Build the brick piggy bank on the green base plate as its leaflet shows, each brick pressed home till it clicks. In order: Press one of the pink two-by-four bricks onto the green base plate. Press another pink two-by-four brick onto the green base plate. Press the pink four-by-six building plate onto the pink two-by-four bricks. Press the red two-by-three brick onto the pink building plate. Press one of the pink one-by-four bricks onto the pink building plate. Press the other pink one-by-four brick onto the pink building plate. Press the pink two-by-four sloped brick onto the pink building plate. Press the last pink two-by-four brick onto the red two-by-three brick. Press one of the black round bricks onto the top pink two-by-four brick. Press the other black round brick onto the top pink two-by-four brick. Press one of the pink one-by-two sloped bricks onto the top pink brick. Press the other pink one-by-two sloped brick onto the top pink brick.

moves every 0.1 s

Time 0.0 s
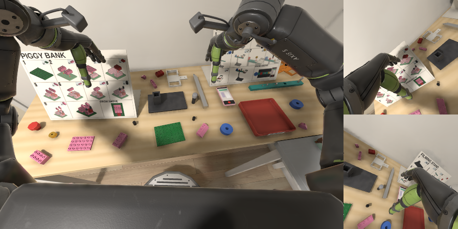C557 R530571345501600500504500600096t515488623i521606624m504606625r487607622l472604602e597553300 L434565335500600500496500400096t515512623i521394624m504394625r487393622l472396602e381568291

R501499499 L501499499
hold
R500499499 Li501500500r500511501l500502501
Li502500500m501500500r500542494l502524507
Li502500500m502500500r502563467l506554496
Lr503550448l507560468
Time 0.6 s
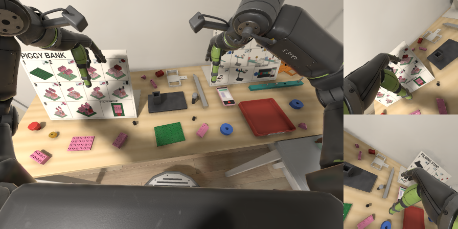C557 R530571345501600500504500600096t515488623i521606624m504606625r487607622l472604602e597553300 L435565335500600500496500400096t515512623i523395624m505394625r489451601l476439605e382568291

Ll505537455
Ll501510466
Ll500500486
L500499499r500499495l500499494
B495500500
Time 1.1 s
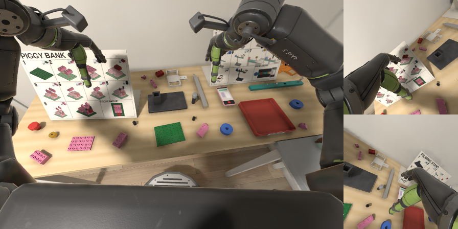C557 R530571345501600500504500600096t515488623i521606624m504606625r487607622l472604602e597553300 L434565335500600500496500400096t515512623i523394624m506394625r490460568l479461561e381568291

B482500500
B467500500
B455500500
B450500500
B452500500
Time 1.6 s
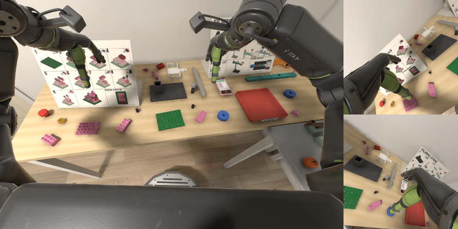C557 R530570345501600500504500600096t515488623i521606624m504606625r487607622l472604602e597553303 L434565335500600501496501400096t515512623i523394624m506394625r490460566l479461560e381568294

B461500500
B475500500
hold
hold
hold
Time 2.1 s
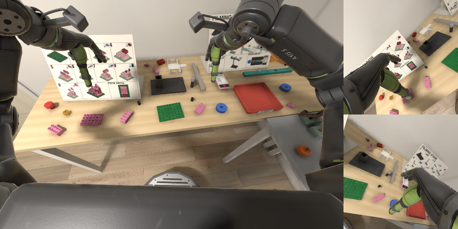C557 R530571346501600499504501600096t515488623i521606624m504606625r487607622l472604602e597553300 L434566336500600500496500400096t515512623i523394624m506394625r490460566l479461560e382568291

hold
hold
hold
hold
hold
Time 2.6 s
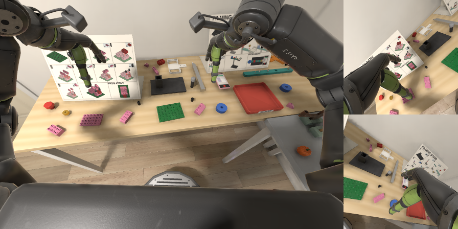C557 R530571345501600500504500600096t515488623i521606624m504606625r487607622l472604602e597553300 L434565335500600500496500400096t515512623i523394624m506394625r490460566l479461560e381568291

L501505500500501500500
L502512498500503500500t500499500i500502501e492501489
L503523497500505500500t500498501i500501501m500502500e484500479
L504533497500507500500t500499500i500503501m501500500e483504475
L504540497500509500500t500498501m500503500
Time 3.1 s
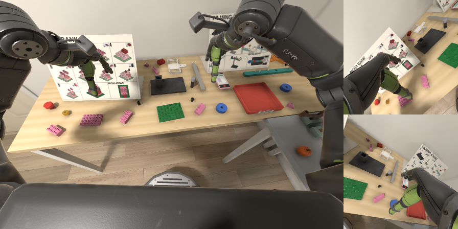C557 R530571345501600500504500600096t515488623i521606624m504606625r487607622l472604602e597553300 L436577335499600500487500401096t515510623i523398626m506395625r490460566l479461560e376569283

L505543498500510500500t500497501m500501500
L505543498501510500500t500492502i501500500m500503500r500500499l500500499
L505543497501509499500t500497500i501501499m500504500r500499500l501500500
L505543497500509499500t500495501i500499500m500503500
L505543498500509500500t500489502i500502501m500506501r500500498l500500498
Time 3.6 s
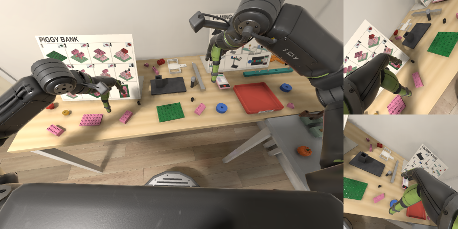C557 R530571345501600500504500600096t515488623i521606624m504606625r487607622l472604602e597553300 L438602334500600500469500405088t515504625i523402627m506399625r490459566l479461560e371576270

L504541498500509500500t500500499i500498499m500502500r500501500l499500500
R501499499 L504536498501508500500t500503499i500499499m500502500
L503526498501506500500t500507499i500499499m500499500r500500501l500500501
L502516498500504500500t500503500i500501500m500500499
L501507499i500501500m500500499
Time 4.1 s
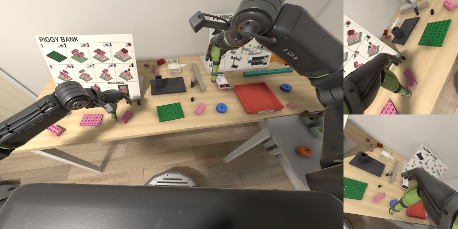C557 R530571345501600500504500600096t515488623i521606624m504606625r487607622l472604602e597553300 L439618333500600500458500409089t515505625i524402626m506402625r490460566l478461559e371580264

L501501499
hold
Lm500500501
hold
hold
L501498499
hold
L501498499
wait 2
L501501499i500499500
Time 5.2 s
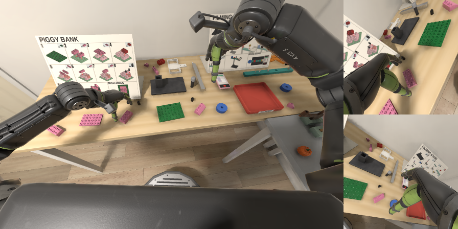C557 R530571345501600500504500600096t515488623i521606624m504606625r487607622l472604602e597553300 L440617333500600500458500409088t515505625i523402626m506402626r490460566l478461559e371580264

L501505499t500496501i500501500m500502500
L500511499t500498500
L500515498t500494501i500502501m500503500r500500499l501500499
L500517498t500500499i500502500m500501500r499500500l501500500
L500517498t500497500m500503500r500500499
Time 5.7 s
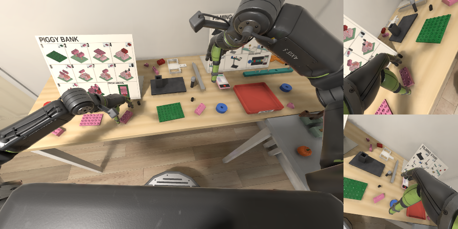C557 R530571345501600500504500600096t515488623i521606624m504606625r487607622l472604602e597553300 L440624333500600500458500409081t515500626i523404626m506405626r490460565l479461559e371582263

L501512499t500487501i500507500m500508499r500499498l500500498
L501507499t499500500i500498500m500501500r500500501l500500501
L500502499t500491500i500503500m500504500r500500499l500500499
Lt500508498i500498499m500496500r500500501l500500501
Lr500500501
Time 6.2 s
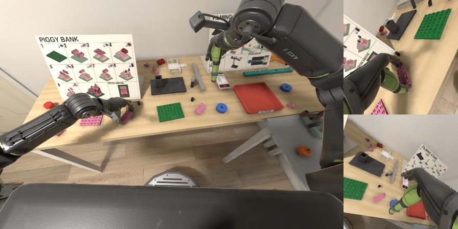C557 R530571345501600500504500600096t515488623i521606624m504606625r487607622l472604602e597553300 L439628333500600500458500409070t515493626i523408626m506409625r490460565l479461559e371584262

Lt500502499i500502499m500505500
Li500504500m500505500
Lt500495500i500505500m500505500
Lt500495500i500505500m500505500
Lt500496500i500505500
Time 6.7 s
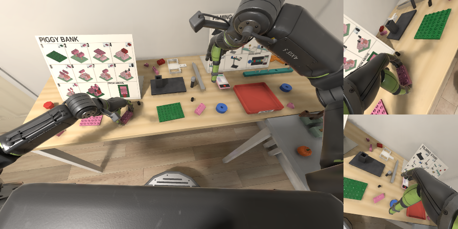C557 R530571345501600500504500600096t515488623i521606624m504606625r487607622l472604602e597553300 L439628333500600500458500409067t515494624i523412625m506413625r490460566l479461559e371584262

Lt500496500i500505500m500505500
Lt500496500i500505500m500505500
Lt500501500i500505500m501500500
Lt500495500i500502500m500502500
Lt501480498i500507499m500508498r500500498l500500498
Lt502468495i499513499m499514497r500500497l501500497
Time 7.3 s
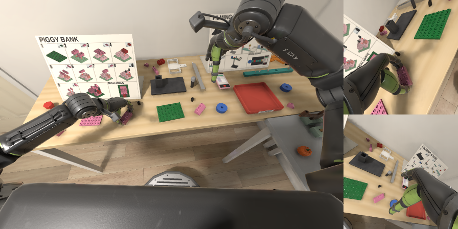C557 R530571345501600500504500600096t515488623i521606624m504606625r487607622l472604602e597553300 L439628333500600500458500409060t515492624i524417625m506417625r490460566l479461559e371583262

Lt502466494i499516498m500516496r500500497
Lt502465493i499518498m500519496r500500497l501499497
L501498499i499519498r500500497
L501495499r500500497l500500498
L501490500i498517498r500500497l500500498
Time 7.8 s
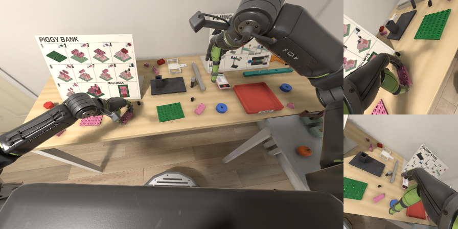C557 R530571345501600500504500600096t515488623i521606624m504606625r487607622l472604602e597553300 L440627333500600500458500409058t515491624i524418626m507418625r490460561l479460555e371583262

L502482500
L506476500500498500500r500499497l500499498
L515478501500494500500
L526483502500490500500
L534491504500487500500r499499499l500499499
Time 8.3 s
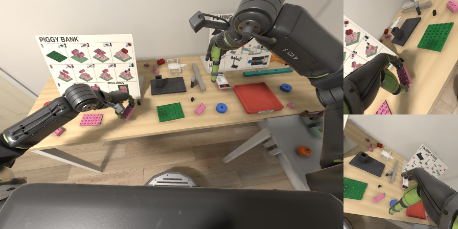C557 R530571345501600500504500600096t515488623i521606624m504606625r487607622l472604602e597553300 L446618334500600500466500406058t515491624i524418626m507418625r490459557l479459552e376587270

L539496505500485500500
L541498506500484500500
L542498506500484500500r500498499
L542499505500484500500
L541500505501484500500
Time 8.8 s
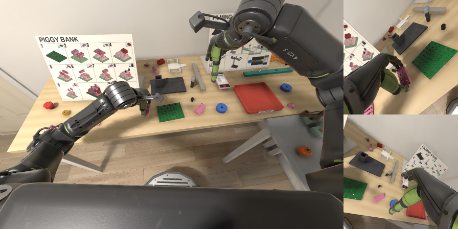C557 R530571345501600500504500600096t515488623i521606624m504606625r487607622l472604602e597553300 L468617337501600499496499400058t515491624i524418626m507418625r490457556l478458551e401600288

L540501505501485500500
L537503504500486500500e546505518
L527509503500489500500
L516513502500494500500
L508512500500497500500
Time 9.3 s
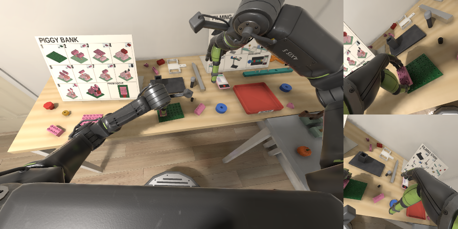C557 R530571345500600500504500600096t515488623i521606624m504606625r487607622l472604602e596553300 L485621339501600500519500402058t515491624i524418626m507418625r490457556l478458551e422605295

L503508500
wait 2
L500499499
Lt503464493
hold
L499500499
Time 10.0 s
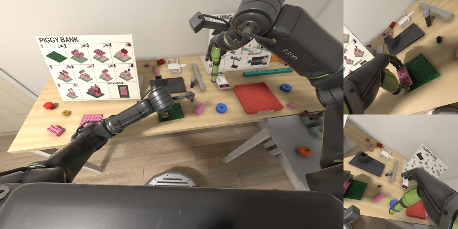C557 R530571345500600500504500600096t515488623i521606624m504606625r487607622l472604602e596553300 L486624339501600500520500402057t515491625i524418626m507418625r490457556l478458551e423606294

hold
L499501500500499500500
L499502501
L499502501
L498502501499500499500
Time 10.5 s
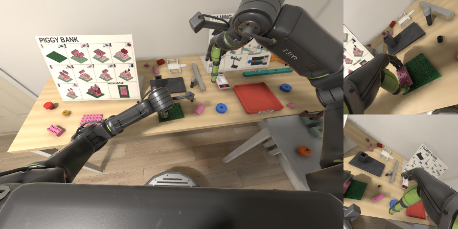C557 R530571345500600500504500600096t515488623i521606624m504606625r487607622l472604602e596553300 L486625340501600500520500402057t515491625i524418626m507418625r490457556l478458551e423606294

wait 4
L499500499
hold
hold
L499499499
hold
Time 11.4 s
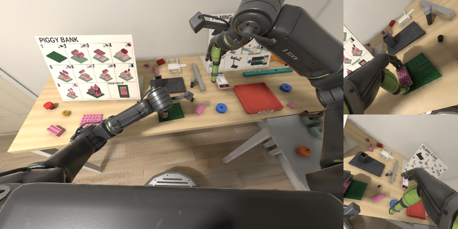C557 R530571345500600500504500600096t515488623i521606624m504606625r487607622l472604602e596553300 L485626340502600499520499402057t515491625i524418626m507418625r490457556l478458551e422606294

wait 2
L499499500
L499499501
hold
L499500500
hold
L500501499
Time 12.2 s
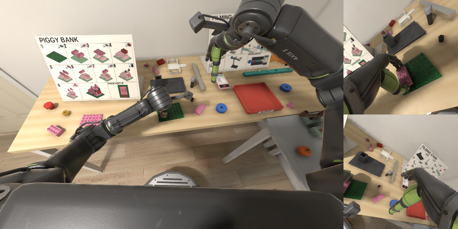C557 R530571345500600500504500600096t515488623i521606624m504606625r487607622l472604602e596553300 L485626341502600499520499402057t516491625i524418626m507419625r490457556l478458551e422606294

hold
L500502499
hold
L500503499
hold
L499504499
hold
L499505499
L500506499
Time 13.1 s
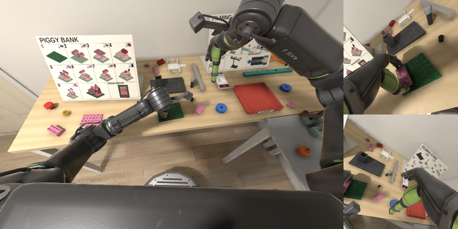C557 R530571345500600500504500600096t515488623i521606624m504606625r487607622l472604602e596553300 L485626341502600499520499402058t515491625i523418625m507419625r490457556l478458551e422606294

hold
L499507499
L499508499
hold
L499509499
hold
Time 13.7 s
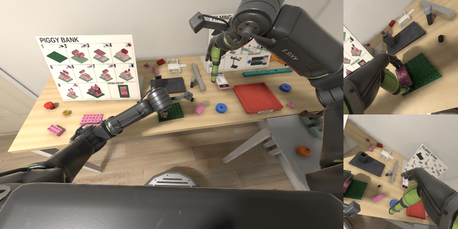C557 R530571346500600500504500600096t515488623i521606624m504606625r487607622l472604602e596553301 L485627341502600500520499402058t515491625i523419625m507419625r490457556l478458551e422607294

hold
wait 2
L499509499
hold
L499510499
hold
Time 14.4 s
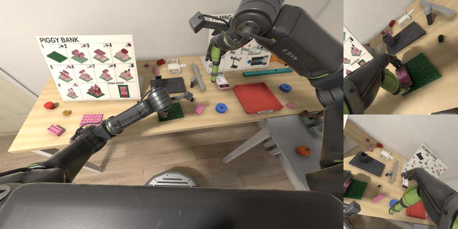C557 R530571346500600500504500600096t515488623i521606624m504606625r487607622l472604602e596553301 L485627341502600500520499402058t515491625i523419625m507419625r490457556l478458551e422607294

hold
L498511498
hold
hold
L499511498
hold
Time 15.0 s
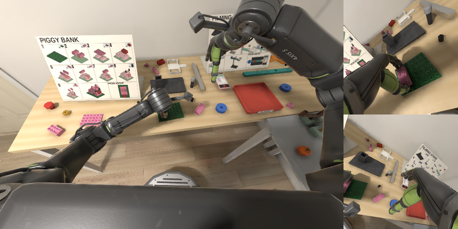C557 R530571346500600500504500600096t515488623i521606624m504606625r487607622l472604602e596553301 L485627341502600500520500402058t515491625i523419625m507419625r490457556l478458551e422607294

L499512498
hold
hold
L499513498
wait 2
L499509499
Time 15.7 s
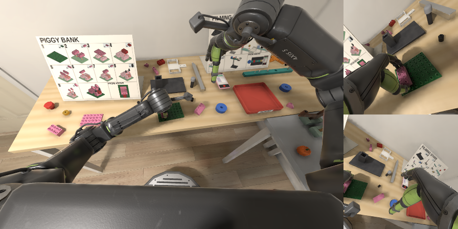C557 R530571346500600500504500600096t515488623i521606624m504606625r487607622l472604602e597553301 L485627341502600500521500402058t515491624i523419625m507419625r490457556l478458551e422607294

L499506499
L499503499
L499501499t501472496i499513499m499513498
Lt500491500i500504500m500505500
Lt500501500i500499500m500499500
Lt500503500i500497500m500497500
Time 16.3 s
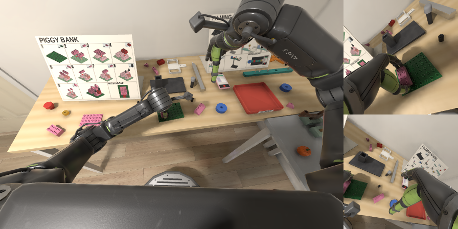C557 R530571345500600500504500600096t515488623i521606624m504606625r487607622l472604602e596553300 L485627341502600499520499402060t515493625i523418626m507418625r490457556l478458551e422607293

L499501498t500504500i500495500m500495500
Lt500511500i500486500m500486500r500502504l500501501
Lt500508500i500489500m500489500r500501504l501502505
Lt500504500i500494500r500502507l500501504
Lt500499500m500499500l500501503
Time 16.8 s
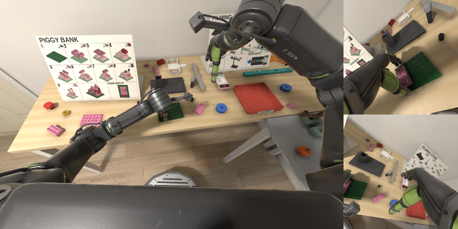C557 R530571345500600500504500600096t515488623i521606624m504606625r487607622l472604602e596553300 L485628340502600499520499402083t515503625i523405626m507405625r490459561l478460555e422607293

L500497499r500499503l500500502
L500494499r500500502
L500488500r500500502l500500502
L500484500
L500482500r500501501l500500502e502492509
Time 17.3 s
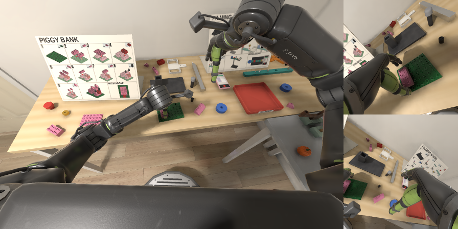C557 R530571345500600500504500600096t515488623i521606624m504606625r487607622l472604602e597553300 L485623341502600499520499402082t515502625i523405626m507405625r490459565l478460558e423606294

L500483499
L499487499l501501501
L500492499
L500495499
hold
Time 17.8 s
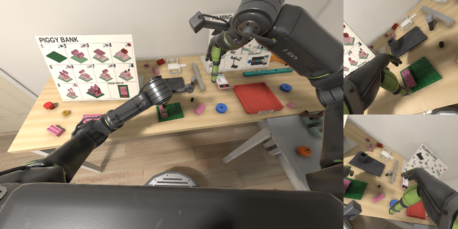C557 R530571345500600500504500600096t515488623i521606624m504606625r487607622l472604602e597553300 L485618341502600499520499402082t515502625i523405626m507405625r490460566l479461559e424603297

hold
hold
L495498499
L491497499i500499500m500501500
L483496499t500495501i500502500m500503500r500499499l500499499
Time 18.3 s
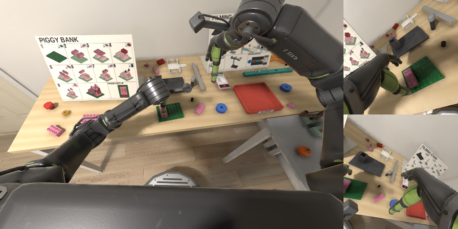C557 R530571345500600500504500600096t515488623i521606624m504606625r487607622l472604602e596553300 L483617340502600499520499402082t515502625i524404626m507405625r490460566l479461559e422603297

L476495498t500500499i500500499m500499500r500499500l500500501
L467493497t500501500l500500501
L460492497500499501500t500503499i500498500r500500501
L457492496e464492487
L456491496t500501500
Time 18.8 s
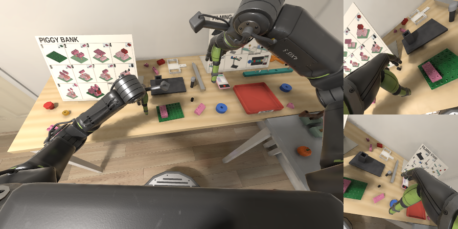C557 R530571345500600500504500600096t515488623i521606624m504606625r487607622l472604602e597553300 L463613339501600499521499402083t515502624i524404625m507404625r490460566l479461560e407601291

L456491497
L457491497501499501500t500501500m500499500
L456490496
L456489496i500499500
L457491496500498500500
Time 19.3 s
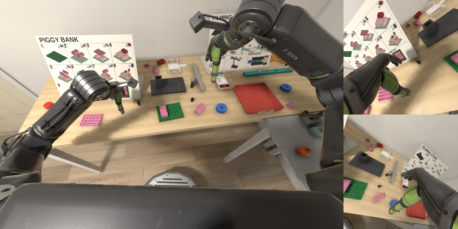C557 R530571345500600500504500600096t515488623i521606624m504606625r487607622l472604602e597553300 L438608338500600500522500403085t515503624i524403626m507403625r490460566l479461560e387595279

L457493495500496501500e468480473
L457495492500494501500
L457496489500491500500t500501500m500499500
L457499487500488500500
L457501486500486500500
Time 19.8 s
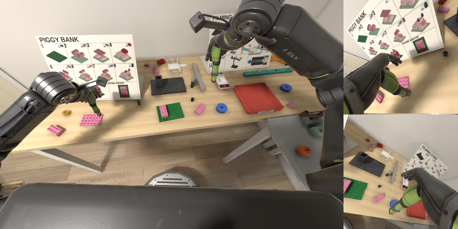C557 R530571345501600500504500600096t515488623i521606624m504606625r487607622l472604602e597553300 L414607333500600500538500408087t515504624i524403626m507403625r490460566l479461560e371583263

L457502486500485500500
L459501486500485501500
L467501488500488501500
L476500491500491500500e489460483
L481500492500493500500e494472487
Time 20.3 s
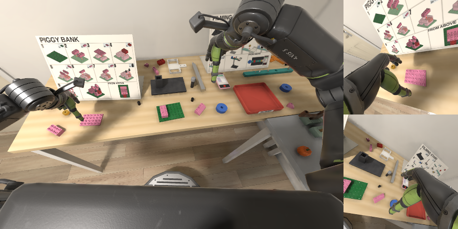C557 R530571346501600500504500600096t515488623i521606624m504606625r487607622l472604602e597553300 L396608328500600500558500419087t515504624i524403626m507403625r490460566l479461560e362564248

L481499493500493501500e499504486
L472501490500490500500
L463502487500486500500i500499500
L460505485500485501500
L462508485500484501500
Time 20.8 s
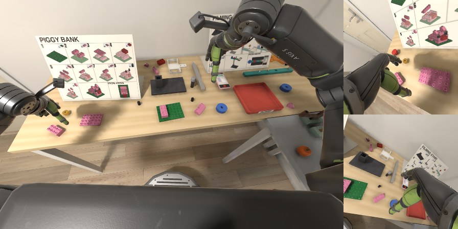C557 R530571346501600500504500600096t515488623i521606624m504606625r487607622l472604602e597553300 L378610322500600500575500434087t515504624i524402625m507403625r490460566l479461560e365575238

L466511486500484501500
L470512487500485501500e505510488
L476511489500487501500
L481509491500490501500
L487506494500493500500
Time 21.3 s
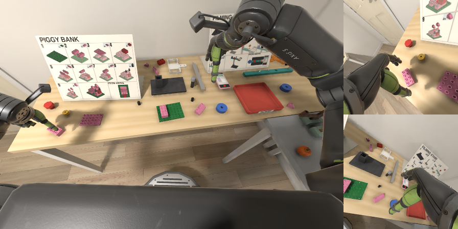C557 R531571345501600500504500600096t515488623i521606624m504606625r487607622l472604602e597553300 L363617316500600500589500454087t515504624i524402625m507403625r490460566l479461560e368582231

L493503496500496500500
L497501498500498501500
hold
hold
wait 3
L502498500
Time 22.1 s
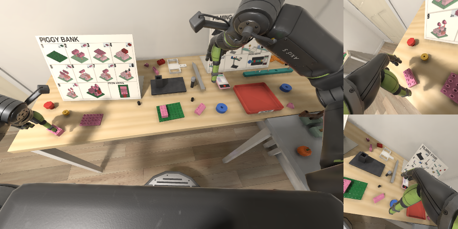C557 R531571346501600500504500600096t515488623i521606624m504606625r487607622l472604602e597553300 L362618316499600500590501456087t515504624i524402625m507403625r490460566l479461560e368583231

hold
L502498500
hold
hold
L501501499
L500505499t500498500
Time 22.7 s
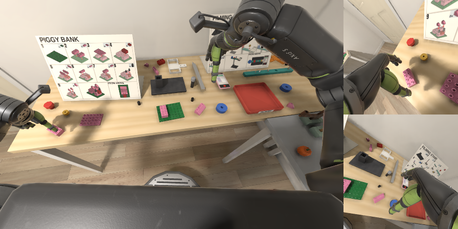C557 R531571345501600500504500600096t515488623i521606624m504606625r487607622l472604602e597553300 L362618316499600500590501456087t515504624i524402625m507403625r490460566l479461560e368583231

L499511499t500499500i500501500
L499515500t500499500i500501500
L500517500500500499500i500502500m500501500
L500516500t500499500i500499500m499500500
L499512500500500500500i500501500m500501500e501500499
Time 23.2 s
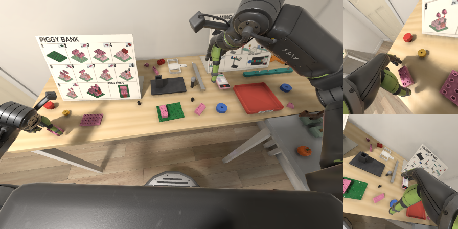C557 R531571345501600500504500600096t515488623i521606624m504606625r487607622l472604602e597553300 L362627316500600500590500456085t515502624i524403626m506403625r490460566l479461560e370585230

L500507500m500501500
hold
hold
L501498499
Lt500495500i500504500m500505500
hold
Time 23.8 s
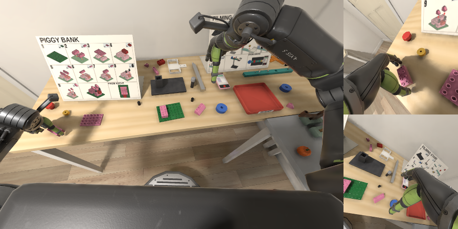C557 R531571345501600500504500600096t515488623i521606624m504606625r487607622l472604602e597553300 L361629316500600500590500456078t515499624i523407626m506406625r490460566l479461560e370585230

Lt500495500i500504500m500505500
Lt500495500i500504500m500505500
Lt500495500i500504500m500505500
Lt500495500i500504500m500505500
Lt500495500i500504500m500505500
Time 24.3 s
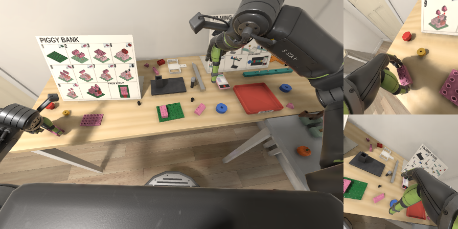C557 R531571346501600500504500600096t515488623i521606624m504606625r487607622l472604602e597553300 L361629316500600500590500456064t515492624i523413626m506414625r490460566l479461560e370585230

Lt500496500i500504500m500505500
Lt500501500i500504500m500500499
Li500505500m500499500
Lt500493500i500502500m500503500l500500499
Lt501478498i500507500m500510499r500500497l500500498
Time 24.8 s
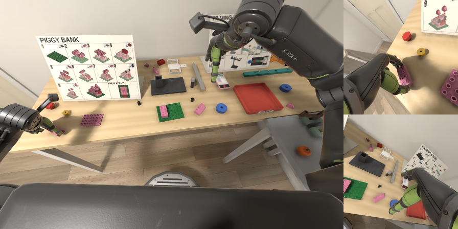C557 R531571345501600500504500600096t515488623i521606624m504606625r487607622l472604602e597553300 L361629316500600500590500456061t515491624i524416626m506416625r490460566l479461559e370585230

Lt502466494i499513499m500516497l501500497
Lt502466493i499516498m500517496r500500497
Lt502466493i499518498m499519496r500500497l501499497
L501496499r500500497
L501492499r500500497l500500498
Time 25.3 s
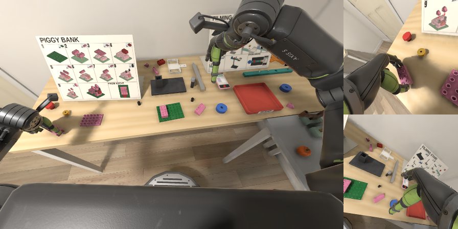C557 R531571345501600500504500600096t515488623i521606624m504606625r487607622l472604602e597553300 L362628316500600500590500456058t515489625i524417626m506417625r490460561l479460555e370585230

L502484500r500500497l500500498
L503474501500501500500
L508470502500503500500t503465492r500499497l500499498
L516473505500507500500
L525479510500511500500e493487511
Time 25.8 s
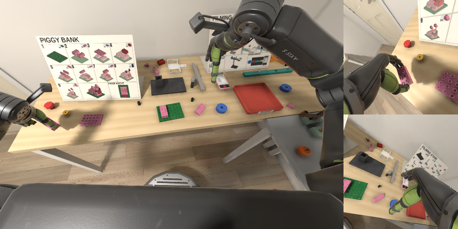C557 R531571346501600500504500600096t515488623i521606624m504606625r487607622l472604602e597553300 L367615318500600500586500450058t516489625i524417626m506417625r490459557l479459552e368582232

L533486513500513500500r499499499l500499499
L538491515500515500500
L540493515500516500500
L539494514500514500500t502465492r500498499e492474521
L536496512500512500500
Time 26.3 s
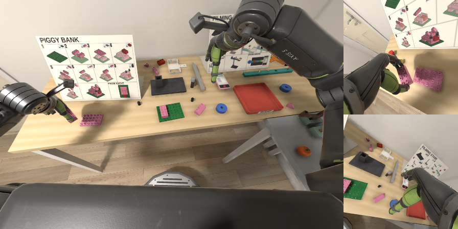C557 R530571345501600500504500600096t515488623i521606624m504606625r487607622l472604602e597554300 L387612326499600499570500428058t516489625i524417626m506417625r490457556l478459551e364571242

L533497510500510500500e496485520
L535497510501511499500e505517521
L539497512501512499500e511532524
L542497513500513499500
L543496513500513500500
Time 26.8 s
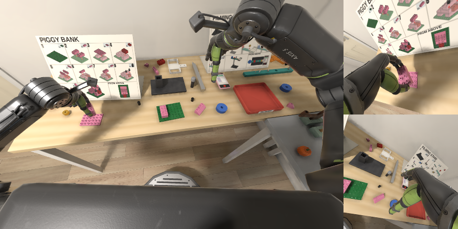C557 R530571345501600500504500600096t515488623i521606624m504606625r487607622l472604602e597553300 L407610332500600500552500415057t516489625i524417626m506417625r490457556l478459551e367578255

L544498513500513500500
L544497513501513500500
L544496512501513499500
L544496511500512499500
L544498510500510500500
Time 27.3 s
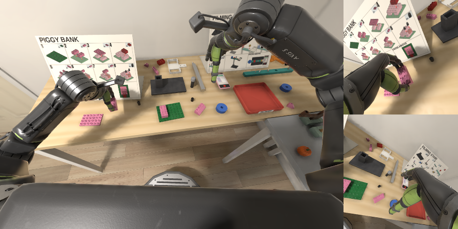C557 R530571345501600500504500600096t515488623i521606624m504606625r487607622l472604602e597553300 L431609339500600500530500405057t516489625i524417626m506417625r490457556l478459551e380591273

L544499508500508500500
L545500506500505500500
L545501504501503500500
L545502502
L544502502e536506525
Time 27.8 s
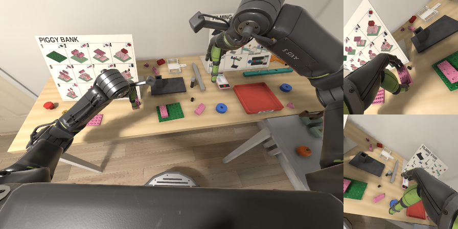C557 R530571345501600500504500600096t515488623i521606624m504606625r487607622l472604602e597553300 L456610342499600500523500403049t516483624i524420625m506420625r490457556l478459551e398598288

L545501502
L545501502500501500500t501479493i499515497m500515497
L545502502t497516506i501496501m501495503r500501502l500501501
L484498498500499500500t497515508i501499502m501498504r500503510l501502508
Lt498512506i501498502m500499503l501502508
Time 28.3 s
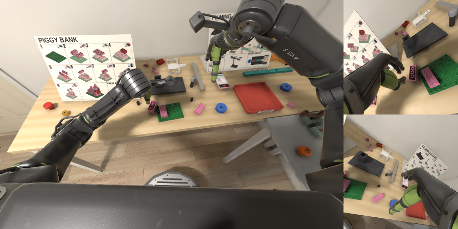C557 R530571345500600500504500600096t515488623i521606624m504606625r487607622l472604602e596553300 L464610342498600500525501403020t515468624i524433625m506433625r490459562l479461556e410599295

Lt500500502m500503501
Lt500495500i500504500m500505500
Lt500495500i500504500m500505500
Lt500495500i500504500m500505500
Lt500496500i500505500m500505500
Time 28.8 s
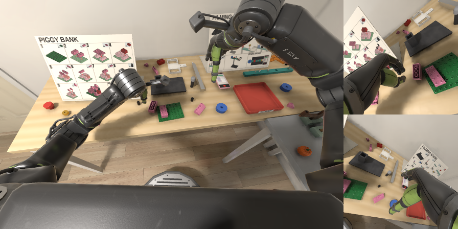C557 R530571345500600500504500600096t515488623i521606624m504606625r487607622l472604602e596553300 L464610342499600500524500403007t515462624i524439625m506441625r490460566l479461559e408599294

Lt500496500i500505500m500505500
Lt500496500i500505500m500505500
Lt500496500i500505500m500505500
Rr500498500 Li500505500m500505500
Ri501500500m501500500r500475500l501490505 Lt500499500i500505500m500503500
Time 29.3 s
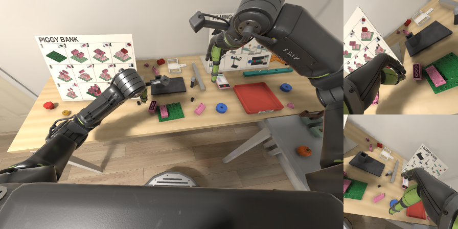C557 R530571345501600500504500600096t515488623i521606624m504606625r487604622l472604602e597553300 L464610342499600500524500403000t515458625i524447626m506448626r490460566l479461559e408599294

Ri502500500m502500500r501445484l504460505 Lt501487495i499506498m499506497r500500499l500500499
Ri502500500r502442458l507438483 Lt502476489i497511495m499511493r500500497l500500497
Rr502464448l506450456 Lt504469484i496513493m499514491
Rr501489463l503478457 Lt504470484i496514493m499514491r500500497l501500497
Rr501499485l500499478 Lm499514492r500500497l501499498
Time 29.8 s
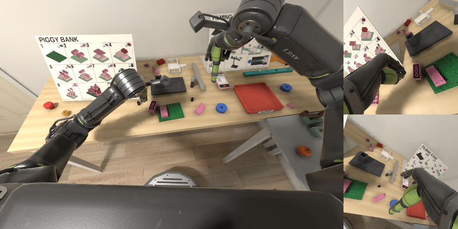C557 R530571345501600500504500600096t515488623i523606624m506606625r490540568l479538565e597553300 L464610342499600500524500403000t515451623i523448625m504451624r490460562l479461556e408599294

Rr501500496l501500494 Ll501499498
Rl501500498 L499499499501501499500t504475486i496514493r500500498l500500498
Rr500500499 L496498498502502497500t502486492i498507496m501505496r500500501l500501500
Rl500500498 L492496497503503495500t501502499i500500499m501497500r500500503l500500503
Rl500500498 L488494497506506492500t500518502i501490501m501485502r500500504
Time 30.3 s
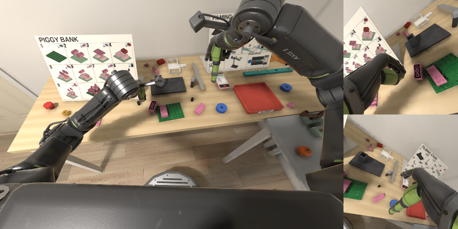C557 R530571345500600500504500600096t515488623i523606624m506606625r490540566l479539561e596553300 L462609342505600504520503402000t516453622i524445625m505450623r490460562l479461556e404600291

L484493496508508489500t499514502i500494500m501490502r500500504l500501503e463498471
L481492495508509487500t499518502i500490500m501487501r500500502l500500502
Rl500500499 L481491496509509486500t500508501i500495500m500494500r500500502l500500502
R499500499 L482492496509509486500t500508500i500494500m500493500
R498501499 L482492496509509487500t500506500i500495500m500494500
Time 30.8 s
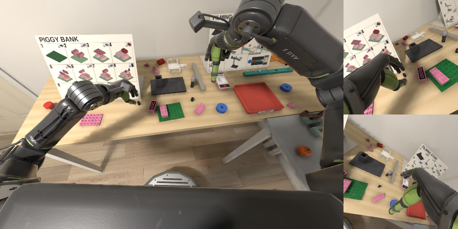C557 R530571345501600500504500600096t515488623i523606624m506606625r490540566l479539560e597553300 L453605341531594516505515401024t515473624i524434625m506433625r490460566l479461559e384597271

R495503499e499491501 L482492496509509487500t500504500
R493504499500501500500t500501500m500499500 L483492496509509487500t500503500i500496500m500497500
R492505500 L483492496509509486500t500502500i500498500
R489508500500501500500i500498501 L483492497509510486500t500503500i500497500m500497500
R486510500500502500500i500499500 L483493497509510486500m500498500
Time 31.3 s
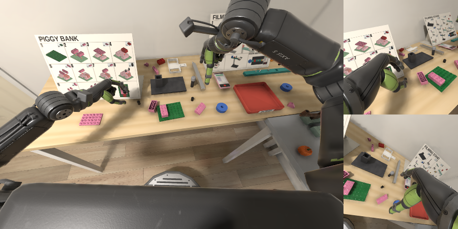C557 R525574346501600499505501600096t515489623i523605625m506605625r490540566l479539560e594551302 L444601339556579522493531405034t515478624i524428625m506428625r490460566l479461559e368582249

R486510499 L484492497508508488500
R492506499 L491494499505504493500e493476491
L499497500502501497500e504510494
Le508527493
L501499499e510531494
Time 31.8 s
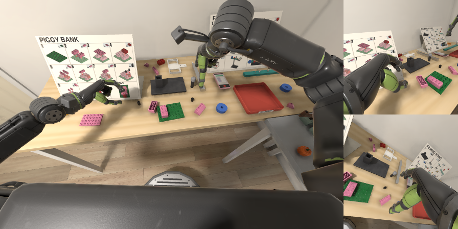C557 R522577346501600499506501600096t515489623i523604624m506605625r490540566l479539560e591553304 L441600339565572524491538408036t515478624i524428625m506428625r490460566l479461559e365577243

Le513531494
R500499499t500501501i500499501m500498500 Lt500502500i500499500m500498500e514530495
R493505499501501500500 L496497498503503496500e510520492
R484512500t500502501i500498501m500498500 L488495497506507490500t500503500i500498500m500497500e513523487
R477515500500502500500 L482494498508509488500i500498500
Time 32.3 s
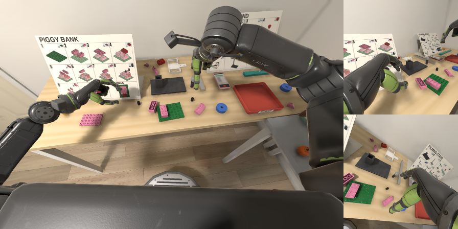C557 R517581346501600500507500600096t515490624i523603625m506603625r490540566l479539560e588554306 L437598339573564523489544411040t515481624i524426625m506425625r490460566l479461559e372591238

R475517499500503500500t500502501i501498500m500498500e480497510 L482493498509509487500t500503500i500497500m500498500e512517495
R473520500500503500500t500506501i500499500 L483492497510509487500e528536500
R471521501t500502500m500498500 L484492497510509487500t500503500i500497500m500498500
R470524500500502501500i500499500 L486493497509510486500m500498500
R469525501501503501500t500499500i500498500m500498500 L485492498509510487500t500503500i500497500m500497500
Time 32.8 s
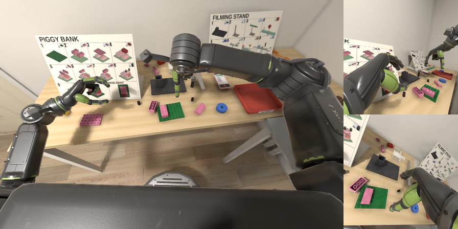C557 R501593347500600500512500599092t515493624i523601625m506601625r490540566l479539560e575556312 L429594338590540518488562422047t515484624i524422625m506422625r490460566l479461559e386608239

R468525501500503500500e468507508 L484493498509509487500
R469524501500503500500t500502500i500498500m500498500e469499507 L484493497508509487500t500503500i500497500m500497500
R472522500t500505501 L485493497509510487500
R475520500501502500500t500501500 L485493498509510487500t500503500i500498500m500497500
R478518500 L486493499508509487500
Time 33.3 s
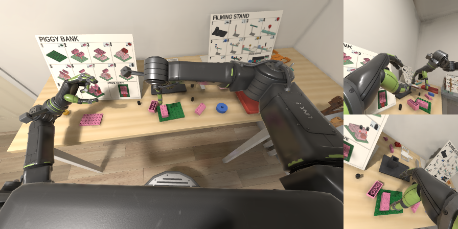C557 R485606348501600500517500599087t515496625i523598625m506599625r490540566l479539560e558559315 L420589336599513505493576436055t514488624i524419625m506418625r490460566l479461559e394614250

R480516500500502501500t500499499i500499500m501499500 L486493499508509488500i500498500
R482515499500502501500t500503500i500498500m500497500 L489494498507507491500
R483513500t500501500i500499500m500499500 L493496498504505493500
R485510500501501500500 L497497499502503496500
R488508499
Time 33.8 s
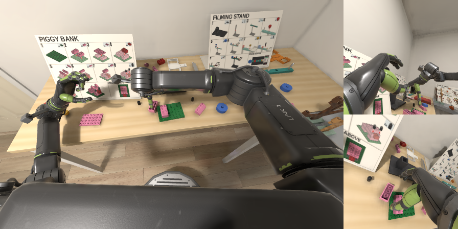C557 R475614348501600500520500598085t515497625i523597625m506597625r490540566l479539560e548563315 L415587336600499496498582443057t514489624i524417625m506417625r490460566l479461559e397614259

R491507499500501500500
R494505500
R496503499
R498501499
R499500499
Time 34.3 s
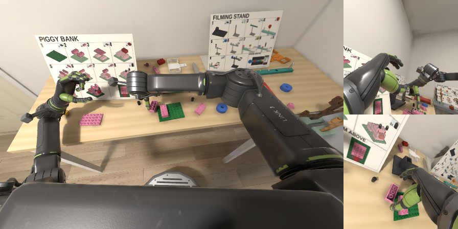C557 R472616348501600500520500598085t515497625i523597625m506597625r490540566l479539560e543564314 L415587336600499496498582443057t514489624i524417625m506417625r490460566l479461559e397614259

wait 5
R501498498
hold
R501498499
hold
hold
R502501500
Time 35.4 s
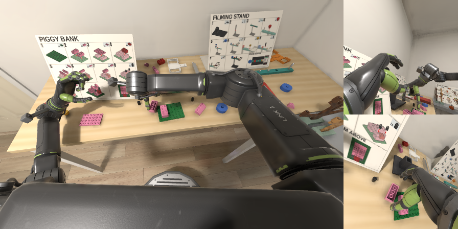C557 R472616348501600500520500598085t515497625i523597625m506597625r490540566l479539560e543564314 L415587336600499496498582443057t514489624i524417625m506417625r490460566l479461559e397614259

R502503500500501499500t500501500m500499500
R501508500500501498500t500506501i500497500m500497500r500500499l500501499
R500512499500500498500t499500500i501500500m500499500r500500501l500501500
R501516500499500497500t500504500i500498500m500498500r499500500
R502518500499501496500t500498499i501500500m500499500r500500501
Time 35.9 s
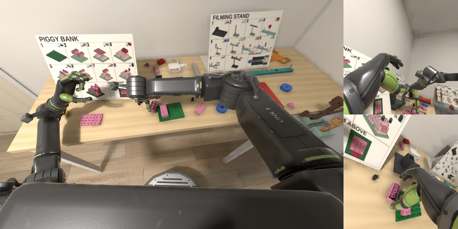C557 R472622348505600499521500598081t515499625i524595626m506596625r490540566l478539560e541566314 L415587336600499496498582443057t514489624i524417625m506417625r490460566l479461559e397614259

R502516500500501497500t500503500i500497500m500497500r500500499l500500499
R501513500500501497500t500498500i500501500m501500500r501500500l500499500
R501509500t500499500i500501500m500501500r500500501
R501505500500500499500r500500501
hold
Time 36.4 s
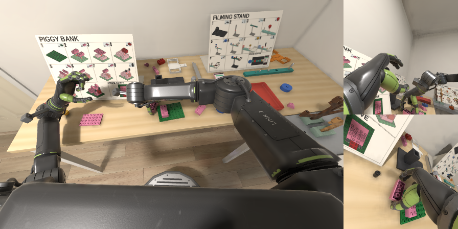C557 R473629349509600498522500597081t515499625i524595626m506595625r490540567l478539560e538569313 L415587336600499496498582443057t514489624i524417625m506417625r490460566l479461559e397614259

hold
Rt500504500i500496500m500495500
hold
R501499499t500504500i500496500m500495500
Rt500504500i500496500m500495500
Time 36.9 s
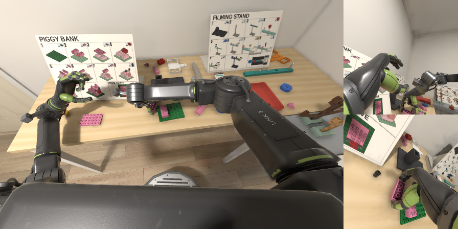C557 R473629349510600498522500597072t515503625i524591626m506590625r490540567l478539560e538569313 L415587336600499496498582443057t514489624i524417625m506417625r490460566l479461559e397614259

Rt500504500i500496500m500495500
Rt500504500i500496500m500495500
Rt500504500i500496500m500495500
Rt500504500i500495500m500495500
Rt500499500i500495500m501500500
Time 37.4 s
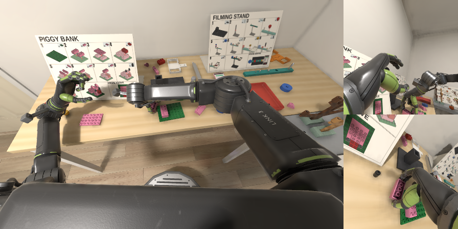C557 R473629349510600498522500597061t515507625i524584626m506583625r490540567l478539560e538569313 L415587336600499496498582443057t514489624i524417625m506417625r490460566l479461559e397614259

Ri500495500m500501500
Rt500503500i500499500m500499500
Rt500511500i499498500m500495500r500500498l501501498
Rt501518499i499495500m500492499r500500497
R501498499t501518498i499492499m500491498r500500497l501501497
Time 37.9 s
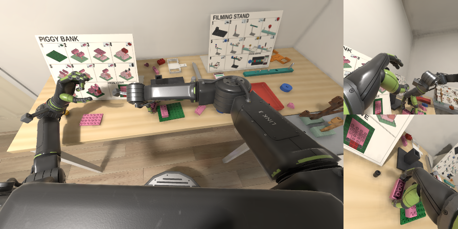C557 R473629349510600498522500597059t515509625i523583626m506583626r490540564l479540558e538569313 L415587336600499496498582443057t514489624i524417625m506417625r490460566l479461559e397614259

R501495499t501518498i500490499m500490498r500500497
R501490499r500500497l500500498
R501481499r500500497l500500498
R501475499500500501500i499491499r500500497l500500498
R503474499499501504500
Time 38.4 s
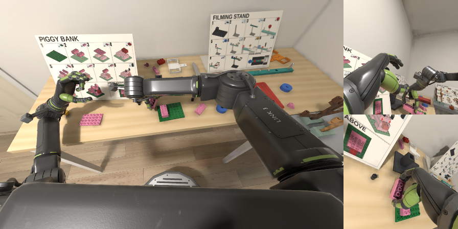C557 R473621349508600498523500597058t515509624i524582625m507583625r490540560l479540554e539565314 L415587336600499496498582443057t514489624i524417625m506417625r490460566l479461559e397614259

R505476499499502507500r500501497l500501498
R507480498498502510500e520500502
R509484497498503513500
R510487497498503515500r499501498l500501498
R511488497497503516500
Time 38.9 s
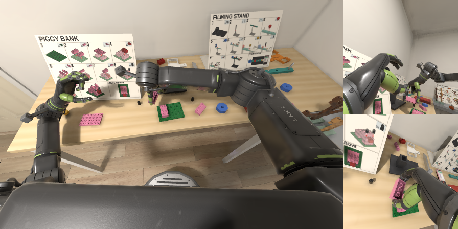C557 R476611348485599495526509596058t515509624i524582625m507582625r490541557l478541552e551565314 L415587336600499496498582443057t514489624i524417625m506417625r490460566l479461559e397614259

R511489496497504516500
R510489496497504516500r500502499
R510489497497503516500
R510489498498503515500
R510490497498503515500
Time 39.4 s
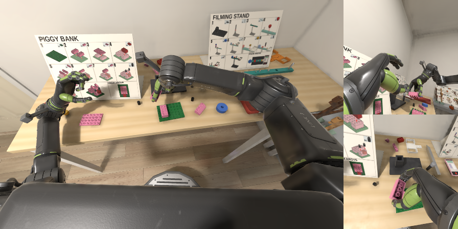C557 R480605346456590492528522593058t515509624i524582625m507582625r490543556l478542551e567569311 L415587336600499496498582443057t514489624i524417625m506417625r490460566l479461559e396614259

R510490496497503516500
R510490496497504516500
R511490496498504516500 L502498499
R510490496498503516500 L506498499e507502502
R510489497497503516500e520514485 L511498499e513506503
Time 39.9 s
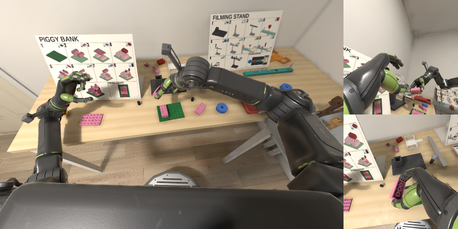C557 R484600345431572492525534590058t515509624i524582625m507582625r490543556l478542551e581576305 L417587336600499496498582443057t514489624i524417625m506417625r490460566l479461559e398615259

R510490497497503516500 L521498501
R509491496497503516500 L530499502e518511499
R509490496498504516500 L536498502
R510490495498504516500 L539497503
R510490496498503516500 L540497503
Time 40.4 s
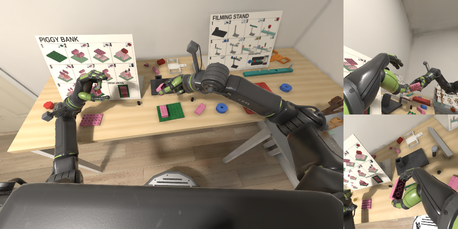C557 R488594343412547495519545587058t515509624i524582625m507582625r490543556l478542551e591583295 L434587338600500496498582443057t514489624i524417625m506417625r490460566l479461559e407620259

R509491497497503515500 L540497503
R508491496497503515500 L540498503
R508490496498504516500 L539498503500499501500
R508490496498504516500 L539498503
R508491496498503516500 L539498502e516505500
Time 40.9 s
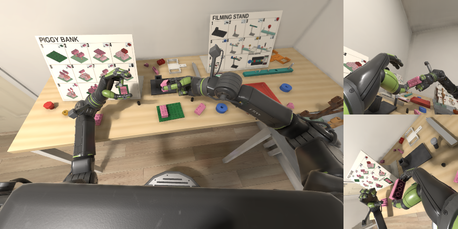C557 R492588342402519500510554584058t515509624i524582625m507582625r490543556l478542551e598589286 L456586340600500497498582443057t514489624i524417625m506417625r490460566l479461559e417624259

R508492496498503515500 L539498502
R506493496498503513500 L539498503e512503502
R504494497498502510500 L536497503
R502496498499501506500 L531497502e506501502
L523497501e500499502
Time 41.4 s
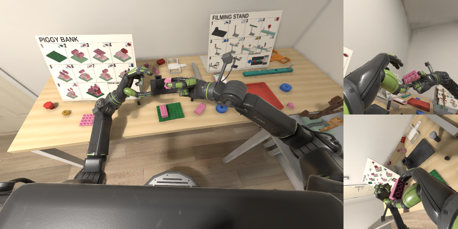C557 R494584341400501503503557582058t515509624i524582625m507582625r490543556l478542551e601594278 L475585341600500497498582443057t514489624i524417625m506417625r490460566l479461559e424626260

R500498499500500501500 L514498500
L506499499
hold
hold
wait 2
R499499499 L499499499
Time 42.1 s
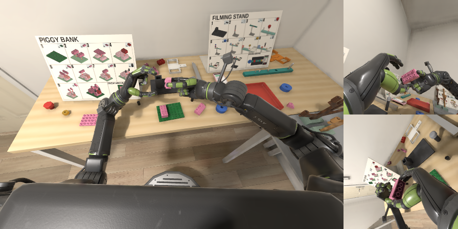C557 R494584341400500503503557582058t515509624i524582625m507582625r490543556l478542551e601594278 L478585341600500497498582443057t514489624i524417625m506417625r490460566l479461559e424626260

L498499499
R499500499
hold
hold
hold
L502499499
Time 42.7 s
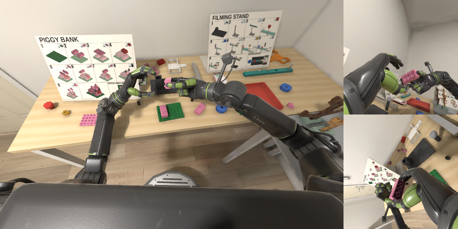C557 R494585341400500503503557582058t515509624i524582625m507582625r490543556l478542551e601594278 L477585341600500497498582443057t514489624i524417625m506417625r490460566l479461559e424626260

L504499498t501500500i500501500
L508498498501500500500e500500501
L512498499t500499500
L516498499501500501500t500494500i500502500m500502500r500500499l500500499e501499503
L519498499t500499500i500501500m500500501r499500500l500501500e498498504
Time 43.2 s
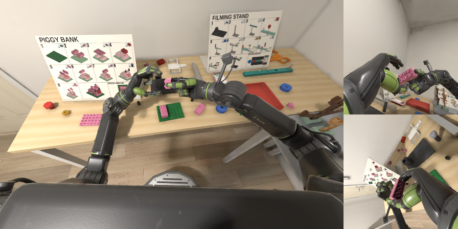C557 R494585341400500503503557582058t515509624i524582625m507582625r490543556l478542551e601594278 L484585341600501497497583444053t515486624i524419625m506418625r490460566l479461559e425626261

L517498498501500500500t500495500i500503500m500503500r500500499l500501500
L514499498501500500500t500501500i500501500m500501500r500500501l500500501
L510498499e500500503
L506498499
L502499499
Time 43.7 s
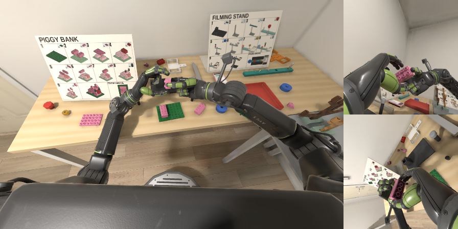C557 R494584341400500503503558582058t515509624i524582625m507582625r490543556l478542551e601594278 L490584341600501497497583445052t515486624i524420625m506419625r490460567l479461560e425625262

hold
Lr500500499
Lt500495500i500505500m500505500
hold
Li500505500m500505500
Lt500496500i500505500m500505500
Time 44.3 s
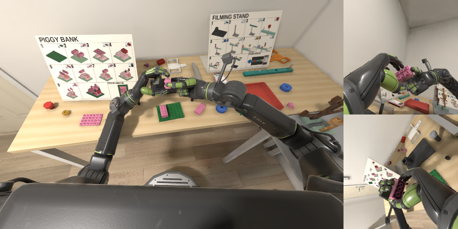C557 R494584341400500503503557582058t515509624i524582625m507582625r490543556l478542551e601594278 L490584341600501497497583444042t515482624i524425625m506425625r490460566l479461560e425625262

Lt500496500i500505500m500505500
Li500505500m500505500
Lt500496500i500505500m500505500
Lt500496500i500505500m500505500
Lt500496500i499500500m500501500
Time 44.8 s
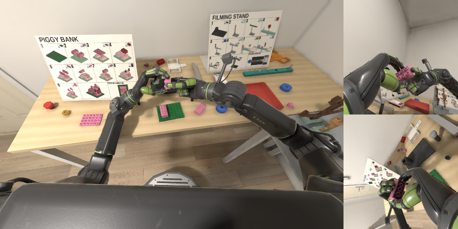C557 R494585341400500503503558582058t515509624i524582625m507582625r490543556l478542551e601594278 L490584341600501497497583444030t515476624i524432626m506431626r490460566l479461560e425625262

Lt500496500i500499500m500499500
Rt503518498m499490498 Lt500495499i499504499m500504499l500500499
Lt501490497i499509498m500508497r500500497l500500497
Lt501485496i499512497m500511496l501500497
Lr500500497
R500498499 Lt501484496m499509497r500500497l501499497
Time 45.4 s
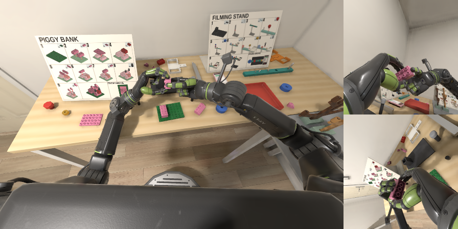C557 R494585341400500503503557582058t516508624i524582625m506582625r490543556l478542551e601594278 L490584341600501497497583444027t515474624i524433625m507433625r490460563l479461557e425625262

hold
Lr500500497l500500498
Lr500499497l500500498
hold
Rt501509500i500496500m500495499 Lr500499498l500499498
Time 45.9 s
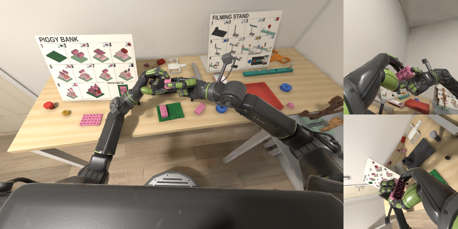C557 R494584341400500503503557582059t515508624i524582625m506582625r490543556l478542551e601594278 L490584341600501497497583444027t516474624i524433625m506433625r490459558l479460553e425625262

Rt501500500i500499500m500499500
Rt500498500i500502500m500502500
Rt500496500i500504500m500504500 Lr500499499l500499499
Rt500491500i500511500m500511500r500499502l500499501
Rt500490500i500512500m500512500r500496503l501497503
Rt500494500r500499505l501498505 Li499509498r499499499
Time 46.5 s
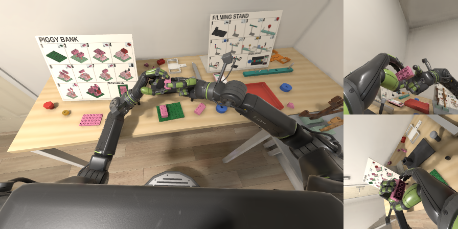C557 R494584341400500503503557582082t515498624i524595625m506595625r490541558l478539553e601594278 L490584341600501497497583444027t515475624i524433625m506433625r490458557l478458551e425625262

Ri500503500m500503500r500499504
R502499499r500501505l500500502
R506499499t500501500l500500502
R513499498r500500502
R522499498r500500502l500500502
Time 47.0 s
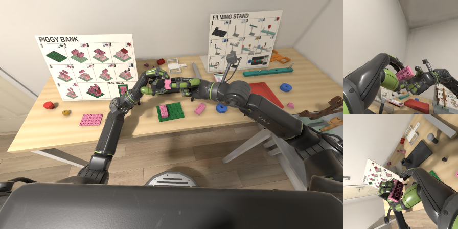C557 R498584341400500503503557582083t515498624i524596625m506596625r490541564l479539557e604592277 L490584341600501497497583444027t515475624i524433625m506433625r490457556l478458551e425625262

R528499498l500500502
R530499498r500500502
R525499499r500499501
R516499499
R508499499
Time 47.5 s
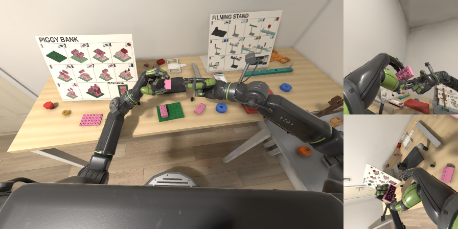C557 R511584340400500503503558582083t515498624i524596625m506596625r490540566l478539559e613584269 L490584341600501497497583445027t515475624i524433625m506433625r490457556l478458551e425625262

hold
hold
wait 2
R500499499501499498500 L500500499501500502500t500480494i498511497m500509497
R502500500502498496500t500502500 L500501499501501504500t502471489i498516495m500514495
R506500501504496494500t500501500i500499500m501499500 L501502500502502507500t502469489m499515495e485494508
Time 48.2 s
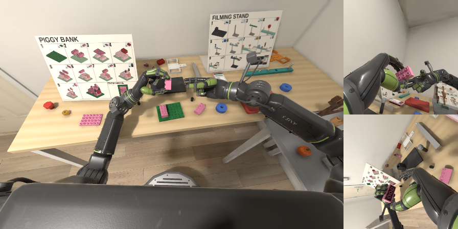C557 R512585340400503502503556583083t515498624i524596625m506596625r490540566l478539559e614583268 L490585341600505496494583445026t514474624i524433625m507433625r490457556l478458551e424625263

R509500502506494491500t500501500i500499500 L502503500502502511500i498517495m499516494
R510500502507493489500i500499500m500499500 L502504500503502514500t504469488m499517493
R510499502508492489500t500501500 L503505500504503515500
R511499502508491488500i500499500m500498500 L504505500503503515500
R511499501508492488500t500501500i501500500m500499500 L504506500503503516500
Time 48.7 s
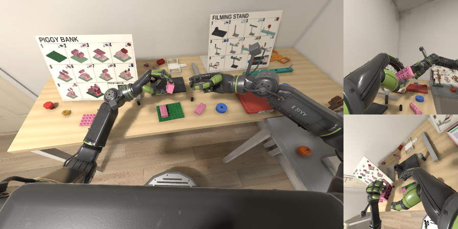C557 R518586341403523489501545590080t515500624i524595625m506595625r490540566l478539559e616578270 L492589341595530492471582451026t514474624i524434626m507433625r490457556l478458551e413619270

R511500501508492488500t500506500i500497500m500497500r500500499 L503505500503503516500
R510500502508492488500t500501500i500499500m500499500r500500501 L504505500503503516500
R510499502508492488500t500505500i500497500m500497500r500500499 L504505500504503516500
R510500501508492488500t499499500i500499500m500499500r500500501 L504505501504503515500
R511500501508492488500 L504506501503502515500
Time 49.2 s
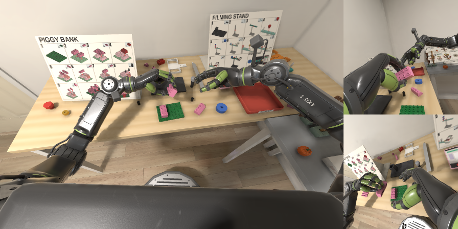C557 R524587342414547481495531595072t515504624i524592625m506592625r490540566l478539559e616574271 L494593342581557490444572459026t514474624i524434626m507433625r490457556l478458551e406611279

R510500501508492488500i500499500m500499500 L505506500503502516500
R510500502508492488500 L505505499504503516500
R510500502507492489500t500501500i499500500 L505505500504503515500
R509500501507492489500i500499500 L505506500503503515500
R509500500508492488500 L505506500503503516500t505469488i497517494
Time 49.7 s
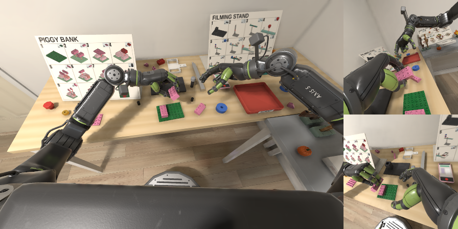C557 R531589343430567477486519597073t515503624i523591625m506591625r490540567l478539559e616572274 L496598342560579491423555466026t514474624i524434626m507433625r490457556l478458551e404602288

R510500500508492488500t500505500i500497500m500497500r500500499 L505505500503503516500
R510500501508492488500t500501500i501500500m500499500 L505505500503503516500
R510500501508492488500t500505500i500498500m500497500 L505506500504503515500
R509500501508492488500t500501500i500499500m500499500 L505507499504502515500
R509501500508492488500t500499500 L506507499503502516500
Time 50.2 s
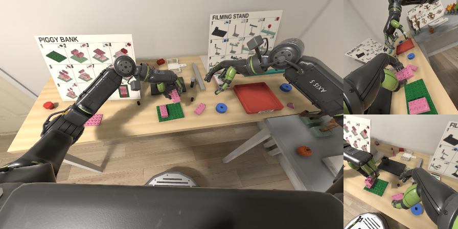C557 R537590344451585479474509596066t515507624i524589625m506588625r490540566l478539559e616569275 L498603343534594494409531473026t515474624i524434625m507433625r490457556l478458551e407594298

R509500500508492488500t500499500i500499500 L506507499503503516500
R509500500508492488500t500499500 L505508500503503515500
R509501500507492488500t500501500 L505509500503503514500
R509501500508492488500i500499500m500499500 L504511499503502512500
R509501500508492488500 L503516498503502510500
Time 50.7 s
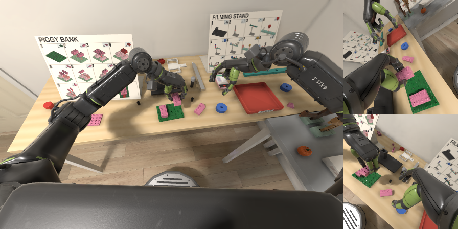C557 R544592345474596486461503592066t515507624i524588625m506588625r490540566l478539559e616566276 L500609343506600498402506479026t515474624i524434625m507433625r490457556l478458551e413588305

R509501500508492488500t500505500i500497500m500497500 L501522498502501507500
R508501501508492489500t501500500i500499500m500499500 L500527499501501503500
R507501500507492489500t500504500i500498500m500498500 L499528499
R507501499506493490500t500499500i500499500m500499500 L499525499500500500500
R505500499505495493500i499500500 L499517500
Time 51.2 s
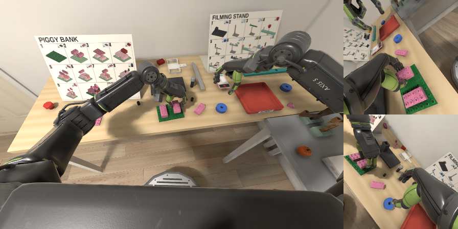C557 R550593346497600497448500585060t515510624i524585625m506585625r490540566l478539559e617565275 L500623343499600500402499481026t515474624i524434625m507433625r490457556l478458551e415592303

R503500499503497496500i500501500 L500510499
R501499499501499498500 L499504499
Rm500501500
hold
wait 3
R498499499
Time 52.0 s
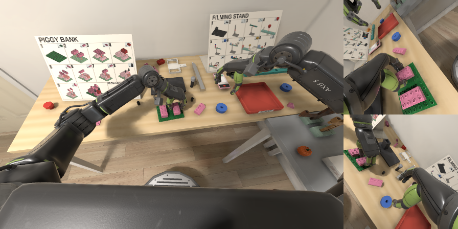C557 R551593346500600500446500584063t515508624i524586625m506586625r490540566l478539559e617565275 L500626343499600500402499481026t515474624i524434625m507433625r490457556l478458551e415594302

hold
hold
hold
L500499500
L500500502500498499500
L500501502500498498500
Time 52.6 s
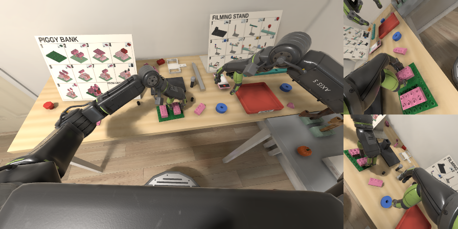C557 R551593346500600500446500584063t515508624i524586625m506586625r490540566l478539559e617565275 L501626344500600500402500479026t515474624i524434625m507433625r490457556l478458551e415594302

L500502501
hold
L499500499
L499500499
L499500499
L499501499
L499502499
hold
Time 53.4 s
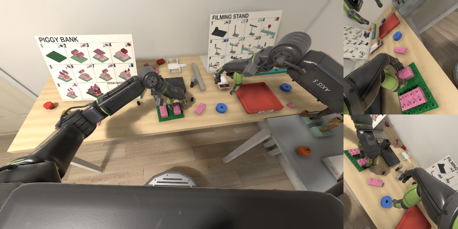C557 R551593346500600500446500584063t515508624i524586625m506586625r490540566l478539559e617565275 L501627344501600500402501479026t515474624i524434625m507434625r490457556l478458551e415594302

L499503499
L499504499
L499505499
R499499500
L499506499
hold
L499507499i498516495m499515495
L499508499
hold
L498509499
L498510499
L499511499
hold
L498512499
L498513499
L498514499
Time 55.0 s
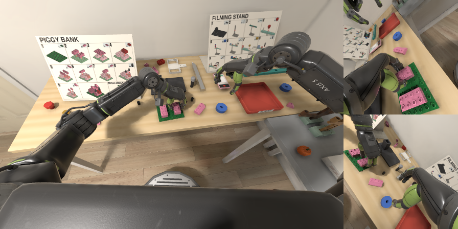C557 R551593346500600500446500584063t515508624i524586625m506586625r490540566l478539559e617565276 L501628345502600501402502479025t515475624i524435625m506435625r490457556l478458551e416595302

hold
L498515499
L498516499
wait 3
L498512499
L498508499
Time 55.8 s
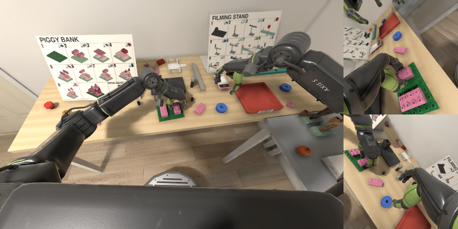C557 R551593346500600500446500584063t515508624i524586625m506586625r490540566l478539559e617565276 L501628345502600501402502479025t515475624i524435625m506435625r490457556l478458551e416595302

L498505499
L498502499
L498500499
L498498498t503468488m499515493
L498498498
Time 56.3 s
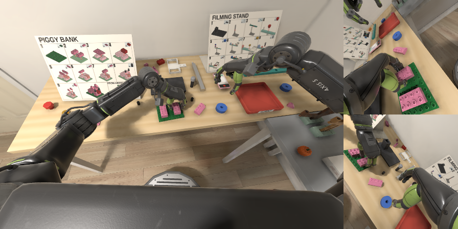C557 R551594346500600500446500584063t515508624i524586625m506586625r490540566l478539559e616565275 L501627344501600500402501479026t515475624i524434625m506434625r490457556l478458551e415595301

hold
L499498499
hold
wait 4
L500500499
hold
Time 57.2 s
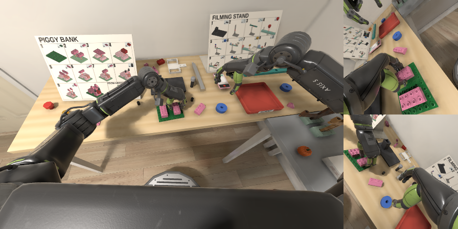C557 R551593346500600500446500584063t515508624i524586625m506586625r490540566l478539559e617565275 L501627344501600500402501479026t515475624i524435625m506435625r490457556l478458551e415595301

L499501499
L499501499
L499501499
L499501499
L499502499
hold
L499502499
L499499499
hold
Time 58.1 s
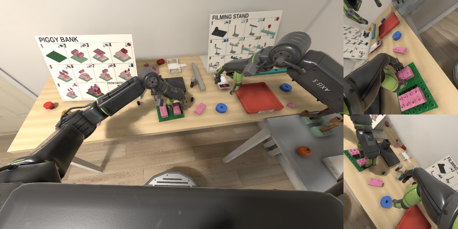C557 R551593346500600500446500584063t515508624i524586625m506586625r490540566l478539559e617565275 L501628344501600500402501479026t515475624i524435625m506435625r490457556l478458551e415595301

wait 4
L499500499
L499501499
L499502499
hold
L499503499
L499504499
L499504499
L499505499
L499506499
hold
L499507499
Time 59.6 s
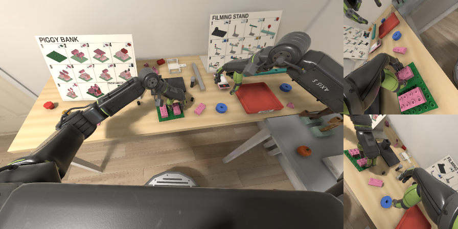C557 R551593346500600500446500584063t515508624i524586625m506586625r490540566l478539559e617565276 L501628344502600500402502479026t515475624i523435625m506435624r490457556l478458551e415595302

L498508499
hold
L498509499
L498510499
hold
L499511499
L499512499
hold
L498513499
L498514499
L498515499
hold
L500500501500500500500
L499500500
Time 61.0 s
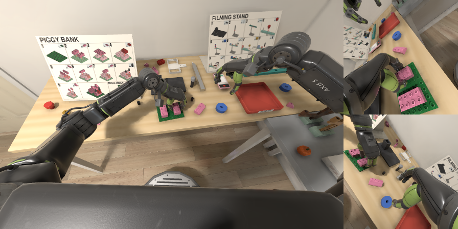C557 R551593346500600500446500584063t515508624i524586625m506586625r490540566l478539559e617565276 L501628345501600500402501479026t515475624i523435625m506435624r490457556l478458551e416595302

hold
L499501499500500500500
L499501499
hold
hold
L499502498499500500500
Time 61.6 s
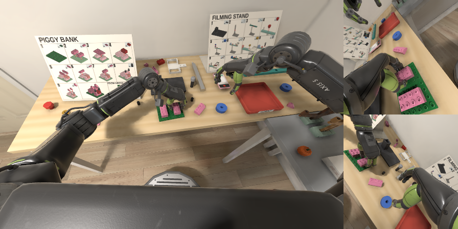C557 R551593346500600500446500584063t515508624i524586625m506586625r490540566l478539559e617565276 L501628344501600500402502479026t515475624i523435625m506435624r490457556l478458551e415595301

L499503498
L499504498
L499506498
L499507498
L499509498
L499510498
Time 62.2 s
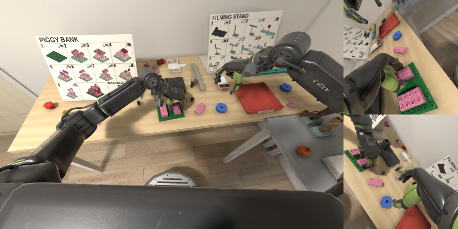C557 R551593346500600500446500584063t515508624i524586625m506586625r490540566l478539559e617565276 L501628345502600500402502479026t515475624i523435625m506435624r490457556l478458551e416595302

L498511498
hold
L498512498
hold
L499513498
L499514498
hold
L498515498
L498516498
hold
L498517498
L498518498
L499519498
hold
L498520498
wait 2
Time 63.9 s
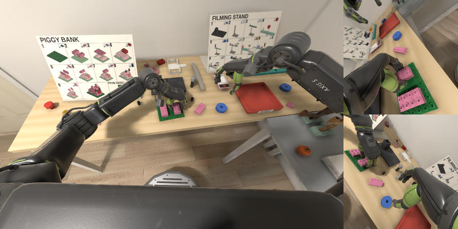C557 R551593347500600500446500584063t515508624i524586625m506586625r490540566l478539559e617565277 L502628345502600501402502479026t514476624i523436625m506435624r490457556l478458551e416595302

L498516498
L498512498
L498507498
L498503498t503474493i499511497m500511497
Lt501491498i500504499m500504499
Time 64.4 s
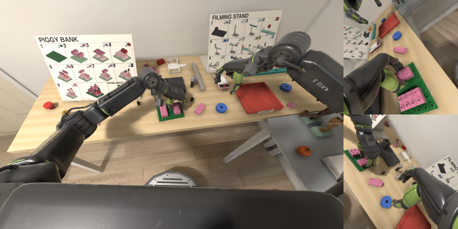C557 R551593346500600500446500584063t515508624i524586625m506586625r490540566l478539559e617565276 L501628344501600500402501479026t515476624i524435625m506435625r490457556l478458551e416595301

L499503498t500501500i500499500m500499500
Lt500503500i500497500m500497500
Lt500505500i500495500m500496500
Lt500508500i500489500m500491500r500501502l500501501
Li500488500r500502506l501502505
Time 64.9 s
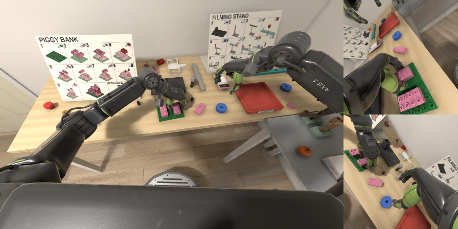C557 R551593346500600500446500584063t515508624i524586625m506586625r490540566l478539559e617565276 L501628344501600500402501479039t514481624i524428625m506428624r490458557l478459552e416595301

Lt501507501i500489501m500493501r500500505l500501504
L499500499t501501501i500497501m500494502r500500503l500501503
L499495499t501498500i500502500m500494502r500500502l500500502
L499489499500500501500t500497500m500493502r500500502
L498483499t500498500m500498500r500500502l501500502
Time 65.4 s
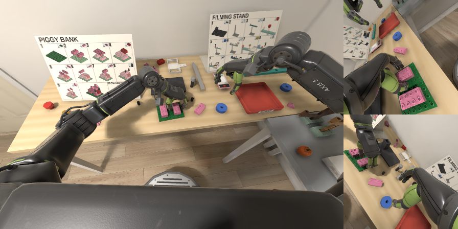C557 R551593346500600500446500584063t515508624i524586625m506586625r490540566l478539559e617565275 L501626344501600500402500479047t515483624i524423625m506421626r490459563l478460557e415594302

L498482499499500502500i500501500m500502500r500500502
L498487500l500500502
L499492500r500500502
Lr500501501l500501501
hold
Lt500495500i500505500m500506500r500501501
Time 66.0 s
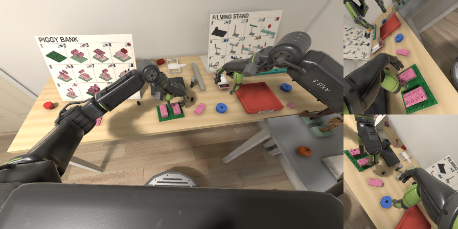C557 R551593346500600500446500584063t515508624i524586625m506586625r490540566l478539559e617565275 L500621344499600499402499479044t515483624i524424625m506423626r490460566l478461559e416592304

hold
Li500505500m500506500
Lt500496500i500505500m500506500
Lt500496500i500505500m500506500
Lt500496500i500505500m500506500
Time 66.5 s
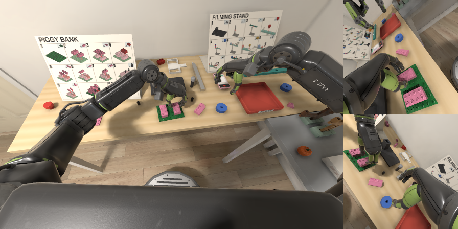C557 R551593346500600500446500584063t515508624i524586625m506586625r490540566l478539559e617565275 L500621344499600499402499479029t515476624i524432625m506433626r490460566l478461559e416592304

Lt500496500i500505500m500506500
Lt500496500i500505500m500506500
Lt500495500i500505500m500506499
Lt500495500i500505500m500506499
Lt500495500i500505500m500505500
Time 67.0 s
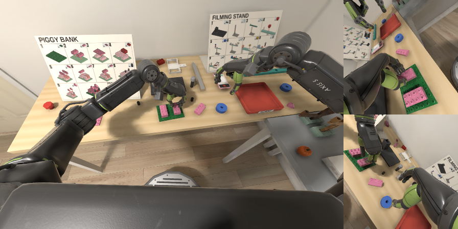C557 R551593346500600500446500584063t515508624i524586625m506586625r490540566l478539559e617565275 L500621344499600499402499479014t515470624i524440625m506443625r490460566l478461559e416592304

Lt500495500i500505500m500504500
Lt500495500i500505500m500505500
Lt500495500i500505500
Lt500495500i500505500
Lt499495500
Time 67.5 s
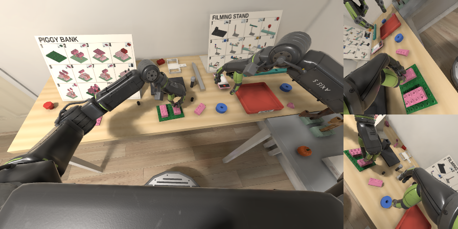C557 R551593346500600500446500584063t515508624i524586625m506586625r490540566l478539559e617565275 L500621344499600499402499479000t516462625i524447626m506449625r490460566l478461559e416592304

Lt499495500
Lt500492497i499505498m500504498r500500499
Lt502482492i497510496m499509495r500500497l501499498
Lt504472486i496514493m499514492
Lt504471485i496515493m499514492r500500497l501500497
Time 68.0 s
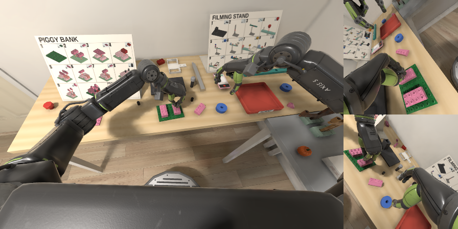C557 R551593346500600500446500584063t515508624i524586625m506586625r490540566l478539559e617565275 L500621344499600499402499479000t515456623i524451625m505451624r490460564l479461558e416592304

Lr500500497l500500497
L499501499r500500497
L499503499i498516492r500500497l500500498
L499504499r500499497l501499498
L499503499l501499498
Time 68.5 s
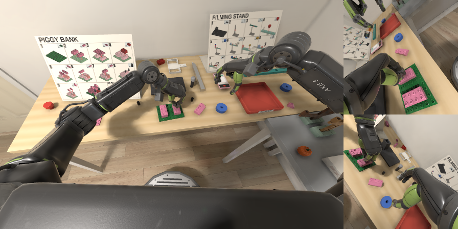C557 R551593346500600500446500584063t515508624i524586625m506586625r490540566l478539559e617565275 L500622344499600499402499479000t514454622i522450625m505452624r490460560l479460554e416592303

L499503499r500499497l500499498
L499503499
L499504499r500499498l500499498
L499505499l500499499
L499506499r500498499
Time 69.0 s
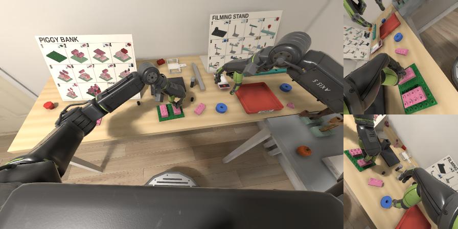C557 R551593346500600500446500584063t515508624i524586625m506586625r490540566l478539559e617565276 L501623344499600499402499479000t514454622i523451625m505453623r490458556l478458551e416593303

L499507499
L499508499
hold
L499509499
L499510499
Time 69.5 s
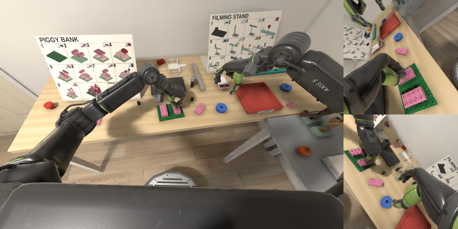C557 R551593346500600500446500584063t515508624i524586625m506586625r490540566l478539559e617565276 L501623345500600500402499479000t514454622i522451625m505453623r490457556l478458551e416593303

hold
L498510498
L498511498
L499512498
L499512498
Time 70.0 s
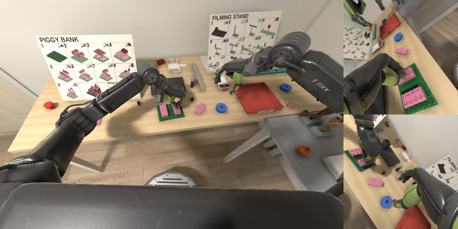C557 R551593346500600500446500584063t515508624i524586625m506586625r490540566l478539559e617565276 L501624345500600500402500479000t514454622i522451625m505453623r490457556l478458551e416593303

L499513498
L499513499
L499514499
L499515499
hold
hold
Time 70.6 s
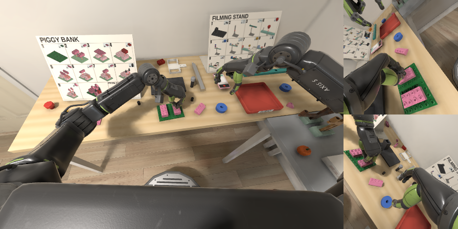C557 R551593346501600500446500584063t515508624i524586625m506586625r490540566l478539559e617565277 L501624345500600500402500479000t514454622i522451625m505453623r490457556l478458551e416593304

L499512499
L499508499
L499503499
L499498499
L499492500
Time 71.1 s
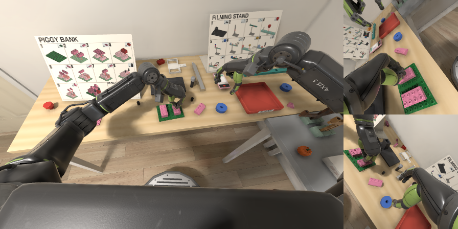C557 R551594346500600500446500584063t515508624i524586625m506586625r490540566l478539559e617565275 L500623344499600499402498479000t514453622i523450625m505453624r490457556l478458551e416593303

L500486500
L500484499
L499486498
L499491499
hold
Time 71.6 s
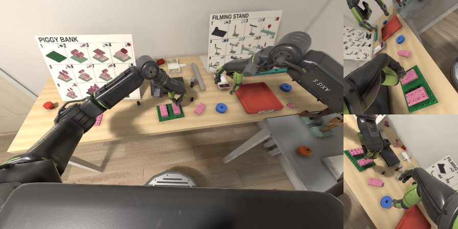C557 R551593346500600500446500584063t515508624i524586625m506586625r490540566l478539559e617565275 L500617344499600499402499479000t515453622i523450625m505453624r490457556l478458551e416590305

L499499499
hold
L498499499
L494498498501498500500t503483491i498510495m500507495r500501502l500501501
L488496497501495500500t501499498i500499499m501497499r500501504l500501503
L478494495500491500500t500511502i501490502m501489502r500503507l501503506
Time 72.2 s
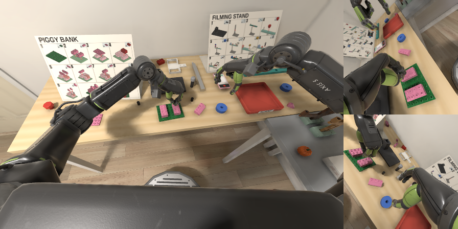C557 R551593346500600500446500584063t515508624i524586625m506586625r490540566l478539559e617565275 L497616343499600499404499474000t515454622i524448625m506450623r490458559l478460553e413590303

L469492492500487499500t500512503i500493501r500502507l501502507
L462491491501484499500t499514503i501490501m500488502
L459491491501483500500t500507501i500495499m500494500
L458492492500483500500t500509500i500492499m500492500r500500502
L458493492500483500500t500504500i499497500m500497500
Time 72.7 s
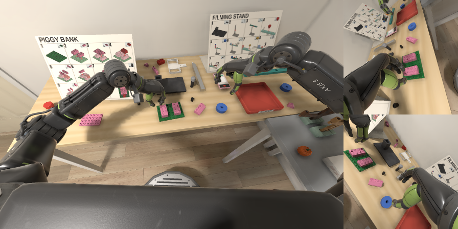C557 R551593346500600500446500584063t515508624i524586625m506586625r490540566l478539559e617565275 L476612339500600500416500445021t515471625i524436625m506435625r490460566l479461559e396590293

L457496493500483500500t500508500i500492500m500493500
L456498493500483500500t500505500i500496500m500496500
L456501493500483500500t500508500i500492500m500492500
L456502493500484500500t500504500i500496500m500496500
L455502494500484500500t500507500i500493500m500493500
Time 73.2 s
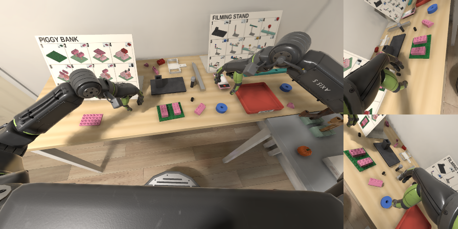C557 R551593346500600500446500584063t515508624i524586625m506586625r490540566l478539559e617565276 L452612336501600501438501422038t515479625i524427625m506427625r490460566l479461559e378585276

L455502494500483501500t500504500i500496500m500496500
L456503493500483501500t500507500i500493500m500493500
L456503493500483500500t500504500i500496500m500496500
L456502494500483500500t500507500i500493500m500493500
L456501494500484500500i500496500m500496500
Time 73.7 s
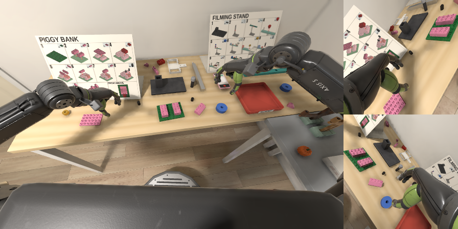C557 R551593346500600500446500584063t515508624i524586625m506586625r490540566l478539559e617565276 L427614333500600501467501406056t515488625i524418626m506418625r490460566l479461559e365571258

L456502493500484500500t500507500i500494500m500493500
L456503493499483500500
L457506495500484500500t501507500i500494500m500494500
L460510496500486500500t501506500i500494500m500495500
L466516497500489501500i500496500
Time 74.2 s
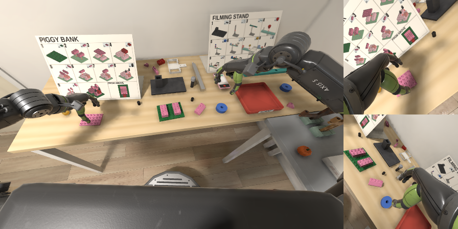C557 R551593346501600500446500584063t515508624i524586625m506586625r490540566l478539559e617565276 L404618331500600501495501400074t515497625i524409626m506409625r490460566l479461559e361548247

L472520498500491501500i500498500
L481517499500494500500m500499500
L489511499500497500500
L496505499
hold
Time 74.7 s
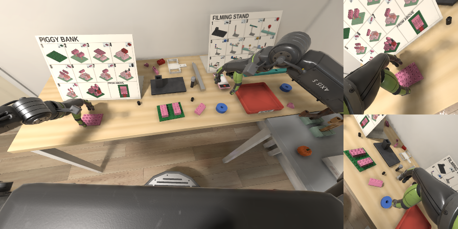C557 R551593346501600500446500584063t515508624i524586625m506586625r490540566l478539559e617565276 L396625331500600500503500400076t515499625i524408626m506408625r490460566l479461559e361546246

hold
hold
hold
L501499500
L502499500
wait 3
L500500500t500498500m500501500
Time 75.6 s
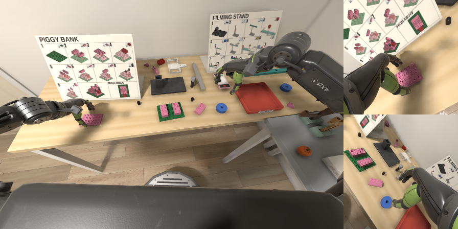C557 R551593346501600500446500584063t515508624i524586625m506586625r490540566l478539559e617565276 L397625331500600500503500400076t515499625i524408626m506408625r490460566l479461559e361547246

L500502501500499500500t500490500i499504500m500505499r500499498l500499499
L500504501t500497500i500501500m500502500r500500499l500499500
L500505500t500501500i500501500l500500501
L501505499r500500501
L501505500
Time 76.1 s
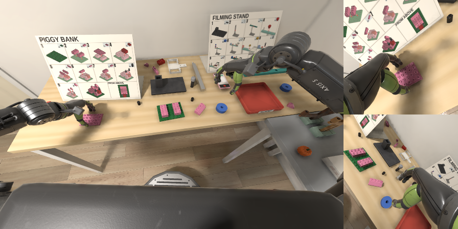C557 R551593346501600500446500584063t515508624i524586625m506586625r490540566l478539559e617565276 L397628331500600500503500400071t515496625i524410626m506410625r490460566l479461560e361549247

L500504500
L500504500
L501503499
L501502499
L500501499
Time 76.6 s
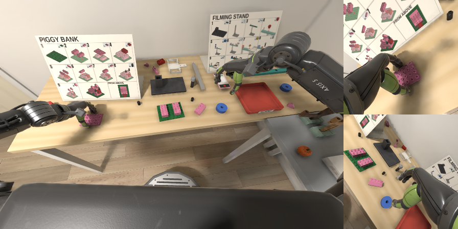C557 R551593346501600500446500584063t515508624i524586625m506586625r490540566l478539559e617565276 L397630331500600500503500400071t515496625i524410626m506410625r490460566l479461560e361551247

L500501500
L500501500
hold
L500502499m500499500
L500499499
Lt499500499m500498500
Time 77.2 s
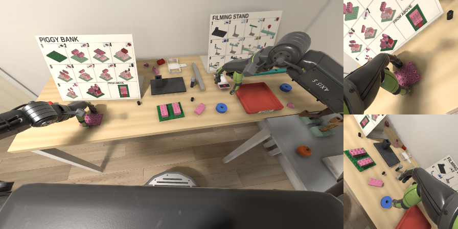C557 R551593346501600500446500584063t515508624i524586625m506586625r490540566l478539559e617565276 L397631332500600500503500400072t515496625i524410626m506410625r490460566l479461560e361551247

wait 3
Lt500500501
Lt500493501i500504500m500505501
Lm500505500
Lt500496500i500504500m500505500
Lt500497500i500504500m500505500
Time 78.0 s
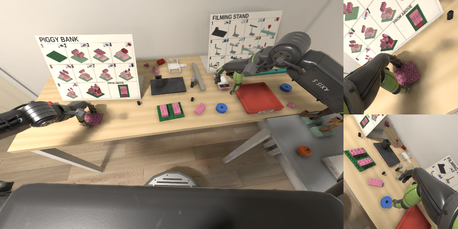C557 R551593346501600500446500584063t515508624i524586625m506586625r490540566l478539559e617565276 L397631332500600500503500400062t515491625i524414626m506414625r490460566l479461560e361551247

Li500504500m500505500
L501500500t500502500i500499500m500501500
L501501499t501497500i500500499m500501500r500500499l500500499
L500501499t501491500i500503500m500502500r500500497l500500497
Lt501489499i500504500m500504499l501500497
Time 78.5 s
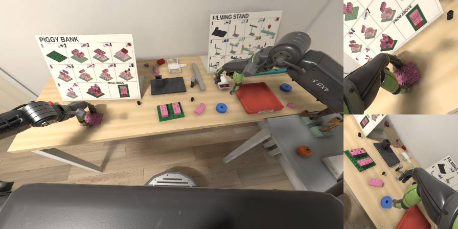C557 R551593346501600500446500584063t515508624i524586625m506586625r490540566l478539559e617565276 L397631332500600501503501400061t515491625i524416625m506416625r490460565l479461559e361551248

Lt501489499i500505500m500505499r500500497
Lt500493500i500503500m500504500r500500497l501500497
L500502500r500500497
hold
Lr500499498l500499499
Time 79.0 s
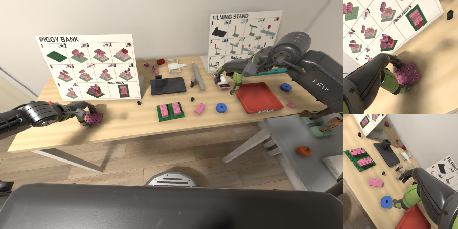C557 R551593346501600500446500584063t515508624i524586625m506586625r490540566l478539559e617565276 L396631332500600500503501400059t515490625i524416625m506417625r490459560l479460554e361552248

L500501499
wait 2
L501500499
L501499499
L500496500
L500494500
L500494500t501493499i499504500m500504499r499499500l500499500
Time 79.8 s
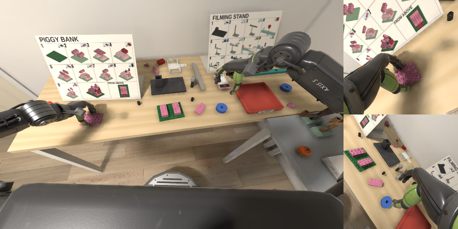C557 R551593346501600500446500584063t515508624i524586625m506586625r490540566l478539559e617565276 L397629332500600500503500400053t515486625i524418625m506418625r490459559l479460554e361550247

L501494500t501494499i500504500m500505499
Lt500494499i500505499m500505499
L500498499t500494500i500505500m500505500r500499499l500500499
L500499499t499498500i500504500m500503501r500501507l500502506
Lt500498501i500504501m500503501r500502507l500502506
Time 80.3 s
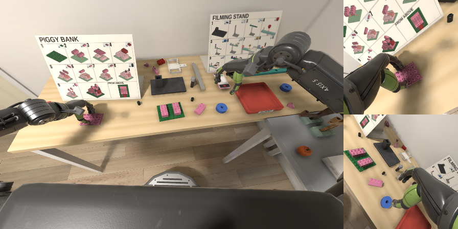C557 R551593346501600500446500584063t515508624i524586625m506586625r490540566l478539559e617565276 L397628332500600500503500400038t515478624i523424625m506425624r490458559l479459554e361550247

L501499500t500498500i500504500m500504500
Lt500497500i500505500m500505500
Lt500496500i500506500m500505500
Lt500502500i500499500m500499500
L501500498501500500500i500498500m500498500
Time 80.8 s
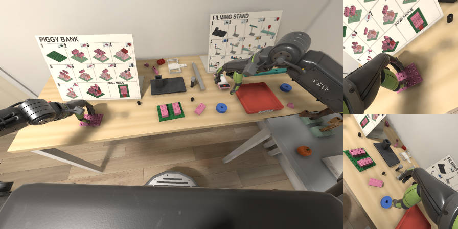C557 R551593346501600500446500584063t515508624i524586625m506586625r490540566l478539559e617565276 L397628332500600500503500400029t515475624i524431626m506431625r490460566l478461560e361550247

L501501497502500500500
L500502497502501501500
L500503498
L500503498500500500500t500503501m500499501
hold
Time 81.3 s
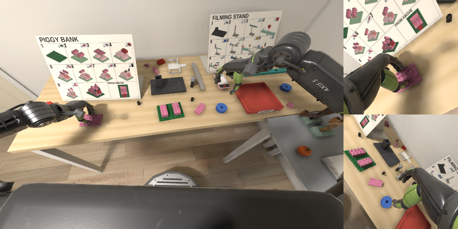C557 R551593346501600500446500584063t515508624i524586625m506586625r490540566l478539559e617565276 L397628332499600503503503400032t515476624i524429626m506429625r490460566l478461560e361549247

Lt500504501
hold
Lt499505501m500498501
hold
Lt499506501
L501503498499501500500
L503503498499503500500t499507500
L506503496500507500500m501497501
L509502495500511499500t500507501
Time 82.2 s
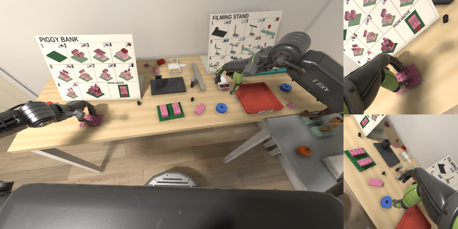C557 R551593346501600500446500584063t515508624i524586625m506586625r490540566l478539559e617565276 L398628331499600504497504400033t514477624i524429626m506429625r490460566l478461560e361548247

L511502494499513499500t501507501
L512501495499515500500t501502500m500501500
L512502495500516500500t502500500
L512501496500516499500t502499500
L513501495500516499500
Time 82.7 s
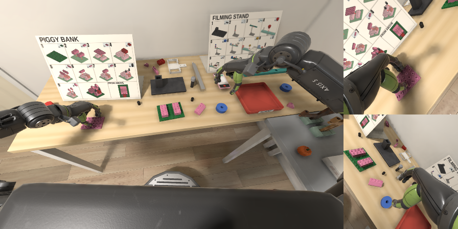C557 R551593346501600500446500584063t515508624i524586625m506586625r490540566l478539559e617565276 L404629329500600502470502405038t514481624i524428626m507428626r490460566l479461560e361548247

L512502496500516500500t502495499i500503499m499503499r500500499l500500499
L513502496500515500500t502492499i500504499m499504499r500500497l501500497
L513501495500515499500
L512501495500516499500t502494499m500502499r500500497l501499497
L512501496501516499500t501496500i500503500r500500497l500500498
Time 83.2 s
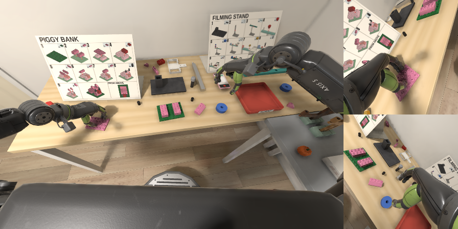C557 R551593346501600500446500584063t515508624i524586625m506586625r490540566l478539559e617565276 L410629327501600502443503418031t514477624i524430625m506432625r490460563l479461557e361550248

L513502495501516500500t501498500l500500498
L513502495500516500500t501499500i500502500m500499501r500499498l500499498
L513502495499516500500t501500500r500499500l500499500
L512502495499516500500t501500500i500501500r500499501l500500501
L512502495500516500500t501500500m500499500r500500502l500501502
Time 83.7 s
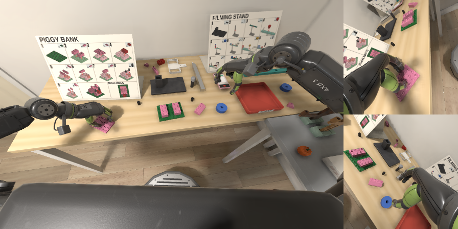C557 R551593346501600500446500584063t515508624i524586625m506586625r490540566l478539559e617565276 L416629325502600502422503438032t514478624i524431625m506431625r490459561l479460555e361557249

L513502495500517499500r500500502
L513502494500517499500t501500500r500500502l501500502
L513501495500516500500
L513501495499516500500i500499500r500500501
L512502495499516500500i500499500r500500501l500500501
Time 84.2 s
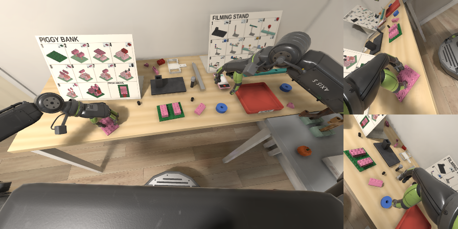C557 R551593346501600500446500584063t515508624i524586625m506586625r490540566l478539559e617565276 L423629323503600501407503464033t515479624i523431625m506430625r490459564l479460558e363567252

L512501495500515500500
L512501495500514500500
L509501497500511500500
L506501498500507499500
L503501498500504499500
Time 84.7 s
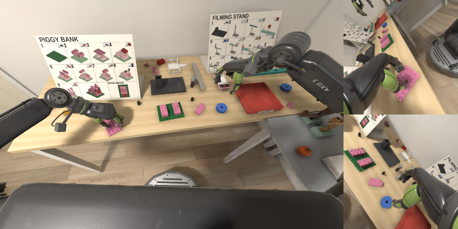C557 R551593346501600500446500584063t515508624i524586625m506586625r490540566l478539559e617565276 L428629321503600501401503485033t515479624i523431625m506430625r490459564l479460558e366574256

hold
hold
L501498498
L500495499
L499495500500498500500i500499500m500499500
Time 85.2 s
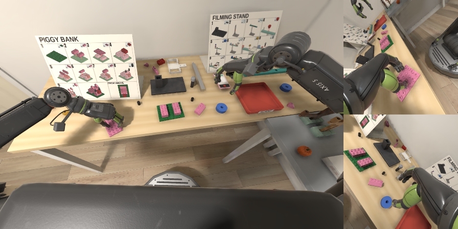C557 R551593346501600500446500584063t515508624i524586625m506586625r490540566l478539559e617565276 L428628321504600501401504486033t515478624i523431625m506430625r490459564l479460558e366574256

L498497501500495501500t500504500i500495500m500495500r500500501l500500501
L496498503500490501500t500507500i500491500m500491500r500500502
L494499504500486501500t500505500i500493500m500494500
L493499505500485501500t500509500i500490500m500490500
L493498506499484501500t500505500i500495500m500495500
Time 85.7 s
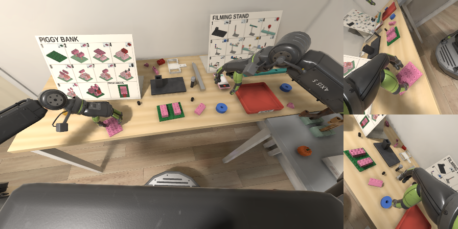C557 R551593346501600500446500584063t515508624i524586625m506586625r490540566l478539559e617565276 L425628323502600500407502464053t515487624i523419625m506419625r490459566l479460559e364570254

L494498506499484501500t500511500i500490500m500489500
L494499506500485501500t500505500i500496500m500496500
L495499504500489501500t500508500i500492500m500492500
L497499502500493501500
hold
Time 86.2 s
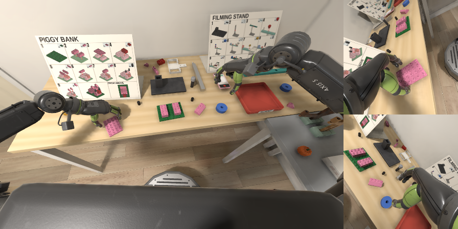C557 R551593346501600500446500584063t515508624i524586625m506586625r490540566l478539559e617565276 L422627326500600500416500445074t515497624i523409625m506409625r490459566l479460559e363566252

Li500499500m500499500
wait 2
L500500499i500501500
L500502499501499500500
L500504499
L500505498
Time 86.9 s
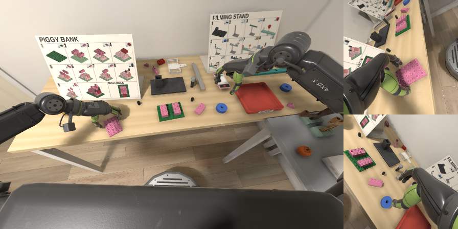C557 R551593346501600500446500584063t515508624i524586625m506586625r490540566l478539559e617565276 L422629326500600501417500445075t515498624i523409625m506408625r490459566l479460559e363566252

L500505499
L500504499
L500503499
L500502499
L500502499
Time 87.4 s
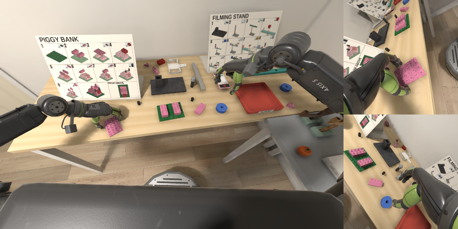C557 R551593346501600500446500584063t515508624i524586625m506586625r490540566l478539559e617565276 L422631326500600501417501445075t515498624i523409625m506409625r490459566l479460559e363567252

L500499499500500500500
Lm500500501
hold
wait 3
Lt500494500i500505500m500505500
hold
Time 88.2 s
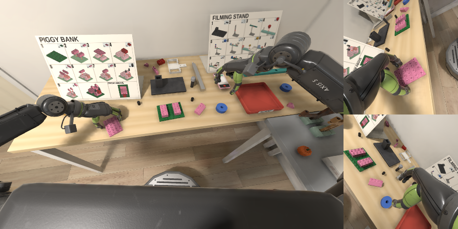C557 R551593346501600500446500584063t515508624i524586625m506586625r490540566l478539559e617565276 L422631326500600501417501445073t515497624i523410625m506409626r490459566l479460559e363567252

Lt500494500i500505500
Lt500494500i500505500m500505500
Lt500495500i500505500m500505500
Lt500499500i500501500m500505500
Lm500505500
Lt500496500i500502500m500501500r500500499
L500501499t500491500i500504500m500502499r500500497l500500498
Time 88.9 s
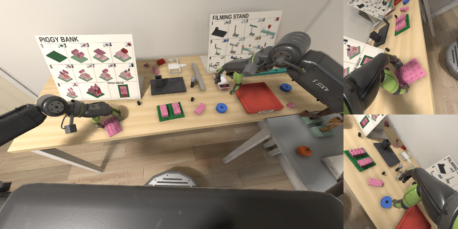C557 R551593346501600500446500584063t515508624i524586625m506586625r490540566l478539559e617565276 L422631326500600501417501445060t515491624i524416625m506416626r490459566l479460559e363567252

hold
Lt500491500i500504500m500503500r500500497l501500497
Lr500500497
Lr500500497l501499498
Lt501492500r500500497l500500498
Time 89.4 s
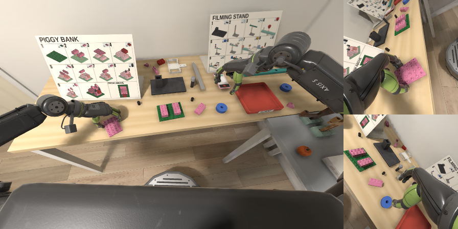C557 R551593346501600500446500584063t515508624i524586625m506586625r490540566l478539559e617565276 L422631326500600501417501445059t515490624i524416625m506416625r490459561l479460556e363567252

hold
Lr500499498l500500498
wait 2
L501501500r500499498l500499499
L501501499500501500500
L502500499500504500500
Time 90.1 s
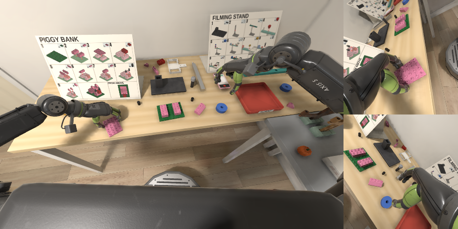C557 R551593346501600500446500584063t515508624i524586625m506586625r490540566l478539559e617565276 L422631326500600501416501446059t515490624i524416625m506416625r490458557l478459552e363567252

L503501498500506500500
L504501498500508500500
L504501497500511500500
L505501497500512500500
L506500497500513500500
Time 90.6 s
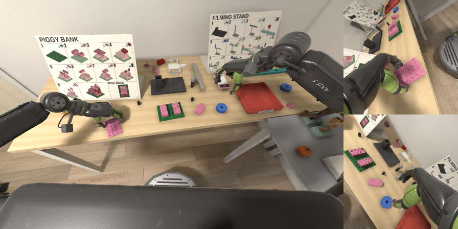C557 R551593346501600500446500584063t515508624i524586625m506586625r490540566l478539559e617565276 L424631325500600501408500462059t516490625i524416625m506416625r490458557l478459552e364570254

L506501496500513500500
L505501496500513500500
L506501495499512500500
L505501495500511500500
L504501493500509500500
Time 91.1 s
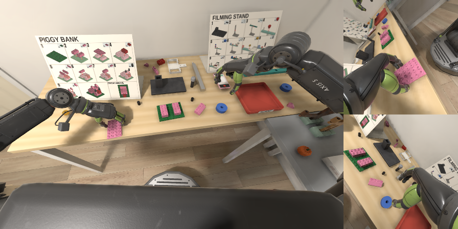C557 R551593346501600500446500584063t515508624i524586625m506586625r490540566l478539559e617565276 L427631323500600501402500483059t516490625i524416625m506416625r490458557l478459552e366575257

L503501491499506500500
L503500490
L502501489500501500500
L502501489
L502501489500501500500
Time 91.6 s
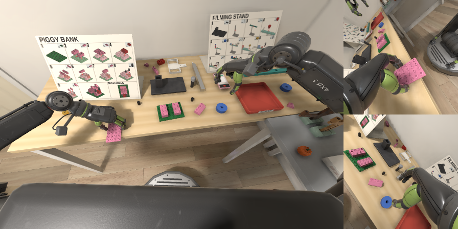C557 R551593346501600500446500584063t515508624i524586625m506586625r490540566l478539559e617565276 L428631318500600501401500487059t515490624i524416625m506416625r490458557l478459552e365573255

L501501490
L501500491
L501501493
L501501495
L501501496
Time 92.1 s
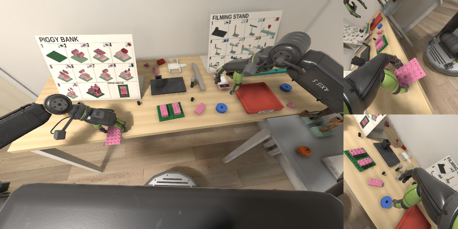C557 R551593346501600500446500584063t515508624i524586625m506586625r490540566l478539559e617565276 L428631315500600501401500487059t514490624i524416625m506416625r490458557l478459552e364570253

hold
hold
L500499499500500500500
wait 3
L500499499
hold
Li499505500m500504500
hold
hold
Lt501496500i500502500m500502500
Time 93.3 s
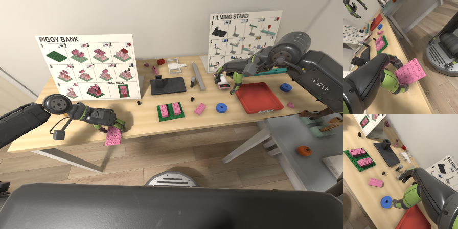C557 R551593346501600500446500584063t515508624i524586625m506586625r490540566l478539559e617565276 L429630315500600501401500487057t515489625i523417626m506417626r490458557l478459552e364570253

Lt500501500i500499500m500499500
Lt500502500i500497500m500497500
Lt500504500i500495500m500495500
Lt500511500i500489500m500489500r500500502l500500502
Lt500512500
Lt500508500r500502506l501503503
Lt501502500i500499500m500499500r500501504l501502503
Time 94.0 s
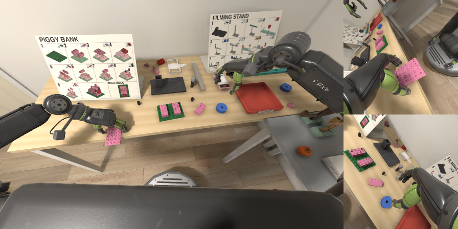C557 R551593346501600500446500584063t515508624i524586625m506586625r490540566l478539559e617565276 L428630315500600501401500487081t514501625i523406626m506405626r490459560l479460554e364570253

L501498500r499500504l500501503
L501496499r500500502l500500502
L501496497r500500502l500500502
L501498494r500500502l500500502
L501499490r500500502
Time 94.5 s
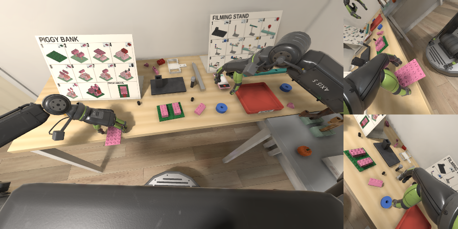C557 R551593346501600500446500584063t515508624i524586625m506586625r490540566l478539559e617565276 L429629314500600501401500487080t515501625i523406626m506405626r490459565l479461558e364569253

L501499485499500500500
L502499481
L502499479
L502500482
L502500488
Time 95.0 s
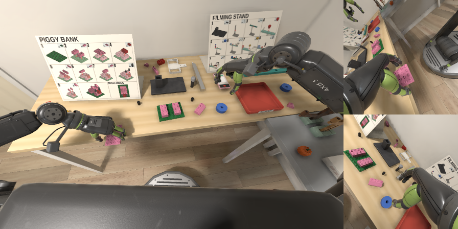C557 R551593346501600500446500584063t515508624i524586625m506586625r490540566l478539559e617565276 L429630305500600500401500487080t515501625i523406626m506406626r490459566l478461559e361559249

L501500493
L500501497
L500502499
hold
hold
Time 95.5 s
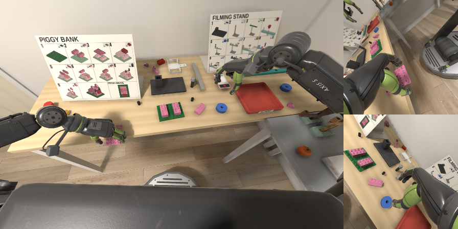C557 R551593346501600500446500584063t515508624i524586625m506586625r490540566l478539559e617565276 L430630303500600500401500487080t515501625i523406626m506406626r490459566l478461559e361557248

hold
L501501500
L502502500
L501502499
L500502499
hold
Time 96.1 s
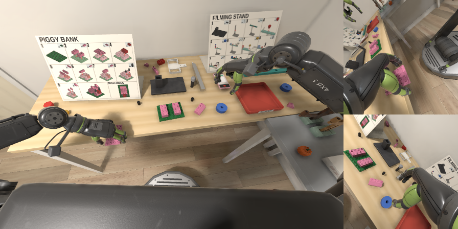C557 R551593346501600500446500584063t515508624i524586625m506586625r490540566l478539559e617565276 L430632303500600500401500487080t515501625i523406626m506406626r490459566l478461559e361559249

hold
Lt500496500i500504500m500504500
hold
Li500504500m500504500
L501499500t500497500i500504500m500505500
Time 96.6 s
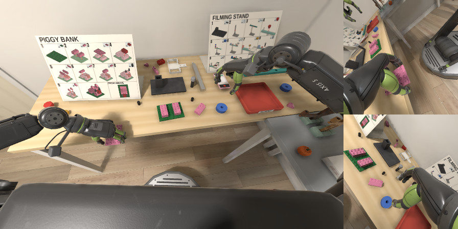C557 R551593346501600500446500584063t515508624i524586625m506586625r490540566l478539559e617565276 L430632303500600500401500487072t516497625i523410626m506410626r490459566l478461559e361559249

Lt499497500i500504500
Lt499497500i500504500m500505500
Lt500497500i500504500m500505500
Lt500497500i500504500m500505500
L500499499t500497500i500504500m500506500
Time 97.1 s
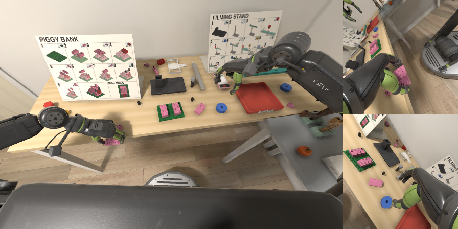C557 R551593346501600500446500584063t515508624i524586625m506586625r490540566l478539559e617565276 L430632303500600500401500487062t515493625i523416626m506417626r490459566l478461559e361559249

Lt500502500i500504500m500500499
Li500505500
Lt500497500i501500500m500502499
Lt501490500i500501500m500506500r500500498l500500499
Lt501484499i500503499m500508499r500500497l501500497
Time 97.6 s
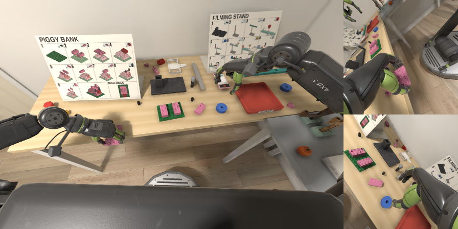C557 R551593346501600500446500584063t515508624i524586625m506586625r490540566l478539559e617565276 L430632303500600500401500487060t515493625i524418626m506418625r490459565l478461559e361559249

Li499505499
Li499507499m500508498r500500497l501499497
L500497500r500500497
L500495501r500500497l500500498
L500491504i500506500m500508499r500500497l500500498
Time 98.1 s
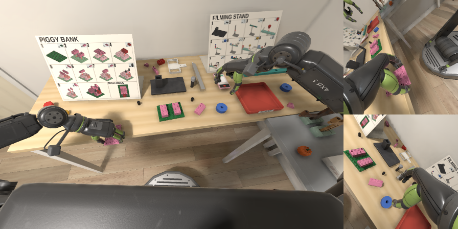C557 R551593346501600500446500584063t515508624i524586625m506586625r490540566l478539559e617565276 L430631303500600500401500487059t515493624i523419625m506419625r490459560l479460554e361558249

L499488507500501500500
L498487513r500499497l500499498
L498488518500500500500
L498488520500499500500
L500489519500498500500r499499498l500499499
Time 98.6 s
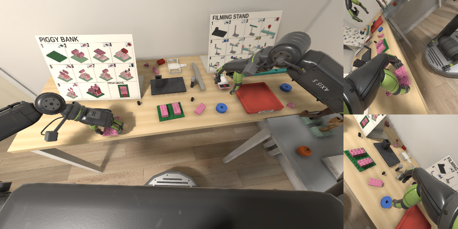C557 R551593346501600500446500584063t515508624i524586625m506586625r490540566l478539559e617565276 L429624312500600500401500487059t515493624i524419625m506419625r490458557l479459552e363564251

L507492516500495500500
L514494512501491500500
L519496509501488501500
L522497508500487501500
L523498507500486500500
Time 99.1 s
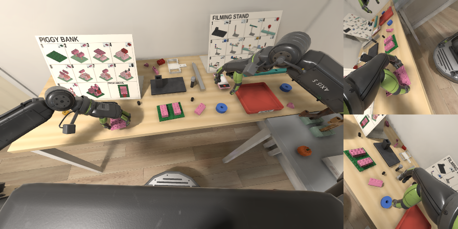C557 R551593346501600500446500584063t515508624i524586625m506586625r490540566l478539559e617565276 L438622318499600500405499468059t515493624i524419625m506419625r490458556l478459551e365573256

L523498507501485500500
L523498506501486500500
L523497506500486499500
L522498506500486499500
L522498506500486500500
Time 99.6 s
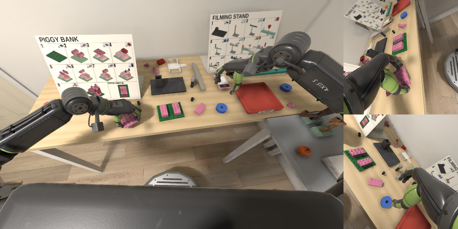C557 R551593346501600500446500584063t515508624i524586625m506586625r490540566l478539559e617565276 L450622322500600500418500443059t515493624i524419625m506419625r490458556l478459551e371582263

L523498506500485500500
L523498507501485500500
L522497507501486500500
L522497507500486500500
L523497507500486500500
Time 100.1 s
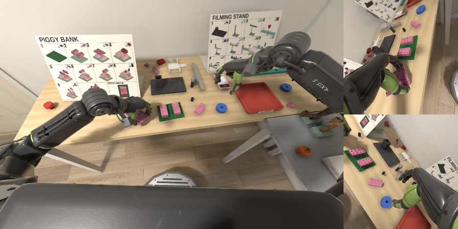C557 R551593346501600500446500584063t515508624i524586625m506586625r490540566l478539559e617565276 L463621326500600500436500423059t515493624i524419625m506419625r490458556l478459551e382594272

L523497507501486501500
L523497507501486501500
L522498507500486500500
L521499507500486500500
L521498509501485500500
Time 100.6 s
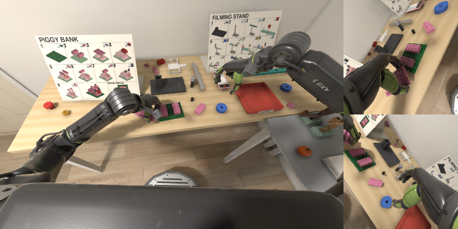C557 R551593346501600500446500584063t515508624i524586625m506586625r490540566l478539559e617565276 L475620331500600500460500408059t515493624i524419625m506419625r490458556l478459551e399603283

L520498510501486500500
L519499511500486500500
L520499511500486500500
L520499510500486500500
L520499510500486500500
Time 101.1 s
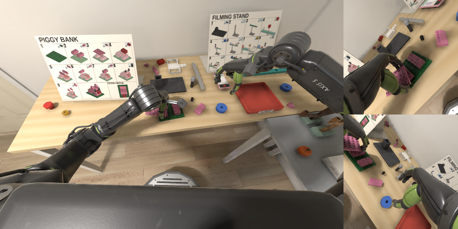C557 R551593346500600500446500584063t515508624i524586625m506586625r490540566l478539559e617565276 L487620337500600500486500401059t515493624i524419625m506419625r490458556l478459551e417607291

L519499511501486500500
L519499511501486500500e530498511
L519500510500486500500e526493514
L519500509500486500500e524489515
L517501509501487500500
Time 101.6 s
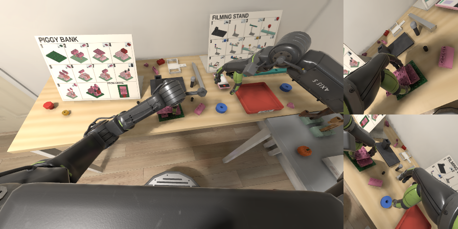C557 R551593346500600500446500584063t515508624i524586625m506586625r490540566l478539559e616565275 L498620343500600500513500401059t515493624i524419625m506419625r490458556l478459551e433605297

L512503507501491499500
L507506504500494499500
L503506502500497500500
L501504501
hold
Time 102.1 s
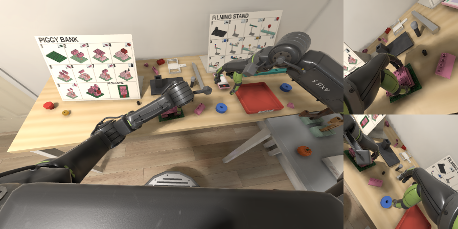C557 R551594346500600500446500584063t515508624i524586625m506586625r490540566l478539559e616565276 L501623345500600500521500402059t515493624i524419625m506419625r490458556l478459551e439605298

hold
hold
hold
hold
L498499498t499486500m500508498r500499500
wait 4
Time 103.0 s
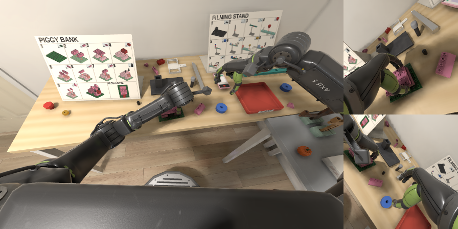C557 R551594346500600500446500584063t515508624i524586625m506586625r490540566l478539559e616565276 L501624345500600500521500402059t514493625i524419625m506419625r490457556l478459551e438605298

L500500500500499501500
L500500500499499502500
L500500500499499502500t501485499
hold
L499500499
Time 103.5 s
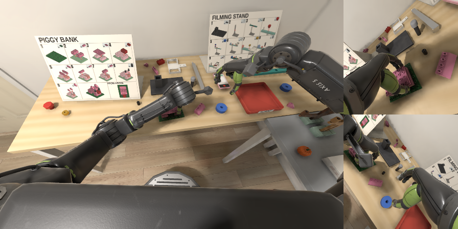C557 R551594346500600500446500584063t515508624i524586625m506586625r490540566l478539559e616565275 L501624345497600499522500403059t515493625i524419625m506419625r490457556l478459551e440605298

hold
L499500499
L499500499
L499501499
hold
L499500499
L499501499
hold
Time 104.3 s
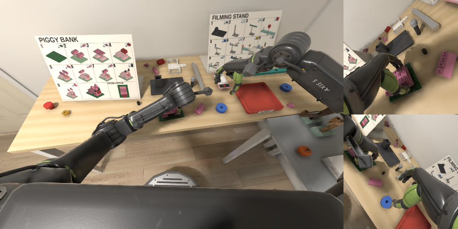C557 R551594346500600500446500584063t515508624i524586625m506586625r490540566l478539559e616565276 L501625345497600500522500403059t515493624i524419625m506419625r490457556l478459551e440605298

L499499499t502486500
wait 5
Lt501488500i499504500m500507499
Lt500495500i500502500m500503500
Lt500501500i500499500m500499500
Lt500503500i500497500m500497500
Lt500504500i500495500m500495500
Lt500509500i500489500m500489500r500501502l500501501
Lt500505500r500502506l500502505
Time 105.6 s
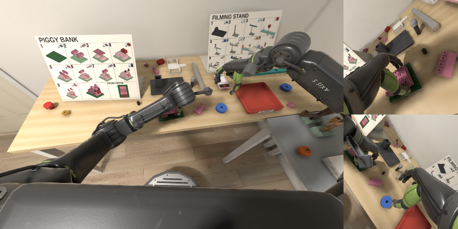C557 R551594346500600500446500584063t515508624i524586625m506586625r490540566l478539559e616565276 L501625345497600499522500403072t515499625i524412626m506412625r490457557l478459551e440605298

Lt500501500r500501505
hold
L499495500r500500502l501500502
L499491500t500498500i500503500m500503500r500501504l501500504
L499488498501501499500t500496500i500502500l501500503
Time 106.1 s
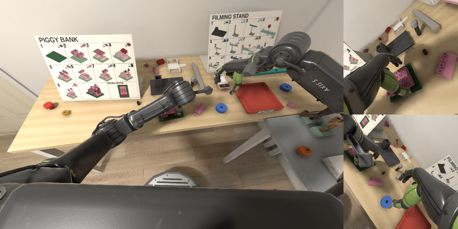C557 R551594346500600500446500584063t515508624i524586625m506586625r490540566l478539559e616565276 L501623345497600499522500403078t515500625i524407625m506407625r490459563l479461558e440604298

L499487495501502498500t500500499i500502500m500502500l500500502
L499490496t500495500i500504500m500504500
Lt500499500i500501500m500500501
L499499499m500499500
Lt500498500i500503500m500504500
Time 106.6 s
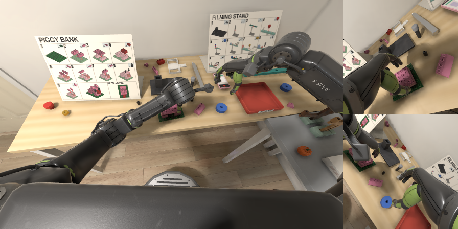C557 R551594346500600500446500584063t515508624i524586625m506586625r490540566l478539559e616565276 L501620344499600500521500402071t515496625i524410625m506410626r490460566l479461560e440604299

Lt500496500i500505500
Lm500505500
Lt500496500i500505500m500505500
Lt500496500i500505500m500505500
Li500505500m500505500
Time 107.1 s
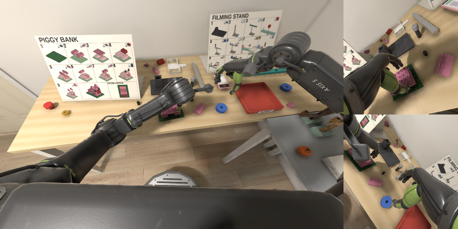C557 R551594346500600500446500584063t515508624i524586625m506586625r490540566l478539559e616565276 L501620344499600500521500402057t515490625i524419625m506419625r490460566l479461560e440604299

Lt500496500i500505500m500505500
Lt500496500i500505500m500505500
Lt500496500i500505500m500505500
Lt500496500i500505500m500505500
Lt500496500i500505500m500505500
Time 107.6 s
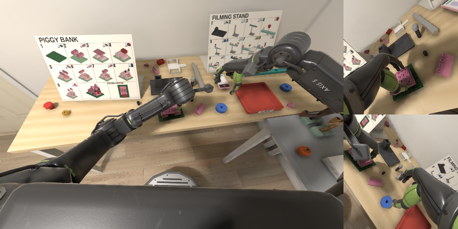C557 R551594346500600500446500584063t515508624i524586625m506586625r490540566l478539559e616565276 L501620344499600500521500402043t515485625i524427625m506427625r490460566l479461560e440604299

Lt500495500i500505500m500505500
Lt500495500i500505500m500505500
Lt500495500i500505500m500505500
Lt500495500i500505500m500505500
Lt500495500i500505500m500505500
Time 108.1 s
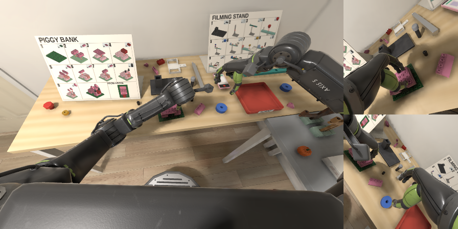C557 R551594346500600500446500584063t515508624i524586625m506586625r490540566l478539559e616565276 L501620344499600500521500402028t516477625i524434626m506434626r490460566l479461560e440604299

Lt499495500i500506500m500505500
Lt499494500i500506500m500506500
Lt500494500i500506500m500506500
Lt500494500i500506500m500506500
Lt500494500i500506500m500506500
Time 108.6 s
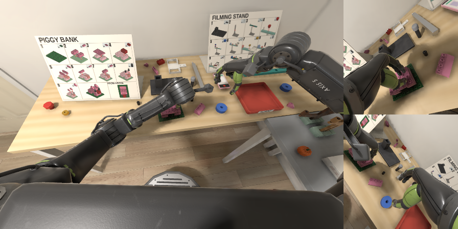C557 R551594346500600500446500584063t515508624i524586625m506586625r490540566l478539559e616565276 L501620344499600500521500402010t515469625i524444626m506444626r490460566l479461560e440604299

Lt500494500i500506500m500506500
Lt500494500i500505500m500505500
Lt500494499
Lt500494499i500502499
Lt500496499i500502499m500501499
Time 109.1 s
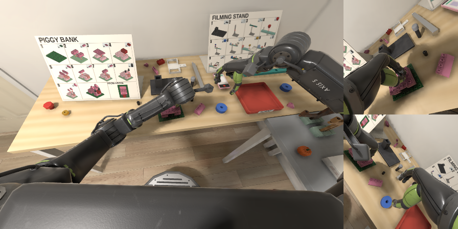C557 R551594346500600500446500584063t515508624i524586625m506586625r490540566l478539559e616565276 L501620344499600500521500402000t515460624i524450626m506449626r490460566l479461560e440604299

Lt501491497i499505498m500505497r500500499l500500499
Lt502480492i497510496m499510494r500500497l500500497
Lt504471485i495515493m498515491l501500497
L499499499500500499500r500500497
L499500498m498513492r500500497l501499498
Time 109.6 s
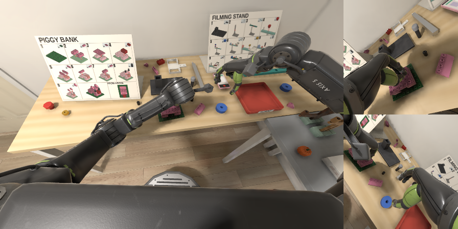C557 R551594346500600500446500584063t515508624i524586625m506586625r490540566l478539559e616565276 L501620344500600500521500402000t516455622i525452625m506452624r490460562l479461556e439604299

L500502497l500500498
L500502498i494512494r500500497l500500498
L500502499r500499497l500500498
L499503499l500499498
L499503499r500499498l500499498
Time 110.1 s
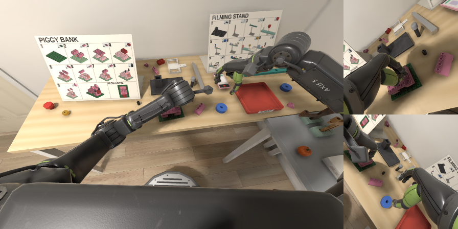C557 R551594346500600500446500584063t515508624i524586625m506586625r490540566l478539559e616565276 L501621343500600500521500402000t516454622i526453624m506452624r490459558l479460553e439605298

L499503499r500499498l500499498
L499505499
L499506499r500499499l500499499
L499507499r500499499
L499508499
hold
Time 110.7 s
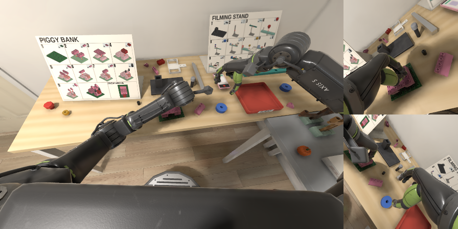C557 R551593346500600500446500584063t515508624i524586625m506586625r490540566l478539559e616565276 L501622344500600501521501402000t516454622i526453624m506453623r490457556l478458551e439605298

L499509499
L499510499499500500500
L498510499
L498511499
L498512499
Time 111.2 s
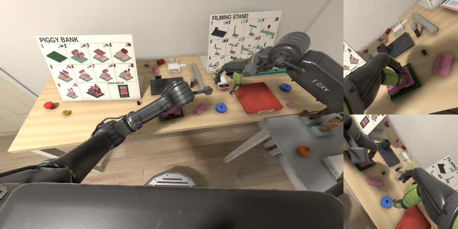C557 R551593346500600500446500584063t515508624i524586625m506586625r490540566l478539559e616565276 L501622344500600501520501402000t516454622i526453624m506453623r490457556l478458551e439605298

L498512499
L498513499
L498514499
L498514499
L498515499
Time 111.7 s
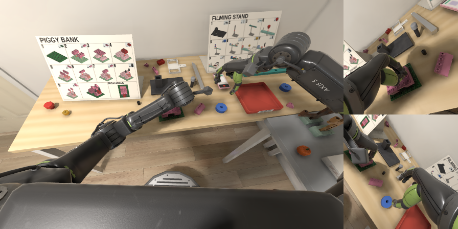C557 R551593346500600500446500584063t515508624i524586625m506586625r490540566l478539559e616565277 L501622344500600501520501402000t516454622i526453624m506452623r490457556l478458551e439605298

L498516499
L498517499
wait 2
L498513499
L498508499
L498503499
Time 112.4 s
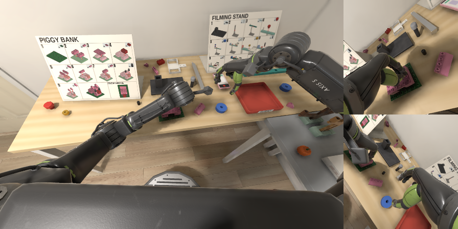C557 R551594346500600500446500584063t515508624i524586625m506586625r490540566l478539559e616565276 L501622344500600500520501402000t516454622i526453624m506452623r490457556l478458551e439605298

L498497499
L498494499
L497492499500500500500
L492492498499500500500e494495504
L485493497e484493506
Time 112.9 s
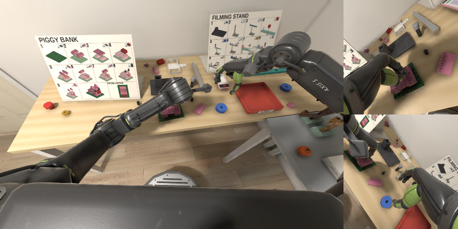C557 R551593346500600500446500584063t515508624i524586625m506586625r490540566l478539559e616565276 L499619343500600499521499402000t516454622i526453624m506452624r490457556l478458551e438604299

L478496496e474490506
L473499495e468489505
L474499495
L478500494
L485499496
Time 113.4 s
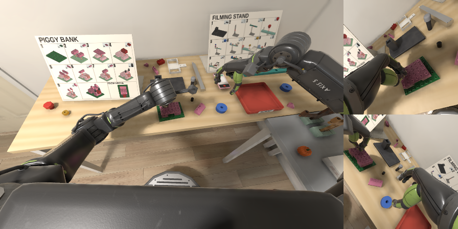C557 R551593346500600500446500584063t515508624i524586625m506586625r490540566l478539559e617565275 L486619341500600499521499402000t516454622i526453624m506452624r490457556l478458551e424601299

L490500498
L495499499
hold
hold
hold
L499501499
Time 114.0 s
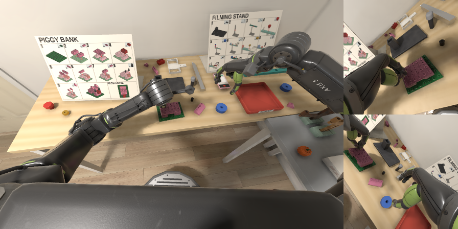C557 R551594346500600500446500584063t515508624i524586625m506586625r490540566l478539559e617565275 L485619341500600499521499402000t516454622i526453624m506452624r490457556l478458551e422601298

L500503500
L501504500501500500500
L502504499e499499501
L501503499
L499503499
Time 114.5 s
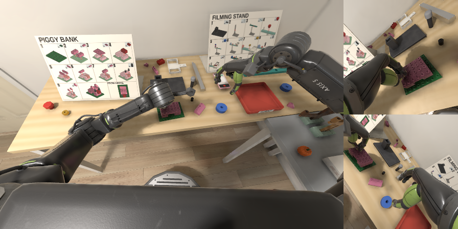C557 R551593346500600500446500584063t515508624i524586625m506586625r490540566l478539559e617565275 L486621341500600500521500402000t516454622i526453624m506452624r490457556l478458551e422601298

L498503499
L498503499
L499504499
L499505499500500501500
L499506499
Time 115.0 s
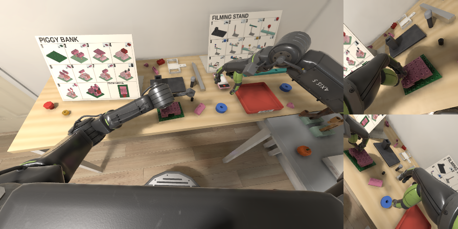C557 R551593346500600500446500584063t515508624i524586625m506586625r490540566l478539559e616565276 L486622341499600501520501402000t516454622i526453624m506453623r490457556l478458551e422602298

L498507499
L498508499
L498509499
L499510499
hold
L499511499
L498512499
L498512499
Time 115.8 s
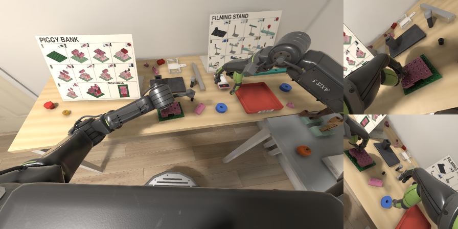C557 R551593346500600500446500584063t515508624i524586625m506586625r490540566l478539559e616565276 L486622342499600501520501402000t516453622i526453624m506453623r490457556l478458551e421602299

L499512499
L499512499
L498513499
hold
L498514499
L499515499
L499516499
L498517499
hold
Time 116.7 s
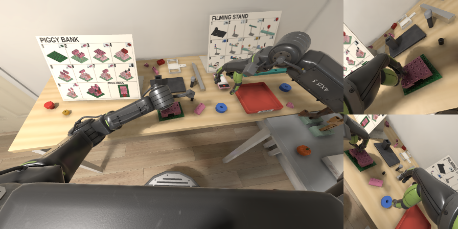C557 R551593347500600500446500584063t515508624i524586625m506586625r490540566l478539559e616565277 L486623342499600502521502402000t516453622i525454624m506453623r490457556l478458551e421602299

hold
L498513499
L498508499
L498503499t503477488
L499498499
L500494500498500499500
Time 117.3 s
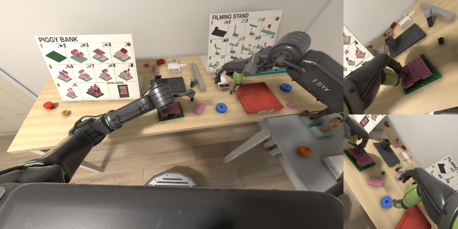C557 R551593346500600500446500584063t515508624i524586625m506586625r490540566l478539559e616565276 L486622341499600500520500402000t516453622i526453624m506452624r490457556l478458551e422602298

L503491500498500499500t503480490i494509496m499510494
L513492498t503478489i494510495m498511494
L523496497t503477488i495513494m499512493e521496508
L528498497i497515493e521490512
L527499498t504477487i498517492e518484515
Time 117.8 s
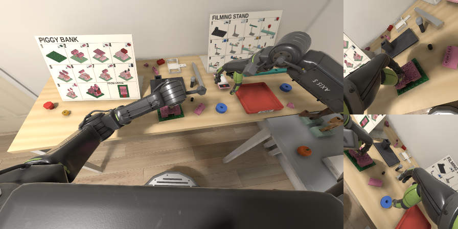C557 R551593346500600500446500584063t515508624i524586625m506586625r490540566l478539559e616565275 L496620340499600498520498402000t515454622i519448626m506453624r490457556l478458551e430599302

L520499498e514486512
L513499498
L506499498i495514493e505496503
hold
hold
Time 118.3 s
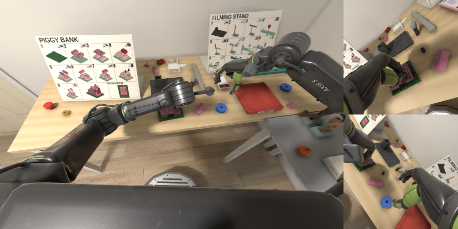C557 R551594346500600500446500584063t515508624i524586625m506586625r490540566l478539559e616565276 L501620340499600498520498402000t516452621i526452624m506453624r490457556l478458551e434595305

Li494512494
hold
L499501499501500500500
L499504499502500500500i495514493e497497502
L500505499
L500503500e497494504
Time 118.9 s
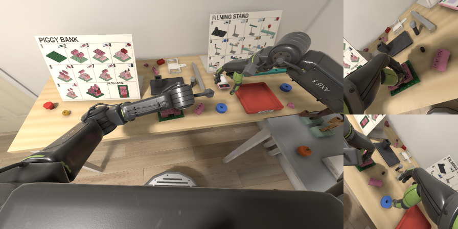C557 R551594346500600500446500584063t515508624i524586625m506586625r490540566l478539559e616565275 L502622340500600500520500402000t515453621i524450625m506453624r490457556l478458551e433595306

L499503499
L498503500e496494504
L499504499
L498505499e497495502
L498506499
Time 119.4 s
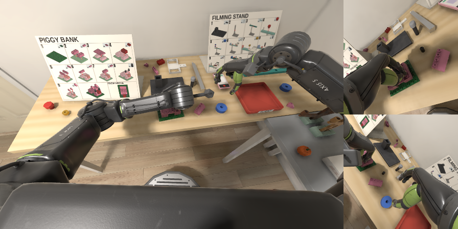C557 R551594346500600500446500584063t515508624i524586625m506586625r490540566l478539559e616565276 L502622340500600500520500402000t515453621i523451625m506453623r490457556l478458551e432591308

L498507499
L498508499
L498509499
L498510499
L498511499
L498511499
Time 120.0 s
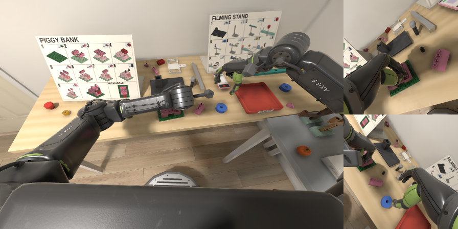C557 R551594346500600500446500584063t515508624i524586625m506586625r490540566l478539559e616565276 L502623341500600501520501402000t515453621i523451625m506453623r490457556l478458551e432591309

L498512499
L498513499
L498514499
L498515499
hold
L498516499
L498517499
L498518499
L498519499m499511494
hold
Lt503480490i496512494m499510495
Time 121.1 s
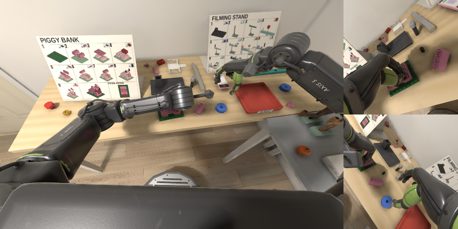C557 R551593347500600500446500584063t515508624i524586625m506586625r490540566l478539559e616565277 L502623341500600501520501402000t515453621i523451625m505453623r490457556l478458551e432591309

Lt503485493i497512495m500508496
Lt503490496i500509497m500505498r500500501l501500501
L498518500t503488495i500509496m499506497r500500502l501501502
L499515500t501490496i496507497m499506498
L498510500t502489496
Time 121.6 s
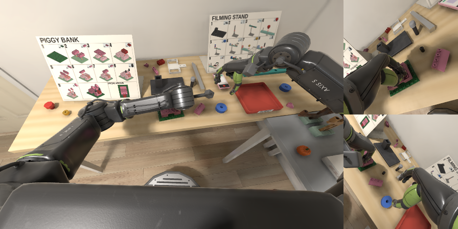C557 R551594346500600500446500584063t515508624i524586625m506586625r490540566l478539559e616565276 L502623341499600501520501402000t515453621i524452625m506453623r490458558l479459553e432591309

L498503499t502488495i497508496m500506497
L499497500t502488495i497510496m499507497e497492505
L499492500t501494498i498507497m499504498r500501501
L498486499t500494498i497506497l500500501e497486507
L496479497500502499500t500493497i497506497e493479509
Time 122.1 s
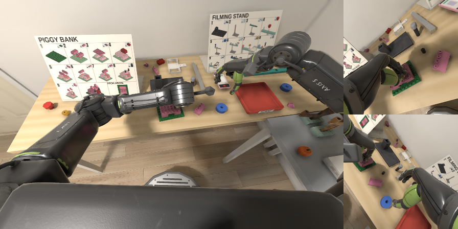C557 R551593346500600500446500584063t515508624i524586625m506586625r490540566l478539559e616565275 L501618340499600500520500402000t516453622i524450625m506453624r490458559l479459553e431586310

L492474497500504500500t501492497r500500501e489475510
L485476496500507500500t500496499i498504498m499501499r500500502l500500502
L478480493500511500500t499505501i499497499m500494500r500501505l501501504
L472485490500514500500t499513502i500491500m500488501l500500503
L469490489500517500500t499513503i500494500m501490502r500501505l500500502e455491489
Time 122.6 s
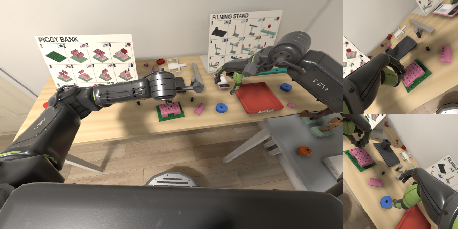C557 R551593346500600500446500584063t515508624i524586625m506586625r490540566l478539559e616565275 L490608337499600500500500400000t516459623i524444625m506445624r490460564l479460557e418578311

L467492489500517499500t499515503i501492500m500489502r500500502l500500502
L467492489499517499500t500508501i499494500m500493500r500500502l500501502
L467492489499518500500t500507500i499493500m500494500
L467492489500518500500t500505500m500495500
L467492489500517500500t500505500i500495500m500495500
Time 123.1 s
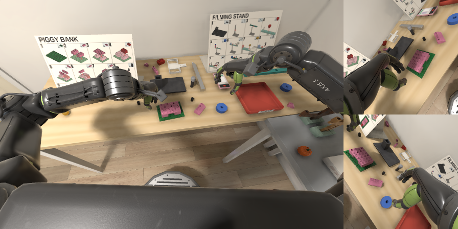C557 R551593346500600500446500584063t515508624i524586625m506586625r490540566l478539559e617565275 L472604331500600500467500406023t515472624i524434625m506434625r490460566l479461559e392573300

L467492490499517500500t500505500i500495500m500495500
L467492490499517499500t500505500i500495500m500495500
L467492489500518499500t500505500i500495500m500495500
L466492489500518500500t500505500i500495500m500496500
L466492488499517500500t500506500i500495500m500495500
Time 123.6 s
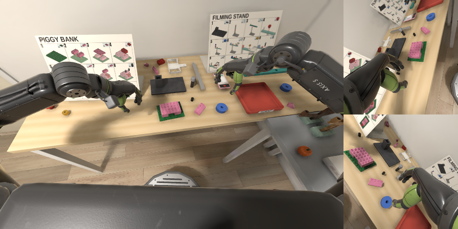C557 R551593346500600500446500584063t515508624i524586625m506586625r490540566l478539559e617565276 L454600326500600499438499422038t515479624i524426625m506426625r490460566l479461559e372564279

L467493488499517500500t500505500i500496500m500496500
L468493489500517500500t500505500i500495500m500495500
L471493491500516500500t500504500
L475493492500514500500t500503500i500497500m500497500
L483495494500510500500
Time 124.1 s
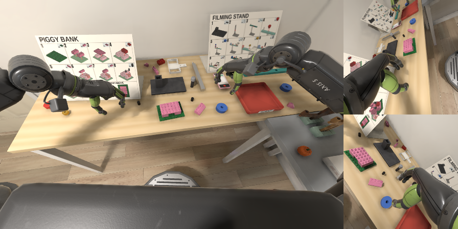C557 R551593346501600500446500584063t515508624i524586625m506586625r490540566l478539559e617565276 L438596321500600499418500442051t515486624i524420625m506420625r490460566l479461559e363556260

L490497496500506500500
L495498498
hold
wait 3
L501500499
hold
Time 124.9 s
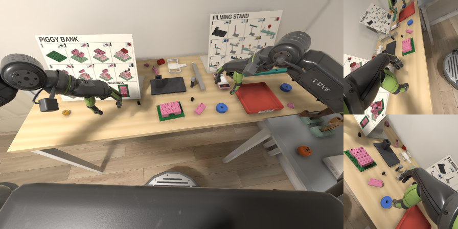C557 R551593346501600500446500584063t515508624i524586625m506586625r490540566l478539559e617565276 L437596321500600499416500445051t515486624i524420625m506420625r490460566l479461559e362555257

L501500499
hold
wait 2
B501499503
B505494512
B510488525
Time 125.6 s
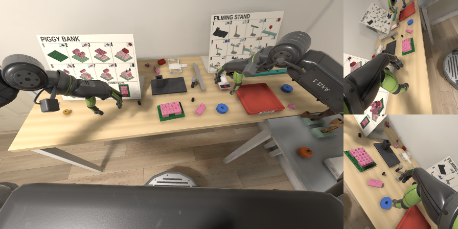C557 R551593346501600500446500584063t515508624i524586625m506586625r490540566l478539559e618565276 L437596321500600499416500445051t515486624i524420625m506420625r490460566l479461559e363555258

B514482539
B519476550
B523472559
B526470566
B528468571
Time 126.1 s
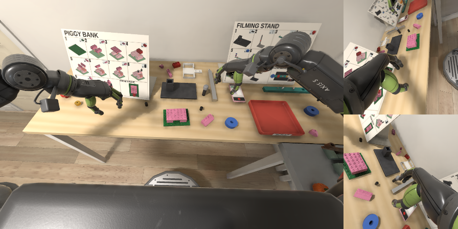C557 R551593346500600500446500584063t515508624i524586625m506586625r490540566l478539559e617565276 L437596321500600499416500445051t515486624i524420625m506420625r490460566l479461559e362555258

B529466574
B529467573
B528468570
B525470565
B522474557
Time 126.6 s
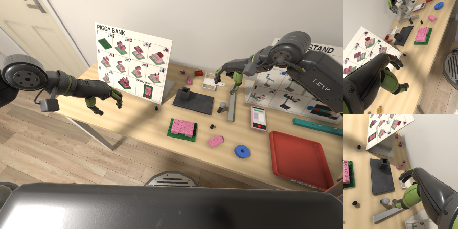C557 R551593346500600500446500584063t515508624i524586625m506586625r490540566l478539559e616565276 L437596321500600499416500445051t515486624i524420625m506420625r490460566l479461559e362555257

B518479547
B514484536
B509489523
B503495510
hold
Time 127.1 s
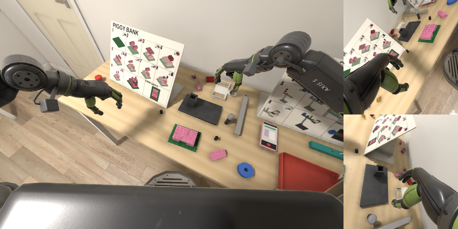C557 R551594346500600500446500584063t515508624i524586625m506586625r490540566l478539559e616565275 L437596320500600499416499445051t515486624i524420625m506420625r490460566l479461559e362555256

hold
hold
hold
hold
hold
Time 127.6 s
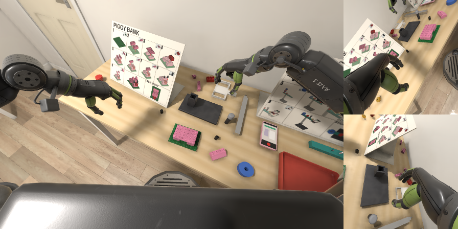C557 R551593346501600500446500584063t515508624i524586625m506586625r490540566l478539559e617565276 L437596321500600499416500445051t515486624i524420625m506420625r490460566l479461559e362555257

hold
R500501504500501500500t500501500m500499500
R500503510500503500500
R501508520500507500500t500505500i500497500m500497500
R502512530500510500500t500501500m500498500
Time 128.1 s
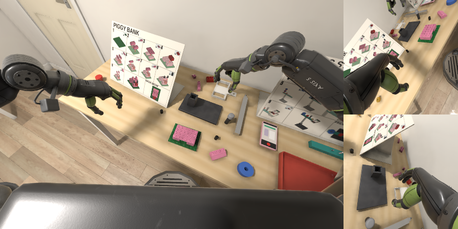C557 R551595351500600500450500587060t515510624i524585625m506585625r490540566l478539559e615566279 L437596321500600499416500445051t515486624i524420625m506420625r490460566l479461559e363555258

R502514536501511500500t500505500i500497500m500497500
R502515539501512500500t499500500i500499500m500499500
R502516540501513500500t500505500i500498500m500497500
R502516541501513500500t500500499i500499500m500499500
R502515541501513500500t500499500i500499500
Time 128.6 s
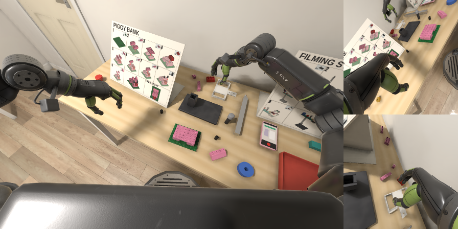C557 R552604373500600500471500596052t515514624i524582625m506581626r490540566l478539559e604570290 L437596321500600499416500445051t515486624i524420625m506420625r490460566l479461559e363555257

R503516541501513500500t500499500m500499500
R504518539501513499500i500498500
R504521536501512499500i500499500
R505523530501510500500t500505500i500498500m500497500
R506523524501509500500t500501500i500499500m500499500
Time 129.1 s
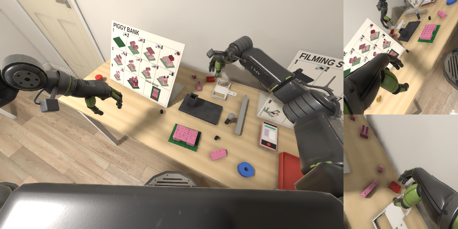C557 R554616393500600499493501600051t515514624i524581625m506580626r490540566l478539559e590572301 L437596321500600499416500445051t515486624i524420625m506420625r490460566l479461559e363555257

R505518516501506500500t500505500i500497500m500497500
R504511509501503500500t500499500i500499500m501500500
R503504504
R501500500501501499500m500501500
R500499499
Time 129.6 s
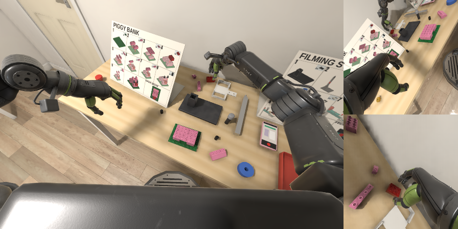C557 R556622399500600500500500600049t515515624i524579625m507579626r490540566l478539559e585574304 L437596321500600499416500445051t515486624i524420625m506420625r490460566l479461559e363555257

hold
R501499499
hold
R502499499
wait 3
R501500500
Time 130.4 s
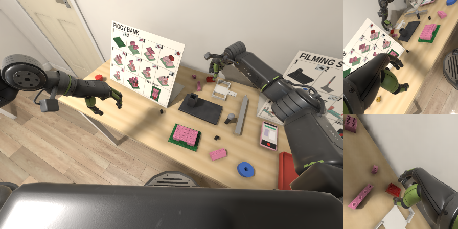C557 R556622399501600500500500600049t515515624i524579625m506579626r490540566l478539559e585574303 L437596321500600499416500445051t515486624i524420625m506420625r490460566l479461559e363555257

R501503500t500501500i500499500m500499500
R501507500
R502510501t500502500
R502512501t500501500
R501511500
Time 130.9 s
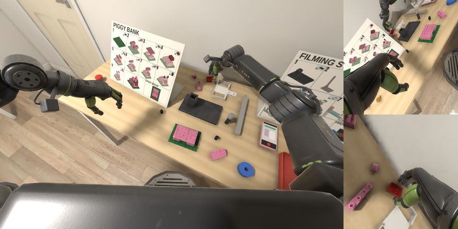C557 R556626399501600500500500600047t515516624i524578625m506578626r490540566l478539559e583575304 L437596321500600499416500445051t515486624i524420625m506420625r490460566l479461559e363555257

R501508500
R501504500
R501501500
hold
R501499499500499501500
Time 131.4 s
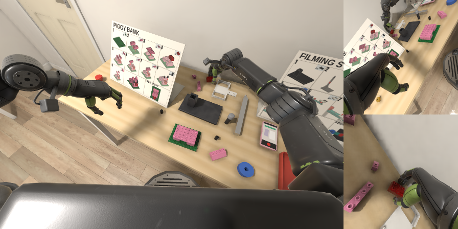C557 R557629400501600500500500600047t515516624i524578625m506578626r490540566l478539559e582576304 L437596321500600499416500445051t515486624i524420625m506420625r490460566l479461559e363555257

Rt500505500i500495500m500495500
R501499499500500500500
Ri500495500m500495500
Rt500504500i500495500m500495500
Rt500504500i500495500m500495500
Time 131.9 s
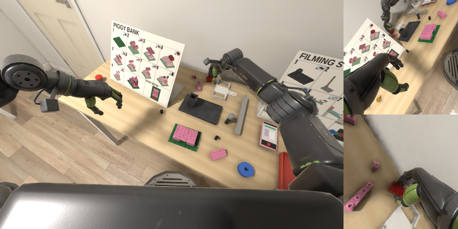C557 R557629400500600500499500600035t515521624i524572625m506572626r490540566l478539559e583576304 L437596321500600499416500445051t515486624i524420625m506420625r490460566l479461559e363555257

Rt500504500i500495500m500494500
Rt500504500i500495500m500494500
Rt500499500i500494500m500499500
Rt500507498i500497499m500497498
Rt501519495i499494498m500493497r500500498l501500498
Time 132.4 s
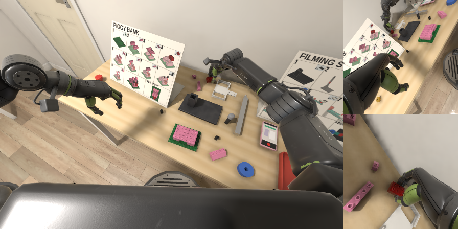C557 R557629400500600500499500600029t515522625i524566626m506567625r490540566l478539559e583576304 L437596321500600499416500445051t515486624i524420625m506420625r490460566l479461559e363555257

Rt503529491i498490496m499488495r500500497
Rt503529491i498487496m499487495r500500497l501501497
Ri498486496m499486495r500500497
Rr500500497l500500498
Rr500500497l500500498
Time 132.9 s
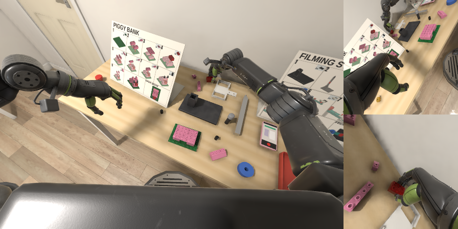C557 R557629400500600500499500600026t515525624i523566625m506566625r490540561l479540555e582576304 L437596321500600499416500445051t515486624i524420625m506420625r490460566l479461559e363555257

Rr500500497l500500498
hold
R501498499r500501498l500501498
R500494498
R500488497
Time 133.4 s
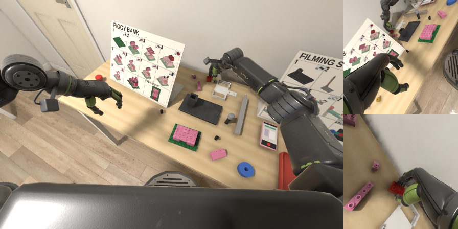C557 R556628399500600500499500600026t515525624i523566625m506566625r490541558l479541552e583576304 L437596321500600499416500445051t515486624i524420625m506420625r490460566l479461559e363555257

R500480496r500501498l500501499
R498473493
R496472485500501500500
R496474476500502500500r499502499
R496479467500503500500e522501486
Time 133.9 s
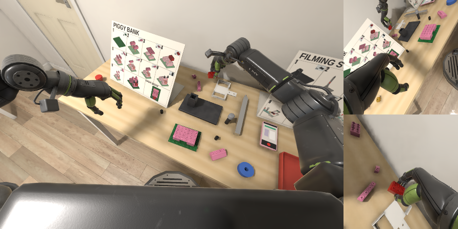C557 R555614391501600501501499600026t515525624i523566625m506566625r490543556l478542551e590572301 L437596321500600499416500445051t515486624i524420625m506420625r490460566l479461559e363555257

R495483461500503500500
R494486459499503500500
R494487459499503501500
R494486460499503501500
R494487460499503500500
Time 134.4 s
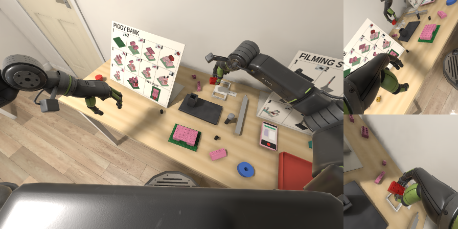C557 R551607370500600501507499600026t515525624i523566625m506566625r490543556l478542551e602572292 L437596321500600499416500445051t515486624i524420625m506420625r490460566l479461559e363555257

R491489459499503500500
R488491460499504500500
R483494462499505500500
R479497463499505500500
R477498464499505500500
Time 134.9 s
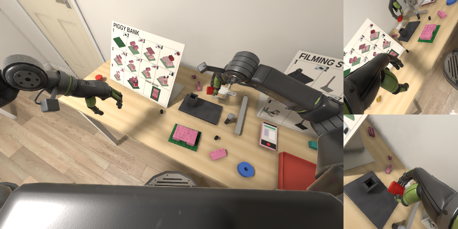C557 R542603349500600501516499599026t515525624i523566625m506566625r490543556l478542551e605572289 L437596321500600499416500445051t515486624i524420625m506420625r490460566l479461559e363555258

R476499464499505500500
R475499464499505500500
R475500464499505500500e485493516
R474501465499505500500e483484520
R473502466499505500500e478484523
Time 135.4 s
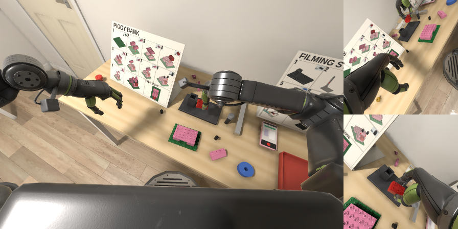C557 R528604330500600501526499597026t515525624i523566625m506566625r490543556l478542551e598570296 L437596321500600499416500445051t515486624i524420625m506420625r490460566l479461559e363555258

R471503469499505500500t502528491e470487525
R468505473499505500500e464487526
R466508475499504500500e459484525
R466510477499504500500e456482523
R469512478500504500500e455485519
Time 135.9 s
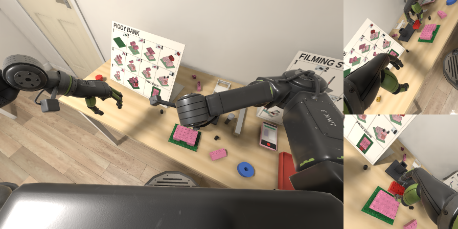C557 R510608316501600500534500594026t515525624i523566625m506566625r490543556l478542551e578562310 L437596321500600499416500445051t515486624i524420625m506420625r490460566l479461559e363555257

R473514480500504500500e459489514
R482518486e470493508
R490521492500501501500e482496504
R496517496e490497502
R499510498
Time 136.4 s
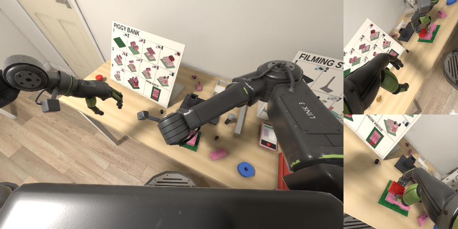C557 R502618311500600501537499593026t515526624i523566625m506566625r490543556l478542551e563559314 L437596321500600499416500445051t515486624i524420625m506420625r490460566l479461559e363555258

R500505499e497498501
hold
R501499499
hold
hold
hold
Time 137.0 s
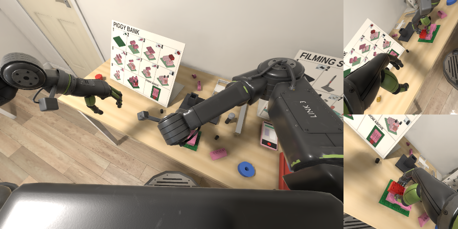C557 R502618311500600500537500593026t515526624i523566625m506566625r490543556l478542551e563557314 L437595321500600499416500445051t515486624i524420625m506420625r490460566l479461559e363555258

R501500499
R502502498e499497500
R502502497e498492501
R501501498e497490502
R501501499e496491501
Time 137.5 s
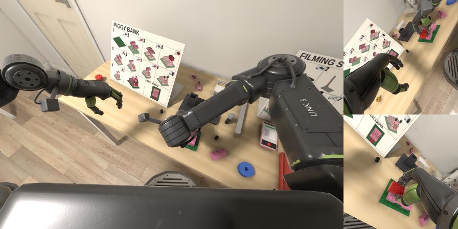C557 R503620311500600500537500593026t515526624i523566625m506566625r490543556l478542551e562555315 L437596321500600499416500445051t515486624i524420625m506420625r490460566l479461559e363554258

hold
R501500499501500501500e497491501
Re496491501
R501500499
Re501503500 L501499499
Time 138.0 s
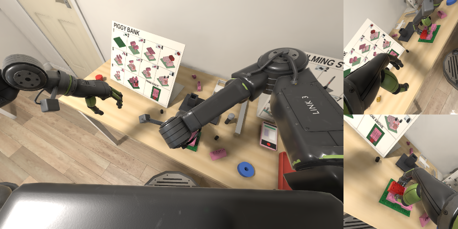C557 R503621311500600501537499593026t515526624i523566625m506566625r490543556l478542551e561552315 L437596321500600499416500445051t515486624i524420625m506420625r490460566l479461559e363555258

R501499499
hold
Rt501528490m500487495
hold
hold
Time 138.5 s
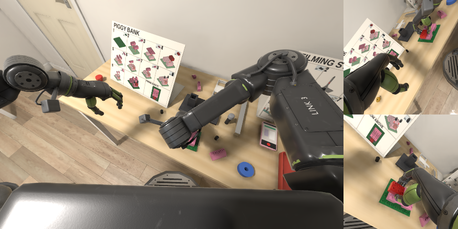C557 R503621311500600501537499593026t514526624i523566625m506566625r490543556l478542551e561553315 L437597321500600499416500445051t515486624i524420625m506420625r490460566l479461559e363555258

hold
R500501499
R500502499
R501502499
R501503500
R501504500
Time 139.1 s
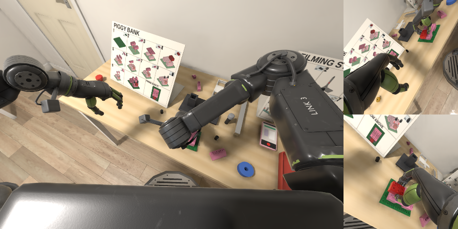C557 R503621311500600501537499593025t514526624i523566625m506566625r490543556l478542551e561553315 L437597321500600499416500445051t515486624i524420625m506420625r490460566l479461559e363555258

R501504499
R501505499
hold
R501505499
R501505499
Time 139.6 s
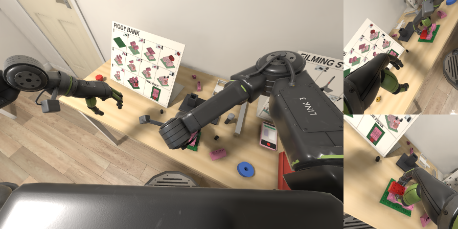C557 R503622311499600501537499593025t514526624i523566625m506566625r490543556l478542551e561553315 L437597321500600499416500445051t515486624i524420625m506420625r490460566l479461559e363555258

R501505499t503527491
R501506499
hold
R501507499
R501508499
hold
R501509500
hold
R501500500
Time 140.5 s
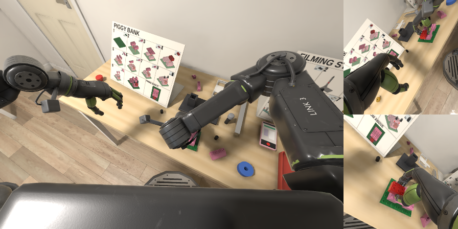C557 R503622311499600501537499593025t514526624i523566625m506566625r490543556l478542551e561553316 L437596321500600499416500445051t515486624i524420625m506420625r490460566l479461559e363555258

hold
hold
R501500499
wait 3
R501500499
hold
R501499499t502521494i499490497m500489496
Rt501507499i500496499m500496499
Rt500499500i500501500m500501500
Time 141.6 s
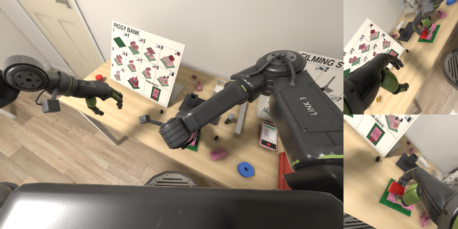C557 R503622311500600501537499593027t514524624i523566625m506567626r490543556l478542551e561553315 L437597321500600499416500445051t515486624i524420625m506420625r490460566l479461559e363555258

Rt500497500i500503500m500503500
Rt500496500i500505500m500505500
Rt500491500i500510500m500511500r500498504l501498502
Rt501493500i500508500m500508500l500499503
Rt501496500r500498507l501498506
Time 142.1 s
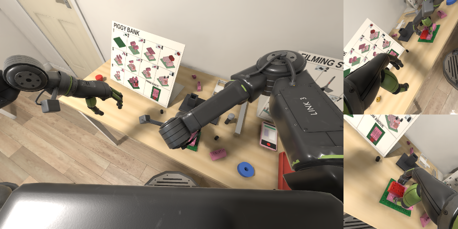C557 R503622311500600501537499593046t515516624i523577625m506577626r490541559l478540554e561553315 L437597321500600499416500445051t515486624i524420625m506420625r490460566l479461559e363555258

Rt501500500r500500504l500499504
Rr500500502l500500503
Rr500500502l500500502
R501497499
R501494499r500500502
R501489499r500500502l500500501
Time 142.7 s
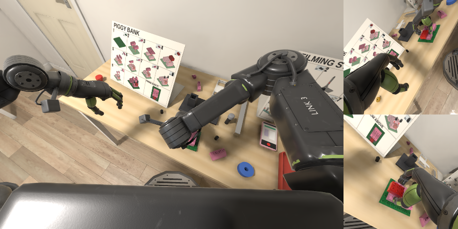C557 R503621311500600501537499593046t515516624i523577625m506578626r490541564l479539559e561552315 L437597321500600499416500445051t515486624i524420625m506420625r490460566l479461559e363555258

R500484499e498483500
R500482499e497475500
R500483499
R501487499
R501492500
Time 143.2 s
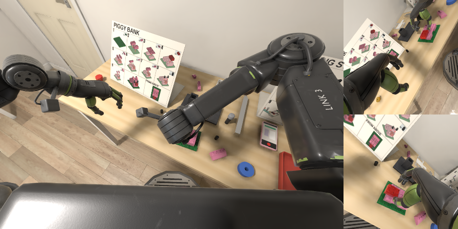C557 R503612311500600501537499593046t515516624i523577625m506578626r490541566l478539559e561543315 L437596321500600499416500445051t515486624i524420625m506420625r490460566l479461559e363555258

R501496500
hold
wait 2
Rt500497501i500504501m500495498
Rt499489501i497513501m499480487
Rt500479500i495521500m499472471
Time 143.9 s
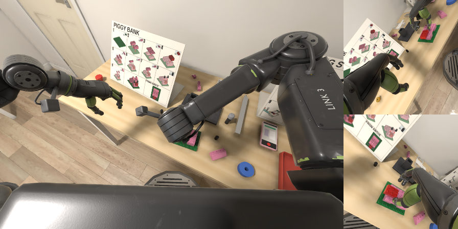C557 R503611311500600501537499593049t515512625i523583626m506569621r490541566l478539559e561543315 L437596321500600499416500445051t515486624i524420625m506420625r490460566l479461559e363555258

Rt500477498i493519498m500474458
Rt500483497i494515497m501487465
hold
Rm500499493
hold
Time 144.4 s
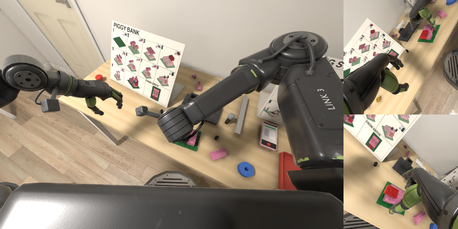C557 R503611311500600501537499593071t515488623i515606623m506543575r490541566l478539559e561543315 L437596321500600499416500445051t515486624i524420625m506420625r490460566l479461559e363555258

hold
R506497502500499500500i500499500
R511495506500498501500t500501501i500498501
R521492512500497502500
R530490518501496503500t500503501i500498501
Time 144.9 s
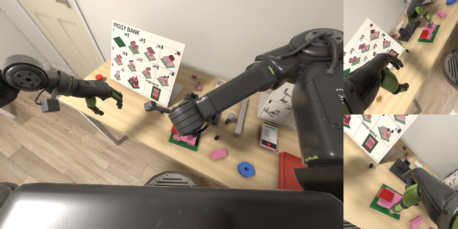C557 R509609315498600501534500594070t515489623i515604624m506543575r490541566l478539559e570541313 L437596321500600499416500445051t515486624i524420625m506420625r490460566l479461559e363555258

R534488522501495503500
R535487524501494503500t500503501i500498501
R535486525501494504500
R534488526501495504500t500502500
R531491530501495503500t500507501i500496501m500500499r500500499
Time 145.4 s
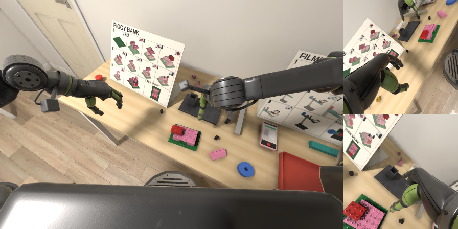C557 R527603329491600502523500597064t515493624i515602625m506543575r490541566l478539559e598537298 L437596321500600499416500445051t515486624i524420625m506420625r490460566l479461559e363555258

R526495533500495502500t500503500i500497500r500499500e527499477
R521498537500495502500t500506501i500492502
R517500541501495502500t500500499i500498500r500500501
R516503542501495501500t500504501i500496501r500501500
R514503541501496501500t500499500i500501499
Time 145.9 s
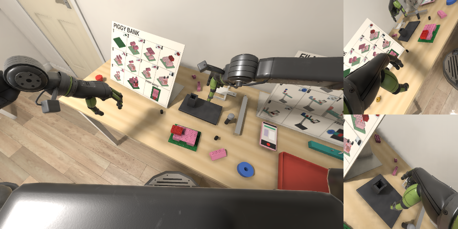C557 R538604351488599501514501599055t515499625i515595626m506543574r490541566l478539559e607539290 L437597321500600499416500445051t515486624i524420625m506420625r490460566l479461559e363555257

R512505541501497501500t500505500i500497500r500500499
R508507541501497501500t500499499i500501499r500499500
R502510541t500505501i500495501r500500499e483504516
R496514540500499501500t500498499i500501499r500500501
R492517537
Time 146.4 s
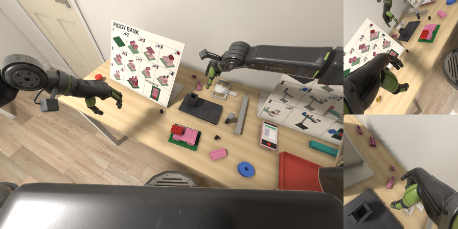C557 R540609374486599500509501600052t515501625i515592626m506543574r490540566l478539559e600541297 L437596321500600499416500445051t515486624i524420625m506420625r490460566l479461559e363555257

R491519534501500500500t500497499i500503499
R491524526t500499500i500501500
R491526517
R493522509i500499500
R495514503
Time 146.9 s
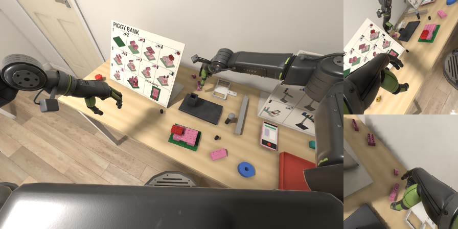C557 R536621385487599500509501600054t515499624i515594625m506543574r490540566l478539559e589549305 L437596320500600499416500445051t515486624i524420625m506420625r490460566l479461559e363555257

R498506500
hold
hold
hold
R500501499
R500503499t500501500
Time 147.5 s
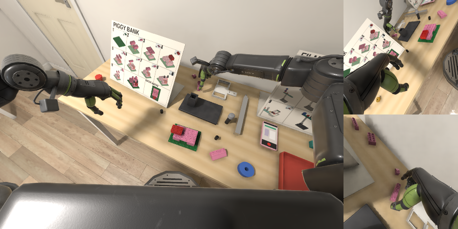C557 R536623385487599501509500600054t515499624i515594625m506543574r490540566l478539559e588550306 L437596321500600499416500445051t515486624i524420625m506420625r490460566l479461559e363555257

R501506499
R502509499i500498500
R502511499i500499500
R502510499
R502507500
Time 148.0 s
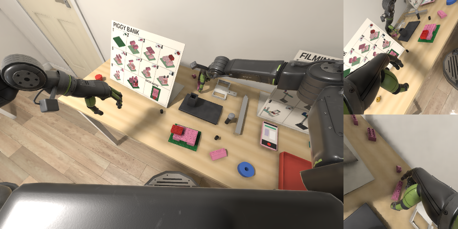C557 R536628385487599501509501600052t515500624i515593625m506543574r490540566l478539559e588553306 L437596321500600499416500445051t515486624i524420625m506420625r490460566l479461559e363555257

R502504500
hold
hold
Rt500505500i500494500
hold
Rt500505500i500495500
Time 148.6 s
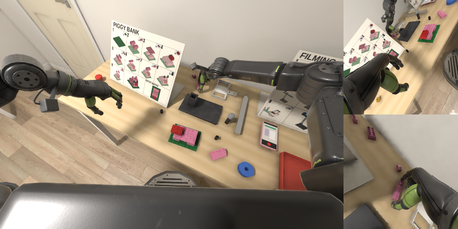C557 R536629385487599501509500600047t515504624i515588625m506543574r490540566l478539559e588554306 L437596321500600499416500445051t515486624i524420625m506420625r490460566l479461559e363555257

Rt500505500i500495500
Ri500495500
Rt500504500i500495500
hold
Rt501514499i501487499m500500498r500500497l501500498
Rt501524498i502477497m500500497
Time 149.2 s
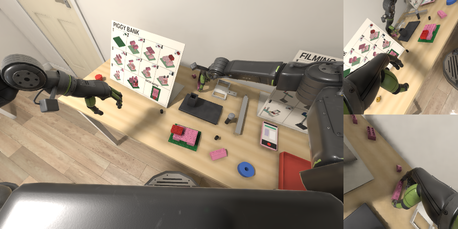C557 R536629385487599501509500600039t515509624i515583625m506543573r490540565l479539558e588554306 L437596321500600499416500445051t515486624i524420625m506420625r490460566l479461559e363555257

Rt501527497i502474496m500500497r500500497l501500497
Rt502528496i503472495m501500497r500500497
Rm501500497r500500497l500500498
R501496499m500500497r500500497l500500498
R501491498i502473495m500500497r500500497l500500498
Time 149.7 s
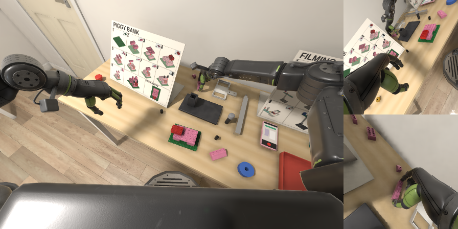C557 R536628385487599501509500600038t515510625i516582625m506543568r490540560l479540555e588554306 L437596320500600499416500445051t515486624i524420625m506420625r490460566l479461559e363555257

R502483498
R503476498m500500497r500501497l500501498
R504470495500499501500
R506468490500497500500
R508473481500493500500m500501498r500501499l500501499e519482487
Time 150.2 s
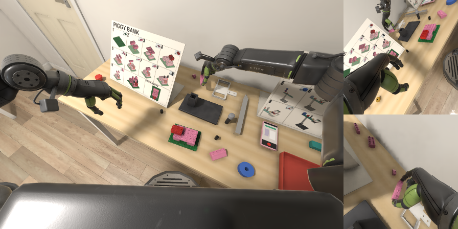C557 R538614382487599501506500600038t515510625i516582625m506543564r490541557l479541552e593547303 L437596320500600499416500445051t515486624i524420625m506420625r490460566l479461559e363555257

R509479473500491500500
R509482468500489500500
R509484465500487500500m500501499r500501499l500501499
R508484464500487500500
R506485464499487500500
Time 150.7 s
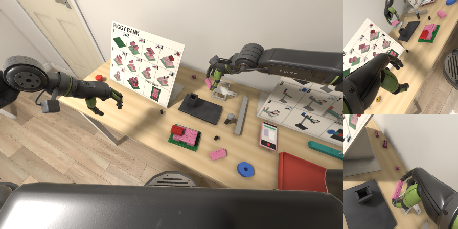C557 R543606364487599499484499599039t515510625i516582625m506545562r490542556l478542551e607542291 L437597321500600499416500445051t515486624i524420625m506420625r490460566l479461559e362555257

R502489466499486500500
R498493468500485501500
R493495471500485501500
R489498473499484500500
R487500475499483500500e503497495
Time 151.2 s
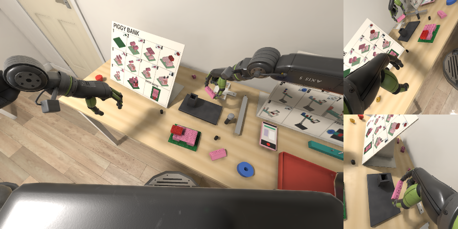C557 R539603348488599494456500590039t515510625i516582625m506545562r490542556l478542551e614541282 L437597321500600499416500445051t515486624i524420625m506420625r490460566l479461559e362555257

R487500476500484500500
R487500475500484500500
R487500474500484500500
R487501474500484500500
R486501474499484500500t503527496r499501500
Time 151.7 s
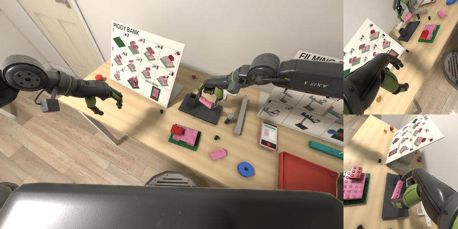C557 R532604334491599491431500572039t515510625i516582625m506545562r490542556l478542551e615541280 L437596321500600499416500445051t515486624i524420625m506420625r490460566l479461559e362555258

R485500475499484500500
R483501476500484500500
R479503477500485500500
R474505478500486500500e488498516
R470506480500486500500
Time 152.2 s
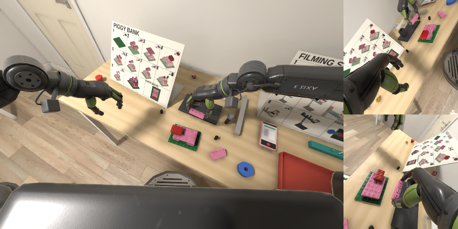C557 R520606322494599489413500549039t516510625i516582625m506545562r490543556l478542551e612542285 L437597321500600499416500445051t515486624i524420625m506420625r490460566l479461559e362555258

R469509480500487501500
R474514483500490501500
R481518488500493500500
R490521493500496500500
R497522497
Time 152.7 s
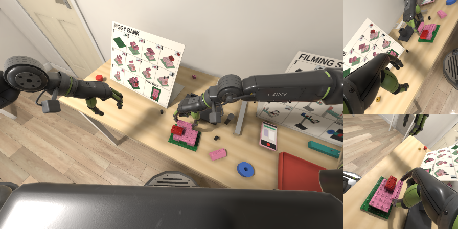C557 R509616316496599488407500536039t516510625i516582625m506545562r490543556l478542551e604546294 L437597321500600499416500445051t515486624i524420625m506420625r490460566l479461559e363555257

R500516499e497506503
R501509499
R501504500
hold
hold
hold
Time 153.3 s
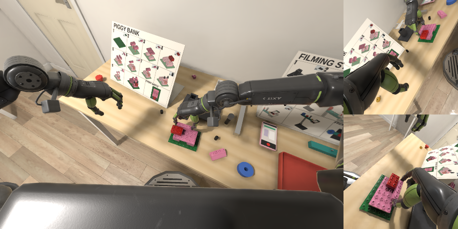C557 R509620316495599488407500536039t516510625i516582625m506545562r490543556l478542551e603548295 L437597321500600499416500445051t515486624i524420625m506420625r490460566l479461559e363555257

R499499498499499500500e496491503
Re489475507
R500499500499500500500e489472506
R501499500e492481504
hold
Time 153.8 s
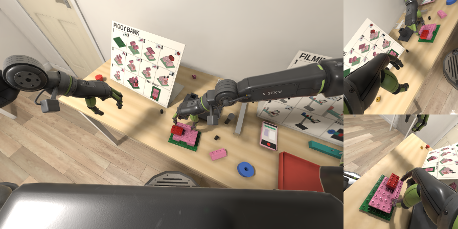C557 R509620316496599486407501536039t516510625i516582625m506545562r490543556l478542551e599539297 L437597321500600499416500445051t515486624i524420625m506420625r490460566l479461559e363555257

R501500499
Re502507499
R501500499
R501500499
R501500500
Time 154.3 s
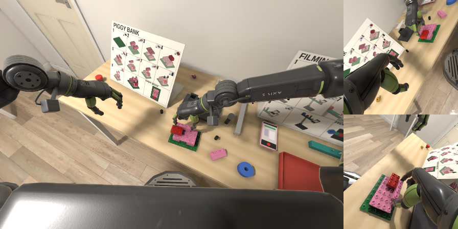C557 R509620316495599487407501536039t516510625i516582625m506545562r490543556l478542551e600540297 L437596321500600499416500445051t515486624i524420625m506420625r490460566l479461559e363555257

R501501500
R501501499
hold
R501499499
hold
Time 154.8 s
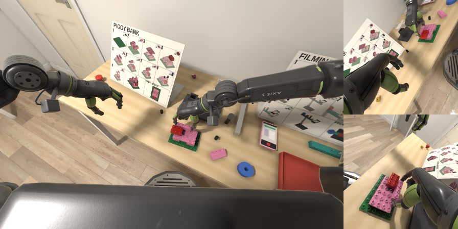C557 R509621316495599487407501536039t516510625i516582625m506545562r490543556l478542551e600540297 L437596321500600499416500445051t515486624i524420625m506420625r490460566l479461559e363555257

hold
R500500499
hold
hold
hold
R501498499
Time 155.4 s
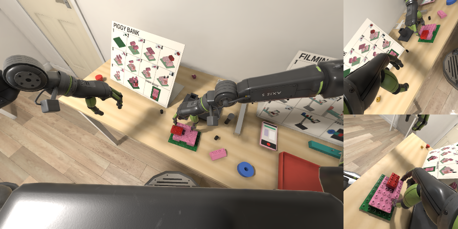C557 R509621316495599487407501536039t516510625i516582625m506545562r490543556l478542551e600540297 L437596321500600499416500445051t515486624i524420625m506420625r490460566l479461559e363555257

R501497498e499496500
R500498498501499500500
R500498498502499500500
R500499498
hold
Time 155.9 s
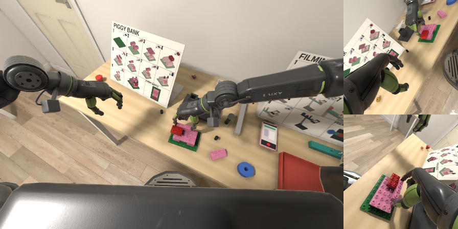C557 R509620315496599488406500535039t516510625i516582625m506545562r490543556l478542551e599539297 L437597321500600499416500445051t515486624i524420625m506420625r490460566l479461559e363555257

hold
hold
R500500499
R500501499
R501501500
hold
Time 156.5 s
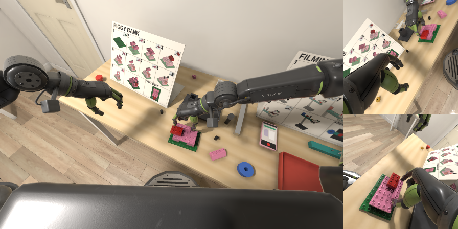C557 R509621315496599488406500535039t516510625i516582625m506545562r490543556l478542551e599539297 L437597321500600499416500445051t515486624i524420625m506420625r490460566l479461559e363555257

R501500499
R501501499
hold
R501499499
hold
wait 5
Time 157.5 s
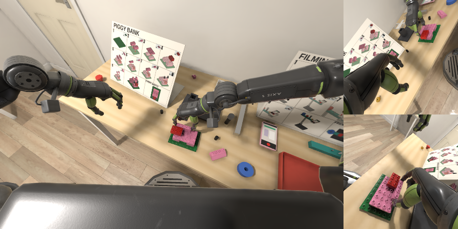C557 R509621315496599488406500535039t516510625i516582625m506545562r490543556l478542551e599539297 L437597321500600499416500445051t515486624i524420625m506420625r490460566l479461559e363555257

R501500500
R501501500
R501502499
R501502499
R501503499
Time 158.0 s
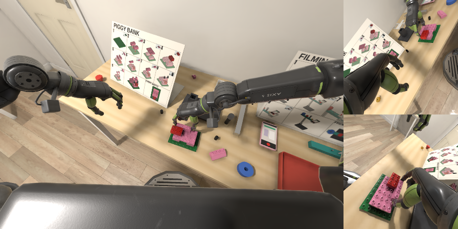C557 R509621315496599488406500535039t516509625i516582625m506545562r490543556l478542551e599540298 L437597321500600499416500445051t515486624i524420625m506420625r490460566l479461559e363555258

R501504499
R501504499
R501505499
hold
R501505499
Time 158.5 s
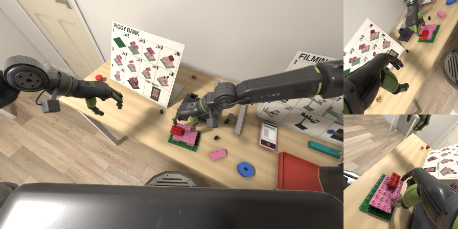C557 R509622316495599488406500535039t516509625i516582625m506545562r490543556l478542551e599540298 L437597321500600499416500445051t515486624i524420625m506420625r490460566l479461559e363555258

R501505499
R501506499
R501506499
R501506499
R501507499
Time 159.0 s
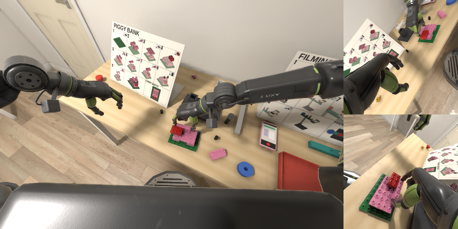C557 R509622316496599488406500535039t516509625i516581625m506545562r490543556l478542551e599540298 L437597321500600499416500445051t515486624i524420625m506420625r490460566l479461559e363555258

R502508499
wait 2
R502504499
R502501499t500521498i501480497
R502500499t500507500i500493500
Rt500499500i500501500
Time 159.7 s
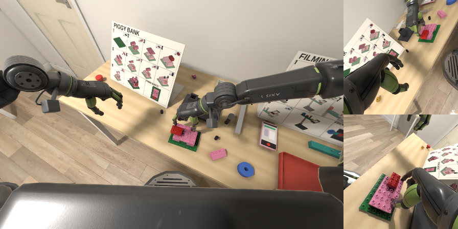C557 R509622315496599488406500535040t516508625i516582626m506545562r490543556l478542551e599540298 L437597321500600499416500445051t515486624i524420625m506420625r490460566l479461559e363555257

R501501499t500497500i500503500
R501501499t500495500i500504500
Rt500492500i500509500m500499505r500498503l501498503
Rt499494500m500498507r501497504l501497504
Ri499504500m500499508r500498507l500499503
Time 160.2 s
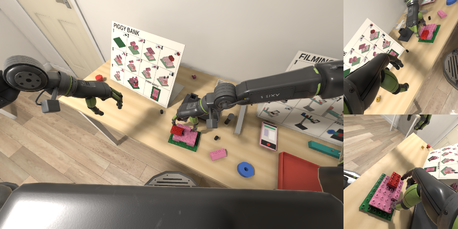C557 R509622315496599488406500535053t516500625i516592625m506543568r490540560l479540554e599540298 L437597321500600499416500445051t515486624i524420625m506420625r490460566l479461559e363555257

R501498499t499500500m500500506l500499502
R501493499m500500505r500500504l500500502
R500488499501500500500t500503500i500499500
R501485497503503499500r500500502l500500502
R501486495506506497500
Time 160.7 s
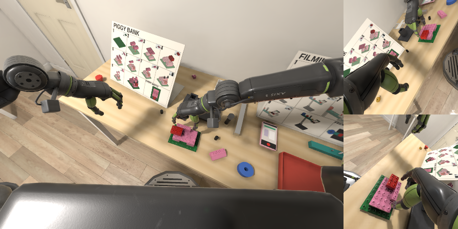C557 R509618315497600491407500538050t515502625i515591626m506543574r490540565l478540557e600538296 L437597321500600499416500445051t515486624i524420625m506420625r490460566l479461559e363555257

R501490494508507496500l500500502
R501495495508507497500
R501498497
R501499499l501500501
hold
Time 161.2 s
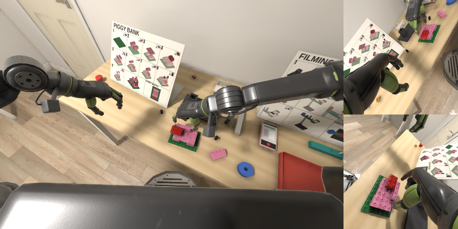C557 R509616314500600500410500545049t515503625i515591626m506543574r490540566l479540559e601538296 L437597321500600499416500445051t515486624i524420625m506420625r490460566l479461559e363555257

Rt500504500i500496500l501499501
hold
Rt500504500i500496500
Rt500504500i500496500
Rt500504500i500496500
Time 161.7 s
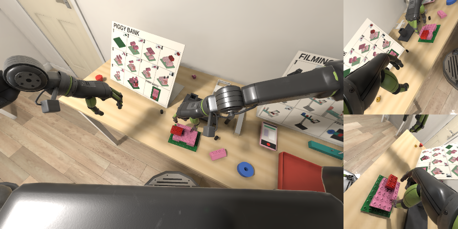C557 R509616314500600500410500544041t515508625i515585625m506543574r490540566l479539560e601538296 L437597321500600499416500445051t515486624i524420625m506420625r490460566l479461559e363555257

Rt500504500i500496500
Rt500503500i500495500
Rt500503500i500495500
Rt500503500i500495500
Rt500503500i500495500
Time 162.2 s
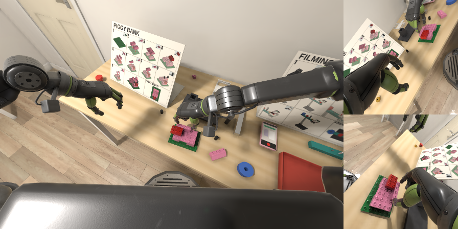C557 R509616314500600500410500544033t515513625i515578626m506543574r490540566l479539560e601538296 L437597321500600499416500445051t515486624i524420625m506420625r490460566l479461559e363555257

Rt500504500i500495500
Rt500504500i500495500
Rt500504500i500495500
Rt500504500i500494500
Rt500505500i500494500
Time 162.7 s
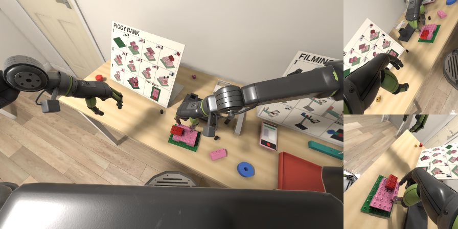C557 R509616314500600500410500544023t515519625i515570626m506543574r490540566l479539560e601538296 L437597321500600499416500445051t515486624i524420625m506420625r490460566l479461559e363555257

Rt500505500i500494500
Rt500505500i500494500
Rt500505500i500494500
Rt500505500i501494500
Rt500505500i501494500
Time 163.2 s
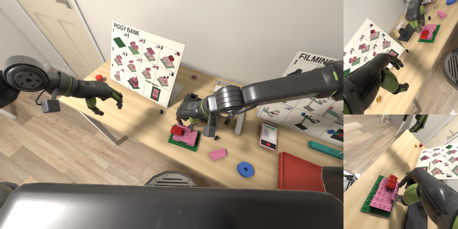C557 R509616314500600500410500544011t515526625i516560626m506543574r490540566l479539560e601538296 L437597321500600499416500445051t515486624i524420625m506420625r490460566l479461559e363555257

Rt500505500i501494500
Rt500505500i501494500
Rt500505500i501494500
Rt499506500i500495500
Rt500506500i500496499
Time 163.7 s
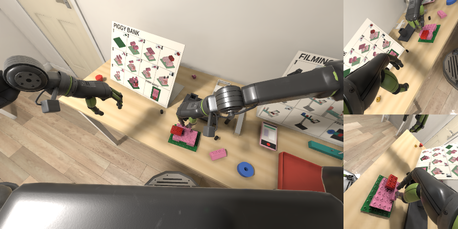C557 R509616314500600500410500544000t515533625i517553626m506543574r490540566l479539560e601538296 L437597321500600499416500445051t515486624i524420625m506420625r490460566l479461559e363555257

Rt500506500
Rt500506500
Rt500506500
Rt500505498i500496499
Rt501513495i502487495m500500498r500500498l500501498
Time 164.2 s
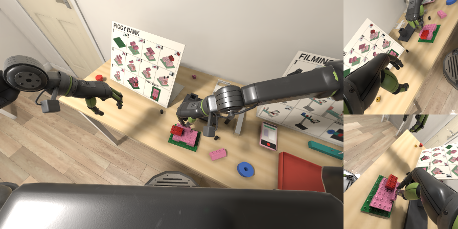C557 R509616314500600500410500544000t515540625i517552626m506543574r490540566l479539559e601538296 L437597321500600499416500445051t515486624i524420625m506420625r490460566l479461559e363555257

Rt502521491i504478491m500500497r500500497l500500497
Rt503526488i505474487m500500497r500500497
R500500500m500500497r500500497l501500498
R499502501t502508498i501495498m500500497r500500497l500501498
R499503501t503513496i501490496m500500497r500501498
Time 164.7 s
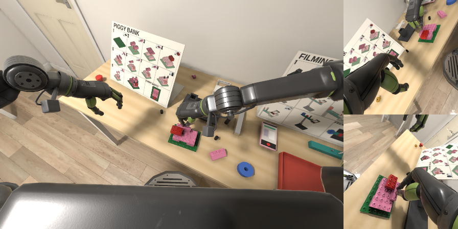C557 R509617314500600500410500544000t513541624i517550625m506543569r490540561l479540555e601539296 L437597321500600499416500445051t515486624i524420625m506420625r490460566l479461559e363555257

R500503500t505527488i505476487m500500497r500501498l500501498
R501502499m500500497r500501498l500501498
R501502499i505475487m500500497r500501497l500501498
R501503499l500501498
R501504500m500501498r500501498l500501498
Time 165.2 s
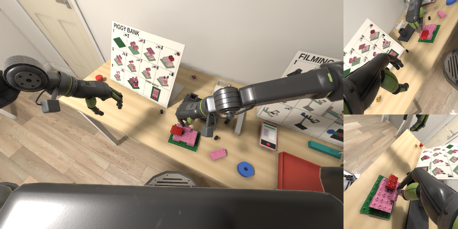C557 R509617314500600500410500544000t512542624i517549625m506544565r490542558l478541552e600540297 L437597321500600499416500445051t515486624i524420625m506420625r490460566l479461559e363555258

R501505500r500501498
R501506500m500501498
R501507500r500501499e498502502
hold
R502508501
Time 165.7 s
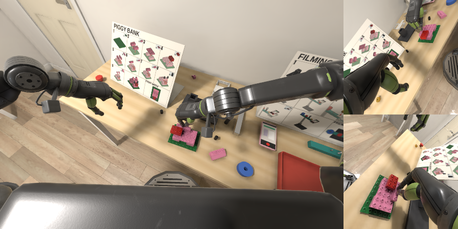C557 R508618315500600500410500544000t511542624i517549625m506545562r490543556l478542551e600539298 L437597321500600499416500445051t515486624i524420625m506420625r490460566l479461559e363555258

R502509501
R501500501
hold
hold
hold
hold
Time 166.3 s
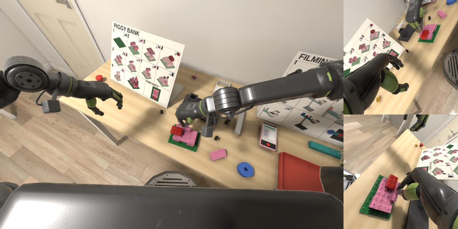C557 R508618314500600500410500544000t511543624i517549625m506545562r490543556l478542551e600539297 L437597321500600499416500445051t515486624i524420625m506420625r490460566l479461559e363555257

hold
R502497499 L501497499
R502491499e501492500 L501490499e500491500
R501482499e500483501 L501481499e500481500
R501476500501500500500e499477501 L501476500e500476500
R501475499e500476500 L501475500e500477500
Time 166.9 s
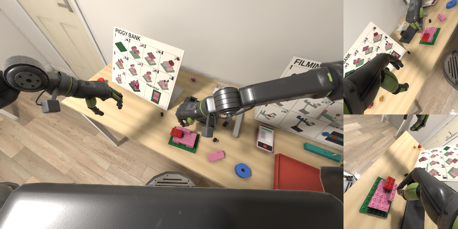C557 R509618314500600500410500544000t511543624i517549625m506545562r490543556l478542551e600539297 L437597321500600499416500445051t515486624i524420625m506420625r490460566l479461559e363555257

R501476499e500477500 L501476499e500477500
R501480499e499481501 L501481498e500479499
R501488499 L500488499
R500496499 L501496499
hold
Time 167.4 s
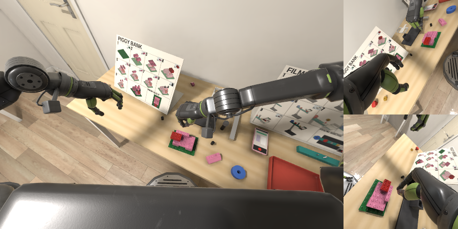C557 R509618314500600500410500544000t511543624i517549625m506545562r490543556l478542551e600540297 L437597321500600499416500445051t515486624i524420625m506420625r490460566l479461559e363555257

hold
L500498499
hold
R501499499
R501499498498501501500
R501498496496503502500
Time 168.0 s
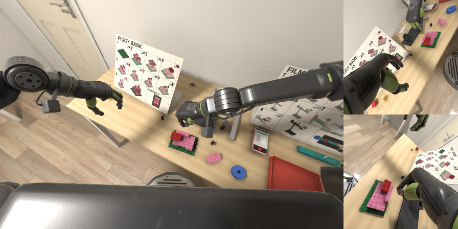C557 R509618314500600499411500545000t511543624i517549625m506545562r490543556l478542551e600539297 L437597321500600499416500445051t515486624i524420625m506420625r490460566l479461559e363555257

R500497494494505503500
R500497492491507504500
R499496491489510506500
R498494490486512508500e507501494
R498492489484513509500
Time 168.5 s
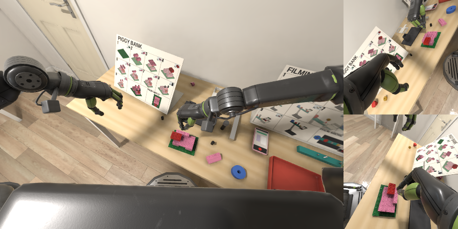C557 R507616309488598481419502558000t511543624i517549625m506545562r490543556l478542551e603540294 L437597321500600499416500445051t515486624i524420625m506420625r490460566l479461559e363555257

R497490489481516510500
R496487490478518511500e511503491
R496485491477520513500e510501490
R495482493475522514500
R495479496472523515500e513504487
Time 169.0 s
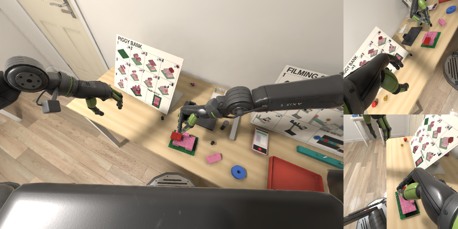C557 R503608303456577454443515581000t511543624i517549625m506545562r490543556l478542551e609542289 L437597321500600499416500445051t515486624i524420625m506420625r490460566l479461559e363555257

R496475501470525516500
R498472506469527518500e513505484
R500471510467529519500
R504471516465530520500e513505482
R509471522464531522500 Le500498500
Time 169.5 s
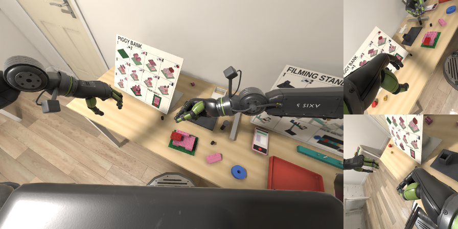C557 R501591309412523459476553581000t511543624i517549625m506545562r490543556l478542551e616544280 L437597321500600499416500445051t515486624i524420625m506420625r490460566l479461559e363555257

R515472528463532523500
R522476532462532524500
R529481534462533525500
R536485535461534526500
R542491535461535528500
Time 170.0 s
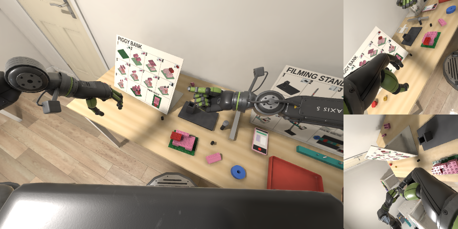C557 R514577329408469525480590539000t511543624i517549625m506545562r490543556l478542551e622548267 L437597321500600499416500445051t515486624i524420625m506420625r490460566l479461559e362555257

R549499532461535529500e510507475
R554506527462535530500
R557513521463536530500
R558517515466535529500
R558517511470533527500
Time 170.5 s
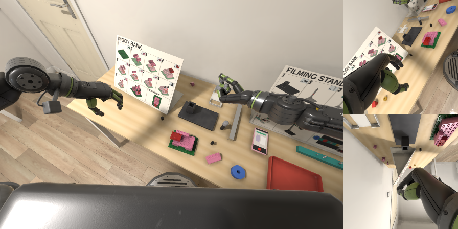C557 R547582346470476592440580501000t511543624i517549625m506545562r490543556l478542551e627551253 L437598321500600499416500445051t515486624i524420625m506420625r490460566l479461559e362555257

R559516506473533526500
R558516499475533526500
R554518492476532527500
R549519485477531527500
R543519480478530526500
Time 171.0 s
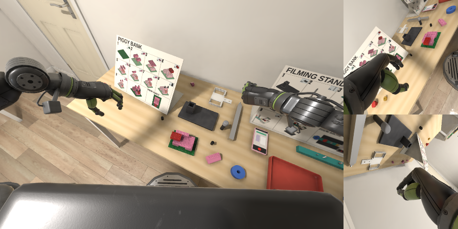C557 R580595344530524592412543518000t511543624i517549625m506545562r490543556l478542551e629552238 L437598321500600499416500445051t515486624i524420625m506420625r490460566l479461559e362555257

R537519476478529526500
R530518473479528525500
R523516471481526524500
R517513470482524524500
R512511470483522523500
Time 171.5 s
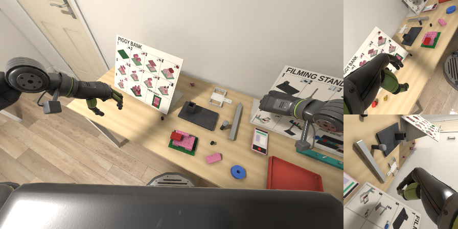C557 R596606328544573553416513553000t511543624i517549625m506545562r490543556l478542551e628553226 L437598321500600499416500445051t515486624i524420625m506420625r490460566l479461559e362555258

R507508471485520521500
R504506473486518520500
R501504476487516519500
R499502478488514517500e497504486
R497500480489513515500 Le500501500
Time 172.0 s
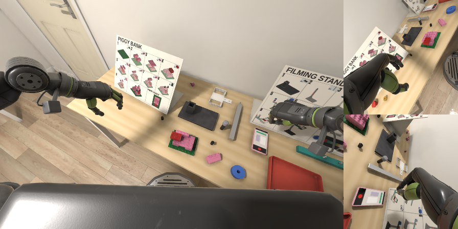C557 R597610312524595519435501576000t511543624i517549625m506545562r490543556l478542551e626553216 L437597321500600499416500445051t515486624i524420625m506420625r490460566l479461559e362555258

R496498483491511514500e497502489
R496497486493509512500 Le500497500
R497499488493507510500e497505492
R497497491494506508500
R498498493496504506500
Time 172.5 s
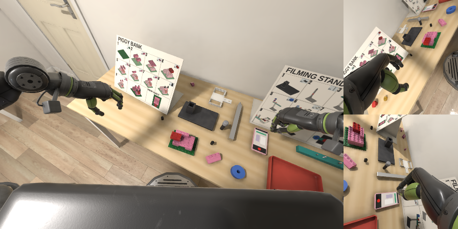C557 R594610304504600502449500586000t511543624i517549625m506545562r490543556l478542551e624555211 L437597321500600499416500445051t515486624i524420625m506420625r490460566l479461559e362555258

R498498495498503504500
hold
hold
hold
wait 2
R499500501
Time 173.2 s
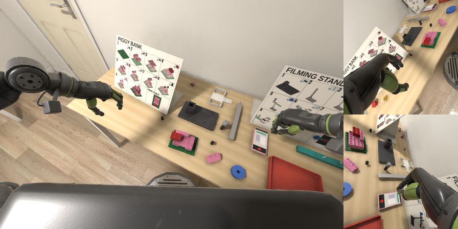C557 R593610302501600501451500587000t511543624i517549625m506545562r490543556l478542551e624555210 L437597321500600499416500445051t515486624i524420625m506420625r490460566l479461559e362555258

hold
hold
R500500500
B504502501
B512506504
R499499502499500500500 B522512508
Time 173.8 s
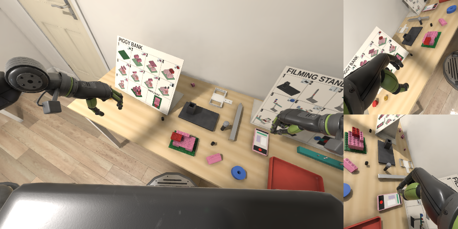C556 R593610303500600501451499587000t511543624i517549625m506545562r490543556l478542551e623555211 L437597321500600500416500445051t515486624i524420625m506420625r490460566l479461559e362555259

B531517511
B539521514
B546525517
B551528519
B555530519
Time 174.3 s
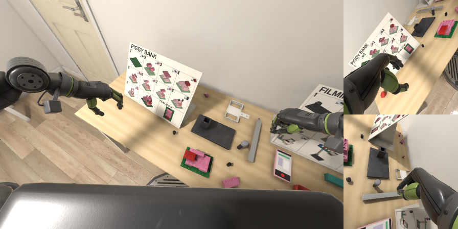C557 R593610303500600500451500587000t511543624i517549625m506545562r490543556l478542551e624555211 L437597321500600499416500445051t515486624i524420625m506420625r490460566l479461559e362555258

B557531520
B557531521
B555530520
B552529518
B547526517
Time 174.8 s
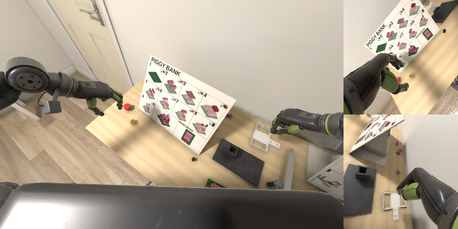C557 R593610302501600500451500587000t511543624i517549625m506545562r490543556l478542551e624555209 L437598321500600499416500445051t515486624i524420625m506420625r490460566l479461559e362555257

B541522515
B533518512
B524513509
B515508505
hold
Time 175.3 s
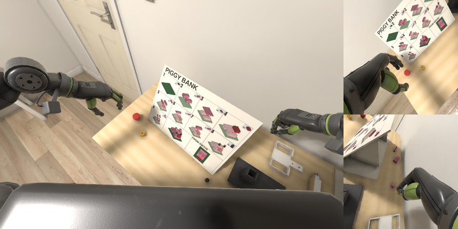C557 R593610301501600500451501587000t511543624i517549625m506545562r490543556l478542551e625555208 L437598320500600499416500445051t515486624i524420625m506420625r490460566l479461559e363555256

hold
B500500500
R501503503t507521491i504479490m500500501r500500501
R500508509499499500500t505510496i501491496m500499506r500499504l501498503
R501516514499497501500t504491500i498510500m500501508r500498508l500499505
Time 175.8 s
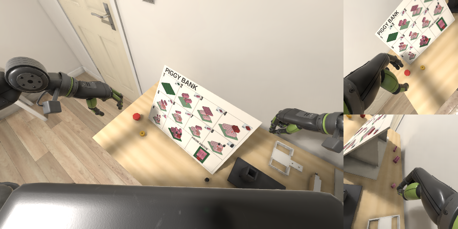C557 R593612304500600499451501587000t511542624i517550625m506544564r490542558l478541552e625554212 L437597321500600499416500445051t515486624i524420625m506420625r490460566l479461559e362555258

R503521518500496502500t504494500i499507500m500499509l501498507
R503524521500496501500t502483501i498519501m500500506r500499505l500499504
R500524522500496501500t501493501i499507501m500500502l500499503
R493521523499496502500t500485500i499515500m500500501r500500502
R487517523499497501500t500497500i500503500
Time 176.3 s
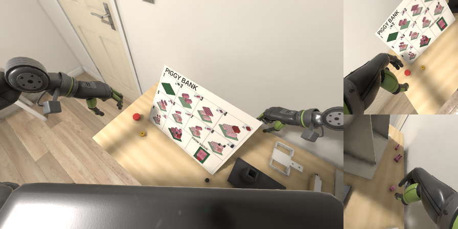C557 R593624315497600498444500583013t515527624i515566626m507544573r490540565l478539559e628553229 L437597321500600499416500445051t515486624i524420625m506420625r490460566l479461559e362555258

R481514523500497501500t500486500i500514500
R477511522500497501500t500497500i500503500
R476510523500497500500t500487500i500513500
R476510523500497500500t500497500i500502500
R476509522500498501500t500487500i500513500
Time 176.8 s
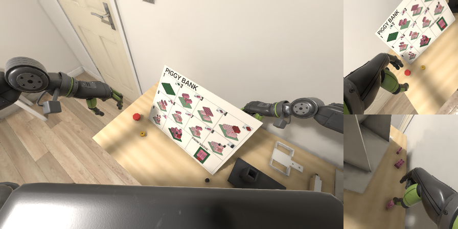C557 R581632328496600497439500579033t515514625i515580626m507544574r490541566l478539559e628552250 L437597321500600499416500445051t515486624i524420625m506420625r490460566l479461559e362555257

R478508520500498501500t500496500i500503499e493499533
R484506514500498501500t500490500i500510499
R491503509
R496501503
hold
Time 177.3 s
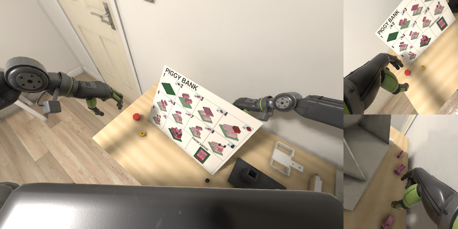C557 R574635335495600496437500578050t515503625i515591625m507544574r490541566l478539559e625552261 L437597321500600499416500445051t515486624i524420625m506420625r490460566l479461559e362555257

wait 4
R500498499
hold
hold
R500499499
hold
hold
R498499501
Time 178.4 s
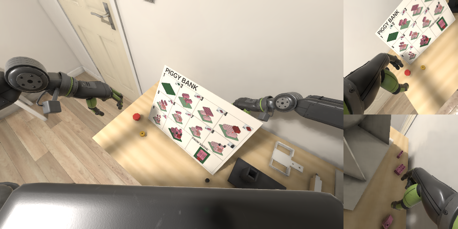C557 R574635335495600496437500578050t515502625i515591625m507544574r490541566l478539559e625552261 L437597321500600499416500445051t515486624i524420625m506420625r490460566l479461559e362555257

R494500504t500499500
R489500508
R484500512i500501500
R479501516
R476502519
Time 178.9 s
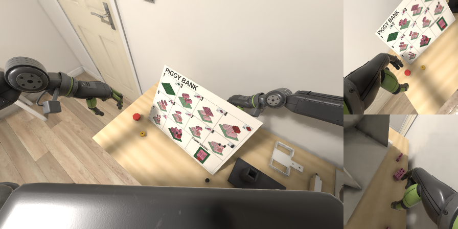C557 R567635341495600496437500578051t515501625i515592625m507544574r490541566l478539559e622553269 L437597321500600499416500445051t515486624i524420625m506420625r490460566l479461559e362555257

R474502520500501500500
R473501520t500499500i500501500e483497530
R474501520
R474502520
R474502520501501499500
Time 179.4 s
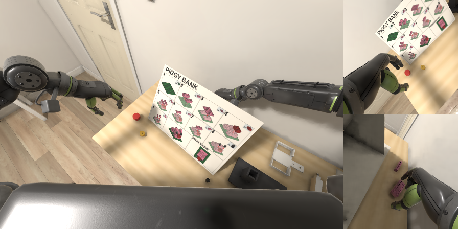C557 R553636352495600495438500578053t515501625i515593625m507544574r490541566l478539559e612552285 L437597321500600499416500445051t515486624i524420625m506420625r490460566l479461559e362555257

R474502520
R474502519501502500500
R473502519i500501500
R473501519501502499500
R474501519
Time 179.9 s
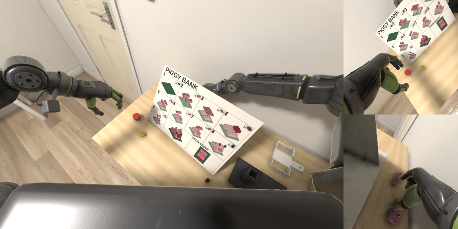C557 R538638363496600496440500580053t515501625i515594625m507544574r490541566l478539559e600554297 L437597321500600499416500445051t515486624i524420625m506420625r490460566l479461559e362555257

R477501516501502500500e477501517
R482500513 Le500498500
R488499509
R493499505
R498501501
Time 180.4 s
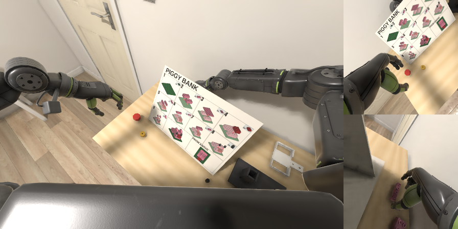C557 R529640370496600497442500581053t515500625i515594625m507544574r490541566l478539559e591555304 L437598320500600499416500445051t515486624i524420625m506420625r490460566l479461559e363555257

hold
hold
R501500499
R501502499500501499500i500498500
R501505499i500499500
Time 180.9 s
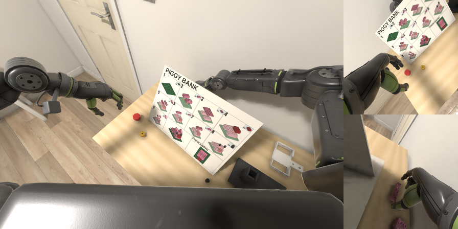C557 R529640371497600497442501582053t515501625i515593625m507544574r490541566l478539559e591555304 L437598320500600499416500445051t515486624i524420625m506420625r490460566l479461559e363555257

R500507499i500499500
R501509499501500500500
R502508500
R502506499
R501503499
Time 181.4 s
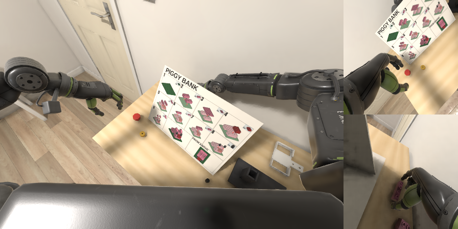C557 R529645371497600498442500582053t515501625i515593625m507544574r490541566l478539559e590558304 L437598320500600499416500445051t515486624i524420625m506420625r490460566l479461559e363555257

hold
hold
R500499499t500504500i500494500
hold
Ri500495500
Rt500503500i500494500
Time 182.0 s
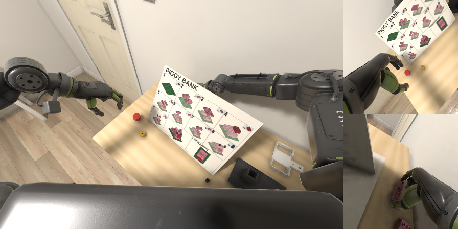C557 R529645371497600498442500582046t515504625i515587625m507544574r490541566l478539559e589558304 L437598320500600499416500445051t515486624i524420625m506420625r490460566l479461559e363555257

Rt500503500
Rt500503500i500495500
Rt500503500i500495500
Rt500504500i500495500
Rt501514500i501486499m500500498r500500497l501500498
Rt502525498i503477496m500500497
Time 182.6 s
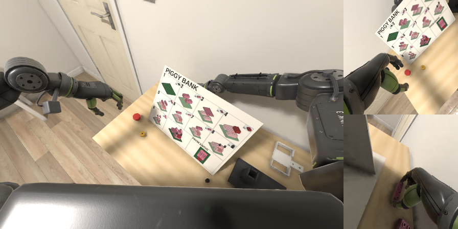C557 R529645371497600498442500582040t515507625i515580625m507544573r490541565l479539558e589558304 L437598320500600499416500445051t515486624i524420625m506420625r490460566l479461559e363555257

Rt502527497i503475495m500500497r500500497l501500497
Rt502528496i503474494m500500497r500500497
Rm500500497l500500498
Rm500500497r500500497l500500498
Ri502474495m500500497r500500497l500501498
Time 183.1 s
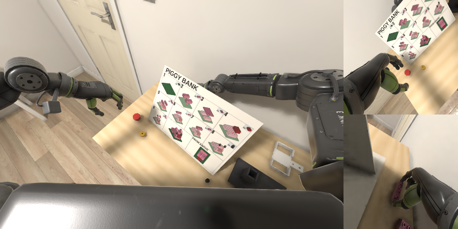C557 R529645371497600498442500582039t515508625i516580625m507544568r490541560l479539555e589558304 L437598320500600499416500445051t515486624i524420625m506420625r490460566l479461559e363555257

R501498499
R501494499m500500497r500501497l500501498
R502489498
R505484495
R511481491m500501498r499501499l500501499
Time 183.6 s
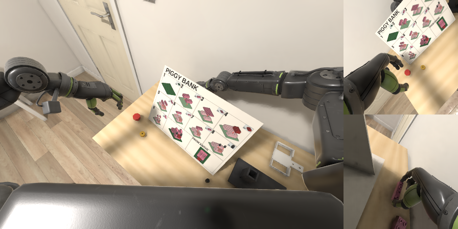C557 R531640369497600498442500582039t515508625i515580625m507544564r491541557l479541552e592556303 L437598320500600499416500445051t515486624i524420625m506420625r490460566l479461559e363555257

R520486484499498501500
R528492478
R532496475499498501500r500501499l500501499
R532497475500498501500
R531497476500498501500e525495476
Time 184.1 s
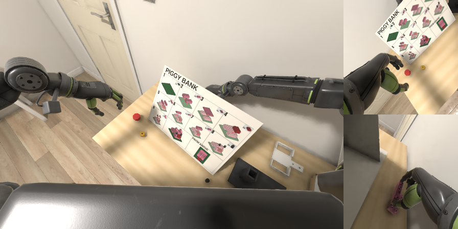C557 R546637358495600497439499580040t515508625i515580625m507545563r490543556l478542551e606553292 L437597320500600499416500445051t515486624i524420625m506420625r490460566l479461559e362555257

R530497475499498500500
R530497474
R531496474499499500500
R531497475
R531497475
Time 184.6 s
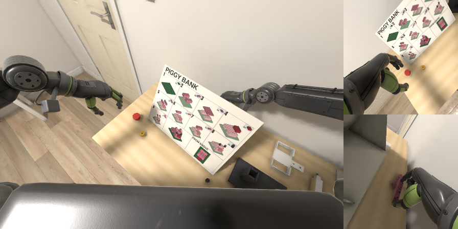C557 R563634344495600497438500578040t515508625i515580625m507545563r490543556l478542551e618551276 L437597321500600499416500445051t515486624i524420625m506420625r490460566l479461559e362555257

R531498475500499500500
R531497475e515498466
R529494474500501500500
R528491474500502499500
R527489473500502499500
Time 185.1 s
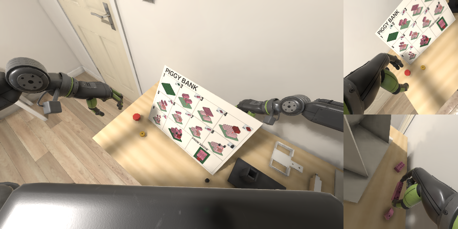C557 R579633330496600497439500579040t515508625i515580625m507545563r490543556l478542551e626552255 L437598321500600499416500445051t515486624i524420625m506420625r490460566l479461559e362555257

R527486474500503499500
R527486475500503499500
R526487475501503499500
R524486474501503499500
R521484473500503499500
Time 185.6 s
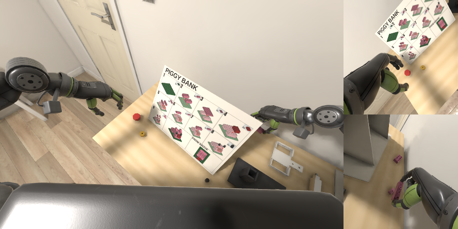C557 R593625316498600499444499583040t515508625i515580625m507545563r490543556l478542551e628553232 L437598321500600499416500445051t515486624i524420625m506420625r490460566l479461559e362555258

R511478474500504499500
R501474475500505498500e493508462
R496473477501505498500
R495475480501504499500
R497482485500503499500
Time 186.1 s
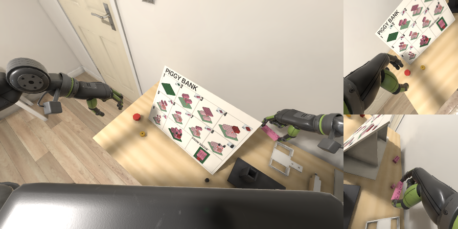C557 R594612304501600501451499587040t515508625i515580625m507545563r490543556l478542551e625556212 L437598321500600499416500445051t515486624i524420625m506420625r490460566l479461559e362555258

R499489491
R499495496
hold
hold
hold
R500499500
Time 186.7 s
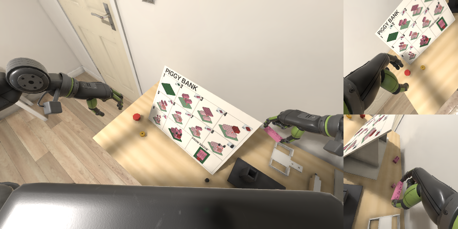C557 R593611302501600501451500587040t515508625i515580625m507545563r490543556l478542551e623557209 L437598321500600499416500445051t515486624i524420625m506420625r490460566l479461559e362555258

B498499499
B491495497
B481490493
B471485490
B463481487
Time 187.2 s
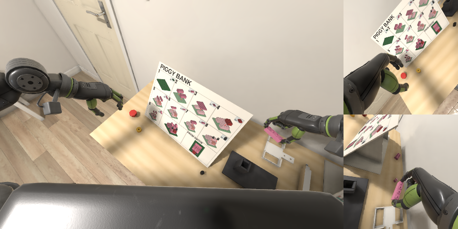C557 R594610301501600500451500587040t515508625i515580625m507545563r490543556l478542551e623557210 L437598320500600499416500445051t515486624i524420625m506420625r490460566l479461559e362555257

B455477484
B449474482
B445472480
B443471479
B442471479
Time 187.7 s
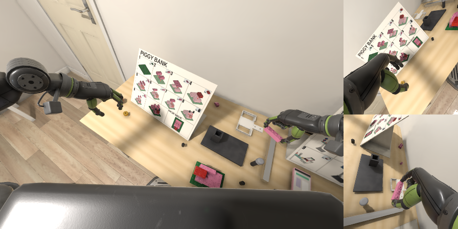C557 R593611302501600501451500587040t515508625i515580625m507545563r490543556l478542551e622557213 L437598321500600499416500445051t515486624i524420625m506420625r490460566l479461559e360555260

B443471480
B446472481
B451475482
B457478484
B464482487
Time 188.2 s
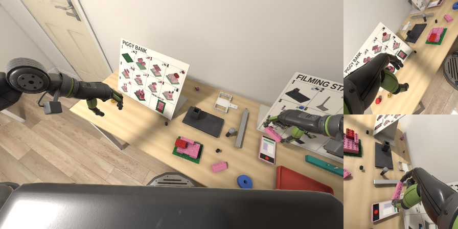C556 R593610302501600501451499587040t515508625i515580625m507545563r490543556l478542551e622557213 L436598321500600500416500445051t515486624i524420625m506420625r490460566l479461559e361555260

B472486491
B482491494
B492495497
hold
hold
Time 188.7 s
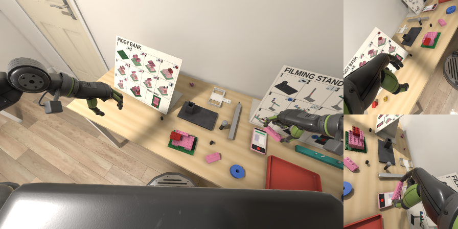C557 R593611302501600501451500587040t515508625i515580625m507545563r490543556l478542551e623557210 L437598321500600499416500445051t515486624i524420625m506420625r490460566l479461559e362555258

hold
hold
hold
hold
hold
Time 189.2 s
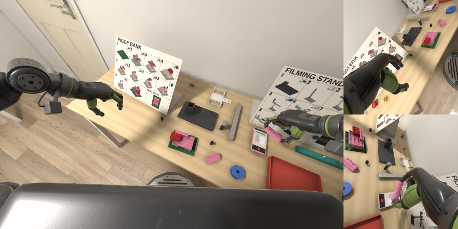C557 R593610302501600501451500587040t515508625i515580625m507545563r490543556l478542551e623557209 L437598321500600499416500445051t515486624i524420625m506420625r490460566l479461559e362555258

hold
R495500501500499500500
R489501500500498500500
R479503500500496500500
R469504501500494500500
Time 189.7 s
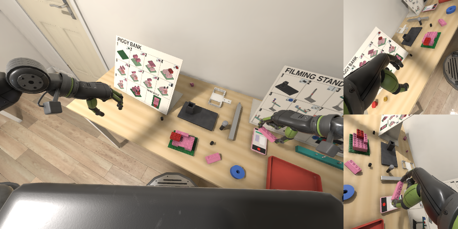C557 R587612302501600501447500585040t515508625i515580625m507545563r490543556l478542551e624556211 L437598321500600499416500445051t515486624i524420625m506420625r490460566l479461559e362555258

R462505501500492500500
R457506501500491500500
R455505501500491500500
R455505501500491500500
R455505501500491500500
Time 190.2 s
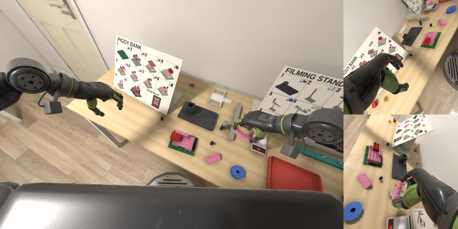C557 R563615303501600501434500575040t515508625i515580625m507545563r490543556l478542551e628553227 L437598321500600499416500445051t515486624i524420625m506420625r490460566l479461559e362555258

R455506501500491501500
R455505501500491501500
R455505500500490500500e494495558
R455506500500490500500
R456508499500490501500
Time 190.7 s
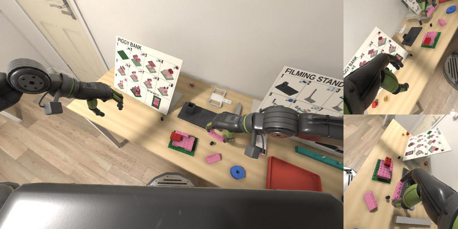C557 R538619303501600500421501561039t515508625i515580625m507545563r490543556l478542551e626551258 L437598321500600499416500445051t515486624i524420625m506420625r490460566l479461559e362555257

R457511498499490501500
R458511497499489501500e474507552
R458511496499489501500
R457511497500489501500
R457511497500489501500e465511542
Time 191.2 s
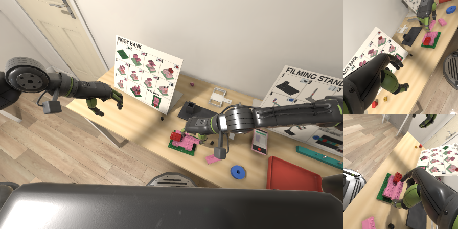C557 R514625302500600498410501543039t515508625i515580625m507545563r490543556l478542551e611555286 L437598321500600499416500445051t515486624i524420625m506420625r490460566l479461559e363555257

R461512497499490501500
R472517499499493501500
R484520501500496501500
R494517501
R499511501
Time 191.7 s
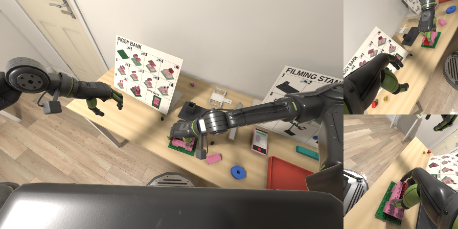C557 R503634302499600497406501535039t515508625i515580625m507545563r490543556l478542551e599562298 L437598321500600499416500445051t515486624i524420625m506420625r490460566l479461559e363555257

R500505500
hold
hold
hold
hold
R503500500501500501500
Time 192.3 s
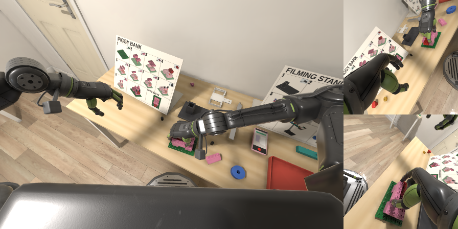C557 R503635303499600497406500535039t515508625i515580625m507545563r490543556l478542551e599563298 L437598321500600499416500445051t515486624i524420625m506420625r490460566l479461559e363555257

R504501500501500502500
hold
R501501500
hold
R501500499
R501500499
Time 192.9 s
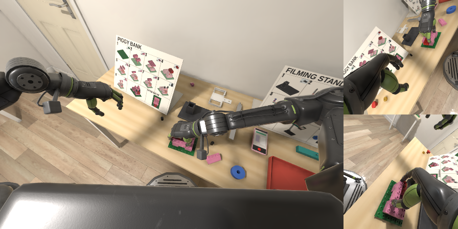C557 R504636303498600498406498535039t515508625i515580625m507545563r490543556l478542551e600564296 L437598321500600499416500445051t515486624i524420625m506420625r490460566l479461559e363555257

R501501499
hold
R501501499
hold
R501499499
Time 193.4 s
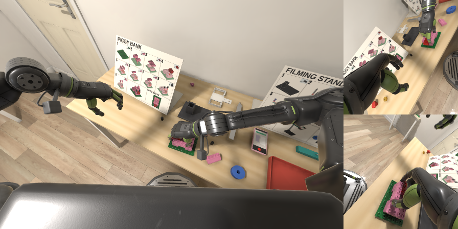C557 R504637303498600498406498535039t515508625i515580625m507545563r490543556l478542551e600565296 L437598321500600499416500445051t515486624i524420625m506420625r490460566l479461559e363555257

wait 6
R501500499
R501501499
R501502499
R501503499
hold
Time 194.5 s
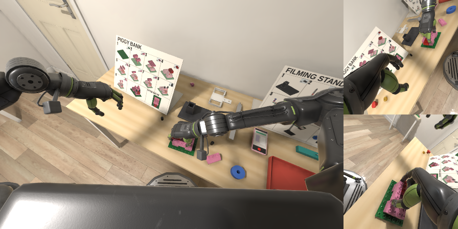C557 R503637303497600498406498535040t515508624i515580625m507545563r490543556l478542551e600565296 L437598321500600499416500445051t515486624i524420625m506420625r490460566l479461559e363555257

R501504500
hold
R501505499
R501505499
R501505499
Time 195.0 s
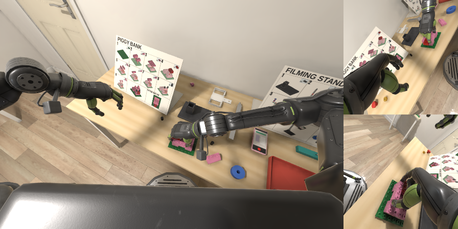C557 R503637303497600498406498535040t515508624i515580625m507545563r490543556l478542551e600565296 L437598321500600499416500445051t515486624i524420625m506420625r490460566l479461559e363555257

R501505499
hold
R501506499
R501507499
R501507499
hold
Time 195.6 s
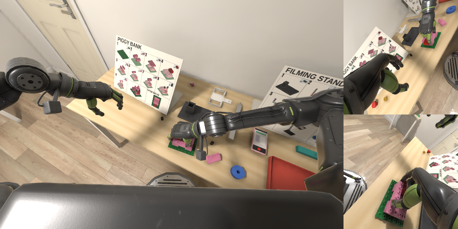C557 R503638303497600498406498535040t515507624i515580625m507545563r490543556l478542551e599566297 L437598321500600499416500445051t515486624i524420625m506420625r490460566l479461559e363555258

R501508499
R501509499
R502509499
R502510499
hold
R501500500500500500500
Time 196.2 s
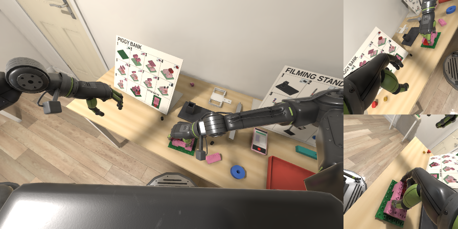C557 R503638304498600498406498535040t515507624i515579625m507545563r490543556l478542551e599566297 L437598321500600499416500445051t515486624i524420625m506420625r490460566l479461559e363555258

hold
R501501499
hold
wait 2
R502500498
hold
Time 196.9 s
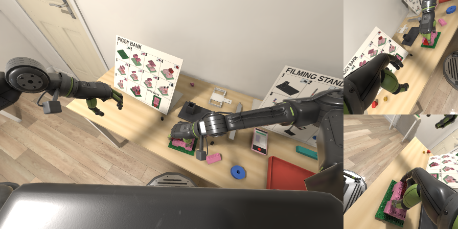C557 R503638303497600498406498535040t515507624i515580625m507545563r490543556l478542551e600566296 L437598321500600499416500445051t515486624i524420625m506420625r490460566l479461559e363555257

hold
Rt501521499i502480497
Rt500507500i500493500
Rt500499500i500501500
R501500499t500497500i500503500
Rt500495500i500504500
Rt500492500i500511500m500499505r500500503l501498503
R500499499500500500500t500497500i500509500m500499506r500499504l501497504
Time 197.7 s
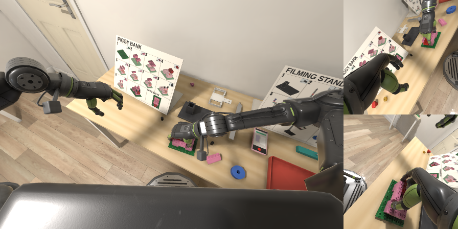C557 R504638303497600498406498535052t515500624i515590626m507544566r490542558l479541552e600566296 L437598321500600499416500445051t515486624i524420625m506420625r490460566l479461559e363555257

Ri500505500m500500506r500498507l500499504
R501498499t500502500m500500506r500499504l500499502
R501495499t500502500m500499505r500501503l500500502
R501490499r500500502
R501484499r500500502l500500502
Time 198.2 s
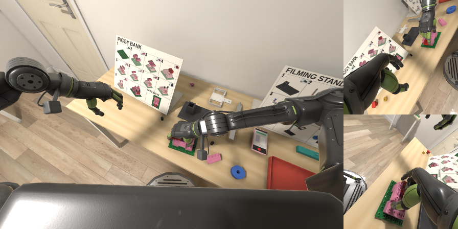C557 R504635303497600498406498535051t515502624i515592626m507543573r490541564l478540556e600565296 L437598321500600499416500445051t515486624i524420625m506420625r490460566l479461559e363555257

R501481499m500500501
R501484499r500499501l500500502
R501489499r500499501
R500494499r500499501
hold
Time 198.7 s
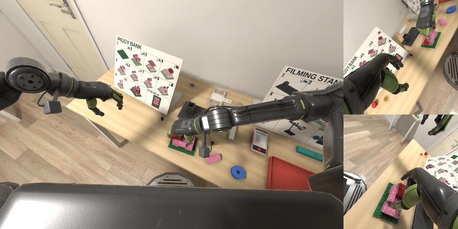C557 R504629303497600498406498535051t515502624i515592626m507543574r490540566l478540559e601560296 L437598321500600499416500445051t515486624i524420625m506420625r490460566l479461559e363555257

Rl501499501
R501499499
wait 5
R507497499500501500500
R515493499500502500500 L502499499t500501500i500499500
R526488499500504499500 L506499497
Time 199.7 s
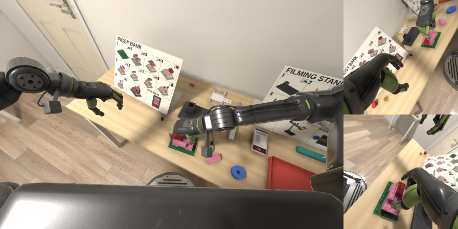C557 R507628303498600498407498536051t515502624i515592626m507543574r490540566l479539560e604559294 L437598321500600499416500445052t515486624i524420625m506420625r490460566l479461559e363555257

R535483498501506499500 L511500494500501500500t500502500i500498500m500498500
R542480498501507499500e533480462 L521502491500502500500
R545479499501507499500 L530504487500503500500t500503500i500497500m500497500
R547480500500508498500 L538505484501503500500
R548483499500508498500 L543506482501503500500t500504500i500497500m500497500
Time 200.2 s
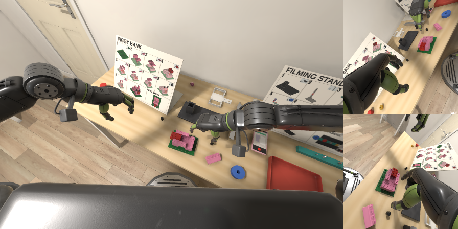C557 R529618303500600500413500549051t515502624i515592626m507543574r490540566l479539560e621549271 L450600316500600499414500449058t514489624i524417625m506417625r490460566l479461559e365560265

R548487499500507499500 L545507481500504500500
R550492500500506500500 L544507481500504500500t501504500i500497500m500496500
R551495500500507500500 L544506482501504500500
R551495500500507499500 L545506482501504500500t500504500i500496500m500496500
R551495500500506499500 L545506482500504500500e539519542
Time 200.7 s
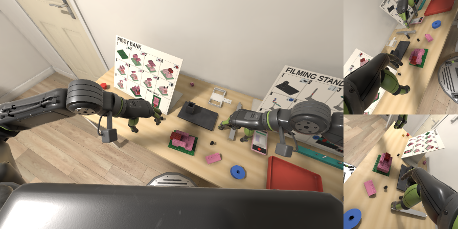C557 R556613302500600501420500560051t515502624i515592626m507543574r490540566l479539560e629552237 L474604306500600500411500455067t515494624i524413625m506412625r490460566l479461559e379572287

R550495500500507499500 L544506482500504500500t500503500i500497500m500497500
R550495500499507499500e495511462 L544507483500504500500i500498500
R549496500499506499500 L543509484500504500500t500502500i500498500m500498500
R545496500500506500500 L543512487500503500500t500502500i500498500
R540496499500506500500 L543514489501503499500t500502500i500498500m500498500
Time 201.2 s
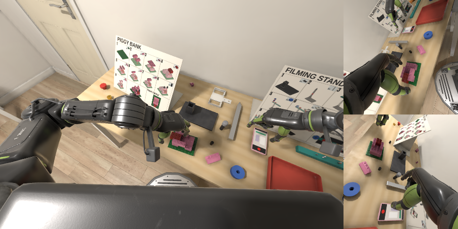C557 R583611302500600500428500569051t515502624i515592626m507543574r490540566l479539560e626557217 L498609297499600500408499461074t515498624i524409625m506409625r490460566l479461559e405582304

R529496500500504499500 L543516490501503499500t500502500
R517497500500502499500e498505495 L542516490500503500500t500502500i500498500m500498500
R508498500 L542517491500503500500m500498500
L543517491500503499500t500502500i500498500m500498500
L543517490500503499500
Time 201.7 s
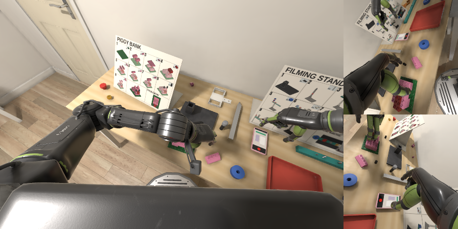C557 R593610302500600500431500572051t515502624i515592626m507543574r490540566l479539560e624558213 L523619291499600500406499467080t515500624i524406625m507406625r490460566l479461559e430591308

L542517490500503499500t500502500i500498500m500498500
L537520492501503499500
L530524494501502499500
L517528496500501499500e512510492
R498499500500501500500 L505529499
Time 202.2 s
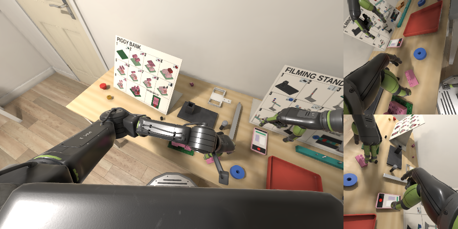C557 R592610302500600500431500572051t515502624i515592626m507543574r490540566l479539560e624558214 L541631287499600500404499471083t515502624i524404625m507404625r490460566l479461559e446597305

L499523501
L498514501
L499507500
R500499499
hold
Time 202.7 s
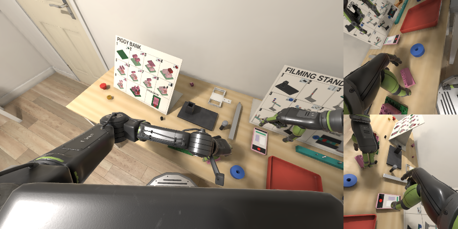C557 R592610302500600500432500573051t515502624i515592626m507543574r490540566l479539560e624558213 L541639287500600500404500471084t515502624i524404625m507404625r490460566l479461559e445600303

hold
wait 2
R498499500 L498499500
R497499501 L498499501
hold
hold
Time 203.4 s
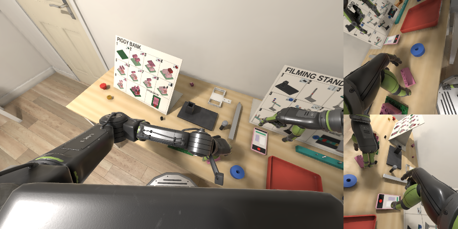C557 R592610302500600500432500573051t515502624i515592626m507543574r490540566l479539560e624558214 L541639288500600500404500471084t515502624i524404625m507404625r490460566l479461559e444600303

hold
L499501500
L499503500t500498500i500501500m500501500
L499507500t500499500
L499511500t500499500
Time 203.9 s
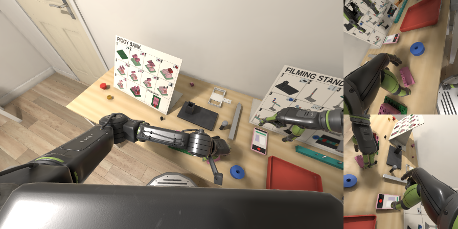C557 R592610302500600500432500573051t515502624i515592626m507543574r490540566l479539560e624558214 L541641288500600500404500471081t515501624i524405625m507405625r490460566l479461559e444600302

L499512500i500501500m500501500
L499511500t500498500
L499508500500501499500t500499500m500501500
L499505500
L499502500500500500500
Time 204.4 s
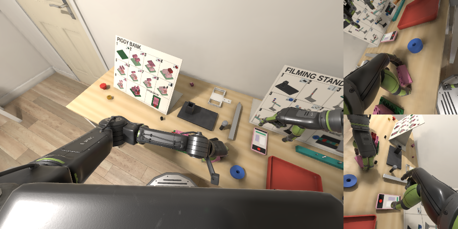C557 R592610302500600500432500573051t515502624i515592626m507543574r490540566l479539560e624558214 L541646288500600500404500472079t515500624i524406625m507406625r490460566l479461559e443602300

hold
hold
Lt500495500i500506500m500505500
hold
Lt500495500i500506500m500505500
Lt500495500i500506500m500505500
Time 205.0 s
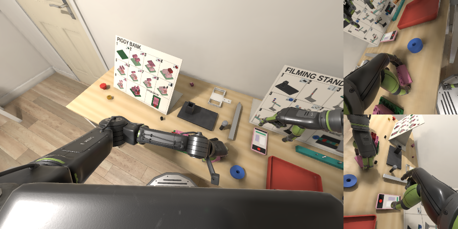C557 R592610302500600500432500573051t515502624i515592626m507543574r490540566l479539560e624558214 L541646288500600500404500472069t515495624i524412625m507411625r490460566l479461559e443602300

Lt500495500i500506500m500505500
Lt500495500i500505500m500505500
Lt500501500i500501500m500505500
Lt500501500m500501500
Lt500487500i499506500m500504500r500500498l500500499
Lt501473497i499512499m500510498r500500497l500500497
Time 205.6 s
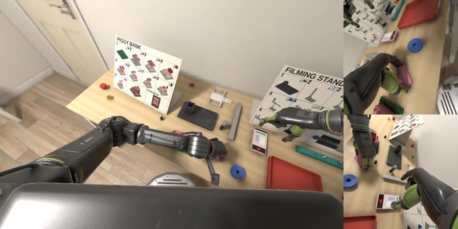C557 R592610302500600500432500573051t515502624i515592626m507543574r490540566l479539560e624558214 L541646288500600500404500472061t515492624i524417625m506416625r490460566l479461559e443602300

Lt502464493i499517498m499515496l501500497
Lm499516496r500500497
Lt503466493i498519497m499517496r500500497l501499498
Ll500500498
Lr500500497l500500498
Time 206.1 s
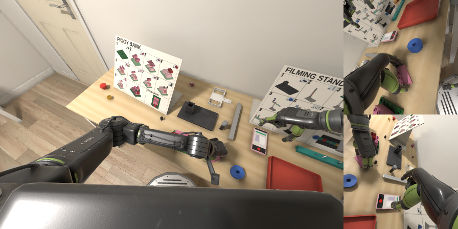C557 R592610302500600500432500573051t515502624i515592626m507543574r490540566l479539560e624558214 L541646288500600500404500472058t515490625i523417625m506417625r491460561l479460555e443602300

Ll500500498
L499496499r499500497l500499498
L499492499
L498485500500498500500
L497481502500496500500r500499498l500499499
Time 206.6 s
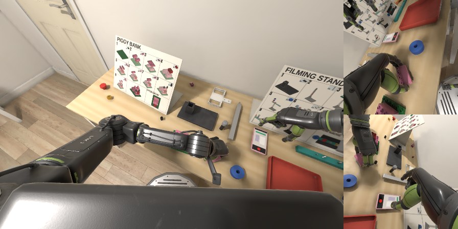C557 R592610302500600500432500573051t515502624i515592626m507543574r490540566l479539560e624558214 L540642288500600500405500470058t515490625i523417625m506417625r490460558l479459552e443602301

L494482504500492500500
L491485507500487500500
L489487508500484500500t502466493r500498499l500500499e499500499
L488488508500484500500
L488489508500484500500
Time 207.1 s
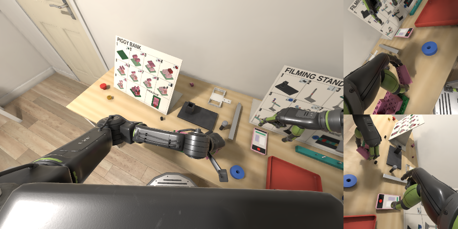C557 R592611302500600500432500573051t515502624i515592626m507543574r490540566l479539560e624558214 L536635292501600500416500446058t515490625i523417625m506417625r490457556l478459551e442602301

L488490508500484501500
L488492509500484501500
L486495509500484500500
L484498510500484500500
L483500509500484501500
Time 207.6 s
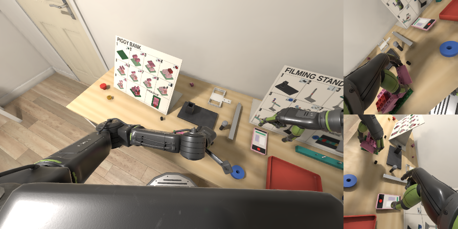C557 R592611302500600500432500573051t515502624i515592626m507543574r490540566l479539560e624558214 L528632297500600499436500423058t515490625i523417625m506417625r490457556l478459551e441604299

L483500509501484501500
L484500510501484500500e498503498
L484500510500484500500
L484501510500485500500
L484505508500488500500
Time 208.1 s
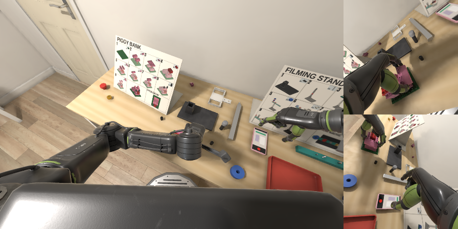C557 R592610302500600500432500573051t515502624i515592626m507543574r490540566l479539560e624558214 L520633303500600500462500408058t515490625i523417625m506417625r490457556l478459551e438607297

L486508506500493501500
L490508504500497501500
L493507502
L496504501
hold
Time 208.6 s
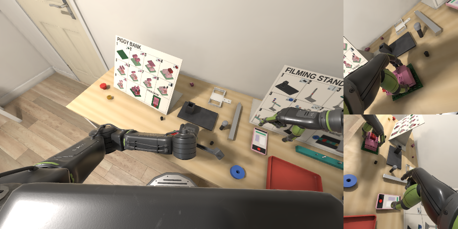C557 R592610302500600500432500573051t515502624i515592626m507543574r490540566l479539560e624558214 L516637305499600500466500406058t515490625i523417625m506417625r490457556l478459551e434608295

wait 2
L498500500500500499500
L497500501499500497500
L497500501
L499501500
hold
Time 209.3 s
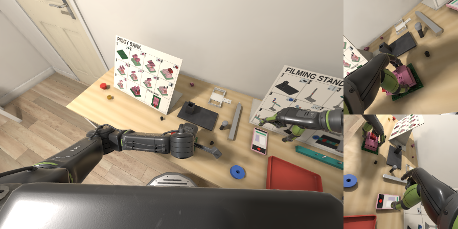C557 R592610302500600500432500573051t515502624i515592626m507543574r490540566l479539560e624558214 L515637305502600499466500406058t515490625i523417625m506417625r490457556l478459551e432608294

hold
L499501500
hold
hold
L499501500
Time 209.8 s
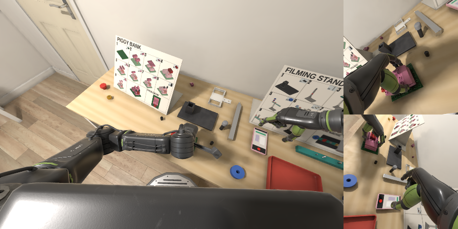C557 R592610302500600500432500573051t515502624i515592626m507543574r490540566l479539560e624558214 L516637305502600499466500406058t515490625i523417625m506417625r490457556l478459551e432609294

L499502500
L499499500
hold
Lt501466493i499518498
hold
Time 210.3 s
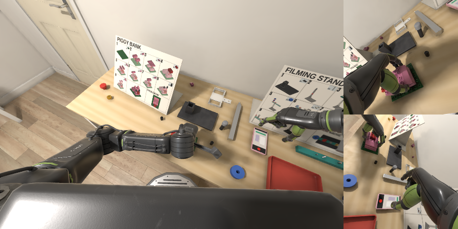C557 R592610302500600500432500573051t515502624i515592626m507543574r490540566l479539560e624558214 L516638305502600499466500406058t515490625i523417625m506417625r490457556l478459551e432609294

hold
hold
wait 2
L498499499500499500500
L498500499
L499500499500499499500
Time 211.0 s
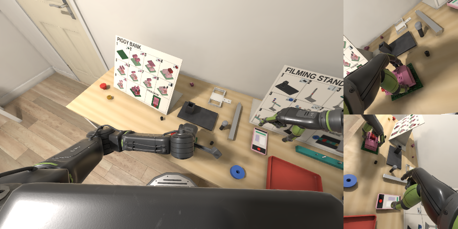C557 R592610302500600500432500573051t515502624i515592626m507543574r490540566l479539560e624558214 L515638305502600499467500406058t514490625i523417625m506417625r490457556l478459551e432609294

L499501500
L499501500
L499502500
L499503500
Lt504466493
L499504500
hold
L499505500
L499506500
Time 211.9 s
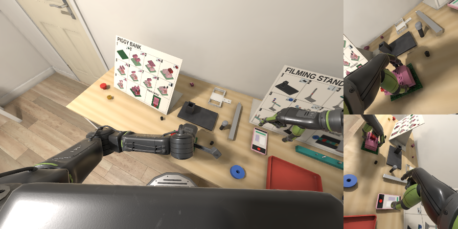C557 R592610302500600500432500573051t515502624i515592626m507543574r490540566l479539560e625558214 L516638305503600499467500406058t513490624i523418625m506417625r490457556l478459551e432609294

hold
L499507500500500501500
L499508500
L499508500
L499509500
hold
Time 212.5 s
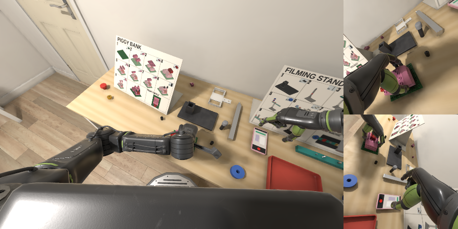C557 R592610303500600500432500573051t515502624i515592626m507543574r490540566l479539560e625558214 L516639305503600500467501405058t513491624i523418625m506418624r490457556l478459551e432609294

L498510500
hold
L499509500
L499510500
L498511500
hold
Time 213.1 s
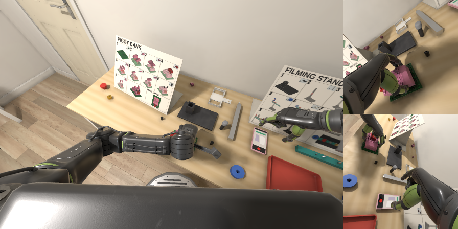C557 R592610303500600500432500573051t515502624i515592626m507543574r490540566l479539560e625558214 L516639305503600500467501405058t513491624i523419625m506418624r490457556l478459551e432610294

L499512499
hold
L498512499
L498513499
hold
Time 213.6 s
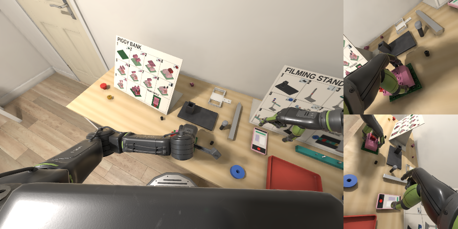C557 R592610303500600500432500573051t515502624i515592626m507543574r490540566l479539560e625558214 L516640305503600500467501405058t513491624i523419625m506418624r490457556l478459551e432610293

L498513499
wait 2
L498509500
L498506500
L498503500
L498501499t503473496i499513499m500512499
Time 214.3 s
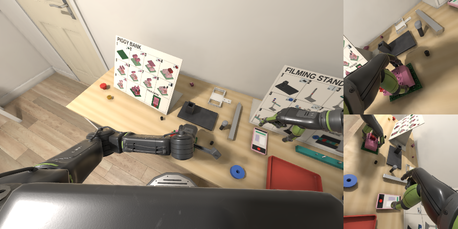C557 R592610302500600500432500573051t515502624i515592626m507543574r490540566l479539560e624558214 L516639305502600500467500406058t513491624i523419625m506418624r490457556l478459551e432610293

Lt501491500i500504500m500504500
Lt500501500i500499500m500499500
Lt500503500i500497500m500497500
Lt500505500i500496500m500496500
L499500500t501512500i500487500m500487500r500500503l500500503
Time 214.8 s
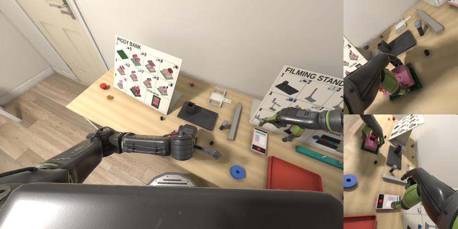C557 R592610302500600500432500573051t515502624i515592626m507543574r490540566l479539560e624558214 L515640305502600499467500406067t513496624i524414625m506413625r490457556l478459551e432610293

Lt501509500i500489500m500489500r500501504l500501503
Lt501504500i500494500m500494501r500502507l501502506
L499498500t501499500r500501504l500501503
L499494500m500501500r500499503
L499488500r500500502l500500502
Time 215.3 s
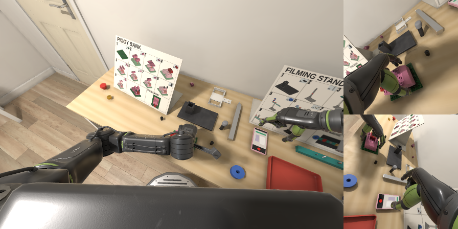C557 R592610302500600500432500573051t515502624i515592626m507543574r490540566l479539560e624558214 L515638305502600499467500406082t515502624i524405626m506405625r490458563l478460556e432610293

L497478500500501500500
L492470501500503500500t500496500i500503500m500503500r500501503l501501503e499488512
L482468502500508500500t500493501m500504500r500501501
L471470505500512501500t500496500i500504500m500505500r500501501
L463472505500514501500t500497500i500504500m500504500
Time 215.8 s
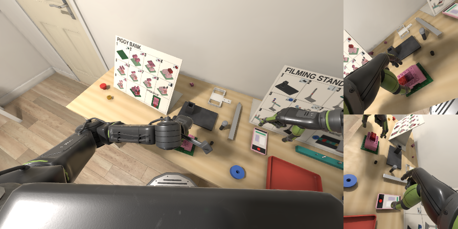C557 R592610302500600500432500573051t515502624i515592626m507543574r490540566l479539560e624558214 L506623306501600499454500411072t515496625i524409626m506410625r490460566l479461559e425603298

L460474505500515501500t500494500m500504500r500500499l500500499
L459476506500515501500t500498500i500504500m500504500r500500501l500499500
L459478506500514501500t500498500i500504500m500505500r500500501l500500501
L457481507499512501500t500498499i500504500r500500501l500500501
L454484509499510500500i500504500m500504500e445469478
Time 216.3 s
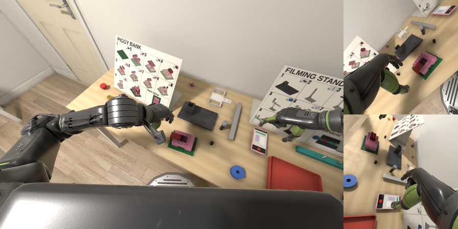C557 R592610302500600500432500573051t515502624i515592626m507543574r490540566l479539560e625558214 L483611310499600499433499426061t515491624i524415626m506416625r490460566l479461560e398590295

L452486509500508500500t500497500i500504500
L451486509500507500500t500495500m500503500r500500499l500500499
L451485509499507500500t501484499i500507500m500507499r500500497l500500498
L451486510499507500500t500496500i500505500m500504500r500499500l501500500
L451487511500508499500t500498500i500502500r500500501l500500501
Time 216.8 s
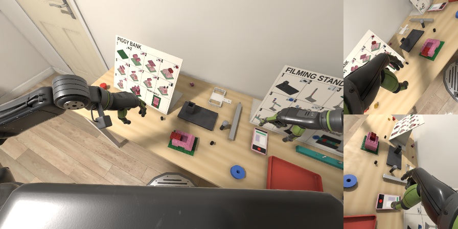C557 R593610302500600500432500573051t515502624i515592626m507543574r490540566l479539560e625558214 L457603316499600499423499436044t515482624i524423626m506423625r490460565l479461559e371572275

L452487510500508499500t500494499i500505499m500505499r500500499l500500499
L456488509500507500500t500499500i500502500m500501500r500500501l500500501
L463490507500505500500t500494500i500504500m500503500r500500499l500500499
L474493506500504500500t499503501i500499500m500499501r500500501l500500501
L484495504
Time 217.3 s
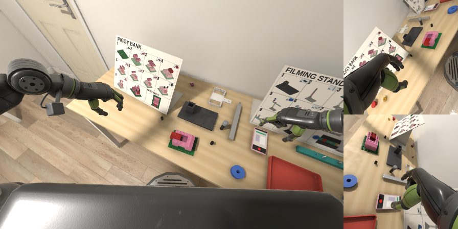C557 R593610302500600500432500573051t515502624i515592626m507543574r490540566l479539560e625558214 L437598321500600500417500444039t515479624i524426625m506425625r490460565l479461559e363558258

L493498502499501501500i500499500
hold
L500500500t500501500
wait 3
L500500500
L500501500
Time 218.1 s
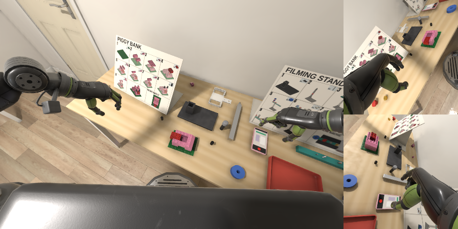C557 R593610302500600500432500573051t515502624i515592626m507543574r490540566l479539560e625558214 L436597321499600499417499445042t515482625i524425625m506425625r490460566l479461560e362558258

hold
L500500500
hold
hold
B502501501
B509505503
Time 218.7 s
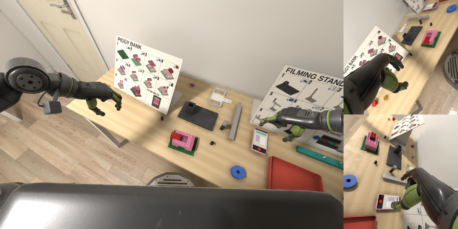C557 R592610303500600501432500573051t515502624i515592626m507543574r490540566l479539560e625558214 L436598321499600499417499445042t515482625i524425625m506425625r490460566l479461560e362558258

B519510507
B529516511
B538521514
B545524516
B550527519
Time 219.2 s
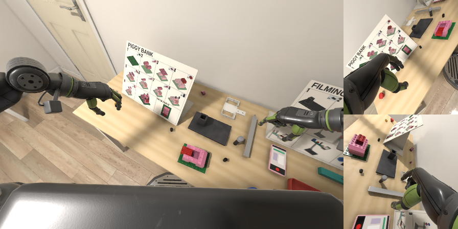C557 R592610303500600500432500573051t515502624i515592626m507543574r490540566l479539560e626558211 L436598321499600499417499445042t515482625i524425625m506425625r490460566l479461560e364558256

B554530520
B556531521
B556531521
B555531521
B553530520
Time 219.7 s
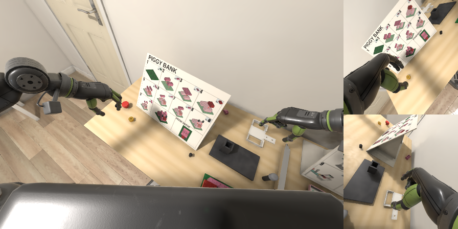C557 R593610302500600500432500573051t515502624i515592626m507543574r490540566l479539560e626558209 L436598320499600499417499445042t515482625i524425625m506425625r490460566l479461560e364558255

B548526518
B541522515
B533518512
B524514509
B515508506
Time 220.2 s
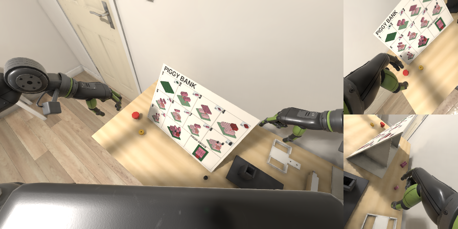C557 R593610302500600500432500573051t515502624i515592626m507543574r490540566l479539560e626558211 L436598320499600499417499445042t515482625i524425625m506425625r490460566l479461560e363557255

hold
hold
R502500499 B500500500
R500502503
R498505508t500499500i500501500
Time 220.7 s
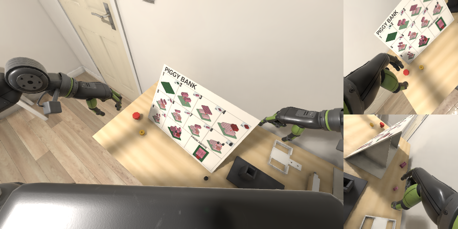C557 R592611303500600500432500573051t515502624i515592626m507543574r490540566l479539560e625558215 L436598321499600499417499445042t515482625i524425625m506425625r490460566l479461560e362558258

R497510513499501501500
R497515518499502501500t500497500i500503500
R498519524499503502500
R497522528499503502500t500497500i500503500
R493523529499503502500i500501500
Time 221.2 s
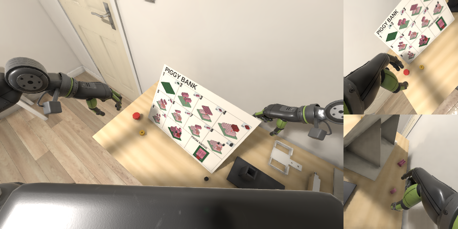C557 R591621315497600498435500576056t515498624i515596626m507543574r490540566l479539560e628554228 L436598321499600499417499445042t515482625i524425625m506425625r490460566l479461560e362558258

R488521530499503501500
R481517529500502500500
R476514528501502500500
R473512527501502500500
R473512527501502500500
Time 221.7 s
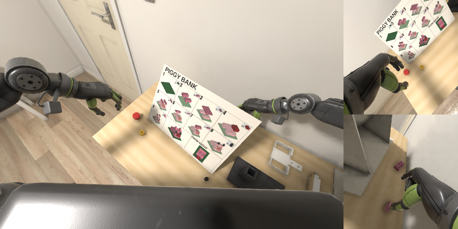C557 R579630331496600497438500578057t515498624i515596626m507543574r490540566l479539560e627551251 L436598321499600499417499445042t515482625i524425625m506425625r490460566l479461560e362558257

R473512527501502500500
R473511528501503500500
R472508527501505499500
R471506527502506497500e484505534 Le500499500
R471505526503507497500
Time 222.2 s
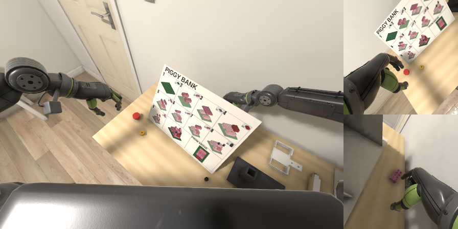C557 R564636347498600499444500583057t515498624i515596626m507543574r490540566l479539560e620551273 L436598320499600499417499445042t515482625i524425625m506425625r490460566l479461560e363558257

R473505524503508497500
R477503521503507497500
R481503517502506497500
R488502511502505498500
R493501506502503499500
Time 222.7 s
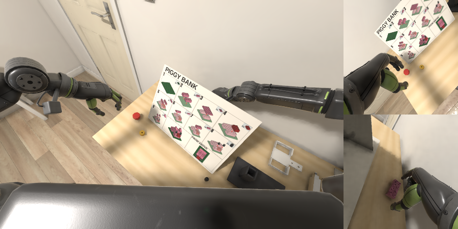C557 R554638356503600502454500589057t515498624i515596626m507543574r490540566l479539560e612556285 L436598320499600499417499445042t515482625i524425625m506425625r490460566l479461560e363557257

R497500502501502499500
hold
hold
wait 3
R502499498
hold
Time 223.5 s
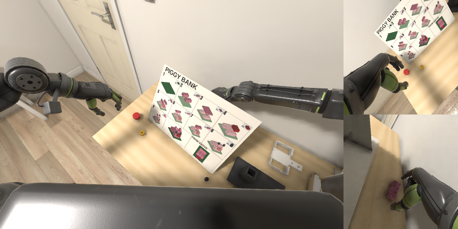C557 R554638357504600503455499589057t515498624i515596626m507543574r490540566l479539560e611557286 L436598320499600499417499445042t515482625i524425625m506425625r490460566l479461560e363557257

hold
hold
R500501500
R499504500t500502500
R498508500t500501500
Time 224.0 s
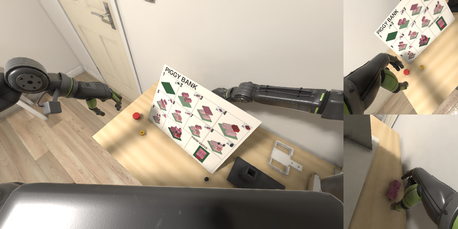C557 R553640357504600503455499589056t515499624i515596626m507543574r490540566l479539560e611557286 L436598320499600499417499445042t515482625i524425625m506425625r490460566l479461560e363557257

R497511501t500501500
R496512502500501500500i500499500
R497511501
R498508500
R499505500
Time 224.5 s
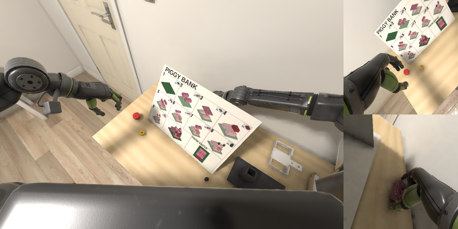C557 R552646358504600502456500590055t515499624i515595626m507543574r490540566l479539560e609561288 L436598320499600499417499445042t515482625i524425625m506425625r490460566l479461560e363557257

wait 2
Rt500505500i500496500
hold
Rt500505500i500496500
R500499499t500505500i500496500
Rt500505500i500496500
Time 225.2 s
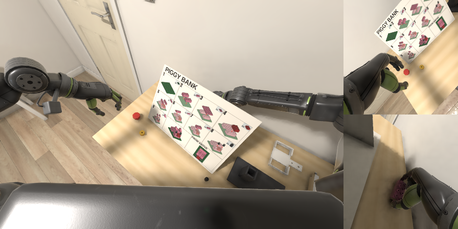C557 R552646358504600502456500590045t515506624i515589626m507543574r490540566l479539560e609562288 L436598320499600499417499445042t515482625i524425625m506425625r490460566l479461560e363557257

Rt500505500i500496500
Rt500504500i500496500
Rt500504500i500496500
Rt500501500i500499500
Rt501512499i501488499m500500498r500500499l500500499
Rt502525497i502476497m500500497r500500497l500500497
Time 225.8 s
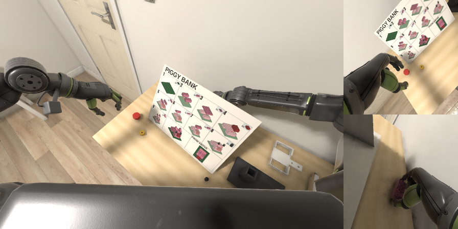C557 R552646358504600502456500590038t515510624i515584625m507543573r490540565l479539559e608562288 L436598320499600499417499445042t515482625i524425625m506425625r490460566l479461560e363557257

Rt503534494i503467494m500500497l501500497
Rm500500497r500500497
R501498499t503535492i503466493m500500497r500500497l501501497
R501494499m500500497
R503489497m500500497r500500497l500500498
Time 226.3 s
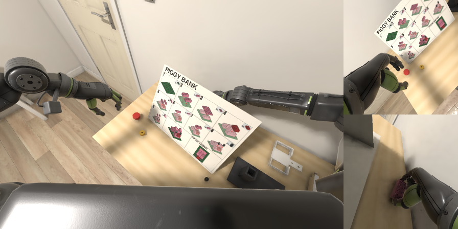C557 R552645358504600502456500590037t515512625i516584625m507543568r490540561l479540554e609561288 L436598320499600499417499445042t515482625i524425625m506425625r490460566l479461560e363557257

R509484492499498501500m500500497r500500497l500500498e508485493
R516482486498496502500
R523484480498494503500t502534492m500500497r500501498l500501498
R528489474498492503500
R530490472498491504500
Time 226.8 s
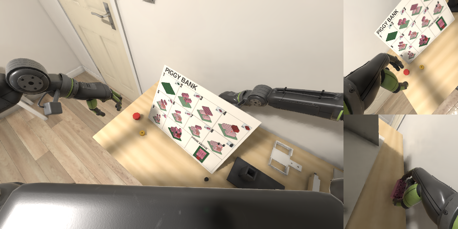C557 R563638348500600500447500585037t515512625i516584625m507543564r491540557l479540552e617553278 L436598320499600499417499445042t515482625i524425625m506425625r490460566l479461560e363557257

R529490472497492504500m500501499r499501499l500501499
R527489472498494502500
R526487472499496501500
R526486472499498501500t503534492m500501499r500502499
R526486471
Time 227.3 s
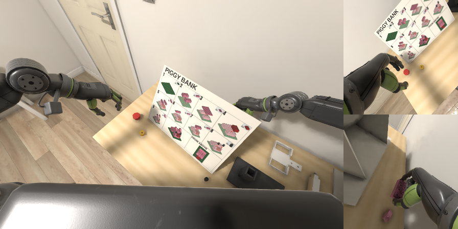C557 R578632332496600497440500580037t515512625i516584625m507545563r490542556l478541551e626551258 L436598320499600499417499445042t515482625i524425625m506425625r490460566l479461560e362558257

R525486471500499500500
R525485471
R523484472500501499500
R519482472500504499500
R513479471500508499500e497510454
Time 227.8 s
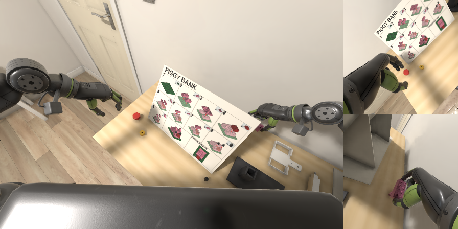C557 R590623317497600498443500582037t515512625i516584625m507545562r490543556l478541551e629552233 L436598321499600499417499445042t515482625i524425625m506425625r490460566l479461560e362557257

R507475471500511498500
R504474471500512498500
R503476474501512498500
R502483482501509498500
R501489489500505499500
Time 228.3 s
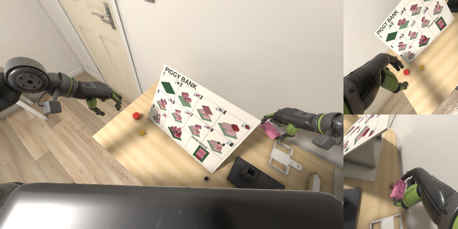C557 R592611304501600501460500592037t515512625i516584625m507545562r490543556l478541551e624557212 L436598321499600499417499445042t515482625i524425625m506425625r490460566l479461560e363557258

R501495495
hold
hold
hold
R499499500
hold
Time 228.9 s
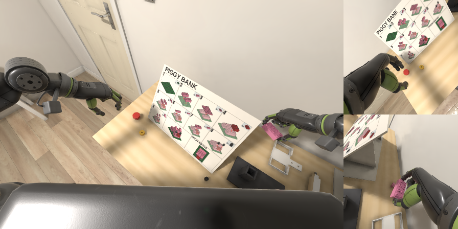C557 R592610303500600500461500592037t515512625i516584625m507545562r490543556l478541551e624557210 L436598321499600499417499445042t515482625i524425625m506425625r490460566l479461560e362558258

B498499498
B491496491
B480493481
B470490471
B461486462
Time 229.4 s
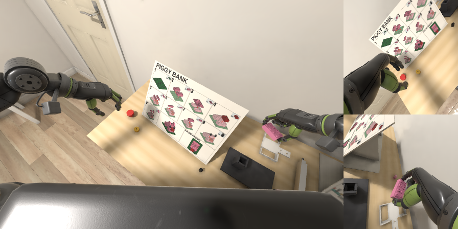C557 R592610302501600500461500592037t515512625i516584625m507545562r490543556l478541551e623557212 L436598320499600499417499445042t515482625i524425625m506425625r490460566l479461560e362557256

B453484455
B446482449
B442481444
B439480441
B438480440
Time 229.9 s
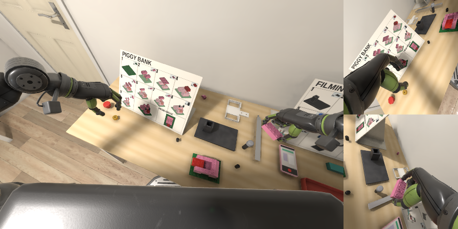C557 R592610303500600500461500592037t515512625i516584625m507545562r490543556l478541551e622557216 L436598320499600499417499445042t515482625i524425625m506425625r490460566l479461560e360557258

B438480440
B441481443
B445482447
B451484452
B458486459
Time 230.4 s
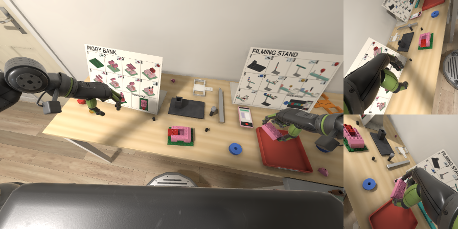C556 R592610303500600501461499592037t515512625i516584625m507545562r490543556l478541551e623557215 L436597321499600499417499445042t515482625i524425625m506425625r490460566l479461560e361557259

B467488468
B477491477
B487495487
hold
hold
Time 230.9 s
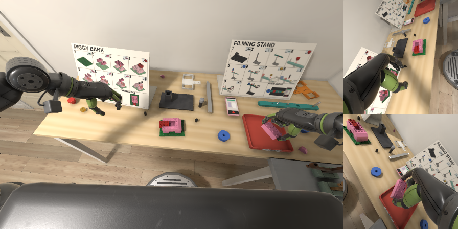C557 R592610304500600500461500592037t515512625i516584625m507545562r490543556l478541551e624557211 L436598321499600499417499445042t515482625i524425625m506425625r490460566l479461560e362558259

hold
hold
hold
hold
hold
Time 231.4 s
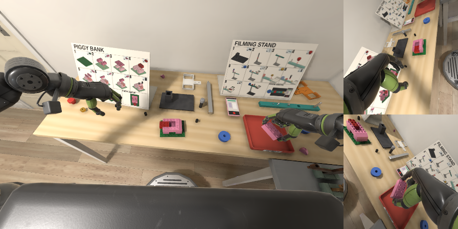C557 R592610303500600500461500592037t515512625i516584625m507545562r490543556l478541551e624557210 L436598321499600499417499445042t515482625i524425625m506425625r490460566l479461560e362557258

hold
R494500502t504534492
R486501504500501500500
R475503507500503500500
R465505510500504499500
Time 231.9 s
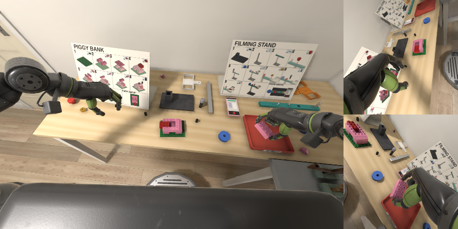C557 R584611305501600500464500593037t516512625i516584625m507545562r490543556l478541551e625556214 L436598321499600499417499445042t515482625i524425625m506425625r490460566l479461560e362557258

R458506512500504499500
R456507513500505500500
R455507513501506500500
R454506513501505500500
R454506513500505500500
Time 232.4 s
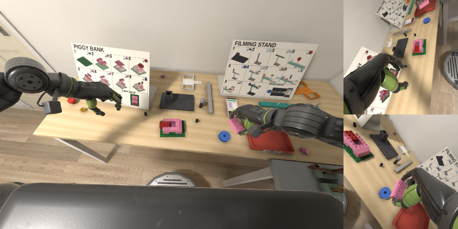C557 R560615312502600500472500596037t516512625i516584625m507545562r490543556l478541551e629551243 L436598321499600499417499445042t515482625i524425625m506425625r490460566l479461560e363557258

R454506512500506500500e484493576
R455506512501506499500
R456505513501505499500e469499570
R455506512500505500500
R455505511500505500500e457504559
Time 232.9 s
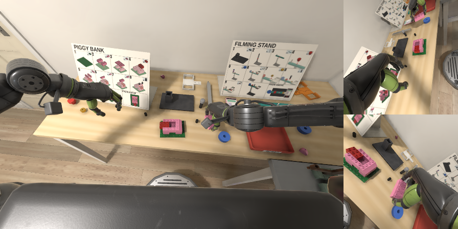C557 R535620319503600500482500598037t516512625i516584625m507545562r490543556l478541551e615551282 L436598320499600499417499445042t515482625i524425625m506425625r490460566l479461560e363557257

R454506511500505500500
R455506511501505499500
R455505511501505499500e450508539
R456506510500504500500
R456508506500504500500
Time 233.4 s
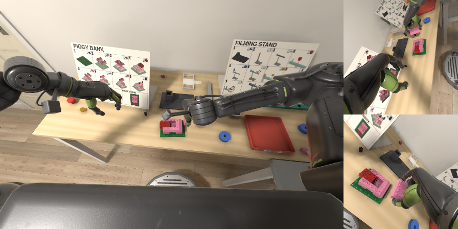C557 R510622326504600500491500600037t516512625i516584625m507545562r490543556l478541551e588554306 L436597320499600499417499445042t515482625i524425625m506425625r490460566l479461560e363557257

R457512501501505500500e449514521
R460513498501504500500
R465514497500503500500
R478512497500502500500t502534492
R491510498
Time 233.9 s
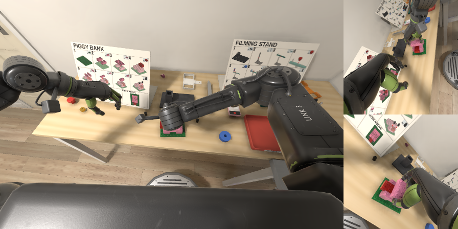C557 R493629326505600500497500600037t516512625i516584625m507545562r490543556l478541551e565562313 L437597320499600499417499445042t515482625i524425625m506425625r490460566l479461560e363557257

R499505499
hold
hold
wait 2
R501500499
R502501499500500499500
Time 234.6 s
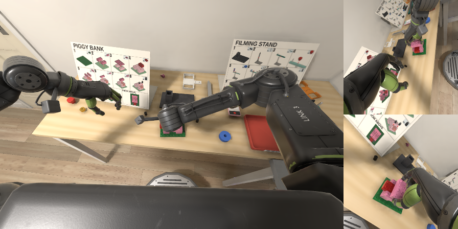C557 R492631326505600500497500600037t516512625i516584625m507545562r490543556l478541551e564563313 L437597320499600499417499445042t515482625i524425625m506425625r490460566l479461560e363557257

R502501499
hold
R501500499
R501501499t501534492
hold
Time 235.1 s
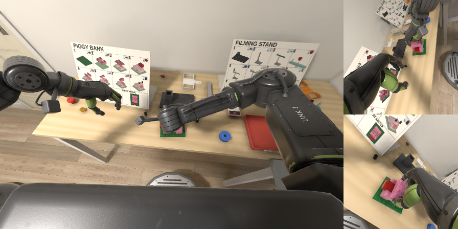C557 R492632326506600500497500600037t515512625i516584625m507545562r490543556l478541551e564564313 L437597320499600499417499445042t515482625i524425625m506425625r490460566l479461560e363557257

R501500499
R501501499
hold
R501499499
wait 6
R501500499
R501501499
R501502499
hold
R501503499
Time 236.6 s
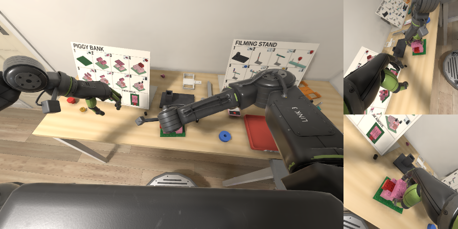C557 R492632326506600500497500600037t515512625i515584625m507545562r490543556l478541551e564564313 L437597320499600499417499445042t515482625i524425625m506425625r490460566l479461560e363557258

R501504499
R501504499
R501505500
hold
R501506500
R502507500
R502507500
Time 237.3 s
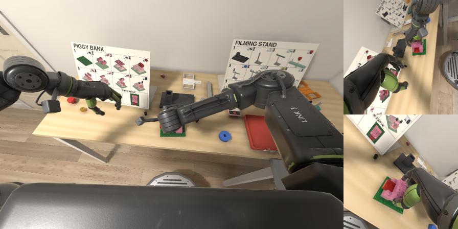C557 R492633326506600500497500600038t514512624i515584625m507545562r490543556l478541551e564565314 L437597321499600499417499445042t515482625i524425625m506425625r490460566l479461560e363558258

R502506499
R502507499
hold
R502507499
R501508499
R501509499
R502510499
hold
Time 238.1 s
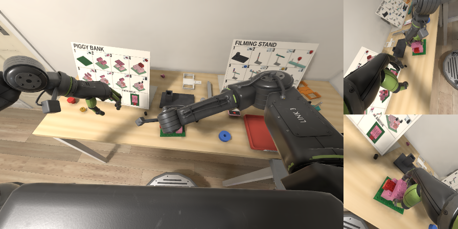C557 R492633326505600501497499600037t514512624i515584625m507545562r490543556l478541551e564566314 L437597321499600499417499445042t515482625i524425625m506425625r490460566l479461560e363558258

R502511499
R502512499
R502512499
R502513499
R502513499
R502513499
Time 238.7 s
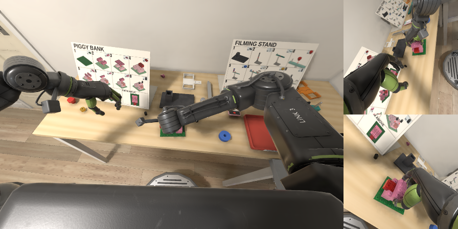C557 R492634327505600501497499600038t513511624i515583625m507545562r490543556l478541551e564566314 L437597321499600499417499445042t515482625i524425625m506425625r490460566l479461560e363558258

hold
hold
hold
R502509499
R502504499
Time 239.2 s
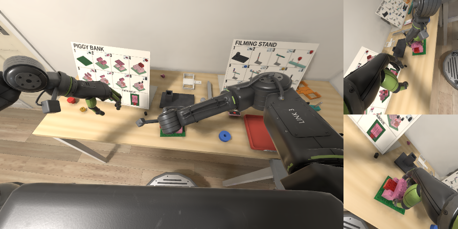C557 R492635326506600500497500600037t514511624i515583625m507545562r490543556l478541551e564567313 L437597321499600499417499445042t515482625i524425625m506425625r490460566l479461560e363557258

R502500499
R502499499t502526496i502475496
R501499499t500509500i500491500
R501499499t500499500i500501500
Rt500497500i500503500
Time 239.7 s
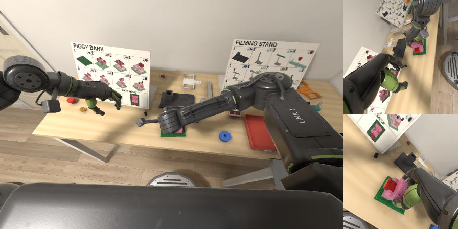C557 R492635326506600500497500600040t514510624i515584625m507545562r490543556l478541551e564566313 L437597320499600499417499445042t515482625i524425625m506425625r490460566l479461560e363557257

Rt500496500i500505500
Rt500488500i500511500m500499505r500498504l500500503
Rt501491500i500508500m500498507r500499504l500499503
Rt501495500i500503500m500499508r500498507l501498506
Rt501500500m500500506l500499503
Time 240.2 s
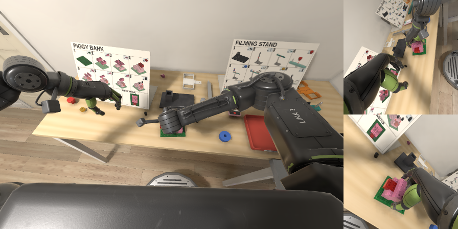C557 R492635326506600500497500600054t514499625i515594625m507543569r490541561l478540555e564566313 L437597320499600499417499445042t515482625i524425625m506425625r490460566l479461560e363557257

R501497499t500501500i500498500m500500505r500499505l500500503
R501494499t500501500i500499500r500500502l500500502
R500489500r500500502
R500485500l500500501
R501484499l500500501e500488502
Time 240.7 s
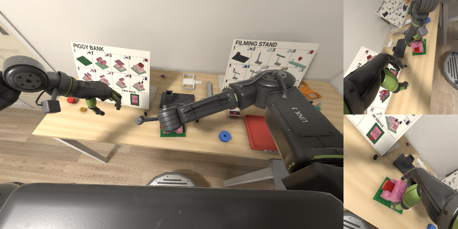C557 R492631326506600500497500600053t515500625i515593625m507543574r490540566l478540558e564564313 L437597320499600499417499445042t515482625i524425625m506425625r490460566l479461560e363557257

R501485499
R501488499
R501492499
hold
hold
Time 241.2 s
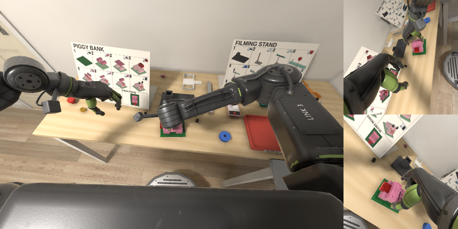C557 R492626326506600500497500600053t515500625i515593625m507543574r490540566l478540559e565561314 L437597320499600499417499445042t515482625i524425625m506425625r490460566l479461560e363557257

hold
R505499500t500502500i500497500
R511498502t500509501i500491501m500500498r500500498l501500499
R521498505500501499500t500504500i500496500m499500500r499500500l501499501
R530497507500503499500t500503500i500497500m500500501r500500501
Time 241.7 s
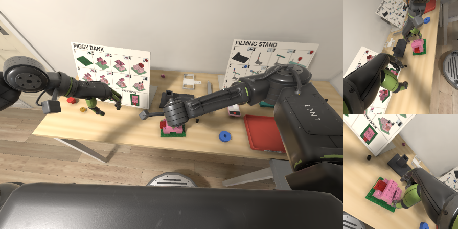C557 R499626327507600500498500600044t515506625i515587626m506543573r490540565l479539559e569560313 L437597320499600499417499445042t515482625i524425625m506425625r490460566l479461560e363557257

R537497509500504499500t500501499i500498499r500500501l500500501e532492492
R542497511500504499500t500507500i500491500
R544497511500503499500t500509500i500496500
R543498510501503499500t500511500i500495500e535492483
R538506509500503499500t500508500i500495500
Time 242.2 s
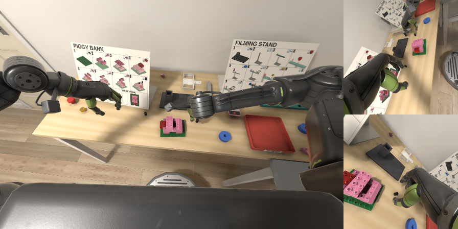C557 R521625333508600500505500600030t515516625i515579626m507543575r490540566l479539560e589557305 L436597320499600499417499445042t515482625i524425625m506425625r490460566l479461560e363558257

R532514508500503499500t500506500
R523523506t500502500i500495500
R514526504t500504500i500495500
R508521501t501508498i501491498m500500499r500500499l500500499
R505513500t500502500i500497500m499500500r500501500l500499500e500504500
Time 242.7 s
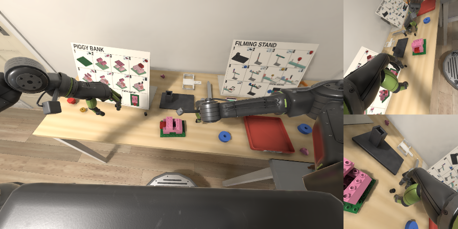C557 R530637336509600499507500600016t515525624i516569625m507543574r490540566l479539559e596562300 L436598320499600499417499445042t515482625i524425625m506425625r490460566l479461560e363557257

Rt501507499i501492499m500500499r500500499l500500499
Rt500498500i500502500m500501500r500500501l500500501
R500498499t500498500i499502500
Rm500500501
hold
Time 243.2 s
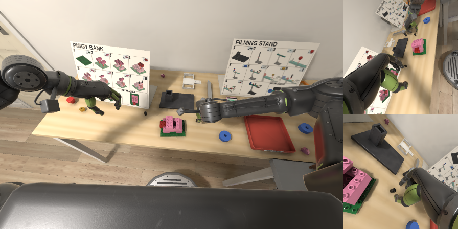C557 R530637336509600499507500600018t515523624i515570625m506544574r490540567l479539560e596561300 L436596320499600499417499445042t515482625i524425625m506425625r490460566l479461560e363557257

R500501499
R500504499t500501500r500500499l500500499
R500508499t500505499i500496499m500500499
R500511500t500502500i500498500
R500512500t500504499i501496499
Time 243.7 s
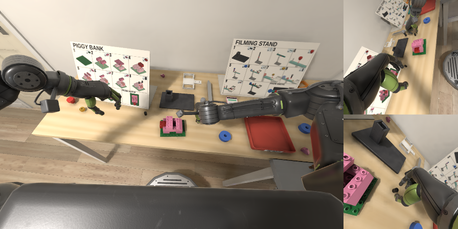C557 R530641336509600499507500600015t515526624i515568625m506543574r490540566l478539559e595563300 L436596320499600499417499445042t515482625i524425625m506425625r490460566l479461560e363557257

R501512499t500499501i500500501
R501508499t500502500i500498500
R501505499t501508499i501492499m500500497r500500497l501501498
Rt500499500i500501500m500500501r500500501l501500500
Rr500500501
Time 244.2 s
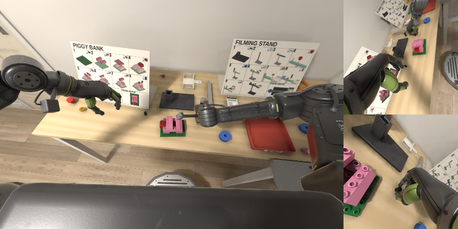C557 R530645336509600499507500600010t516529624i516565625m507543573r490540565l479539559e594566300 L436596320499600499417499445042t515482625i524425625m506425625r490460566l479461560e363557257

Ri499505501
hold
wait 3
R501498499t500504500i500495500
hold
Rt500504500i500495500
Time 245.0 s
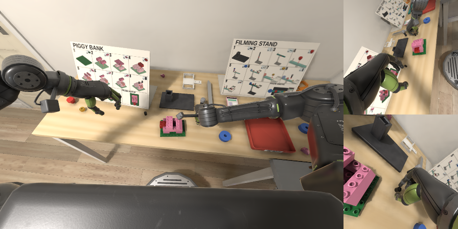C557 R530644336509600499507500600010t515529624i515564626m507543575r490540566l479539559e594565300 L436596320499600499417499445042t515482625i524425625m506425625r490460566l479461560e363557257

Rt500504500i500494500
hold
Rt500503500i501494500
Rt500499500i500498499
Rt500506498i501492497m500500499r500500499
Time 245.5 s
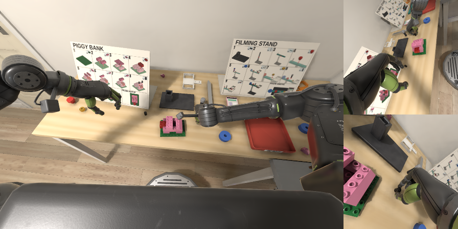C557 R530644336509600499507500600005t515531624i516559626m507543575r490540566l479539559e594565300 L436596320499600499417499445042t515482625i524425625m506425625r490460566l479461560e363557257

Rt501513496i502487495m500500497r500500497l500500498
Rt502518494i503485494
Rm500500497r500500497l501500497
R500499499t502516495m500500497r500500497
Rm500500497r500500497l501500498
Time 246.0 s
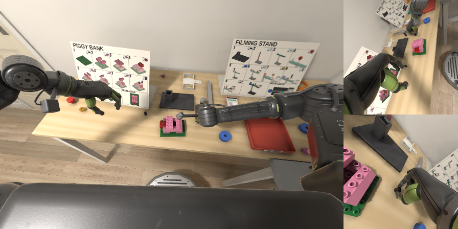C557 R530644336509600499507500600003t515533624i517558625m507544570r490540561l480539556e594566300 L436596320499600499417499445042t515482625i524425625m506425625r490460566l479461560e363557257

Rm500500497r500500497l500500498
hold
R501498499m500500497r500501497l500500498
R500494499 L498500502500501500500
R500488500m500500497l500501498 L495501507500503500500
R499478500e501486502 L490502514500506500500
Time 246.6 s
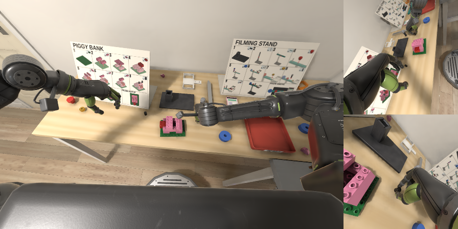C557 R530642336509600499507500600003t515533624i517558625m507544565r491541558l479539553e594564300 L435597322499600499416499446042t515482625i524425625m506425625r490460566l479461560e363558258

R496470500t503516495m500501498r499501499l500501499 L485503520500508500500
R485471501500502499500 L481504526501510500500
R474477501500503499500 L479506529501511500500
R466482502500504499500m500500499r500501499l500501499e467495519 L477506530501511500500
R463486502501504500500 L477505530501511500500
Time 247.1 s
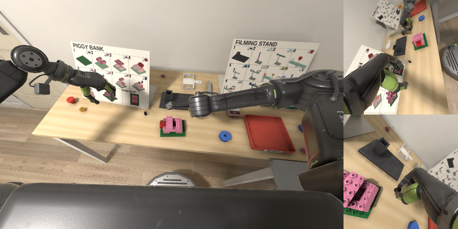C557 R519629337510599499511500599003t516533624i517558625m507545563r490542557l478541551e586559307 L424600337500600499407500463042t515482625i524425625m506425625r490460566l479461560e366564266

R462487501501504500500 L477505530500511500500
R462489500500504500500e459500514 L478505529500511500500
R462489500501504500500 L480504526501511500500
R463490498501504499500 L483504522501509501500
R464495490 L489503515501506501500
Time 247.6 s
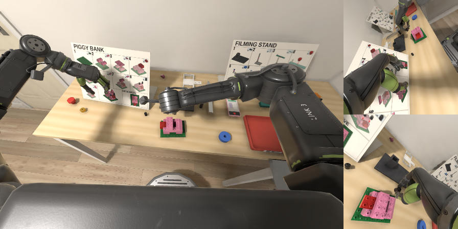C557 R498624338511599499519499598003t516533624i517558625m507545563r490542556l478541551e564560313 L413605352501600499402501483042t515482625i524425625m506425625r490460566l479461560e375570280

R466500484e464504504 L493500509501504501500
R476508485 L497499504
R486513490
R495514495
R501511499 L502498499500500500500
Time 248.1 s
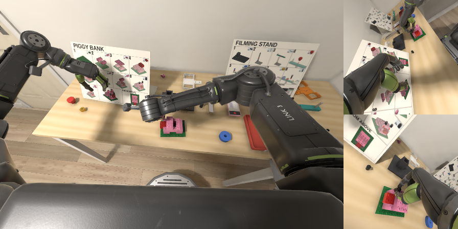C557 R486628332511599499519498598003t516533624i517558625m507545563r490542556l478541551e551564314 L411605355500600500401500486042t515482625i524425625m506425625r490460566l479461560e377569283

R503506499500500501500
hold
hold
hold
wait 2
R501498500 L502498498
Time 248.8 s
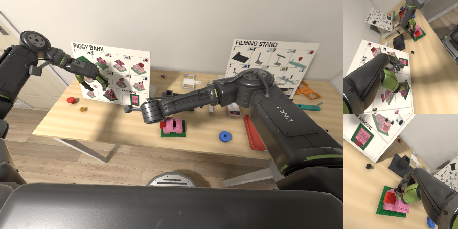C557 R487630332511599499519499598003t516533624i517558625m507545563r490542556l478541551e552565314 L411604355500600500401500486042t515482625i524425625m506425625r490460566l479461560e377569283

hold
hold
hold
R502500499
R503501498500500499500
R503501497
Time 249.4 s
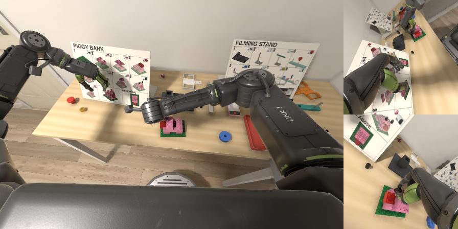C557 R487630332511599499519499598003t516533624i517558625m507545563r490542556l478541551e552565314 L411604355500600500401500486042t515482625i524425625m506425625r490460566l479461560e377569283

R502500497499500500500
R502500498t503516495i501486495r500501500
R501500499
hold
R501501499
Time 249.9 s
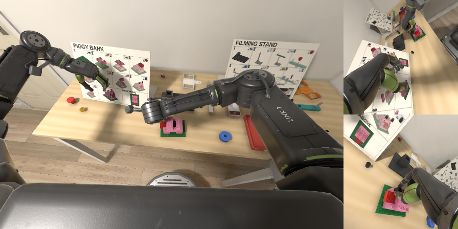C557 R488631332511599498519500598003t517534624i516559625m507545563r490543556l478541551e552565314 L411604355500600500401500486042t515482625i524425625m506425625r490460566l479461560e377569283

hold
R501500499
R501500499
R501501499
hold
R501499499
hold
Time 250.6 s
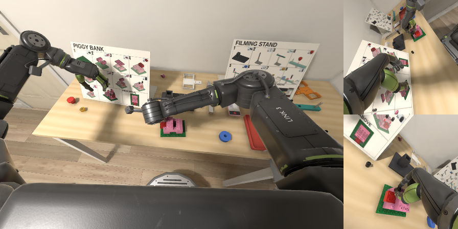C557 R488631332511599498519500598003t517534624i516559625m507545563r490543556l478541551e552566314 L411604355500600500401500486042t515482625i524425625m506425625r490460566l479461560e377569283

hold
hold
Rt501514495i503484494
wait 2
R501500499
R501501499
hold
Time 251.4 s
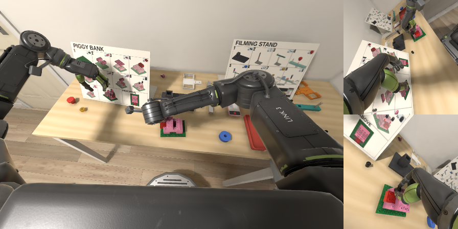C557 R488632332511599498519499598003t517534624i516559625m507545563r490543556l478541551e552566314 L411604355500600500401500486042t515482625i524425625m506425625r490460566l479461560e377569283

R501502499
hold
R501502499
R501502499
R501502499
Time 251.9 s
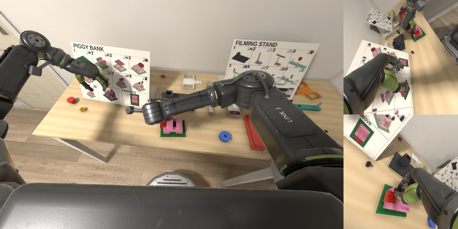C557 R488632332511599498519499598003t517534624i516558625m507545563r490543556l478541551e552566314 L411604355500600500401500486042t515482625i524425625m506425625r490460566l479461560e377569283

R501502499t500514495
hold
R501503499
hold
R501504499
hold
R501499499
hold
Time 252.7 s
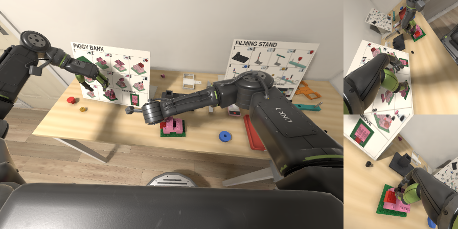C557 R487632332511599498519500598003t516533623i516558625m507545563r490543556l478541551e552566314 L411604355500600500401500486042t515482625i524425625m506425625r490460566l479461560e377570283

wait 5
R501500498
hold
R501501498
hold
hold
R501502498
hold
R501502498500500500500
hold
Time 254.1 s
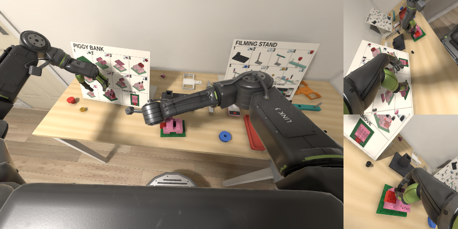C557 R487632332511599499519499598003t516534623i516558625m507545563r490543556l478541551e552567314 L411604355500600500401500486042t515482625i524425625m506425625r490460566l479461560e377569283

hold
R501499499
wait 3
Rt500509498i501490497
R501501499t500501500i500498500
R501502499t500498500i500502500
R501502498t500496500i500504500
Rt500495500i500504500
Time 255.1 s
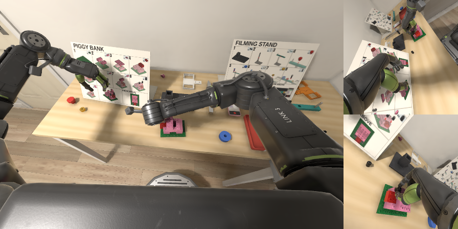C557 R487632332511599499519499598006t516532623i516562626m507545563r490543556l478541551e552567314 L411604355500600500401500486042t515482625i524425625m506425625r490460566l479461560e377569283

hold
Rt500495501i500502500
Rt500494501
hold
Rt500494501
Ri500501500m500500501
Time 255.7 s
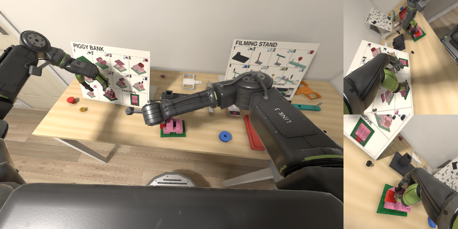C557 R487633331511599498519499598012t516527623i516564626m507545563r490543556l478541551e552567314 L411604355500600500401500486042t515482625i524425625m506425625r490460566l479461560e377569283

Rt500498501i500502500m500500502r500499501l500499501
R501498499
R501496499t501499501
R501493500
R501490500t500502500m500499503r500500502l501500502
R501488499i499500500m500499505r500497503l501498503
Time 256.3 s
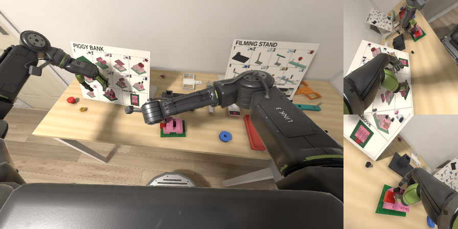C557 R488630331511599498519499598014t516526624i516566626m507544565r490542558l478540552e553566314 L411604355500600500401500486042t515482625i524425625m506425625r490460566l479461560e377569283

R501486499t499501500m500499507r500499506l501499505
R500486499t499500500r500500504
R500490499m499500504r500500502l500500502
R500493499r500500502l500500502
R501496499
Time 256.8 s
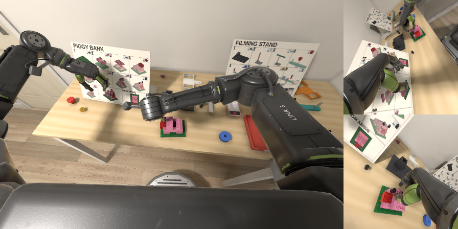C557 R487625331511599498519499598012t515527624i515567626m506543573r490540563l479539557e553563314 L411604355500600500401500486042t515482625i524425625m506425625r490460566l479461560e377569283

Rr500500502l500500502
Rm500501501r500500502
hold
R500499499m500500501
R498500500500498500500
R495500502500496500500t500499500i500501500
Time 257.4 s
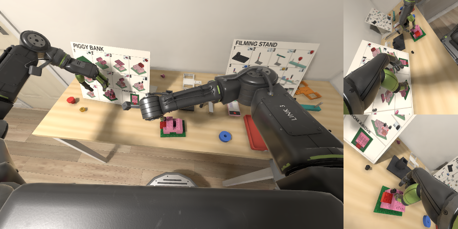C557 R487625332511599499517499598013t515527624i515567626m506543574r490540566l479539559e553563314 L411604355500600500401500486042t515482625i524425625m506425625r490460566l479461560e377569283

R491499504500493500500
R486499506500489501500t500498500i500501500
R481500508500486501500e493494501
R479501510500485501500i500501500
R478500510500484501500t500499500
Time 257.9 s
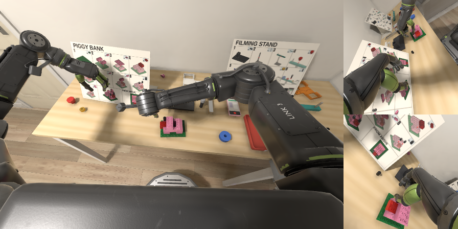C557 R477625337511599501494500600015t515525624i515568626m506543574r490540566l479539559e550561315 L411604355500600500401500486042t515482625i524425625m506425625r490460566l479461560e377569283

R478501510500484501500t500499500i500502500
R478501511500484501500
R479504511500485501500t500499500
R480511512500486501500e493517497
R482518512501488501500e494530494
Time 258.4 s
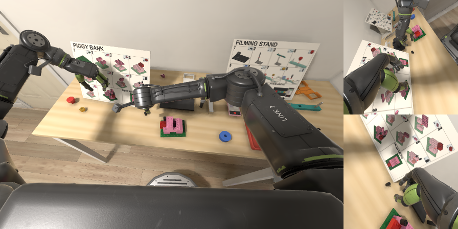C557 R465629344510599503466501594017t515524624i515569626m506543574r490540566l479539559e545563314 L411604355500600500401500486042t515482625i524425625m506425625r490460566l479461560e377569283

R485523512501490501500e493535491
R489525510500492501500e493534489
R494524506500495501500e495531489
R498520502e496525490
R501514500
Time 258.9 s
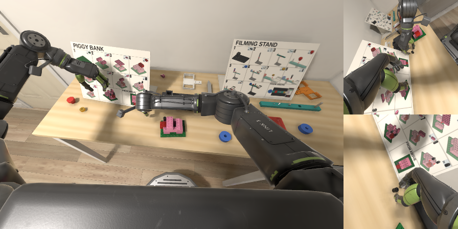C557 R460642348509600504456500590017t515524624i515570626m506543574r490540566l479539559e542581309 L411604355500600500401500486042t515482625i524425625m506425625r490460566l479461560e377570283

R501507499e498511495
R501503499
hold
hold
R501500499
hold
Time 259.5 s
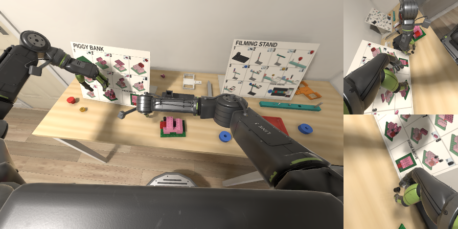C557 R460644348509600504456500590017t515524624i515570626m506543574r490540566l479539559e542583308 L411604355500600500401500486042t515482625i524425625m506425625r490460566l479461560e377569283

R500500499
R500500499t500505500i500494500
hold
R501500499i500494499
Rt500504500i500493499
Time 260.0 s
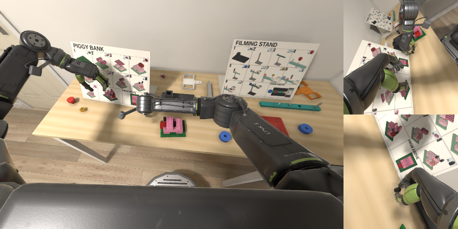C557 R460645348508600504456500590009t515529624i516563625m506543574r490540566l479539559e542584308 L411604355500600500401500486042t515482625i524425625m506425625r490460566l479461560e377569283

Rt500504500
Ri500496500
hold
Rt500505498i501495498m500500499r500500499
Rt501512496i502489496m500500497r500500497l501500498
Rt502516495i503485494
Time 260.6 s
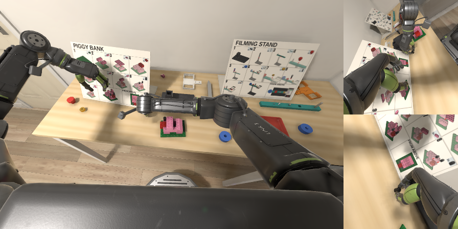C557 R460645348508600504456500590004t515532624i516558625m506543573r490540565l479539559e542584307 L411604355500600500401500486042t515482625i524425625m506425625r490460566l479461560e377569283

Rm500500497r500500497l501500497
Rm500500497r500500497
Rm500500497r500500497l500500497
Ri502485494m500500497r500500497
hold
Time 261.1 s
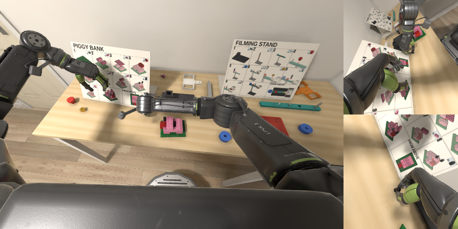C557 R460645348508600504456500590003t515533624i517558625m506544568r490540560l479539554e542584307 L411604355500600500401500486042t515482625i524425625m506425625r490460566l479461560e377569283

R501498499m500500497r500501497l500501498
R501495498
R501491497t502515495m500500497l500501498
R503486495501502500500m500500497r499501498
R505482491501504500500
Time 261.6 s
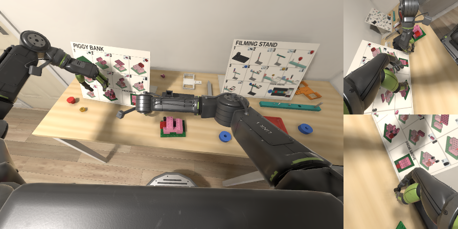C557 R461640346509600505458499591003t515533624i517558625m506544564r490542557l479540552e543583308 L411604355501600500401501486042t515482625i524425625m506425625r490460566l479461560e377569283

R509482482501507500500m500501499r499501499l500501499
R514484475501510500500
R516485473501511500500
R515485472501512499500
R515486472502512499500e499500500
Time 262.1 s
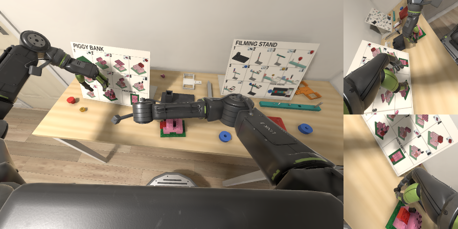C557 R467632333509599505477497597003t515533624i517558625m506545563r490542556l478541551e546583308 L411604355500600500401500486042t515482625i524425625m506425625r490460566l479461560e377569283

R515486472502512499500
R516486472501512499500
R517488473501511499500
R522494480501507499500
R527499489500504500500
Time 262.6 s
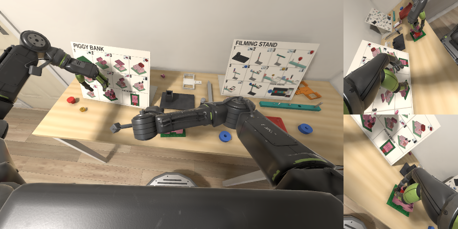C557 R478627321511599507494494600003t515533624i517558625m506545563r490542556l478541551e549585307 L411604355501600500401501486042t515482625i524425625m506425625r490460566l479461560e377569283

R527504494e522501499
R522507496
R515506498
R508505499
Rt503515495r500501500
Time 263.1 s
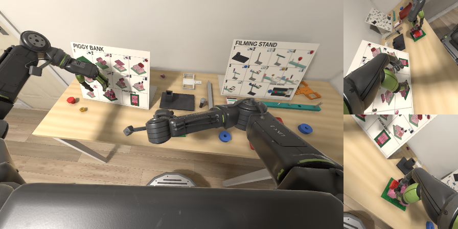C557 R486630320511599506495495600003t515533624i517558625m506545563r490542556l478541551e558587306 L411604355500600500401500486042t515482625i524425625m506425625r490460566l479461560e377570283

R501500499
R501499499
hold
R502499499
R504499499
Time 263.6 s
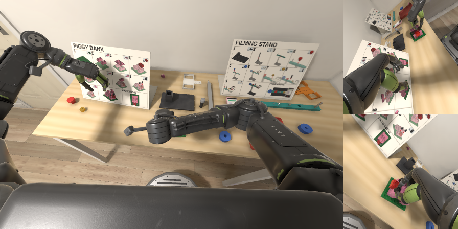C557 R486630320511599506495495600003t516533624i517558625m506545563r490543556l478541551e558587306 L411604355500600500401500486042t515482625i524425625m506425625r490460566l479461560e377570283

R505499499
R506499500
hold
R502500499
hold
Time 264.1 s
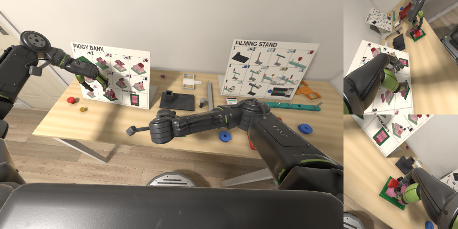C557 R488630320511599506495495600003t516533624i517558625m506545563r490543556l478541551e560587306 L411604355500600500401500486042t515482625i524425625m506425625r490460566l479461560e377570283

R501500499
hold
R501500499
R501501499
hold
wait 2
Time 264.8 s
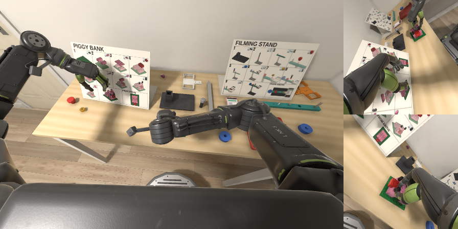C557 R488631320511599506495495600003t516533624i517558625m506545563r490543556l478541551e560587306 L411604355500600500401500486042t515482625i524425625m506425625r490460566l479461560e377570283

R500500499
hold
R501500499
R501501499
hold
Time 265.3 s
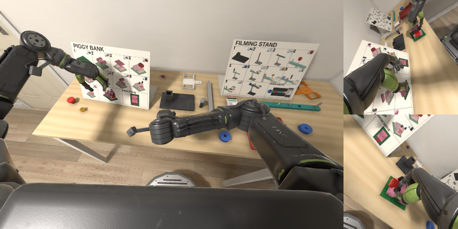C557 R488631320511599506495494600003t516533624i517558625m506545563r490543556l478541551e560587306 L411604355500600500401500486042t515482625i524425625m506425625r490460566l479461560e377570283

R501499499
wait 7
R501500499
R501501499
R501502499
hold
R501502499
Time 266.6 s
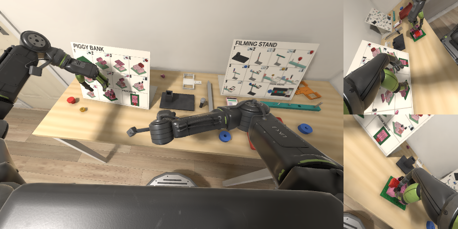C557 R488632320511599506495494600003t516533624i517558625m506545563r490543556l478541551e560588306 L411604355500600500401500486042t515482625i524425625m506425625r490460566l479461560e377570283

R501502499
hold
R501502499
hold
hold
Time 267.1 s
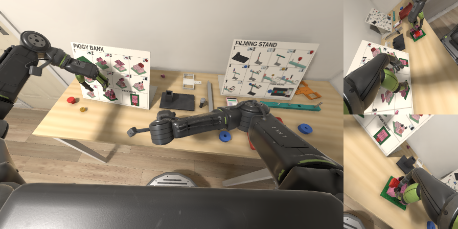C557 R488632320511599506495494600003t516533624i517558625m506545563r490543556l478541551e560588306 L411604355500600500401500486042t515482625i524425625m506425625r490460566l479461560e377570283

R501499499
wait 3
Rt503514495
R501500499t502507498i501492498
R501501499t499500500i500499500
Rt500498500i500502500
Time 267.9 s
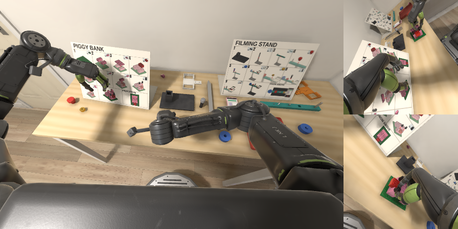C557 R488632320511599506495495600004t516533624i517559625m506545563r490543556l478541551e560588305 L411604355500600500401500486042t515482625i524425625m506425625r490460566l479461560e377570283

Rt500496500i500504500
hold
Ri500503500
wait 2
Ri499502500
hold
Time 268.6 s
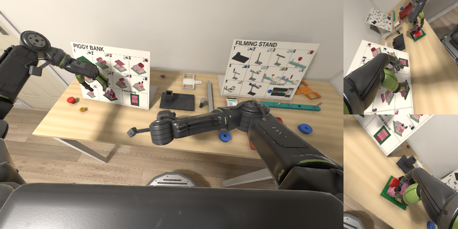C557 R488633320511599506495495600010t516529624i516564625m506545563r490543556l478541551e560588305 L411604355500600500401500486042t515482625i524425625m506425625r490460566l479461560e377570283

R501498500
R501495499
R501492499i500499500
R500490499i501499500
R500487499
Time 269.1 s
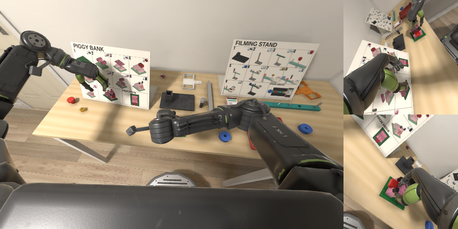C557 R488629320511599506495495600010t516529624i517564625m506545563r490543556l478541551e560587306 L411604355500600500401500486042t515482625i524425625m506425625r490460566l479461560e377570283

R501484499t500499500i500501500m500499503r500499502l500499501
R501486499i499502500m500500506r501497504l500499503
R501491499t499499501m500500506r500498506l501497504
R501494499t499499501i499502501m500500503r500499504l501499505
Rm500500502
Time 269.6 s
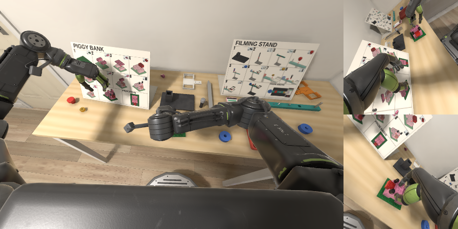C557 R488624320511599506495495600013t515527625i516567626m506544569r490540562l479539556e559585307 L411604355500600500401500486042t515482625i524425625m506425625r490460566l479461560e377570283

Rm500500502r500500502l500500502
Rm500500502r500500502l500500502
Rm500500502r500500502
R503497500500499501500t500499500i499500500m500500502r500500502l500500502
R508494500499497502500m500500502r500500502
R516489501498494504500t500497500i500502500m500500502
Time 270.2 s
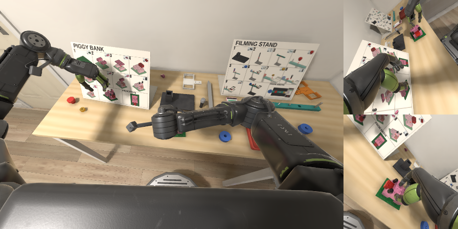C557 R490623320509600505492496600014t515526625i515567626m506544573r490540566l478539559e562584307 L411605355501600500401501486042t515482625i524425625m506425625r490460566l479461560e377570283

R525483502496490506500e544486496
R531482504496486506500i500502500
R534486506497484504500
R534490507498483502500
R532493508499482501500
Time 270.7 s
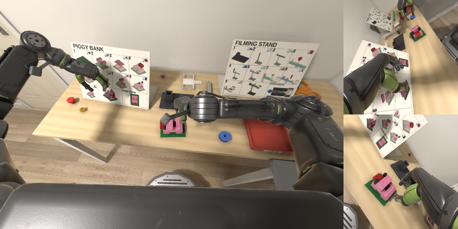C557 R506616323501600501464500593017t515524625i515569626m506544574r490540566l478539560e589576300 L411604355501600500401501486042t515482625i524425625m506425625r490460566l479461560e376570283

R532495509500482500500
R533495509500482500500
R534496508500482500500t500499500e537480471
R534496508500482500500
R533496509500482500500
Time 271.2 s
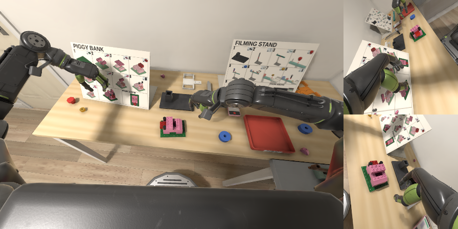C557 R524614328501600501434500575018t515523625i515569626m506544574r490540566l478539560e610567284 L411605355501600500401501486042t515482625i524425625m506425625r490460566l479461560e376570283

R532495509500482500500
R533495508500482500500i500501500
R533496508500481500500
R533496509500481500500
R533496509500482500500
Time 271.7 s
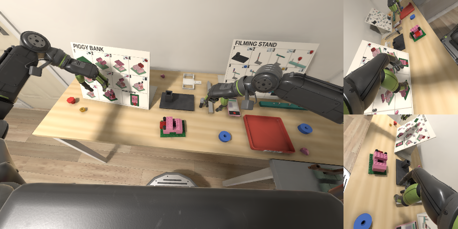C557 R542612333501600501413500549019t515523625i515570626m506544574r490540566l478539560e619561273 L411605355500600500401500486042t515482625i524425625m506425625r490460566l479461560e376570283

R533496508500482500500
R533496508500481500500
R532496508500481500500
R530495507500483500500
R524496506500486500500
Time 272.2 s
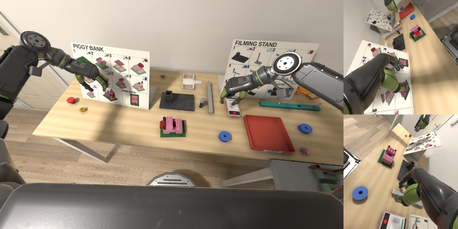C557 R559610338500600501402499518019t515523625i515570626m506544574r490540566l478539560e620560271 L411604355500600500401500486042t515482625i524425625m506425625r490460566l479461560e376570283

R516497504500490500500
R509498501500494499500
R503498500
hold
R500499499
hold
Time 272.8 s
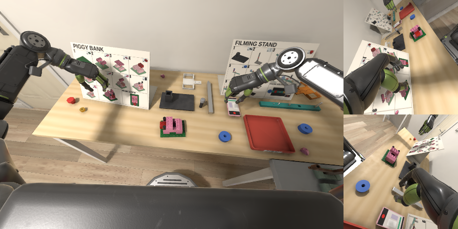C557 R563609339500600501401500510019t515523625i515570626m506544574r490540566l478539560e619561273 L411604355500600500401500486042t515482625i524425625m506425625r490460566l479461560e376570283

hold
hold
R500500499
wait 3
B503500502
B510500508
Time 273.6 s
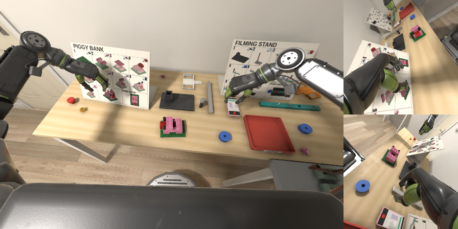C557 R563609339500600501401500510019t515523625i515570626m506544574r490540566l478539560e619561273 L411604355500600500401500486042t515482625i524425625m506425625r490460566l479461560e376570284

B520500516
B531500525
B540500532
B546500537
R500500501500500500500 B551500540
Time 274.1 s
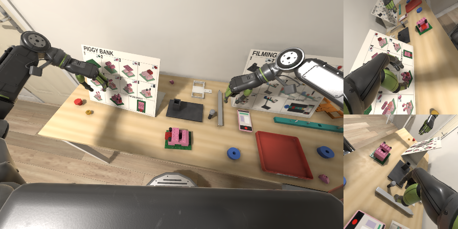C557 R563609339500600501401500510019t515523625i515570626m506544574r490540566l478539560e619561273 L411604355500600500401500486042t515482625i524425625m506425625r490460566l479461560e376570284

B553500542
B553500542
B550501541
R499498498 B546501537
B539500531
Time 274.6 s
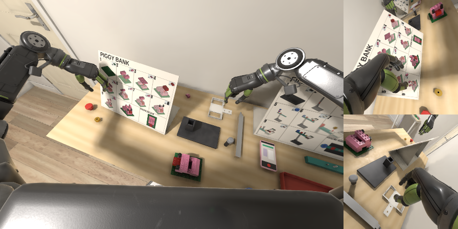C557 R563610339500600501401500510019t515523625i515570626m506544574r490540566l478539560e619561271 L411605355500600500401500486042t515482625i524425625m506425625r490460566l479461560e376569282

B530500524
B520500517
B510500508
hold
hold
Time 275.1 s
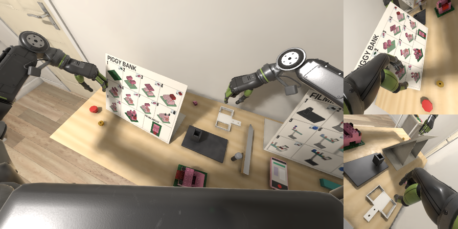C557 R563609338500600501401500510019t515523625i515570626m506544574r490540566l478539560e620560271 L411604354500600500401500486042t515482625i524425625m506425625r490460566l479461560e376569281

hold
hold
R498502503501499500500
R495504503503497500500
R491507505505495501500 L500498498
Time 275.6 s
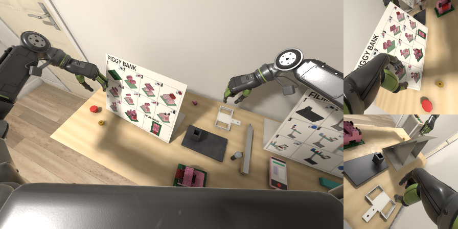C557 R562610340500600503400500508019t515523625i515570626m506544574r490540566l478539560e619561273 L411605355500600500401500486042t515482625i524425625m506425625r490460566l479461560e376570283

R487510508507493501500t500499500i500501500
R483513511509492501500
R480516513511490501500
R479517514512489501500
R480517514512490501500
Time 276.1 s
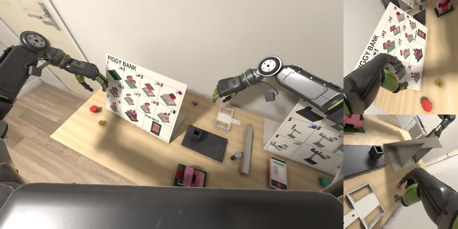C557 R552618347496598520400498491020t515523625i515571626m506544574r490540566l478539560e614567279 L411604355500600500401500486042t515482625i524425625m506425625r490460566l479461560e376569283

R480517513512490502500
R480516513512489502500
R480517513512489501500
R480518514511490501500t500499500
R480518514511490501500e484512512
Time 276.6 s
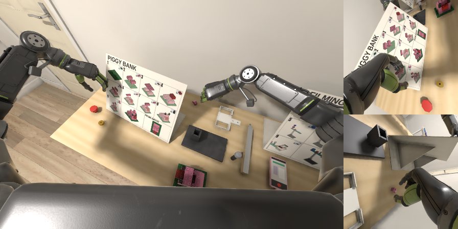C557 R540628357488591539404500471020t515522625i515571626m506544574r490540566l478539560e607575285 L411604355500600500401500486042t515482625i524425625m506425625r490460566l479461560e376569283

R481518513510491501500
R485518512507494501500
R489519510
R494514507501499500500
R497508504
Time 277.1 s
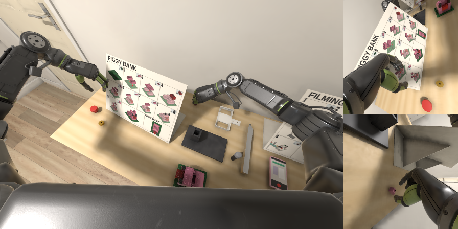C557 R533638363483587547408502462021t515522625i515571626m506544574r490540566l478539560e599581290 L411605355500600500401500486042t515482625i524425625m506425625r490460566l479461560e376570283

hold
R500500499
hold
hold
R501500500
R500502501t500501500
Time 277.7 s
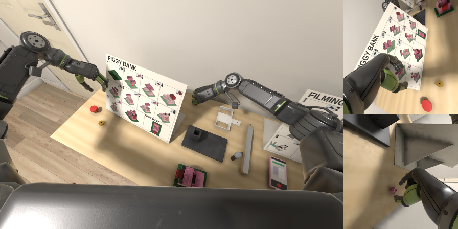C557 R532640364483587547408503462021t515522625i515571626m506544574r490540566l478539560e598582290 L411605355500600500401500486042t515482625i524425625m506425625r490460566l479461560e376570283

R499504502501500501500 L501499499
R498506504i499499500
R498508505t500501500
R498508504
R499506503
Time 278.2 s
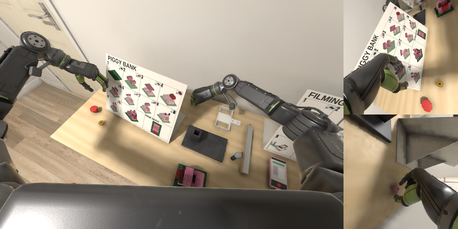C557 R531644366482586548408502462019t515523625i515571626m506544574r490540566l478539560e595584292 L411605355500600500401500486042t515482625i524425625m506425625r490460566l479461560e376570283

R500503501
R500500500500500501500
hold
hold
R500500499
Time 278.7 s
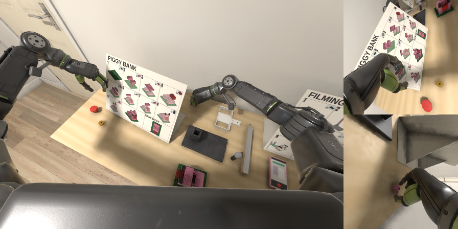C557 R531645367482586547408501462019t515523625i515571626m506544574r490540566l478539560e594585292 L411605355500600500401500486042t515482625i524425625m506425625r490460566l479461560e376570283

R499501499500500499500
R499501500
R500501500
hold
hold
Rt500506500i501492500
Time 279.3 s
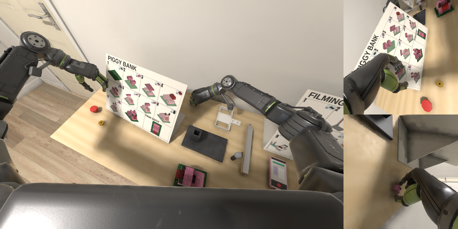C557 R530646367482586547408502462019t515523625i515571626m506544574r490540566l478539560e593585292 L411605355500600500401500486042t515482625i524425625m506425625r490460566l479461560e376570283

hold
Rt500506499i501492499
Rt500505500i501492500
Rt500504500i500493500
Rt500503500i500494500
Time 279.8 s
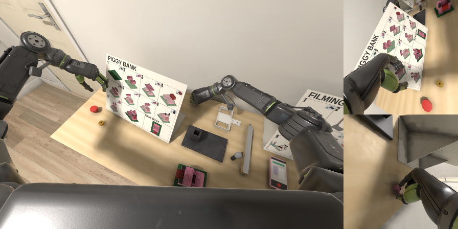C557 R530646367482586547408502462006t515531625i516559626m506544574r490540566l478539560e593585292 L411605355500600500401500486042t515482625i524425625m506425625r490460566l479461560e376570283

Rt501504499i501494498
Rt501512496i502487495m500500498r500500498l501501498
Rt502520493i504480491m500500497r500500497
Rt502522492i504479491m500500497r500500497l501500497
Rt502522492i503479491m500500497r500500497l500500498
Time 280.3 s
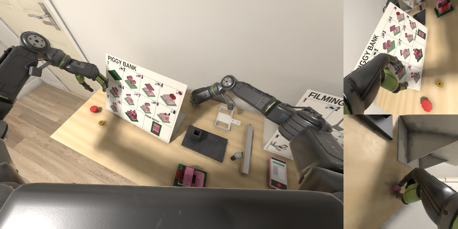C557 R530646367482586547408502462003t515532624i518557626m506544571r490540563l479540557e593585292 L411605355500600500401500486042t515482625i524425625m506425625r490460566l479461560e376570283

Rm500500497r500500497l500500498
Rt504522492m500500497r500500497l500500498
Rm500500497r500500497l501501498
hold
R500498499t504521493m500500497r500501497l500501498
R501495498
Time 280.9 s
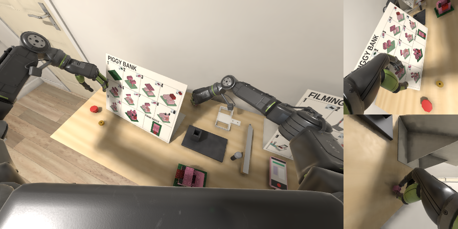C557 R530646367482586547408502462003t514532624i517557626m507544566r490540559l479541553e593585292 L411605355500600500401500486042t515482625i524425625m506425625r490460566l479461560e376570283

R502490496m500500497l500500498
R504482493500499500500e511490498
R506475488t504522492m500501498r500501499l500501499
R511473481499497501500
R515473475499495501500
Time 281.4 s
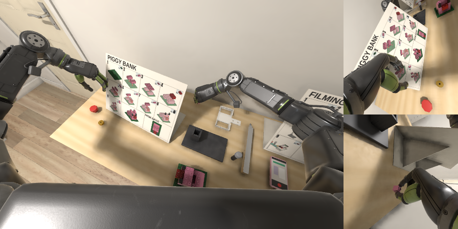C557 R533635362481586547409502459003t515532624i517557626m507545563r490542556l478542551e601580289 L411604355501600500401501486042t515482625i524425625m506425625r490460566l479461560e376569283

R517475472499494501500r499502499
R518476471499493500500
R518475472499493500500
R517475473499494501500e519484483
R515478474499494501500
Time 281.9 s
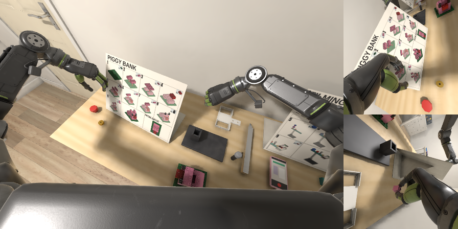C557 R542622347475587543414501449003t515532624i517557626m507545562r490543556l478542551e613572279 L411604355500600500401500486042t515482625i524425625m506425625r490460566l479461560e376569283

R513481477499495500500
R510486484499496500500
R506491491
R503495496
hold
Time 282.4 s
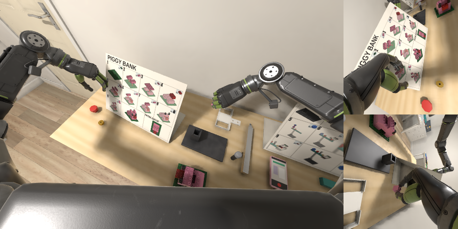C557 R546615339473587541417500444003t515532624i517557626m507545562r490543556l478542551e617569274 L411604355500600500401500486042t515482625i524425625m506425625r490460566l479461560e376569283

hold
B499500499
B493499493
B481497482
B467495469
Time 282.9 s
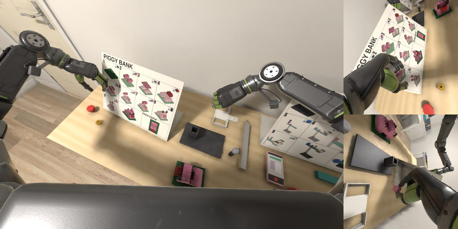C557 R546616338473587540417500444003t515532624i517557626m507545562r490543556l478542551e617568274 L411605354501600499401501486042t515482625i524425625m506425625r490460566l479461560e375569281

R502497494 B455493457
B447493449
B442492444
Rt505522492 B440492442
B441493444
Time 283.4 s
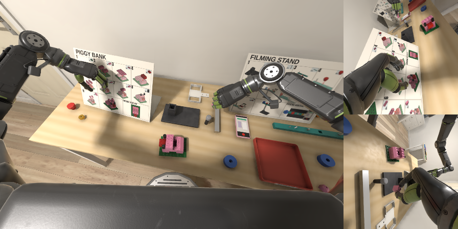C557 R546615339472587541417500444003t515532624i517557626m507545562r490543556l478542551e615568279 L410604355500600500401500486042t515482625i524425625m506425625r490460566l479461560e374569284

B447494449
B456494457
B466495467
B479497480
B492499492
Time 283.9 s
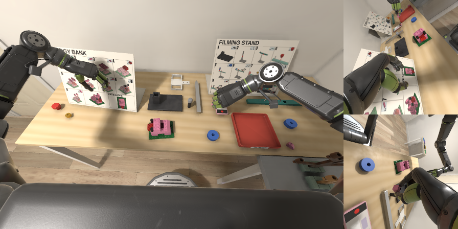C556 R546615340472587541417500444004t516532624i517557626m507545562r490543556l478542551e616569276 L410603356500600501401500486042t515482625i524425625m506425625r490460566l479461560e375570285

hold
hold
hold
hold
hold
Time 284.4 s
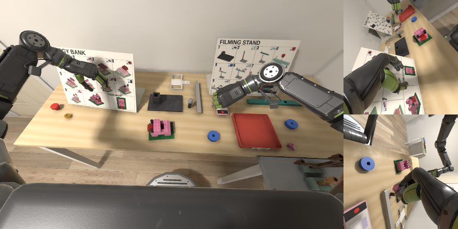C557 R546615339473587541417500444004t516532624i517557626m507545562r490543556l478542551e617569273 L411604355500600500401500486042t515482625i524425625m506425625r490460566l479461560e376569283

hold
hold
hold
hold
R496499497500498500500
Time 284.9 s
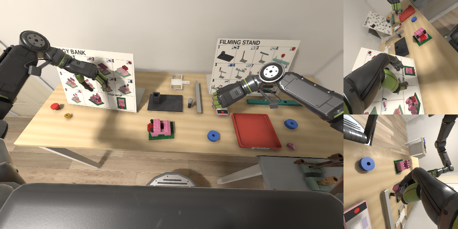C557 R546615339472587540417500444004t516532624i517557626m507545562r490543556l478542551e617569273 L411604355500600500401500486042t515482625i524425625m506425625r490460566l479461560e376569283

R491499496500495500500
R483500493500491500500
R475501491500487500500
R471501490500484500500
R469500490500483501500
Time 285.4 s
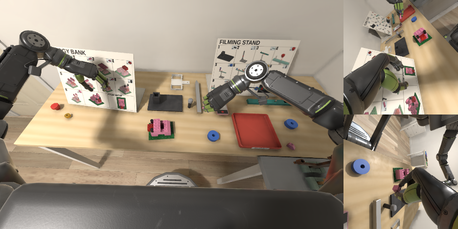C557 R533616335464587533432500427004t516532624i517557626m507545562r490543556l478542551e612571280 L411604355500600500401500486042t515482625i524425625m506425625r490460566l479461560e376569283

R468500489500483501500
R468500488500484500500e479503522
R468500489500484500500
R468501489500483501500
R468502489500483501500
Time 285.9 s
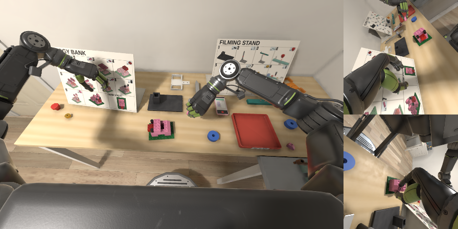C557 R515617329454587520459499409004t516532624i517557626m507545562r490543556l478542551e600575292 L411605355500600500401500486042t515482625i524425625m506425625r490460566l479461560e376570283

R468500489500483500500
R468500489501483500500
R468500489501483501500e468500520
R469501489500484501500
R469501489500484500500
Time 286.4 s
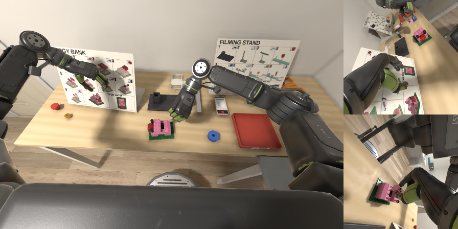C557 R497618323450586504490499401003t516532624i517557626m507545562r490543556l478542551e583576303 L411604355500600500401500486042t515482625i524425625m506425625r490460566l479461560e376569283

R468502488500484500500
R468503488500486500500
R469509487500492500500
R473514487501497500500e476506503
R483514490t502522492
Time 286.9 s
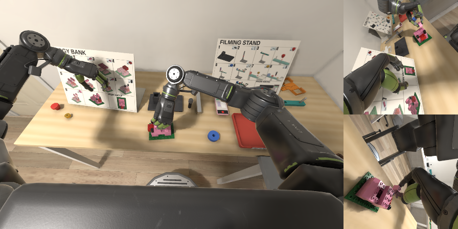C557 R480623316450587496508499400003t516532624i517557626m507545562r490543556l478542551e565579309 L411604355500600500401500486042t515482625i524425625m506425625r490460566l479461560e377569283

R492510495500500501500
R498505498
hold
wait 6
R502499499
R503500500499501500500
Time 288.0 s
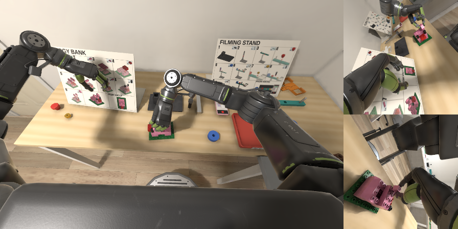C557 R479625316450586495507499400003t516532624i517557626m507545562r490543556l478542551e563580308 L411604355500600500401500486042t515482625i524425625m506425625r490460566l479461560e376569283

R503501500
R502501500
hold
R501500499
R501500499
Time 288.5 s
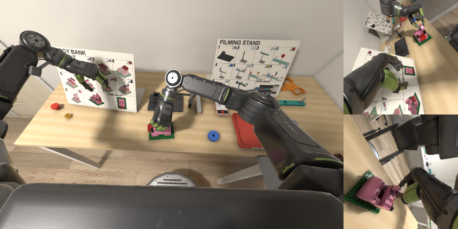C557 R479626316450586495506498400003t516532624i517557626m507545562r490543556l478542551e563581308 L411604355500600500401500486042t515482625i524425625m506425625r490460566l479461560e376569283

R501500499
R501500499500501501500
R501501499
R501500499500500500500
R501500499
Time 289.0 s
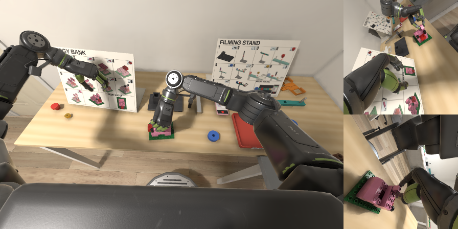C557 R479627316449586495506498400003t515533624i517557626m507545562r490543556l478542551e564582308 L411604355500600500401500486042t515482625i524425625m506425625r490460566l479461560e376569283

hold
R501501499
R501499499
hold
hold
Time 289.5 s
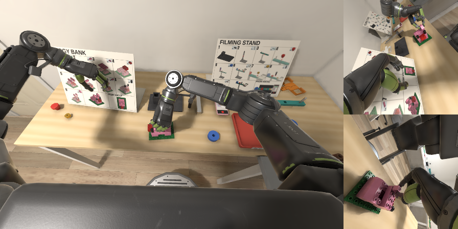C557 R479627316449586495506498400003t515533624i517557626m507545562r490543556l478542551e564581308 L411604355500600500401500486042t515482625i524425625m506425625r490460566l479461560e376569283

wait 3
R500499499
R500499500
R500498500
hold
R500499499
R501500499
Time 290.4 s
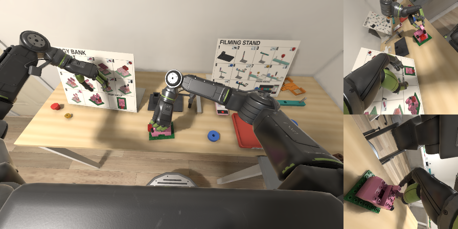C557 R479626317449586495506498400003t515533624i517557626m507545562r490543556l478542551e563581308 L411604355500600500401500486042t515482625i524425625m506425625r490460566l479461560e376569283

R501501499
R501501499
R501501499
R501501499
R501502499
Rt504521492
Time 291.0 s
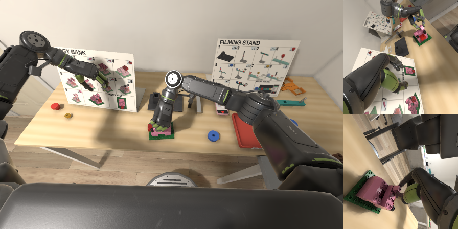C557 R479627317449586495506498400003t515533624i517557626m507545562r490543556l478542551e563582308 L411604355500600500401500486042t515482625i524425625m506425625r490460566l479461560e376569283

R501502499
R501503499
R501503499
R501503499
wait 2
R500503499
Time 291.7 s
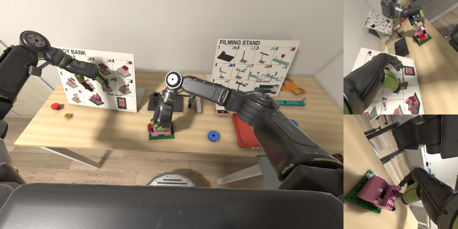C557 R479628317449586495506498400003t515533624i517557626m507545562r490543556l478542551e563582308 L411604355500600500401500486042t515482625i524425625m506425625r490460566l479461560e376569283

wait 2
R501502498
R500501498t503516495i502484494
R500500499t501506498i500495498
Rt500499500i500501500
Rt500497500i500503500
Rt500495500i500504500
R501500499t500492500i499510499m500499505r500498504l501498502
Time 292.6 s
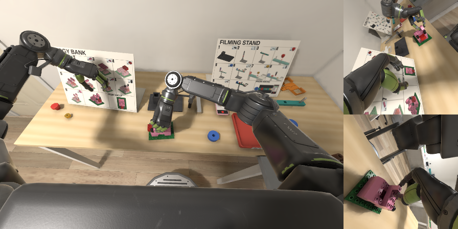C557 R479628317449586495506498400008t515530624i516560626m507545562r490543556l478542551e563582308 L411604355500600500401500486042t515482625i524425625m506425625r490460566l479461560e376569283

Rt500492500i499508499m500499504r500499503l500499503
Rt500498501i499505500m500499507r500498507l501498506
Rt500502500r500500504l500499504
R501498499t500503500i500499500m500501504r500500502l500500503
R501497499t500502500m500501503r500500502l500500502
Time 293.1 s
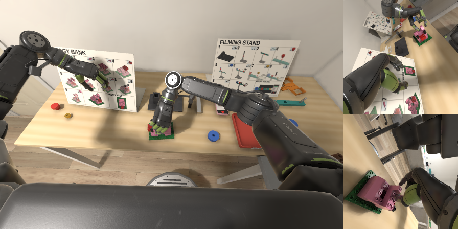C557 R479628317449586495506498400016t515525624i515568626m507544570r490541562l478540557e563582308 L411604355500600500401500486042t515482625i524425625m506425625r490460566l479461560e376569283

R501495499
R501493499m499500502r500500502
R501491499r500500502l500500501
R501489499m500500501
R501487499m500499501r500499501
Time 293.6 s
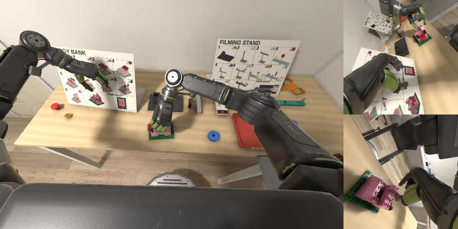C557 R479624317449586495506498400015t515526624i515568625m506544573r490541565l478539559e563581308 L411604355500600500401500486042t515482625i524425625m506425625r490460566l479461560e376569283

R501487499
R501490499
R501493499
hold
hold
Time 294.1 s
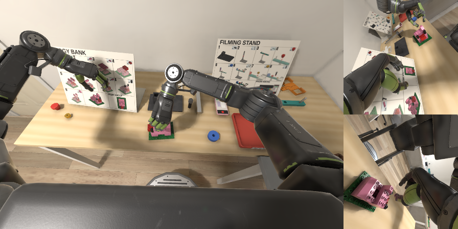C557 R479620317449586495506498400014t515526624i515567625m506543574r490540566l478539559e564579309 L411604355500600500401500486042t515482625i524425625m506425625r490460566l479461560e376569283

R501499499
hold
Rt500499500i500501500
R504497500
R509494501t500498500i500502500
R518490503
R526487504500501499500t500498500e520491499
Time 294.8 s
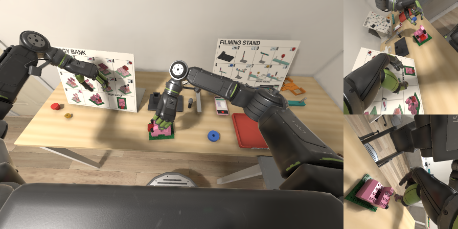C557 R485617318449586495506498400017t515524624i515569625m506543574r490540566l478539559e567578308 L411604355501600500401501486042t515482625i524425625m506425625r490460566l479461560e377569283

R535489503500504498500
R543494501499506496500i499501500
R547497500499507494500i500501500e537493488
R548499499499508494500i500501500
R549499499499509494500
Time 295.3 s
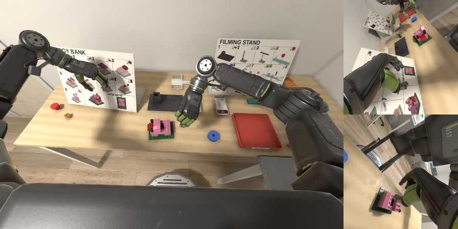C557 R509615319457590501492497400018t515523624i515570625m506543574r490540566l478539559e586574303 L411604355501600500401501486042t515482625i524425625m506425625r490460566l479461560e376569283

R549499498498509493500
R549499498498508493500e532490480
R549499498499508494500i500501500
R550499499499508494500
R550500499499508493500t501499500
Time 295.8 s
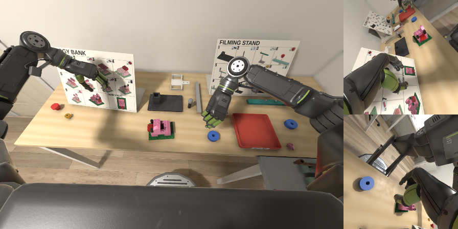C557 R536615318469595504476496403019t515523624i515571625m506543574r490540566l478539559e604570290 L411605355501600500401501486042t515482625i524425625m506425625r490460566l479461560e376570283

R549499499499509493500t500499500e524489478
R549500499499509493500t500499500
R549499499499508493500
R549499499499508494500t500499500
R549500499499508494500
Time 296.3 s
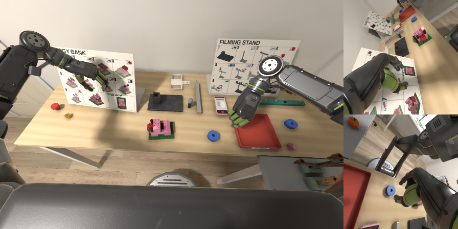C557 R564615318481598507460498408020t515522624i515571625m506543574r490540566l478539559e616565277 L411604355500600500401500486042t515482625i524425625m506425625r490460566l479461560e376569283

R549500498499508494500
R547503496498508494500e512491481
R546506492498508495500
R546507490499507496500
R547508489499507497500
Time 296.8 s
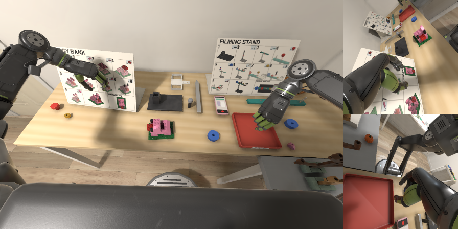C557 R590618315491599506447500415020t515522624i515571625m506543574r490540566l478539559e622561265 L411604355500600500401500486042t515482625i524425625m506425625r490460566l479461560e376569283

R547508488498507497500
R547508488498506497500
R547508489498506497500
R546508489498507497500
R546508488498507497500e502496494
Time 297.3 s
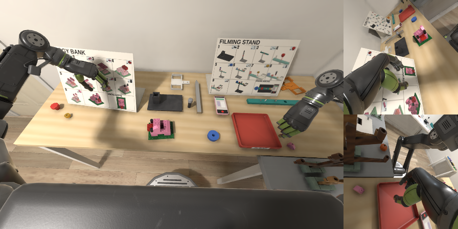C557 R617623308495600502436499423020t515522624i515571625m506543574r490540566l478539559e625560258 L411604355500600500401500486042t515482625i524425625m506425625r490460566l479461560e376569283

R546508488498506497500
R541512488499506497500
R535518488499505497500
R525522489
R515523491
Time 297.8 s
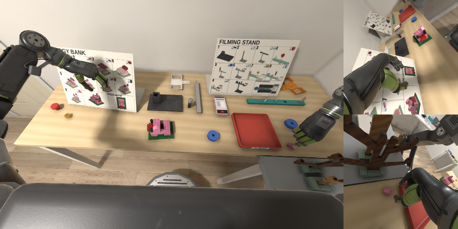C557 R636633302499600501430500429020t515522624i515571625m506543574r490540566l478539559e625561258 L410604355500600500401500486042t515482625i524425625m506425625r490460566l479461560e376569283

R508518494
R503511496
R501505497
hold
hold
hold
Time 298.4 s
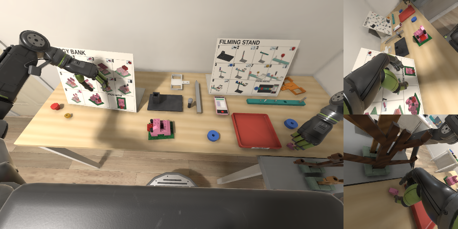C557 R638638301499600501430500429020t515522624i515571625m506543574r490540566l478539559e624563258 L411604355500600500401500486042t515482625i524425625m506425625r490460566l479461560e376569283

hold
hold
R498498500
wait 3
R500500499
R500503499t500501500i500499500
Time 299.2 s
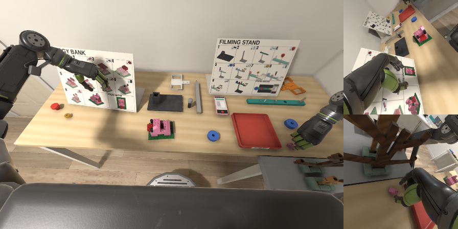C557 R637638301499600501430500429020t515522624i515571625m506543574r490540566l478539559e624563258 L411604355500600500401500486042t515482625i524425625m506425625r490460566l479461560e376569283

R499506499t500506499i500495499m500500499r500500499l501500499
R500508499t500501500i499500500m500500501r500500501l501500500
R500509499t500504500i500497500m500501500r501500500
R500509499499500500500t500499500i500501500r500500501
R500507500t500499500
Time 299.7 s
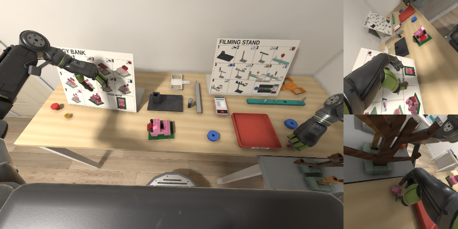C557 R637643301499600500430499429016t515525624i515569625m506544574r490540566l479539559e623566260 L411604355500600500401500486042t515482625i524425625m506425625r490460566l479461560e376569283

R500504500i500501500m500500501
hold
hold
hold
R500499499501499500500
R500500499
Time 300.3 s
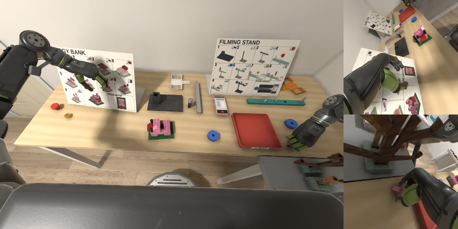C557 R638644301499600500431500428018t515524624i515570625m506544574r490540566l479539559e623566261 L411604355500600500401500486042t515482625i524425625m506425625r490460566l479461560e376569283

R500501499
R500501499
hold
hold
R499499499t500504500i499496500
hold
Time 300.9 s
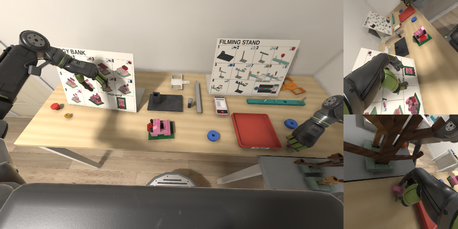C557 R638645301499600500431500428017t515525624i515569625m506544574r490540566l479539559e623567261 L411604355500600500401500486042t515482625i524425625m506425625r490460566l479461560e376569283

Rt500504500i500496500
Rt500504500i500495500
hold
Rt500503500i500495500
Rt500503500i501495500
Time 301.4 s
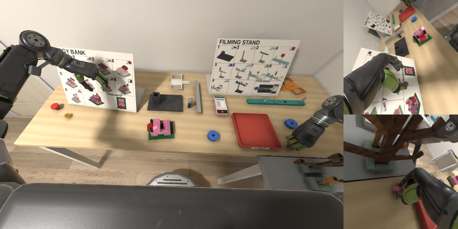C557 R638645301499600500431500428007t515531624i515562625m506544574r490540566l479539559e623567261 L411604355500600500401500486042t515482625i524425625m506425625r490460566l479461560e376569283

Rt500503500i501495500
Rt500504500i501495500
Rt500504499i500495498m500500499r500500499
Rt501512496i502488495m500500497r500500497l500500498
Rt502519493i503481492
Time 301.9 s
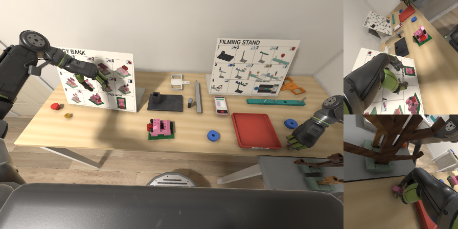C557 R638645301499600500431500428003t515533624i516558625m506544573r490540564l479539558e623567261 L411604355500600500401500486042t515482625i524425625m506425625r490460566l479461560e376569283

Rt502520492m500500497r500500497l500500497
Rt502520492i503481492m500500497r500500497
Rt502520493m500500497r500500497l501500498
Rt502519493i504480492m500500497r500500497l501501498
Rm500500497r500501497l500501498
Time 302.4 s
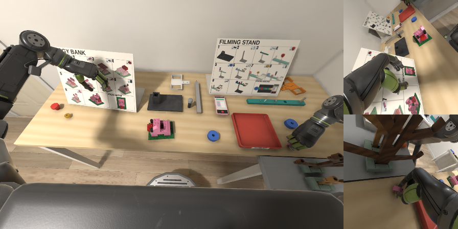C557 R638645301499600500431500428003t515534624i517558625m506544568r490540560l479540554e623567261 L411604355500600500401500486042t515482625i524425625m506425625r490460566l479461560e376569283

hold
R500494500m500500497r500501497l500500498
R499488500
R498480501t506519493m500500497r500501498l500501498
R495473503500502500500
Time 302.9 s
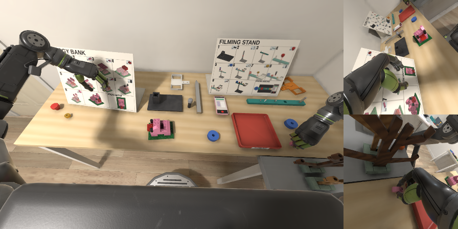C557 R637639301499600501430500428002t513534623i520558625m506544564r490542557l479541552e624565260 L411604355500600500401500486042t515482625i524425625m506425625r490460566l479461560e376569283

R484471508500507500500
R471473513500511500500t506519493m500501499r500501499
R463475516500514500500e503489494
R460477516500516500500t507519493
R460481514500517500500
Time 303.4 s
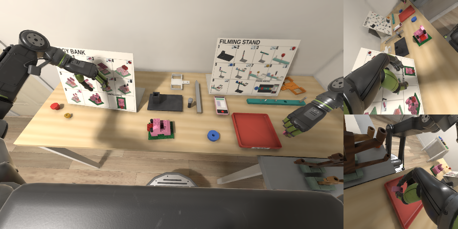C557 R620625309500600501415501447003t515534624i520558625m506545563r490542556l478541551e626559256 L411604355500600500401500486042t515482625i524425625m506425625r490460566l479461560e376569283

R459486512500517500500
R459490510500518501500
R460493509501518501500
R460495508501518501500
R460496508500518501500
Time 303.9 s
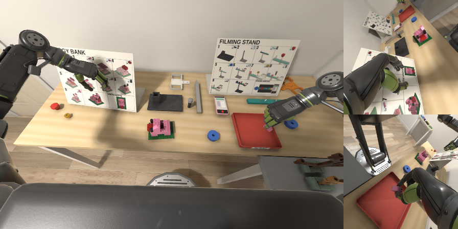C557 R598621315500600500402501478003t517534624i520558625m506545563r490542556l478541551e627558252 L411604355500600500401500486042t515482625i524425625m506425625r490460566l479461560e376569283

R460496509500518501500
R460496509501518500500t505520493
R460496508501518500500
R461496507501518501500
R460496507501517501500
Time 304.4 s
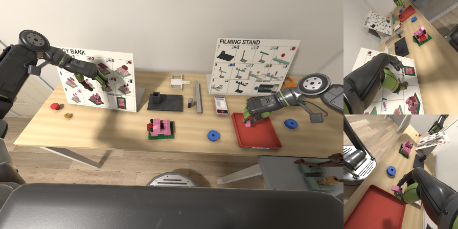C557 R577619320501600500401500512003t519534624i520558625m506545563r490542556l478541551e627558252 L411604355500600500401500486042t515482625i524425625m506425625r490460566l479461560e376569283

R460495507500517501500e498499508
R460495508500518500500
R460496508501518500500
R460497507501518500500
R459496506500518500500
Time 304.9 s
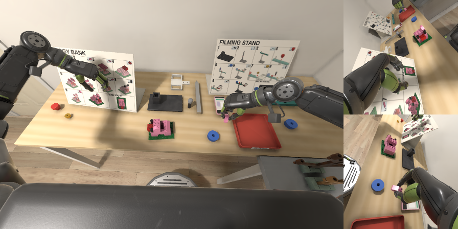C557 R554618325501600500410501544003t519534624i520558625m506545563r490542556l478541551e625560259 L411604355500600500401500486042t515482625i524425625m506425625r490460566l479461560e376570283

R458497504500518501500
R457498503501518501500
R456499503501518500500
R456499503500518500500e479512536
R456500504500518501500
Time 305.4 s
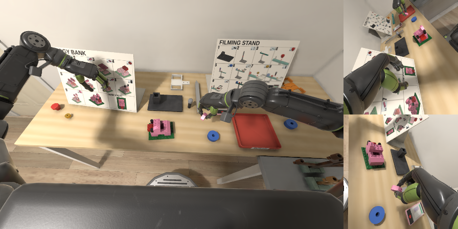C557 R530618327501600500429501571003t519534624i520558625m506545563r490542556l478541551e617566275 L411605355500600500401500486042t515482625i524425625m506425625r490460566l479461560e376570283

R457499504501518501500
R457499503500518500500
R457499502500518500500
R457500502501518500500t504519493i499479491e452515537
R457500502501518500500
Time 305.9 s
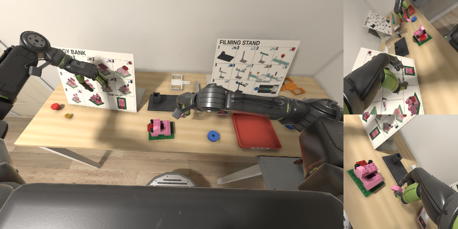C557 R506617329501600500457500590003t521534624i516558625m506545563r490542556l478541551e596575296 L411604355500600500401500486042t515482625i524425625m506425625r490460566l479461560e376569283

R457500502500518500500i502481492
R457500501500518500500t500520493i503483493
R458503499501517500500
R460507496501516500500t498519493i501481492e445509511
R468511494501513501500
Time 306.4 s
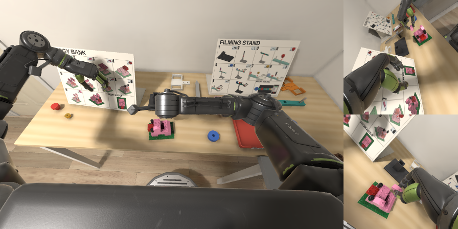C557 R483620329500600500488500599002t522534624i516558625m506545563r490542556l478541551e565582307 L411604355500600500401500486042t515482625i524425625m506425625r490460566l479461560e377570283

R477513494501510501500
R488512495
R496509497500502500500t497518493
R500505499
hold
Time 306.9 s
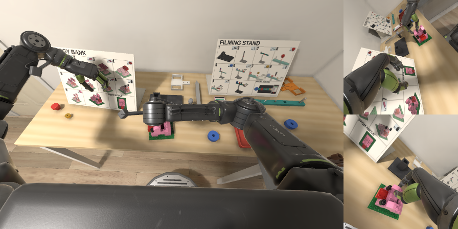C557 R478626328500600500496500600002t521534624i517558625m506545563r490542556l478541551e556586307 L411605355500600500401500486042t515482625i524425625m506425625r490460566l479461560e377570283

hold
hold
Rt498519493
hold
R502499499
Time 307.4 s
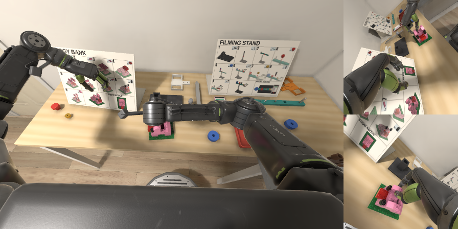C557 R478626328500600501496499600002t518534624i517558625m506545563r490542556l478541551e556586307 L411605355501600500401500486042t515482625i524425625m506425625r490460566l479461560e377570283

hold
hold
hold
R502499499502497500500
R504499500504491498500
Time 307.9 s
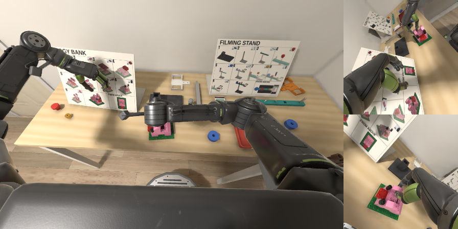C557 R478626328501600503492498600002t518534624i517558625m506545563r490542556l478541551e557586307 L411605355501600500401501486042t515482625i524425625m506425625r490460566l479461560e377570283

R504499500504491498500
R502500499502495499500
hold
R501500500t499518493i503480491
R501500499
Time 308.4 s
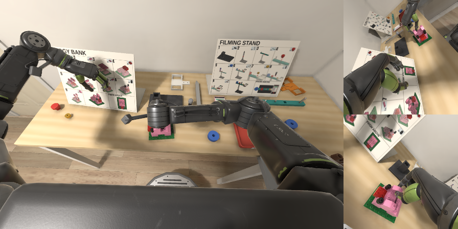C557 R479626329502600505485495599003t517534624i517558625m506545563r490542556l478541551e559585307 L411605355501600500401501486042t515482625i524425625m506425625r490460566l479461560e377570283

R501501499
hold
hold
R501500499t504519493
hold
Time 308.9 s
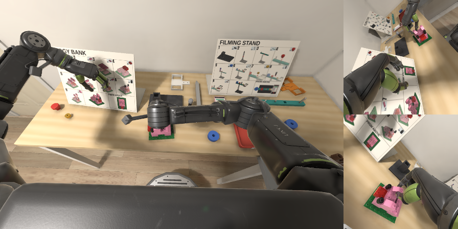C557 R479627329502600505485495599003t514533624i518558625m506545563r490542556l478541551e559585307 L411605355500600500401500486042t515482625i524425625m506425625r490460566l479461560e377570283

R501500499
R501501499
hold
R501499499
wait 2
Rt505520493
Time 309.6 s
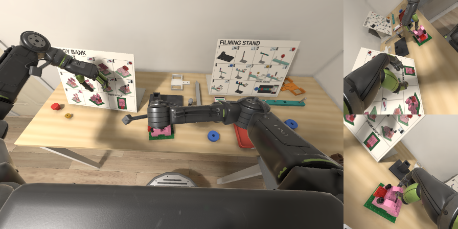C557 R479627329502600505485495599003t515533624i518557625m506545563r490542556l478541551e559586307 L411605355500600500401500486042t515482625i524425625m506425625r490460566l479461560e377570283

hold
hold
Rt504519494i501482493
R500498500t503518494i501483493
R500498500500501500500t503517494i502485494
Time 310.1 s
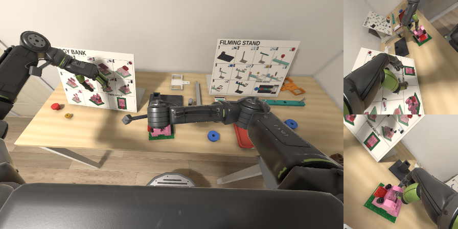C557 R479627329502600505485495599003t517533624i516558625m506545563r490542556l478541551e559585307 L411605355500600500401500486042t515482625i524425625m506425625r490460566l479461560e377570283

R501498499500503500500t502516495
R501499499500505500500t501515495
R501499499499507501500i502485494
R500498499499509501500
R500498499500509500500i502486495
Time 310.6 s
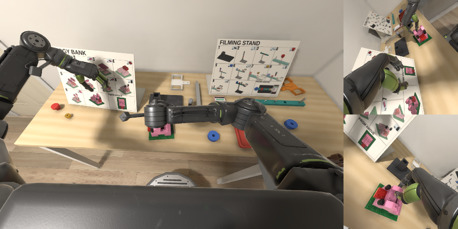C557 R479626329502600504496496600003t517533624i516558625m506545563r490542556l478541551e556587306 L411605355500600500401500486042t515482625i524425625m506425625r490460566l479461560e376570283

R500499500500508500500
R500499500500508500500
R501499499500506500500
R501499499500503500500
R501499499t500514496
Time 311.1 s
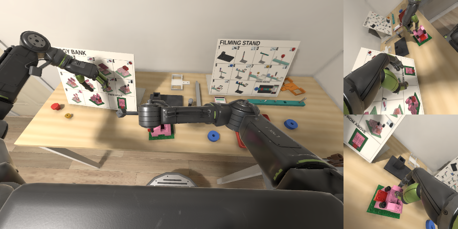C557 R479626329502600503508497600003t517533624i516558625m506545563r490542556l478541551e552588306 L411605355500600500401500486042t515482625i524425625m506425625r490460566l479461560e377570283

R501499499500501500500
hold
hold
hold
R501499499500499500500
R501499499500498500500
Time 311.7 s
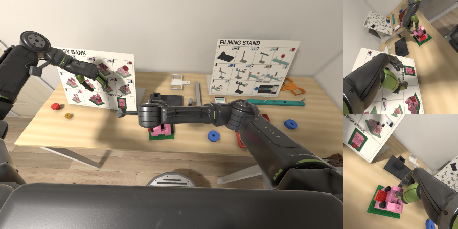C557 R479626329503600503508497600003t517533624i516558625m506545563r490542556l478541551e552588306 L411605355500600500401500486042t515482625i524425625m506425625r490460566l479461560e377570283

R501498499500497500500
R501498499500496500500
R501499499499496500500
R501499499499496501500
R501499499500495500500t499514495
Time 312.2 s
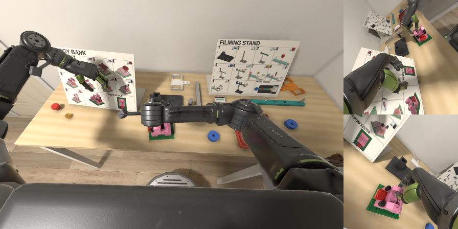C557 R479626329502600502500498600003t517533624i516558625m506545563r490542556l478541551e554588306 L411605355501600500401500486042t515482625i524425625m506425625r490460566l479461560e377570283

R501499499500495500500
R500499499500496500500
R501498499500497500500
R501499499500497500500
R501499499
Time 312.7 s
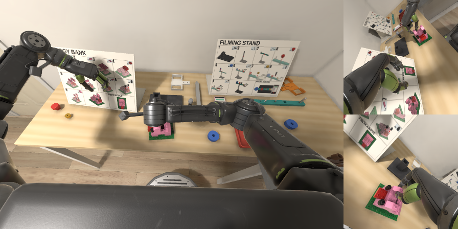C557 R478626329502600502493498600003t515533624i516558625m506545563r490542556l478541551e556587306 L411605355500600500401500486042t515482625i524425625m506425625r490460566l479461560e377570283

R501499499500499500500
hold
hold
hold
R500499499500501500500
R500500499500502500500
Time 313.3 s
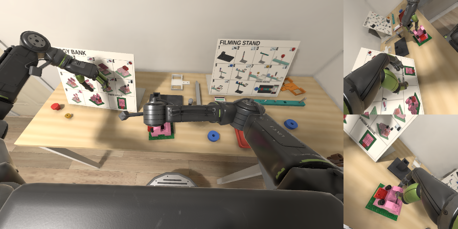C557 R478626329503600502494498600003t515533624i516558625m506545563r490542556l478541551e556587306 L411605355500600500401500486042t515482625i524425625m506425625r490460566l479461560e377570283

hold
R501500499
R501500499
R501500499
R501500499
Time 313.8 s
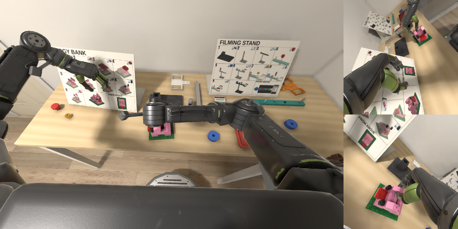C557 R478627329503600502495498600003t515534624i516558625m506545563r490542556l478541551e555587306 L411605355500600500401500486042t515482625i524425625m506425625r490460566l479461560e377570283

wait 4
R501500499
Rt502514495
hold
R501500499
hold
hold
R501501499
Re500498501
R501501499
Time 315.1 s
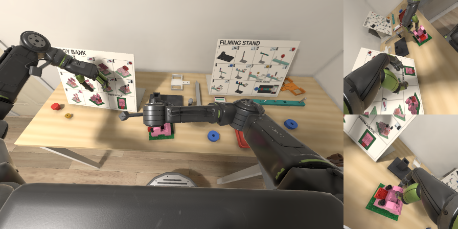C557 R478627329502600502495498600003t515534624i516558625m506545563r490542556l478541551e556587306 L411605355500600500401500486042t515482625i524425625m506425625r490460566l479461560e377570283

R501502499
R501503498
R501503498
hold
R501502499
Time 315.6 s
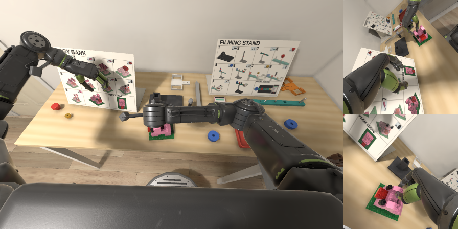C557 R478628329503600502495498600003t515534624i516558625m506545563r490542556l478541551e556587306 L411605355500600500401500486042t515482625i524425625m506425625r490460566l479461560e377570283

R501503499
hold
R501503498
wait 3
R501501499t501510497i502489496
Rt501503499i501496499
Rt500499500i500501500
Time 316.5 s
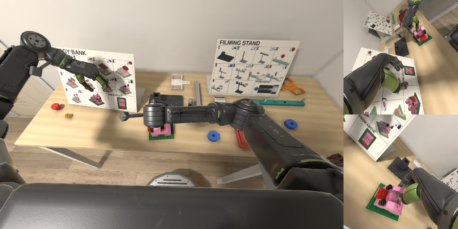C557 R478628329503600502495498600004t515533624i516559625m506545563r490542556l478541551e556587306 L411605355500600500401500486042t515482625i524425625m506425625r490460566l479461560e377570283

Rt500497500i499503500
Rt500496500i499505500
Rt500496500
Rt500496501i500502500
Rt500495501
hold
R501500498t500495501
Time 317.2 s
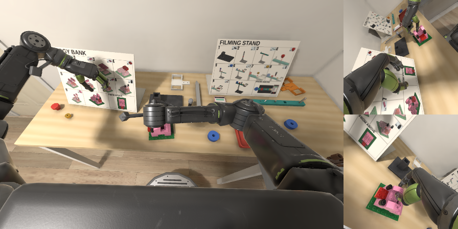C557 R478628329503600502494498600009t515531623i515564625m506545563r490542556l478541551e556587306 L411605355500600500401500486042t515482625i524425625m506425625r490460566l479461560e377570283

R501499498t500495501
R501497499t500495501
R501494499t500498501i500502500m500500501r500500501l500500501
R501490499t500501500m500499505r500500503
R501488499t500502500m500499504r500499503l500498505
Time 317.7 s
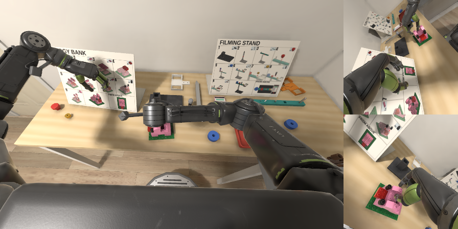C557 R478627328503600502495498600014t515526624i515565625m506545563r490542557l478542552e556587306 L411605355500600500401500486042t515482625i524425625m506425625r490460566l479461560e377570283

R500485499m500499507r500498507l500499503
R500483499m500500504r500499504l501497504
R501487499m500501504r500500504l501498503
R501492500m500500502r500500502
Rm500500502r500500502
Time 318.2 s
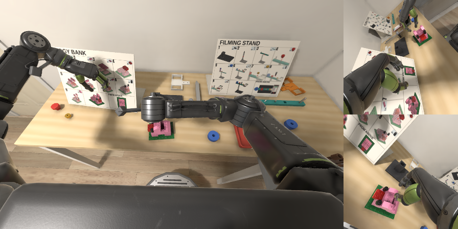C557 R478620328503600502494498600013t515527624i515566625m507544571r490541564l479538558e555584308 L411605355500600500401500486042t515482625i524425625m506425625r490460566l479461560e377570283

R501498499m500500502r500500502l500501501
Rm500500502
Rl500501501
R501498499t500497500i500503500m500500501 Lt500502500i500498500m500498500
R503494500500499501500l500500501 L501497496500499500500
R506489500500497501500t500494500i500506500e508492503 L500496492500497500500t500505500i500494500m500495500
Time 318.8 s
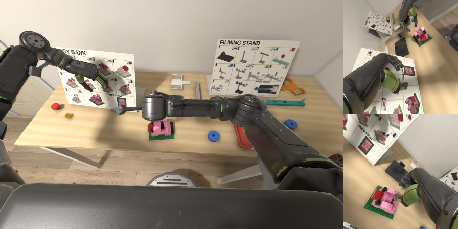C557 R479618329502600502493498600016t515525624i516569625m507544574r490541566l479539559e555584308 L411604354501600500401501485045t515483625i524423625m506423625r490460566l479461560e376569282

R512480501499495501500t500490500i500510500 L500494485500495500500t500507500i500493500m500494500
R518474503498492501500t500495500i500505500 L500492479500493500500t500505500i500495500
R528475504499488501500t500489500i500511500 L499491474500492500500t500511500i500490500m500490500
R539481504500486501500t500495500i500504500 L499491472500491500500t501505500i500496500m500495500
R546487504500485501500t500488500i500511500 L499491473500491500500t501514500i500487500m500486500
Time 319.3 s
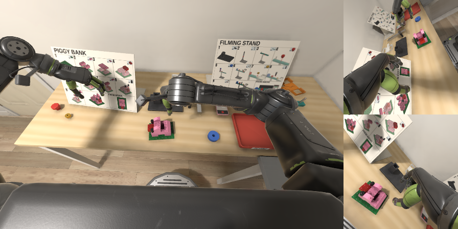C557 R494607331500600501473499596035t515513624i515581626m507544574r490541566l479539560e573577307 L410601342500600500404500471068t515494625i524412625m506412625r490460566l479461560e368566269

R549491503499485500500t500496500i500504500e559488480 L499491473500491500500t500506500i500495500m500494500
R550492503499485500500t500489500i500511500 L499491475500492500500t500514499i500486500m500486500
R549492503500484500500t500495500i500505500 L499491478500493500500t500507500i500493500m500493500
R549493503500484500500t500489500i500510500 L499494484500494500500t500509498i500494499m500490500
R550493503500484500500t500494500i500506500 L500497490i500497499
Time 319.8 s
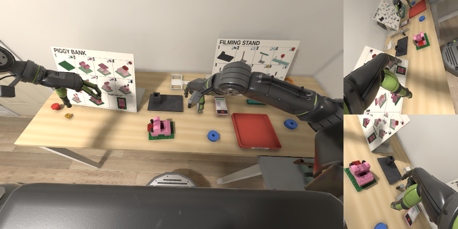C557 R520603333500600501446500584055t515499625i515595626m507544574r490541566l479539560e603571292 L409597331500600501409500458096t515510624i524400626m506395626r490460566l479461560e362556254

R550493504500484500500t500490500i500509499 L501498495499499499500i500494498
R549493504500485500500
R544493503500486500500t500493499i500507499 L500499499500500500500
R537494503500488500500t500496499
R525496502500492500500t500497499i500503499
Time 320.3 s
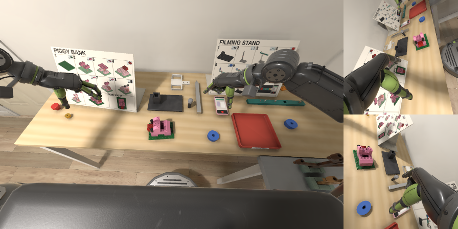C557 R544599335500600501427499568070t515489623i515604624m507544574r490541566l479539560e619564273 L408597330500600500409500458096t515512623i523396625m506393626r490460566l479461560e362555253

R515498500500495500500
R507498500
hold
hold
hold
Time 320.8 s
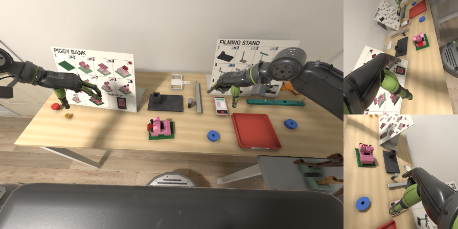C557 R546599335500600501424499565071t515488623i515604624m507544574r490541566l479539560e620563270 L408597330500600500409500458096t515512623i523396625m506393626r490460566l479461560e362555253

hold
hold
hold
hold
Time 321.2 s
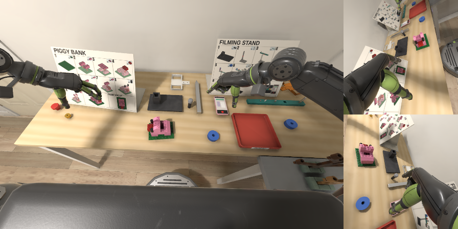C557 R546599335500600501424499566071t515488623i515604624m507544574r490541566l479539560e620563270 L408597330500600500409500458096t515512623i524396625m506393626r490460566l479461560e362555253

hold
hold
hold
hold
hold
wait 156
done
